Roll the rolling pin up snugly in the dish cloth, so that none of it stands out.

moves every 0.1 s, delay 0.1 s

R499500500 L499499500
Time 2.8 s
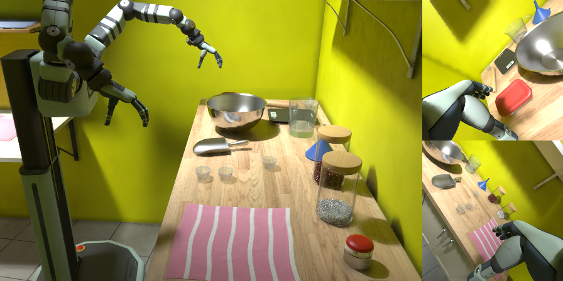C524 R443592489500600500600500508081t513490603i518589604m503589605r489590602e394512535 L497603697500600501400500492081t513510603i518411604m503411605r489410602e404541701

B502503497
B508510491
R499499501 B517520482
B526529473
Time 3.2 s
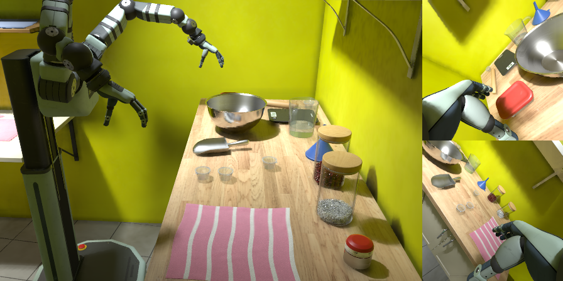C524 R442592489500600501600500506081t513490603i518589604m503589605r489590602e394512537 L500601696500600501400500493081t513510603i518411604m503411605r489410602e407541702

B533537465
B538543460
B541547457
L498499499 B542548455
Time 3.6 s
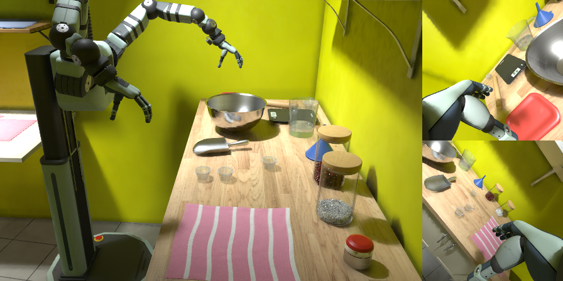C524 R445592499500600500600500496081t513490603i518589604m503589605r489590602e400512549 L525603698500600500400500504081t513510603i518411604m503411605r489410602e429541712

B541546455
B539544458
B535539463
B529533470
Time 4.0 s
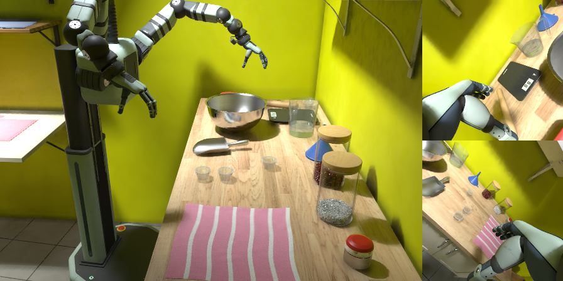C524 R447592509500600500598500483081t513490603i518589604m503589605r489590602e410512564 L552603696500600500401500517081t513510603i518411604m503411605r489410602e460541723

B521524478
B512515486
hold
hold
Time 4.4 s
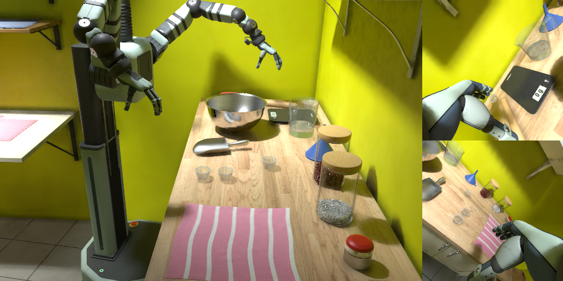C524 R450592513500600500597500477081t513490603i518589604m503589605r489590602e416512572 L566603694499600500403499523081t513510603i518411604m503411605r489410602e477540727

hold
hold
hold
hold
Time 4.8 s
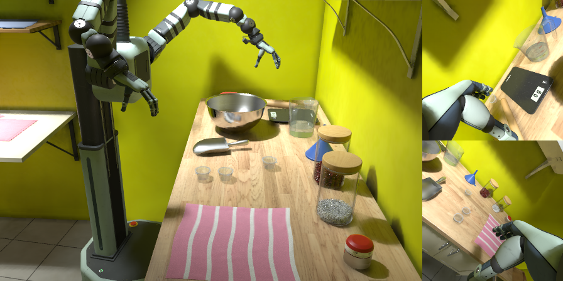C524 R448592512500600500597500477081t513490603i518589604m503589605r489590602e416512572 L564602693500600501403500523081t513510603i518411604m503411605r489410602e477541727

hold
hold
hold
hold
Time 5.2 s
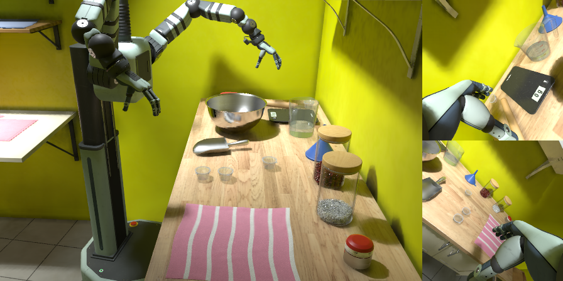C524 R449592513500600500597500477081t513490603i518589604m503589605r489590602e416512572 L565603694500600501403500523081t513510603i518411604m503411605r489410602e478541727

L500501501500498500500t500498501i500502501m500502500r500503500
L501503502500496500500t500496501m500501500r500504500
L502506503499493499500t500483504i500509503m500505501
L503508504498490499500t500499500i500502500m500503500
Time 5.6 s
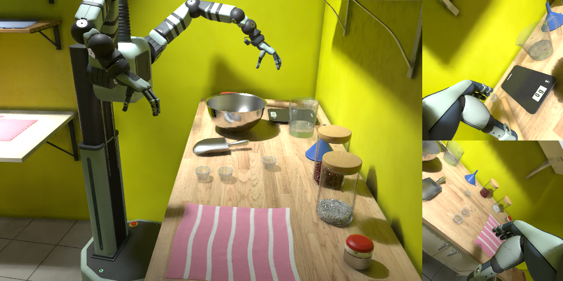C524 R449592513500600500597500477081t513490603i518589604m503589605r489590602e416512572 L565603694500600500402500519081t513507604i518413605m503412605r490413602e478541726

L503510507498488499500t500493501i500503501m500502500
L504511508498486499500t500483501i500508501m500504500
L504513508498485499500t500504500i500499500m500500499
L504513507499485499500i500496499m500499500
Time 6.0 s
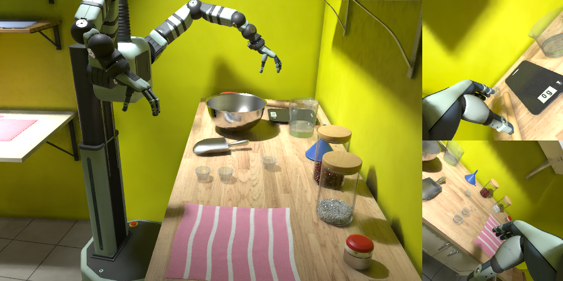C524 R449592513500600500597500477081t513490603i518589604m503589605r489590602e416512572 L567608697501600497400501500062t513493607i518421607m503416606r489414602e480542726

L504513507499485499500m500498500
L503512507498485499500
L503512507498485499500
L504512508498484499500t500501500
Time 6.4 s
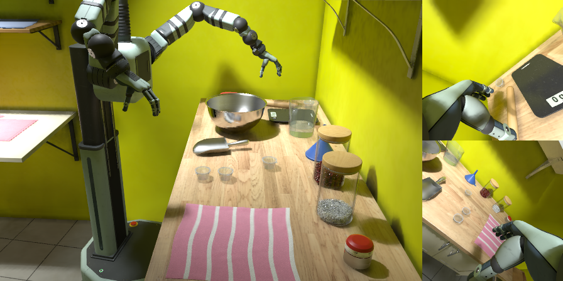C524 R449592513500600500597500477081t513490603i518589604m503589605r489590602e416512572 L569614700503600495403502477079t512506604i518415606m503414605r489414602e483545724

L504513508498485499500
L504513507498485499500
L504512507499485498500
L503512508499485499500
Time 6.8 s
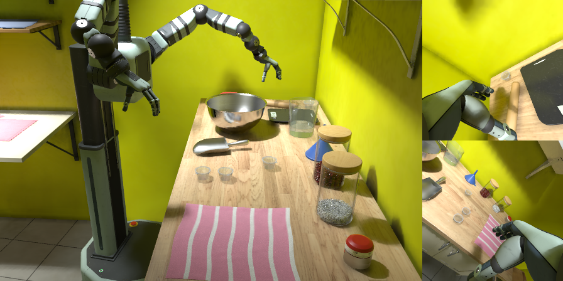C524 R449592513500600500597500477081t513490603i518589604m503589605r489590602e416512572 L572620703506600493411502455080t512507604i518415606m503414605r489414602e486547720

L503511508498485499500
L504512508498485499500
L504513508498485499500
L504513507498485499500
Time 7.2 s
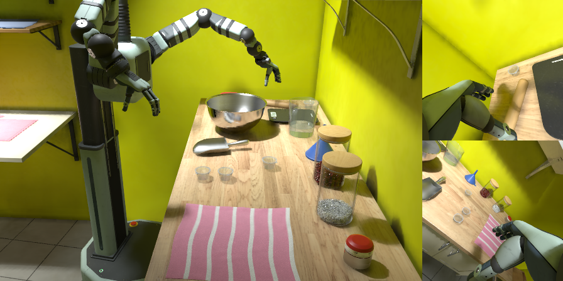C524 R449592513500600500597500477081t513490603i518589604m503589605r489590602e416512572 L574625706509599493423502436079t512507604i518415606m503415605r489414602e490551716

L504512507499485499500
L504511507499485499500
L504512507498485499500
L504513507498485498500
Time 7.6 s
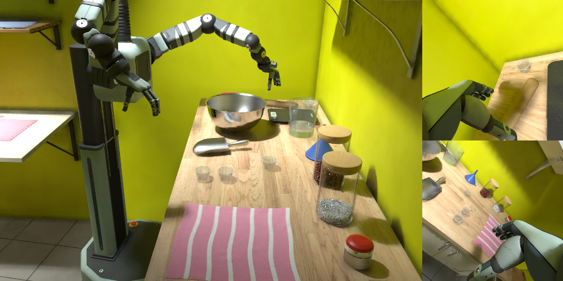C524 R449592513500600500597500477081t513490603i518589604m503589605r489590602e416512572 L577631709512599492439501421079t512507604i518415606m503414605r489414602e495556710

L503512507498486499500
L502509506499488499500
L501506504499492499500
L500503503500495500500
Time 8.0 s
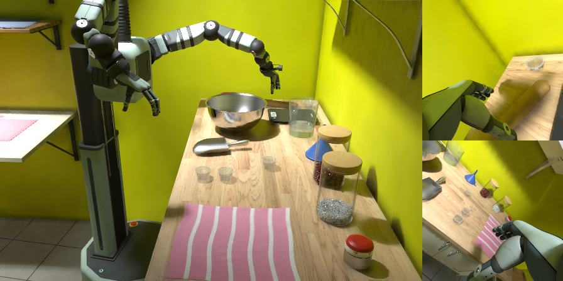C524 R449592513500600500597500477081t513490603i518589604m503589605r489590602e416512572 L579636712515599493456500410079t512507604i518415606m503415605r489414602e499563704

L499501502500498500500
hold
hold
hold
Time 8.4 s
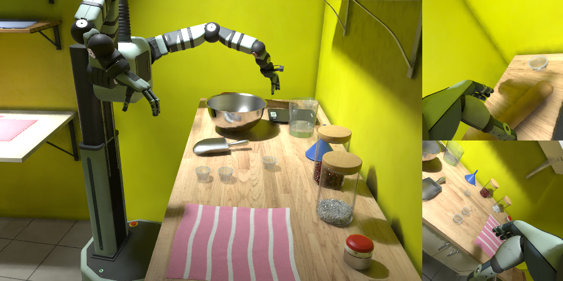C524 R449592513500600500597500477081t513490603i518589604m503589605r489590602e416512572 L579637712515599493458500409079t512507604i518415606m503414605r489414602e499565702

hold
hold
L498498501
hold
L498499501
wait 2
L499503501
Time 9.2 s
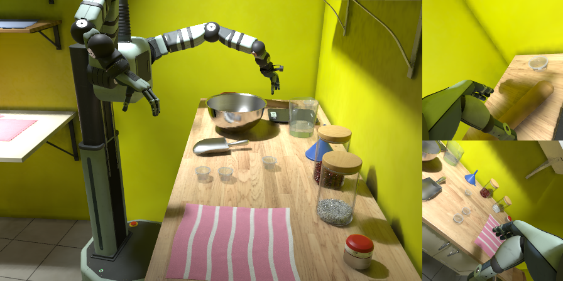C524 R449592513500600500597500477081t513490603i518589604m503589605r489590602e416512572 L579636713515599493458500409079t512507604i518415606m503414605r489414602e499565702

L499508500
L501515500
L502519499
L502521499
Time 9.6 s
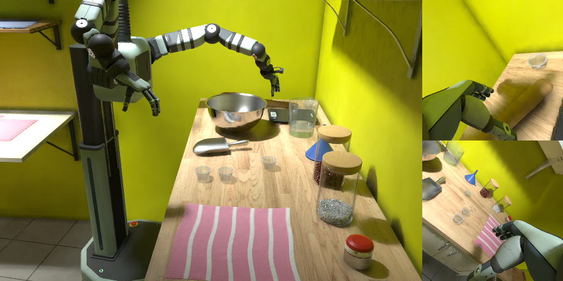C524 R449592513500600500597500477081t513490603i518589604m503589605r489590602e416512572 L579640713515599493458500409079t512507604i518415606m503414605r489414602e500567702

L501521499
L501521499
L501520499
L501516499
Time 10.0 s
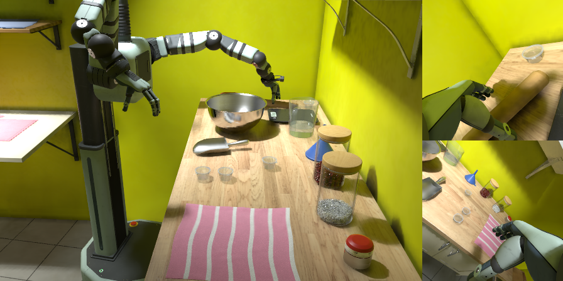C524 R449592513500600500597500477081t513490603i518589604m503589605r489590602e416512572 L580649712515599493458500409079t512507604i518415606m503414605r489414602e501574699

L500510499
L499504500
hold
hold
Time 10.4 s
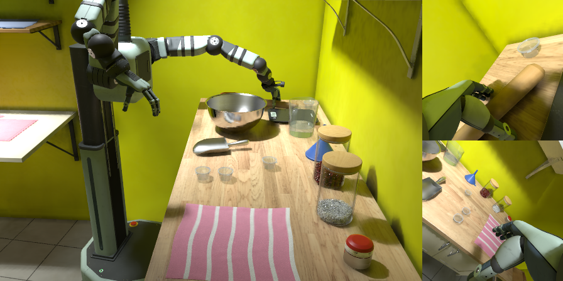C524 R449592513500600500597500477081t513490603i518589604m503589605r489590602e416512572 L581655712515599493458500409079t512507604i518415606m503414605r489414602e502579697

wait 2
Lt500496500i500501500m500503500r500503500
Lt500494500i500502500m500505500r500505500
Lr500505500
Lt500496500i500499499m500505500r500505500
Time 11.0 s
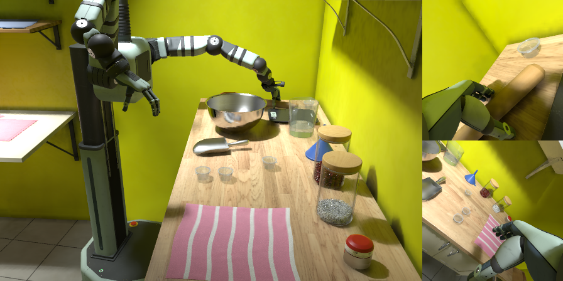C524 R449592513500600500597500477081t513490603i518589604m503589605r489590602e416512572 L581655712515599493458500409071t513502605i518419607m503418605r490418602e502579697

Lt500495500m500505500r500505500
Lt500495500i500497498m500505500r500505500
Lt500495500i500492498m500505500r500505500
Lt500495500m500505500r500505500
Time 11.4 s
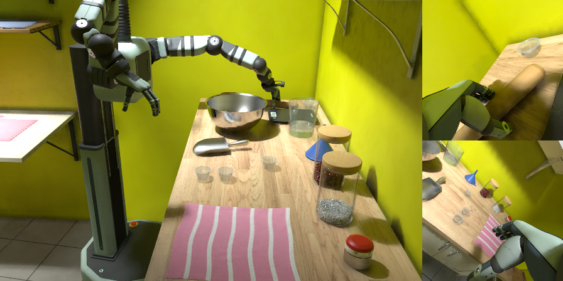C524 R449592513500600500597500477081t513490603i518589604m503589605r489590602e416512572 L581655712515599493458500409062t513497604i517421607m504424605r490424602e502579697

Lt500495500m500505500r500505500
Lt500495500m500505500r500505500
Lt500496500m500505500r500505500
Lt500496500m500505500r500505500
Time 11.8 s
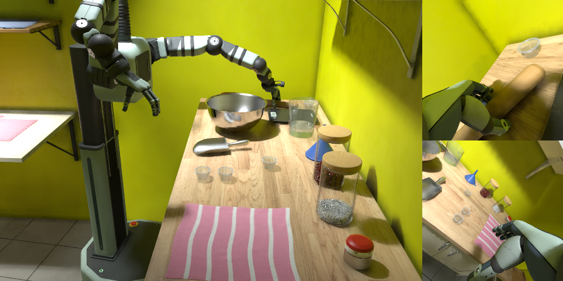C524 R449592513500600500597500477081t513490603i518589604m503589605r489590602e416512572 L581655712515599493458500409057t513491604i518413605m504430605r490430602e502579697

Lt500496500m500505500r500505500
Lm500505500r500505500
Lt500497500m500505500r500505500
Lt500497500m500505500r500505500
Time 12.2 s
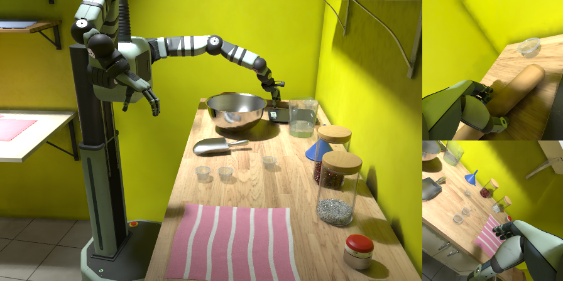C524 R449592513500600500597500477081t513490603i518589604m503589605r489590602e416512572 L581655712515599493458500409050t513487605i518413605m504436605r490436602e502579697

Lt500497500m500505500r500505500
Lt500502500m500505500r500505500
Lt500502500m500505500r500505500
Lm500505500r500505500
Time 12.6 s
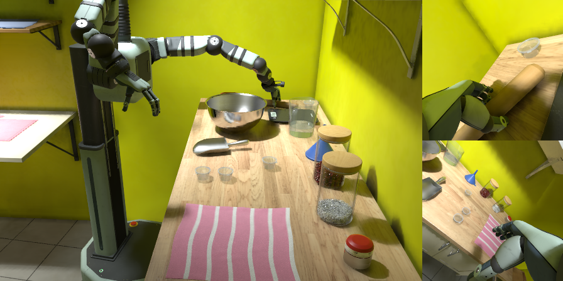C524 R449592513500600500597500477081t513490603i518589604m503589605r489590602e416512572 L581655712515599493458500409047t513487605i518413605m504442605r490442602e502579697

Lm500506500r500505500
Lm500501500r499500500
Lt501489499i500505502m500501499r500488500
Lt502478496i500511503m500503498
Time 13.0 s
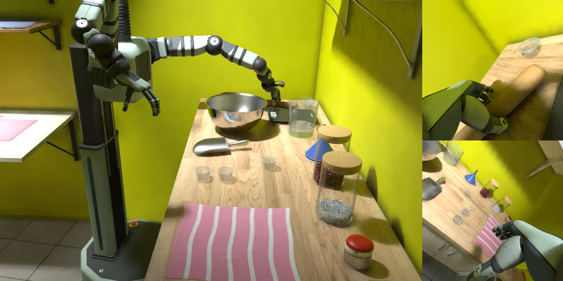C524 R449592513500600500597500477081t513490603i518589604m503589605r489590602e416512572 L581655712515599493458500409046t512488605i518413605m504446606r489445602e502579697

Lt502474493i500515503m500507497r500492500
Lt501481495m500510496
Lt499488496i500510500m500514495r500504499
Lt499496499i500507499
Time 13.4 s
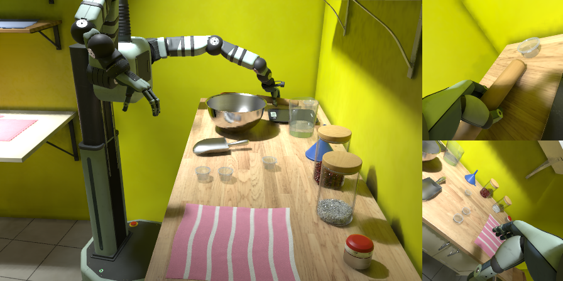C524 R449592513500600500597500477081t513490603i518589604m503589605r489590602e416512572 L581655712515599493458500409017t514468601i517427608m503451603r489434602e502579697

Lt499500501i500502498m500506499
Lm501502501r500502500
Lt499503502i500496499m500500502r500501500
Lt499500501i500499499m500503501
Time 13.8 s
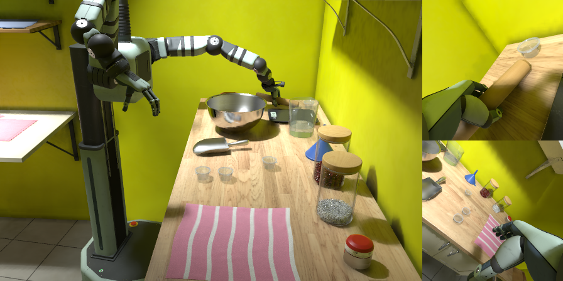C524 R449592513500600500597500477081t513490603i518589604m503589605r489590602e416512572 L581655712515599493458500409012t513469602i517431606m504457603r489439602e502579697

Lt499498500m500504500
L498498500t500496499i500502499m500505499
Lt500495499i500502500m501505499
Li500502500m501505498
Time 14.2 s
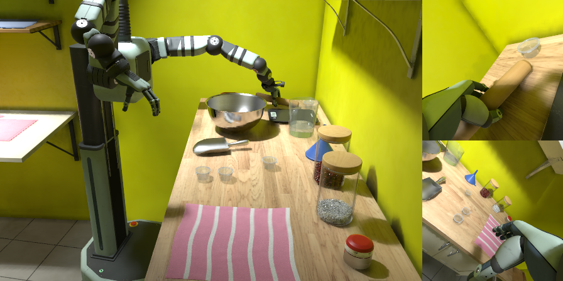C524 R449592513500600500597500477081t513490603i518589604m503589605r489590602e416512572 L581655712515599493458500409013t512470603i517431605m503458605r489439602e502579697

Lt500495499i500502500m501506498
Lt500495499
Lt500496499m500504498
Lt500498499m500501499
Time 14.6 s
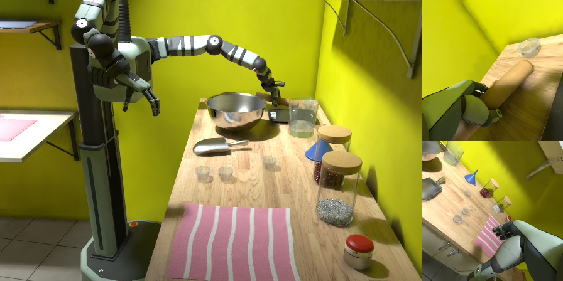C524 R449592513500600500597500477081t513490603i518589604m503589605r489590602e416512572 L581655712515599493458500409012t513470603i517433605m504458605r489439602e502579697

Lt500500499i500499500m500499500
Lt500501500i500498500r500499500
Lt500501500i500497500m500499500r500498500
Lt500501500
Lt500503500i500496500m500497499r500496500
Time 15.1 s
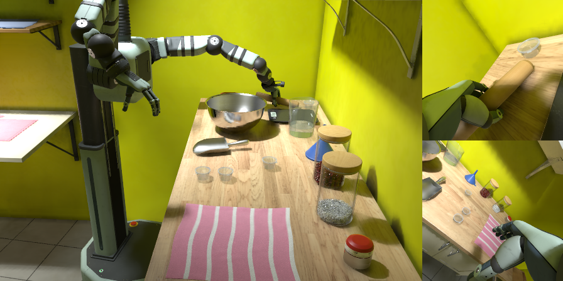C524 R449592513500600500597500477081t513490603i518589604m503589605r489590602e416512572 L581655712515599493458500409015t513471603i517432605m504456605r489438602e502579697

Lt500510501i500494500m500490499r500493500
Lt500517501i500491500m500486499r500490500
Lt500521500i500490500m500477498r500489500
Lt500519500i500492501m500474498r500489500
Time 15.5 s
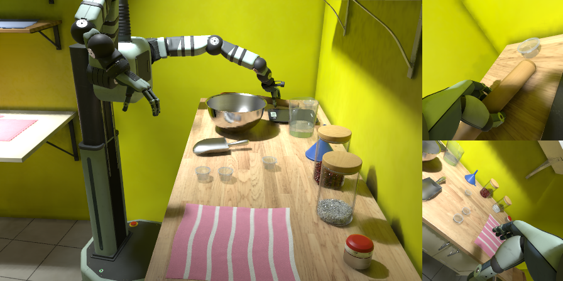C524 R449592513500600500597500477081t513490603i518589604m503589605r489590602e416512572 L581655712515599493458500409033t512481604i518425605m504446605r489431602e502579697

Lt500514500i500492500m500478499r500490500
Lt500505500i500494499m500491501
Li500497499m500500501r500498500
Li500499500m500503502
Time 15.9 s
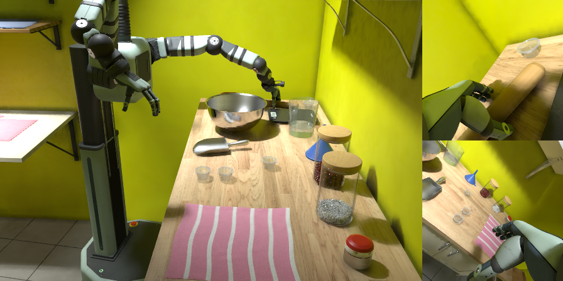C524 R449592513500600500597500477081t513490603i518589604m503589605r489590602e416512572 L581654711515599493458500409069t512499604i518414605m504421603r489419602e502578697

Lt500499501i500501501r500502500
Li500503501r500503500
Lm500501500
Li500503500r500503500
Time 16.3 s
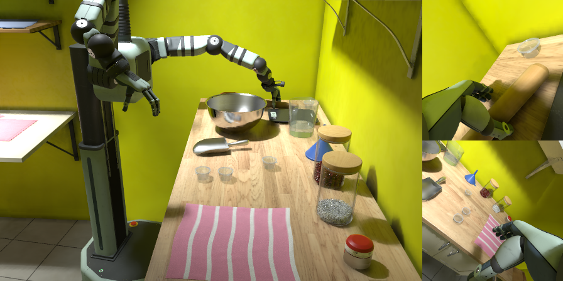C524 R449592513500600500597500477081t513490603i518589604m503589605r489590602e416512572 L581654711515599493458500409068t512499605i518414605m504423606r489420602e502579697

Li500503500r500503500
Li500502500
Li500502500
Lt501499500i500502500
Lt501499500i500503500
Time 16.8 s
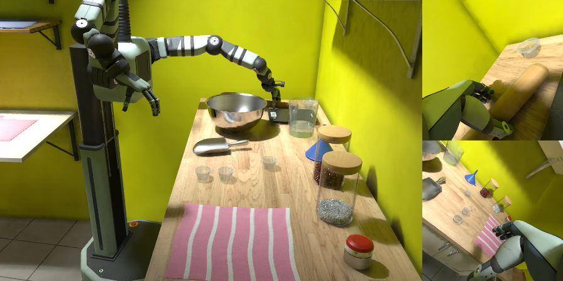C524 R449592513500600500597500477081t513490603i518589604m503589605r489590602e416512572 L581654711515599493458500409065t512499605i518418606m504423605r489423602e502579697

Lt501499499i500503500
Lt500499499
Li500502500
hold
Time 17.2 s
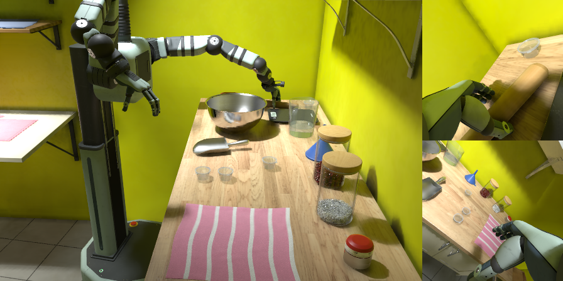C524 R449592513500600500597500477081t513490603i518589604m503589605r489590602e416512572 L581654711515599493458500409063t513498604i517422606m504423605r489423602e502579697

hold
Lt500500501
hold
hold
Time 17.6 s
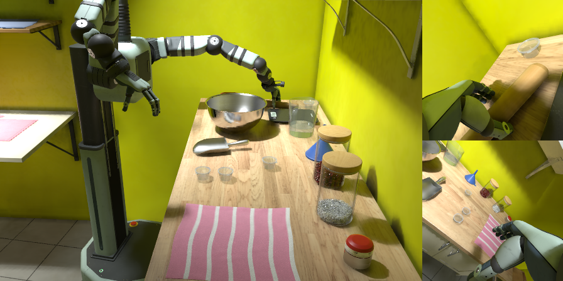C524 R449592513500600500597500477081t513490603i518589604m503589605r489590602e416512572 L581654711515599493458500409062t513498604i517423606m504423605r489423602e502579697

hold
hold
hold
L499498501
L499496501
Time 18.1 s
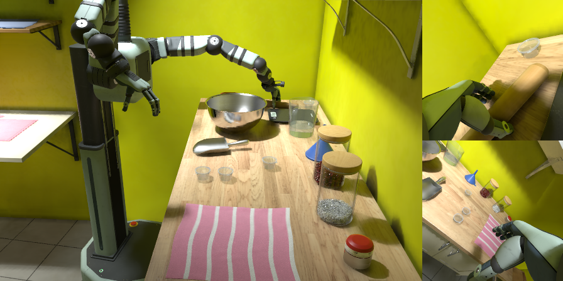C524 R449592513500600500597500477081t513490603i518589604m503589605r489590602e416512572 L581654711515599493458500409062t513498605i517423606m504423605r489423602e502579697

L499494500
L498494501
L498495501
L498496501
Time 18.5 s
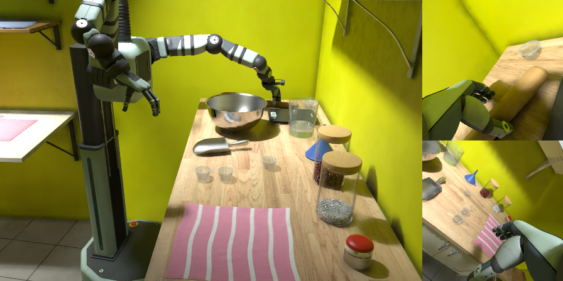C524 R449592513500600500597500477081t513490603i518589604m503589605r489590602e416512572 L581652712515599493458500409062t513498605i517423606m504423605r489423602e502577697

L498497500
hold
hold
hold
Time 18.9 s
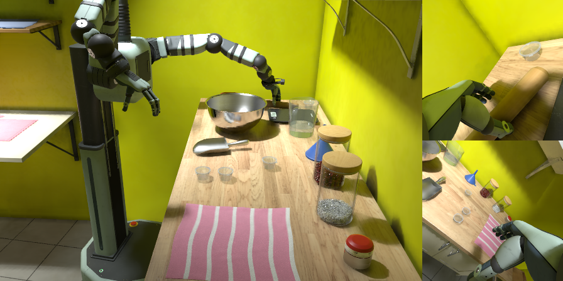C524 R449592513500600500597500477081t513490603i518589604m503589605r489590602e416512572 L581652712515599493458500409062t513498605i517423606m504423605r489423602e502577698

L498499498501498501500t500498500i500501500m500503500r500504500
L496499495501496502500t500497500i500503500m500505500r500506500
L496500493502495503500r500506500
L496500493502495503500t500497500i500503500m500505500r500505500
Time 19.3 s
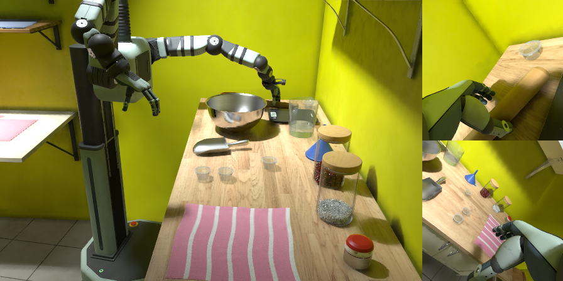C524 R449592513500600500597500477081t513490603i518589604m503589605r489590602e416512572 L580652710513599494462500408057t513496605i517425606m504427605r489428602e502578695

L496499494t500497500i500503500m500505500r500505500
L497499499500499500500t500497500m500505500r500505500
Lt500497500i500503500m500505500r500505500
Lt500497500i500503500m500505500r500505500
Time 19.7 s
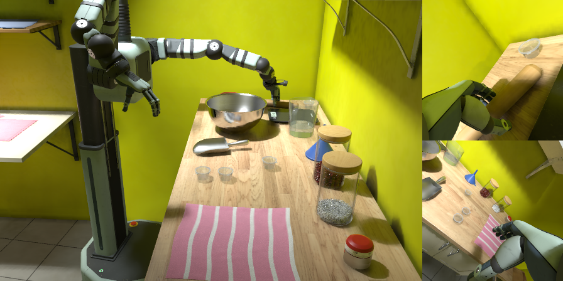C524 R449592512500600500597500477081t513490603i518589604m503589605r489590602e416512572 L580652708511599496465500406051t513493605i517428606m504432606r489433602e502582689

Lt500497500i500503500m500505500r500499500
L498499500t500496500i500503500m500505500
Lt500496500i500504500m500505500
Lt500496500i500505500m499506500
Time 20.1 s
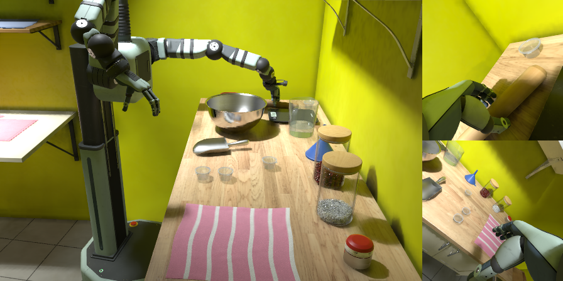C524 R449592513500600500597500477081t513490603i518589604m503589605r489590602e416512572 L580652708511599496465500406041t513489605i517432606m504439606r489434602e502582689

Lt500495500i500505500m499505500
Lt500495500i500506500m500500499
Lt500500499i500506499m500499499
Li500507499
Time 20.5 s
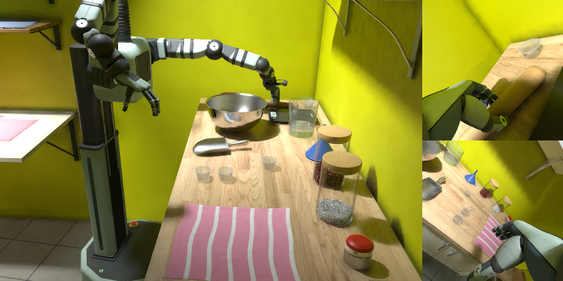C524 R449592513500600500597500477081t513490603i518589604m503589605r489590602e416512572 L580652708512599496465500406034t513486605i517439606m503440606r489433602e502582689

Li500506500
Lt500494500i500502500m500501500
Lt501484498i500506498m500504499r500502500
Lt501475494i500511496m500506498r500503500
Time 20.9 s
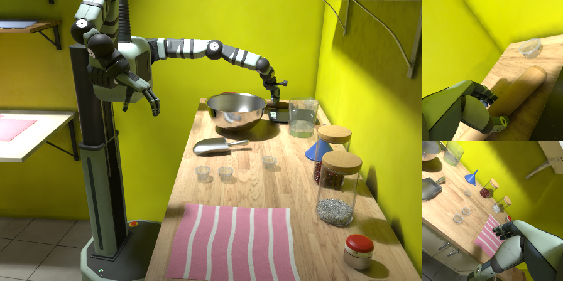C524 R449592513500600500597500477081t513490603i518589604m503589605r489590602e416512572 L580652709512599496465500406032t513485604i517442606m503441605r489433602e502582689

Lt502475493i500514496m500507498r500503500
Lt502475493i500515496m501509498r500503500
Li499516495r500503500
Li499516495r500503500
L498498501r500503500
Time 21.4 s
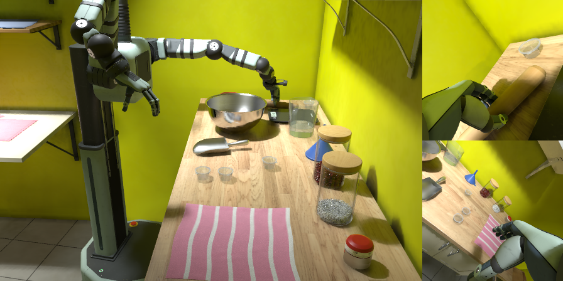C524 R449592513500600500597500477081t513490603i518589604m503589605r489590602e416512572 L580651708512599496465500406029t513483604i517442605m504441605r489438602e502582689

L497495501
L496490501r500503500
L495484500
L495480500m500509497r500503499
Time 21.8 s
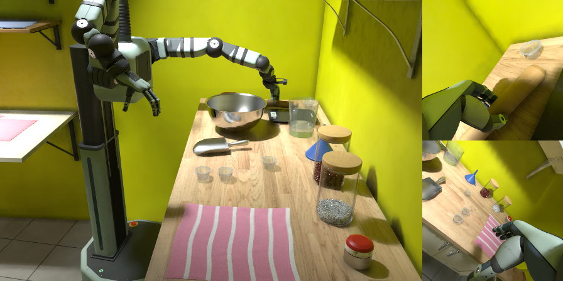C524 R449592513500600500597500477081t513490603i518589604m503589605r489590602e416512572 L580649708511599496465500406029t513483604i517442605m504441606r489441602e502580690

L495479500
L496480500
L496481501
L496483501
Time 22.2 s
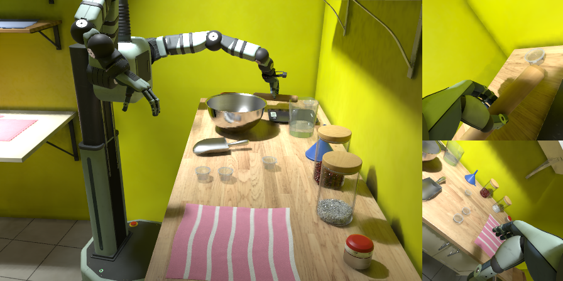C524 R449592513500600500597500477081t513490603i518589604m503589605r489590602e416512572 L578641708512599496465500406029t514483605i517442605m503442606r489442601e502573692

L496487501
L496492501
hold
hold
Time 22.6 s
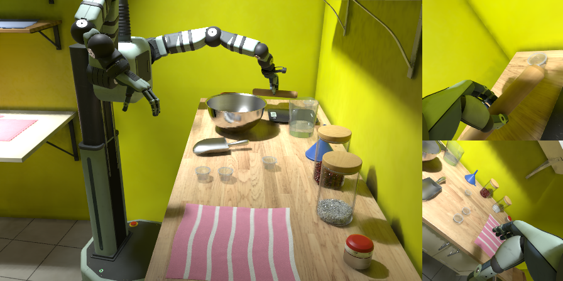C524 R449592513500600500597500477081t513490603i518589604m503589605r489590602e416512572 L578637708512599496465500406029t514483605i517442605m503442605r489442601e501568693

hold
L499499500
L498498500
L497495500500501500500
L495490499500502500500
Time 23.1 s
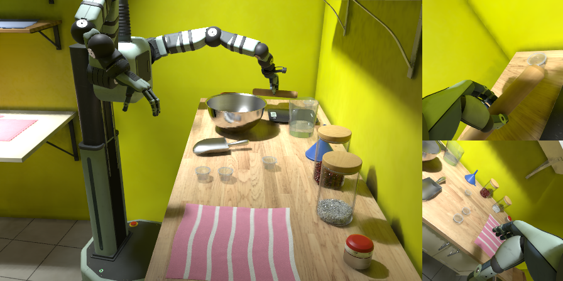C524 R449592513500600500597500477081t513490603i518589604m503589605r489590602e416512572 L578636708511599496465500406029t514483605i517442605m503442605r489442601e501568693

L493481496500505500500
L491473493500508500500
L489468491500510500500t500475492r500501500
L487467490499511500500
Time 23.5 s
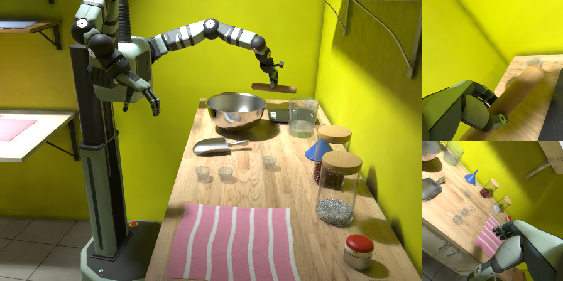C524 R449592513500600500597500477081t513490603i518589604m503589605r489590602e416512572 L575628706511599495457500410029t514483605i517442605m503442605r489442601e498560698

L485469488499511501500
L485473486500511501500
L485479485500512500500
L485483484500512500500
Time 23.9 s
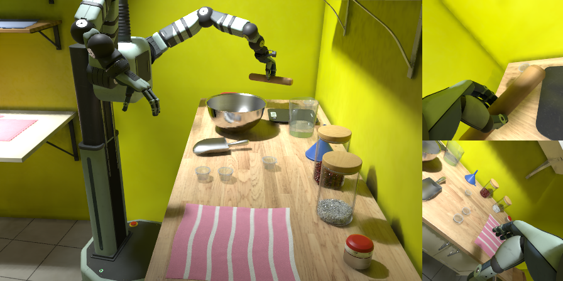C524 R449592513500600500597500477081t513490603i518589604m503589605r489590602e416512572 L569616700509599493442500419028t513483604i517442605m503442606r489442602e492549704

L485486482500512500500
L485487481500512500500
L484488478500512500500
L484489475499512500500
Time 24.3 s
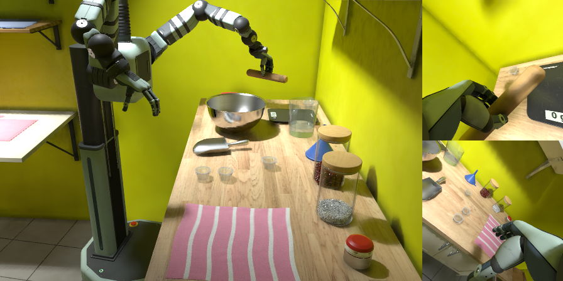C524 R449592513500600500597500477081t513490603i518589604m503589605r489590602e416512572 L563610692508599492428500430028t513483604i517442605m503442606r489442602e487542709

L483490474499512501500
L482490473500512501500
L482490472500513500500
L482491472500513500500
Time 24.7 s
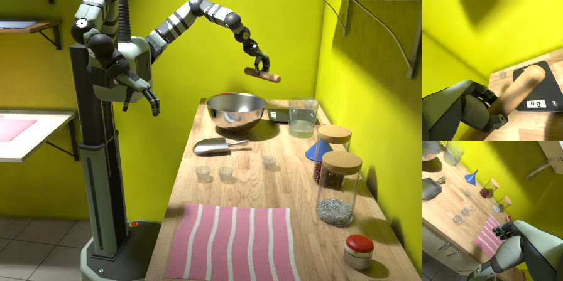C524 R449592513500600500597500477081t513490603i518589604m503589605r489590602e416512572 L556606680506599490417500445028t513483604i517442605m503442606r489442602e484537710

L484493471500512500500
L485495470500512500500
L486497470499512500500
L486499471499512500500
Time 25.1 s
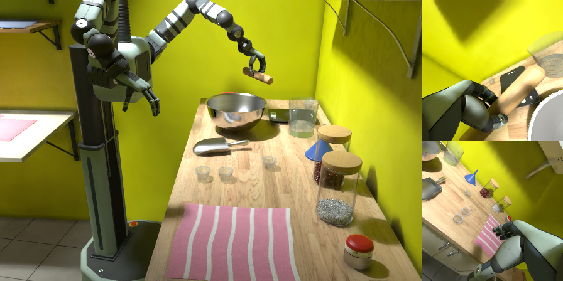C524 R449592513500600500597500477081t513490603i518589604m503589605r489590602e416512572 L550604667504599489408500461028t513483604i517442605m503442606r489442602e481534708

L485500471500512500500
L484500471500512500500
L484499470500512500500e502500492
L485499470500512500500
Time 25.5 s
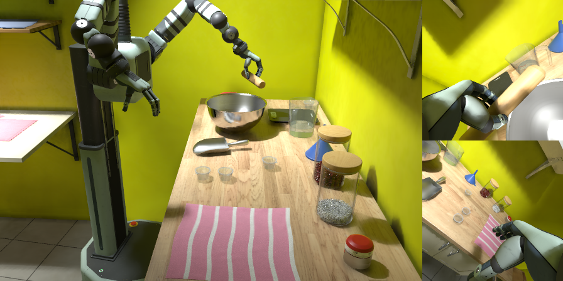C524 R449592513500600500597500477081t513490603i518589604m503589605r489590602e416512572 L543604654502599489402500478028t513483604i517442605m503442606r489442602e481533705

L486499470500512500500
L486499469499512500500
L485499469499512500500
L485498468500512500500
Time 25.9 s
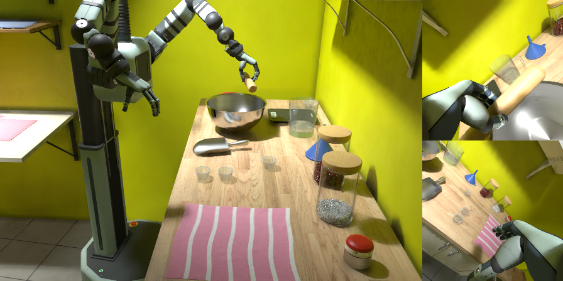C524 R449592513500600500597500477081t513490603i518589604m503589605r489590602e416512572 L538604640500599488400500496028t513483604i517442605m503442606r489442602e481532701

L486498467500512500500
L487499466500512500500
L488499469500511500500
L490499473499509500500
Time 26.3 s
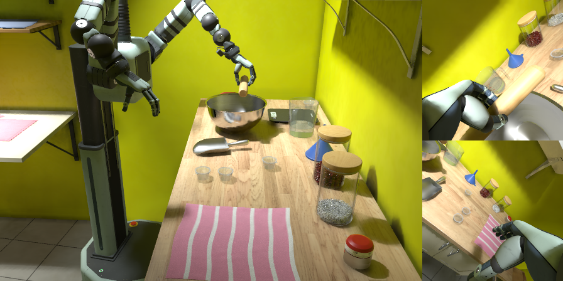C524 R449592512500600500597500477081t513490603i518589604m503589605r489590602e416512572 L532604626498599489401500514028t513483604i517442605m503442606r489442602e481531694

L492499481499506500500
L495499490500504500500
hold
L499499500
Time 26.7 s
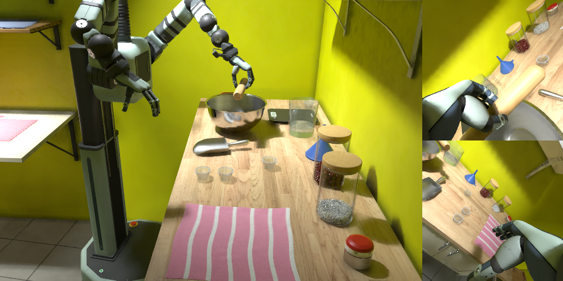C524 R449592512500600500597500477081t513490603i518589604m503589605r489590602e416512572 L529604618497599489403500523028t513483604i517442605m503442606r489442602e481532689

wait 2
Lt502475493m500509496r501501500
hold
L499499502
L499499503
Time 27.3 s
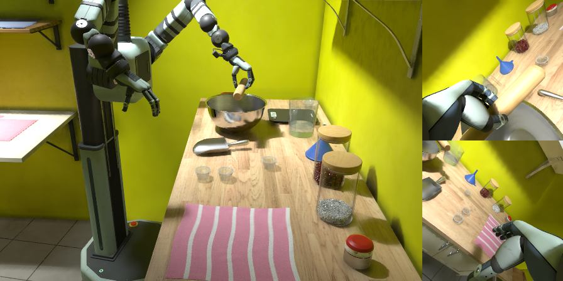C524 R449592512500600500597500477081t513490603i518589604m503589605r489590602e416512572 L529604618497599489403500523028t513483604i517442605m503442605r490441602e481532688

hold
hold
hold
B500499500
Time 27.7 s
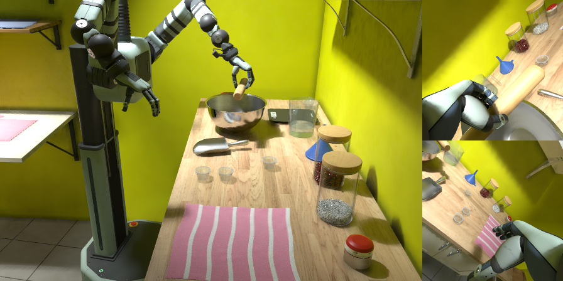C524 R449592512500600500597500477081t513490603i518589604m503589605r489590602e416512572 L529604618497599489403500523028t513483605i517442605m503442605r490442602e481532689

B500496501
B500491501
B500485501
B500480502
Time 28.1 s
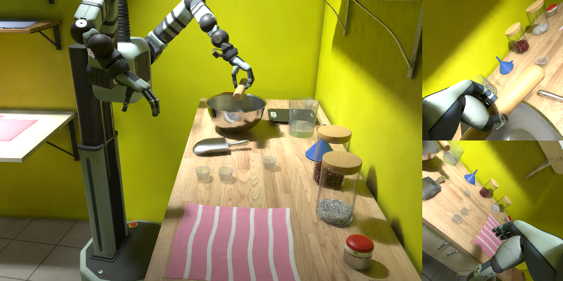C524 R449592511500600500597500477081t513490603i518589604m503589605r489590602e416512571 L529604617497599489403500522028t513483605i517442605m503442605r490442602e481532687

B500475503
B500471503
B501467503
B501463504
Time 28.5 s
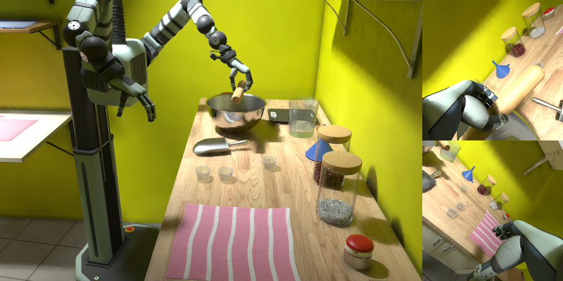C524 R447592500500600500598500478081t513490603i518589604m503589605r489590602e414512561 L526604606497599489402500522028t513483605i517442605m503442605r490442602e478532678

B500458504
B500454505
B501451505
B501448505
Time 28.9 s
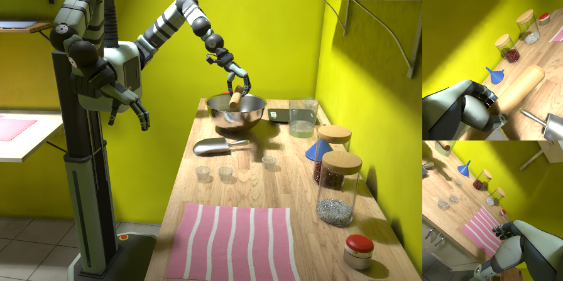C524 R445592482500600500598500479081t513490603i518589604m503589605r489590602e411512544 L523604590497599489402500520028t513483605i517442605m503442605r490442602e474532661

B500445505
B500442506
B501440506
B501438507
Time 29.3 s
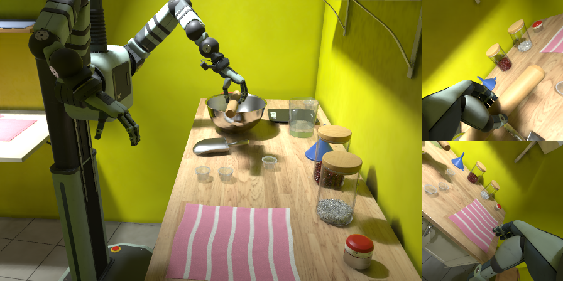C524 R442592459500600500598500481081t513490603i518589604m503589605r489590602e408512521 L519604568497599489402500519028t513483605i517442605m503442605r490442602e469532640

B501437507
B501436507
B501435506
B500434506
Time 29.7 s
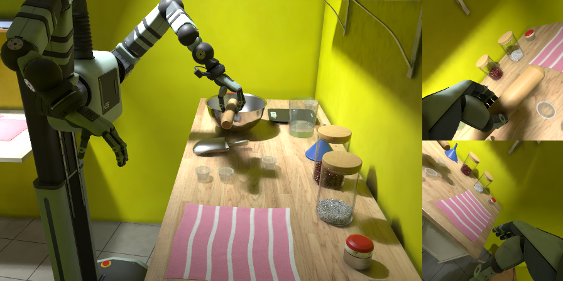C524 R440592433500600500599500483081t513490603i518589604m503589605r489590602e405512495 L514604544498599489401500517028t513483605i517442605m503442605r490442602e463532614

B500434507
B501434507
B501435507
B501437506
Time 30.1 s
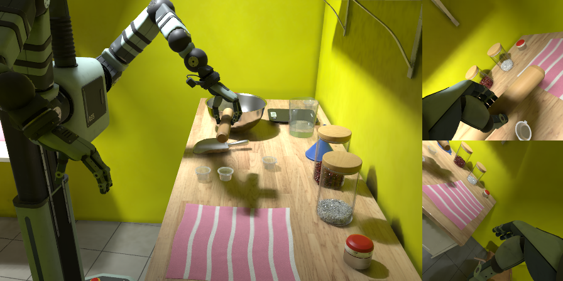C524 R438592406500600500599500485081t513490603i518589604m503589605r489590602e401512467 L510604518498599489401500515028t513483605i517442605m503442605r490442602e457532588

B501438506
B501440506
B500442506
B500445506
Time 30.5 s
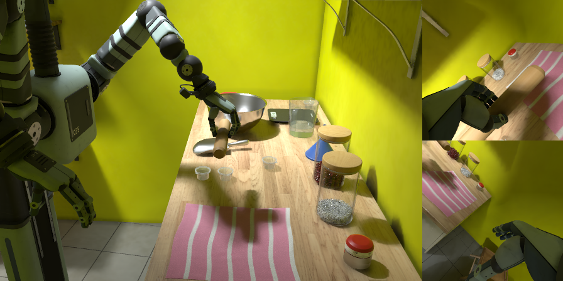C524 R437592381500600500599500487081t513490603i518589604m503589605r489590602e399512441 L507604494498599489401500513028t513483605i517442605m503442605r490442602e453532563

B501448506
L499499502 B501451505
B500455504
B500458504
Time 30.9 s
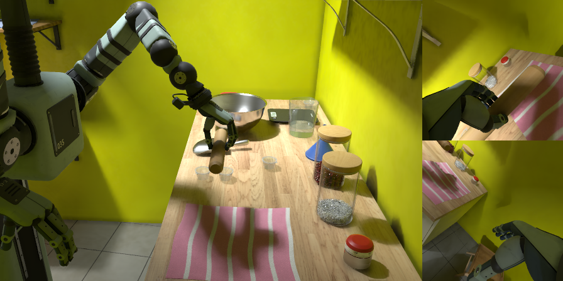C524 R436592360500600500599500488081t513490603i518589604m503589605r489590602e397512419 L504604474498599489401500511028t513483605i517442605m503442605r490442602e449532541

B500462504
B500467504
B500471503
B501476502
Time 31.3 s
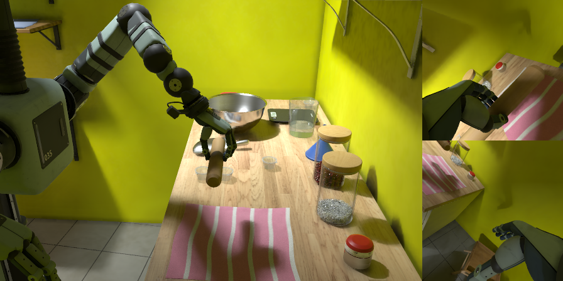C524 R436592345500600500599500490081t513490603i518589604m503589605r489590602e396512402 L502604460499599489400500510028t513483605i517442605m503442605r490442602e446532526

B501481502
Lt501475492i500515496r499501500 B500486502
B500490501
B500495500
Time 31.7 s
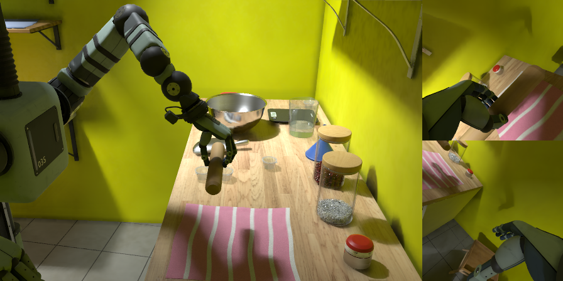C524 R436592338500600500600500490081t513490603i518589604m503589605r489590602e396512394 L502604453498599489400500509028t513483604i517442605m503442605r490441602e445532518

hold
hold
hold
hold
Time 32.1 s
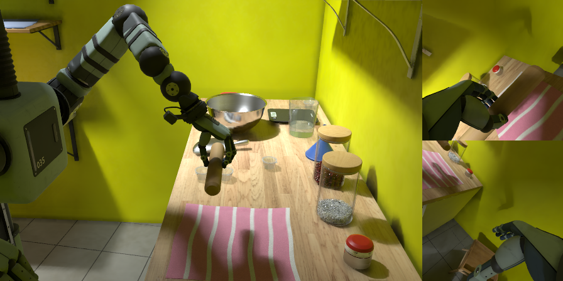C524 R436592337500600500600500490081t513490603i518589604m503589605r489590602e396512393 L502604453499599488400500509028t513483604i517442605m503442605r489441602e445532516

hold
hold
hold
hold
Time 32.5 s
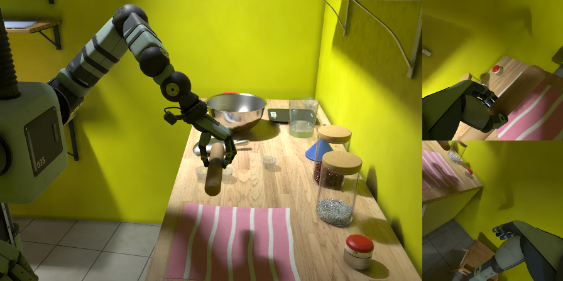C524 R436592337500600500600500490081t513490603i518589604m503589605r489590602e396512392 L502604453499599489400500509028t513483604i517442605m503442605r489441602e445532516

R503502503t500501500i500499500m500499500r500499500 L499501502
R508506504t500504501i500496501m500496500r500496500e515504499 L499503501
R515512506500499500500t500507501i500493501m500492500r500493500e529508499 L500508500
R522517509t500509501i500491501m500490500r500491500e540512501 L501512500
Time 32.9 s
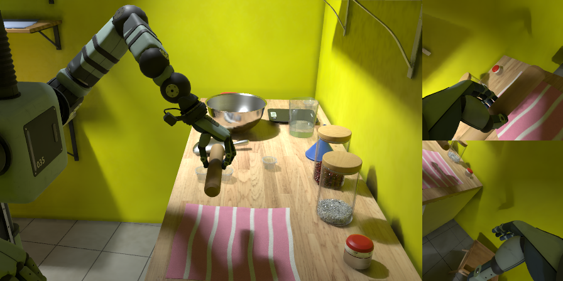C524 R439594338500600500600500490081t513492604i518586605m503587605r490587602e398512392 L502605453499599488400500509028t513483604i517442605m503442605r489441602e446532516

R528520513500499500500t500510500i500490500m500489500r500490500e545516504 L501515500
R530522516t500511500i500490500m500489500r500489500e540517506 L501516501
R529524518500498499500t500511500i500490500m500489500r500489500e530515506 L501517501
R527523519t500502500i500498500m500497500r500494500 L501516501
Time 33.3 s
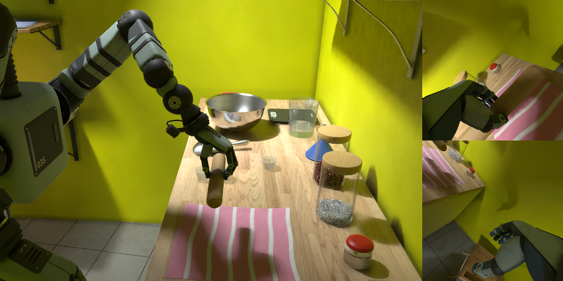C524 R451604343499600500600501492056t513505605i518573605m503573605r490574602e415518394 L503612452498599489400499509028t513483604i517442605m503442605r489441602e448535515

R525522520t500512500i500494500m500497500r500494500 L500516500501501500500
R523522521500499500500t500501500i500499500r500499500e517510509 L501516500
R521521522499498500500t500503500i500496500m500495500r500497500e515509509 L501517501
R519519523499498500500t500509498i500494499r500498500e516510511 L501517501
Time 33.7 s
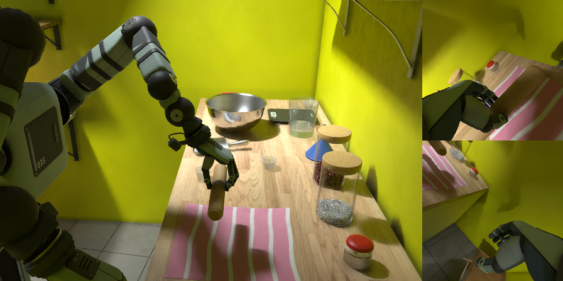C524 R462614352500600500600500494044t513512605i518568606m503569605r490568602e424523397 L504620452498599490401499510028t513483604i517442605m503442605r489441602e451539513

R517517524t502525495i500486498m500493499e516511513 L501517501
R516517525500499499500t500499500i500499500m500499500e515512514 L501517501
R515517526500498499500e514512517 L500517500
R513516528t499487502 L500517500
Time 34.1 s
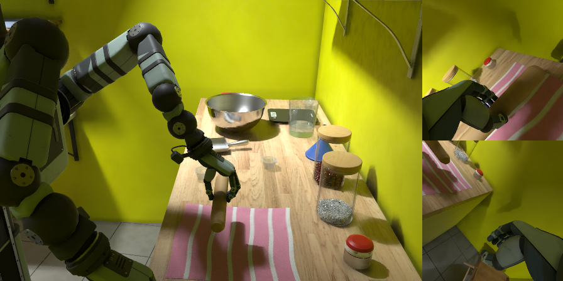C524 R470622362500600500600500496027t513522603i518561605m503564605r490566602e430527403 L505628452498599490401499510028t513483604i517442605m503442605r489441602e454543512

R512515531500499500500 L500518501
R512515533500499500500i500501500e507508521 L501517501
R510516536500498500500e502503516 L501516501500501499500
R508515537e498500514 L501516500
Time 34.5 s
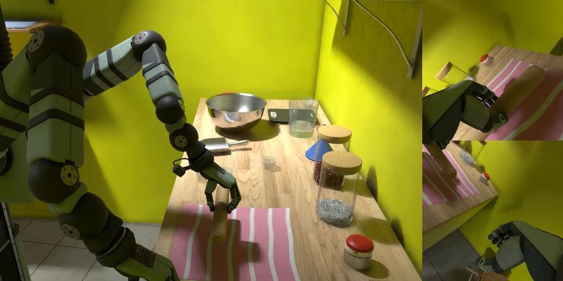C524 R476629375500600500600500498039t513513605i518565605m503565605r490566602e434532412 L506636452498599490401499510028t513483604i517442605m503442605r489441602e457547510

R507514538500499500500e496499514 L501517499501500500500
R505514539500499500500e496499513 L500516499
R503512537e496498510 L500514500
R502508532500499499500e496497506 L501512501
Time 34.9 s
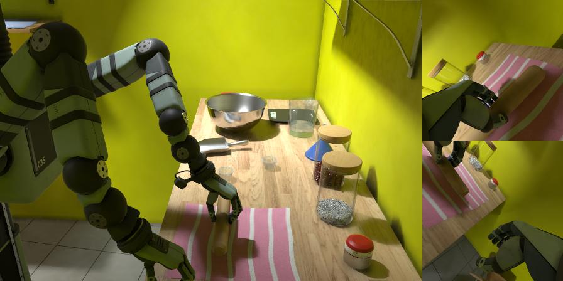C524 R479635389500600500600500500039t512513605i518565605m503565605r490566602e433531418 L506643451498600491401499511028t513483604i517442605m503442605r489441602e459552508

R501504523e497498504 L500509501
R500503514500499500500e499500502 L498505500
R500501507e500501500
hold
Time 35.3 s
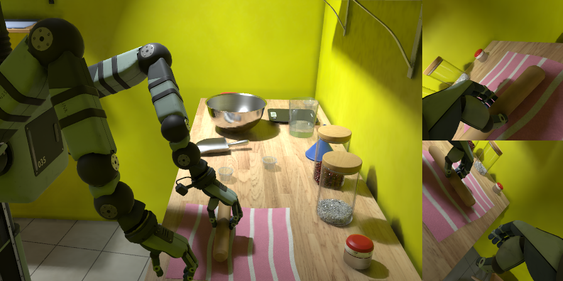C524 R480638400500600500600500501039t512513605i518565605m503565605r490566602e431530420 L507647452498600491401499511028t513483604i517442605m503442605r489441602e460555507

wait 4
R498499500 L499499500
hold
hold
hold
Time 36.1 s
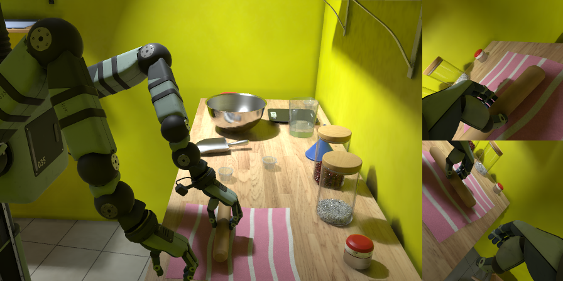C524 R480638400500600500600500501039t512513605i518565605m503565605r490566602e430529420 L507647451498600490401499511028t513483604i517442605m503442605r489441602e460555507

L499500500
L499501500
L499502500
L499503500
L499503500
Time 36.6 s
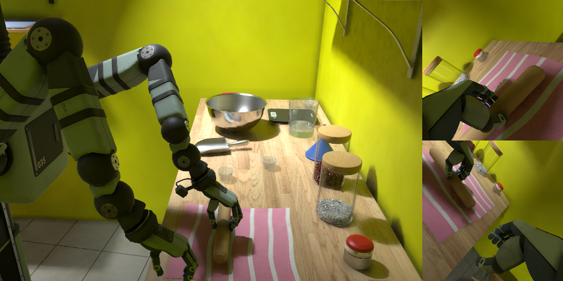C524 R480638400500600500600500501039t512513605i518565605m503565605r490566602e430529420 L507648451498600491401499511028t513483604i517442605m503442605r489441602e461556507

L499502501
L499502501
L499502501
L499502500
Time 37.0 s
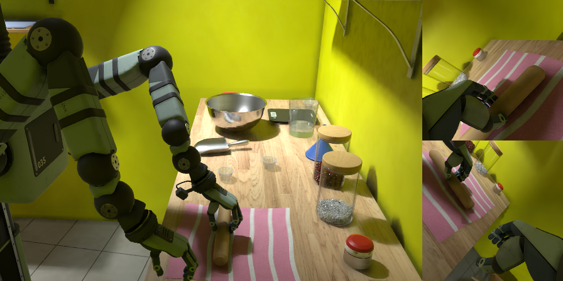C524 R480638400500600500600500501039t512513605i518565605m503565605r490566602e430529420 L507650451498600490401499511028t513483604i517442605m503442605r489441602e461557506

L499502501
L498503501
L498503500
L499499500
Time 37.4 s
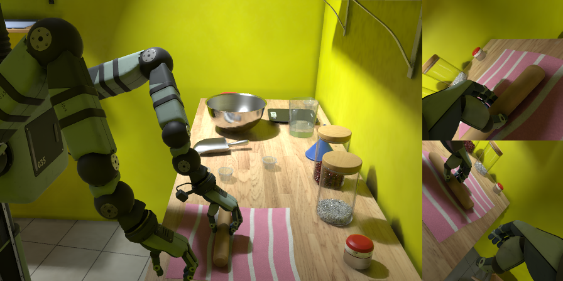C524 R480638400500600500600500501039t512513605i518565605m503565605r490566602e430529420 L507651451499600490401500511028t513483604i517442605m503442605r489441602e461557506

Lt500475492i500515495m501508498
L499499500
hold
hold
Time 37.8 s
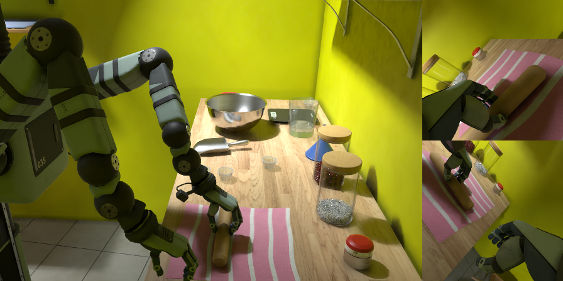C524 R480638400500600500600500501039t512513605i518565605m503565605r490566602e430529420 L507651451498600490401499511028t512483604i518442605m504442605r489441602e461557506

hold
Lt501476493m500508497
Lt500488498i499507499m500504499r500501500
Lt500501500i500499500m500500501r500499500
Lm500499500
L498500500r500499500
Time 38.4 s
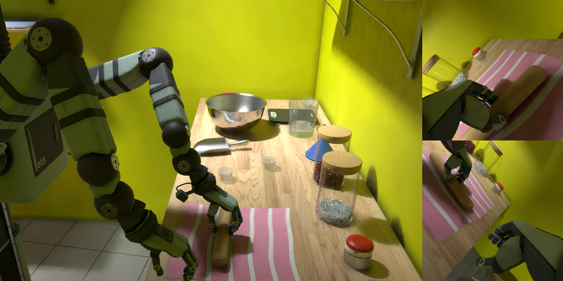C524 R480638400500600500600500501039t512513605i518565605m503565605r490566602e430529420 L507651451498600490401500511030t512484605i518442606m504441606r489441602e461557506

Lt500500499i500499500m500499500r500498500
Lt500501500i500499500m500498500r500498500
Lt500504500i500494500m500494500r500495500
Lt500506500i500491499m500492499r500493500
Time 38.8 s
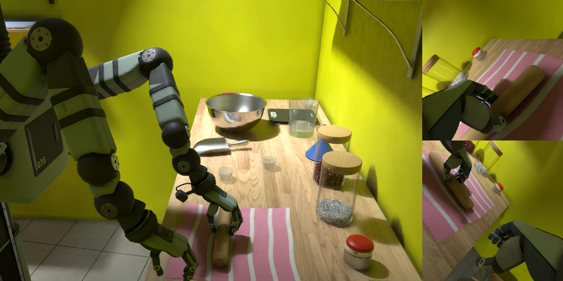C524 R480638400500600500600500501039t512513605i518565605m503565605r490566602e430529420 L507651451498600490401500511034t512486604i518440606m504439606r489438602e461557506

Lt500504500i500493500m500494500
Lt500501500i500497500
hold
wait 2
L499496501t500498500i500502500m500503499r501502500
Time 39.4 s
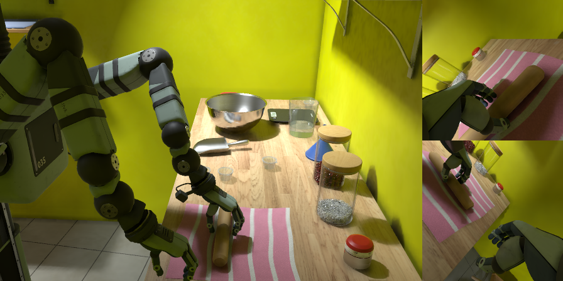C524 R480638400500600500600500501039t512513605i518565605m503565605r490566602e430529420 L507651451498600490401499511045t512489604i518432605m504432606r489432602e461558506

L499492501t500495500m500502499
L499486500t501489499i499506499m500503499r500502500
L499482500t500498500i500501500m500501500
L498482501500501500500t500502500
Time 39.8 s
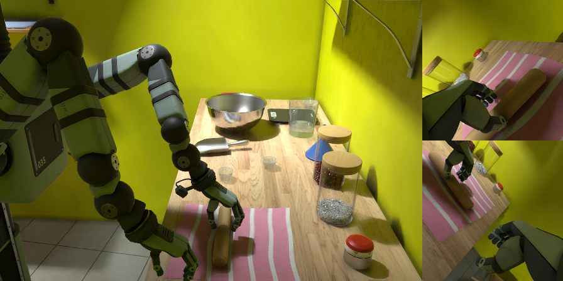C524 R480638400500600500600500501039t512513605i518565605m503565605r490566602e430529420 L507647451499600491401500511035t513482604i518436605m504434605r490434602e460555507

L498486502501501500500
Re500497489 L498492502
Re498493477
Re496493472
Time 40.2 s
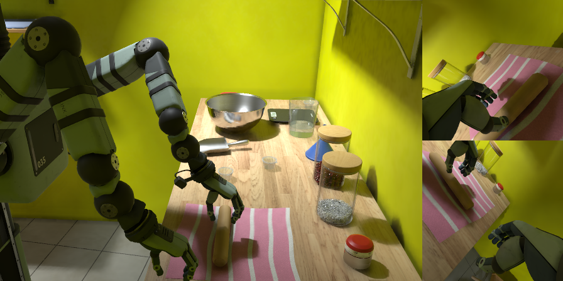C524 R480638400500600500600500501039t512513605i518565605m503565605r490566602e430529418 L506642452498600491401499512039t512486604i518435605m504435605r489434602e459551508

Re496495472
R499499502e498497480 L497498505
R499499506e500499494 L493495513501501499500
R500500512 L489495521502502499500
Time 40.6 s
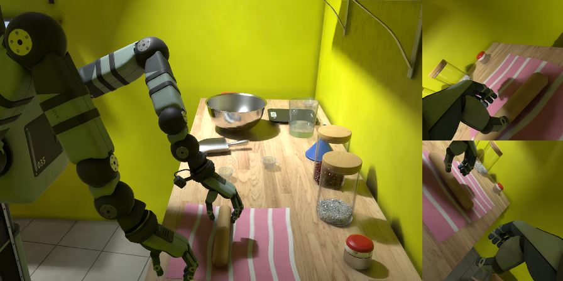C524 R480638400500600500600500501039t512513605i518565605m503565605r490566602e428526407 L506642453498600492401499512039t512486604i518435605m504435605r489434602e459551508

R501500519 L486496526503502499500
R502502525 L484498526503502500500
R503504527e504505513 L484499523502502500500
R503507526e505505505 L484501521502502500500
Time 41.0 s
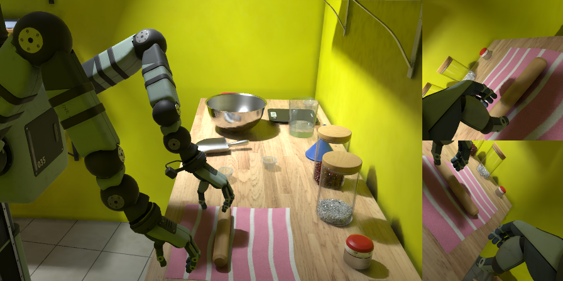C524 R481639409500600500600500502039t512513605i518565605m503565605r490566602e428526413 L500641463499600496401500515039t512486604i518434605m504435605r489434602e457547516

R502508524e507506502 L484502519502502499500
R501509523e509508503 L483505518503502499500
R500510522e510510502 L484507516503502500500
R500513521e512512501 L487510513502502500500
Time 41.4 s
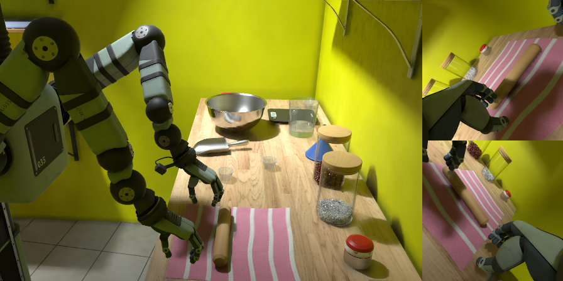C524 R483643419500600500600500501039t512513605i518565605m503565605r490566602e431529415 L493642472500600499402500518039t512486604i518434605m504435605r489434602e455545522

R501514519e514514499 L490512510
R501515516e514515501 L492514507501501500500
R500516513e514516502 L495516504
R499515509e513515499 L497515502
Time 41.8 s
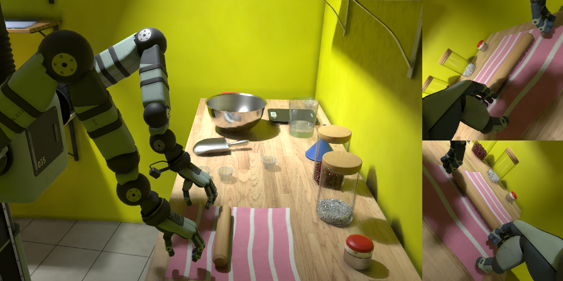C524 R483648426500600500600500501039t512513605i518565605m503565605r490566602e436534415 L490647476500600500402500520039t512486604i518434605m504435605r489434602e456547524

R499511506e510512496 L498511500
R500505503e507508496 L498506500
R499501501
hold
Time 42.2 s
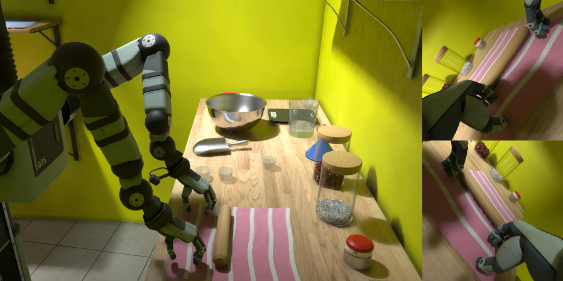C524 R484653430500600500600500501039t512513605i518565605m503565605r490566602e440539415 L489652476500600501402500520039t512486604i518434605m504435605r489434602e458551524

hold
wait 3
L499500499
hold
L499499499
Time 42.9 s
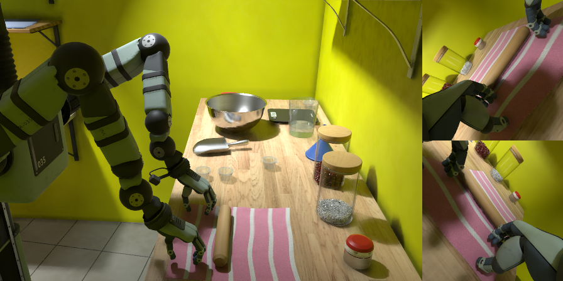C524 R483653430500600500600500501039t512513605i518565605m503565605r490566602e440539415 L489653476500600501402500520039t512486604i518434605m504435605r489434602e458551524

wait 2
R499501500 L498501499
R499503500 L496503499
R500503500500501500500 L496504499
R500502501 L497503500
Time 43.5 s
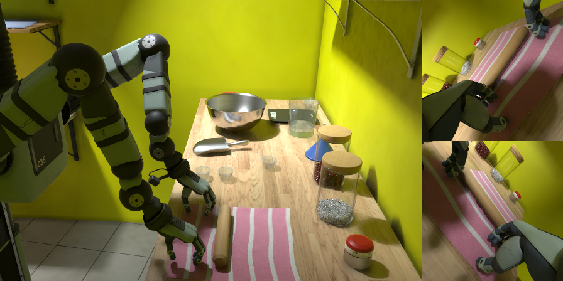C524 R483654430500600500600500501039t512513605i518565605m503565605r490566602e441539415 L489653476500600501402500520039t512486604i518434605m504435605r489434602e458551523

R499501501 L498501500500499500500
hold
hold
L499500500
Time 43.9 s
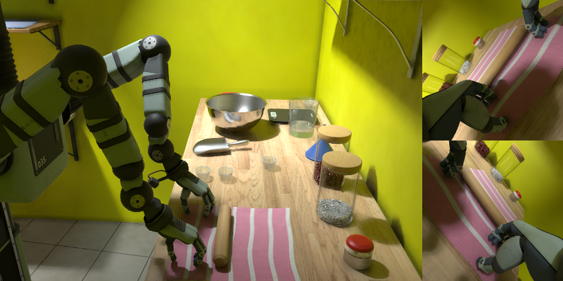C524 R484655430500600500600500501039t512513605i518565605m503565605r490566602e441540415 L488654476500600501402500519039t512486604i518434605m504435605r489434602e458552523

R499501500 L499501500
R499502500 L499502500
R499503500 L499502500
R499502499 L499502499
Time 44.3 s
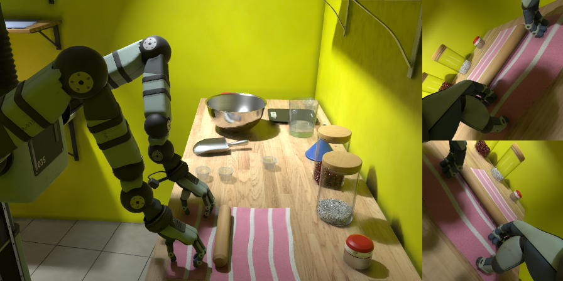C524 R484655430500600500600500501039t512513605i518565605m503565605r490566602e441541416 L488655476500600501402500519039t512486604i518434605m504435605r489434602e459552522

R499501499 L499502499t500501500
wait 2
R499502500
Rm500501500 Lt501501501i499500500
hold
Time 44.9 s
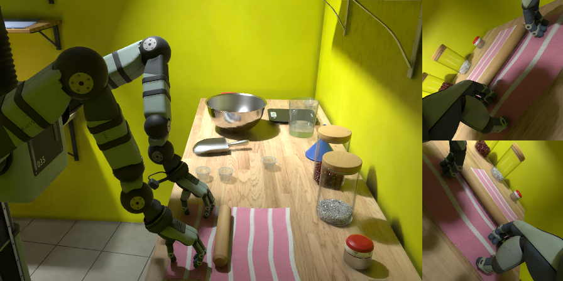C524 R484656430500600500600500501039t512513605i518565605m503565605r490566602e442541416 L489655476500600501402500519039t512487604i518435605m504435605r489434602e459553522

L499503500
hold
R499503499 L498503500i501500500
hold
Ri500501500
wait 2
R500502499t500504500i500497500m500497500r500496500 L499503500t501496500i500503500m500503500r500504500
R502502499t500505500i500495500m500496500r500495500 L501503500t501495500i500505500m500505500r500505500
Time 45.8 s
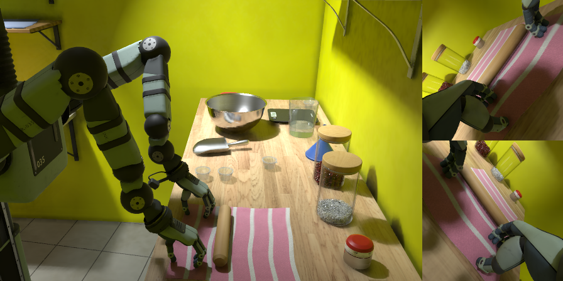C524 R484656430500600500600500501040t512513604i518565605m503565605r490566602e442541415 L489655476500600501402500519039t512487605i518435605m504435605r489434602e459553522

R503502499m500496500r500495500 L503502500r500505500
R504502499t500505500i500495500m500496500r500495500 L504502499t500495500i500505500m500504500r500505500
R504503499i500495500m500496500r500495500 L504503499t500494500i500505500m500504500r500505500
R504502499t500505500i500496500m500496500r500495500 L504503500i500505500m500504500r500505500
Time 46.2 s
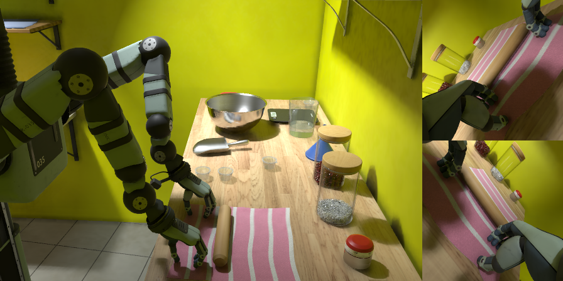C524 R485656430500600500600500501031t512516605i518559605m503560605r490560602e442541415 L490655476500600501402500519031t512484605i518441605m504440605r489441602e459553522

R503502499i500496500m500496500r500495500 L504503500t501494499i500505500m500504500r500505500
R504503499t500505500i500496500m500496500r500495500 L504502500t501493499i500505500m500504500r500505500
R503503499t500506500i500496500m500496500r500495500 Li500505500m500504500r500505500
R501502499i500496500m500496500r500494500 L501502500t500496500i500505500m500504500r500505500
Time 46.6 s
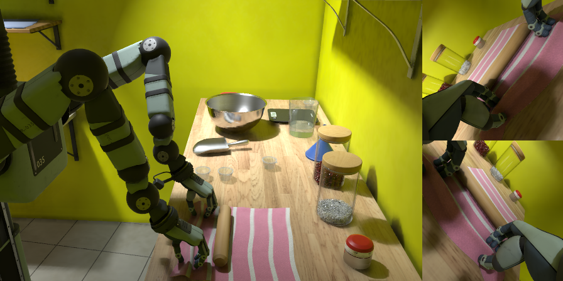C524 R487656430500600500600500501023t512519605i518554605m503555605r490553602e442542415 L492655475500600501402500519019t513478604i518447605m504446605r489447602e459553523

R500502499t501507499i500496500m500496500r500494500 L500503500t500496500i500505500m500504500r500505500
Rt501506499i500495500m500496500r500494500 L500503500i500505500m500504500r500506500
Rt501506500i500495500m500496500r500494500 Lt500496500i500505500m500504500r500506500
R499503500i500495500m500496500r500494500 Lt500496500i500506500m500504500r500506500
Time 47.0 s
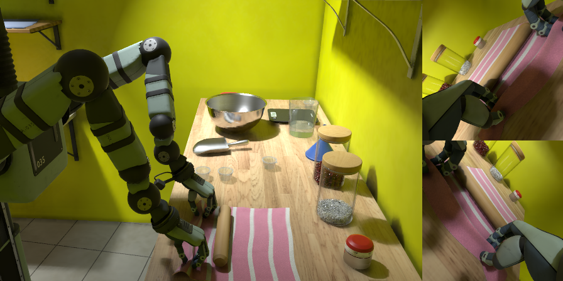C524 R488656429500600500600500500011t513525604i518549605m504550605r490546603e442542414 L493655475500600500402500519011t513475604i518453606m504450605r489454602e459554523

Rt500504500i500495500m500496500r500494500 Lt500496500i500506499m500505500r500506500
Rt500505500i500494500m500495500r500495499 Lt500496500i500507498m500505500r500506500
R498503500t500505500i500494499m500495500 Lt500496500m500505500
Rt500505500i500494498m500495500 Lt500495500m500505500
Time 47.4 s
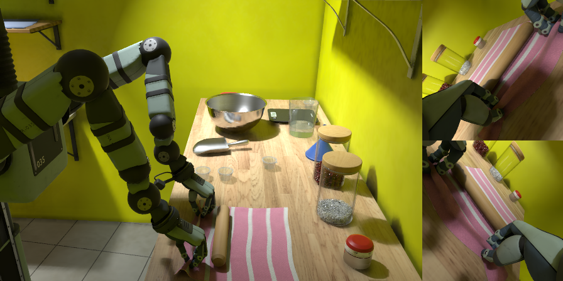C524 R488656430500600500600500500002t513530605i518544606m504545605r489539602e443542415 L493655475500600500402500519001t513471604i518459605m504456605r489461603e459554523

Rt500506500m500495500r500499500 Lt500495500m500505500
Rt500502500m500495500 Lt500497499i499500500m500500499
Rt502515495i498492497m500496498 L499503500t502484494i498508497m500504498
Rt504531485i497483492m501491495 Lt504470485i497517492m501508495
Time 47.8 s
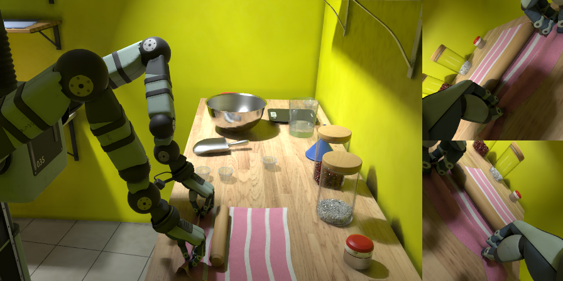C524 R488655430500600500600500500000t512530606i518542605m503541606r489538602e442542415 L492655475500600501402500519000t512469605i518458605m504459605r489462603e459553523

Rt507542473i496475486m501488492 Lt506461475i497525486m501512493
hold
L499502501
R499501498500500501500 L499500501500500501500
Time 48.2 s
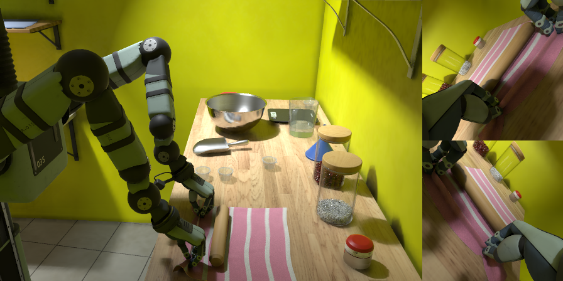C524 R488656430500600500600500500000t513534604i518541605m504541605r489538602e442542415 L492655475500600500402500519000t512467604i518459605m504460605r489462603e459554522

R499498498500499502500t506539474 L500497501i497524486
R499494498500499502500m501487492 L501493501501500502500
R500490498500499503500i496476486 L501490501501501503500
R501489498500500504500 L502489501501500504500t507462476
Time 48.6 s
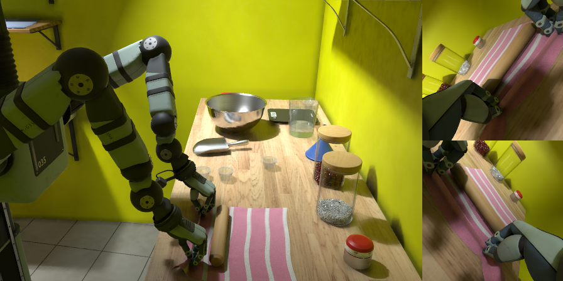C524 R488655430498600501600502501000t512534604i518541605m504541605r489538602e442541414 L493654475498600501402498519000t512467604i518459605m503460605r489462603e459552523

R503490497500500504500 L503490502501500504500
R504491497500500504500 L504491502501500504500m501512493
R504492497500500505500 L506492501501500504500
R505493497500500505500 L506492501501500505500
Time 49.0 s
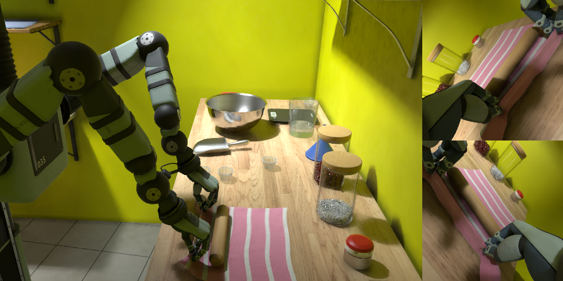C524 R490650430492600501600508502000t512534604i518540605m503541605r489538602e440538411 L495650475492600501402492520000t512466604i518458605m504460605r489462603e457550524

R504494497500500504500 L505493501500500504500
R503495497500500503500 L503495501500500503500
L501498502501500502500
R500498498 L500499502
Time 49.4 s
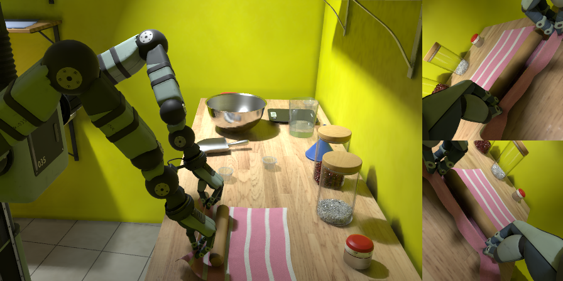C524 R492648429486599502599514502000t512534604i518540605m503541605r489538602e439537410 L497648475486599501403486520000t512466604i518458605m504460605r489462603e456549525

hold
Li496525485
hold
L500499502
R500498498500500501500 L501498501
R502497498 L502496501
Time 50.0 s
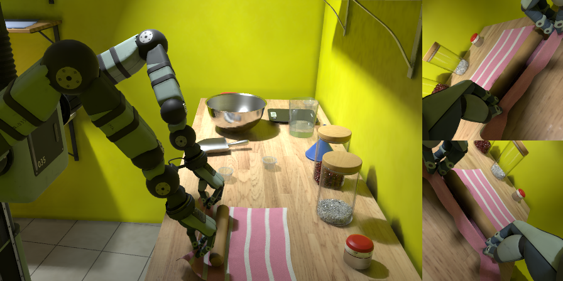C524 R492648430486599502599514502000t512534604i518540605m503541605r489538602e439537410 L497647475486599502403485520000t513466604i519458606m504460605r489462603e456548524

R505495498500500501500 L504494500501499501500
R507493498499500502500 L506493500501499502500
R509493498499500502500 L509493500500500502500
R510495498 L510495500
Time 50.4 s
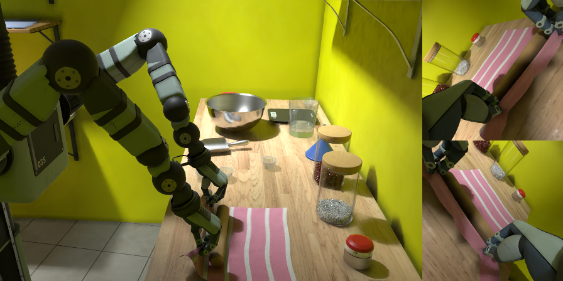C524 R495646429483599502599517502000t512534604i518540605m503541605r489538602e439537409 L499645475484599502403483519000t513466604i519458606m504460605r489462603e456548524

R511497498500500501500 L511497500500500501500
R511498497 L512498500
R511499497500500499500 L512499500501500499500
R511500497500500498500 L511500499501500498500
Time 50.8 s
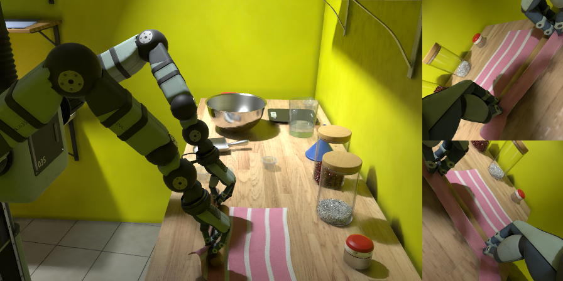C524 R500645429482598502598518502000t512534604i518541605m503541605r489538602e440538409 L505644474483598502403483519000t513466604i519458606m504460605r489462603e457548523

R510500497499500497500 L510500499500500498500
R508501498 L509501500500500498500
R506501498 L506501500500500498500
R503501498500500499500 L503500500
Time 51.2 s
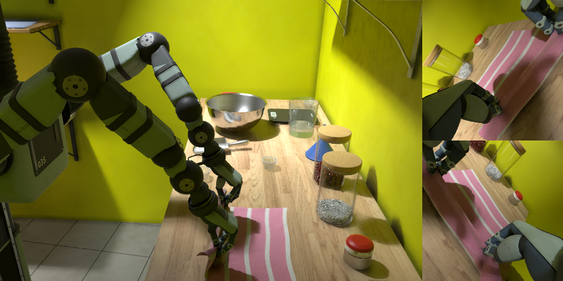C524 R504645428485599501599515502000t512534604i518540605m503541605r489538602e442540409 L509644474485599502403485519000t513466604i519458606m504460605r489462603e458550521

hold
L499499501
R499499499 L499499501
hold
hold
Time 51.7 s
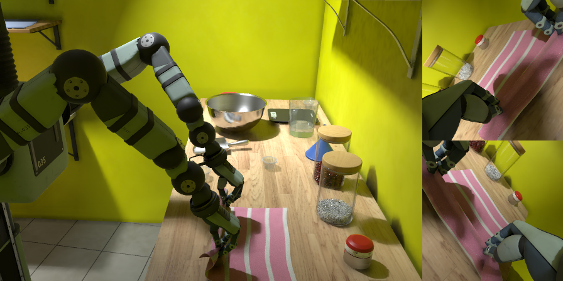C524 R505645428485599501599514502000t512534604i518541605m503541605r489538602e442541409 L510644473486599502403486519000t513466604i519458606m504460605r489462603e458550520

hold
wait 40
R501499499500500499500t505532482i497483491m501494496r499505502 L501500501500499499500t504469483i497519490m500506496r499494501
R503499500500500498500t502504499i500508502m500515502r497523504 L502500500499499498500t501497499i499493501m499484502r497476504
R503499500501501497500t501469502i501531503m500537502r497540502 L503499500499500498500t500530502i500471502m500464502r498463502
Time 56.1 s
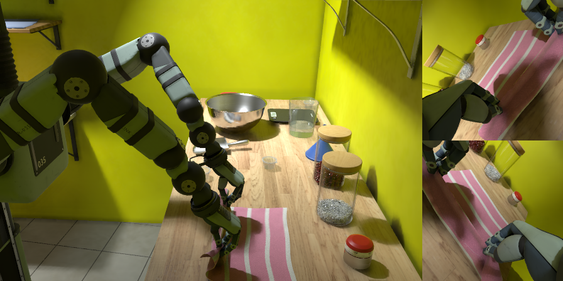C524 R505645428486599501599514502000t512534604i518541605m502541605r489539602e442541409 L510645473486599502403486519000t513466604i518457606m503460605r489461603e458550520

R503499500t501458500i500541500m500537500r500539498 L503499500499500498500t500541501i500460500m499459501r501465499
R503499501501500498500t501460499i499534498m502525499 L502499499498500497500t500540499i499466498m502471498r502475496
R503499501500500497500t500480498m502514498r503511497 L502499498t500520498i499482497m501485498r503486497
R503499500500500497500m501507499r502504499 L502499498499500498500m501495499
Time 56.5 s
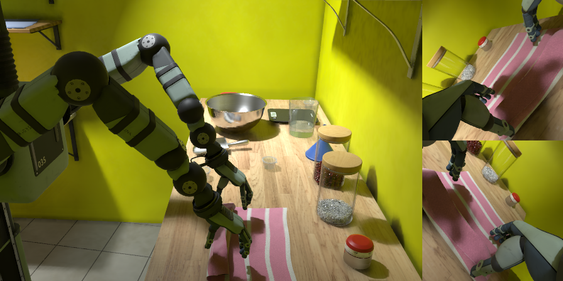C524 R508645428490599503599510501072t513496605i518582606m503580606r488583603e443542409 L512645473490600500402491519073t512504605i518418607m503418606r488419603e458551521

R503499500501500497500 L502500498499500498500t500501500i500497499r501497499
R504499500501500497500 L503500499499500497500
R504499501501500498500r500501500 L503499499499500497500
R504498501501500498500 L503499499499500498500
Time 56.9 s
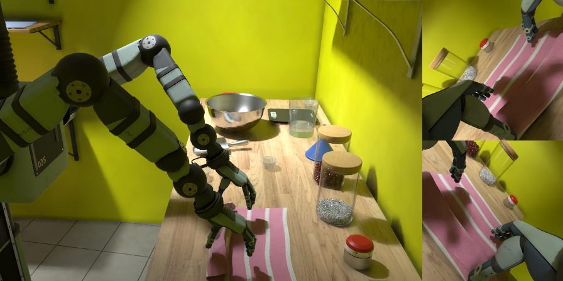C524 R510645429494600503600506501079t513493604i518585606m503585606r489585602e443542409 L514645473494600498402494519079t512507604i517415605m503415606r490414602e458551521

R504498501501500497500 L503500499499500498500
R504498500500500497500 L503499499499500497500
R504499500500500497500 L503499499499500497500
R504499501501500498500 L503499499499500498500
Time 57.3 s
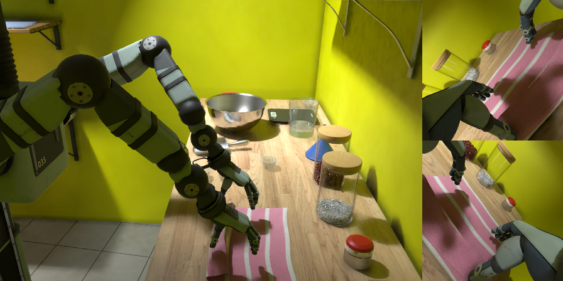C524 R512645429497600504600503501079t513493604i518585606m503585606r489586602e444543409 L516645472497600497402498519079t512507604i517415605m503415606r490414602e459552522

R503500501501500498500 L503499499499500498500
R501500500 L502499499
hold
hold
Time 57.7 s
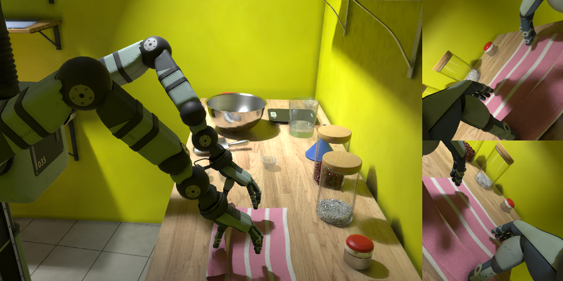C524 R514645429500600505600500501079t513493604i518585606m503585606r489586602e444544409 L518645472499600496402500519079t512507604i517415605m503415606r490414602e459553522

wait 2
R498495500500500499500 L497496500500501499500
R495491501500499497500 L494492500500502498500
R489488502499497495500 L490488501500502496500
R485487503499496493500 L486486502499503493500e494494513
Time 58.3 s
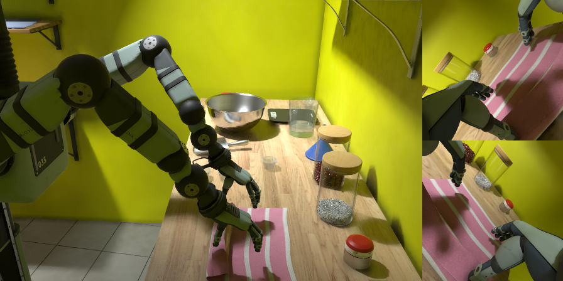C524 R513643430501600505600498502079t513493604i518585606m503585606r489586602e443542409 L517643472500600496402501521079t512507604i517415605m503415606r490414602e458552523

R481492503500495491500 L482491503499505491500
R479498504500495490500 L481496503498505490500
R479501504500495489500 L479500501498505490500
R479501504500495489500 L478501500498505490500
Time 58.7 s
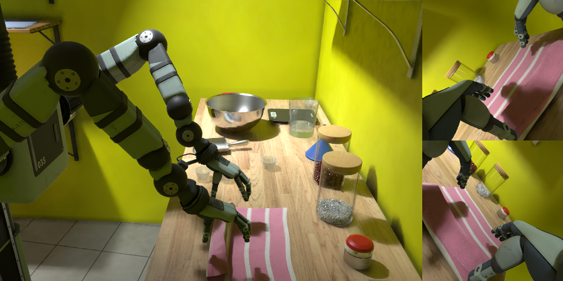C524 R506640431514599505599486509080t513493604i518585606m503585606r489586602e439537409 L510640473512599494404514526079t512507604i517415605m503415606r490414602e455549529

R478501503501495490500 L477502500497505490500
R477502503501495490500 L476502500497505490500
R477503503500496490500 L476502500498505490500
R479503503500496491500 L478502499498504491500
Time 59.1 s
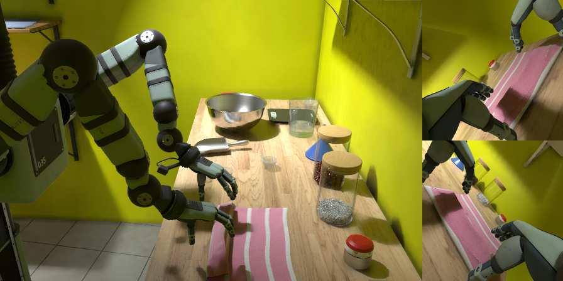C524 R498641433529596507594470516080t513493604i518585606m503585606r489586602e439537409 L501640473527596488410529532079t512507604i517415605m503415606r490414602e454550535

R483502502500497494500 L483502499498503494500
R489502501500498496500 L488502499499502496500
R494501501
L497500499
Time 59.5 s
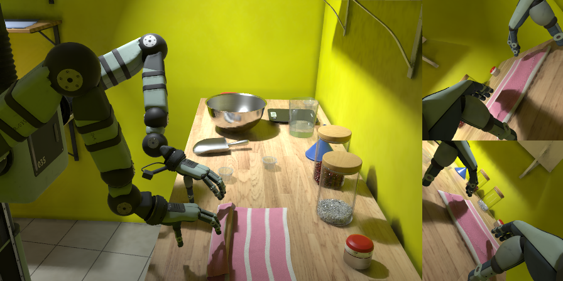C524 R492641434537592508590462520080t513493604i518585606m503585606r489586602e440538410 L495641473535593485415538536079t512507604i517415605m503415606r490414602e455554538

hold
hold
hold
Lt515492502i501494498m500497500
Lt539470497i502482491m500486498r499493499
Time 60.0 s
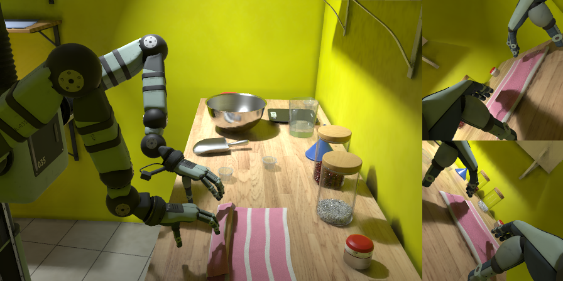C524 R491642434538592508590461520080t513493604i518585606m503585606r489586602e440539410 L494641473536592485415539536079t513507604i518414605m503415606r490414602e455554539

Lt548446482i504474484m500472492r498482494
Lt532430466i504475483m501465484r497475489
Lt500434462i503481484r497476486
Lt485457473m500486489
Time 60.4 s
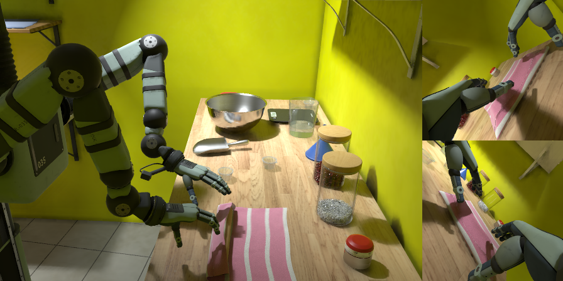C524 R491642434538592508590461520080t513493604i518585606m503585606r489586602e440539410 L494641473536592485415539536049t567445582i522386589m503382595r487392594e455554539

Lt483480489m500493493r499492493
Lt491494498m500496496r499495495
Rt500501500i500502499 Lt494497500r499496495
Rt514508502i500506498m500503500 Lm500499499
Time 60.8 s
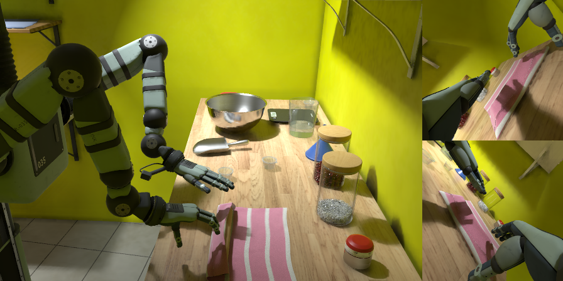C524 R491642434538592508590461520080t513493604i518585606m503585606r489586602e440539410 L494641473536592485415539536026t549415564i522379582m504372586r485380584e455554539

Rt539532496i502515493m500514498r499507498 Lr500500499
Rt549555482i504529483m500530491r499514496 Lt499499499r500501500
Rt532571465i504532476m500537483r497528486 Lt501500499r500501500
Rt498566461i503521483m500523487r497525485 Lr500497496
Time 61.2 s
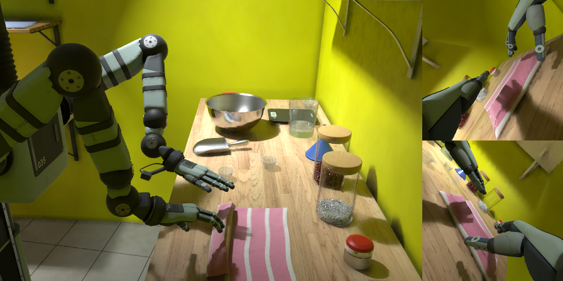C524 R491642434538592508590461520062t560532596i520605596m503608601r488596600e440539410 L494641473536592485415539536025t546413563i522379582m504371586r485382586e455554539

Rt482543474m501509493 Lt500500499
Ri501502497m501506494r499508493
Rt491506497r499506494
R499500499501500500500t496502500
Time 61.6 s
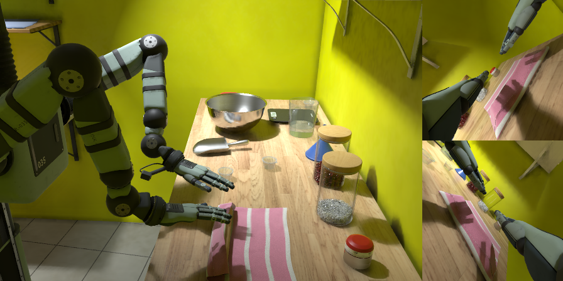C524 R491642434538592508590461520025t550586563i522620582m504627588r486619585e440539410 L494641473536592485415539536025t546413562i522379582m504371586r486381585e455554539

R498502500m500501498 L499501499499500500500
R498504501502500499500m500501498 L498504497498500500500
R498508504504499499500t499501499 L497509496496501500500
R497512504506499499500m500501498 L496512495494501500500
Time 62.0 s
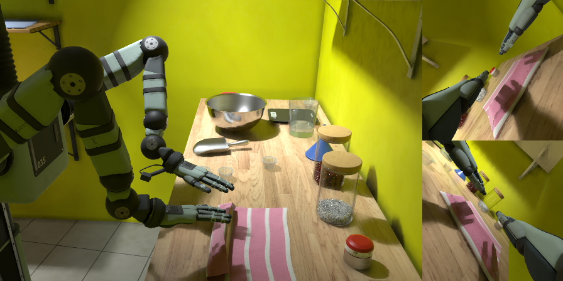C524 R491643434539592511589460519025t547587563i523621581m504628587r485622582e441540410 L494643472536592483415540535025t546413562i522379582m504371586r486381585e455555539

R497514505507499499500 L496514495493501500500
R497514505508499499500t501500500 L496515494493501500500
R496514504508499499500 L495515494493501500500
R496514504507499499500 L495514494493501500500r500501500
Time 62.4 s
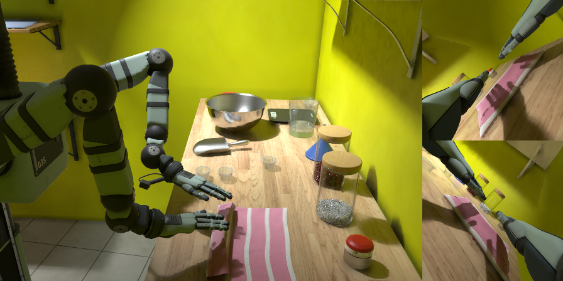C524 R490649437540589521589457516024t547587562i523621581m504627589r485622582e446547409 L492649469535590473415542533025t546413562i522379582m504371586r486381585e458564540

R496513505507499499500t498501500e511527510 L495514494493500500500r500498497
R497512505507499499500t497501500e511527505 L495513495493500500500
R498509504506500499500e508522501 L497510496495501500500
R498505502504500499500t499500500e505515498 L498506497497501500500
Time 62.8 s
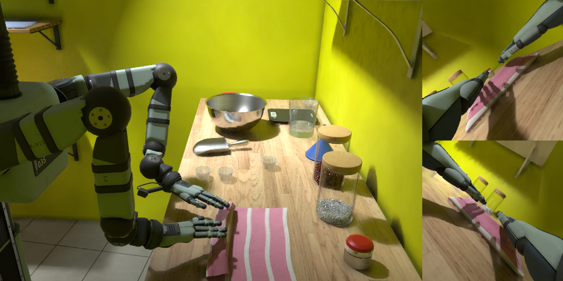C524 R489655439540587530588455513023t546588562i523621581m504627589r485622582e451558413 L491655467534587465415545529025t546413562i522379582m504371586r486381586e461575539

R498502501t501499500
R498500500
hold
Rt501500500
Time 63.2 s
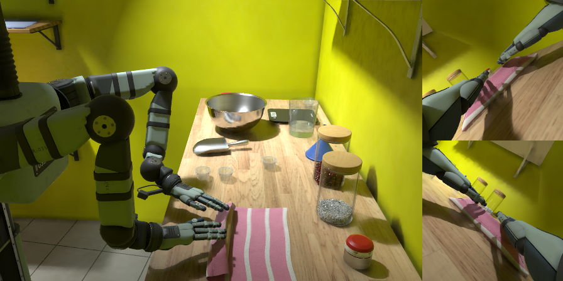C524 R489656440541586532588454512024t546587562i523621581m504627589r485622582e452562413 L491656467534586463416545529025t546413562i522379582m504371586r486381585e461578539

hold
hold
hold
R498500498
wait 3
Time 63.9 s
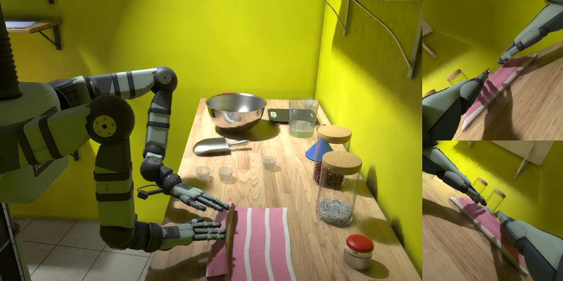C524 R489656440541586532588454512024t547587562i523621581m504627589r485622582e452562413 L491656467534586463416545529025t546413562i522379582m504371586r486381585e461578539

L498500499
R498500499 L498501499
R498501499
R499501500 L498501500
R499501500 L498501500
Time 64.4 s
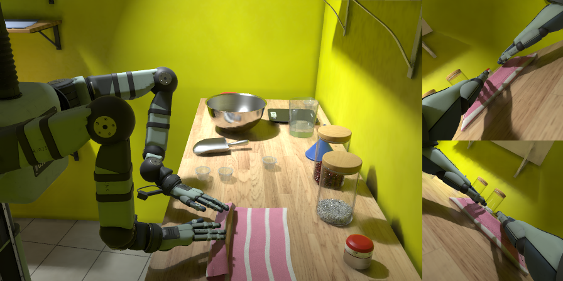C524 R489656440541586532588454512024t547587562i523621581m504627589r485622582e452562413 L491656466534586463416545529025t546413562i522379582m504371586r486381585e461578539

R498501499 L499502499
R498501499 Lr500501500
R499501499 L498501499r499498497
R499501500
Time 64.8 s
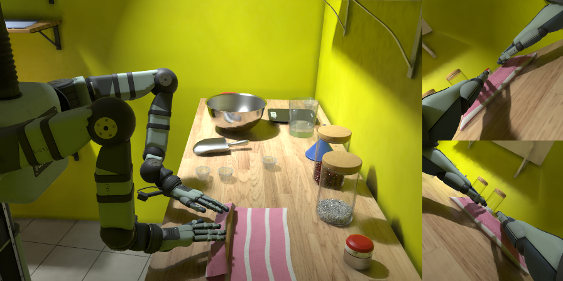C524 R489657440541586532588454512024t547587562i523621581m504627589r485622582e452563413 L491657466534586463416545529025t546413562i522379582m504371586r486382587e461579538

hold
R498500499
Lr500497496
hold
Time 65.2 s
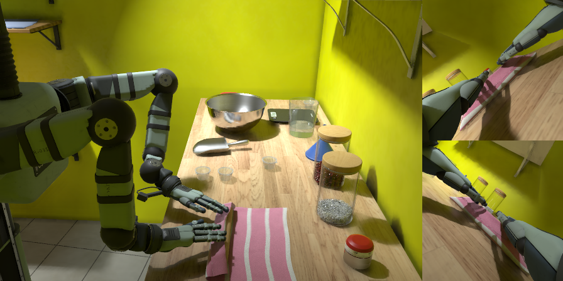C524 R489657440541586532588454512024t547587562i523621581m504627589r485622582e452563413 L491657466534586463416545529025t546413562i522379582m504371586r485381586e461579538

R499500499 L499500500
R499502499 L499501500
R499504500 L499502499
R499505500 L499502499
R499504499 L499502499
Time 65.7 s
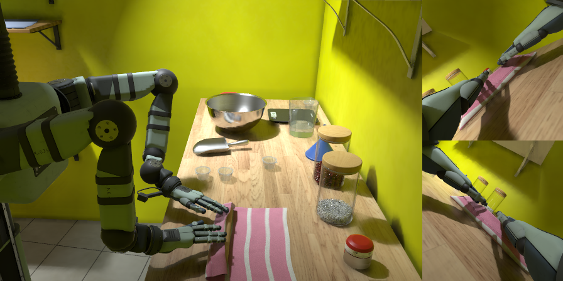C524 R489658440541586532588454512024t547587562i523621581m504627589r485622582e453564413 L491658466534586463416545529025t546413562i522379582m504371586r485381585e461580538

R498502499
R498501500 L498501499r500501500
R498501500m499503496 L498502499r500500499
R499501499 Lr500497495
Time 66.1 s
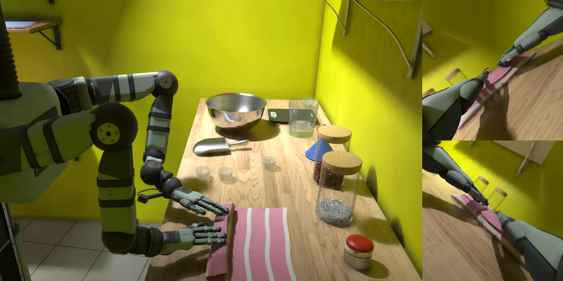C524 R489660440541586532588454512024t547587562i523621581m504627588r485622581e453566414 L491659466534586463416546529025t546413562i522379582m504371586r485380585e462580537

R499502499m499503495r500499501 L498502500r500500498
Rm500503495 Lr499497495
R498501499m500503494 Lr499499497
Rm500503495 Lr499499496
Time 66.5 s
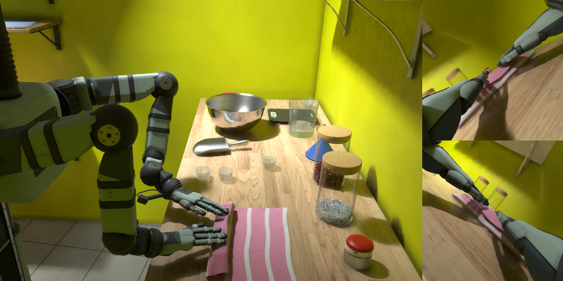C524 R489660440541586532588453512025t547587562i523621581m504628587r485623581e453566414 L491659466534586463416546529025t546413562i522379582m504371586r486379583e462581537

Rm500503494 Lr499499496
Rm500502497r499498503 L499500499r499498494
Rm500501498r499497503 Lr500499497
Rr499497504 Lr500501502
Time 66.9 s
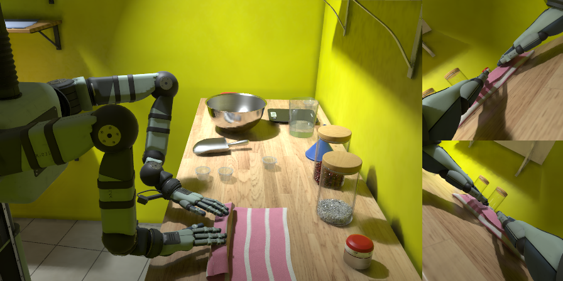C524 R489660440541586531588453512025t547587562i523621581m504630585r486623580e453567414 L491660466534586463416545529025t546413562i522379582m504371586r485378579e462581537

Rm500501498r499496504
Rm500501499
Lr501501503
Lr501502503
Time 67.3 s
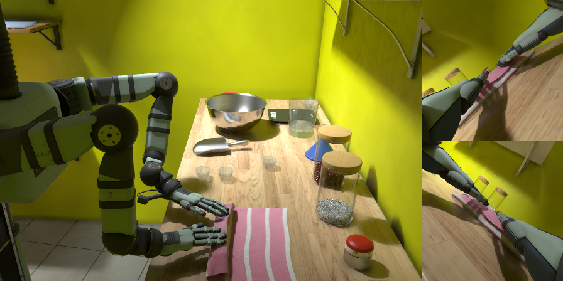C524 R489660440541585531588453512025t547587562i523621581m504628587r485622581e453567414 L491660466534586463416545529025t546413562i522379582m504371586r485378581e462581537

Rm500502498r499496504 Lr500500501
R500501499 L500500500
R503501499 L503501499
R506501498 L506501499
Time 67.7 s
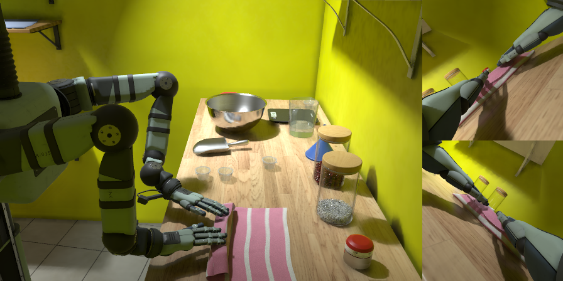C524 R489660440541585531587453512025t547587562i523621581m504630585r485622581e453567414 L491660466534586463416545529025t546413562i522379582m504371586r485378581e462581537

R507501498 L507501499
R507500498r499496505 L507501499
R507500498 L508501499
R507501499 L508501498r500502502
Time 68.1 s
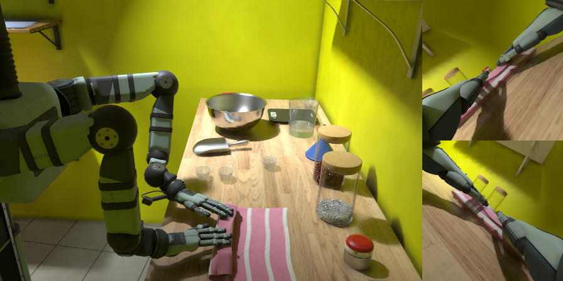C524 R492660440541585531588453512025t547587562i523621581m504630585r485622582e453566411 L494660466534586463416546529025t546413562i522379582m504371586r485377581e462580537

R507501499 L507501498
R507501498 L507500499
R507501498r500497503 L507500499r500502502
R508501499r500497503 L508501499
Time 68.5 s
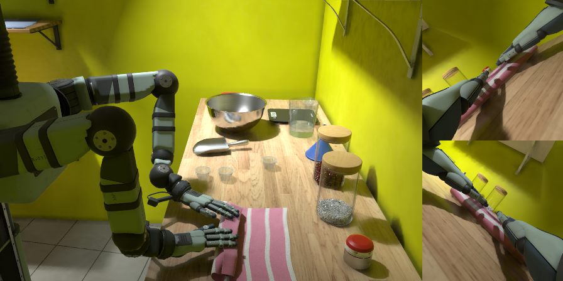C524 R496661440541585531588453512025t547587562i523621581m504630585r485621583e453565408 L498661465534586463416546529025t546413562i522379582m504371586r485378581e462579536

R507501499 L507501499
R507500498 L507501499
R507500499r500499501 L507501499
R508500499 L508500499r499501501
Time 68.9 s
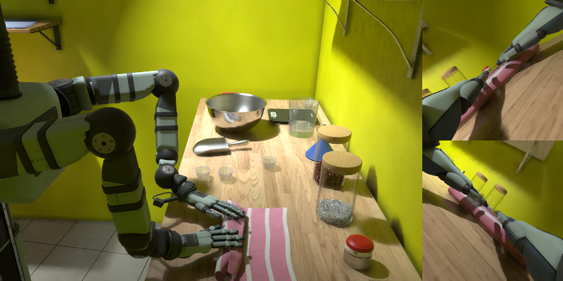C524 R500661439541586532588453512025t547587562i523621581m504630585r485620584e453565406 L502661465534586463416546529025t546413562i522379582m504371586r485379582e462579535

R508500499 L508500499r499500501
R506500499r500501499 L506500499r500499500
R503499499r500502498 Lr500499499
L499500500
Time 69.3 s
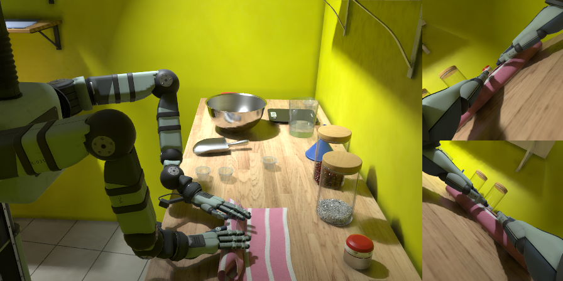C524 R503661439541586532588454512025t547587562i523621581m504630585r485619584e453566405 L505661464534586463416545529025t546413562i522379582m504371586r485379583e462579534

hold
Rr500501499 Lr500501500
hold
hold
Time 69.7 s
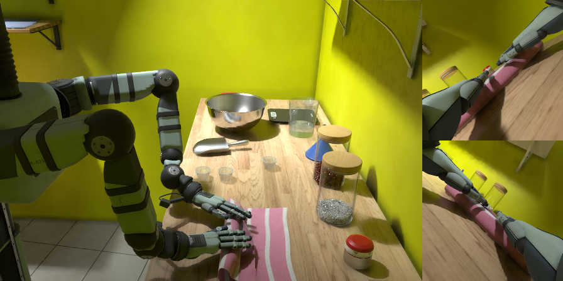C524 R503661439541586532588454512025t547587562i523621581m504630585r485621582e453566405 L506661464534586463416546529025t546413562i522379582m504371586r485379583e462579534

Lr500501499
Lr500500498
Lr500500498
R498500500 L497502500r500500497
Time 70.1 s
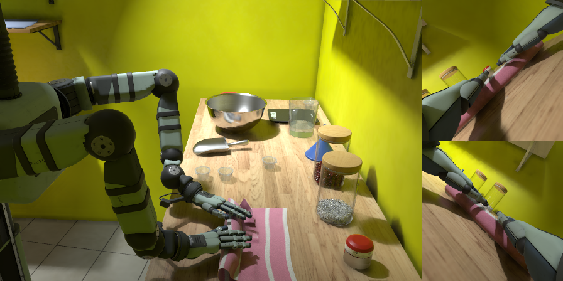C524 R504661439541586532588454512025t547587562i523621581m504630585r485622582e453566405 L506661464535586463416546528025t546413562i522379582m504371586r486379583e462579534

R494500500 L493501500r500499496
R490500500 L490499500r499497493
R488499501 L488498501r499498498
R488500501 L488498501r500498500
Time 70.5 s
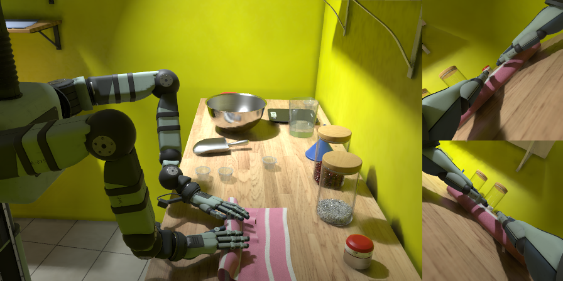C524 R502662439541586532588454512025t547587562i523621581m504630585r485622582e453566406 L504661464534586463416545529025t546413562i522379582m504371586r485378580e462579535

R488500501 L488499501r500499501
R488501501 L489500501r500502503
R489501501 L489500501
R489500501r501498502 L488500500
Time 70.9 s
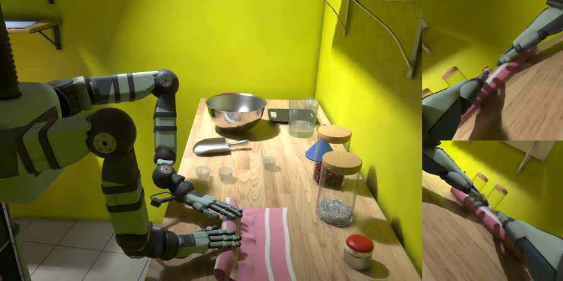C524 R497661440541586532588453512025t547587562i523621581m504630585r485623580e453566408 L499661465534586463416545529025t546413562i522379582m504371586r485376580e462579535

R488500500 L488500500
R488500500r500497503 L489500500
R489500500 L489500501r500502502
R489500501 L489500501r500502503
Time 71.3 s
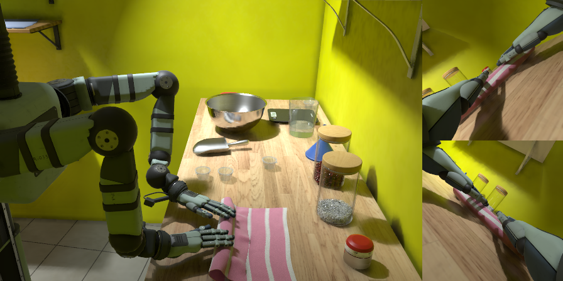C524 R493661440541586531588453512025t547587562i523621581m504630585r486623580e453566411 L495661465534586463416546528025t546413562i522379582m504371586r485377580e462580535

R488500501r499498503 L488499500r500502503
R488500500 L488500500r500503504
R488501500r500496505 L488500501
R488501500 L488500501
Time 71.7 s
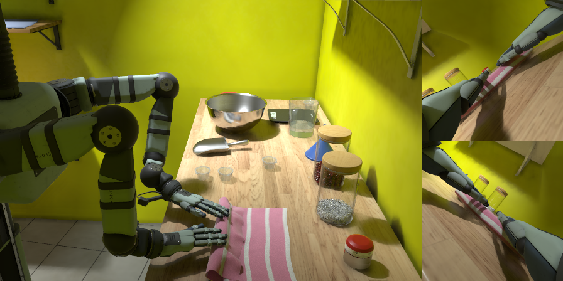C524 R488661440541585531588453512025t547587562i523621581m504630585r485624580e453567415 L490661466534586463416546528025t546413562i522379582m504371586r485377580e462582535

R488501500 L488501501r501504504
R489501500r499495506 L490501500r500504504
L493501500r500505505
Rr499494507
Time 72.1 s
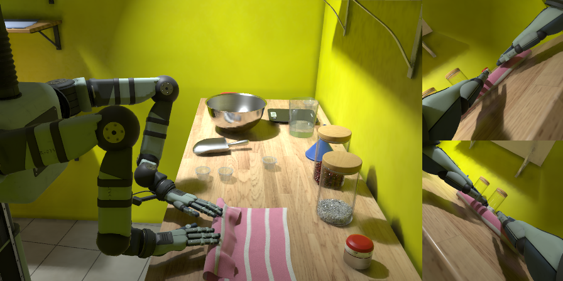C524 R484661441542585531587453512025t547587562i523621581m504630585r486624580e453570422 L486660466534586463416546529025t546413562i522379582m504371585r486377580e462584535

R498501499r499495505
L499501499r499505505
Rr499495505
Rr499494507 Lr499505506
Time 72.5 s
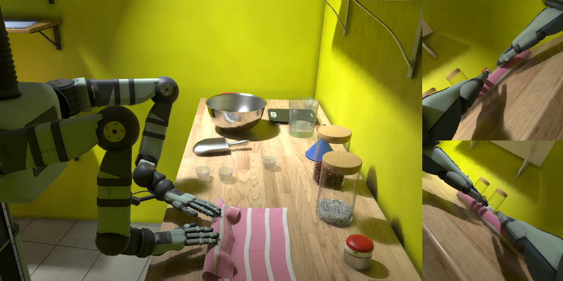C524 R484661441542585531587453512025t547587562i523621581m504630585r485623580e452570423 L486660466535586463416546529025t546413562i522379582m504371585r486377580e462585535

Lr499504505
Rr499493507 Lr499505506
Rr499494506 Lr499506506
R497502499r499494506 L498501499
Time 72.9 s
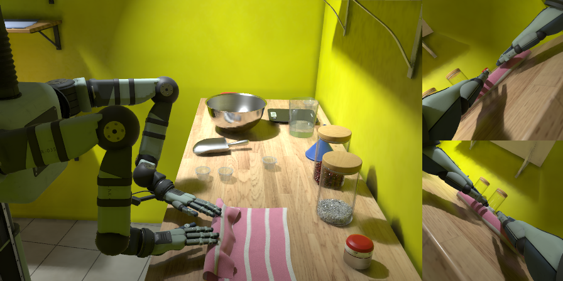C524 R484661441542585531587453512025t547587562i523621581m504630585r485623581e452570423 L486660466535586463416546528025t546413562i522379582m504371585r485377581e462585535

R494502499r499493507 L495501500
R492501499 L492502500r500506506
R491501499 L491502500
R490502499 L491502500
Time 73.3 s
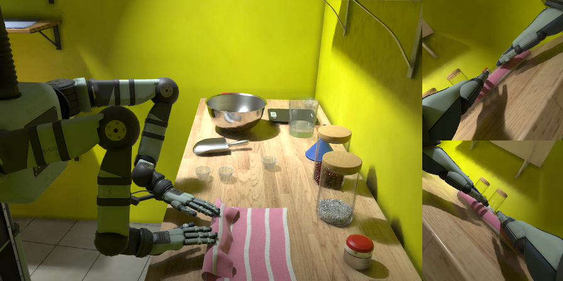C524 R483660441542585531587453512025t547587562i523621581m504630585r485621582e452571426 L484660466535586463416546528025t546413562i522379582m504371585r485378582e462586535

R491502499 L492501500
R493502499 L493502500r499504505
L493502500
R496502499 L493501500
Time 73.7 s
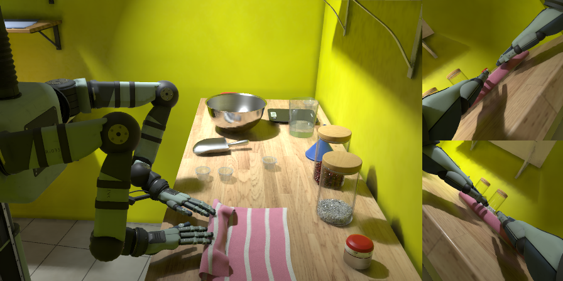C524 R480660441542585531588453512025t547587562i523621581m504630585r485621583e451576429 L482660467535586463416546529025t546413562i522379582m504371585r486380583e462589536

L495501500r499503503
Lr500501500
Rr499495505 Lr500499499
Lr500498498
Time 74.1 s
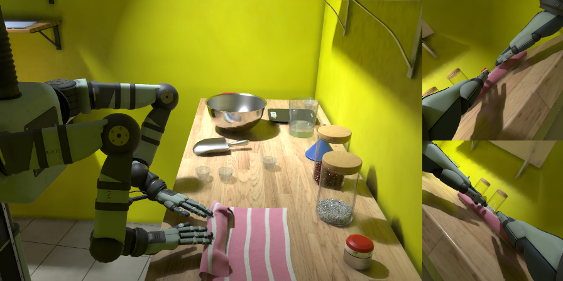C524 R480661442542585531587453512025t547587562i523621581m504630585r485621582e451577429 L480661467534586463416546529025t546413562i522379582m504371585r485383586e462590536

Lr500497497
Lr500497497
hold
hold
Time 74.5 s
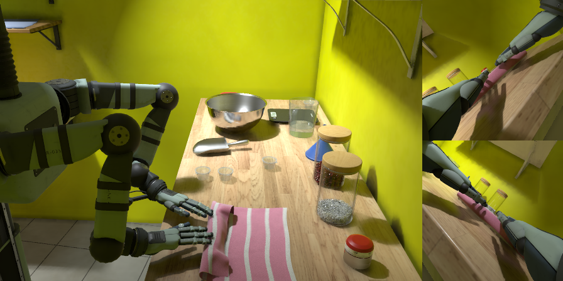C524 R480661442542585531587453512025t547587562i523621581m504630585r485621582e451577429 L480661467534586463416545529025t546413562i522379582m504371585r485379583e462590536

Lr501499499
Lr501500500
L499499500
L500498500
Rr500495505 L501496500
L503495500499500500500r500499499
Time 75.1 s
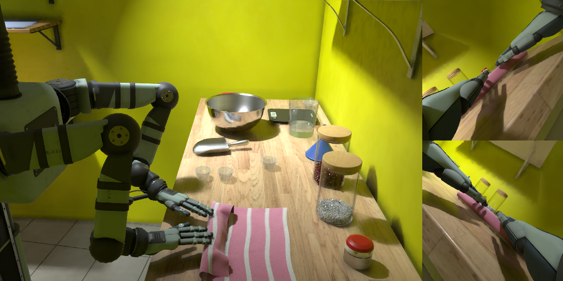C524 R480661442542585531587453512025t547587562i523621581m504630585r485621582e451577429 L480660467534586463416545529025t546413562i522379582m504371585r486378582e462589536

L506494500
L508495500r499500500
R496501498501500502500r499495506 L509497500r500501500
R497499497500500503500 L508500499
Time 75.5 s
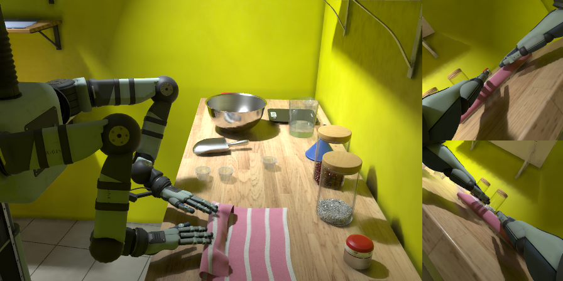C524 R480661442542585531588453512025t547587562i523621581m504630585r485621582e451577429 L484658467534586462416546528025t546413562i522379582m504371585r485378582e462585537

R500496498500501503500r499495506 L506502498
R501494498500502504500 L503503498
R503491499499502505500r499496504 L501502499
R505488500499502506500r499497503 L499502499
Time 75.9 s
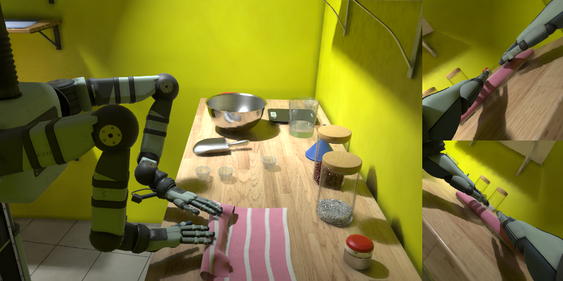C524 R481659442539587530589456511025t547587562i523621581m504630585r485620584e453567415 L486659467534586462416546528025t546413562i522379582m504371585r485379582e462583536

R507488500499502506500 L498502499
R510489500498503506500r501503497e489500445 Lr500500501
R512489500497504506500r501504496e492503464
R514489499497505506500r501503496e496499486
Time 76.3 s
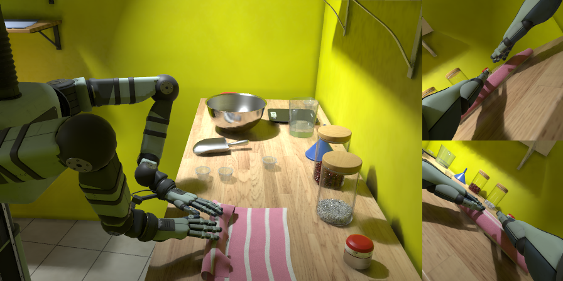C524 R485654442532591527593465507025t547587562i523621581m504630585r485619585e450561387 L487660467534586462416546528025t546413562i522379582m504371585r485377581e462583536

R516489502497506508500r500502497e499492506
R518489504496506509500r500500499 Lr500502502
R519489504496507510500r500499500
R518490504496507510500r500502497 L499500500
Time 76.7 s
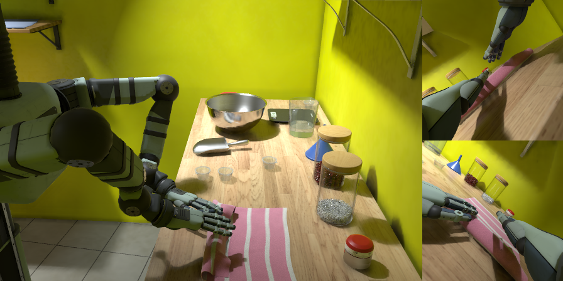C524 R492650443523595521597476500025t547587562i523621581m504630585r486619585e448559386 L487660467534586462416546528025t546413562i522379582m504371585r486378581e462583536

R517492504497507509500 Lr499502502
R515495505497506507500
R510497504498504505500
R505499503499502503500
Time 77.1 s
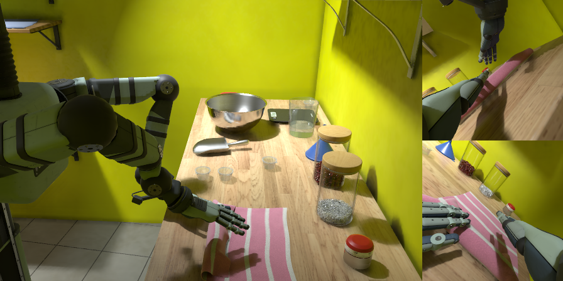C524 R499647445513598515599489491025t547587562i523621581m504630585r486619586e449556393 L487660467534586462416546528025t546413562i522379582m504371585r485378581e462583536

Lr499502503
hold
R499499499500500500500
hold
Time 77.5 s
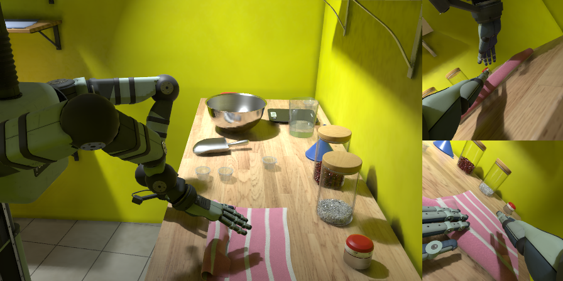C524 R500647445511598514599491490025t547587562i523621581m504630585r486619586e449556395 L487660467534586462416546528025t546413562i522379582m504371585r485377581e462583536

Lr500503503
Ri498494507m500497503r500501499
Ri498495506m500491510r502493507 Lr500503502
Ri497495506m499486513r503486512 Lr500503503
Ri498492508m499488510r502486511
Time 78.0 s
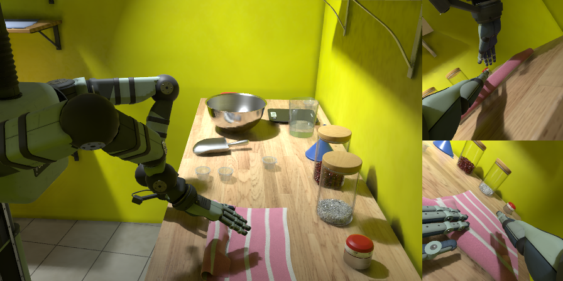C524 R500647445511598514599491490021t547587562i521617586m504625591r486618587e449556395 L487660467534586462416546528025t546413562i522379582m504371585r485378581e462583536

Ri498490508
Ri499489509r501494503
Ri499490507m500503498r501494503
Ri499491506r501493503
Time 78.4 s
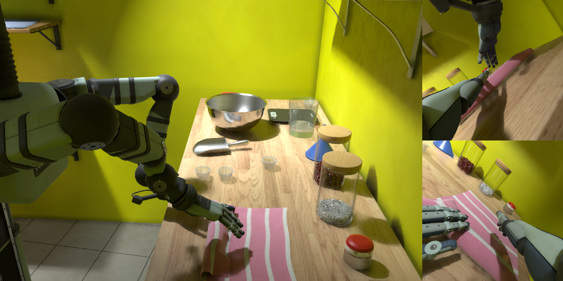C524 R500647445511598514599491490008t547587562i519606595m503610603r488603598e449556395 L487660467534586462416546528025t546413562i522379582m504371585r485378581e462583536

Ri499488506m500503498r500494502 Lr499503503
Ri499486506m501500500r500495501
Rm500499500r500495501
Rr500494501
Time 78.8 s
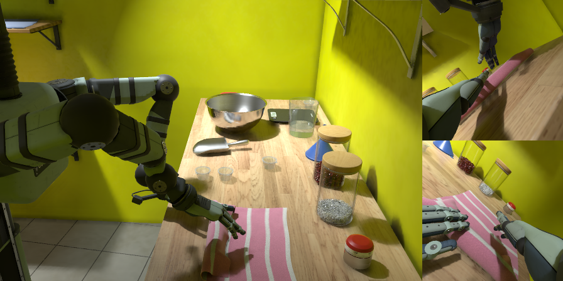C524 R500647445511598514599491490003t547587562i518592603m503613601r489595601e449556395 L487660467534586462416546528025t546413562i522379582m504371585r485378581e462583536

Rm500501499r500494501 Lr499503504
Rm500504498r500495500
hold
Rm500502498
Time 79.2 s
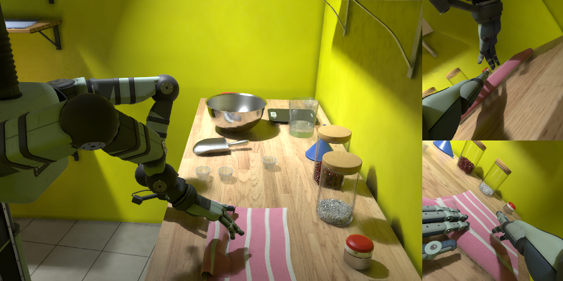C524 R500647445511598514599491490000t547587562i518587605m503610603r489588602e449556395 L487660467534586462416546528025t546413562i522379582m504371585r485378581e462583536

Rm500505496r500497500
Rm500495502 Lr500504504
Rm500492504
Rm500490505
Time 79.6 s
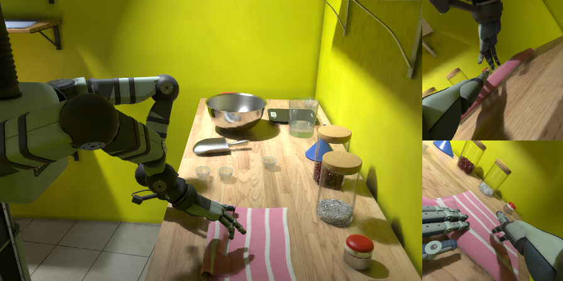C524 R500647445511598514599491490000t547587562i518587605m503614600r489584602e449556395 L487660467534586462416546528025t546413562i522379582m504371585r485378582e462583536

Rm500491503
Rm500493502
Rm500493501
Rm500493501
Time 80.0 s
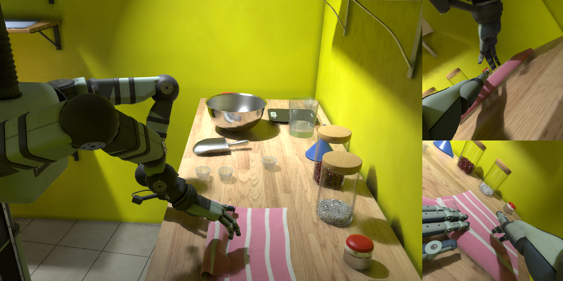C524 R500647445511598514599491490000t547587562i518587605m503601605r489584602e449556395 L487660467534586462416546528025t546413562i522379582m504371585r485379582e462583536

Rm500494501 Lr499503503
Rm500494500
Rm500494500
Rm500495499
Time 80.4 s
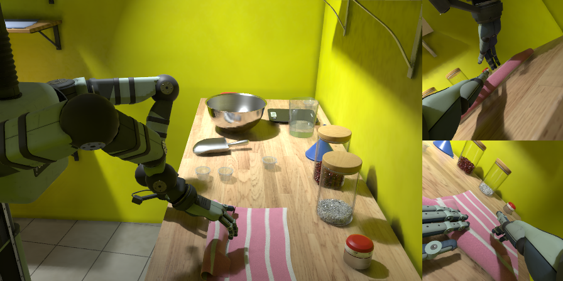C524 R500647445511598514599491490000t547587562i518587605m503594606r489584602e449556395 L487660467534586462416546528025t546413562i522379582m504371585r485379582e462583536

Rm500495499
hold
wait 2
R500504500
R500509500
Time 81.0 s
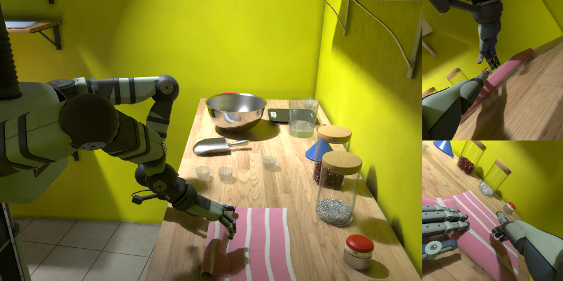C524 R500647445511598514599491490000t547587562i518587605m503586605r489584602e449556395 L487660467534586462416546528025t546413562i522379582m504371585r485378582e462583536

R500512500
R500511499
R498511499
R497509500 Lr499502503
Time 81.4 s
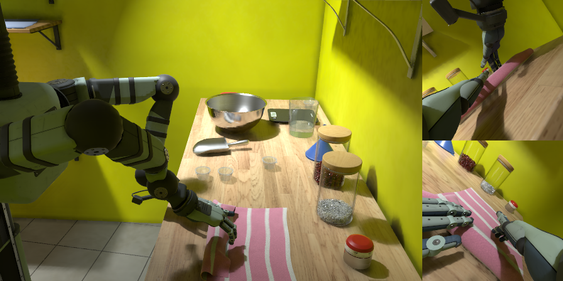C524 R501652445511598514599491490000t547587562i518587605m503586605r489584602e451559396 L487660467534586462416546528025t546413562i522379582m504371585r485378582e462583536

R496507500
R494505500
R494503501
R495501501 Lr499502503
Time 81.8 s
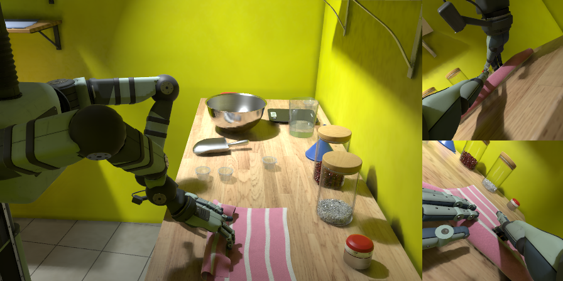C524 R500655446511598514599491490000t547587562i518587605m503586605r489584602e451561397 L487660467534586462416546528025t546413562i522379582m504371585r485378581e462583536

R495500500
R494499500 Lr499502502
hold
hold
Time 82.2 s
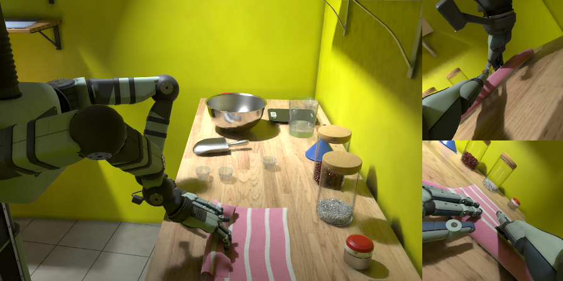C524 R498656446511598514599491490000t547587562i518587605m503586605r489584602e451561397 L487660467534586462416546528025t546413562i522379582m504371585r485378582e462583536

hold
R500500499 L501502500r499502501
R502500499 L503502500r499502500
R502499499 L504502500
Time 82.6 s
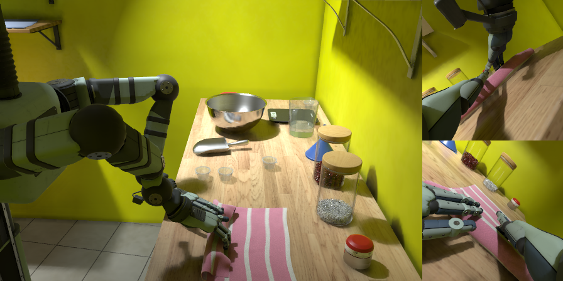C524 R498656446511598514599491490000t547587562i518587605m503586605r489584602e451561397 L488660467535586462416546528025t546413562i522379582m504371585r486378582e462583536

R502499499 L505502499r498501499
R502499500 L505500499r499502501
R502500500 L505499499
R502500500 L505499499r501501501
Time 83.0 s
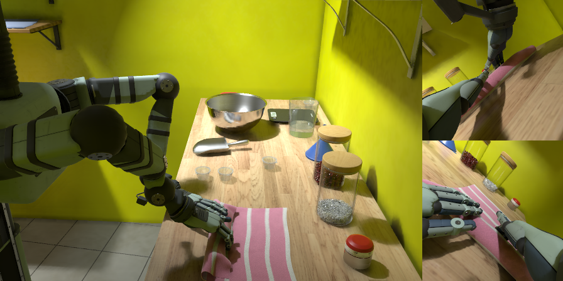C524 R499656446511598514599491490000t547587562i518587605m503586605r489584602e451561397 L490661467534586462416546528025t546413562i522379582m504371585r484379581e462582535

R502499499 L504500499r501498500
R502499499 L504500499
R503499498 L505500499
R503499499 L506500499
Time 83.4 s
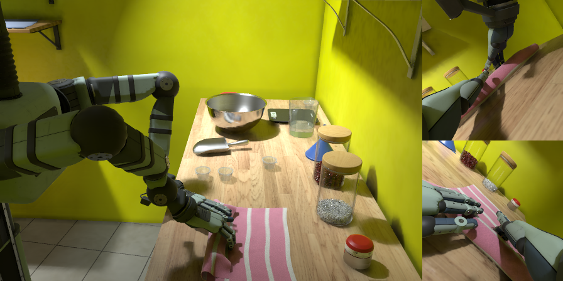C524 R501656446511598514599491490000t547587562i518587605m503586605r489584602e452561397 L493661466534586462416546528025t546413562i522379582m504371585r485378582e462581535

R498499500 L497499500
L493499500
hold
hold
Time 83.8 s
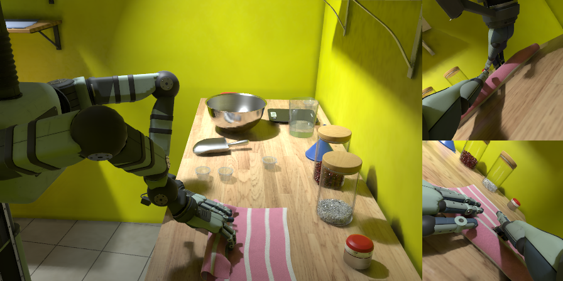C524 R501656446511598514599491490000t547587562i518587605m503586605r489584602e452561397 L493661466534586462416546528025t546413562i522379582m504371585r485378582e462580535

hold
hold
Lr500501500
hold
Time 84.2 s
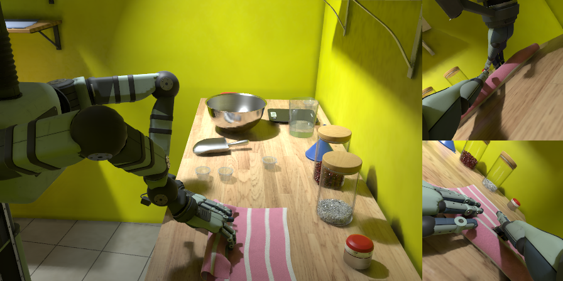C524 R501656446511598514599491490000t547587562i518587605m503586605r489584602e452561397 L493661466534586462416546528025t546413562i522379582m504371585r485378582e462580535

hold
hold
Lr500499500
hold
hold
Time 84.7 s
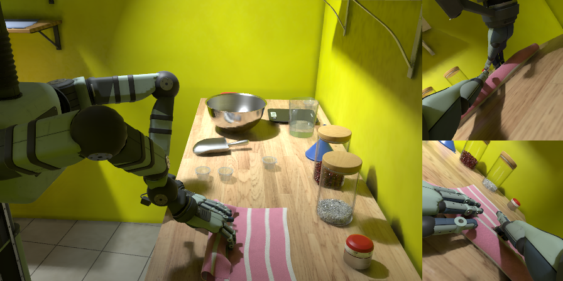C524 R501656446511598514599491490000t547587562i518587605m503586605r489584602e452561397 L493661466534586462416546528025t546413562i522379582m504371585r485378582e462580535

hold
Lr500501500
L499501500
Lr500501500
L498501499
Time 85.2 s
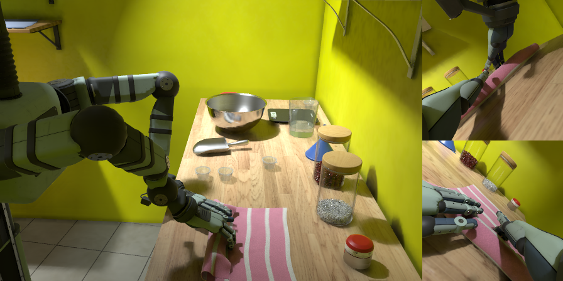C524 R501656446511598514599491490000t547587562i518587605m503586605r489584602e452561397 L493661467534586462416546528025t546413562i522379582m504371585r485379582e462581535

L498501499
L498502499
hold
L498502499r500500501
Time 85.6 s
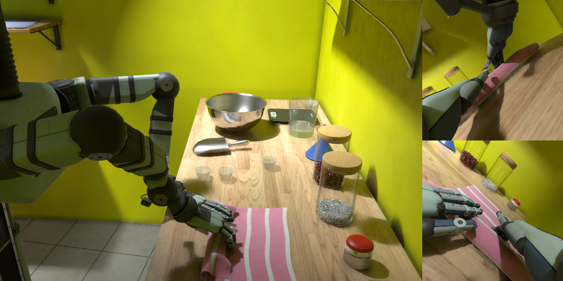C524 R501656446511598514599491490000t547587562i518587605m503586605r489584602e452561397 L493662466534586462416546528025t546413562i522379582m504371585r485379581e463581534

hold
hold
Lr500503504
hold
Lr501504505
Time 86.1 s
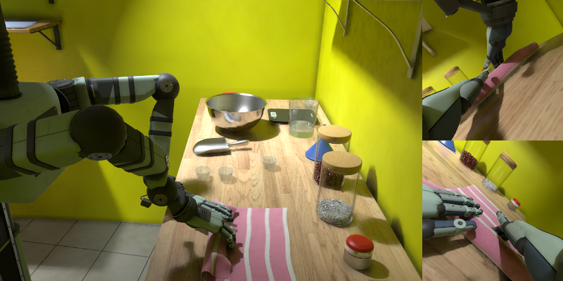C524 R501656446511598514599491490000t547587562i518587605m503586605r489584602e452561397 L493662466535586462416546528025t546413562i522379581m504371585r485376579e463582534

hold
Lr501505506
Lr500505506
hold
R497500500 Lr500505506
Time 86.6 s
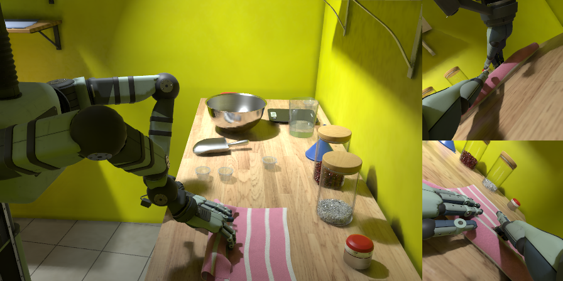C524 R501656446511598514599491490000t547587562i518587605m503586605r489584602e452561397 L493662466535586462416546528025t546413562i522379581m504371585r485377580e463582534

R496501500
R495500500 L498501500r500505506
R495500500
R495499500 L497502499r500504504
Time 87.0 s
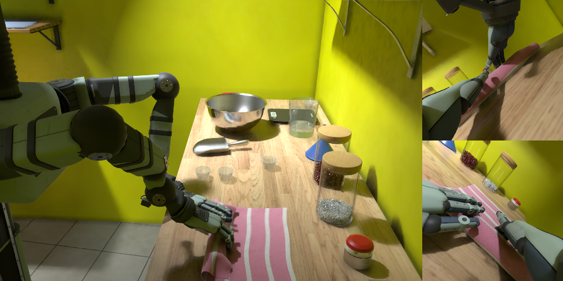C524 R499656446511598514599491490000t547587562i518587605m503586605r489584602e452562397 L493661466535586462416547528025t546413562i522379581m504371585r485378582e463582534

R495500500 Lr500505505
L497502499
L498501500
R498499499 Lr500503503
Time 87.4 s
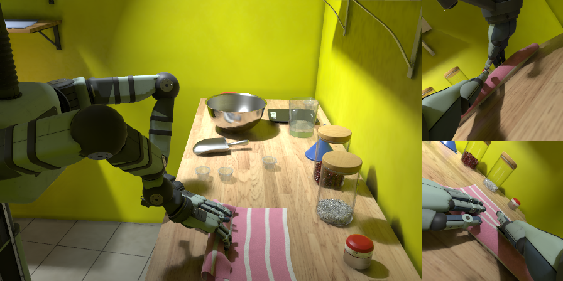C524 R498656446511598514599491490000t547587562i518587605m503586605r489584602e452561397 L493662466535586462416546528025t546413562i522379581m504371585r485380583e463581534

hold
Lr500502502
Lr500501501
R499499500 L499502499
L501503499r499501501
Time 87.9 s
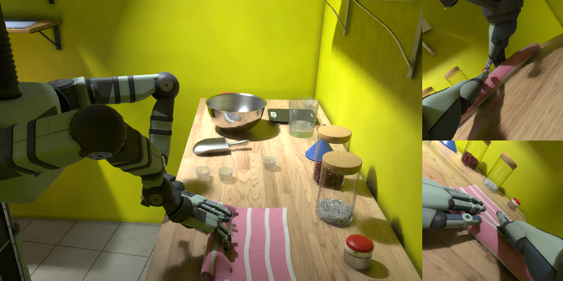C524 R498656446511598514599491490000t547587562i518587605m503586605r489584602e452561397 L493662466534586462416546528025t546413562i522379581m504371585r486380584e463581534

R500499500 L503503499r499501501
L503503499r499501502
R500499499 L503503500
R501499499 L503503500
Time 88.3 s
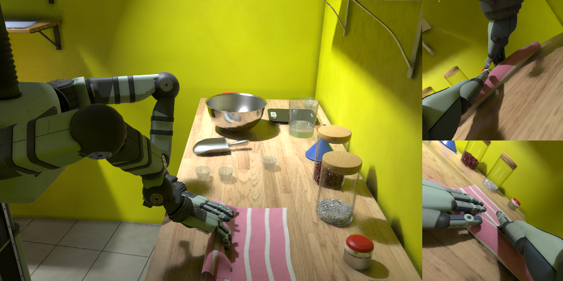C524 R498656446511598514599491490000t547587562i518587605m503586605r489584602e452561397 L494662466535586462416546528025t546413562i522379581m504371585r485378581e463581534

R502499499 L503503500
R502500499 L503504499r499502503
R502500499 L503504499
R502500500 L502504499r500504505
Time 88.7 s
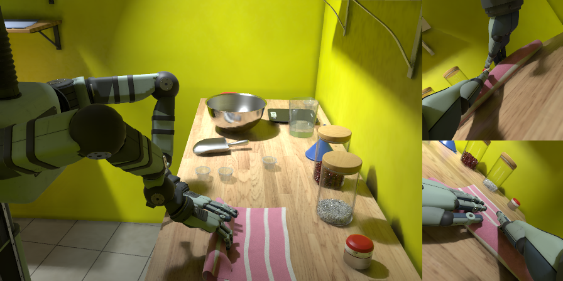C524 R499656446511598514599491490000t547587562i518587605m503586605r489584602e452561397 L497662466535586462416547528025t546413562i522379581m504371585r485376580e463581534

R501499500 L502505500r500506506
R501499499 L502505500
R502499499 L501505500r499506506
R502500499 L501506500
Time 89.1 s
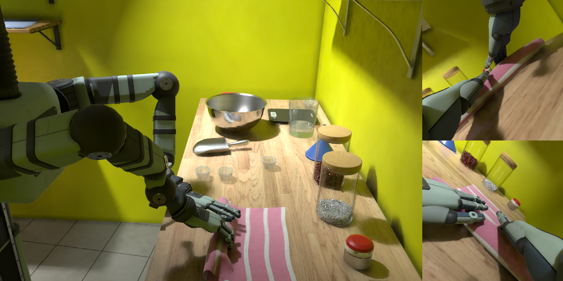C524 R500656446511598514599491490000t547587562i518587605m503586605r489584602e452561397 L499662466536585462416547528025t546413562i522379581m504371585r486377580e463580533

R502500500 L502506501r499506506
R502499500 L502507501r498505504
R502499500 L501507500r498504503
R502499499 L501507500r498503501
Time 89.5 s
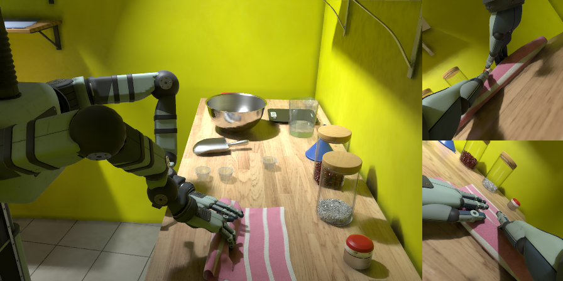C524 R501656446511598514599491490000t547587562i518587605m503586605r489584602e452562397 L501662466536585462417548528025t547413562i522379581m504371585r486379583e463580533

R502499499 L502507500r498504502
R502499499 L502506500r498506504
Lr498503502
L500503501r499500500
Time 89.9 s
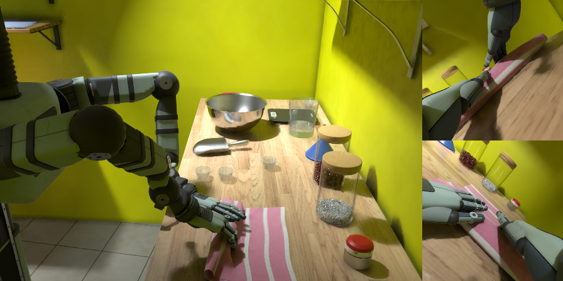C524 R502655446511598514599491490000t547587562i518587605m503586605r489584602e452562397 L502663465535586463416547529025t547413562i522379581m504371585r485380582e463580533

Lr499499499
Lr500502503
Li500500499
Li500500499r500501502
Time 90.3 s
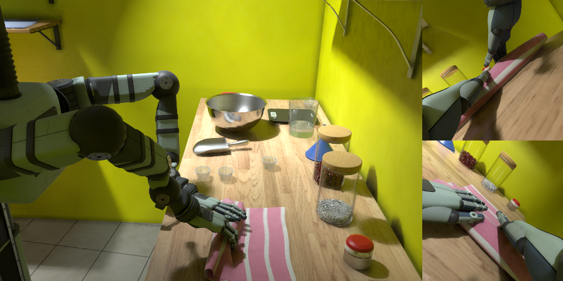C524 R502655446511598514599491490000t547587562i518587605m503586605r489584602e452561397 L502663465535586463416546528025t547413562i522379581m504371585r485379581e463580533

R500500500 Li500500499r500503504
Li500500499r500502503
Li500500498r499501502
Li500500498r500503504
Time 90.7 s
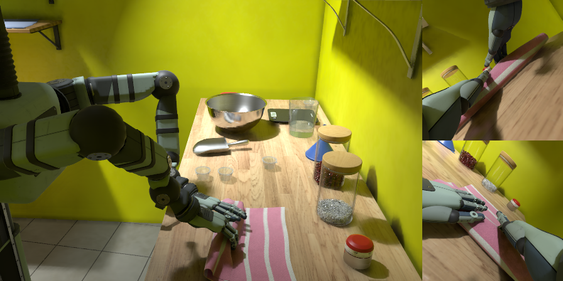C524 R502655446511598514599491490000t547587562i518587605m503586605r489584602e452562397 L503663465535586462416547528025t547413562i522380583m504371585r485379582e463580533

Li500500497r500503504
Li500499496
Li500498496
L498505500i500498499
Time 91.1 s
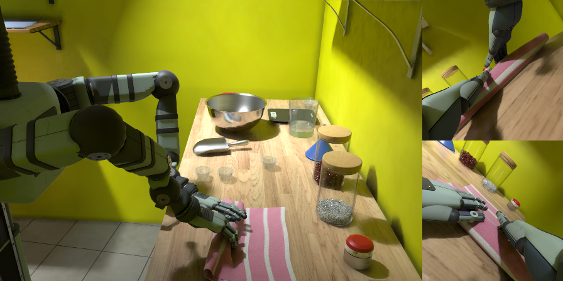C524 R502655446511598514599491490000t547587562i518587605m503586605r489584602e452562397 L503662465535586462416547528024t547413562i522381583m504371585r485379582e463580533

Lr499503503
Li500501502
R500500500
hold
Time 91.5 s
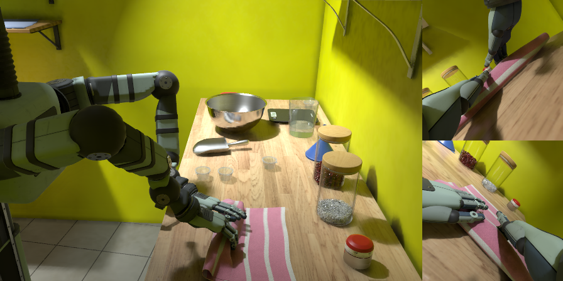C524 R502655446511598514599491490000t547587562i518587605m503586605r489584602e452562397 L502663465535586463416547528025t547413562i522379580m504371585r486379582e463580533

hold
Lr499503504
hold
hold
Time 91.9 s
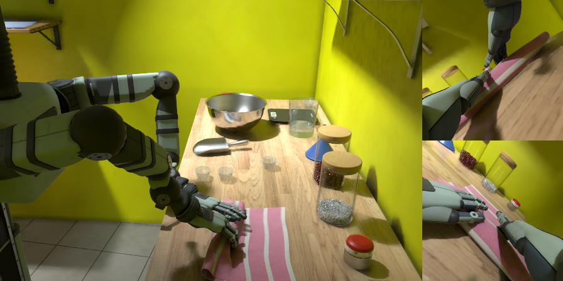C524 R502655446511598514599491490000t547587562i518587605m503586605r489584602e452562397 L503663465535586463416547528025t547413562i522379581m504371585r485378582e463580533

hold
hold
Lr499504505
hold
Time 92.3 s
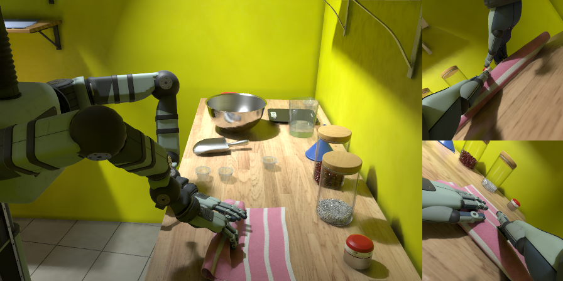C524 R502655446511598514599491490000t547587562i518587605m503586605r489584602e452562397 L503663465535586463416547528025t547413562i522379581m504371585r485377581e463580533

R499499500
Lr499504505
hold
hold
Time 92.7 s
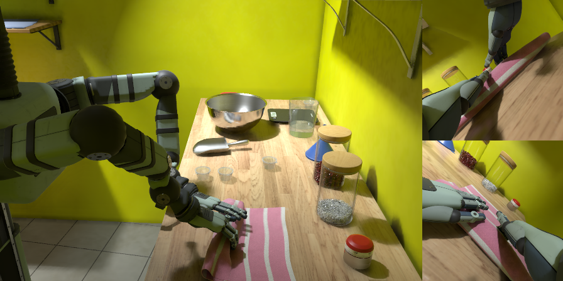C524 R502655446511598514599491490000t547587562i518587605m503586605r489584602e452562397 L503662465536586463416547528025t547413562i522379581m504371585r485376580e463579533

Lr499506506
hold
hold
Lr499506506
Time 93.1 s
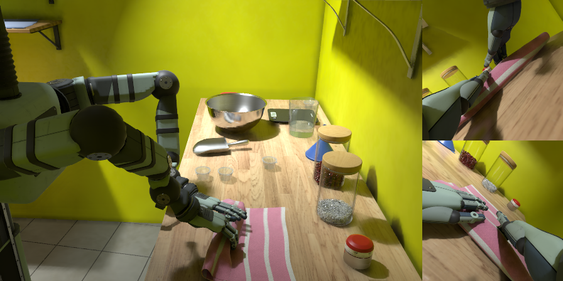C524 R502655446511598514599491490000t547587562i518587605m503586605r489584602e452562397 L503663465535586463416547529025t547413562i522379581m504371585r485378581e463580533

hold
Lr499504505
Lr499506507
Lr499504505
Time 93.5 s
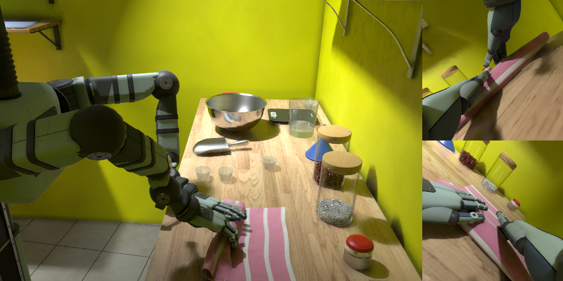C524 R502655446511598514599491490000t547587562i518587605m503586605r489584602e452562397 L503663465535586463416547528025t547413562i522379581m504371585r485380583e463580533

hold
hold
Lr499504504
hold
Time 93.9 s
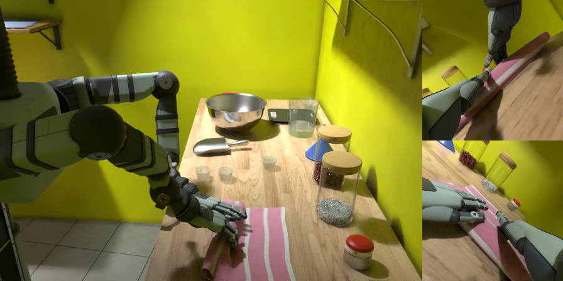C524 R502655446511598514599491490000t547587562i518587605m503586605r489584602e452562397 L503662465535586463416547528025t547413562i522379581m504371585r485379583e463580533

hold
hold
hold
Lr500505506
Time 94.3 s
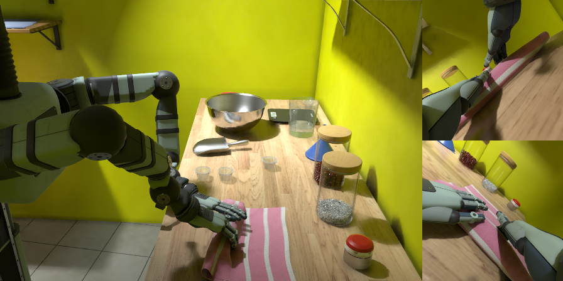C524 R502655446511598514599491490000t547587562i518587605m503586605r489584602e452562397 L503663465535586463416547529025t547413562i522379581m504371585r485379582e463580533

hold
Lr500504505
hold
Lr499504505
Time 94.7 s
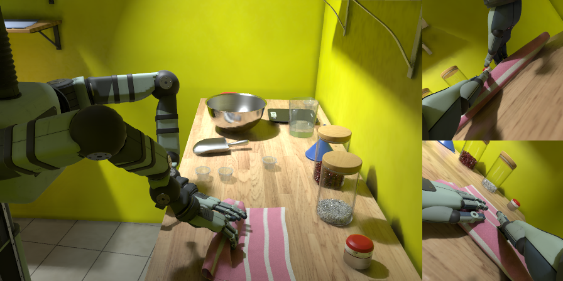C524 R502655446511598514599491490000t547587562i518587605m503586605r489584602e452562397 L503663465535586463416547528025t547413562i522379581m504371585r485379582e463580533

hold
hold
Lr499507507
Lr499506507
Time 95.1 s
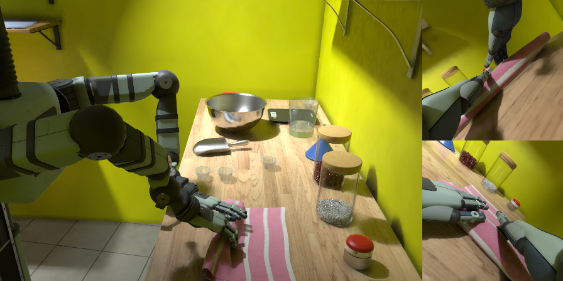C524 R502655446511598514599491490000t547587562i518587605m503586605r489584602e452562397 L503662465536586463416547528025t547413562i522379581m504371585r485377580e463579533

Lr499506506
hold
hold
Lr498504505
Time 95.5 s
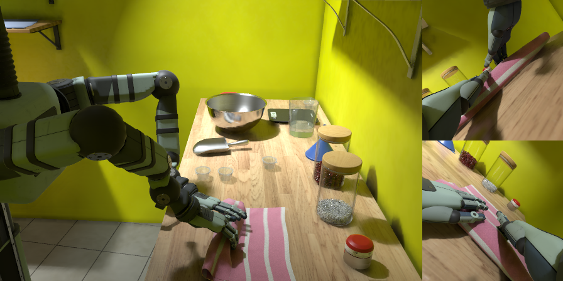C524 R502655446511598514599491490000t547587562i518587605m503586605r489584602e452562397 L503663465535586463416547529025t547413562i522379581m504371585r486379582e463580533

Lr498504505
hold
Lr499504504
Lr499504504
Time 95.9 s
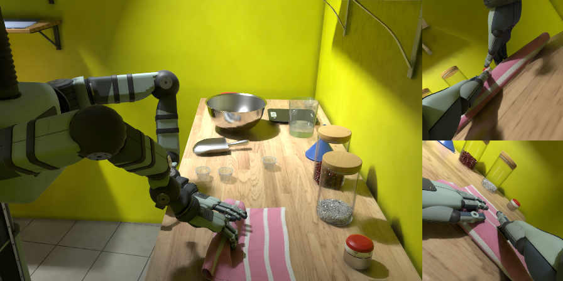C524 R502655446511598514599491490000t547587562i518587605m503586605r489584602e452562397 L503662465535586463416547528025t547413562i522379581m504371585r485377581e463579533

Lr499505505
Lr499506506
hold
hold
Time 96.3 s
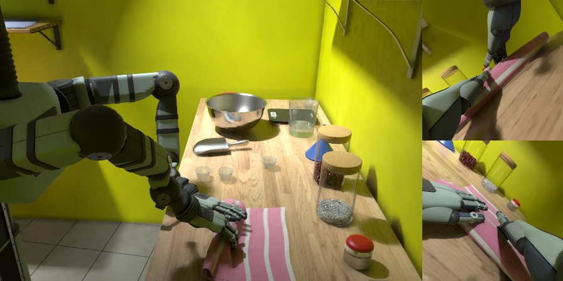C524 R502655446511598514599491490000t547587562i518587605m503586605r489584602e452562397 L503663465535586463416547529025t547413562i522379581m504371585r485379582e463580533

Lr500504505
hold
Lr500506506
Lr500505506
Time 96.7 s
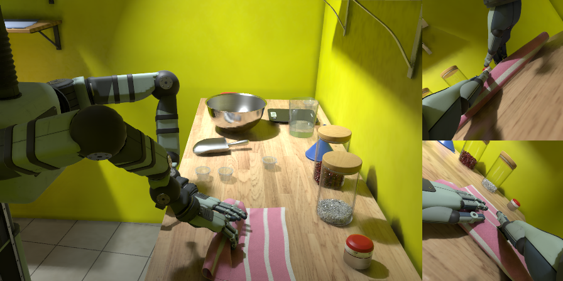C524 R502655446511598514599491490000t547587562i518587605m503586605r489584602e452562397 L503663465535586463416547528025t547413562i522379581m504371585r485379582e463580533

hold
hold
Lr499504505
hold
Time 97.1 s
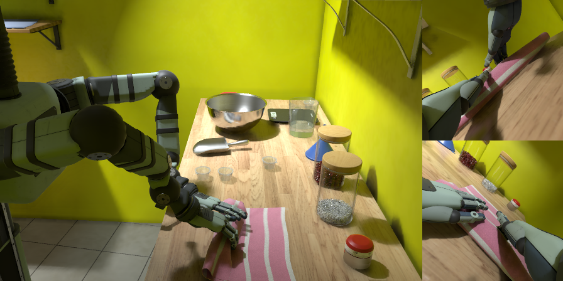C524 R502655446511598514599491490000t547587562i518587605m503586605r489584602e452562397 L503662465535586463416547528025t547413562i522379581m504371585r486378582e463580533

hold
Lr498505505
Lr498506506
hold
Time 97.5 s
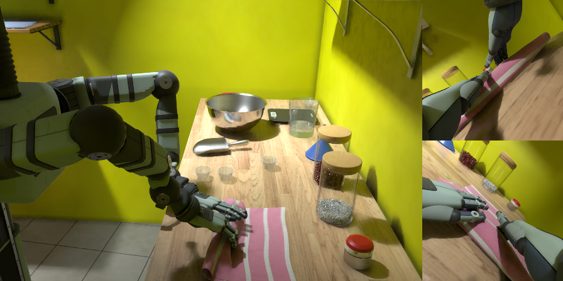C524 R502655446511598514599491490000t547587562i518587605m503586605r489584602e452562397 L503662465536586463417547528025t547413562i522379581m504371585r485376580e463579533

hold
Lr499507507
Lr499504504
Lr499506505
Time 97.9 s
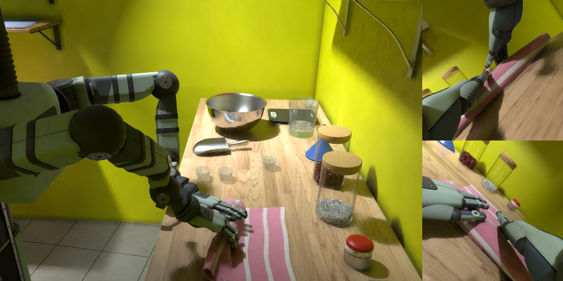C524 R502655446511598514599491490000t547587562i518587605m503586605r489584602e452562397 L503662465536586463417547528025t547413562i522379581m504371585r485378582e463579533

L495506501r499505505
L492504501r499505504
L490502502r499505504
L490502502r499505504
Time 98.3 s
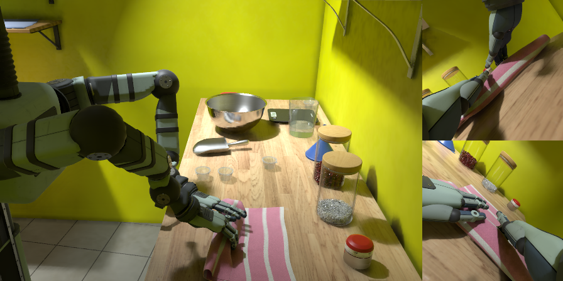C524 R502655446511598514599491490000t547587562i518587605m503586605r489584602e452562397 L502662466536586463417547529025t547413562i522379581m504371585r485378582e463579533

L491502501r499505503
L491502500r499503501
L492500500
L492498500r500500498
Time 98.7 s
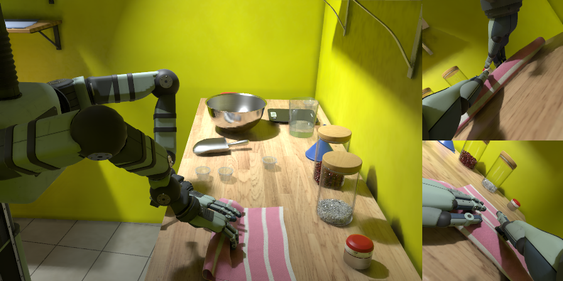C524 R502655446511598514599491490000t547587562i518587605m503586605r489584602e452562397 L499662466534586463416546529025t547413562i522379581m504371585r485382585e463579534

L498499500500500500500r500498498
Lr500497498
Lr501497498
hold
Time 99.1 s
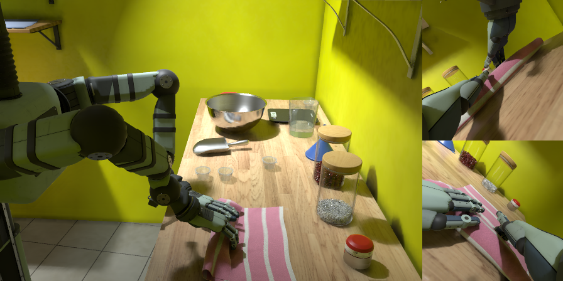C524 R502655446511598514599491490000t547587562i518587605m503586605r489584602e452561397 L498662466534586463416545529025t547413562i522379581m504371585r484380583e463579534

Lr501500500
hold
R499497499
R499494498
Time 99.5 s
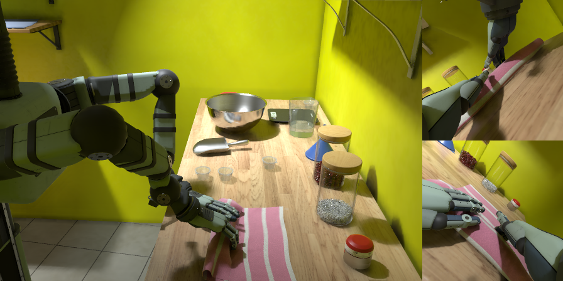C524 R502655446511598514599491490000t547587562i518587605m503586605r489584602e452561397 L498662466534586463416545529025t547413562i522379581m504371585r485379582e463579534

R499488495
R499484491
R499482488500499499500
R498483487501498499500
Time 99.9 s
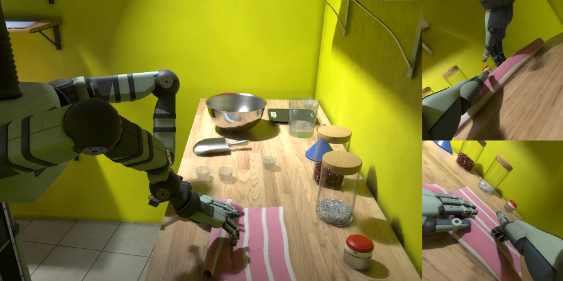C524 R502651444511598514599490490000t547587562i518587605m503586605r489584602e450558395 L498662466534586462416545529025t547413562i522379581m504371585r485379582e463579534

R498484484502496498500
R498485483502495497500
R498488485501496497500
R498492488501497498500
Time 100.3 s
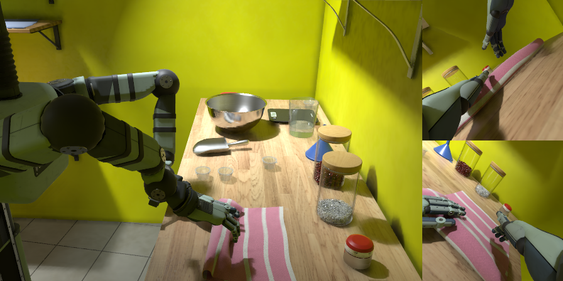C524 R502643437514598517599487496000t547587562i518587605m503586605r489584602e446553386 L498662466534586463416545529025t547413562i522379581m504371585r485379582e463579534

R498496493
R499498497500499500500
hold
hold
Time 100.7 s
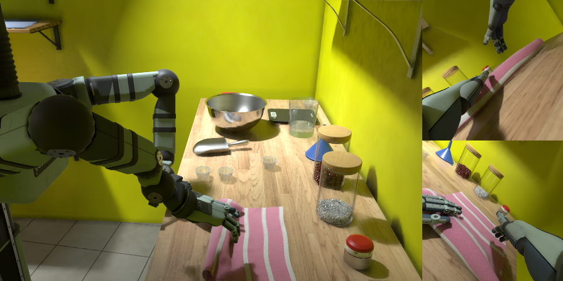C524 R502642434514597518599486498000t547587562i518587605m503586605r489584602e444552381 L498662466534586463416545529025t547413562i522379581m504371585r485379582e463579534

Rt500500501
Rt503497502
Rt517482511i500501500m500501500
Rt518457526m500502500r500502500
Rt498435536i500502499m500503500r500504500
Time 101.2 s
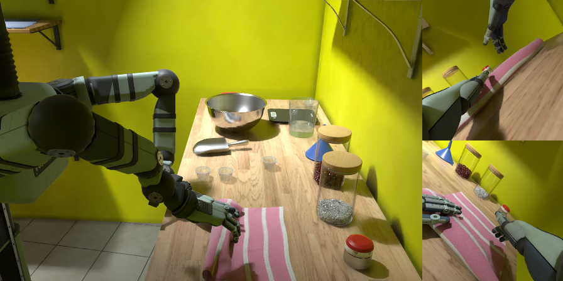C524 R502642434514597518599486498000t551583566i518587605m503586605r489584602e444552381 L498662466534586463416545529025t547413562i522379581m504371585r485379582e463579534

Rt461424531m500503500r500506500
Rt455443516
Rt463465503
Rt483484497
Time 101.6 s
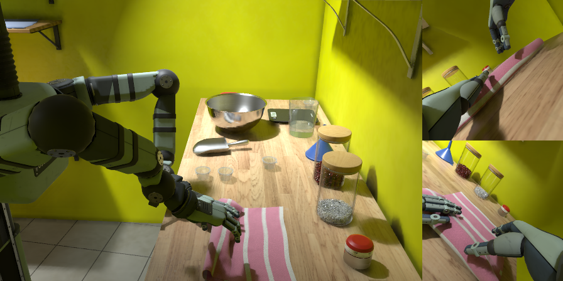C524 R502642434514597518599486498070t532505606i517586605m503589605r489590602e444552381 L498662466534586463416545529025t547413562i522379581m504371585r485379582e463579534

Rt492493498
hold
Rt498499500
hold
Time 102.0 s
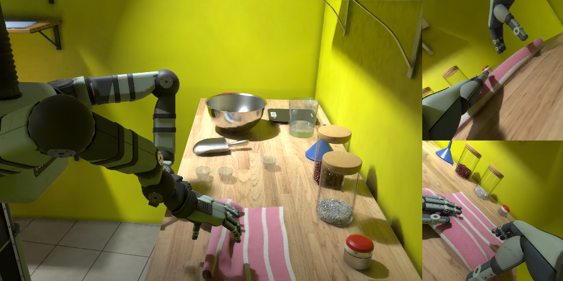C524 R502642434514597518599486498081t514490603i517586605m503589605r489590602e444552381 L498662466534586463416545529025t547413562i522379581m504371585r485379582e463579534

hold
L497500500
L495501500
L494502500
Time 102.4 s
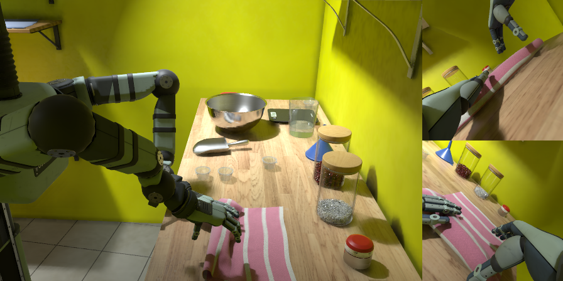C524 R502642434514597518599486498081t513489603i517586605m503589605r489590602e444552381 L497662466534586462416546529025t547413562i522379581m504371585r485379582e463579534

L494502500r500500501
L494501500
L493500500
L493501500r500503504
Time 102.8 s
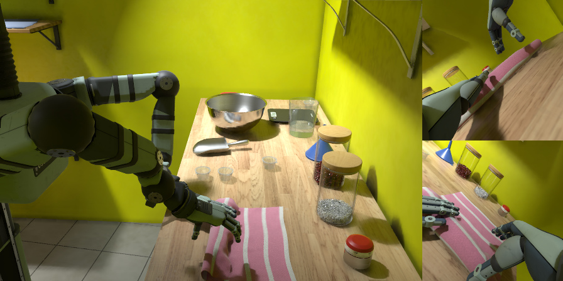C524 R502642434514597518599486498081t513489603i517586605m503589605r489590602e444552381 L496662466534586463416546528025t547413562i522379581m504371585r485376579e463580534

L494501500r500503504
L494501500r500503505
L494501500r500504505
L493501501
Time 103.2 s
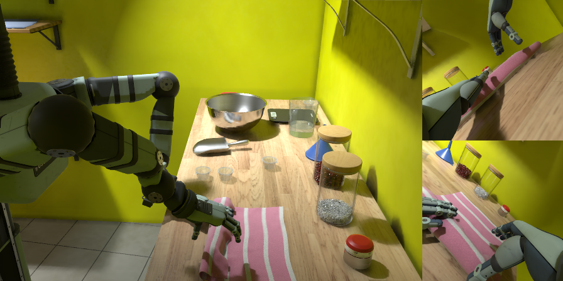C524 R502642434514597518599486498081t513489603i517586605m503589605r489590602e444552381 L494662466535586463416546528025t547413562i522379581m504371585r485376579e463580534

L493502501r500506507
L493502501r499504504
L493502500r499507507
L494503500r499504504
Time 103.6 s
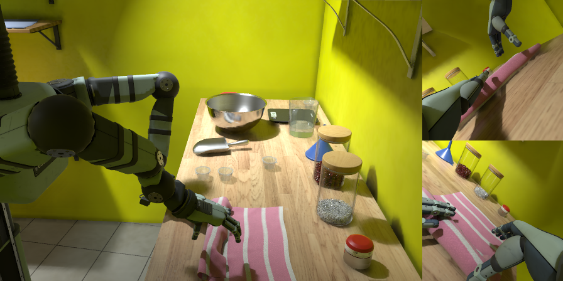C524 R502642434514597518599486498081t513489603i517586605m503589605r489590602e444552381 L492661467535586463416547528025t547413562i522379581m504371585r486378582e463581534

Lr499507506
Lr499503502
hold
Lr499503501
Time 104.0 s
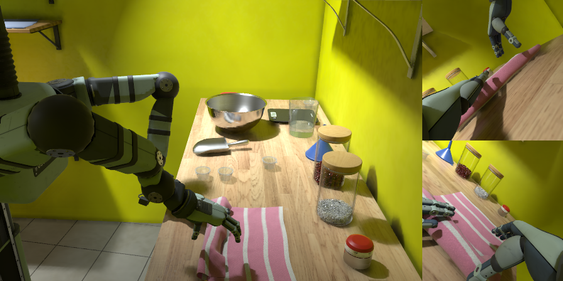C524 R502642434514597518599486498081t513489603i517586605m503589605r489590602e444552381 L491660467535586463416547528025t547413562i522379581m504371585r485379583e463581534

Lr499502501
hold
Lr499502500
Lr499502501
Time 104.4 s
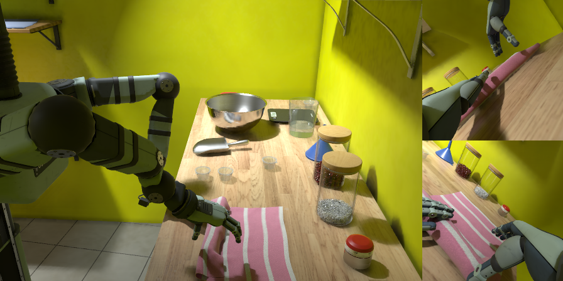C524 R502642434514597518599486498081t513489603i517586605m503589605r489590602e444552381 L491662467534586463416546529025t547413562i522379581m504371585r485379582e463581534

Lr499503502
Lr500502502
hold
Lr500501502
hold
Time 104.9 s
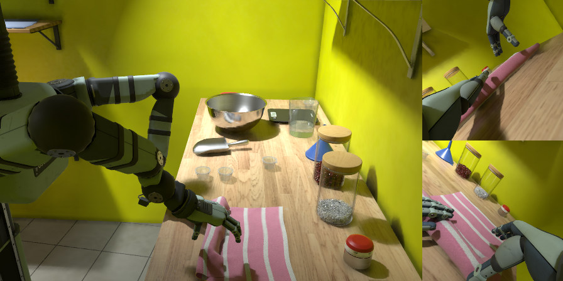C524 R502642434514597518599486498081t513489603i517586605m503589605r489590602e444552381 L491662467534586463416546529025t547413562i522379581m504371585r485381583e463581534

hold
R496501500t500503501i500501500m500499500r500498500
R494504500t500506501i500497500m500495500r500495500
R492507501r500495500 Lr500501502
R491509502i500499500m500499500r500496500
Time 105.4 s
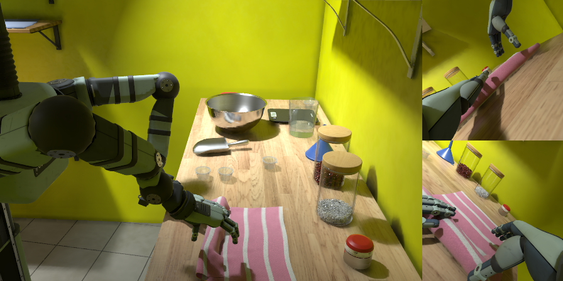C524 R501643434514597518599486498078t513494604i517583606m503586605r489586602e444552381 L491662467534586463416546529025t547413562i522379581m504371585r485380583e463581534

R493511501t500508501i500497500m500497500 Lr500501502
R496513500t499500500i501500500m500498500 Lr500501502
R498513500 Lr500501501
R498513501i500502500 Lr500501501
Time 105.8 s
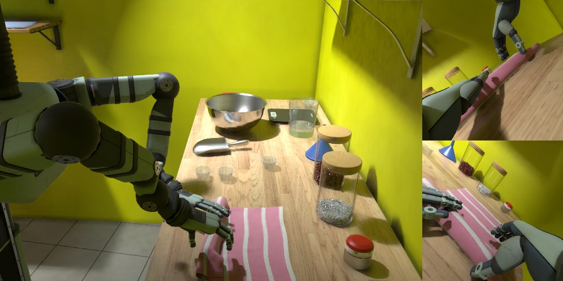C524 R498648435514597518599486498072t513498605i518582606m503583605r489584602e445555382 L491661467534586463416546529025t547413562i522379581m504371585r485378582e463581534

R498510501
R498507500
hold
hold
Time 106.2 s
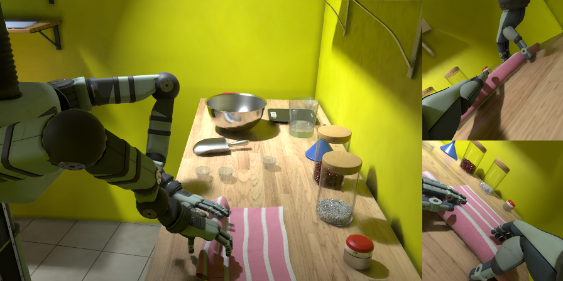C524 R498652435514597518599486498075t512496604i518583606m503583605r489584602e447558383 L491662467534586463416546529025t547413562i522379581m504371585r485378581e463581534

Lr501501502
hold
Rt500502500i500499500m500498500r500498500
R500499499t500505500i500496500m500495500r500495500 Lr500503504
R501498499501501500500t500505500m500495500r500495500 Lr500504505
Rt500505500i500497500m500495500r500495500
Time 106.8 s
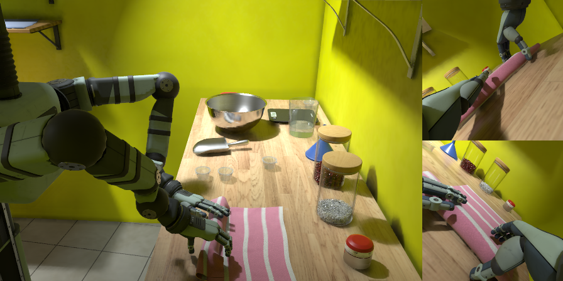C524 R498652435514597518599486498071t512498605i518581606m503581605r489582602e447558382 L491661467534586463416546529025t547413562i522379581m504371585r486376580e463581534

Rt500505500i500497500m500495500r500495500 L498501500r500505505
Rt500505500i500497500m500495500r500495500 Lr500505506
Rt500505500i500497500m500495500r500495500 Lr500504504
Rt500505500i500497500m500495500r500495500 Lr499501502
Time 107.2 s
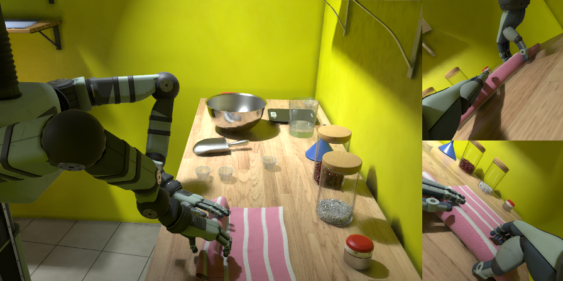C524 R499652435514597519599486497059t512504604i517577606m503575605r489575602e447558382 L491661467534586463416546529025t547413562i522379581m504371585r486378582e463581534

Rt500504500i500497500m500495500r500495500
Rt500504500i500497500m500495500r500495500
Rt500504500i500497500m500495500r500495500 Lr500503503
Rt500504500i500497500m500495500r500495500 Lr500502502
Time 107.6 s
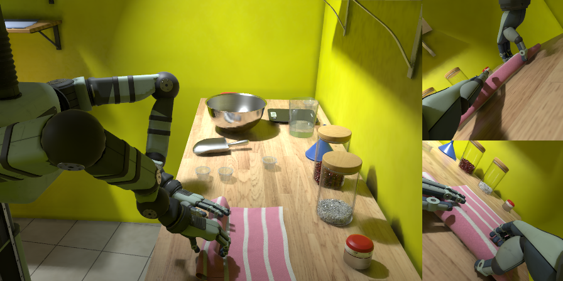C524 R498652435514597519599486497049t512509604i517573606m503569605r490569602e447558382 L491661467535586463416546529025t547413562i522379581m504371585r485378581e463581534

Rt500504500i500497500m500495500r500495500 Lr500503503
Rt500504500i500496500m500495500r500495500 Lr500502502
Rt500504500m500495500r500495500 Lr499503503
Rt500504500i500496500m500495500r500495500 Lr499502502
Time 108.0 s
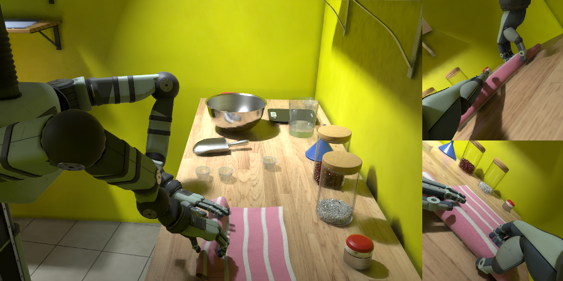C524 R498652435514597519599486497041t512513605i517570606m503562605r490563602e447558382 L491661467535586463416546529025t547413562i522379581m504371585r485378582e463581534

Rt500504500i500495500m500495500r500495500 Lr499503503
Rt500505500i500495500m500494500r500495500 Lr499502501
Ri500494500r500495500 Lr500504502
Rt500501500i500494500m500498499r500495500 Lr499503501
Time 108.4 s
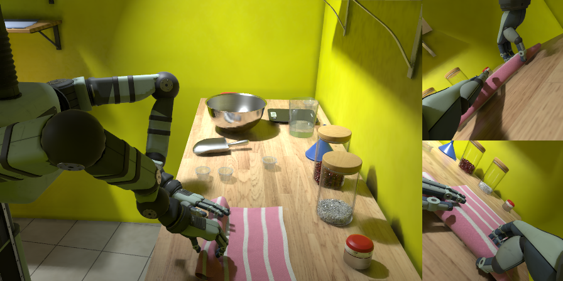C524 R498652435514597519599486497037t512513605i517564606m503560606r490557602e447558382 L491661467535586463416546529025t547413562i522379581m504371585r485378582e463581534

Ri500493500r500495500 Lr499502499
Ri500493500r500494500 Lr499501499
Ri500492499r500494500 Lr500500499
Rt500504500i500495499r500499500 Lr500498500
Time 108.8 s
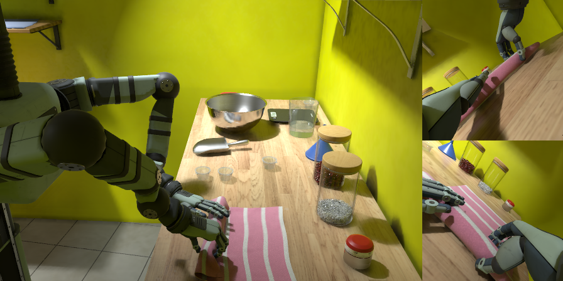C524 R499652435514597519599486497036t512511605i517559606m503559606r489551602e447558382 L491662467534586463416546529025t547413562i522379581m504371585r485380582e463581534

Rt500511499i500493498m500498499r500501499 Lr500497499
Rt501517498i500491498m500496499 Lr500499500
Rt501520497i500488497m500496499 L500494500r501500501
Rm500496499 L501488499r501501502
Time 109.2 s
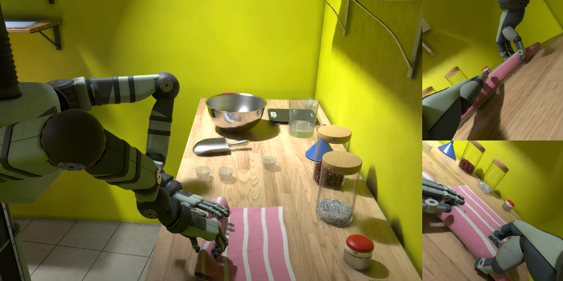C524 R499652435514597519599486497035t513511605i518559606m503558605r489551602e447558382 L491662467534586463416546529025t547413562i522379581m504371585r485378580e463581534

L504481498501499502500
Rm500495499 L508477498502497505500
Rr500499500 L509475499504496508500e491450498
L510476501505495511500r500500499e489449489
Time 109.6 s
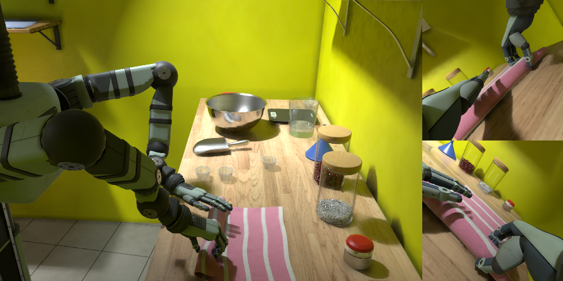C524 R499652435514597519599486497034t513511605i518559606m503558605r489551602e447558382 L493655466531588464414542528025t547413562i522379581m504371585r485379582e461571535

L511478503506494512500e489456485
L513480505506493512500e489465485
L513483506506492512500e491474486
Ri499487497 L513487506506493512500
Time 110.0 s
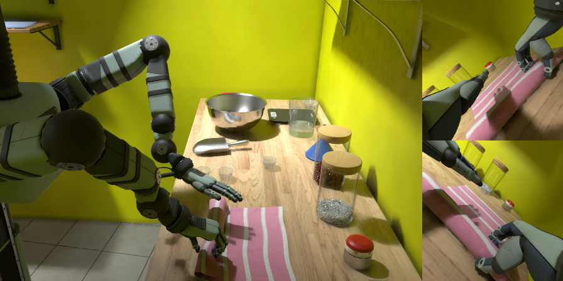C524 R499652435514597519599486497034t513511605i518559606m503557605r489551602e447558382 L498645467519594473406526523025t547413562i522379581m504371585r485379582e456552531

L511491505505494510500r500500501
L507495504503496506500
L502498502502498503500
hold
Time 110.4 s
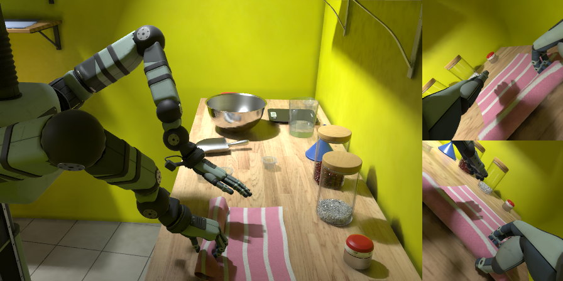C524 R499652435514597519599486497034t513511605i517559606m503557605r489551602e447558382 L502641469507598480402511516025t547413562i522379581m504371585r485378582e454546527

L499499500
Lr500500499
Rt501520496
Lt505503502i500502503m500501501
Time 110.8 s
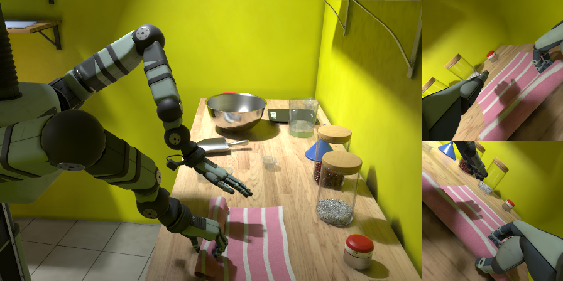C524 R499652435514597519599486497034t513511605i517559606m503557605r489551602e447558382 L503641469507598481402510515025t547413562i522379581m504371585r485379582e454546526

Lt518520513i498510511m500507507r500502503
Lt516545528i497519516m500520515r502511511
Rr500499500 Lt493567538i496525518m500528516r503518515
Lt456577530i497518511m500527512r503520513
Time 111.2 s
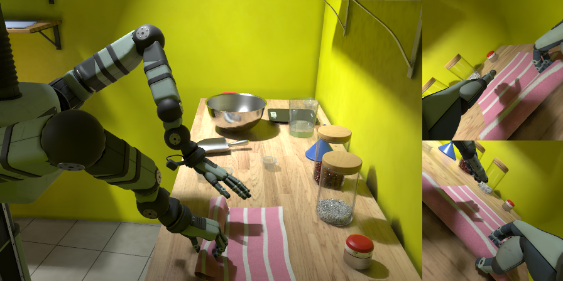C524 R499652435514597519599486497034t513511605i517559606m503558606r489551602e447558382 L503641469507598481402510515034t562431575i521389591m504380593r486382586e454546526

Lt455553516i498514507m500518506r502521510
Lt469533501m500511502
Lr501508503
Lt492502499i500501500m500503500r500504501
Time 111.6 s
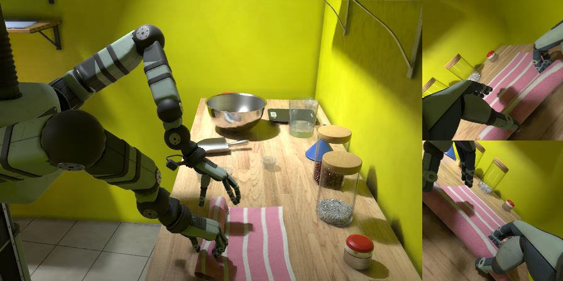C524 R499652435514597519599486497034t513512605i517559606m503558606r489551602e447558382 L503641469507598481402510515081t521504605i518411604m504408605r489407601e454546526

L499501501t494496500i500503500m500505500r500505501
L499504502i500504500m500505500r500506500
L499507504m500505500r500505500
L499510505t499495501i500498499m500501500
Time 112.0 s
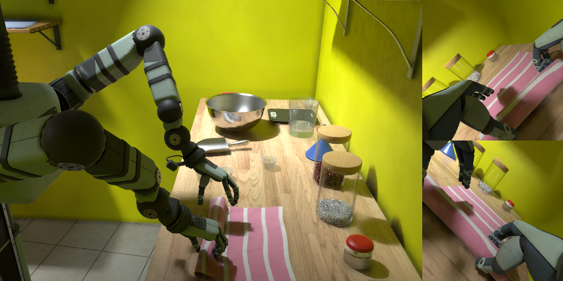C524 R499652435514597519599486497034t513512605i517559606m503558606r489551602e447558382 L503642470507598481402510515076t513505604i517418606m504414605r489414602e454546526

L499512504500501499500t500501500i500495498m500501500
L499512502t500501500i500496498m500501500
L499513501
L499513500
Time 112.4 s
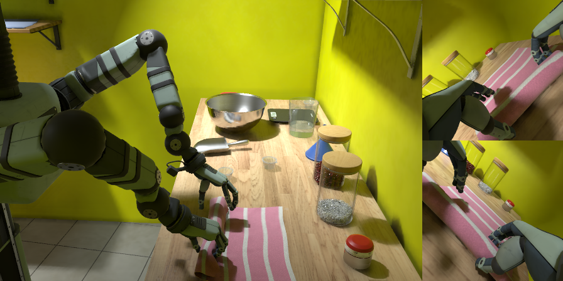C524 R499652435514597519599486497034t513512605i517559606m503558606r489551602e447558382 L503647471507598481402510516074t513504605i517419607m504416605r489416602e456550527

L499511500
L499507500
hold
L499501500
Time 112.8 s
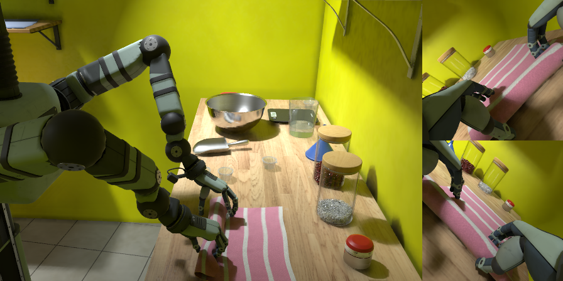C524 R499652435514597519599486497034t513512605i517559606m503558606r489551602e447558382 L503652471507598481402510516074t513504604i517420607m504416605r489416602e458553526

hold
hold
L499498500t500499500i501495498m500501500r500501500
L498497501499500501500t500496500i501497499m500504500r500505500
Lt500495500i500498499m500505500r500506500
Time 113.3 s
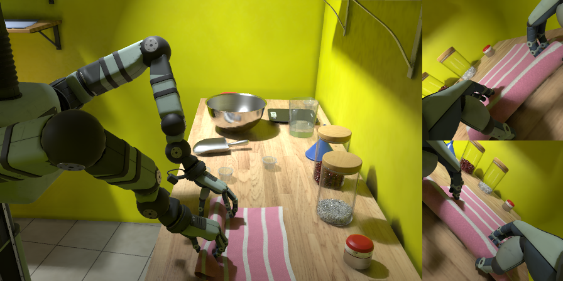C524 R499652435514597519599486497034t513512605i517559606m503558606r489551602e447558382 L503652471507598481402510516073t513504604i517419607m504416605r489416602e458553526

Lt500495500i500498499m500505500r500505500
Lt500495500m500505500r500506500
Lt500495500i500497498m500505500r500505500
Lt500495500i500496498m500505500r500505500
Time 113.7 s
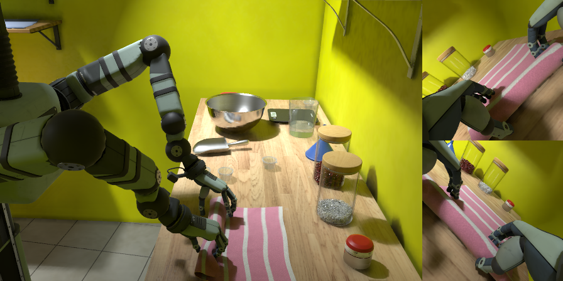C524 R499652435514597519599486497034t513512605i517559606m503558606r489551602e447558382 L502652472506598480402510516065t513498605i517421607m504422605r489422602e458553527

Lt500496500i500492498m500505500r500505500
Lt500496500m499505500r500505500
Lt500496500m499505500r500505500
Lt500496500m500505500r500505500
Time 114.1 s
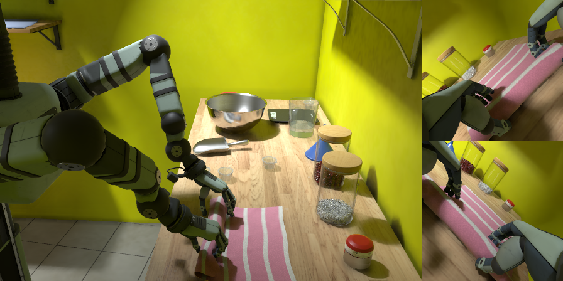C524 R499652435514597519599486497034t513512605i517559606m503558606r489551602e447558382 L502652472506598480402510516058t513493605i517415606m504429605r489430602e458553527

Lt500496500m500505500r500505500
Lt500496500m500505500r500505500
Lm500505500r500505500
Lt500497500m500505500r500505500
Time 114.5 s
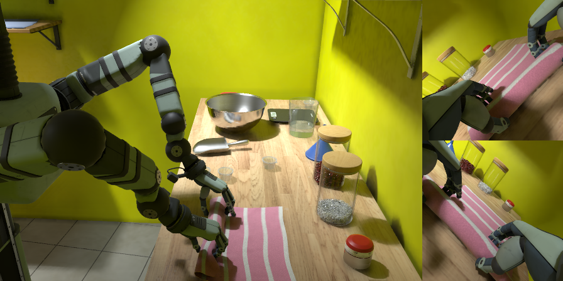C524 R499652435514597519599486497034t513512605i517559606m503558606r489551602e447558382 L502652472506598480402510516052t513488605i517413605m503435605r489436602e458553527

Lt500497500m500505500r500505500
Lt500497500m500505500r500505500
Lt500496500m500505500r500505500
Rt501519497 Lm500506500r500506500
Lt500500499m500506500r500506500
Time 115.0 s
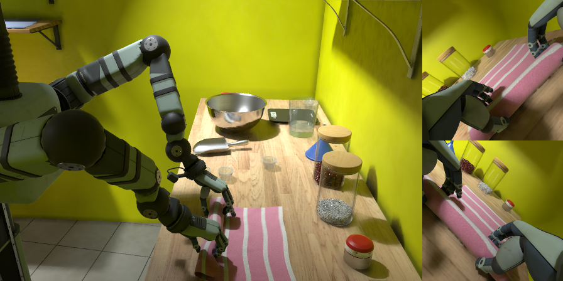C524 R499652435514597519599486497034t513512605i517559606m503558606r489551602e447558382 L503652472506598480402510516049t513488605i517413605m503440606r489441603e458553527

Lm500507499r500507499
Lt499500500m500508499r500507499
Lt499499500m500507499r500507499
Lt499499500m500507499r501506499
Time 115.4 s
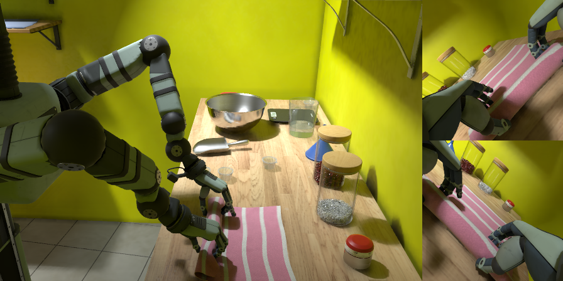C524 R499652435514597519599486497034t512512605i517559606m503558606r489551602e447558382 L503652472506598480402510516051t513493604i517413605m503445606r489447603e458553527

Lt500499500m501507499r501507499
Lm501503499r500504500
Lt499492500i500503501m501503498r500487500
Lt499485500i500506502m500504498
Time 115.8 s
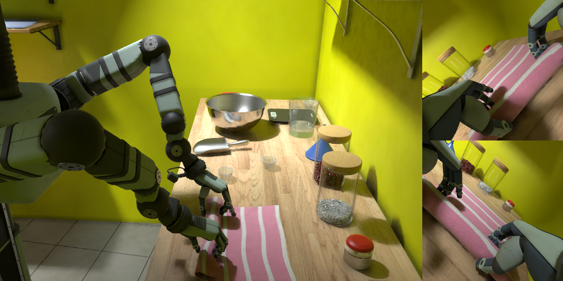C524 R499652435514597519599486497034t511511605i517558606m503558606r489551602e447558382 L503652472506598480402510516053t514496604i517413605m503449606r489450603e458553527

Lt500482498i500508502m500506497
hold
Lt500484498i500504501r500499499
Lt500484498i500503500m500511496r500501499
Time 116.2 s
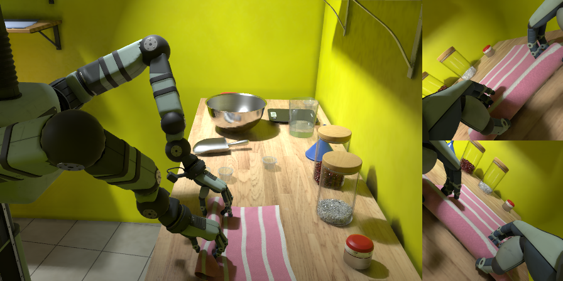C524 R498652435514597519599486497034t512511605i517559606m503558606r489551602e447558382 L502652472506598480402510516046t513491604i517421607m503444607r489437603e458553527

Lr500502500
Lm501511497
Lm501512496
hold
Li500501500
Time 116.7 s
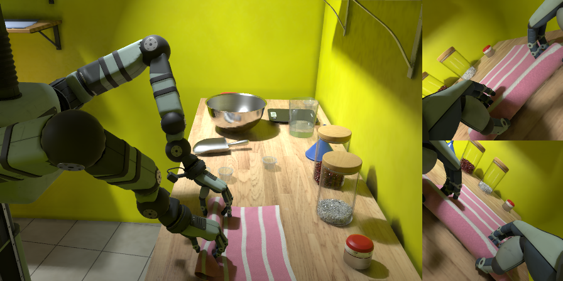C524 R498652435514597519599486497034t512512605i517559606m503558606r489551602e447558382 L502652472506598480402510516044t513490604i517424607m503444607r489438602e458553527

hold
hold
Lt501484498r500501500
hold
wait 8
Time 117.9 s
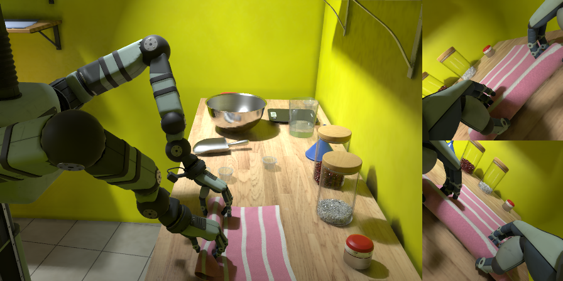C524 R499652435514597519599486497034t512512605i517559606m503558606r489551602e447558382 L502652472506598480402510516043t513490604i517425607m503444607r489439602e458553527

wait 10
Li501499499
Li501507500
hold
Li500507500
Li500507500
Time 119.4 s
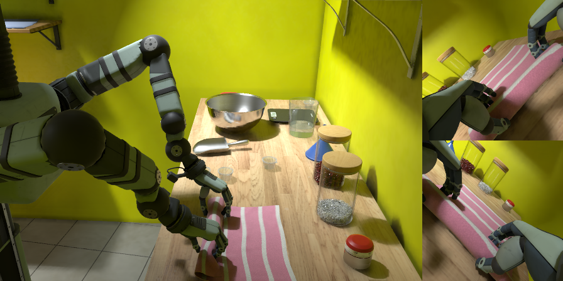C524 R499652435514597519599486497034t512512605i517559606m503558606r489551602e447558382 L502652472506598480402510516041t513490604i518430607m503444607r489439602e458553527

Li500507500
Li500506499
Li500506499
hold
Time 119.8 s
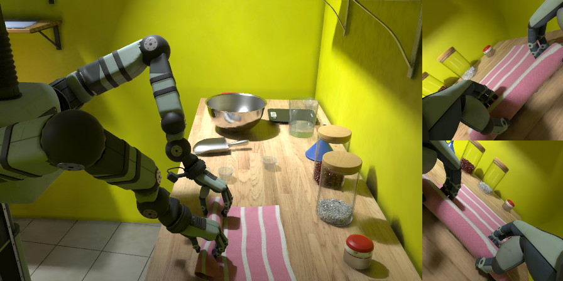C524 R499652435514597519599486497034t512512605i517559606m503558606r489551602e447558382 L502652472506598480402510516037t513490604i518437607m503444607r489439602e458553527

Li500504499
hold
hold
R500500500500500504500 L500500500501499504500
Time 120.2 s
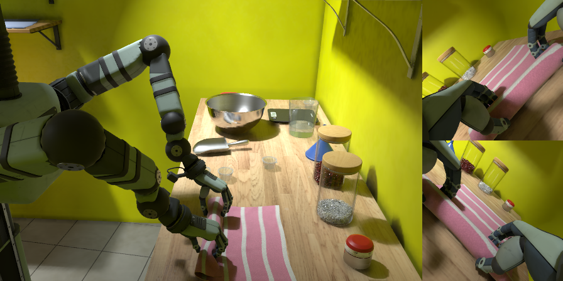C524 R499652435514597519599486497034t512512605i517559606m503558606r489551602e447558382 L502652472506598480402510516034t513490604i518443605m503444607r489439602e458553527

R501500500500500508500 L501500500501499509500
R502501499501500510500 L502501500501499511500
R502501499501500510500 L503501500501500510500
R502501500501500511500 L503501500501500510500
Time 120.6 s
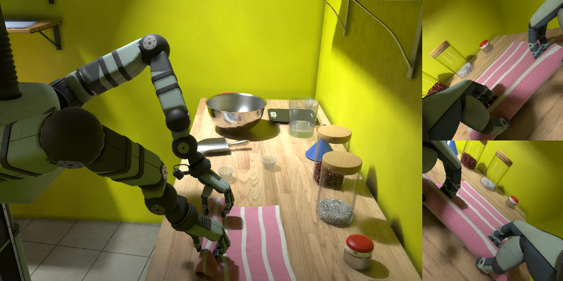C524 R499652435505598519600496497034t512512605i517559606m503558606r489551602e446557382 L503652472497598481401500516034t513490604i518443605m503444607r489439602e457552526

R502501500501500511500 L502502500501500511500
R502501500501500510500e502504501 L502502500501499511500
R502501500501500510500 L502502500501499510500
R502501499501500511500 L501502500501500510500
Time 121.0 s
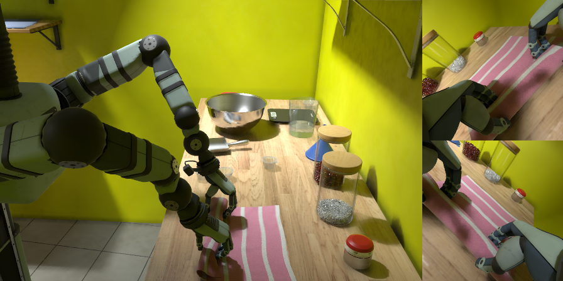C524 R500652435488597521599513497034t513512605i517559606m503558606r489551602e447558383 L504652471479596483403482516034t513490604i518443605m503444607r489439602e458552525

R502501500501500511500 L501502500501500511500
R502500500501500510500 L502502500501500511500
R502500500501500509500 L502502500501499509500
R500500500500500506500 L500501500501499505500
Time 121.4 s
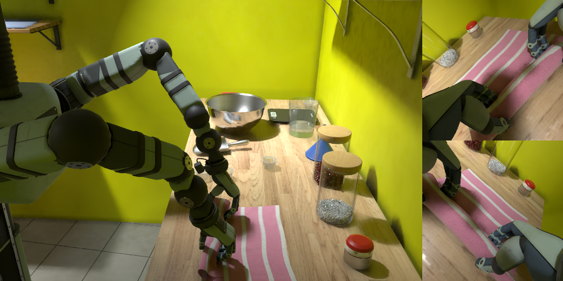C524 R501653435472593523596529497034t512512605i517559606m503558606r489551602e448559385 L505652471464592484407467516034t513490604i518443605m503444607r489439602e459554522

hold
L499500500500500500500
R499499500
hold
Lt499493500i500495500m500499498r500498500
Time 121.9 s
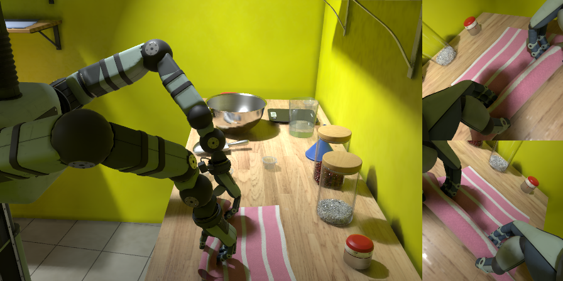C524 R501653435469592522595533497034t512512605i517559606m503558606r489551602e448559386 L505652471462591484408464515034t513490604i518443605m503444607r489439602e460555521

R501498500500499498500t501515498i500492498m500498499r500503500 L499499499500500497500t499495500i499490500m501489497r500495500
R502497500500498497500t500506499i500501499m500505499r500510500 L499497499500500493500t499497500i499489500m501485496r500493500
R503495500500499494500t500500499i500508499m500509500r501515500 L501495499500500490500i500494500m501487498
R503493500500500490500t500498500i500508499m500509500r501511500 L504493500500500489500m500496500
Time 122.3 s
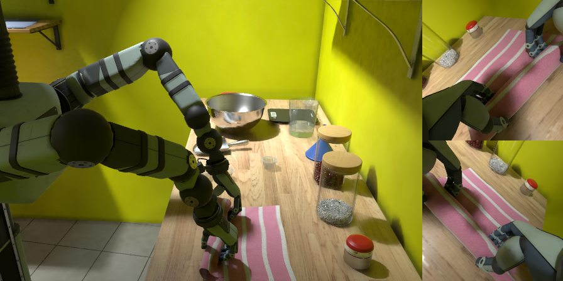C524 R502652435471593522596530499035t513513604i517562606m503561605r489557602e448559386 L505652471468593484406470516042t512487604i517433605m504432604r489434602e459554521

R504492500499500488500r500508500 L505493500499500489500t500501500m499502501
R505493499499500488500m500502500 L505494499499500488500
R506494499499500489500i501500500 L505495499499500489500m500502501
R506495499499500491500i500499500 L506494499499500490500t500501500
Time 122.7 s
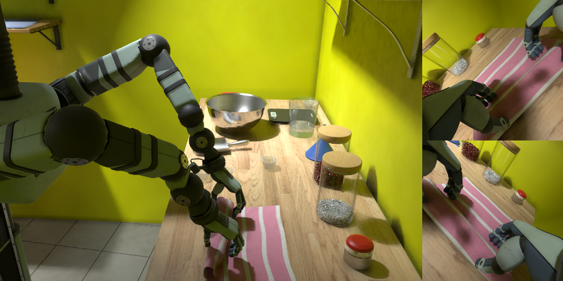C524 R505649434488597521599513499045t513511605i517568605m503568605r489567603e447557384 L508649471484597483402486516044t512488604i518432605m503432605r489432602e458552523

R506496499499500492500 L507494499499500492500
R506496499499500493500 L506495499499500493500t501501500
R503497499500500496500 L503497499t501500500
R500498500
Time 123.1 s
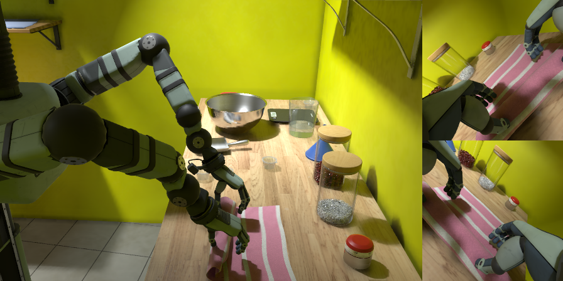C524 R508648434498598519600502498045t513510605i517567605m503568605r489567602e447556384 L512647470495598482401498516045t512490604i518432605m504432605r489432602e458551523

hold
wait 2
R500500500500500499500 L499499500
R502499500 L502499500500500499500t500499500
R505499500500500498500 L506498499500500498500
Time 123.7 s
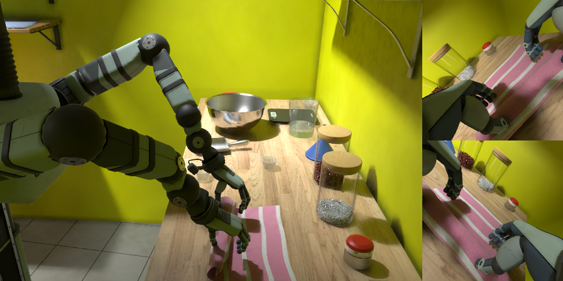C524 R509648434499598520600501499045t513510605i517567605m503568605r489567602e447556384 L512647470495598482401498516045t513490604i518432605m504432605r489432602e458551523

R507499500 L507499499500500498500
R508500499t500501500 L508500499
R508500499 L508500499
R508501499 L508501499
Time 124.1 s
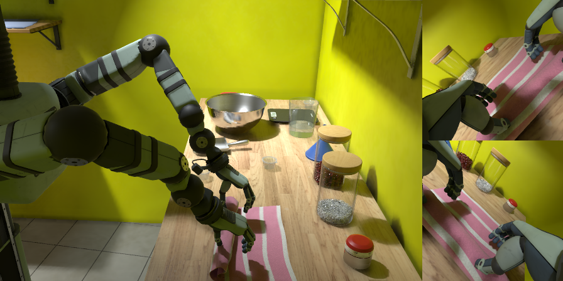C524 R512647434501598520600499499045t513510605i517567605m503568605r489567602e447557384 L516647470497598482401500516045t513490604i518432605m504432605r489432602e458552523

R508501499 L508501499
R508501499 L507502500t500499500
R508502499t500502500 L507502500
R508502499 L508502500
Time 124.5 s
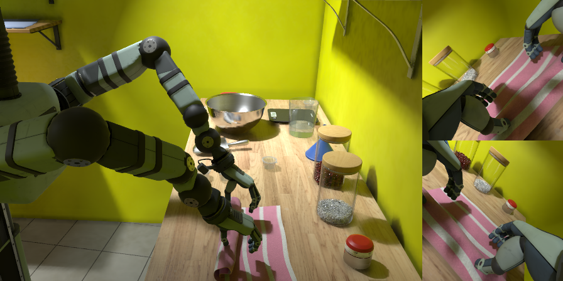C524 R516647433501598520600500499046t513509605i517567605m503568605r489567602e448558385 L519646470497598482401500516045t513490604i518432605m504432605r489432602e459553521

R508500500t500501500 L508502499
R507500500 L507499499
R506500499 L506499499t500501500
R505501499 L505500499
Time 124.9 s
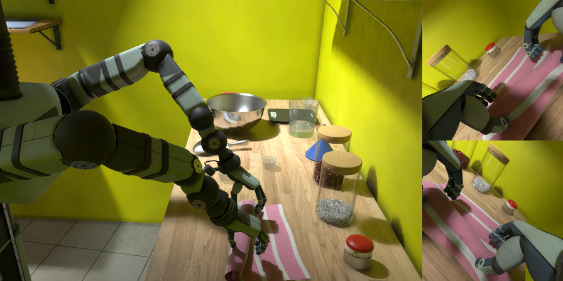C524 R520648433500598520600500499044t513511605i517567605m503568605r489567602e449560387 L523647469497598482401500516044t513489604i518432605m504432605r489432602e460555520

L503501500
hold
Rt499500500
hold
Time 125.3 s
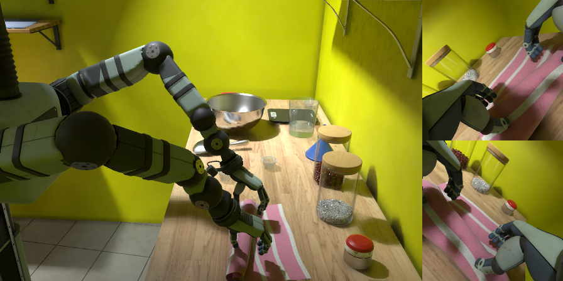C524 R521648433501598520600500499045t513510605i517567605m503568605r489567602e449561388 L524648469497598482401500516045t513489604i518432605m504432605r489432602e460556519

R499501500t499501500
hold
Rt499499500i500502500m500502500r500503500 Lt500502500i500498500m500498500r500498500
R498499500 L499499500500500499500
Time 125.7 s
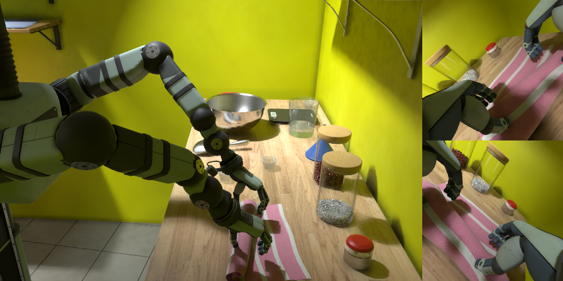C524 R521648433501598520600500499045t513510605i517567605m503568605r489568602e449561388 L524648469497598482401500516045t513489604i518432605m504432605r489432602e460556519

R497497501499501499500 L499498500500501498500
R495497502499503498500i500501500 L500497500499502497500
R493498503499504496500t500499500 L499497500499502496500
R493500504499505495500 L499498501499502495500
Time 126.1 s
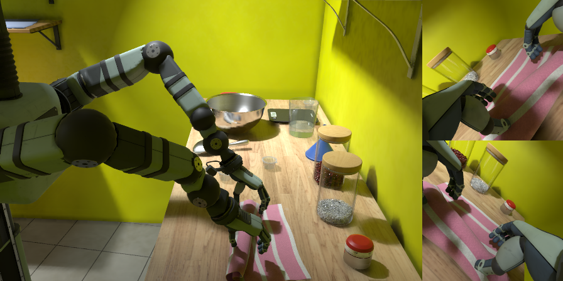C524 R520647433503598519600498496048t512509605i517569605m503570605r489570602e449560388 L525647469500598481402503518048t513491604i518430605m504430605r489430602e460556520

R494501504499505495500t501500500 L498500501499502495500
R496504503499504495500 L498503501499502495500
R498506501499502494500 L498506500499502494500
R499509500499502494500 L498509499499502495500
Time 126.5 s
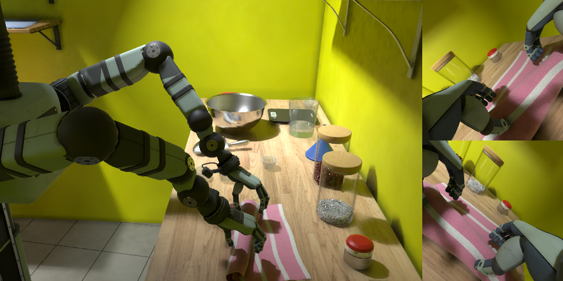C524 R519649435512598517599490490048t513509605i517569605m503570605r489570602e450560390 L525648470507598480403511520048t513491604i518430605m504430605r489430602e460556522

R498510500499502494500 L499509499499501496500
R498509500499501496500 L499507500499501496500
R498506499500501497500 L498505500
hold
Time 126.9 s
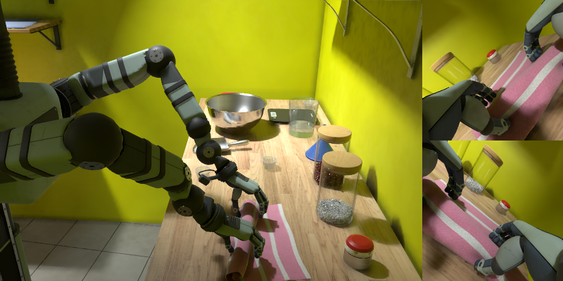C524 R519652435518597515598483488048t513509605i517569605m503570605r489570602e451562391 L525651469512597479404517522048t513491604i518430605m504430605r489430602e461559523

hold
hold
hold
Rt500503500i500497500m500496500r500497500 Lt500496500i500504500m500503500r500504500
Rt500505500i500495500m500495500r500495500 Lt500494500i500505500m500505500r500505500
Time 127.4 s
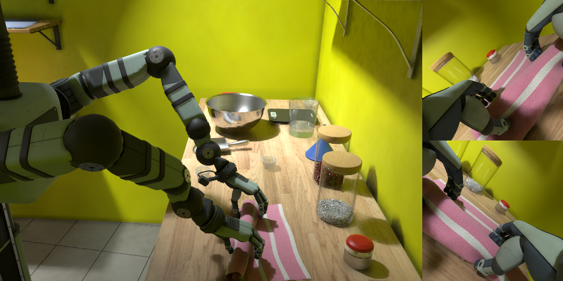C524 R519653435520597516598482487048t513509605i517569605m503570605r489570602e451563391 L525652469512597478404517522048t513491604i518430605m504430605r489430602e461560523

Ri500495500m500495500r500495500 Li500505500m500505500r500505500
Rt500505500i500495500m500495500r500495500 Lt500496500i500505500m500505500r500505500
Rt500504500i500495500m500495500r500494500 Lt500496500i500505500m500505500r500505500
Rt500504500i500495500m500494500r500494500 Lt500496500i500505500m500505500r500506500
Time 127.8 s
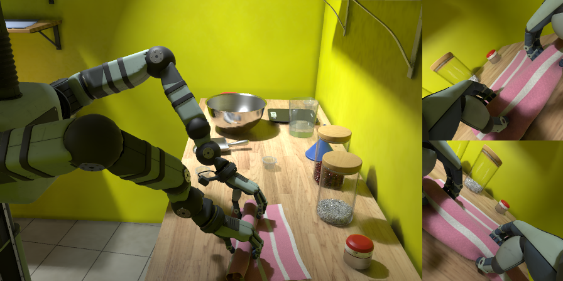C524 R519653435520597516598482487038t513513605i517564605m503564605r489565603e451563391 L525652469512597478404517522037t513486604i518436605m504436605r489436602e461560523

Rt500504500i500495500m500494500r500494500 Li500505500m500505500r500506500
Rt500505500i500494500m500494500r500494500 Lt500495500i500506500m500505500r500506500
Rt500501500i500494500m500494500r500494500 Lt500499500i500506500m500506500r500506499
Ri500493499m500493499r500493499 Li500507500m500506500r500507499
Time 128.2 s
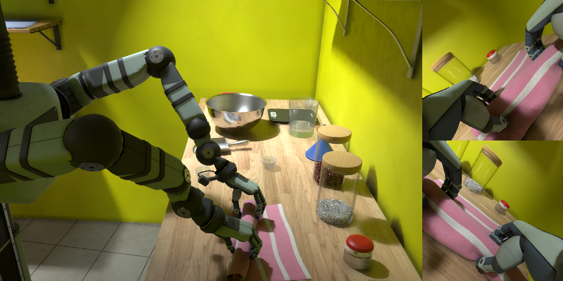C524 R519653435520597516598482487034t513513605i517561606m503559606r489558603e451563391 L525652469512597478404517522035t513487605i518440606m504440606r489441603e461560523

Ri500492499m500492499r500493499 Li500508499m500507499r500507499
Rt500503500i500492500m501492499r501493499 Lt500498499i500508499m500507499r500507499
Rt500503500i500493500m501493499r501494500 Lt500497500i500508499m500507499r501507499
Rt500503500i500492499m500492499r501494499 Lt500497500i500507499m500507499r501506499
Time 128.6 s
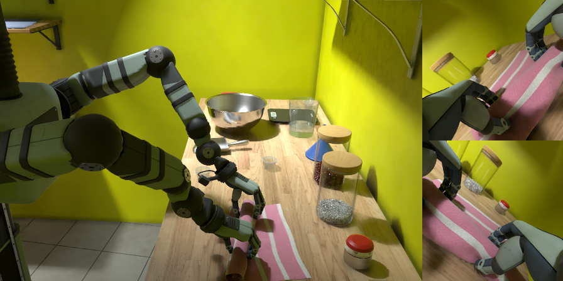C524 R519653435520597516598482487034t513509605i518557606m503555606r489553603e451563391 L525652469512597478404517522035t513492605i518444606m503444606r489445603e461560523

Rt500501500i500495499m500492499r500493499 Li499507499m500507499r501506500
Rm500492499r500493499 Lt499497500i499507499m500507499r500506500
Rt500502500m500491499r500493499 Lt500497500i500507499m500502499r500506499
Rt499502500m500491498r500493499 Lt500497500i500508499r500508499
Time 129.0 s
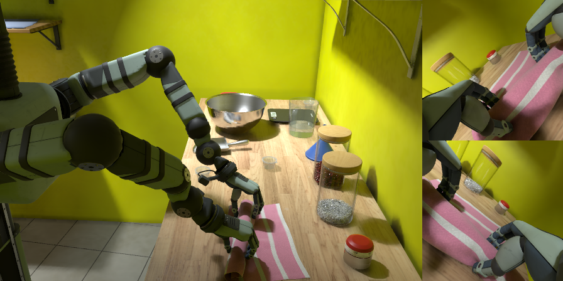C524 R519652435520597516598482487034t513504605i518552606m503549607r489547603e451563391 L525652469512597478404517522035t513497604i518450606m503450606r489450603e461559523

Rt499505500i500496499m500495498 Li500506499m500502499
Rt500513500i500493498m501495497 Lt500489500i499506498m500504499r501504498
Rt500521499i499490497m501493496r501497499 Lt500481499i499509496m500505498r501506497
Rt500523498i499490496 Lt501476499i499511495m500506498
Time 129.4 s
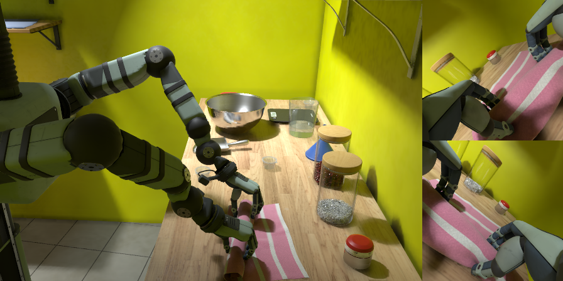C524 R519652435520597516598482487034t513502604i518549605m503546607r488544603e451563391 L525651469512597478404517522034t513499604i518452606m503452605r489453604e461559523

Ri499489496m501492496r501496499 Lt501477498r501505498
Rt500523498i499488496m501491496r501495498
hold
Rr502494497 Lt500477498
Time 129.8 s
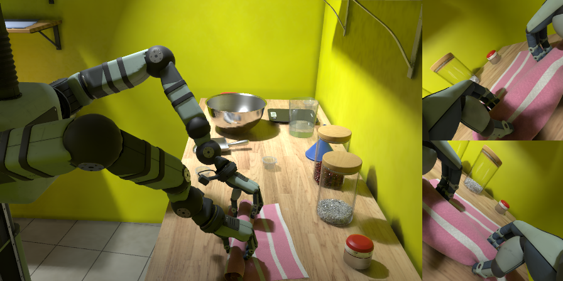C524 R519653434520597516598482487032t513503604i517549606m503547607r488544604e451563391 L525651469512597478404517523033t514498604i518452606m503452606r489453603e461559523

Rm500490495 Li499512495
Rt500523498 Lt500477498m501507497
hold
Rr501495498 Li498512496
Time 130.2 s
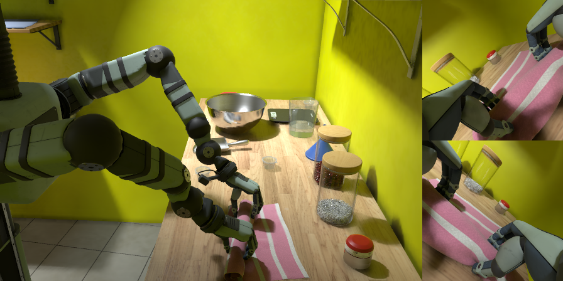C524 R519653434520597516598482487032t513503604i517549606m502547607r489544603e451563391 L525651469512597478404517523033t514498604i519452606m503452606r489453603e461559523

hold
hold
hold
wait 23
R500500500500500505500 L499502500501500505500
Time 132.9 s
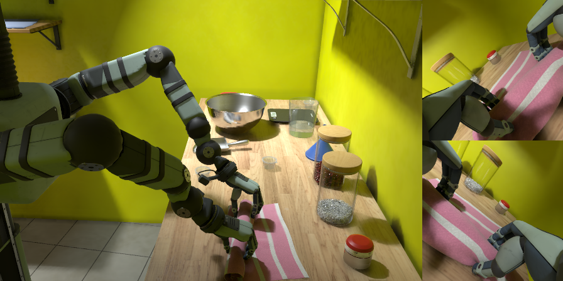C524 R519653434520597516598482487032t513503604i517549606m502547607r489544604e451563391 L525651469513597478404517522033t515498604i517452606m503452606r489452603e461559523

R500500500501500510500 L500501500502500510500t499476498
R501499499502500512500 L501501499503500512500
R502498499503500513500 L502500499503500513500
R504499499503500513500 L503500500502499514500
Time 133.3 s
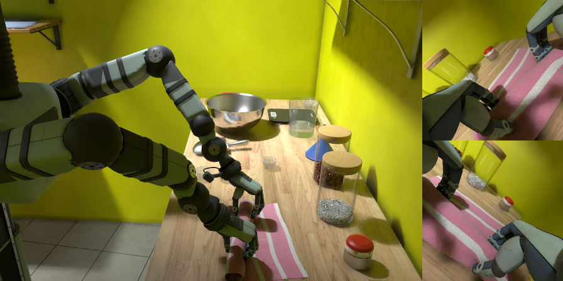C524 R519653435508598517599494488032t513503604i517549606m502547607r489544603e451563391 L525652469501598481403506523033t515498604i517452606m503452606r489453603e461559521

R505500499502500513500 L504501500502498514500
R507500499502499513500 L505501500502498513500
R507500499502498511500 L506500499502498511500
R509500499501498507500 L506500499502498507500
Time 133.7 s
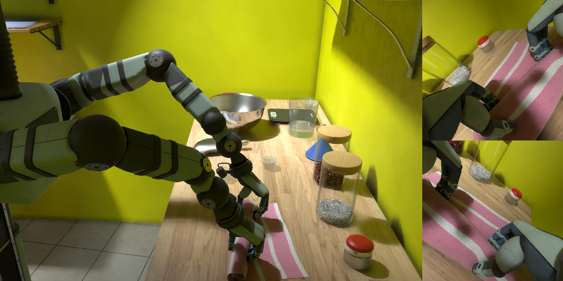C524 R521653434488597521598515489032t513503604i517549606m502547607r489544604e452565394 L527652469481597484403485521033t515498604i517452606m503452606r490453603e463561516

R509499499500498504500 L506499499501498504500
R510498500500498501500 L507499500500497501500
R510498500500498500500 L507499500500497500500
R509499500500498500500 L507499500500497500500
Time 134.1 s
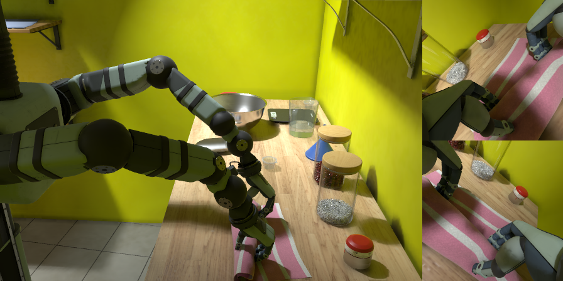C524 R525653434480596521597522492032t513503604i517548606m502547607r489544604e453568398 L530652469475596485404477518033t515498604i517453606m503452606r490453603e464564511

R510499500500498500500 L508499499
R510499499500498499500 L508499499500498500500
R509500499500498499500 L507499499500498499500
R508499499 L507499499
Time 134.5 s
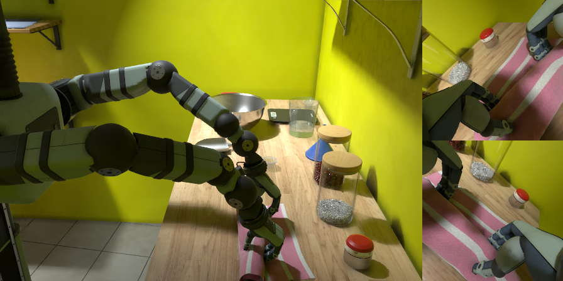C524 R530653434479596521597522495032t513503604i517549606m502547607r489544604e454571401 L534652469475595484404477515033t514498604i517453606m503452606r490453603e464567509

R506499500 L507500499
R505500500 L506501500
R504501500 L504501500
R502501499 L502502500
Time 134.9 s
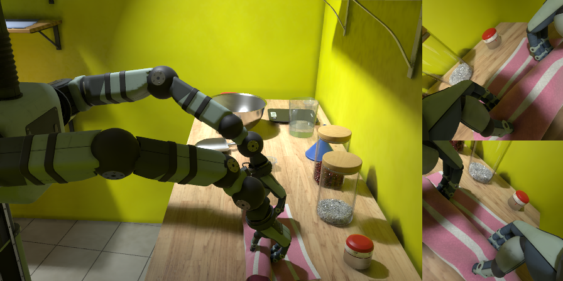C524 R534653433479596520598522496032t513503604i517549606m502547607r489544604e455575405 L538652468476596484403478514033t514498604i517453606m503452606r490453603e465570507

R501501500 L501502500
R500501500 L500503500
R499501500
hold
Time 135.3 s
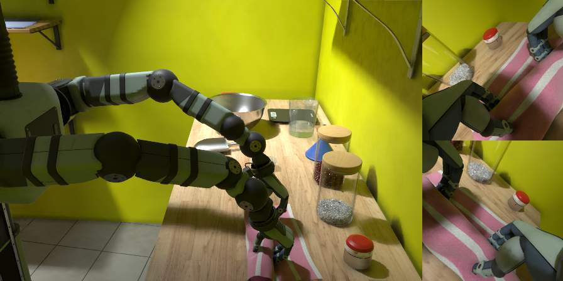C524 R535654433479596520598522496032t513503604i517549606m502547607r489544604e455577407 L539652468476596484403478514033t515498604i517453606m503453606r490453603e465572505

hold
R498499500 L497502500
R497498500 L496501500
R495497500 L494499500
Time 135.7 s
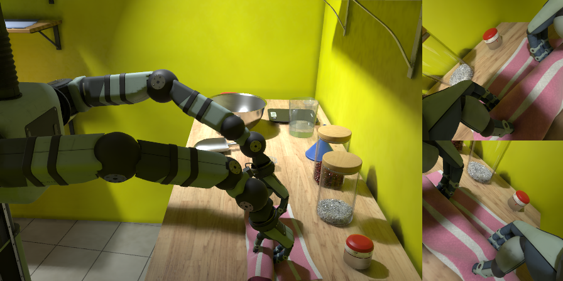C524 R535654433479596520598522496032t513503604i517549606m502547607r489544604e455577407 L539652468476596484403478514033t515498604i517453606m503453606r490453603e465572505

R493496500 L492498501
R491496500 L489498501
R488497500 L487498501
R486497501 L484498501
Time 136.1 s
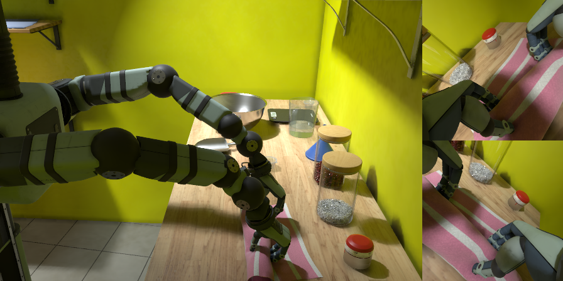C524 R533653433479596520598522496032t513503604i517548606m502547607r489544604e455574404 L536652469476596484403478514033t515498604i517453606m503453606r490453603e465569507

R484498502 L483498502
R483499502 L482498501
R482500502 L481499501
R481499502 L480499501
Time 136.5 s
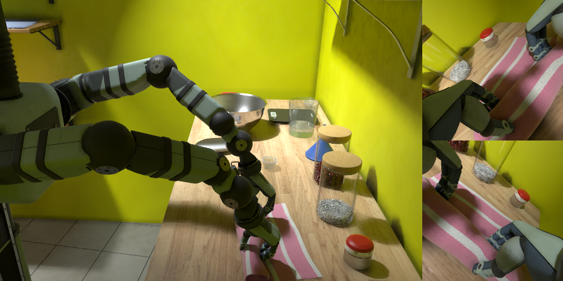C524 R526653434480596520598522496032t512503604i517548606m502547607r489544604e454569399 L529652469476596484403478514033t515498604i517453606m503453606r490453603e463564511

R481498502e498496489 L481498501
R482498502 L481499501
R483499501 L482500501
R484500501 L483500501e498497507
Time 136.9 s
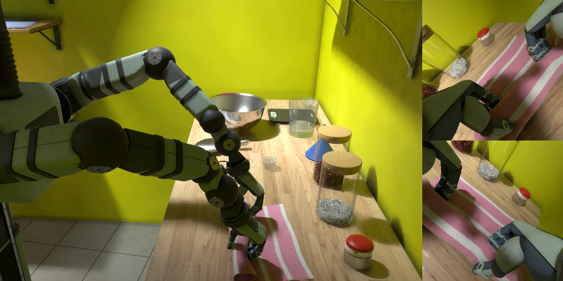C524 R519653435480596520598522497032t512503604i517548606m502547607r489544604e452565394 L522652470476596484403478514032t514498604i517453606m503453606r490454603e462559515

R484500501 L484499502e498497507
R485499501 L485499502e498497506
R485499501 L485499501e499498504
R486500501 L486499501
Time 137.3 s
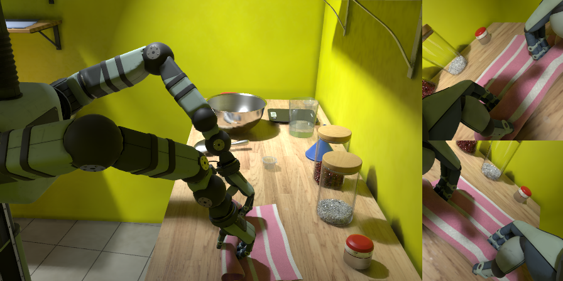C524 R513653435480596520598521497032t512503604i517548606m502547607r489544604e451563390 L516652470476596483403478514032t514498604i517453606m503453606r490454603e461556519

R488500500 L487499501500500501500
R490500500 L489500501
R493501500 L492500501
R494501501 L493501501
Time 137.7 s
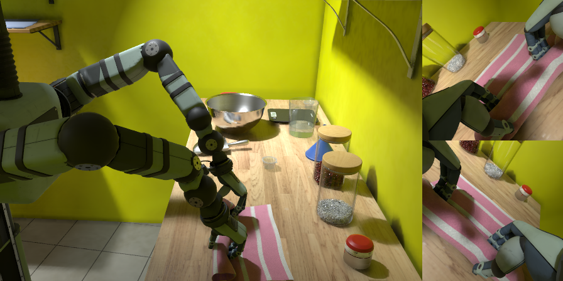C524 R508653436480596520598522497032t512503604i517548606m502547607r489544604e450561388 L511652471475595483404477514032t515498604i517453606m503453606r490454603e460555521

R495501500 L495501501
R497501500 L496501500
L497501500
R498500500
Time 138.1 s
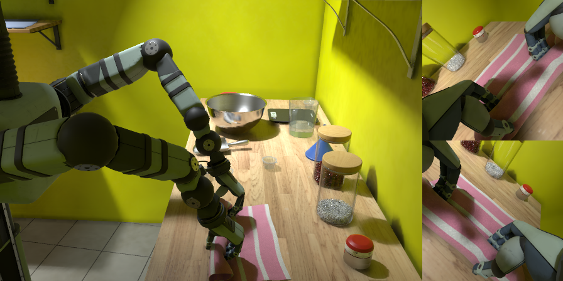C524 R507654436480596520598522496032t512503604i517548606m502547607r489544604e450561388 L509652471475596484404478514032t515498604i517453606m503453606r490454603e459554521

hold
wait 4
R498499500t501519499i500495498m501497498r500501499 L497500500t499480499i500505498m500500499r500498500
R497499500t501509500i501511500m500513500r498517501 L495500500t498490500i500488500m500485501r499484501
R496498500t501501500i501520500m500523500r500529499 L495499500t498499500i500476500m500478500r500474500
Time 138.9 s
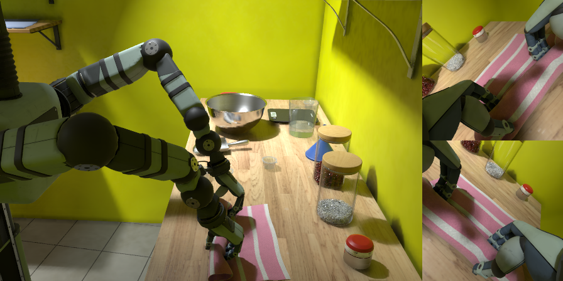C524 R507654436479596520598522497032t512503604i517549606m502547607r489545604e450561388 L509652471475595484404477514033t515497604i517452606m503452606r490453603e459554521

R495497500t501497500i501525499m501522499r500524499 L495498500t498503500i500474499m500476500
R495496500i500520499m502516498r502515498 L495496500t499506500i500481498m500483499r501488499
R495494500i500510499m502514497r501510498 L495494500i500492499r500492499
R496491500i500502500m501508499r501505499 L497492500500500499500
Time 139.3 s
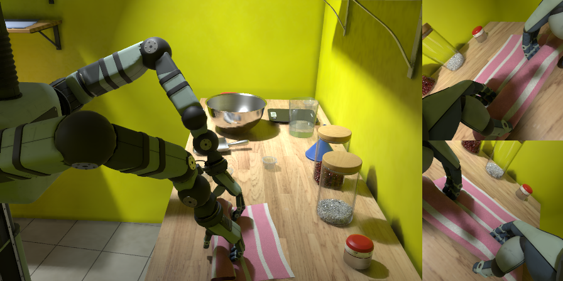C524 R505653436479596520598522496056t513503604i518574606m503571606r489572603e449560387 L507652471475595484404477514058t513497605i518425606m503427606r490428603e459553522

R497491500500499499500m500503500 L498492500500500498500
R497493501500499497500m500499501 L497494501499501497500i500501500
R497492501501498494500 L497493502499502494500
R497489501501497491500 L497490502498503491500t500499500
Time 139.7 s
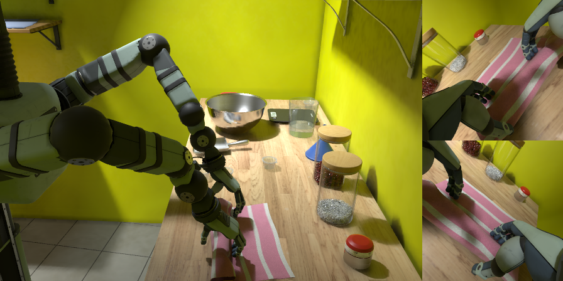C524 R504650436481596520598520497062t513502604i518576606m504578605r490577602e448558386 L506649471477596483403480514063t513498604i518423605m503423605r489423602e458551523

R495488501501496489500 L496489502498504489500
R493488502501495488500 L494490502498505488500
R492491502501495487500 L494491501497505487500
R492494502502495487500 L493494500496505487500
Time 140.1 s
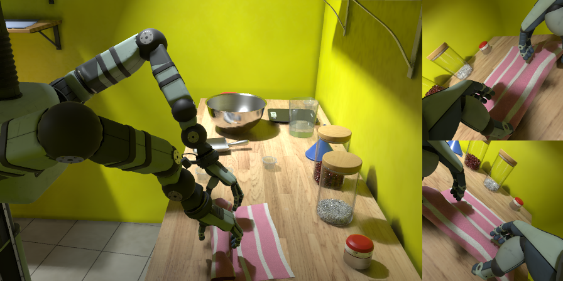C524 R503645437495598521600505503062t513502604i518576606m504577605r490577602e445555382 L506645472491598481402495520062t513498604i517424605m503423605r489423602e455548528

R490496502502496487500 L491497500495505488500
R487497503503496487500 L487498499495505488500
R484497504503495487500 L483498499495504488500
R482498504503495487500 L481497498495504488500
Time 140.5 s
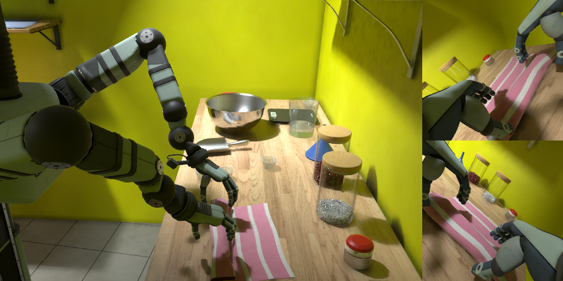C524 R500643438513596524598485510062t513502604i518576606m504577606r490577602e443555376 L502643472508596475405515527062t513498604i517424605m503423605r489423602e454549535

R482498504502496488500 L481498498495504489500
R484499503502497490500 L483500499496504490500
R488500502502498493500 L487500500497502493500
R492500501501499496500 L492500501498501496500
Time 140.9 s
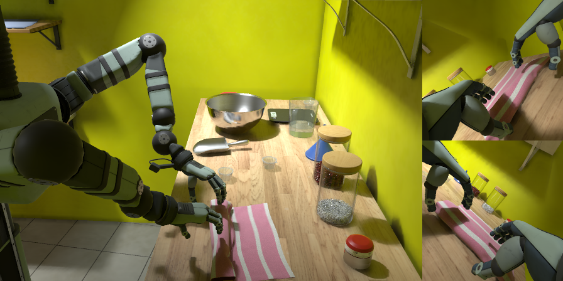C524 R493642440528592528593467515062t513502604i518576606m504577606r490577602e442559371 L495643471522592468411532531062t513498604i517424605m503423605r489423602e453555542

L496500500499501498500
hold
hold
hold
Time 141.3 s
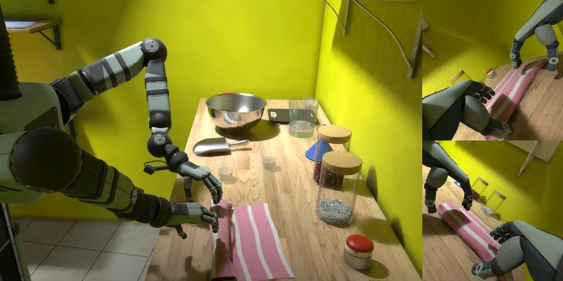C524 R491642440530591529592464515062t513502604i518576606m504577606r490577602e441560369 L494643471525591466412536531062t513498604i517424605m503423605r489423602e453558545

Lt504498501i500497500
Lt525485500i501487497m500492500r500497500
Lt544463490i503470488m500477499r499484498
Lt543443474i504466482m500461490r498474494
Lt517435462i504473482m500460482r496463482
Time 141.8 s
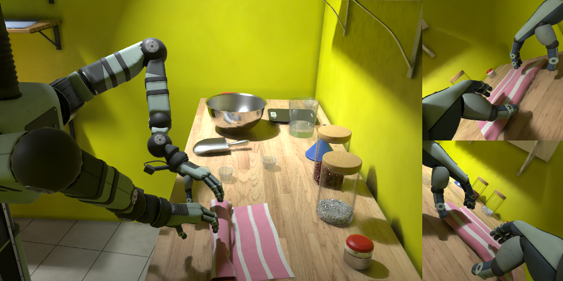C524 R491642440530591529592464515062t513502604i518576606m504577606r490577602e441560369 L494643471525591466412536531058t548476601i519403599m503407606r489413602e453558545

Lt491448466i502484487m501472482r497472483
Lt482470481i501492492m501488490
Lt489489493m500495495r499494494
Lt493496499
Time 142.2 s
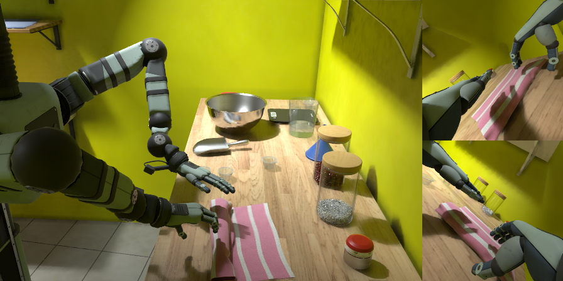C524 R491642440530591529592464515062t513502604i518576606m504577606r490577602e441560369 L494643471525591466412536531026t551416564i522381582m504373587r485380584e453557545

Rt504502501i500503499 Lm500499499
Rt527517500i501515496m499508500r499503500 Lr500499499
Rt544539489i503528490m499526497r499512499 Lt499499499
Rt542558473i504535481m500538491r497529492
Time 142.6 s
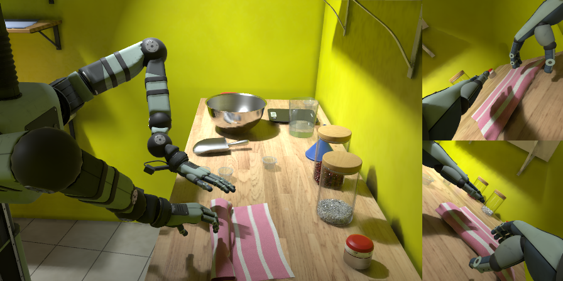C524 R491642440530591529592464515061t530510606i518586603m503582606r489579602e441560369 L494643471525591466412536531025t546413564i522380581m504371586r485378582e453557545

Rt514565461i504528481m501540482r497534486
Rt490551467m501522487r497526486
Ri501507493m500509493r498514490
Rt490512492i500503497m500506494r499507494
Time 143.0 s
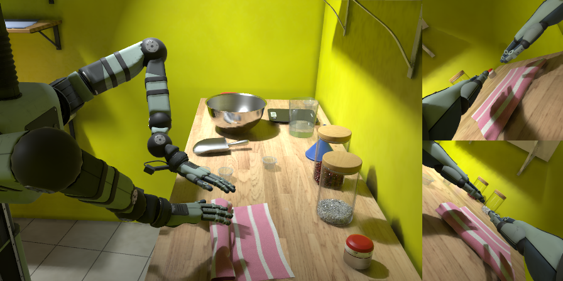C524 R491642440530591529592464515028t555581566i522618584m504624591r486615588e441560369 L494643471525591466412536531025t546413563i522380581m504371586r485378582e453557545

Rt494504498r499505495
R498500500t497501500r500504496 L498500499
R498503501500499499500 L497501498500499499500
R497506502501499498500r500501499 L495504497
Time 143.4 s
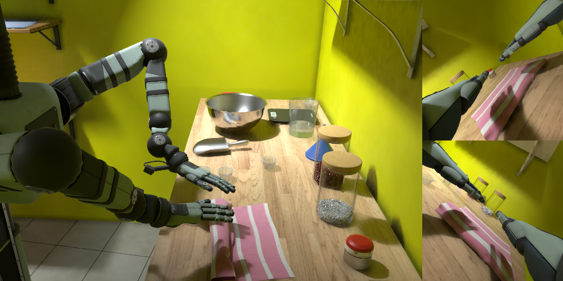C524 R491643440531591530592464515025t547587562i522621581m504629586r485621582e441560369 L493643471525591466412536531025t546413563i522380581m504371586r485378582e453558544

R496509503501499498500e503516495 L493508495499498498500
R495512502501498497500e504519497 L492511494498497497500
R496514502501498496500e505521498 L492513494498497497500
R496515502501498496500e506521501 L493514494499498497500
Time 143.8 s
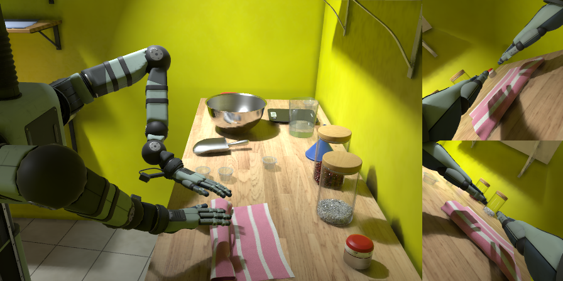C524 R490647441533589531590460517025t547587563i522621581m504629586r485622582e443566368 L491647469529589465412540527025t546413563i522380581m504371586r485378582e456563543

R496515502501498497500 L493514495499497497500
R497515501501498497500 L494515497499497497500e508530492
R498515501502498496500 L496515499499497496500
R498515501 L498515500499497497500
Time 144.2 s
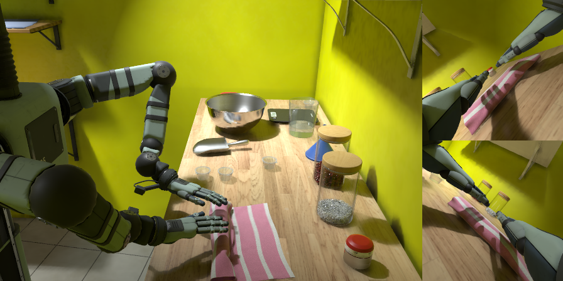C524 R489654442536587533588456519025t547587563i522621581m504629586r485622582e445575369 L489653467534587466413544523025t546413563i522380581m504371586r485378582e460574540

R498514501 L498514500
R498511500 L498511500
R498507500 L498507500
R498504500 L499504500
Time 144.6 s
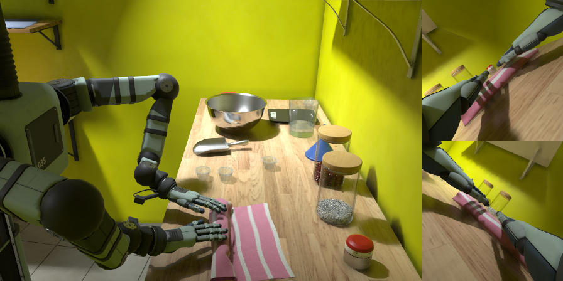C524 R489659442537586535587454519025t547587563i522621581m504629586r485622582e447582371 L489659467537587466413545521025t546413563i522380581m504371586r485378582e462583536

R499501500
hold
hold
hold
Rr500499502
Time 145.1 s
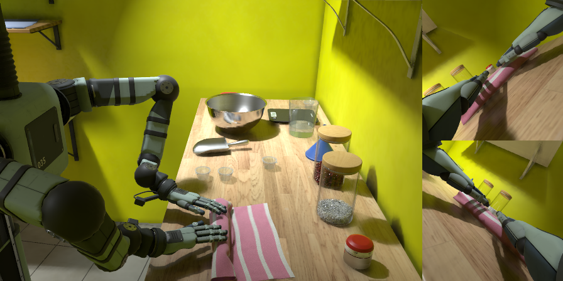C524 R489660442538586535587454519025t547587563i522621581m504629586r485623581e447583371 L489660467537586466413545521025t546413563i522380581m504371586r485378582e462584535

hold
Rr500498502 L498499501
hold
L498500501
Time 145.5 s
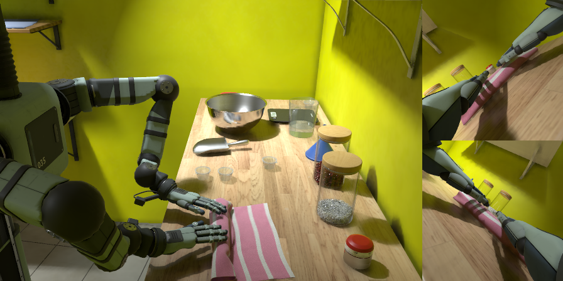C524 R489660442538586535587454519025t547587563i522621581m504629586r485622581e447582371 L489659467537586466413545521025t546413563i522380581m504371586r485378582e462584535

Rr499498502
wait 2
R498501500 L498500500
L498501500
L498502500
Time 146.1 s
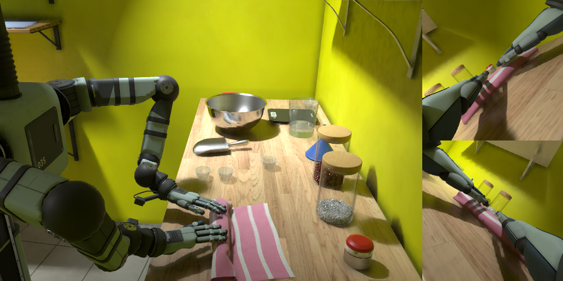C524 R489660442538586535587454519025t547587563i522621581m504629586r485622581e447583371 L489660467537586466413545521025t546413563i522380581m504371586r485378582e462584535

R499501500
L498501500r500501501
R499501500 L499502500
R502502500r500497503 L502501500r500502502
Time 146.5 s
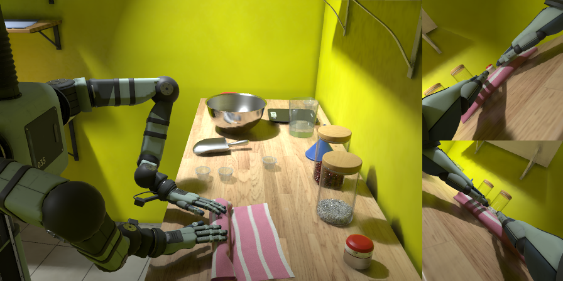C524 R489660442538586535587454519025t547587563i522621581m504629586r485622581e447583371 L489660467537586466413545521025t546413563i522380581m504371586r485377580e462585535

R505502500 L505501500
R507501500500500500500r500496504 L506501500r500503503
R507501500 L506501500r500503503
R507501500r499497504 L507501500r500503503
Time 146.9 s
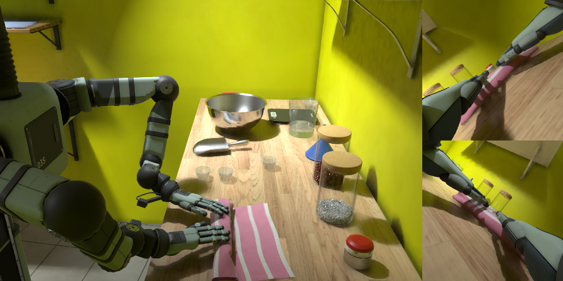C524 R491661442538586534587454519025t547587563i522621581m504629586r485622581e447583372 L491661467537586466414546521025t546413563i522380581m504371586r485377580e462584535

R507501500 L507501500r500502503
R507501500 L506502500
R507501500 L506502500
R507501500r500496504 L507501500r499503504
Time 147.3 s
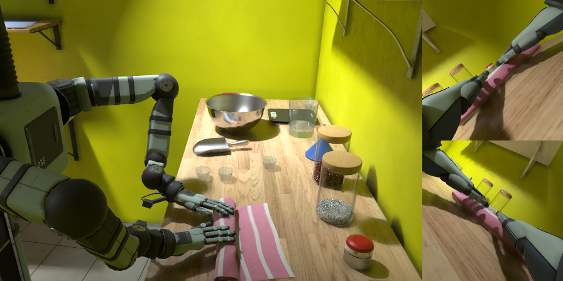C524 R495661442538586534586454519025t547587563i522621581m504629586r485622581e447582373 L495661467537586466414546521025t546413563i522380581m504371586r485377580e462583536

R507501500 L507501500r499504505
R507502500 L507502500
R508501500r500498503 L506502500
R507501500 L506502500r499504505
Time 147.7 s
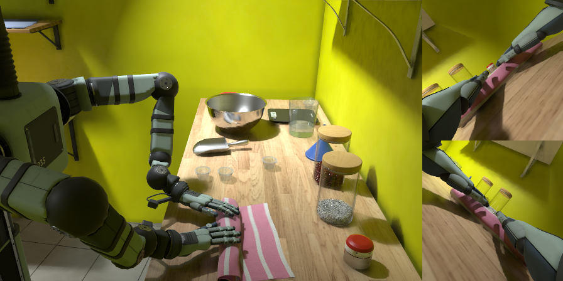C524 R498661442538586534586454519025t547587563i522621581m504629586r485621583e448582373 L498661467538586466414546521025t546413563i522380581m504371586r485377581e462582536

R507501500r501498503 L507502500
R507502500 L507502501
R508502500 L506503500r500505505
R507502500 L507503500r500505504
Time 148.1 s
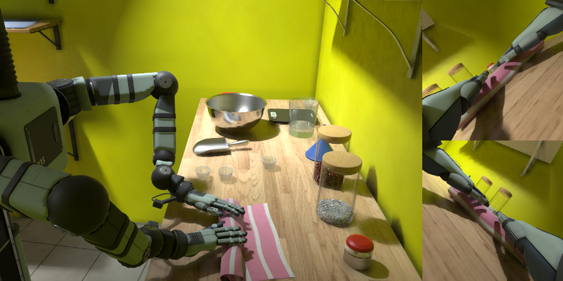C524 R502661442539586534586453519025t547587563i522621581m504629586r485622582e448582374 L502661467538586466414546521025t546413563i522380581m504371586r485378582e462581536

R507502500 L506502500
R507501500r499498502 L506501501r499501501
R507501500 L507500501r499500500
R507501500 L507500500
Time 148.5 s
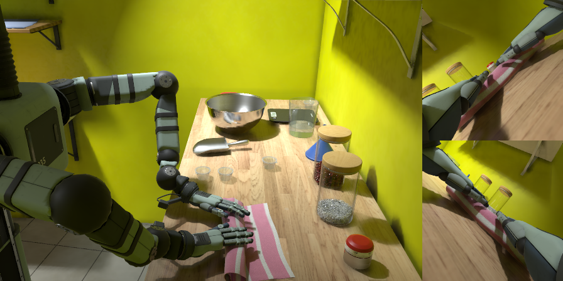C524 R505662442538586534586454519025t547587563i522621581m504629586r486621583e449582375 L505662467537586466414545521025t546413563i522380581m504371586r485382585e462581536

R507500500 L507501499r500499499
R507500500 L507501499
R507500500r500499500 L507500500r500498498
R507500500 L507500500
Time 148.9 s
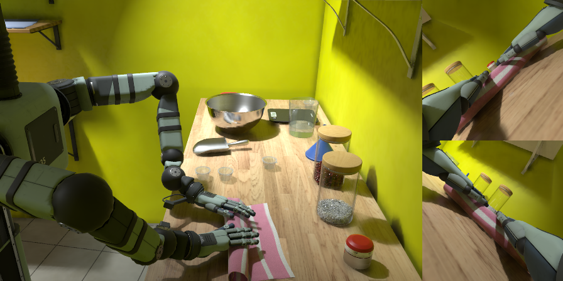C524 R509662442538586534587454519025t547587563i522621581m504629586r485620583e449582376 L509662467537586466413545521025t546413563i522380581m504371586r485380583e462581536

R507500500r500500499 L507501500r500499499
R507500500r500501499 L507501500
R507500500 L506501500
R504500500
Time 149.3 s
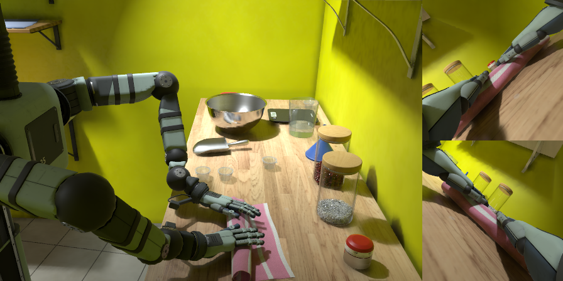C524 R512662442538586534587454519025t547587563i522621581m504629586r485620583e450582377 L512662467537586466414545521025t546413563i522380581m504371586r485378582e462581535

Rr500501499 L500500499
L499500499
Rr500501499 L499500500
R499499500
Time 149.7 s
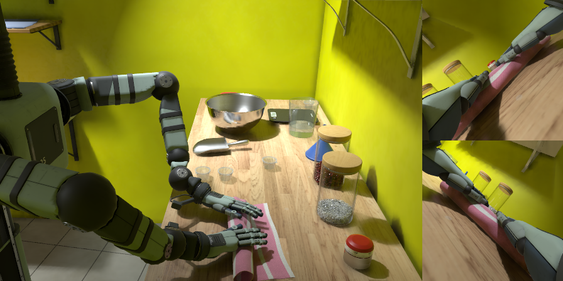C524 R513662442538586534587454519025t547587563i522621581m504629586r485621582e450582377 L513662467537586466413545521025t546413563i522380581m504371586r485378581e462581535

R499496500r500501500 L498497500
R498492500 L497493500r500500501
R495489500 L495489500499500499500
R491487500r500500499 L492487500
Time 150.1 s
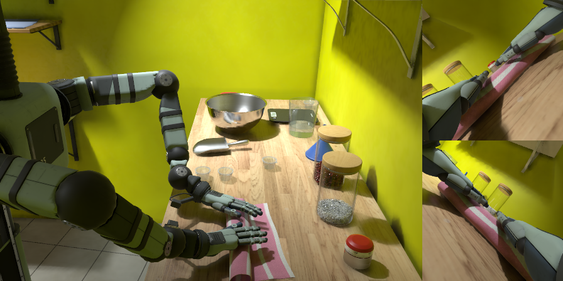C524 R513661442538586535587454519025t547587563i522621581m504629586r485623581e449581377 L513661467537587466413545521025t546413563i522380581m504371586r485378582e462580536

R485489500 L486488501
R480492500 L482490501
R479495500r500501499 L480494501
R480497499r500502498 L480498501
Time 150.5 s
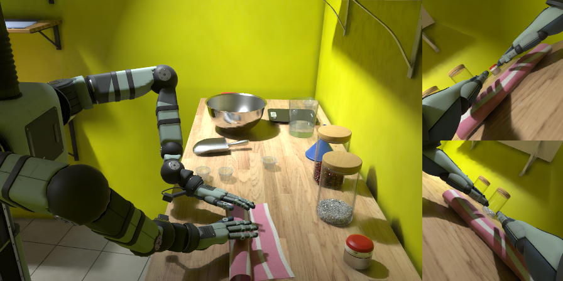C524 R507656442538586534587454519025t547587563i522621581m504629586r485621583e448577375 L507656467537586465414546521025t546413563i522380581m504371586r485378582e461576538

R485500500r500501498 L485500500
R490502500r500502498 L490502500
R494502500r500500499 L494502500
Rr500499500
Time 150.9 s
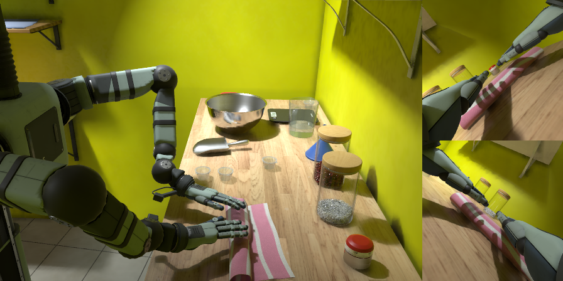C524 R501657442538586534587454519025t547587563i522621581m504629586r485623581e447577373 L501657467537586465414546521025t546413563i522380581m504371586r485378582e461577538

Rr500499501
hold
R499499500 L499499500
R501496501500500502500 L501496501500501501500
R503493502499500504500 L505493502500502501500
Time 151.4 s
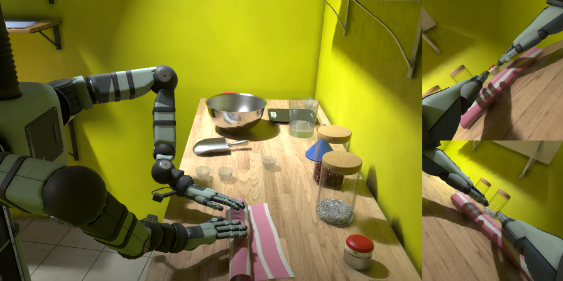C524 R501657442537586534587454519025t547587563i522621581m504629586r485622582e447577373 L501657467537586465414546521025t546413563i522380581m504371586r485378582e461577538

R506487503498501507500 L509487505501504502500
R508482505497502509500 L514483509502506504500e491479513
R511480506497503511500e500478509 L517480512502507505500e489478514
R513481508496504513500e502480516 L519481513502507505500
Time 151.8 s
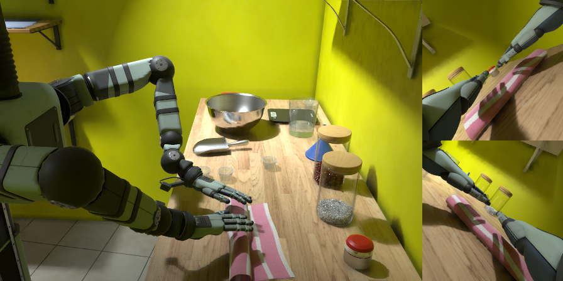C524 R504651444528591531592465519025t547587563i522621581m504629586r485622582e447570374 L506651470531588464413541528025t546413563i522380581m504371586r485378582e459570542

R515483509496504513500 L521482513502508505500
R516484511496504513500 L523484513503508506500
R516486514496503513500 L524485514503508506500
R516488516496503513500 L524487514502508505500
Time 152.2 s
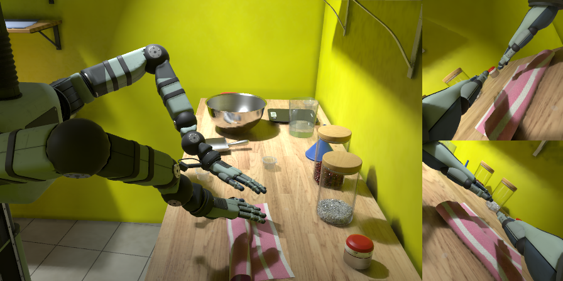C524 R511644448511596525598484515025t547587563i522621581m504629586r485622582e448562382 L516644475519592465414533539025t546413563i522380581m504371586r485378582e455562545

R516491517496503512500 L523489514502507505500
R515492517496503511500 L520492513502506504500
R511494513497502508500 L514494510502505503500
R506496508499501504500 L508497506501503502500
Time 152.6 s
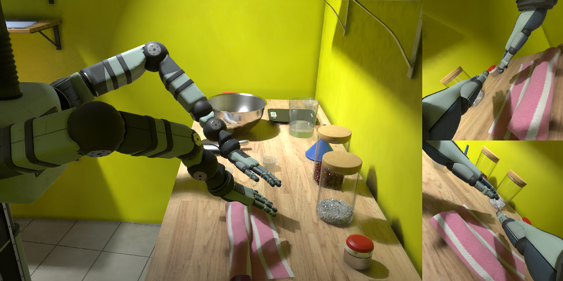C524 R517641455495598520599503511025t547587563i522621581m504629586r485622582e451560396 L525640482509593466417526549025t546413563i522380581m504371586r485378582e454560544

R502498503500501502500 L503497502
hold
hold
hold
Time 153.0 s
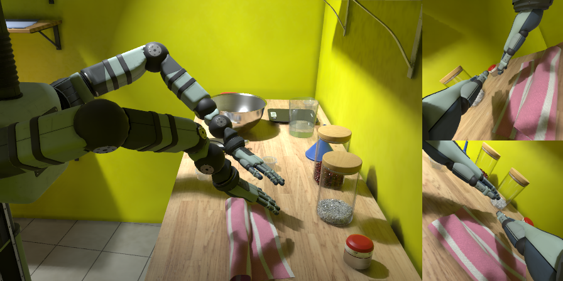C524 R519640457492598520599506510025t547587563i522621581m504629586r485622582e451560401 L527639483507594466417525550025t546413563i522380581m504371586r485378582e455560544

L499500499
hold
L499499499
R498499498
hold
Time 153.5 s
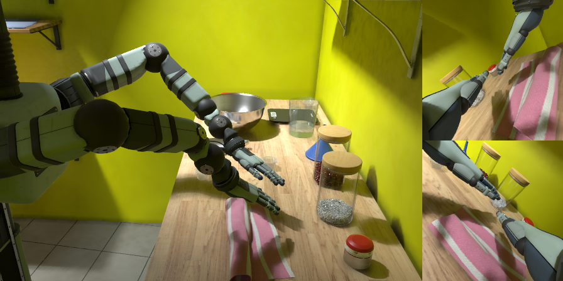C524 R519641457492598519599506510025t547587563i522621581m504629586r485622582e452560401 L527640483507594466417525550025t546413563i522380581m504371586r485378582e455561544

hold
hold
Lt501501501i499502503m500501501
Lt502508505i495518517m499519514r500507506
Lt498518510i492545526m499559518r502541519
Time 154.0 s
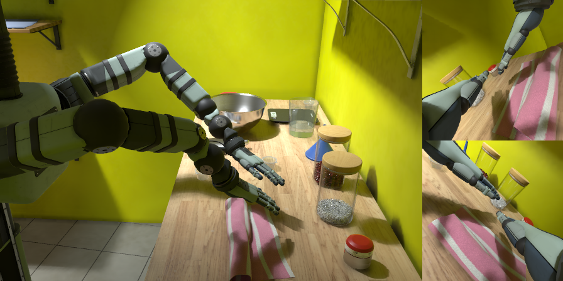C524 R518641456492598519599506510025t547587563i522621581m504629586r485622582e451560401 L527640483507594466417525550024t547413563i522381583m504372587r485378583e455561544

Lt489529510i493568520m501584490r505577503
Lt478536503i497557508m502568465r506575469
Lt477533496i500534499m503533463r504545459
Lt483523494
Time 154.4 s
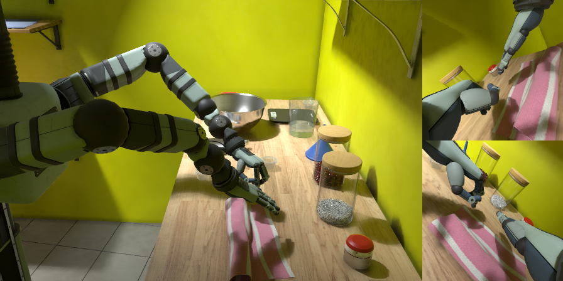C524 R518641456492598519599506510025t547587563i522621581m504629586r485622582e451560401 L527640483507594466417525550000t532445573i514449607m505460576r491462576e455561544

Lt492510496i500505499m500502494
Lt496504498i500502499m500500495r500501495
Rt503499500i500498501 Lt497502499i500505499r500500495
Rt516484509i499492508m500494505r500498502
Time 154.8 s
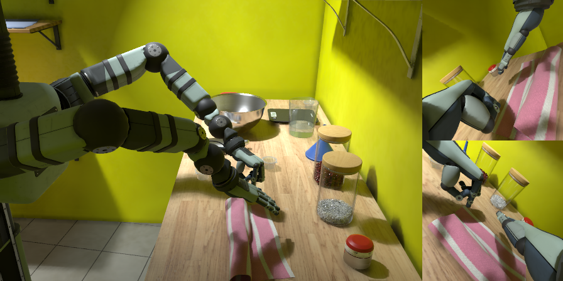C524 R518641456492598519599506510025t547587563i522621582m504629586r485622582e451560401 L527640483507594466417525550000t519462568i514457605m505464563r491467558e455561544

Rt518460525i497484514m500482513r502491509 Lt499501500
Rt500436537i496478518m500470517r503485513
Rt463424533i497478514m500471512r503480514
Rt450438519i498484509m500480507r503478512
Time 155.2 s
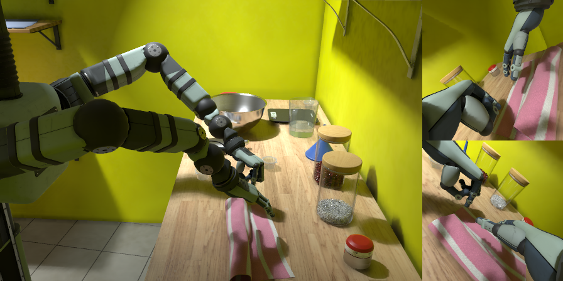C524 R518641457492598519599506510051t561540593i519601598m504605601r487610593e451560401 L527640483507594466417525550000t518463568i514460604m505463562r491467555e455561544

Rt464463503m500489502r502483507
Rt484483497
Rt492494498
R499500500t495503501i500496501m499496500r500496500 L500500498501501500500
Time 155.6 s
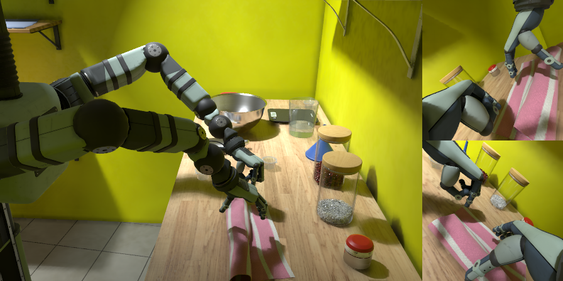C524 R518641456492598519599506510081t517491603i518590604m504590605r490590602e451560401 L527640483507594466417525550000t518463568i514460604m505463562r491467555e455561544

R500501501t497508501i500493501m499493500r500493500 L501501496501503500500
R501502503500500501500t499511501i500491501m500490501r500491500 L503503494501504500500
R503503505500501502500t499511500i500490500m500490500r500490500 L507505492501506501500
R504504507500502503500t499510500i500490500m500489500r500489500 L509507491502507501500
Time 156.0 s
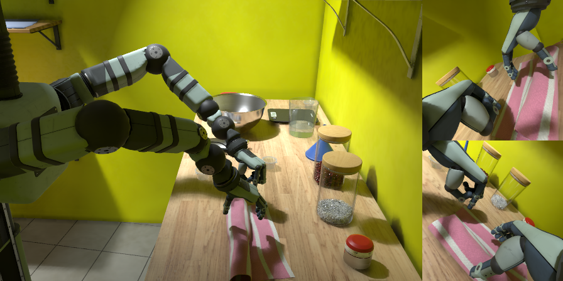C524 R519641458491598519599507509068t513500605i518581605m503581605r490582602e452561402 L529641481506594467420524554000t518463568i514460604m505463562r491467555e456562542

R504504507500502503500t500501500i500499500m500499500r500494500 L509507490502508501500
R503504507500501503500t500507500i500496500m500497500r500495500 L509506490502508500500
R503504507500501503500t500501500m500498500r500498500 L509506490502508500500
R502503506500501502500t500502500i500496500m500495500r500498500 L507505491501507500500
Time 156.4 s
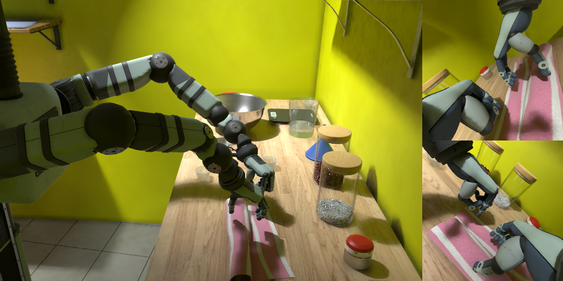C524 R521643461487597520599511507057t513506605i518575605m503576605r490574602e453564408 L533644478501595469425521563000t518463568i514460604m505463562r491467555e460567536

R502502504500501501500t500503500i500498500m500498500 L505503494501505500500
Rt501511499i500494500m500497500 L502501497
R499499500t500498500i500499500m500499500
Rt500497500 L498499499500500500500
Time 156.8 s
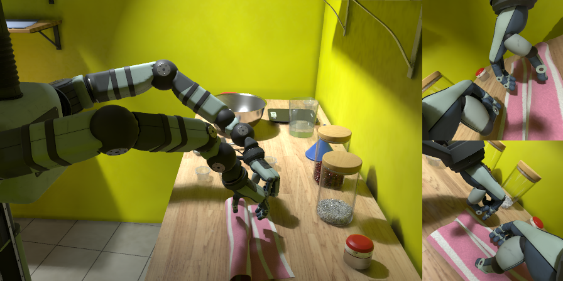C524 R522645463485597520599514506047t513511605i518570605m503572605r490572602e453566412 L535646476498596470430520569000t518463568i514460604m505463562r491467555e462571531

R498499499500500500500
R499499499 L499499499
hold
hold
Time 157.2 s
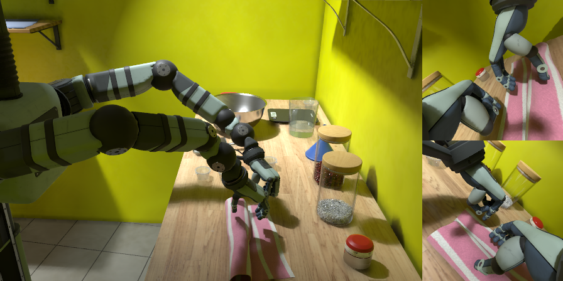C524 R523644463485597519599514506049t513509605i518570605m503571605r490572602e453566412 L535646476498595470430520569000t518463568i514460604m505463562r491467555e462571531

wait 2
L498499498
R498499499
hold
R498499498
hold
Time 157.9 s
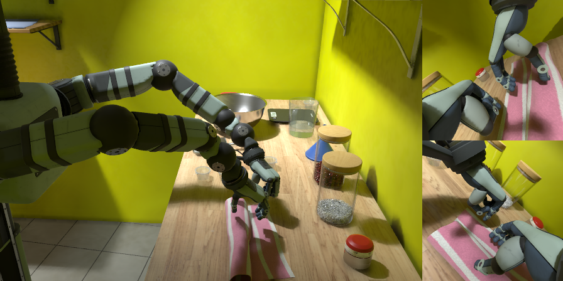C524 R522645463485597519599514506049t513509605i518570605m503571605r490572602e453566412 L535646475498596470430520569000t518463568i514460604m505463562r491467555e463571531

R498499499
R497502500 L499499499
R496504500 L499501498
R496506500 L499503497
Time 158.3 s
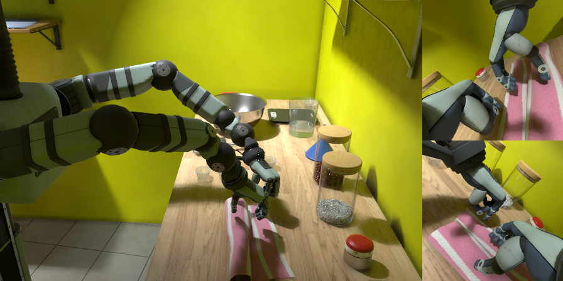C524 R522645463485597520599514506049t513509605i518570605m503571605r490572602e453566412 L536646475498596470430520569000t518463568i514460604m505463562r491467555e463571531

R497506499 L500505496
R497505499 L500506496
R496504499 L499506496
R495503499 L499506495
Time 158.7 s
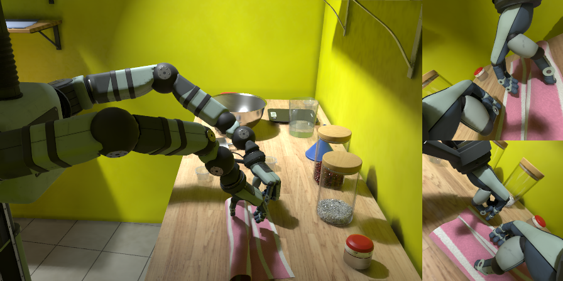C524 R521647463485597519599514506049t513509605i518570605m503571605r490572602e454567412 L536648474498596470430520569000t518463568i514460604m505463562r491467555e463573530

R494503499 L499506494
R495503499 L500505494
R495504499 L500505495
R495504499 L500505496
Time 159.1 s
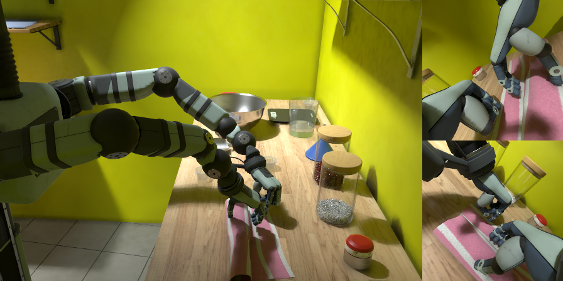C524 R520649463485597520599514506049t513509605i518570605m503571605r490572602e454568411 L536651472498596470430520569000t518463568i514460604m505463562r491467555e464576528

R496504499 L500504496
R496504499 L499503496
R496504499
L499500499
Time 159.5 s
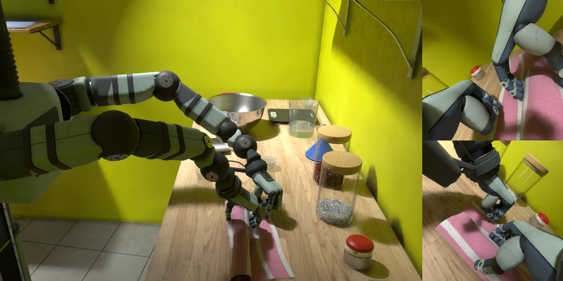C524 R519651463485597519599514506049t513509605i518570605m503571605r490572602e454568410 L537653471498595470430520569000t518463568i514460604m505463562r491467555e465578526

R499500499
hold
hold
hold
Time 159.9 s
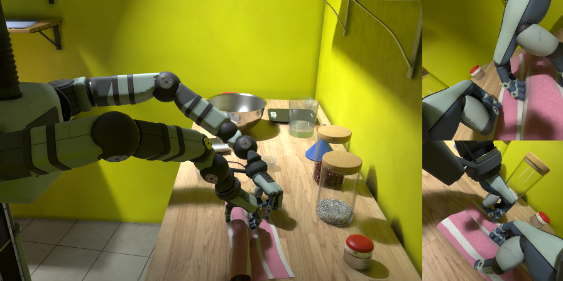C524 R518652463485597519599514506049t513509605i518570605m503571605r490572602e454569410 L537654471498595470430520569000t518463568i514460604m505463562r491467555e465579526

R498499499 L498500499
L497503499
L497504500
L497504500
L498503500
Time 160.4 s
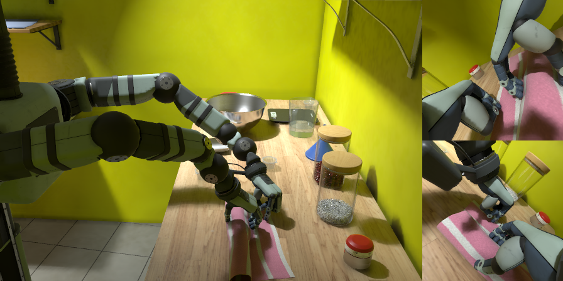C524 R518652463485597519599514506049t513509605i518570605m503571605r490572602e454569410 L537655471498596470430520569000t518463568i514460604m505463562r491467555e465579526

L498502499
L497503499
hold
hold
Li500499500
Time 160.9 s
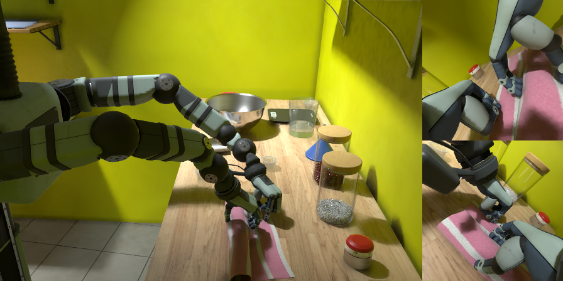C524 R518652463485597519599514506049t513509605i518570605m503571605r490572602e454569410 L537656471499595470431521569000t518463568i515460604m505463562r491467555e465580526

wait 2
Rt500502500i500497500m500496500r500496500
R498499499t500504500i500495500m500495500r500495500
Rm500495500r500495500
R498499499t500504500i500495500m500495500r500495500 Li500501500
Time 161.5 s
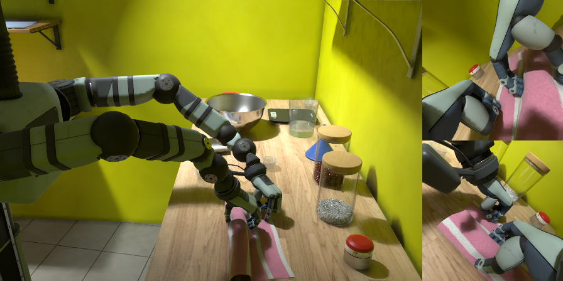C524 R518652463485597519599514506045t513510605i518568605m503568605r490569602e454569410 L537656471499595470431521569000t518463568i515460604m505463562r491467555e465580526

Rt500504500i500495500m500495500r500495500
R498500499t500504500i500495500m500495500r500495500
Rt500504500i500495500m500495500r500495500 Li500501499
Rt500505500i500494500m500495500r500496500
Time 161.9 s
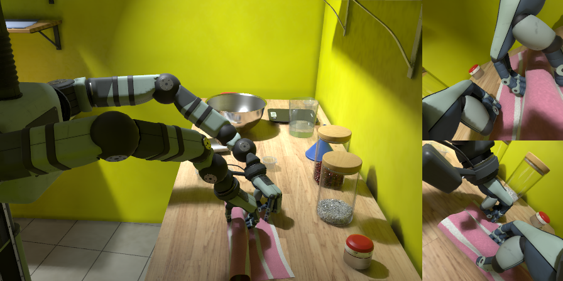C524 R518652463485597520599514506035t513514605i518562606m503562605r490562602e454569410 L537656471499595470431521569000t518463568i515460604m505463562r491467555e465580526

R498499499i500494500m500494500r500496500 Li500503499
Rt500502499i500493499m500494499r500496500 Li501504499
Ri500492499m500493499r500496500 Li501505498
Rt500503499i500492499m500493499r500495500 Li501503498
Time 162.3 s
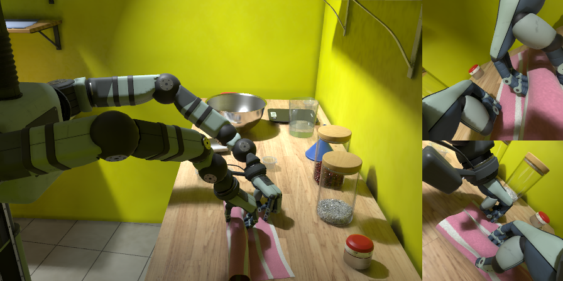C524 R518652463485597520599514506035t513511605i518559606m503558606r490558602e454568410 L537656471499595470431521569000t518463568i515463603m505463562r491467555e465580526

Rt500502500r500495500
Ri500493500m500494500r500495500 Li500501499
Rt500503500i500493499m500493499r500495500 Li500502500
Rt500503500i500492499m500493499r500494500 Li500502500
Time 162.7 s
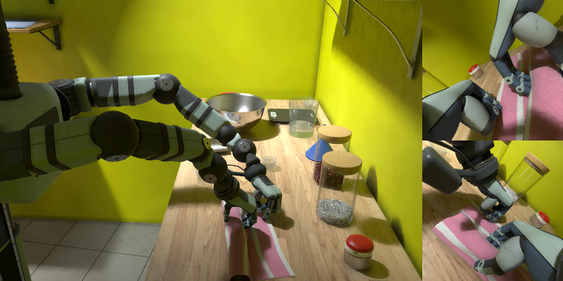C524 R518652463485597520599514506035t512507605i518555606m503554606r490553603e454568410 L537656471499595470431520569000t518463568i516466601m505463562r491467555e465580526

Rt500502500i500491499m500492499r500494500 L498502500i500502499
R499500499t500503500m500493499r500494499 Li501503498
Rt501503500i499492499m500493499r500493499 Li500501499
Rt501503500i499491499m500492499r500493499 Li499499501
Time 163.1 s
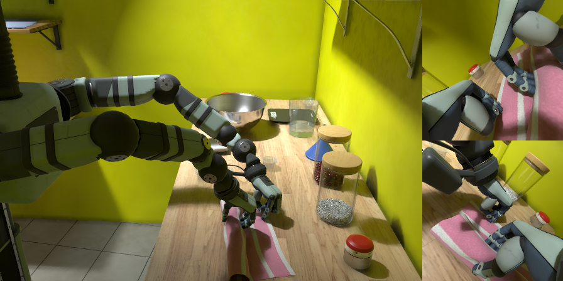C524 R518652463485597520599514506034t512502604i518549606m503549607r490548603e454568410 L537656471499595470430520569000t518463568i516469600m505463562r491467555e465580526

Rr500494499 L497502500i499497502
Rt500503500i500496498m501491498r500493499 Li499498501
Rt499507500i500494498m501496497 Li499497501
Rt499510500i500494498m501496497r501495499 Li499497501
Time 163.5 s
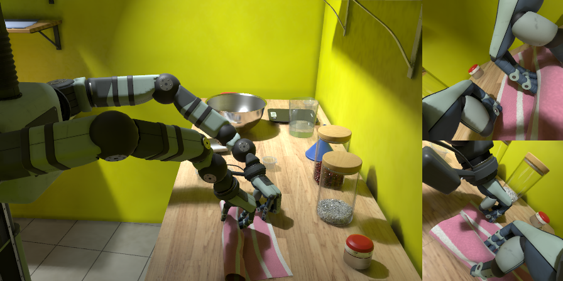C524 R517652463485597520599514506033t514499604i518546606m503545607r489543603e454569410 L536656471499595470431520569000t518464568i516466602m505463562r491467555e465580526

Li498495501
Ri499494498 Li498495501
Li498495501
Li498494501
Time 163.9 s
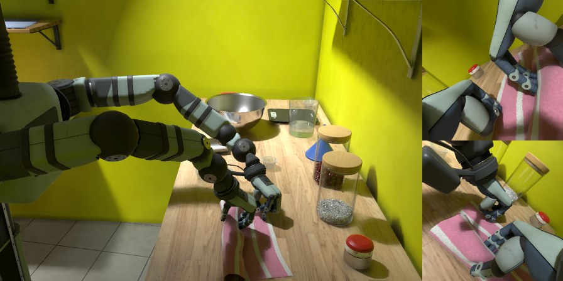C524 R518652463485597519599514506033t514500604i518546606m503545606r489543604e454569410 L536656471499595470431520569000t518464568i515465603m505463562r491467555e465580526

Li498494502
Li498493502
hold
Li498493502
R499501499500500497500 Li498492502
R498501499500500494500
R498501499499501493500 Li497492502
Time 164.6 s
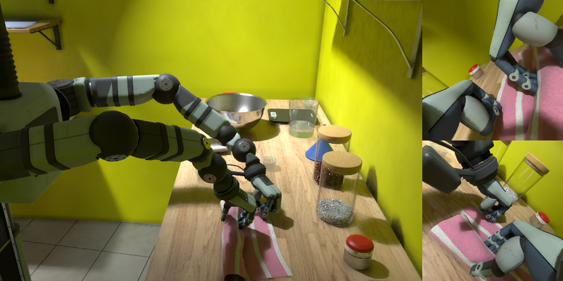C524 R518652463487597519599512506033t514500604i518545606m503545606r489543604e454568410 L536656471499595470431521569000t518464568i515463603m505463562r491467555e465580526

R498502499499501492500 L499503499i497492502
R498502499500500492500 Li498494502
R498503499500500493500 Li498493502
R499503499500500495500
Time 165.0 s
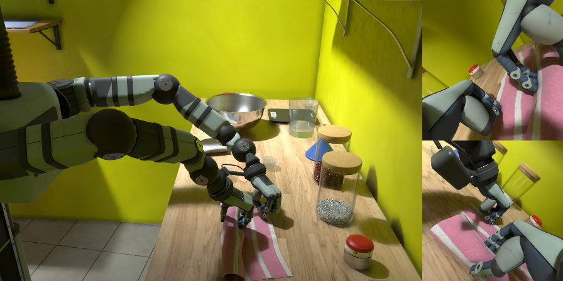C524 R517651463498598519600501506033t515499604i518545606m503545606r489543604e454567408 L536656471499595470431521569000t518463568i515461604m505463562r491467555e465580526

Li498494501
Li498494501
hold
Li498493502
hold
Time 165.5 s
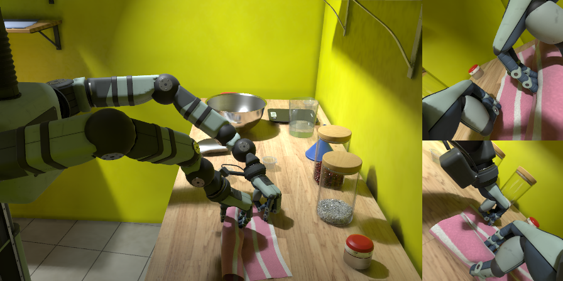C524 R517651463502598519600497506033t515499604i518545606m503544606r489542604e454567407 L536656471499595470431521569000t518463568i514460604m505463562r491467555e465581526

hold
Rt498512500 L499503500
R499503499t498516500i499491497m500495498r501495498 Li498495501
R499502499t498517500
R499501499e501504498 Li498496501
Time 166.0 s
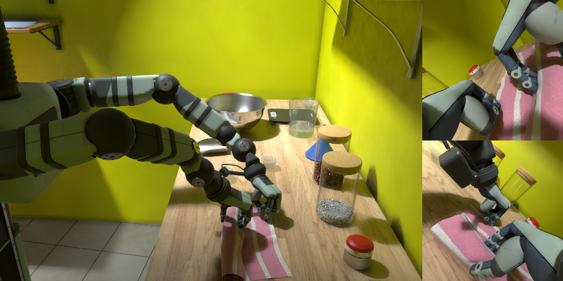C524 R517651463502598519600497506033t515500604i518545606m503544606r489542604e454567407 L536656471499595470431521569000t518463568i514458605m505463562r491467555e465580526

R499500499 Li499498501
R498499499
hold
L498502500
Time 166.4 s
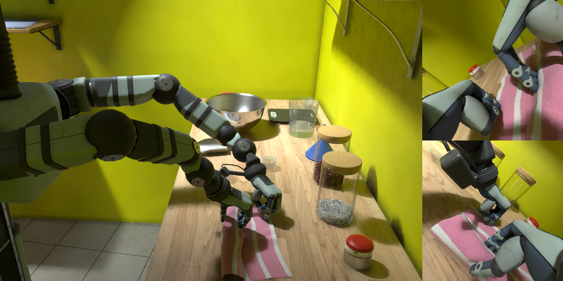C524 R517651463502598519600497506032t515500604i517545606m503544606r489542604e454567407 L537656471499595470431521569000t518463568i514459605m505463562r491467555e465580526

hold
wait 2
R499499500 Li499498500
hold
R500498500
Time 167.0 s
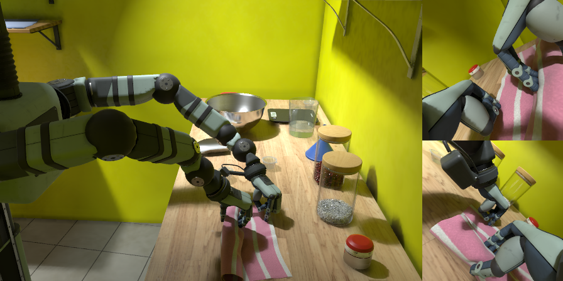C524 R517651463502598519600497506032t515500604i517545606m503544606r489542604e454567407 L537656471499595470431521569000t518463568i514458605m505463562r491467555e465580526

R499497500 Li499501500
R499497500 L498503500
R499498500t498514500 Li500504499
Rt499512500i500493498 L498502500i500502499
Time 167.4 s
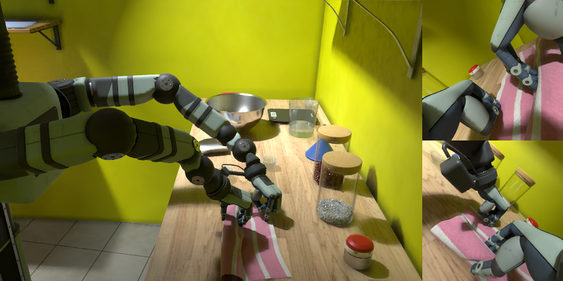C524 R517650463502598519600497506030t514502604i517544606m503543606r489541603e453566407 L537656471499595470431521569000t518463568i514460605m505463562r491467555e465580526

hold
L498503500
Rm500496499 Li500501499
R498500499i499493498 Li500500499
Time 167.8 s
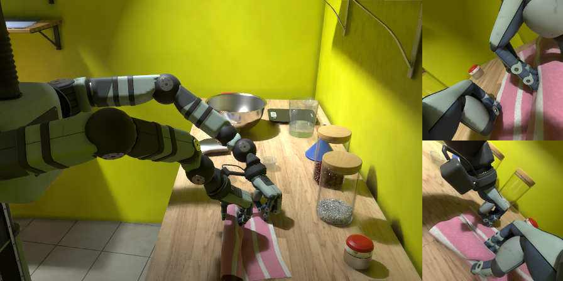C524 R517650463502598519600497506028t514502604i518543606m503542605r489540603e453566407 L537656470499595470431521569000t518463568i515463604m505463562r491467555e465580526

hold
Rt499513500m501496499 Li499499500
Rm501496498 Li499498500
hold
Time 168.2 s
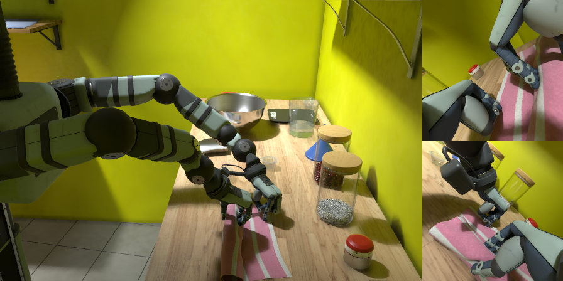C524 R517650463502598519600497506028t514501604i518542605m503542606r489540603e453566407 L537656470499595470431521569000t518464568i515463603m505463562r491467555e465580526

Li499497501
hold
Li499497501
Li499496501
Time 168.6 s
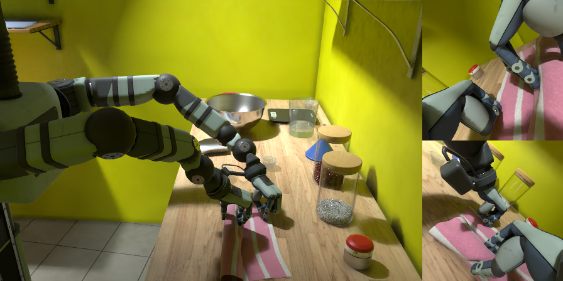C524 R517649463502598519600497506027t514502604i518541605m503541606r489539603e453566407 L537656471499595470431521569000t518464568i515463604m505463562r491467555e465580526

L498502500i498495501
Rt499515499i499493497m500494498
Rt498500500 L498503500i498492502
Rt497496500
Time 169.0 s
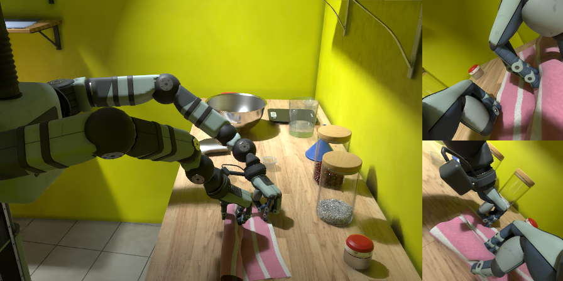C524 R517649463502598519600497506026t514502604i517540605m503541606r489539603e453566407 L537656471499595470431520569000t518464568i515462604m505463562r491467555e465580526

Rt496496500i500495498m501495498 Li498494502
Rt496496500 Li498493502
Rt497496499
Rt498494499 Li498493502
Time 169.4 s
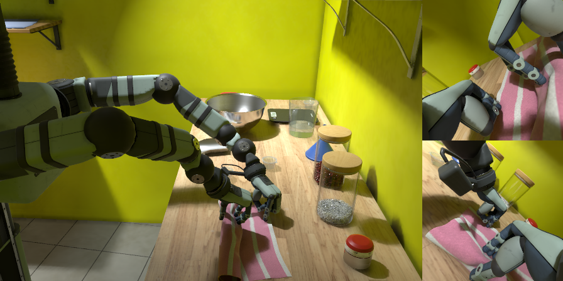C524 R517649464502598519600497506027t511495604i517533602m504536604r490538602e453566407 L536656471499595470431521569000t518463568i515461604m505463562r491467555e465580526

Rt499493498 L499502499
Rt499493498
Rt499497499 L498503500
Rt499500500 L498503500
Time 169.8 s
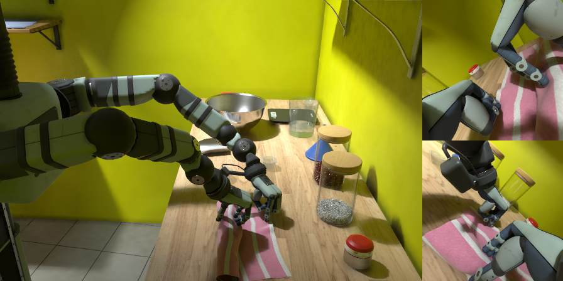C524 R517650463502598519600497506034t509488602i517532602m504536604r490538602e453566407 L537656471499595470431521569000t518463568i514459605m505463562r491467555e465580526

Rt500502501
Rt500503501
Li499497501
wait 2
R500500500
Li499498500
L498502500
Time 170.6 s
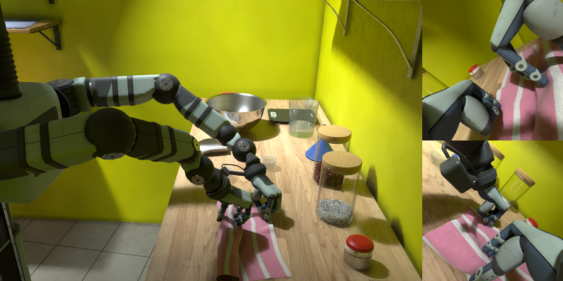C524 R517650463502598519600497506032t509489603i517533602m504536604r490538602e453566407 L537656471499595470431521569000t518463568i514458605m505463562r491467555e465580526

hold
L498503500
Li499498501
L498501500
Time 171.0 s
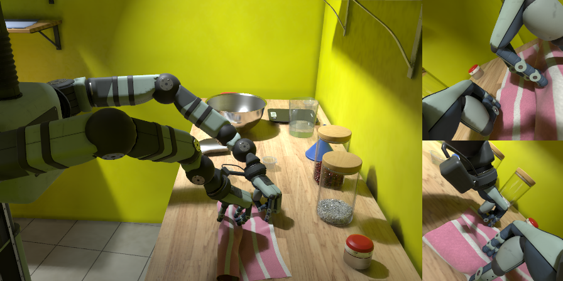C524 R517650463502598519600497506032t509489603i517533602m504536604r490538602e453566407 L537656471499595470431521569000t518463568i514458605m505463562r491467555e465580526

R498499500 L498499501i499499500
R496498500 L499496501i500501499
R494497500 L499490502500499501500i500502499
R493496499 L498486504i500503499
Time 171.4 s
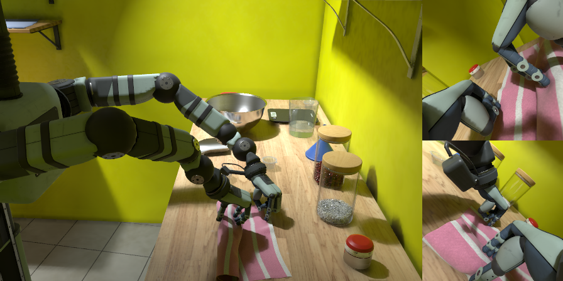C524 R517650464502598519600497506032t509489603i517533602m504536604r490538602e453566407 L537655471498595470430520569000t518463568i514458604m505463562r491467555e465579526

R492496500 L497486507i500502500
R492497500 L496488508i500502500
R493497500 L496489510i500501500
R493497500 L495490511i500499500
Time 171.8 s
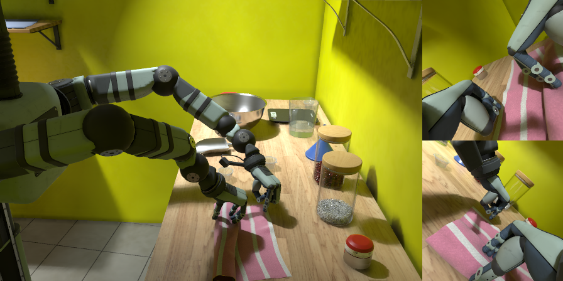C524 R514648464502598519600497506032t509489603i517533602m504536604r490538602e453564406 L536650474498595470430520568000t518463568i515461604m505463562r491467555e464575529

R492497500 L494490513i500499500
R492498499 L492490514
R500500499 L499501496
Li500499500
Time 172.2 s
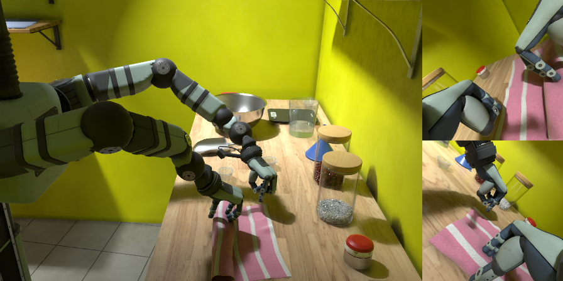C524 R512647464502598519600497506032t509489603i517533602m504536604r490538602e452562405 L534646480498595470430520568000t518463568i515462604m505463562r491467555e462570534

hold
Li500499500
Li500499500
hold
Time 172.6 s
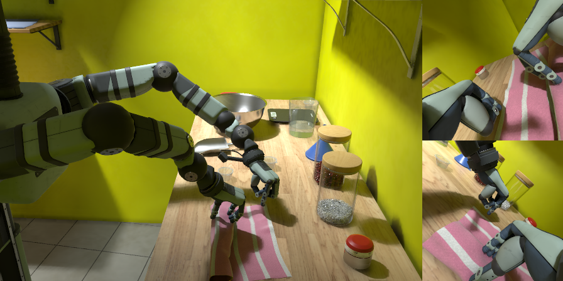C524 R513648464502598519600497506032t509489603i517533602m504536604r490538602e453563406 L535648477498595470430519568000t518463568i515463604m505463562r491467555e463572532

Lt500499501i500498501
Lt500499509i499488504m500500507r500500502
Lt498510528i498472505m499492525r500501516
Lt496533535i499458501m498469539r499482540
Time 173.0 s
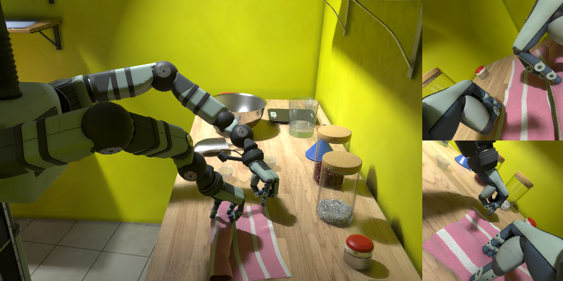C524 R513648464502598519600497506032t509489603i517533602m504536604r490538602e453563406 L535648477498595470430520568000t518463573i515456606m505464567r491467557e463572532

Lt496543525i503463498m499450533r498453543
Lt497537509i502477497m499455517r499448529
Lt499521500i503486497m500477503r499461507
Lm500491500r500484498
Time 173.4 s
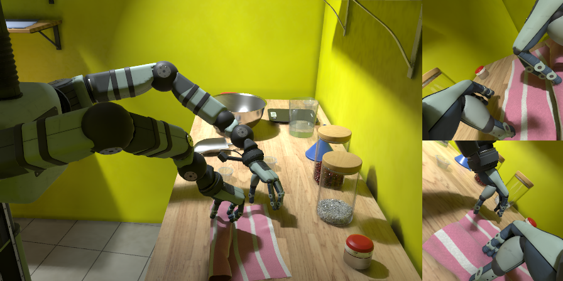C524 R513648464502598519600497506032t509489603i517533602m504536604r490538602e453563406 L535648477498595470430520568076t513505605i516418606m503415606r490422604e463572532

Lr500492498
hold
L498499500500499500500
L497499502499498501500
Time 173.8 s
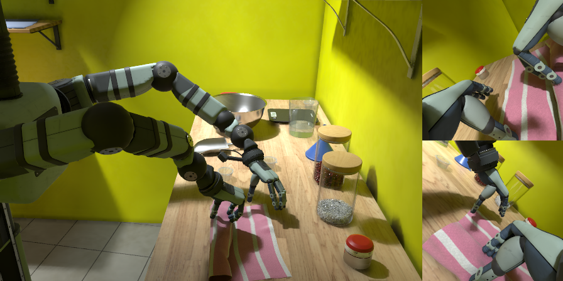C524 R513648464502598519600497506032t509489603i517533602m504536604r490538602e453563406 L535648477498595470430520568081t513510603i517412605m503411606r490410602e463572532

L495499506497497502500
L494498509495494502500
L492498512493492503500
L490499513492490504500
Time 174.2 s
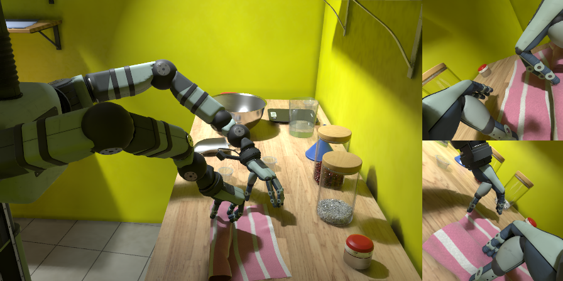C524 R513648464502598519600497506032t509489603i517533602m504536604r490538602e453563406 L534647480497594465424521562081t513510603i517412605m503411606r490410602e461572535

L489499512491490505500
L488499511491490505500
L488499510491489505500
L488499508491489504500
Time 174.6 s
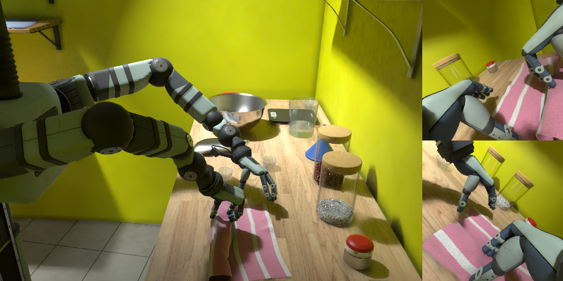C524 R513648464502598519600497506032t509489603i517533602m504536604r490538602e453563406 L529647485497588452415522547081t513510603i517412605m503411606r490410602e458572544

L488501506491490504500
L488502504490490504500
L487503502490489503500
L486504501490489502500
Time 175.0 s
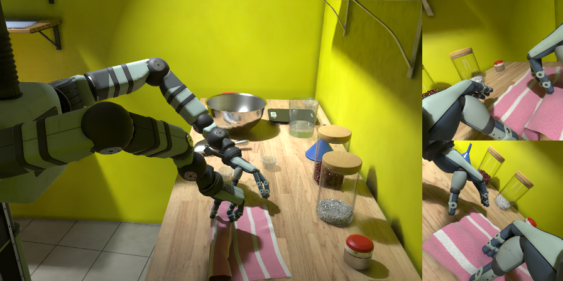C524 R513648464502598519600497506032t509489603i517533602m504536604r490538602e453563406 L525648488501580440407523529081t513510603i517412605m503411606r490410602e454574552

L486506501491490502500
L487506500492492502500
L489505499493493501500
L492503500495495501500
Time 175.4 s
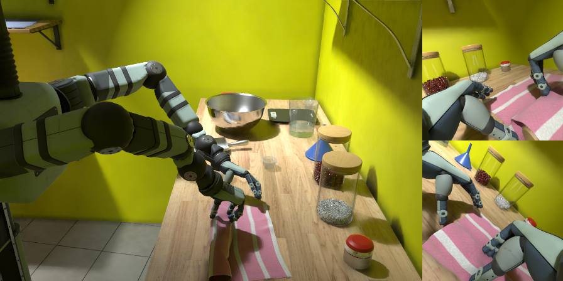C524 R513648464502598519600497506032t509489603i517533602m504536604r490538602e453563406 L520650488507572431403522513081t513510603i517412605m503411606r490410602e451578557

L496501499
L498500499
hold
hold
hold
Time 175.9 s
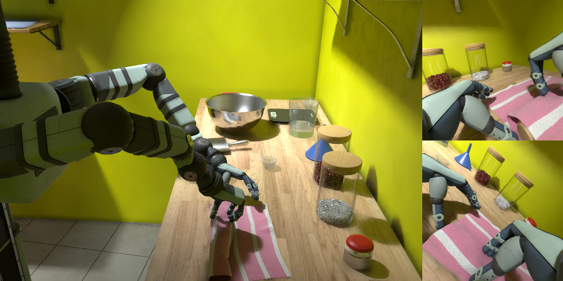C524 R513648464502598519600497506032t509489603i517533602m504536604r490538602e453563406 L518651488509569429403522509081t513510603i517412605m503411606r490410602e450579558

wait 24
L497500498
L495501496
L495502495
L497501494
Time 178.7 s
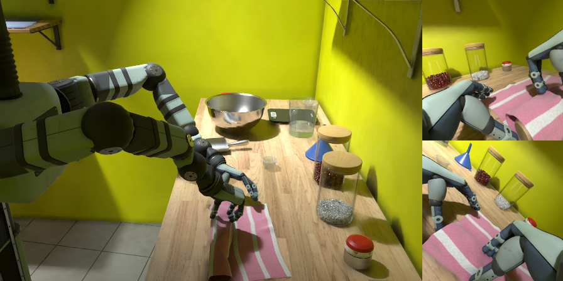C524 R513648464502598519600497506032t509489603i517533602m504536604r490538602e453563406 L518651487509569429403522509081t513510603i517412605m503411606r490410602e450580558

L498500493
L498500493
L498500492
L498499492t500501500
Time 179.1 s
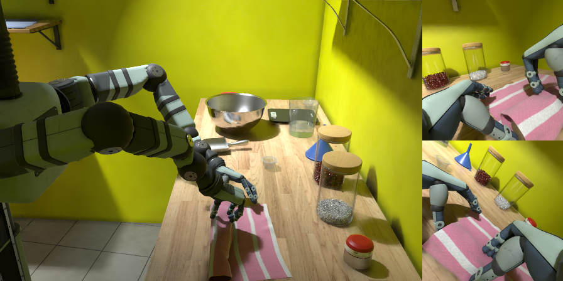C524 R513648464502598519600497506032t509489603i517533602m504536604r490538602e453563406 L517652485509570429403522509081t513510603i517412605m503411606r490410602e451580557

L498499492
L498500492
L498500492
L498499493
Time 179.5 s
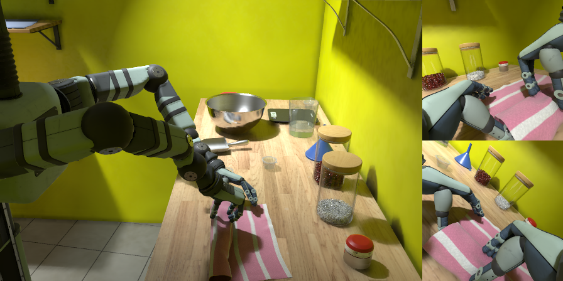C524 R513648464502598519600497506032t509489603i517533602m504536604r490538602e453563406 L517652482509570429403522509081t512511603i517412605m503411606r490410602e452580556

L498499494
L498499495
Lt501499500
hold
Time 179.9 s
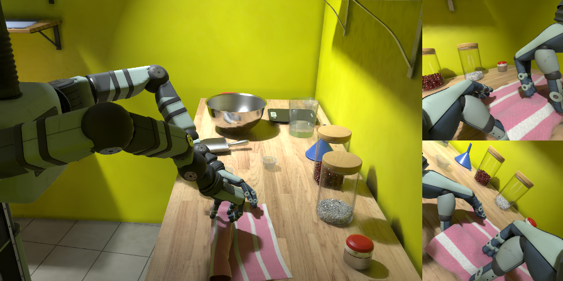C524 R513648464502598519600497506032t509489603i517533602m504536604r490538602e453563406 L516652480509569429403522509081t512511603i517412605m503411606r490410602e453580555

hold
hold
R497496499t503523502i501514504m499516502r499515501 L498499502t500496502i500502501m500502500r500503500
R495492499t505530500i502535505m500529502r499527501 L497498505t500493502i500505501m500506500r500506500
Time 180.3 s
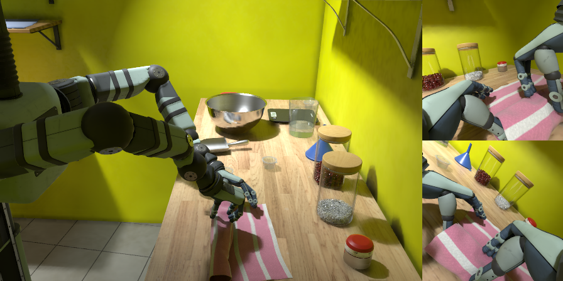C524 R513648464502598519600497506032t509490603i517533602m504536604r490538602e453563406 L516652480509569429403522509081t512510603i517412605m503411606r490410602e453580555

R494490498t505526498i501536503m500531502r499528501 L496495511m500509499r500509500
R493490497t503505499i500530500m500523500r501522499 L495493516i500504500m500504500r500505500
R495492495t500487501i499518498m500517499r501513500 L495490516501500500500t500499500i500504500m500504500r500505500e490495512
R497495494500500501500t499484502i499510499m500511499r501512499 L495488512504500502500m500503500e490491511
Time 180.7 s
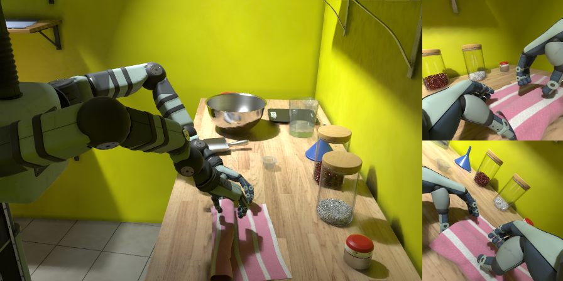C524 R511644463502598519600497506043t514515603i518572607m503570606r489569603e452560404 L515650485509570429403522509073t512504605i517419606m503418605r490418602e450579558

R497496490501500502500t499488500 L496486504506500503500t500502500i500499500m500501500r500504500e495482503
R496495486501500503500 L496486498508499504500t500495501i500503500m500502500r500505500e499478497
R494496483501500503500 L497487494510499505500t500500499i500501499m500501500r499500500
R493498481500500503500t500499500 L497488494510500505500t500498500i500501500r500498500
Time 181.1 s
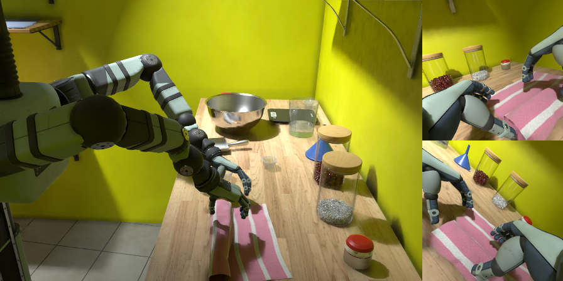C524 R510643460499598519600500506064t513501604i517578606m503578605r490578602e451558400 L514646487507575434402517510071t512504605i517420606m503420605r490423602e447572560

R492500480500500503500 L497491494510500505500t500499499
R493499480500501503500 L497494494510499505500t500499500i500502500m500501500r500499500
R494499480501501503500 L497497491510499504500t500493501i500506500m500503500
R494499480501500503500 L496498488510500504500t500499500i501500500m500501500
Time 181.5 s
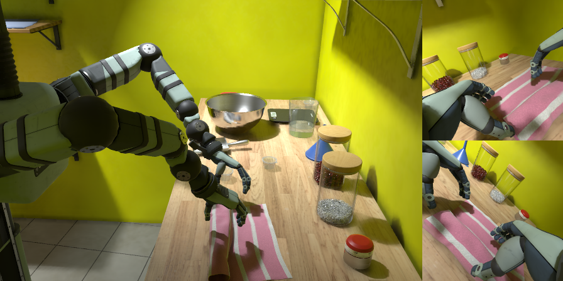C524 R507642451495598520600505505066t513500604i517578606m503578605r490579602e449556393 L513643485501585448401507511066t513501605i517423606m503422605r490421602e448563556

R494499479 L496498485510500505500t500497500i500501500m500501500
R495500479500500502500 L496497483509500505500t500502499i500497500m500498500
R496501479500500503500 L496497482509500505500
R497501480501500504500 L495499482510499505500
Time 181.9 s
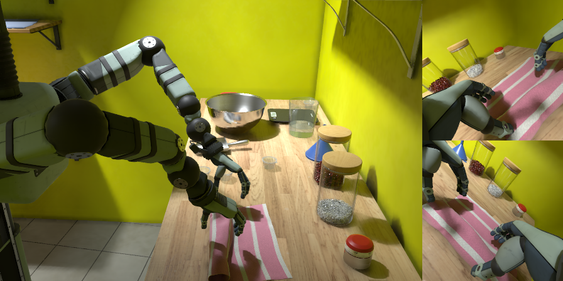C524 R505642442491597520600508505066t513500604i517578606m503578605r490579602e447555386 L511642479494591460401499511063t513498605i517423606m503422605r489421602e452556546

R498502482501501503500 L494499480510499504500
R498503484500501503500 L494500479509500504500
R498503490500500502500 L494501481508500504500
R499501494 L494501483508500504500
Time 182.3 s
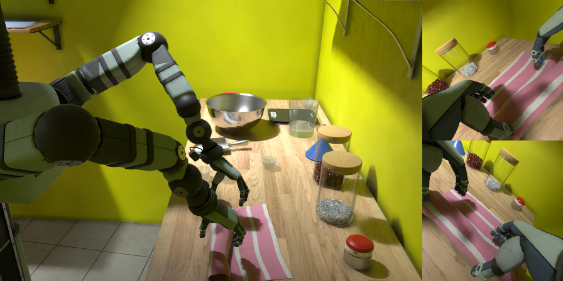C524 R504644435486597521599513505066t513500604i517578606m503578605r490579602e445556381 L509642471488596473401491510066t513500605i517422606m503421605r489421602e455551532

L495500488506500503500
L496499492
L497499497501500500500
hold
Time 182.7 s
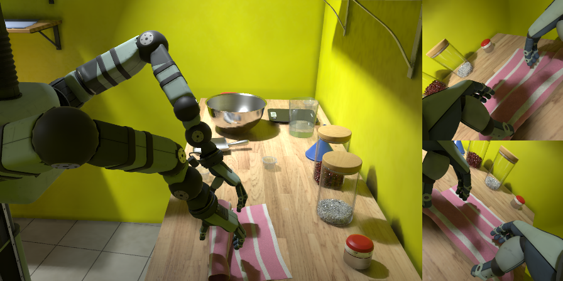C524 R504644434486597521599513505066t513500604i517578606m503578605r490579602e445556380 L508643466485597480401487509066t513500605i517422606m503421605r489421602e457549523

hold
R499500500 L499500500
hold
hold
hold
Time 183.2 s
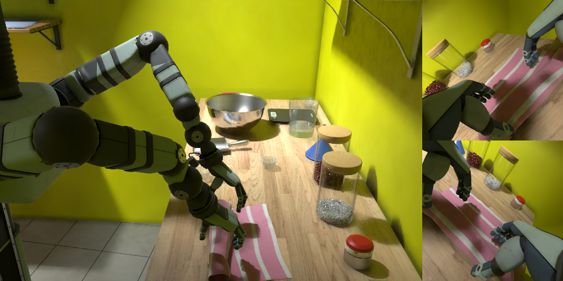C524 R504644434486597521599513505066t513500604i517578606m503578605r490579602e445556380 L508643466485597480401487509066t513500605i517422606m503421605r489421602e457549523

L499500501
hold
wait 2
R498501500500500501500 L499501501500500501500
R498503500e503507500 L498503501
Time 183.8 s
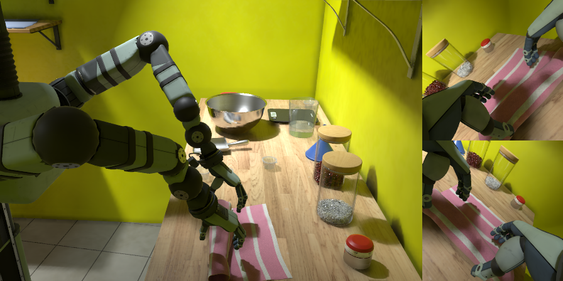C524 R504644434486597521599513505066t513500604i517578606m503578605r490579602e445556380 L508643467485597480401486509066t513500605i517422606m503421605r489421602e457549523

R498506500500500502500 L498506501500500502500
R499507500500500503500 L498508500500500502500
R498508500500500503500 L498509500500500502500
R498509500500500502500 L498509500500500502500
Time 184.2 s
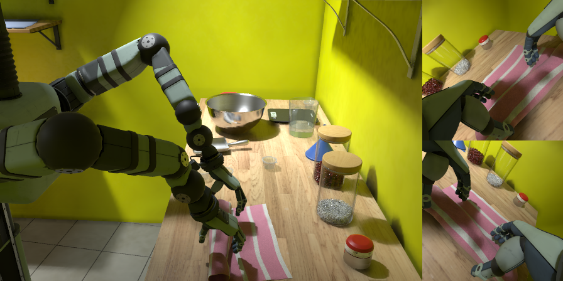C524 R504647434482596521598517505066t513500604i517578606m503578605r490579602e446558380 L507646467482596480402484509066t513500605i517422606m503421605r489421602e458551522

R497509500500500502500 L497509500500500503500
R497508501500500503500 L497508501501500503500
R498505501 L498506501
R499503500500500501500 L498504501500500501500
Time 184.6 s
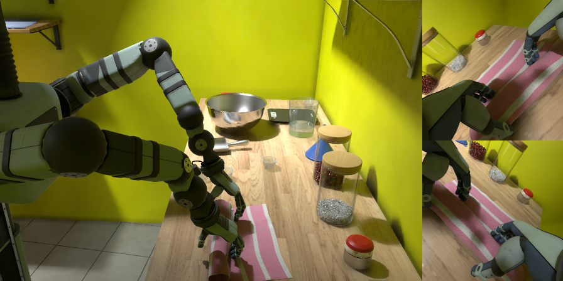C524 R503651434479595521598521505066t513500604i517578606m503578605r490579602e447560381 L507650467478596481403479509066t513500605i517422606m503421605r489421602e459553521

hold
R498500501
L499499500
hold
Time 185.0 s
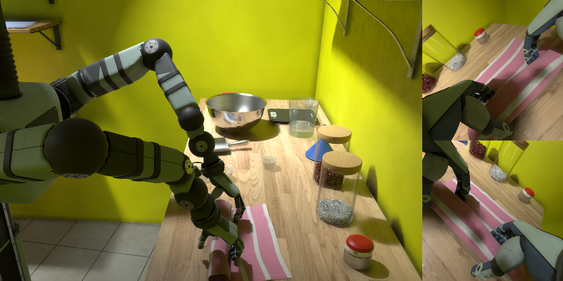C524 R503652434478595521598521505066t513500604i517578606m503578605r490579602e447561381 L506651467477595480403479509066t513500605i517422606m503421605r489421602e459554521

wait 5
R498499500 L497499500
R496499500500500499500 L496500500500500499500
R495499500500500498500 L494500501
R494500500500500497500 L492500501500500498500
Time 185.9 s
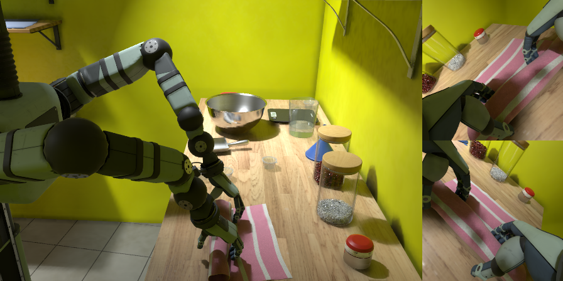C524 R502652435478595521598521505066t513500604i517578606m503578605r490579602e447561381 L506651467478596480403479509066t513500605i517422606m503421605r489421602e459554521

R494500500500500496500 L491500501500500497500
R494499500500500496500 L492500501500500496500
R495499500500500496500 L493500501500500496500
R495500500500500496500 L494500501500500496500e500502505
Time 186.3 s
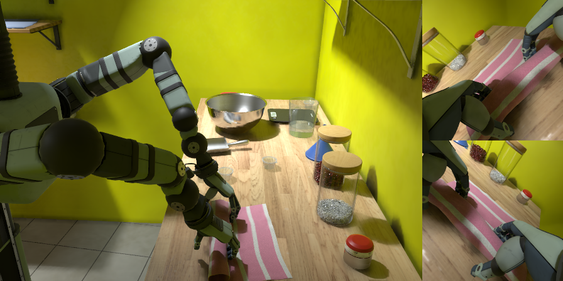C524 R501652435483596522599517505066t513500604i517578606m503578605r490579602e446560379 L503651467481596480402482509066t513500605i517422606m503421605r489421602e459553522

R495500500500500496500 L494499501500500496500
R495500501500500496500 L494499501500500496500
R495499501500500495500 L494499500499500495500
R494499501500500495500 L493499500499500495500
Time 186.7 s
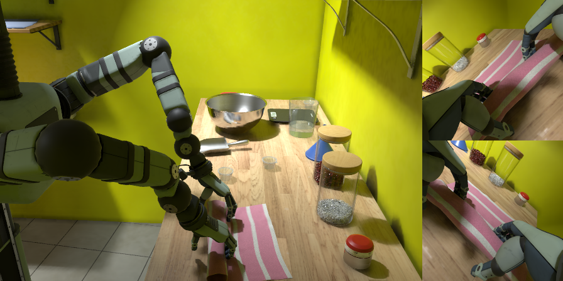C524 R499652435489597521599510505066t513500604i517579606m503578605r490579602e446560378 L501651468487597480401489509066t513500605i517422606m503421605r489421602e458553524

R494499501500500496500 L492499501500500496500
R494499500500500496500 L492499501500500496500
R494500500500500496500 L493500500500500496500
R494500500500500497500 L493500500500500497500
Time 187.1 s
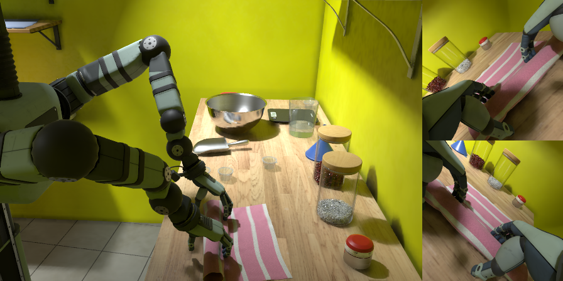C524 R497652435496598521600503505066t513500604i517579606m503578605r490579602e445560376 L498651468494598480400496509066t513500605i517422606m503421605r489421602e458552524

L494500501500500498500
R497499500500500499500 L496499501500500498500
hold
hold
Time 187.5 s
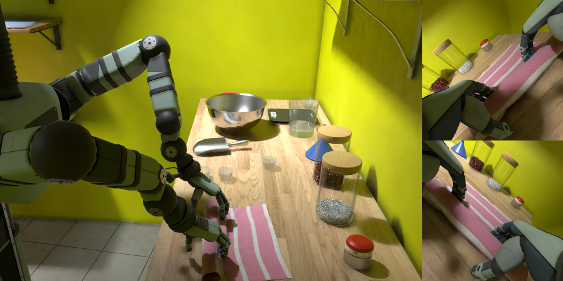C524 R496652435499598521600500505066t513500604i517579606m503578605r490579602e445560376 L497651468498598480400500509066t513500605i517422606m503421605r489421602e458552524

hold
R498499500 L498500500
R496499501499500499500 L496500500
R495499501 L495500500
R494500501 L494499500
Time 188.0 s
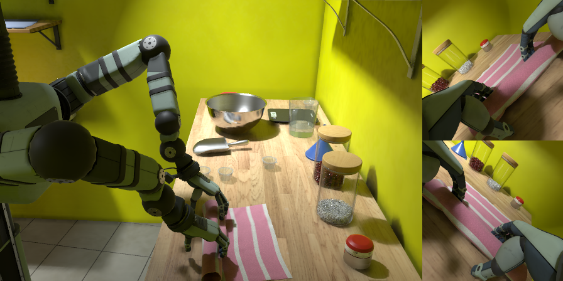C524 R495652435499598521600500505066t513500604i517579606m503578605r490579602e445560376 L496652468498598480400500509066t513500605i517421606m503421605r489421602e458552524

R494500500 L494499501
R494499500 L493499501
R494499500 L493500501
R494499501 L494500500
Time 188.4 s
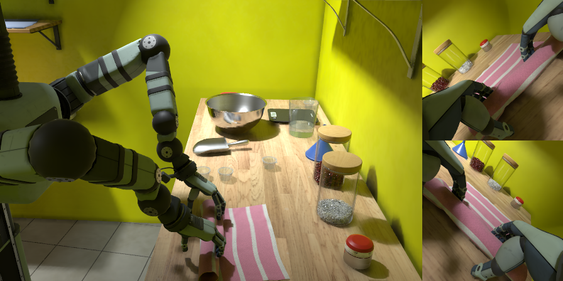C524 R493652435500598521600499505066t513500604i517579606m503579605r490579602e444559376 L494652468498598480400500509066t513500605i517421606m503421605r489421602e458552524

R495498501 L494498500
R495497501 L494497500
R495497501 L494496500
R495497501 L494496500
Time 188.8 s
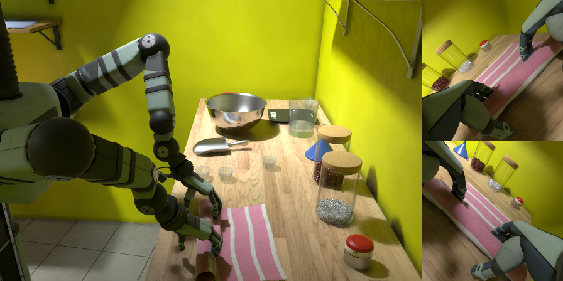C524 R492651435500598521600499505066t513500604i517579606m503579605r490579602e444559376 L492651468498598480400500509066t513500605i517421606m503421605r489421602e457551524

R495496501 L494496500
R495496501 L494496501
R495497501 L494496501
R495497500 L494496501
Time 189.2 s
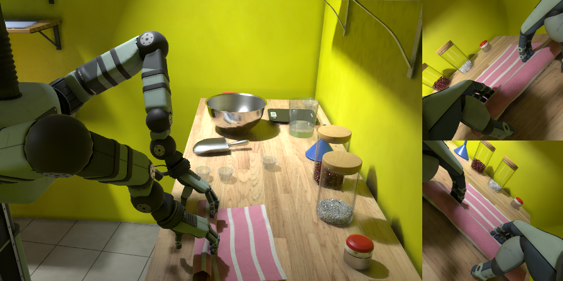C524 R490650435500598521600499505066t513500604i517579606m503579605r490579602e444557376 L490650469498598480400500509066t513500605i517421606m503421605r489421602e457549524

R495497500 L493496501
R495497501 L493496501
R495497501 L494497500
R496498501 L495497500
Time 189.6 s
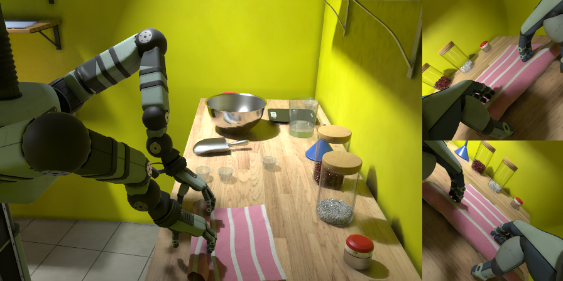C524 R488649436500598521600499505066t513500604i517579606m503579605r490579602e443556375 L487648469498598480400500509066t513500605i517421606m503421605r489421602e456548524

R497498500 L496498500
R497499500 L497498500
hold
Lm500501500
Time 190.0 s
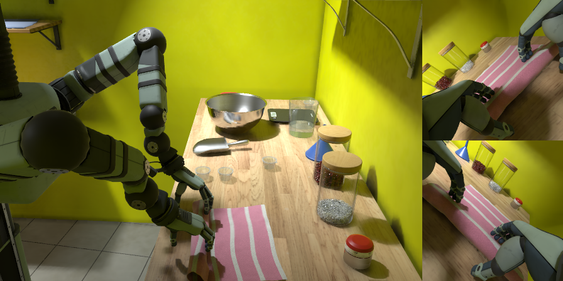C524 R487649436500598521600499505066t513500604i517579606m503579605r490579602e443556375 L486648469498598480400500509066t513500605i517421606m503421605r489421602e455547524

R499499500
hold
hold
hold
L499500501501500499500
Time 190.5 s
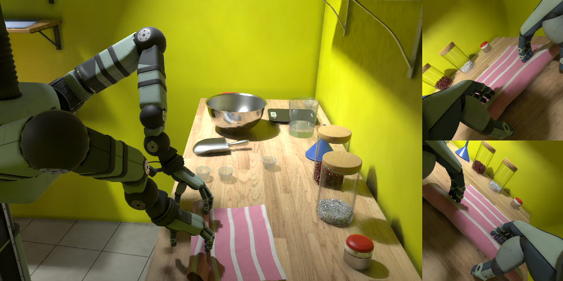C524 R487649436500598521600499505066t513500604i517579606m503579605r490579602e443556375 L486647469498598480400500509066t513500604i517421606m503421605r489421602e455547524

R500500501 L500500501
R500501501500501498500 L501501501500500498500
R500502501500501497500 L502503500500500497500
R500503500500500497500 L501505500500500496500
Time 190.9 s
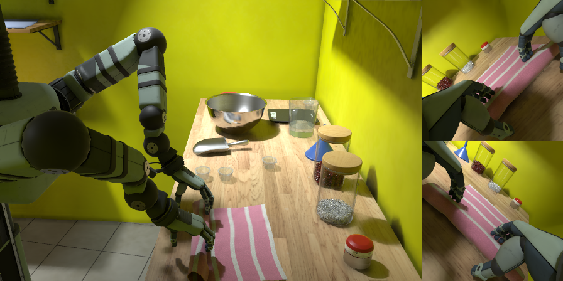C524 R487649436501598521600498504066t513500604i517579606m503579605r490579602e443556376 L487648469500598480400502509066t513500604i517421606m503421605r489421602e455547524

R500504500500500497500e502509496 L501505500500500496500
R500505500500500496500e502510495 L500506500500500497500
R499504500500500496500e502507499 L499506499500500497500
R498504500500500497500 L498505500500500497500
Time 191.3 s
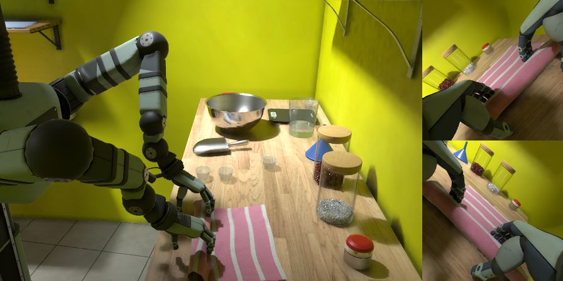C524 R488651436505598521600493504066t513500604i517579606m503579605r490579602e444559375 L487650469505598480401507509066t513500604i517421606m503421605r489421602e457549522

R497503501500500497500 L497504501500500497500
L497502501
R497500501
Ri501500500 L498500500
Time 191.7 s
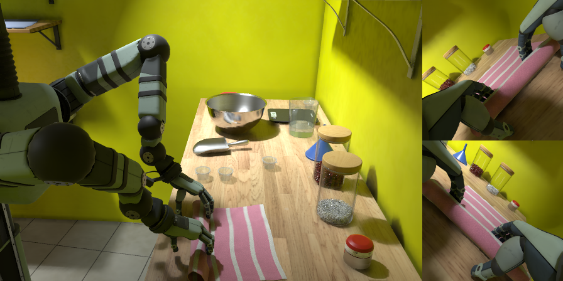C524 R488652436509597521599489504066t513500604i517579606m503579605r490579602e444560375 L487652469508598480401510509066t513500604i517421605m503421605r489421602e458551521

hold
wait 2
R501500500500500499500t500503500i500499500m500498500r500497500 L501499500499500499500t500498500i500502500m500502500r500502500
R504500500500500498500t500507500i500495500m500494500r500494500 L503499500499500498500t500494500i500505500m500506500r500506500
R505500500500499497500t500510500i500492500m500491500r500491500 L505500499500500497500t500491500i500508500m500509500r500509500
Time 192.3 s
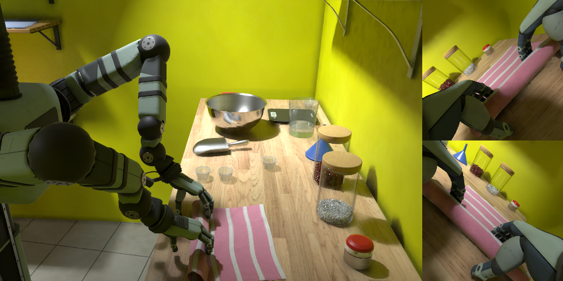C524 R488652436510597521599489504065t513501604i518579606m503578605r490578602e445561375 L487652469509598480401511509065t513499604i517422605m503422605r489421602e458552521

R504500500500499497500t500511500i500490500m500490500r500490500 L505499499500500497500t500489500i500510500m500511500r500511500
R503500499500500497500t500511500i500489500m500489500r500489500 L503499499499500497500t500489500i500511500m500511500r500511500
R502499500t500504500i500490500m500495500r500495500 L502499499t500495500i500506500m500505500r500505500
R501499500500500499500t500503500i500496500m500495500r500495500 L501499500500500499500t500497500i500505500m500505500r500504500
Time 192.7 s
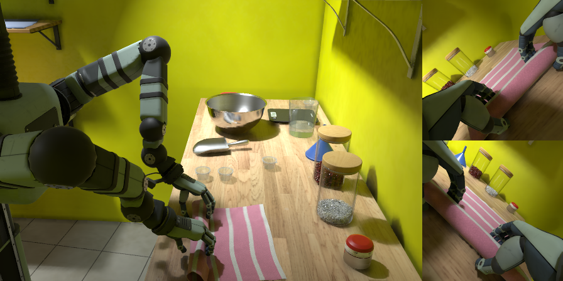C524 R490653436514597521599485505042t513513604i518568606m503567606r490567602e445562375 L490652469513597479402515509042t513488605i517433606m503434605r489434602e459553521

Rt500499500m500499500 Lt500497500i500504500
R500499500500500499500t500506499i499496499m500497499r500494500 Lm500501500r500505500
Rt501513498i499491499m500495499r500495500 Lt500489498i500507499m500504499r500506500
Rt501518497i499489498m500494499r500495500 Lt501482496i500511497m500506498r500506500
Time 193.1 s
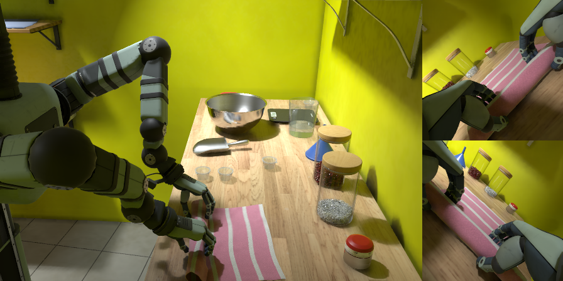C524 R491652436515597521599484505036t513515604i518563606m503563605r490562602e445562375 L490652469513597479402516509036t513486605i517437606m503437605r489438602e459553521

Rt501518496i500490498r500497499 Lt501485497i500509498m500506499
Rm500495499r500496499 Lt501487498m500505499
Rt501515497i500492498r500497499 Li500507499
Rt501512498i500493499m500496499r500498499 Lt500488498
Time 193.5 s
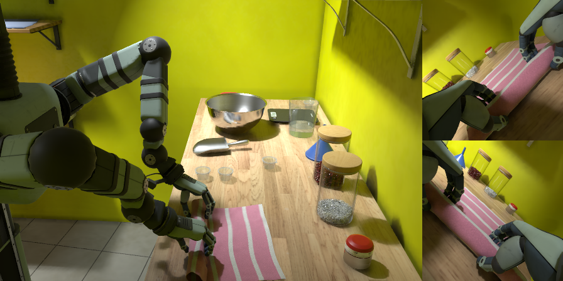C524 R491652436515597521599484505034t513515604i517561606m503561605r490561603e445562374 L490652469513597479402516509034t513485605i517439605m503439605r489441603e459553521

Rt500510499i500494499 Lt500489498i500506499m500503499
Rt500509499i500495499m500497499 Lt500490498i500505499
Rt500508499r500499500 Lt500492499i500504500
Rt500509499 Lt500490499i500505500
Rt501515497i500492498m500495499 L499499500t500484497i500508499m500504499r500503499
Rt501519496i500489498m500494499r500498500 L499498500t501481496i500510498m500505499r500504499
R499498500t501519496 L499497500t501482496i500509498
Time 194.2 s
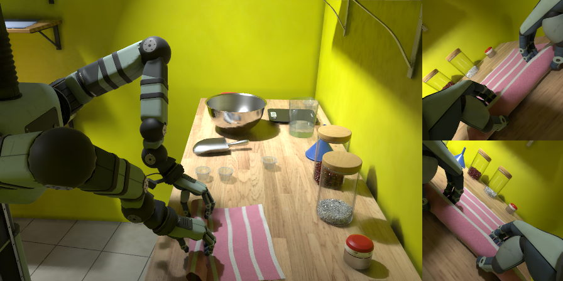C524 R491652436515597521599484505034t513515605i518561605m503561605r489561602e445562374 L490652469514597479402516509034t513486605i518439605m503439605r489441603e459553521

R499496500r500497499 L500496500t501483497
R499495500500500502500 L500495500500500501500t500484497i500508498r501503499
R500495500500500504500t501517497i499490498 L500495500500500504500t500485497i500507499
R500496500500500507500t501516497i499491498r500498500 L500496500500500508500t500486498m500504499
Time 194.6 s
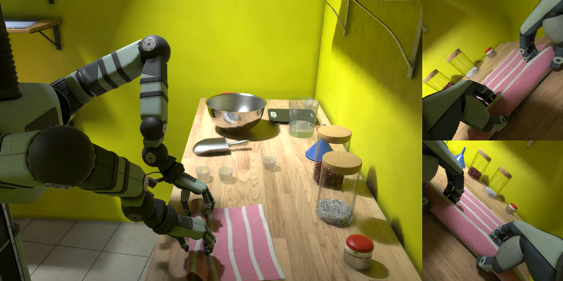C524 R491651436514597521599485505033t513515604i518561606m503561606r489561602e444561374 L490651469513597479402515509033t513486605i518440605m503440605r489442603e458552521

R500497501500500510500t501514497m501495498r500499500 L501498501500500510500t500487498i500506499r500502499
R501498501500500513500t501513498i500492499 L501499501500500512500t500488498
R501499500500500514500t501512498i500493499m501496499 L501499500500500513500t500489498i500505499m500503499
R501499500500500514500m500496499 L501499500500500514500r500501500
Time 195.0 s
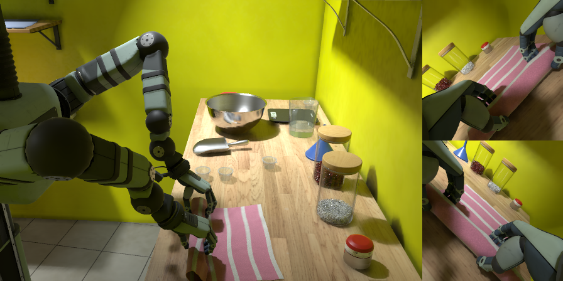C524 R491650436499598521600499505033t513515605i517561606m503561605r489561602e444558376 L491650469499598479400501509034t513486605i518440605m503440605r489442602e457550524

R501500500500500513500t500511498 L501499500500500514500t500490498
R501500500500500513500i500494499 L501499500500500513500t500489498
R500500500500500513500t500510499 L500499500500500513500t500488498m500504499
R500500500499500511500 L500500501500500511500t500486498i500507499r500502499
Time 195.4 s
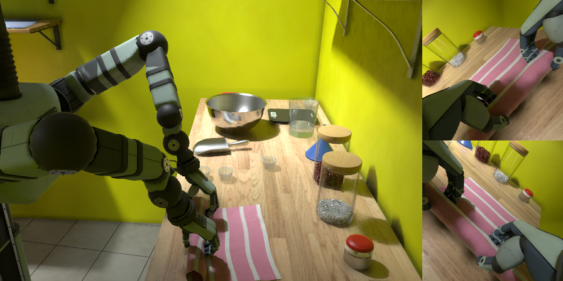C524 R491651436482596521598517505034t513515605i518561606m503561606r489561602e445557378 L491650469481596479402483509034t513486605i518440605m503440605r489441602e456549526

R500500500499500508500m500497499 L500500501500500508500t500485498
R500500500500500504500t500509499 L500500500500500505500
Rt500508499i500495499 Lt500486498r500501500
Rt500507499i500496499 Lt500488498i499506499
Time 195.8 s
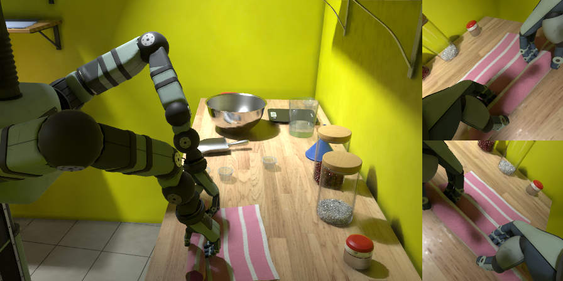C524 R491651436468592521595532505033t513515605i518561606m503561606r489561602e446558381 L491650469467592480406468510033t513486605i518440606m503439605r489441602e457550526

Rt500506499 Lt500491499i500505499
Rt500505499 Lt500492499i500504499m500503500
Lt500493499i500503499
Rt500506499 Lt500494499
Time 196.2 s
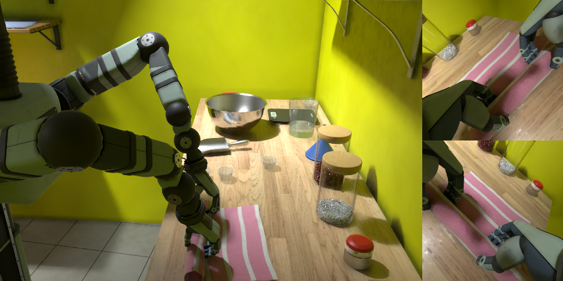C524 R491651436468592521595532505033t513515605i518560605m503560605r489560602e446558381 L491650469466592480406468510034t513486605i518440606m503440605r489441602e457550526

Rt500508499i500495500 Lm500502499
Rt500510498i500495499m500497499 Lt500496499
Li500501500
R498500500t500508499 Lt500494500i500502500
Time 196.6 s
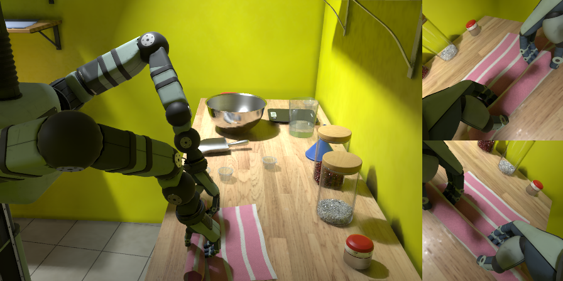C524 R491651436468592521595532505032t513516605i518560606m503560605r489560602e446558381 L491650469466592480406468510032t513484605i518441605m503440605r489442602e457550526

R498501500t500506499i500496499m500497500 L499500500t500492499i500504499m500503499
R499502500 L499501500t500491499
R499503500 L499502500t500493499i500503500
L499503501t500498500i500500501m500501500
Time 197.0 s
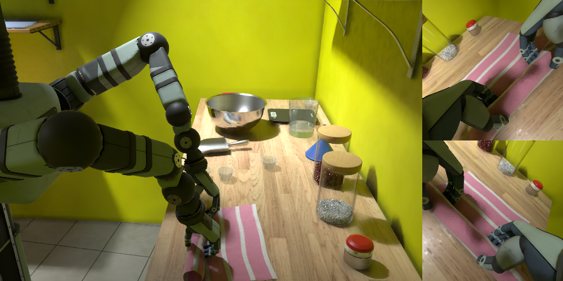C524 R491651436468592521595532505031t513516604i518560605m503560605r489560602e446558381 L491650469466592479406468510031t513484605i518441605m503440605r489442602e457551526

R499503500 L499504501
Rt500508499 Li500501500
R499503500t500509499i500495499 L499503500t499496499
Rt500511498m500497499r500499500
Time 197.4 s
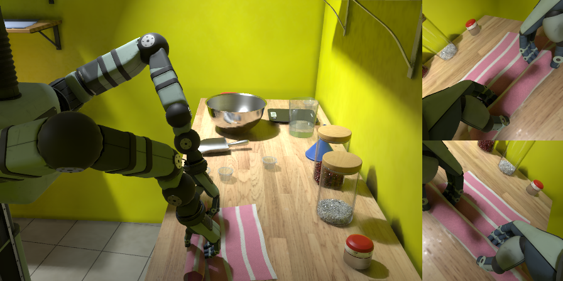C524 R491652436468592521595532505032t513515604i518560605m503560606r489560602e446558381 L491651469466592479406468510034t513486605i518440606m503440605r489442602e457551525

hold
Rt501512498i499495499 Lt500491499i500503499m501502499
Rt501513498i499494499r500499500 Lt500487498i500506498m501503499r500501500
Lt500485498m500504499
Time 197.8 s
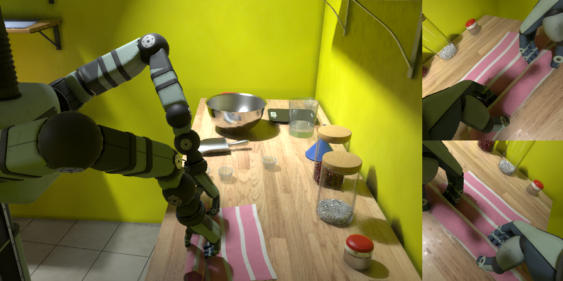C524 R492652436468592521595532505032t513515604i518559605m503559605r489559602e446558381 L491652469466592479406468509034t513487605i518440606m503440605r489442602e457551525

Rt501514498 Lt500483497i500507498r500502500
Rt501513498 Lm500505499
Rt500511498i500495499 Lt500485498i500506499m500504499
R498502500t500508499i500496499m500498499 Lt500486498
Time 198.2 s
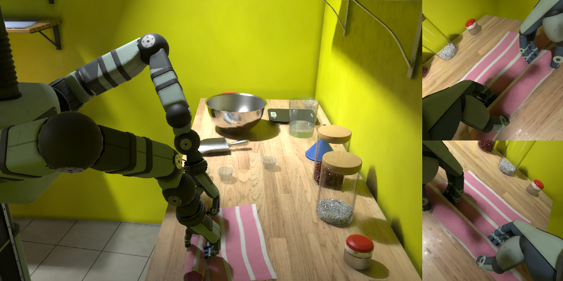C524 R491652436468592521595532505032t513515604i517560605m503560605r489559602e446559381 L491652469466592479406468510033t513486605i518441605m503440605r489442602e457551525

Rt500509499 L498502500t500487498i499505499m500503499
R499502500 Lt500488498
L498503500i500504499
Lt500489499
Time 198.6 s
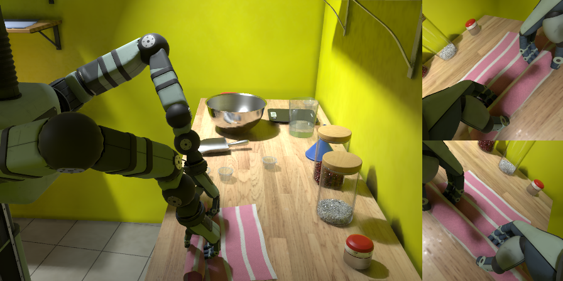C524 R491652436468592521595532505033t513514605i517560605m503560605r489559602e446559381 L491652469466592479406468510033t514487605i517441605m503441605r489442602e457551525

Li500504500
R498502499 L497503500e502505502
R496502499 L496503500
R495502500 L495503500
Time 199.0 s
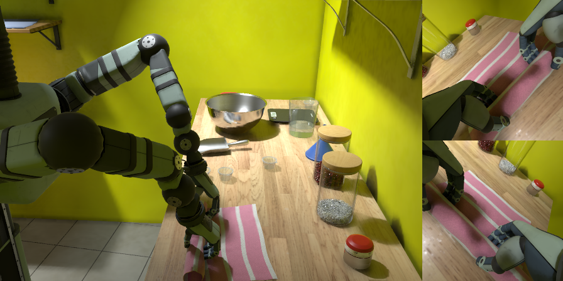C524 R491652436468592521595532505033t513514605i517560605m503560605r489559602e446559381 L491652469467592479406468510034t514487605i518441605m503441605r489443602e457552526

R494502500 L494502500
R493501499 L493502500
R494501499 L494502500
R495502500 Lt499489499
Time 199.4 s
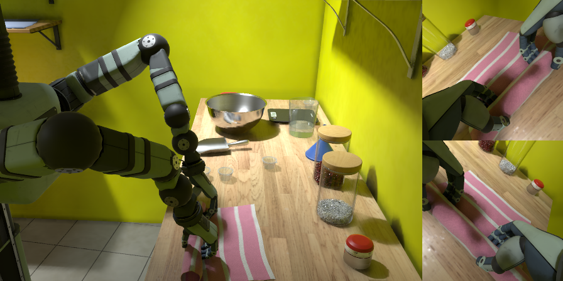C524 R490652436468592521595532505033t513514605i517560605m503560605r489559602e446558380 L490652469467592479406468510034t514487605i518441606m503441605r489443602e457552526

Li500503499
Lt500490499
Lm500502500
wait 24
R496500500 L495500501501499500500
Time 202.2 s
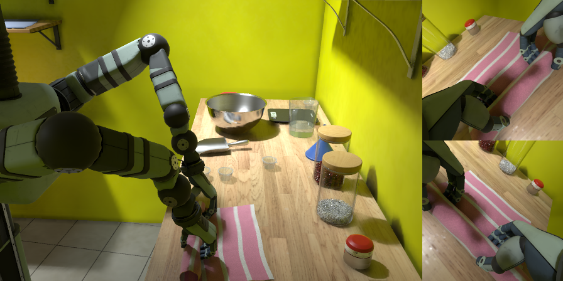C524 R489652436468592521595531505033t513514605i517560605m503560605r489559602e446558380 L489652468466592479406468510034t513487605i518441605m503441605r489442602e457552526

R494498500500500500500t500507499i500498500m501500500r500501500 L492499501502499499500t500492499i500501500m501500500r500499500
R495498500500500497500t500502499i500503500m500504500r500505500 L493499500501500496500t499497499i500497500m500496500r500495500
R497499500500500494500t500498500i500506500m500506500r500507500e499503494 L496499500500500494500t499501500i500494500m500494500r500492500
R497500500500500490500t499497500i500506500m500506500r500506500 L497500500500499490500t499503500i500494500m500494500r500492500
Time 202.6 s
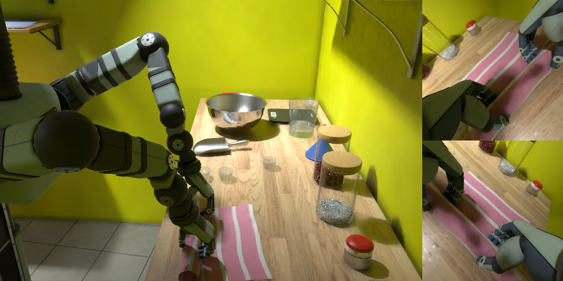C524 R488652436471593521596529505034t513515604i518562605m503562605r489562602e445557379 L488651469470593480405471509035t513485605i518438605m503438605r489439603e457550526

R497500500500500487500 L497502500500500486500
R496499499500500484500 L497502500500500484500
R496499499500500483500t500499500 L496501500500500484500
R496500500500500484500 L495501500500500484500
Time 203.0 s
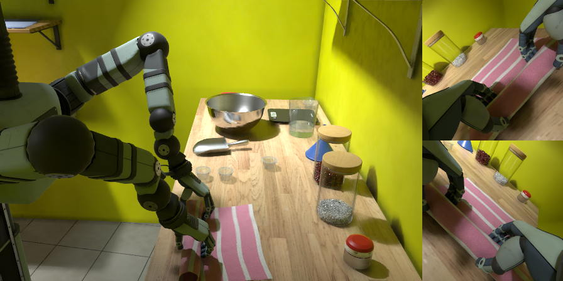C524 R488652436487597521599512505042t512512604i518567605m503567605r489567602e444558376 L488652469487597480401488508043t512488605i518433605m503433605r489433603e457550524

R496501500500500485500 L496501501500500484500
R497501500499500487500 L497501501500500486500
R498500500499500489500 L498500500499500490500
R498500501500500494500 L498500500499500495500
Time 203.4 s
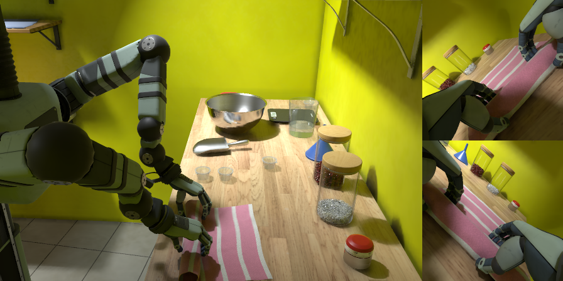C524 R487652435511597520599488505043t513512604i518567605m503567605r489567602e444560375 L487653469510597480401512509043t512488605i518433605m503433605r489433603e458552520

L499499500500500498500
hold
hold
Rt500502500i500498500m500499500r500498500 L499499500t500496500i500502500m500502500r500502500
Rt500505500i500495500m500495500r500495500 L499498500t500494500i500505500m500505500r500505500
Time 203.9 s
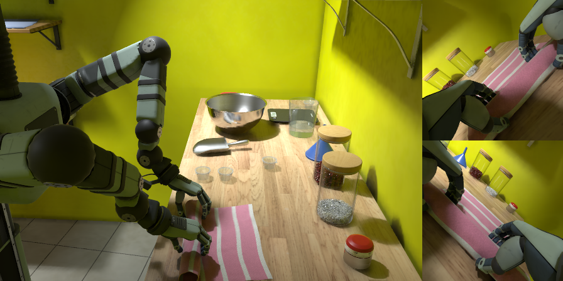C524 R487652436514597520599485505042t513512604i518567605m503567605r489567602e445561375 L487653469513597480402515509043t512488605i518433605m503433605r489433603e459552518

R500499501 L499497500i500505500m500505500r500505500
Rt500504500i500496500m500496500 Li500502500m500501500r500506500
Rt500506499i500497500m500499500r500496500 Lt501489498i500505499m500502499r500505499
R499499500t501513498i500493499m500498500r500496500 L499499500t501482496i500509498m500504498
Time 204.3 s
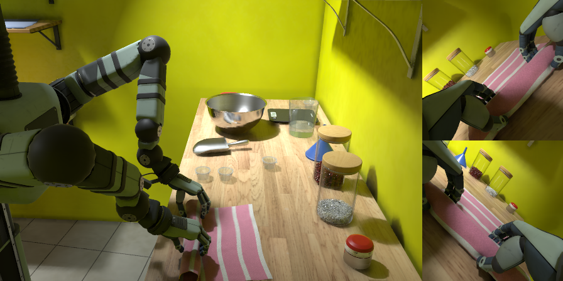C524 R488652436514597520599485505035t512515605i518563605m503563605r489562602e445561375 L487652469513597480402515509036t512485605i518436606m503437605r489439603e459552518

Rt502519496i500490498m500496499r500496500 Lt502481495i500510498m500505499
Lt501482496m500504499
Ri500489498m500496499r500495499 L499499500
Rt501513498i500492499m500497500r500497499
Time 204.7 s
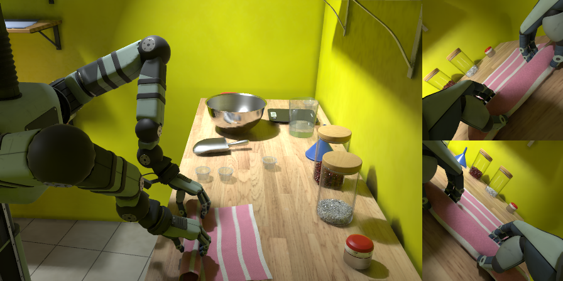C524 R488652436514597520599485505033t513516604i518562605m503562605r489561603e444561375 L487652469513597480402515509034t513484605i518437605m503437605r489438602e459552519

Rt500511498i500493499 Lt501483496i499509498
Rt500509499i500494499m500498500 Lt501484497i499508499r501502500
Rt500505500i500497500m500499500r501499500 Lt501485497
Rt500504500 L499499500t501486497
R499500500500500502500 L500499500500500502500i500507499
R500500500500500505500 L501499500500500505500t501487498m500503500
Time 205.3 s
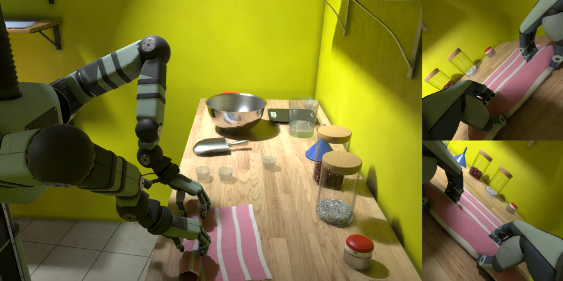C524 R488652436514597520599485505034t513516605i518563606m503562606r490561603e444561375 L487652469513597480402515509034t512484605i517436605m503437605r490439602e459552519

R501500500500500508500 L502499501500500508500
R502500501500500511500t499504499 L502499501500500511500t501488498
R503500501500500513500 L502499500500500513500t501489498i500506499
R503500500500500513500t499503499 L503499500500500514500t501490498
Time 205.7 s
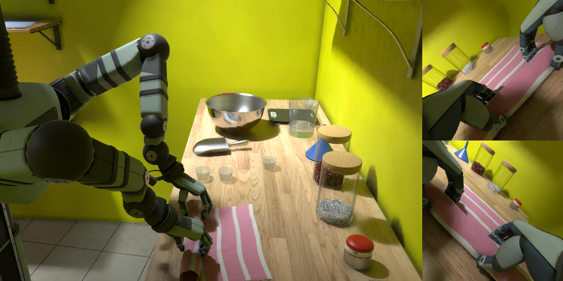C524 R488652436503598521600496505034t513516605i518563606m503562606r490561603e444559375 L488652469502598480400504509035t512484605i518437605m503437605r490438603e458551522

R503500500500500514500t500504499 L503499500500500514500i500505499m500502499
R503499500500500514500t500506499i500496499 L503498500500500514500t501491498
R503499501500500513500t500509499i500495499m500498499r500498499 L503499500500500513500t501489498
R503499501500500512500t500510499i500494499m500497499e504504505 L503499500500500512500t501486497i500507499m500503499
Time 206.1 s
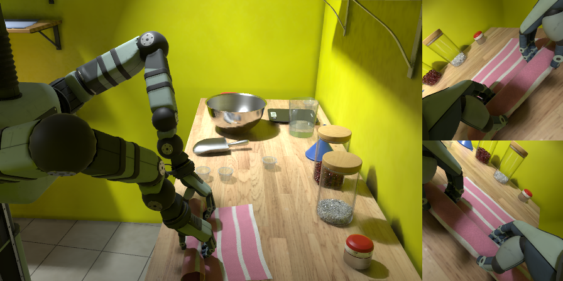C524 R489652436482596521598517505034t513515604i518562606m503562606r490561603e445558377 L489652469482596480402484509035t512484605i518437605m503438605r490439603e457550525

R502499500500500510500t500511498 L502500500500500511500t502482496i499510498m500505499r500503499
R501499500500500507500t500510499r500499500 L501500500500500508500t502481496
R500499500500500504500t500508499i500495499m500498500 L500499500500500504500
Rr500499500
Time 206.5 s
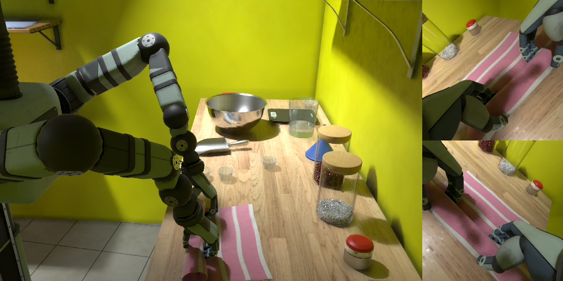C524 R490652436468592521595532505033t513516605i518562606m503562605r490561602e446559380 L490652469467592480405468509034t512484604i517437605m503438605r490439602e457551525

Rt500507499 Lt502482496
Rt500504500i500497500m500499500 Lt502483497i500509499r500502500
Lt502484497m501504499
Li500508499
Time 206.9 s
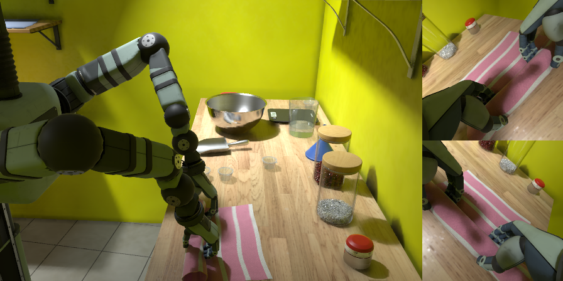C524 R490652436467592521594533505034t513516605i518562606m503562606r490561602e446559380 L490652469466592480406467509034t512484604i517437605m503438605r490439602e457551525

R500500500r500499500 Lt502485497
R503500500t500502499i500499499m500501499r500502500 L502499500t501491498i500504499m500501499r500499500
R505499501t500498499i500503499m500504499r500505500 L505499500t501500500i500499500m500497500r500495500
R505498500t500496500i500505500m500505500r500507500 L506498500t501505500i500496500m500495500r500494500
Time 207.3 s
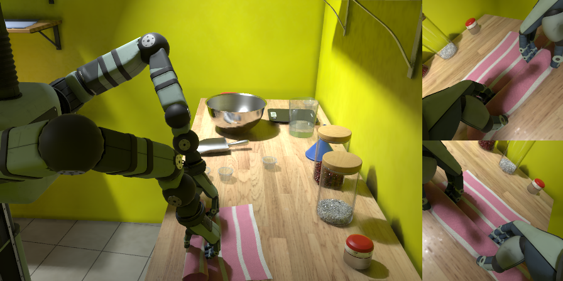C524 R491652436467592521594533505035t513515605i518563606m503563605r490562602e446559380 L491652469467592480406468509035t512484604i518436605m504437605r489438603e457551525

R505497500t500496500i499505500 L505497500t501506500m500495500r500495500e502504500
R506496500 L505496500t500505500i500497500m500497500
R507496500i500501500m500501500 L505496500t500502500i500499500
R506497500 L506496500
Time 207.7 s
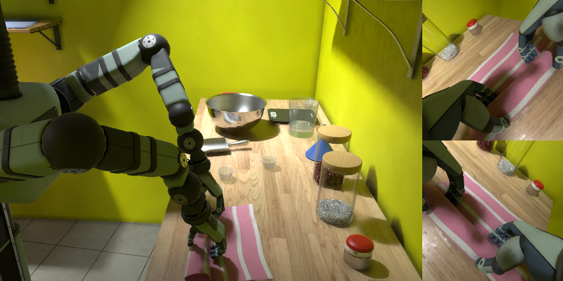C524 R494651436467592521594533505044t512511605i517568605m503567606r490568602e447559381 L494651469466592480406467509044t513489605i518432605m504432605r489432603e458551525

R506497499 L506496500
R507497500 L507496500
R508497500 L508497500
R507498500 L508498500
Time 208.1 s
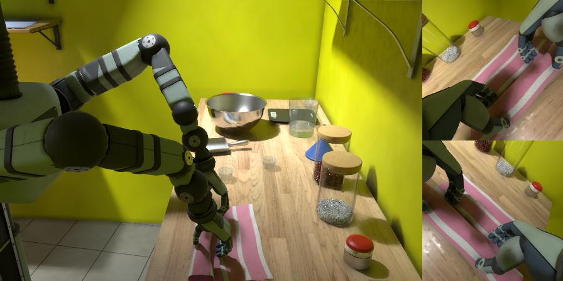C524 R498650436467592521594533505044t513511604i518568606m503567605r490568602e447559383 L497649469466592480406468509045t513489605i518432605m504432605r489432603e458551525

R508499500 L507498501
R508499501 L507498501
R507498501 L507498500
R507498500 L507498500
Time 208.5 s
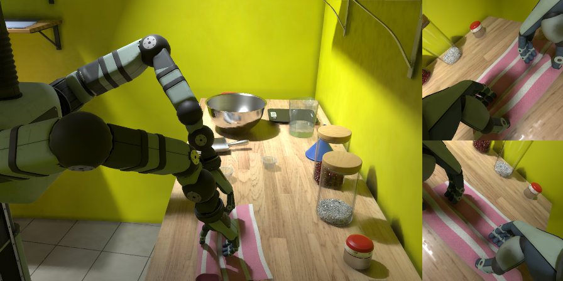C524 R502650436467592521594533505044t513511604i518568606m503567605r490568602e448560385 L501649469466592480406467509045t513489605i518432605m504432605r489432603e458552524

R507499499 L507498500
R507500499 L506499500
R506500500 L506499500
R504500501 L504499500
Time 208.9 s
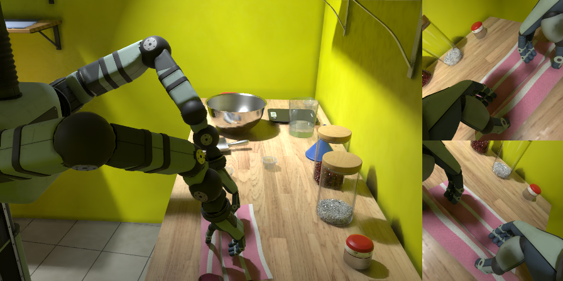C524 R505649436467592521594533505045t513510604i518568606m503567605r490568602e449561387 L504648469466592480406467509045t513489605i518432605m504432605r489432603e459553523

R502500500 L502500500
R500501500
Rt500502500
R499500500
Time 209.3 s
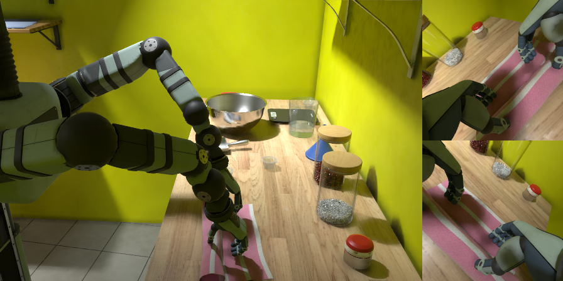C524 R506649436467592521594533505046t513509604i518568606m503567605r490568602e450561388 L505648469466592480406467509045t513489605i518432605m504432605r489432603e459553522

Rt500503500
R499499500500500499500t500504500 L499498500
R498497500500500498500 L498496500500500499500
R496493500500499496500 L497493500499501496500
R493489500501498493500 L494490500499501493500
R491487500502498491500t499500500 L491488500498501491500
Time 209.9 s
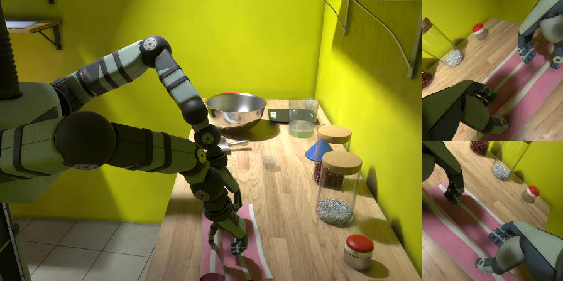C524 R506648436469593521595531506043t513512604i518568606m503567605r490568602e449560387 L505647469468593479405470509045t513489605i518432605m504432605r489432603e458552523

R489488499502498489500t500499500 L488488500498502489500
R487491499502498487500 L487490500498502488500
R485493500502498487500t500499500 L487493501498502488500
R485494500502497487500t500499500 L486496501498503487500
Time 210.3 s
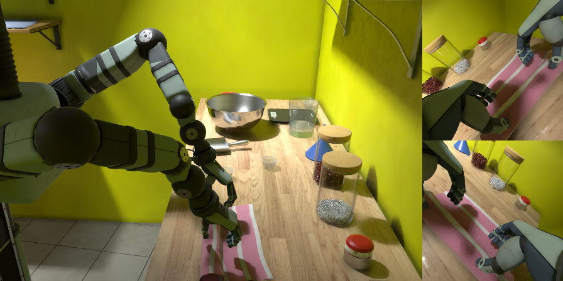C524 R502644436484596522598515509043t513512604i518568606m503568605r490568602e445556379 L501643469483596477402485512045t513489605i518432605m504432605r489432603e455548528

R484497500503497487500e492505480 L485498500498503487500
R483499501503497487500e493508481 L483499499497502488500
R482500503502497488500e495509485 L483499498497502488500
R482501505502498488500e496509487 L482500497498502488500
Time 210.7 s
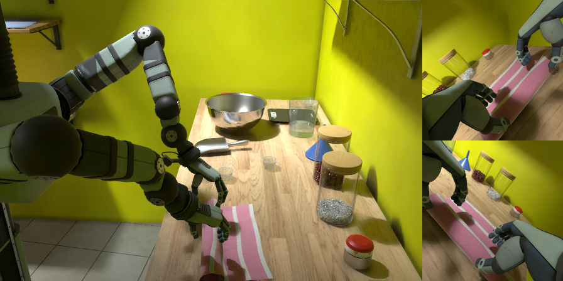C524 R496642436502597526599495514044t512511604i518568606m503568605r490568602e441557371 L496642469500597474401504516045t513489605i518432605m504432605r489432603e453547532

R482501506502498489500 L483501497498502489500
R485500504502498491500 L485501497498502491500
R489500503502499494500 L490500498499501493500
R493500502501499496500 L494500498499501496500
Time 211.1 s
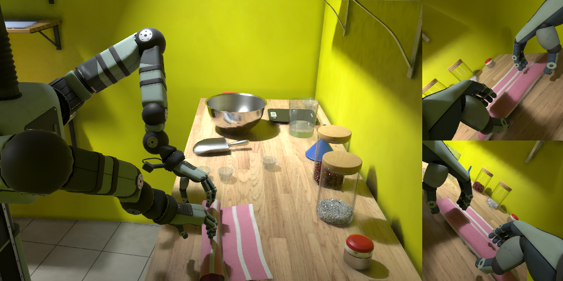C524 R490642438516595528596479517044t512511604i518568606m503568605r490568602e439560366 L489642467515595471404521519045t513489605i518432605m504432605r489432603e454549532

L496500499
hold
hold
hold
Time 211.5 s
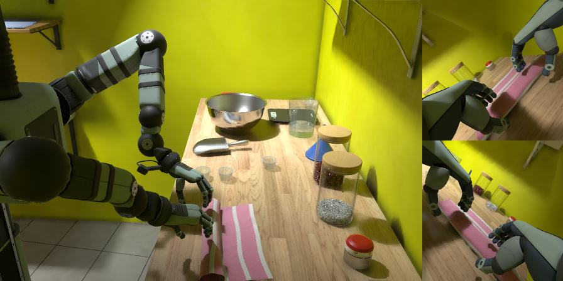C524 R489643438519594529595475517044t512511604i518568606m503568605r490568602e439561365 L488642467518594470405524519045t513489605i518432605m504432605r489432603e455550533

Lt501499500i500499500
Lt518490500i501488499m500494501r500498500
Lt538472492i502469493m500481503r499488500
Lt543454478i503461486m500456493r498469496
L499499500t525443465i503463479m500451483r496455484
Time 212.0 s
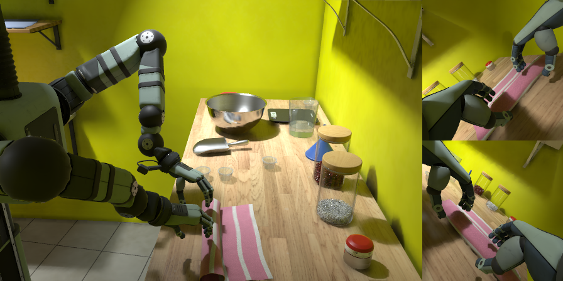C524 R489643438519594529595475517044t512511604i518568606m503568605r490568602e439561365 L488642467518594470405524519046t532480604i519419604m503424607r489429603e455550533

Lt496447464i502479486m500467484r497462481
Lt488467477i501491492m500486490r498482488
Lt488484489i501495494m500492492r499492492
Lt494496498m500494494r500496495
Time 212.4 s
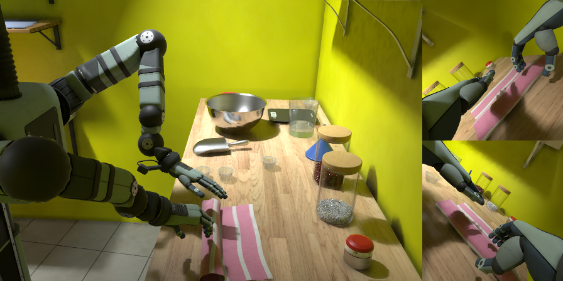C524 R489643438519594529595475517044t512511604i518568606m503568605r490568602e439561365 L488642467518594470405524519025t553417565i522383586m503377592r486383586e455550533

Rt501500500i500501500 Lt497498500i501497497r500496496
Rt518509500i500512499m500506501r500501500 Lr500498499
Rt539528492i502525495m500523501r499510500 Lr500499500
Rt544546478i503539486m500544493r498526497 Lt501500500
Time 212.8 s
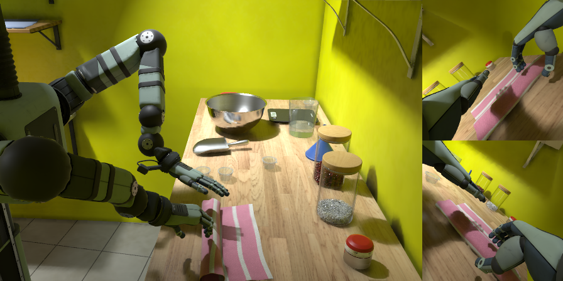C524 R489643438519594529595475517044t517513605i518571606m503569606r490568602e439561365 L488642467518594470405524519025t548413562i523379581m503372586r485378581e455550533

Rt525557465i504539479m501547485r496542487 Lt499500500
Rt497552464i503523485m501533484r497537484 Lt499500500
Rt487533476i501510492m501514490r498523487 Lt501500500
Rt491514489i501505495m500507493r499509492 Lt499500500
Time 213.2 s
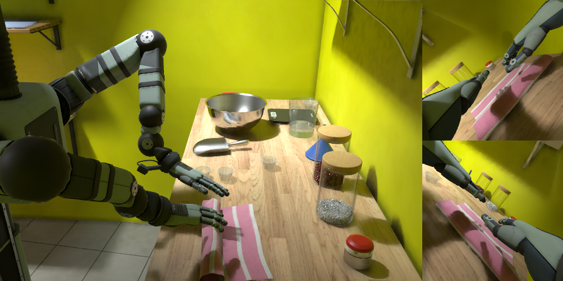C524 R489643439519594529595475517033t560572573i522615587m504620594r486609593e439561365 L488642467518594470405524519025t548413562i523380581m503372586r485378582e455550533

Rt495504497i500504495m500506494r499506494
R498500501t496502500i500501498 L499500500t499500500
R497501501500500499500 L498501499500500499500
R496503502500500498500i500499500r500501499 L496503499500500498500
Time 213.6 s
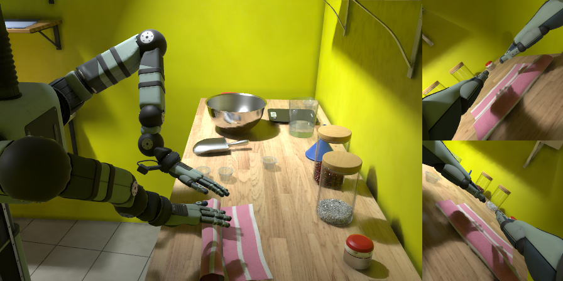C524 R489643439519594529595475517025t549586562i522619584m504629586r485621583e439561365 L488642467518594470405524519025t546413562i523380581m503372586r485378582e455550533

R494506503501500497500t499500501i500503496 L493505498499500496500e506513502
R492508504501499496500t499500500 L492508497499501495500e507516503
R491510503501499495500 L491511498499501495500e508519503
R491511503501499494500 L491512498499501494500e508521502
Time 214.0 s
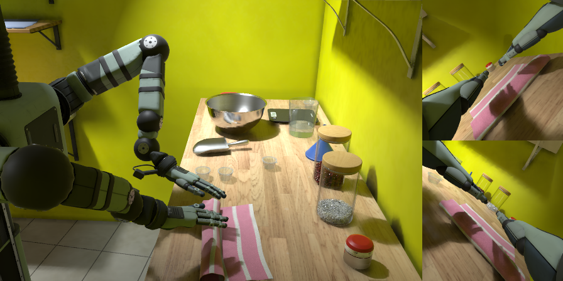C524 R487645440523593530594471517024t547587563i522618585m504629586r485621582e440565364 L486644466522593469406529520025t546413562i523380581m503372586r485378582e457554533

R492512503501499494500 L491513498499501494500e509522501
R493513502501499494500 L492512498499501494500e509526497
R494512501501499495500i500499500 L494510500498501495500e510526490
R495511501501499495500i501502497 L496510500498501495500e513527481
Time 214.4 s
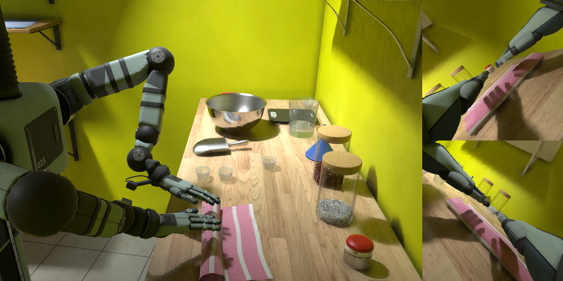C524 R484650441530590532591463518024t546587563i522618584m504629586r485621582e440575362 L483650465529590468409537521025t546413562i523380581m503372586r485378582e460564533

R496510501502499495500 L497510500499501494500e513534475
R496512500502499495500 L497512499499501494500e509545479
R497512500501499495500 L498513500499501495500e506546491
R497512500 L498513501e502535499
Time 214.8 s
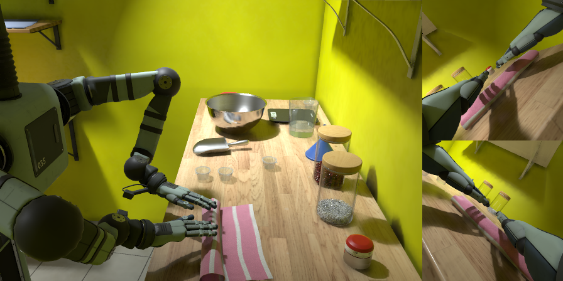C524 R482655441536587534588457519024t546587563i522618585m504629586r485621582e441585362 L482655465535588466412543521025t546413562i523380581m503372586r485378582e465578524

R498510501 L498510501499500498500e499523504
R498508501 L498507500e498514507
R499503500 L498502500e498506507
Ri500499500 L498501500e499502504
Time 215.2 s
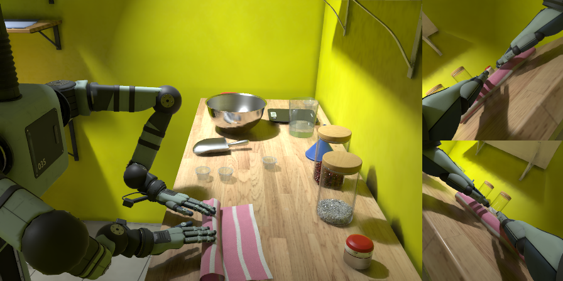C524 R482660441538586534587454519024t546587563i522618585m504629586r485622581e442591364 L482659465537586466414546521025t546413562i523380581m503372586r485378582e465589525

Ri500502497
Ri500503496 Lr500501500
hold
Rr500498502
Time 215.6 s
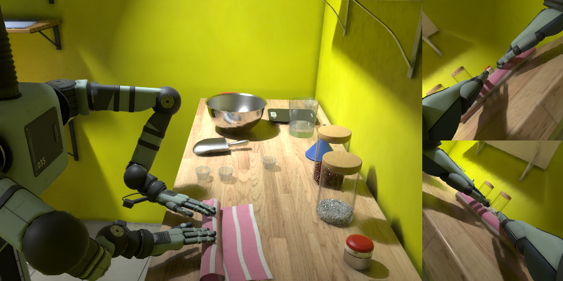C524 R482660441538586534587454519024t546587563i522617585m504629586r485623581e442591364 L482660465537586466414546521025t546413562i523380581m503372586r485377581e464590526

hold
Ri500499500 L496500501
Ri500502497r499498503 Lr499501501
hold
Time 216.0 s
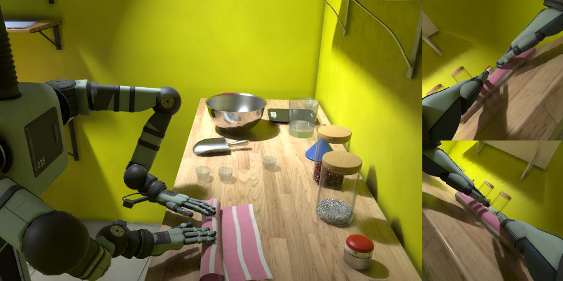C524 R482660441538586534587454519024t546587563i522618585m504629586r486622581e442591364 L482660465537586466414546521025t546413562i523380581m503372586r485378581e464590526

Lr499502502
Rr499497503
Lr500502503
hold
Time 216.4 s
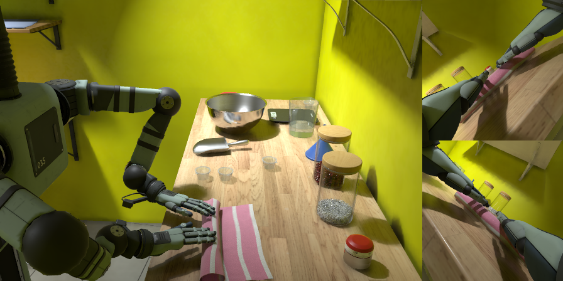C524 R482660441538586534587454519024t546587563i522618585m504629586r485622581e442591364 L481660465537586466414546521025t546413562i523380581m503372586r485378581e464591526

R498502500 L498501500
hold
R499501500r499497503
Lr500503503
R499501500r499496504 L498501500
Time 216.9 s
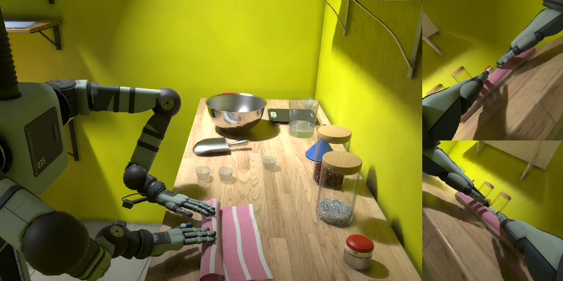C524 R482660441538586534587454519024t546587563i522618585m504629586r485622581e442591364 L482660465538586466414546521025t546413562i523380581m503372586r485377581e464591526

R500501500 L499501500r500503504
R502502500 L501501500
R505502500r499496505 L503501500
R507502500i500499500 L505501500r499504505
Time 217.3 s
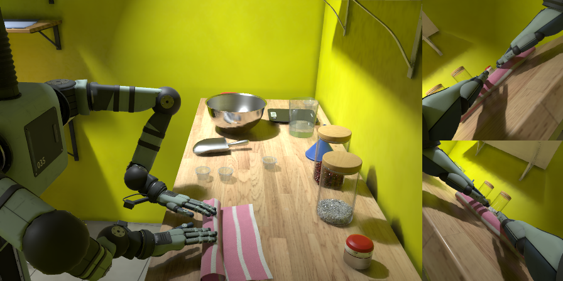C524 R483660441538586534587454519024t546587563i522618585m504629586r485623580e442591364 L483660465538586466414547521025t546413562i523380581m503372586r486377581e464590526

R509502500i500502497 L507502501
R509501500r499495506 L507502501r499504505
R509502500i501503495r499495506 L506502501r499503504
R508502500i501503495 L507502501
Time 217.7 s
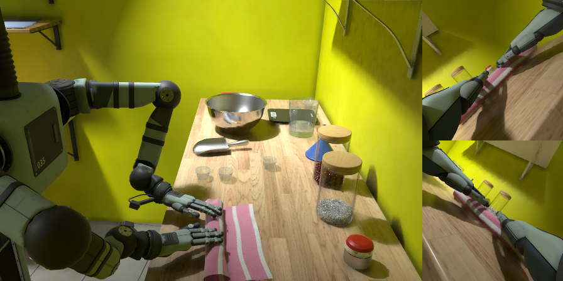C524 R487661441538586534586454519024t546587563i522618585m504629586r485622581e443589365 L487661465538586466414547521025t546413562i523380581m503372586r485377580e465586527

R508502500r499495505 L507502501r499504504
R509502500i500499500 L507502501
R509502500 L507502501
R509502500 L507503501
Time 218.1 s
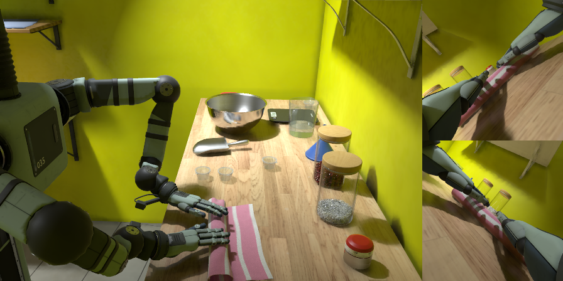C524 R491661441538586534586454519024t546587563i523618585m504629586r485620583e443588366 L491660465539586466414547521025t546413562i523380581m503372586r485377581e464582529

R509502500i500503496 L506503501r499503503
R509502499i500504495r499498502 L506503501r499503502
R509502500i499501498r499499501 L507502501r499503502
R510502500i499501497 L508502501r499503501
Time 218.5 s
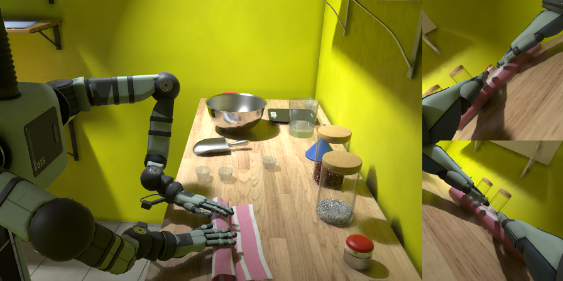C524 R495661441538586534587454519025t546587563i523619583m504629586r485619585e444587367 L494661465538586466414547521025t546413562i523380581m503372586r486378582e464580530

R509501500i500501497r500500499 L507503501r498502500
R509501500i500501496r500501499 L508501501r498500497
R509501500i500501496 L508499500r499499497
R509500500i500502495r500501499 L508500500r500498499
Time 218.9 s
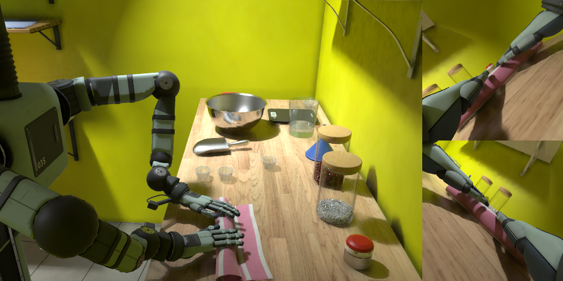C524 R500662441538586534587454519025t546587563i522620582m504629586r484620583e445587368 L499661466538586466414546521025t546413562i523380581m503372586r484380582e463580532

R508500500i500501500 L507501500r501498500
R509500500i500500502r501500500 L507501500r501499501
R507500500i500498503 L506501500
R505501500i500499501r501501500 L505501500
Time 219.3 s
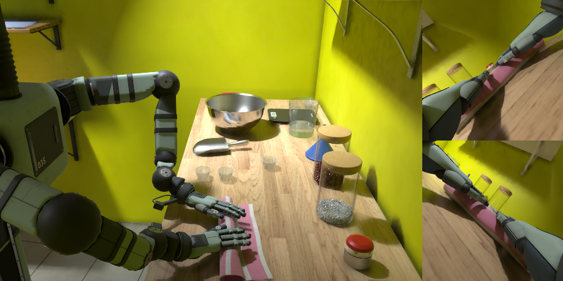C524 R504662441538586534587454519025t546587563i522621581m504629586r485621582e445586369 L502662466538586465414546521025t546413562i523380581m503372586r485377581e463579532

R503501500 Lr501502502
hold
hold
R499499500 L499499500
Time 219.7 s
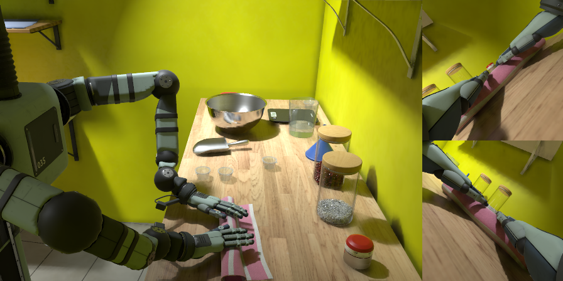C524 R505662441538586534587454519025t546587563i522620581m504629586r486623581e446586369 L503662466538586466414546521025t546413562i523380581m503372586r485378582e463579532

R499496500r499498501 L499496500
R498493500 L498492500
R496489500 L496489500499500501500
R491490500r500501499 L492489500r500499500
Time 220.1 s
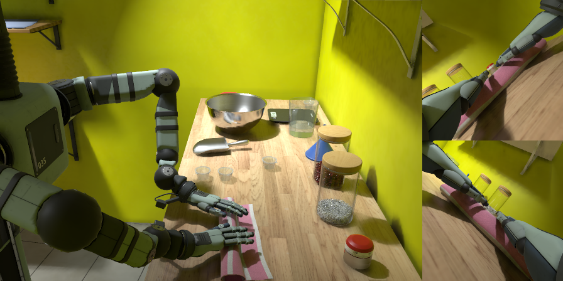C524 R505660441538586534587454519025t546587563i522620581m504629586r485621582e446585369 L503660465537586465414546521025t546413562i523380581m503372586r486379582e463578533

R487493499r500501500 L488492500500500500500
R485496499 L485496500
R484497499 L484498499r500500499
R484500499 L484499499r500499499
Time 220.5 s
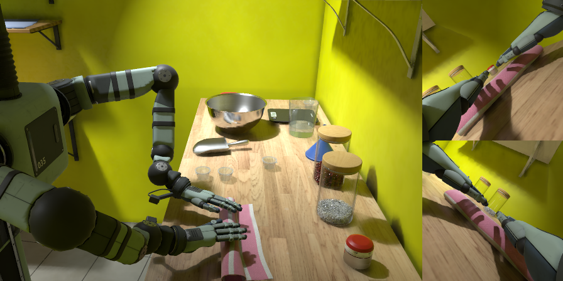C524 R500657440538586534587454519025t546587563i522620581m504629586r485622582e444583367 L498657465537586465413545521025t546413562i523380581m503372586r485378582e462575534

R485501499 L486500500r500500499
R488501500 L489501500
R492500501 L492501501r500501501
R496500501
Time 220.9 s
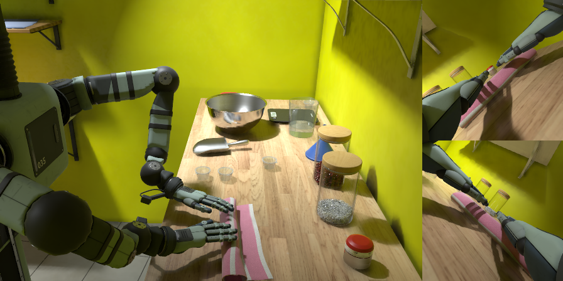C524 R495658440538586534587454519025t546587563i522620581m504629586r485622582e443583365 L493657465537586465413545521025t546413562i523380581m503372586r485378582e463576532

hold
hold
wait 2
R499501500 L499501500
R499502500 L499502500
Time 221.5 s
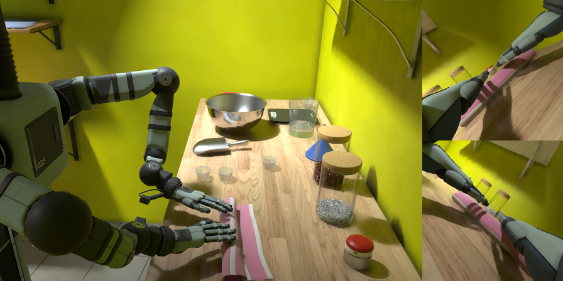C524 R494658440538586534587454519025t546587563i522620581m504629586r485622582e443584365 L493657465537586465413545521025t546413562i523380581m503372586r485378582e463577532

R499503500 L499503501
R499503500 L500504502
R499503500 L500504501
R499503500 L500502501
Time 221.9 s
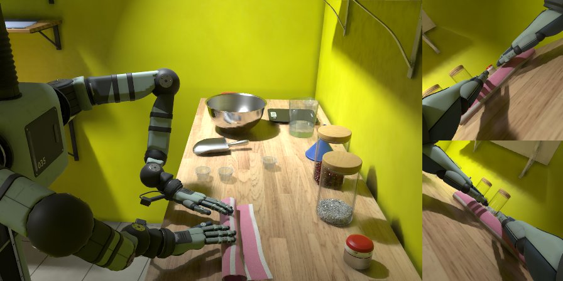C524 R494659440538586534587454519025t546587563i522620581m504629586r485622582e444585366 L493659465537586465413545521025t546413562i523380581m503372586r486378582e463578532

hold
Rr500499500
hold
Rr500498501 Lr499501501
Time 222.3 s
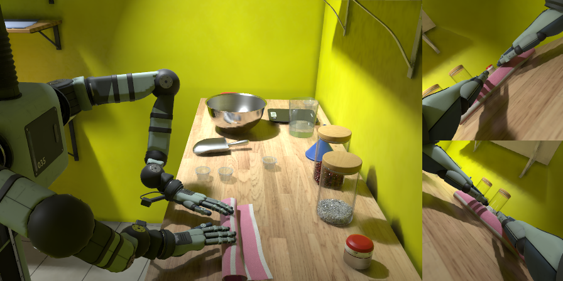C524 R494660440538586534587454519025t546587563i522620581m504629586r485623581e444585366 L494659466537586465413545521025t546413562i523380581m503372586r486378581e463578531

hold
Rr500498502
Rr500498503 L499500500
hold
L499500501r499501501
Rr500498503
hold
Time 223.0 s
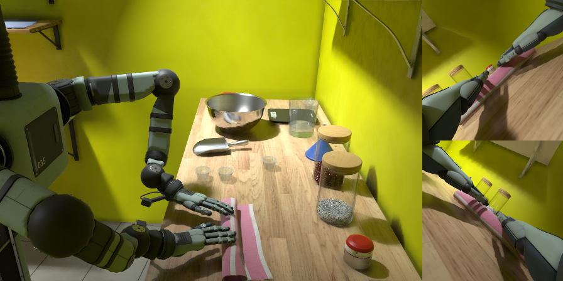C524 R494660440538586534587454519025t546587563i522620581m504629586r485622581e444585366 L494659466537586465413545521025t546413562i523380581m503372586r485378581e463578531

Lr499501501
Rr500497503 L499501500
R499501501
hold
Rr499497504 L498501501r499502502
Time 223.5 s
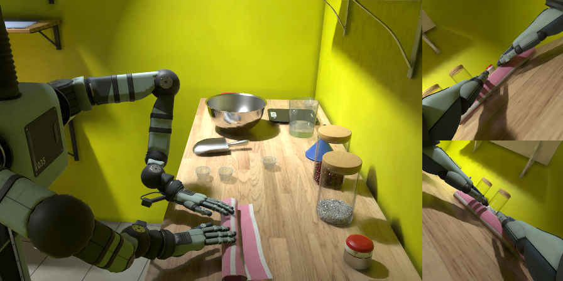C524 R494660440538586534587454519025t546587563i522620581m504629586r485622581e444585366 L494659465537586465414546521025t546413562i523380581m503372586r485378581e463578531

R499501500
hold
R500501500 L500502500r499502503
R502502501r500497503 L502502500
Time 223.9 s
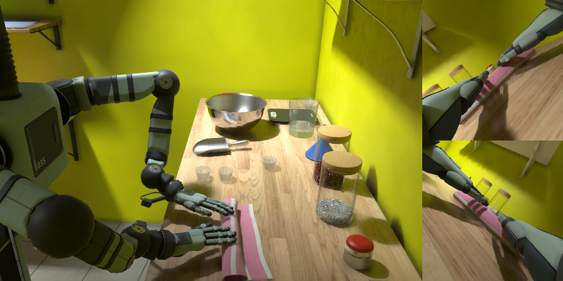C524 R494660440538586534587454519025t546587563i522620581m504629586r485623581e444585366 L494660466537586465414546521025t546413562i523380581m503372586r485378581e463578531

R505502501 L504501501500500500500r499503504
R507501500r500496504 L507501501
R509501500r500495506 L508502501r499504504
R509502501r500495505 L508502501
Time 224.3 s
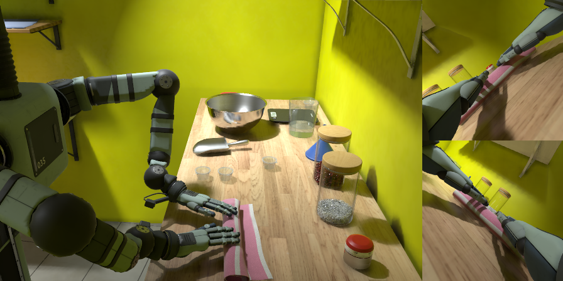C524 R497660440538586534587454519025t546587563i522620581m504629586r485623581e444585367 L497660465537586465414546521025t546413562i523380581m503371586r485377580e463578531

R509502501r500495505 L508502501r499504505
R509502501500499501500 L509501501r499504505
R509502500 L509501501r499505505
R509502500 L508502501
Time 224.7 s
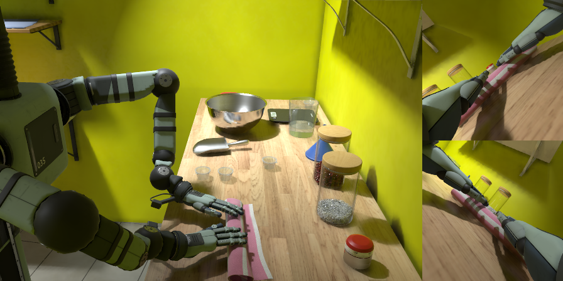C524 R502661440538586535587454520025t546587563i522620581m504629586r485621582e445585368 L501660466538586465414546521025t546413562i523380581m503371586r485377581e463578532

R509502501 L508503501
R509501501r500497503 L509502501
R509501501 L508501501
R509501501r500498502 L508501501
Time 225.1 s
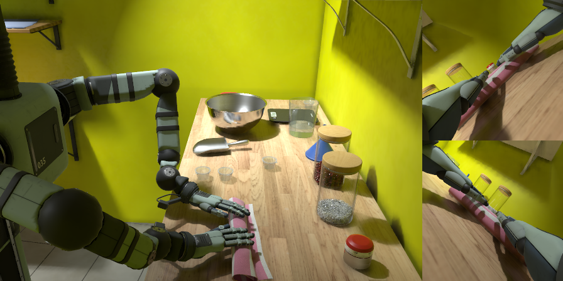C524 R506661440538586535587454520025t546587563i522620581m504629586r485620584e446585370 L505661466537586466414546521025t546413562i523380581m503371586r485380583e463578532

R509501500 L508501500r499502502
R510501500r500500501 L509501500
R510501501 L509501500r499501501
R509501501r500501500 L509501501r499500501
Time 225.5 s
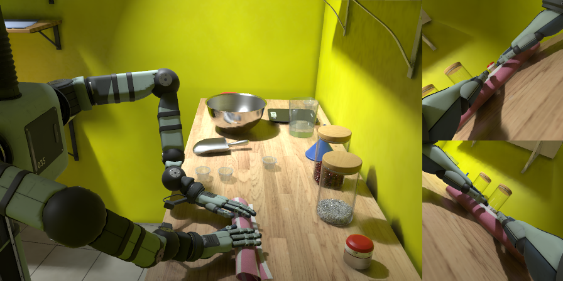C524 R510662440538586535587454520025t546587563i522620581m504629586r485620583e447585371 L509661466537586466414546521025t546413562i523380581m503371586r485380584e463578532

R509501501 L508501501
R509501501 L508501500r500500501
R508502501 L508502500
R506502501 L506502500r500501501
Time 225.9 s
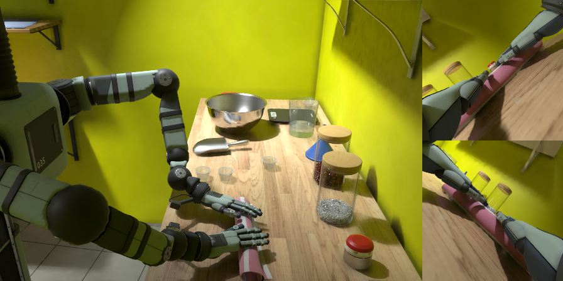C524 R515661441538586534587454520025t546587563i522620581m504629586r485622582e448585373 L513661466538586466414546521025t546413562i523380581m503371586r485378581e463578532

R504502500r500498501 L503502500r500502502
hold
Rr500499500 L499502500r500502501
Rr500498500 Lr499502501
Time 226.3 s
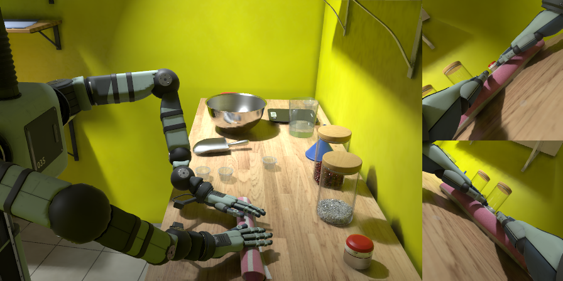C524 R516661441538586534587454520025t546587563i522620581m504629586r485620584e448585374 L515661466538586466414546521025t546413562i523380581m503371586r485379583e463578531

Lr499502501
R499501500r500501497 L499502500r499502500
R499497500 L498499500r500502499
R498493500r500500499 L497496500
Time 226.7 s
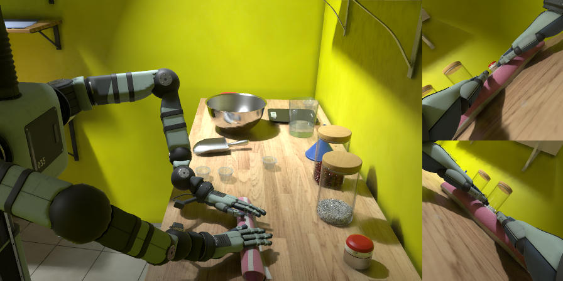C524 R516662441537586534587454520025t546587563i522620581m504629586r486620582e448586374 L515661466538586466414546521025t546413562i523380581m503371586r485381585e463578531

R497489500r500499501 L497491500499500501500r499498495
R494488500r500499502 L494489499r500497497
R491491499 L489491499r500498500
R487495499 L487494499
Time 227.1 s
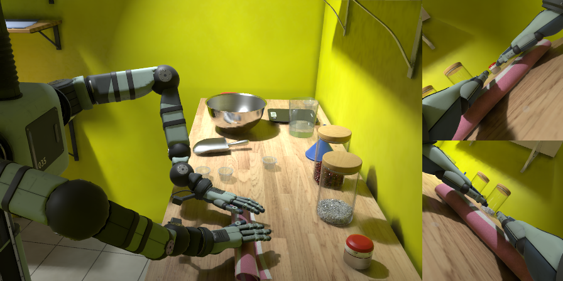C524 R515658441537586535587454520025t546587563i522620581m504629586r486620582e448583373 L513658466536586465413545521025t546413562i523380581m503371586r485379581e463575533

R483498499r500501500 L485497499r500500501
R483499499r500501499 L484499499r500499499
R485499500r500501499 L484499499
R488499500 L487499499
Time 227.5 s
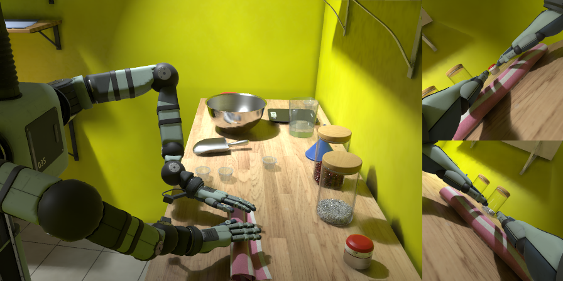C524 R509657440537586535587455520025t546587563i522620581m504629586r486621583e446581370 L508657466536586465413545521025t546413562i523380581m503371586r485379583e462574533

R491501500 L490500499
R494501500
L497501500
hold
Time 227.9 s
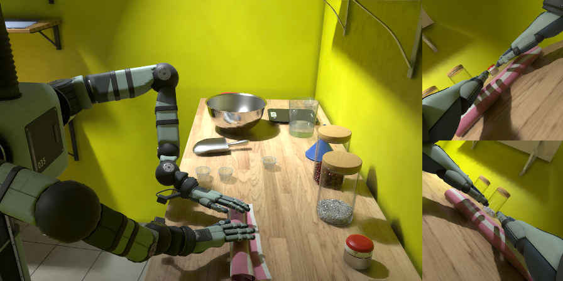C524 R505658440537586535587454520025t546587563i522620581m504629586r485621582e446581369 L504657465536586465413545521025t546413562i523380581m503371586r485378582e462574533

hold
hold
R496500500 L497499501
R493500500 L494499502
R490500500 L491499502
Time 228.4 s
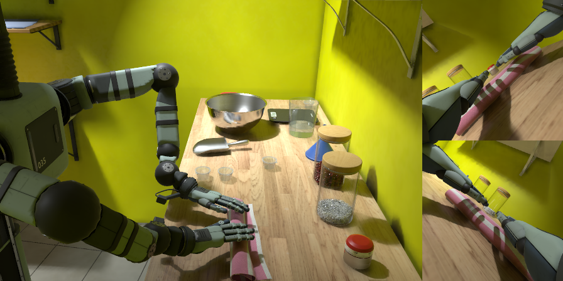C524 R505658440537586535587455520025t546587563i522620581m504629586r485621582e446581369 L503657465536586465413545521025t546413562i523380581m503371586r485378582e462574533

R489499500500501500500 L490499502
R489500500 L490499501
R490501501 L491500501
R492503501 L493502501
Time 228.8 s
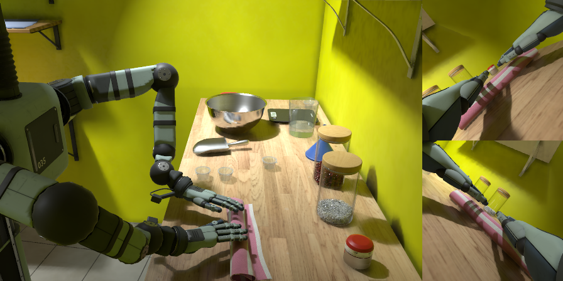C524 R501658440537586534587455519025t546587563i522620581m504629586r485621582e445581368 L500657466536586465413545521025t546413562i523380581m503371586r485378582e462574533

R495505501 L495504500
R496505501e500508499 L496505500
R498504500 L497504500
R498503500 L498502500
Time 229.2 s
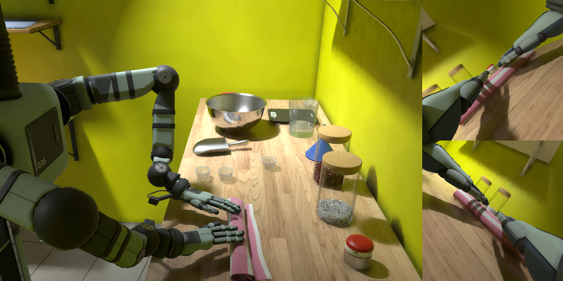C524 R499660441537586534587455519025t546587563i522620581m504629586r485622581e445583368 L498659466536586465413545521025t546413562i523380581m503371586r485378582e463575532

hold
Rr499498502
R499500500r499498503
hold
Rr499497504 L499500500r501501501
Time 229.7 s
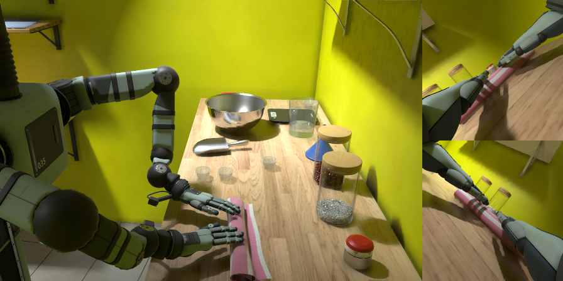C524 R499660441538586534587454519025t546587563i522620581m504629586r485624580e445584368 L498659466536586465413545521025t546413562i523380581m503371586r485378581e463576532

R499501500 L499501500
Rr499496504 L498502500
Rr499496504 L498502500501500500500
Rr499496505
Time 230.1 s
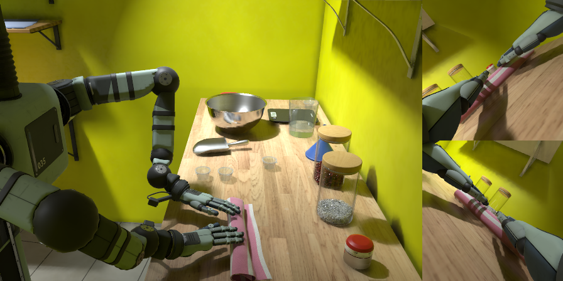C524 R499660441538586534587454519025t546587563i522620581m504629586r485623580e445584368 L498660466537586465413545521025t546413562i523380581m503371586r486377580e463576532

R499502500r499496505 L499501500r500502503
R500502500r499495505 L501501500
R502501500r499495505 L503501500r500503504
R505502500r499494506 L505501501
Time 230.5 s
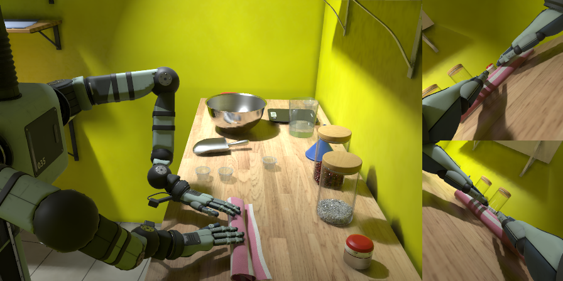C524 R499660441538586534587454519025t546587563i522620581m504629586r485623580e445585368 L499660466537586466413545521025t546413562i523380581m503371586r486377580e463577531

R507502500 L507502501r499504504
R508502500 L508502500
R508502500 L508502500
R508502500 L507502501r499504504
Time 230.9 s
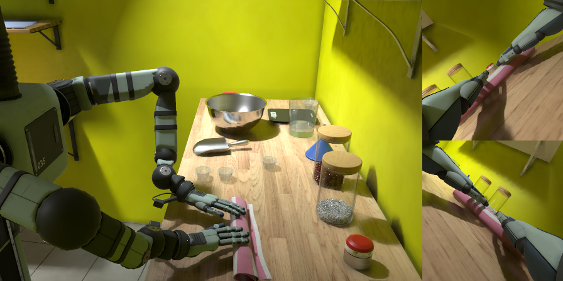C524 R503661441538586534587454519025t546587563i522620581m504629586r485622581e446584369 L502660466537586466414545521025t546413562i523380581m503371586r486377581e463576531

R508502500 L507502501
R508502500 L507501501r499504504
R508502500 L507502501
R508502500 L508502500r498503504
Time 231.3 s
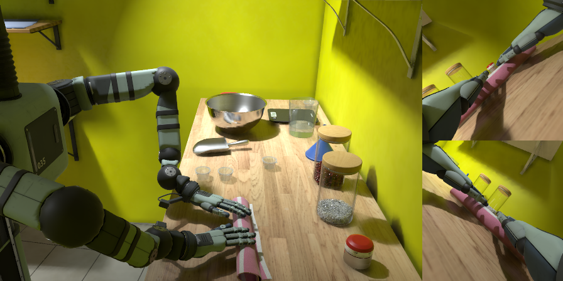C524 R507661440538586534587454519025t546587563i522620581m504629586r485621583e446584370 L506661466537586466414545522025t546413562i523380581m503371586r486379582e463576532

R508502500 L508502500
R508502500 L508502501
R507502500r500498503 L507502501
R508502500 L507502500
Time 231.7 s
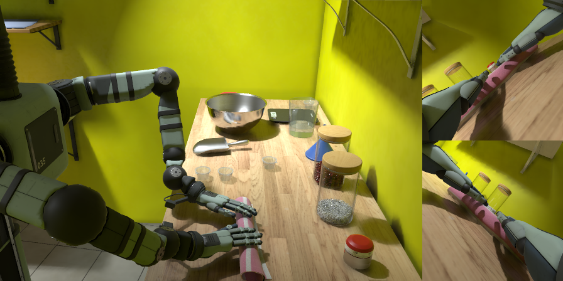C524 R511661440538586534587454519025t546587563i522620581m504629586r485620583e447584372 L510661466537586466414546521025t546413562i523380581m503371586r485378582e463577531

R508503500 L507502500
R508503501r499498502 L508503501r499503503
R508503501r499498502 L508503501
R508502500 L508502501r499502502
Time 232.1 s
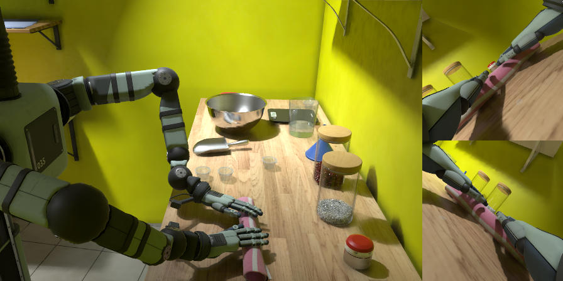C524 R515661440538586534587454519025t546587563i522620581m504629586r485621583e448585373 L513661466537586466414546521025t546413562i523380581m503371586r485379583e463577531

R508502500 L508502501
R508502501 L508502500r499501501
R508501501r500499501 L507502500
R507501501501500500500 L507501501
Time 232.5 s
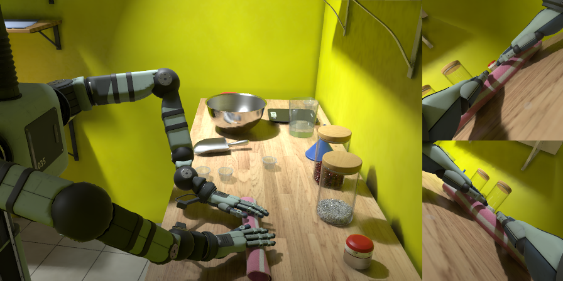C524 R518662440538586534587454519025t546587563i522620581m504629586r485621583e449585375 L517661466537587466414545522025t546413562i523380581m503371586r485380583e464577530

R507501500 L507501501r500500501
R506501500r500501500 L506501500
R505501500 L504501500
Lr500501501
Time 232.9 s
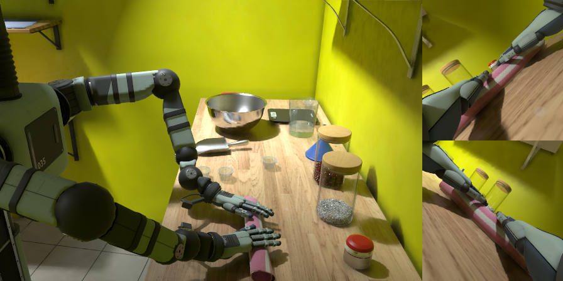C524 R522662440538586535587454519025t546587563i522620581m504629586r485621582e449586376 L521661466537586466413545521025t546413562i523380581m503371586r485378582e464578530

Rr500499500
Rr500499500
Lr500501500
Lr500501500
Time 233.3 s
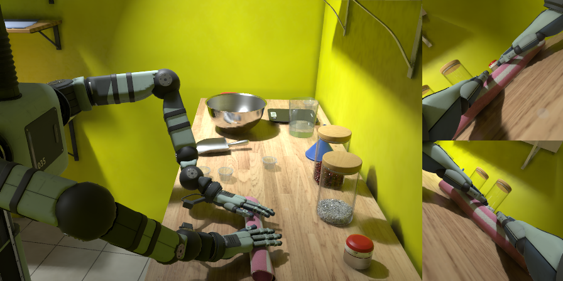C524 R522662440538586535587454519025t546587563i522620581m504629586r485621582e449586377 L521661466537586466413545521025t546413562i523380581m503371586r485379583e464578530

L499502501r500501500
R499499500 L499501501r500501499
R499498501r500501500 L498500500r500501499
R499497501 L498500500r499501498
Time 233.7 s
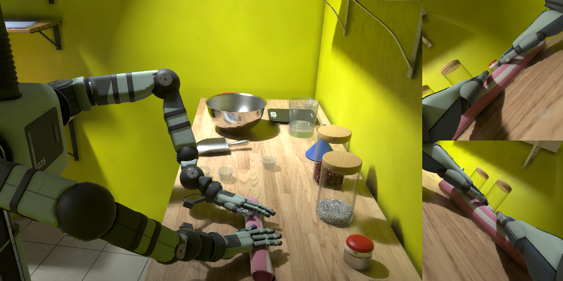C524 R522662440538586535587454519025t546587563i522620581m504629586r485621582e449586377 L521661466537587466413545522025t546413562i523380581m503371586r486380584e464577530

R499497501 L499499500
R499497500r500499501 L499498500r499497493
R499496500 L499496500r500496496
R499496500 L498496500r500498499
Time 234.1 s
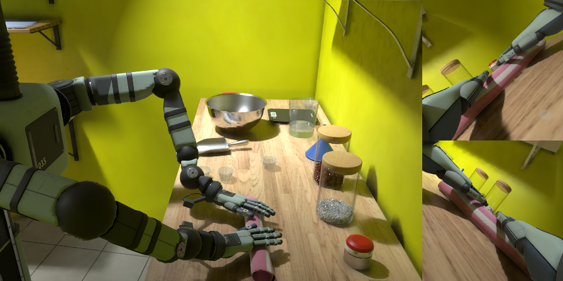C524 R522661441538586535587454519025t546587563i522620581m504629586r485622582e449585376 L521661466536587466413545521025t546413562i523380581m503371586r485379580e464577530

R499496500 L498495500r500499500
R499495500 L499495500r500501502
R499495500 L499496500r500501502
R499495500 L499495500
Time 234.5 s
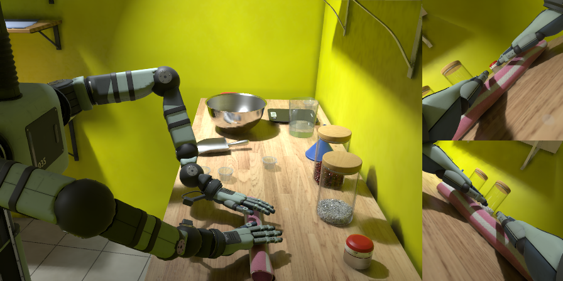C524 R522659441538586535587454519025t546587563i522620581m504629586r485622582e449584376 L521659466536587466413545521025t546413562i523380581m503371586r485378581e463576530

R500494500 L499494500
R500493500 L499493500
R499493500 L499493500
R498493499 L499493500
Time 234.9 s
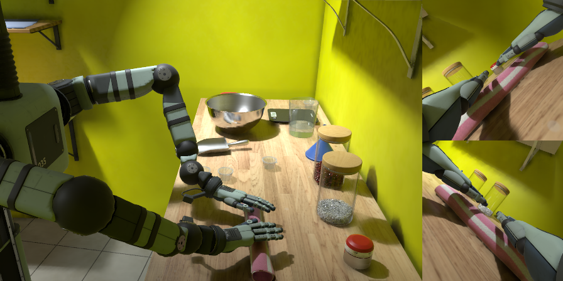C524 R522657441538586535587454519025t546587563i522620581m504629586r485622582e449583376 L521657466536587466413545521025t546413562i523380581m503371586r485379582e463574531

R498493499 L499493500
R498493500 L499494500
hold
L498498500
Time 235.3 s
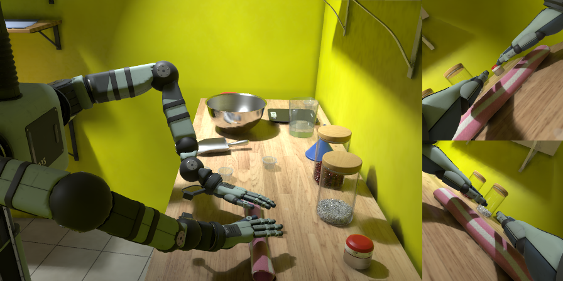C524 R522654441538586535587454519025t546587563i522620581m504629586r485622582e449581375 L521654466536587466413545521025t546413562i523380581m503371586r485379582e463572532

hold
L499499500
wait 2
R498496499 L498496501
R496492498 L496492502
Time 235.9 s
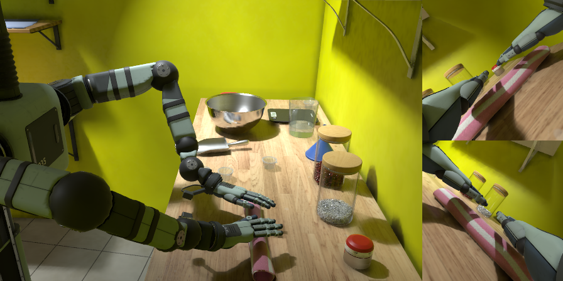C524 R522654441538586535587454519025t546587563i522620581m504629586r485622582e448580375 L521654466536587466413545521025t546413562i523380581m503371586r485379582e462572532

R493486495 L492485506
R491481492 L489480509
R489477488500499501500 L488477512500501500500
R489476485500498502500 L489477515500502502500
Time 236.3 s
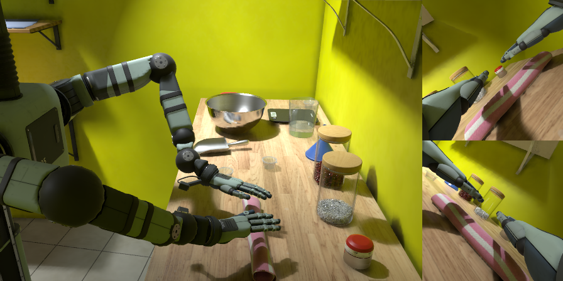C524 R519648438538586535587454519025t546587563i522620581m504629586r485622582e447576372 L518648469536587466413545521025t546413562i523380581m503371586r485379582e460567535

R489476483499497503500 L489477517500503503500
R489476482499496503500 L489477519500504503500
R490477480500496503500e482486480 L489478521500505503500
R490478478500496504500 L489479522501505504500
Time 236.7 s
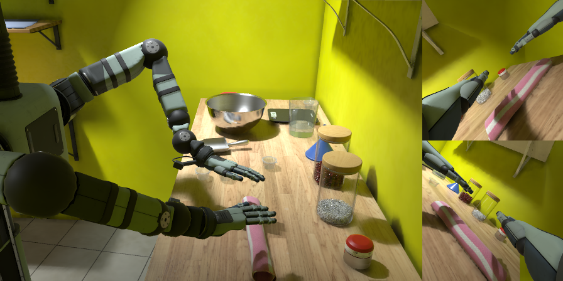C524 R515638431533588536588458523025t546587563i522620581m504629586r485622582e440567364 L513638477531588464413542526025t546413562i523380581m503371586r485379582e454558544

R489478476499495504500 L490480523501504504500e478487524
R489479474499495504500 L491481524500504504500
R490481473500496503500 L491482526500504504500
R491483471500496503500 L490482529501504503500
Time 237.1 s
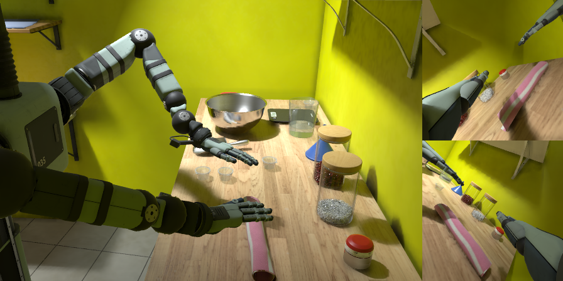C524 R510629420525589537588463530025t546587563i522620581m504629586r485622582e431561356 L509630487524590463412537532025t546413562i523380581m503371586r485379582e444552555

R491484469500496504500 L490483531501504503500
R491485468499496504500 L491486532500505504500
R492487471499496503500 L493488531500504503500
R494490474500496503500 L494490528501503503500
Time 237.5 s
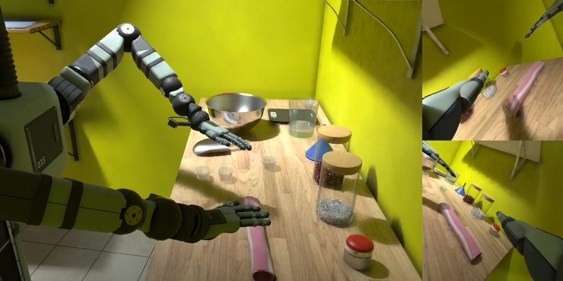C524 R507623407518591538588467535025t546587563i522620581m504629586r485622582e421558349 L505623500517591462413532538025t546413562i523380581m503371586r485379582e432549565

R496494480 L495493520501502502500
R497497487500499501500 L496496511500501501500
R498498494 L498498505500501501500
L499499502
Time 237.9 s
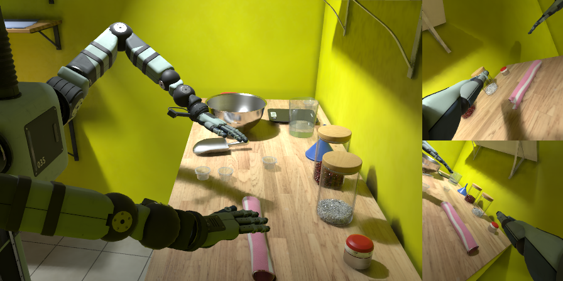C524 R505621400515591539587469538025t546587563i522620581m504629586r485622582e416557346 L504621507514591462413530540025t546413562i523380581m503371586r485379582e425549569

hold
hold
hold
hold
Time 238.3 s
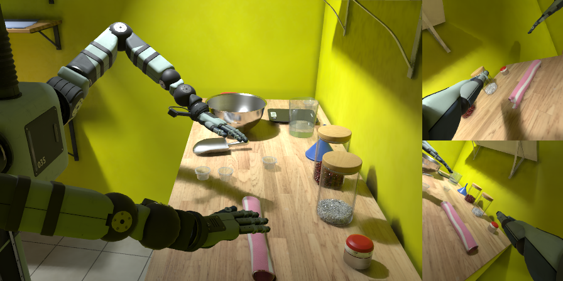C524 R505621399515591539588470538025t546587563i522620581m504629586r485622582e416557346 L504621508513592462413529541025t546413562i523380581m503371586r485379582e424549569

hold
L499499500
hold
hold
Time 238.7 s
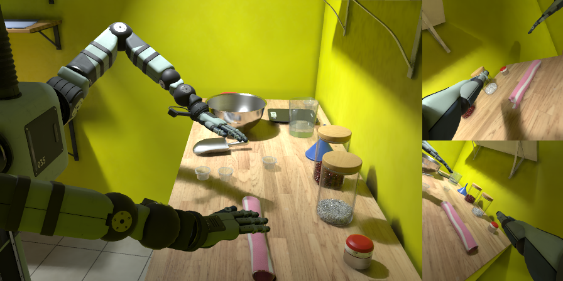C524 R505621399515591539588470538025t546587563i522620581m504629586r485622582e416557346 L504621508513592462413529541025t546413562i523380581m503371586r485379582e424549569

L499499500
hold
hold
hold
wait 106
done
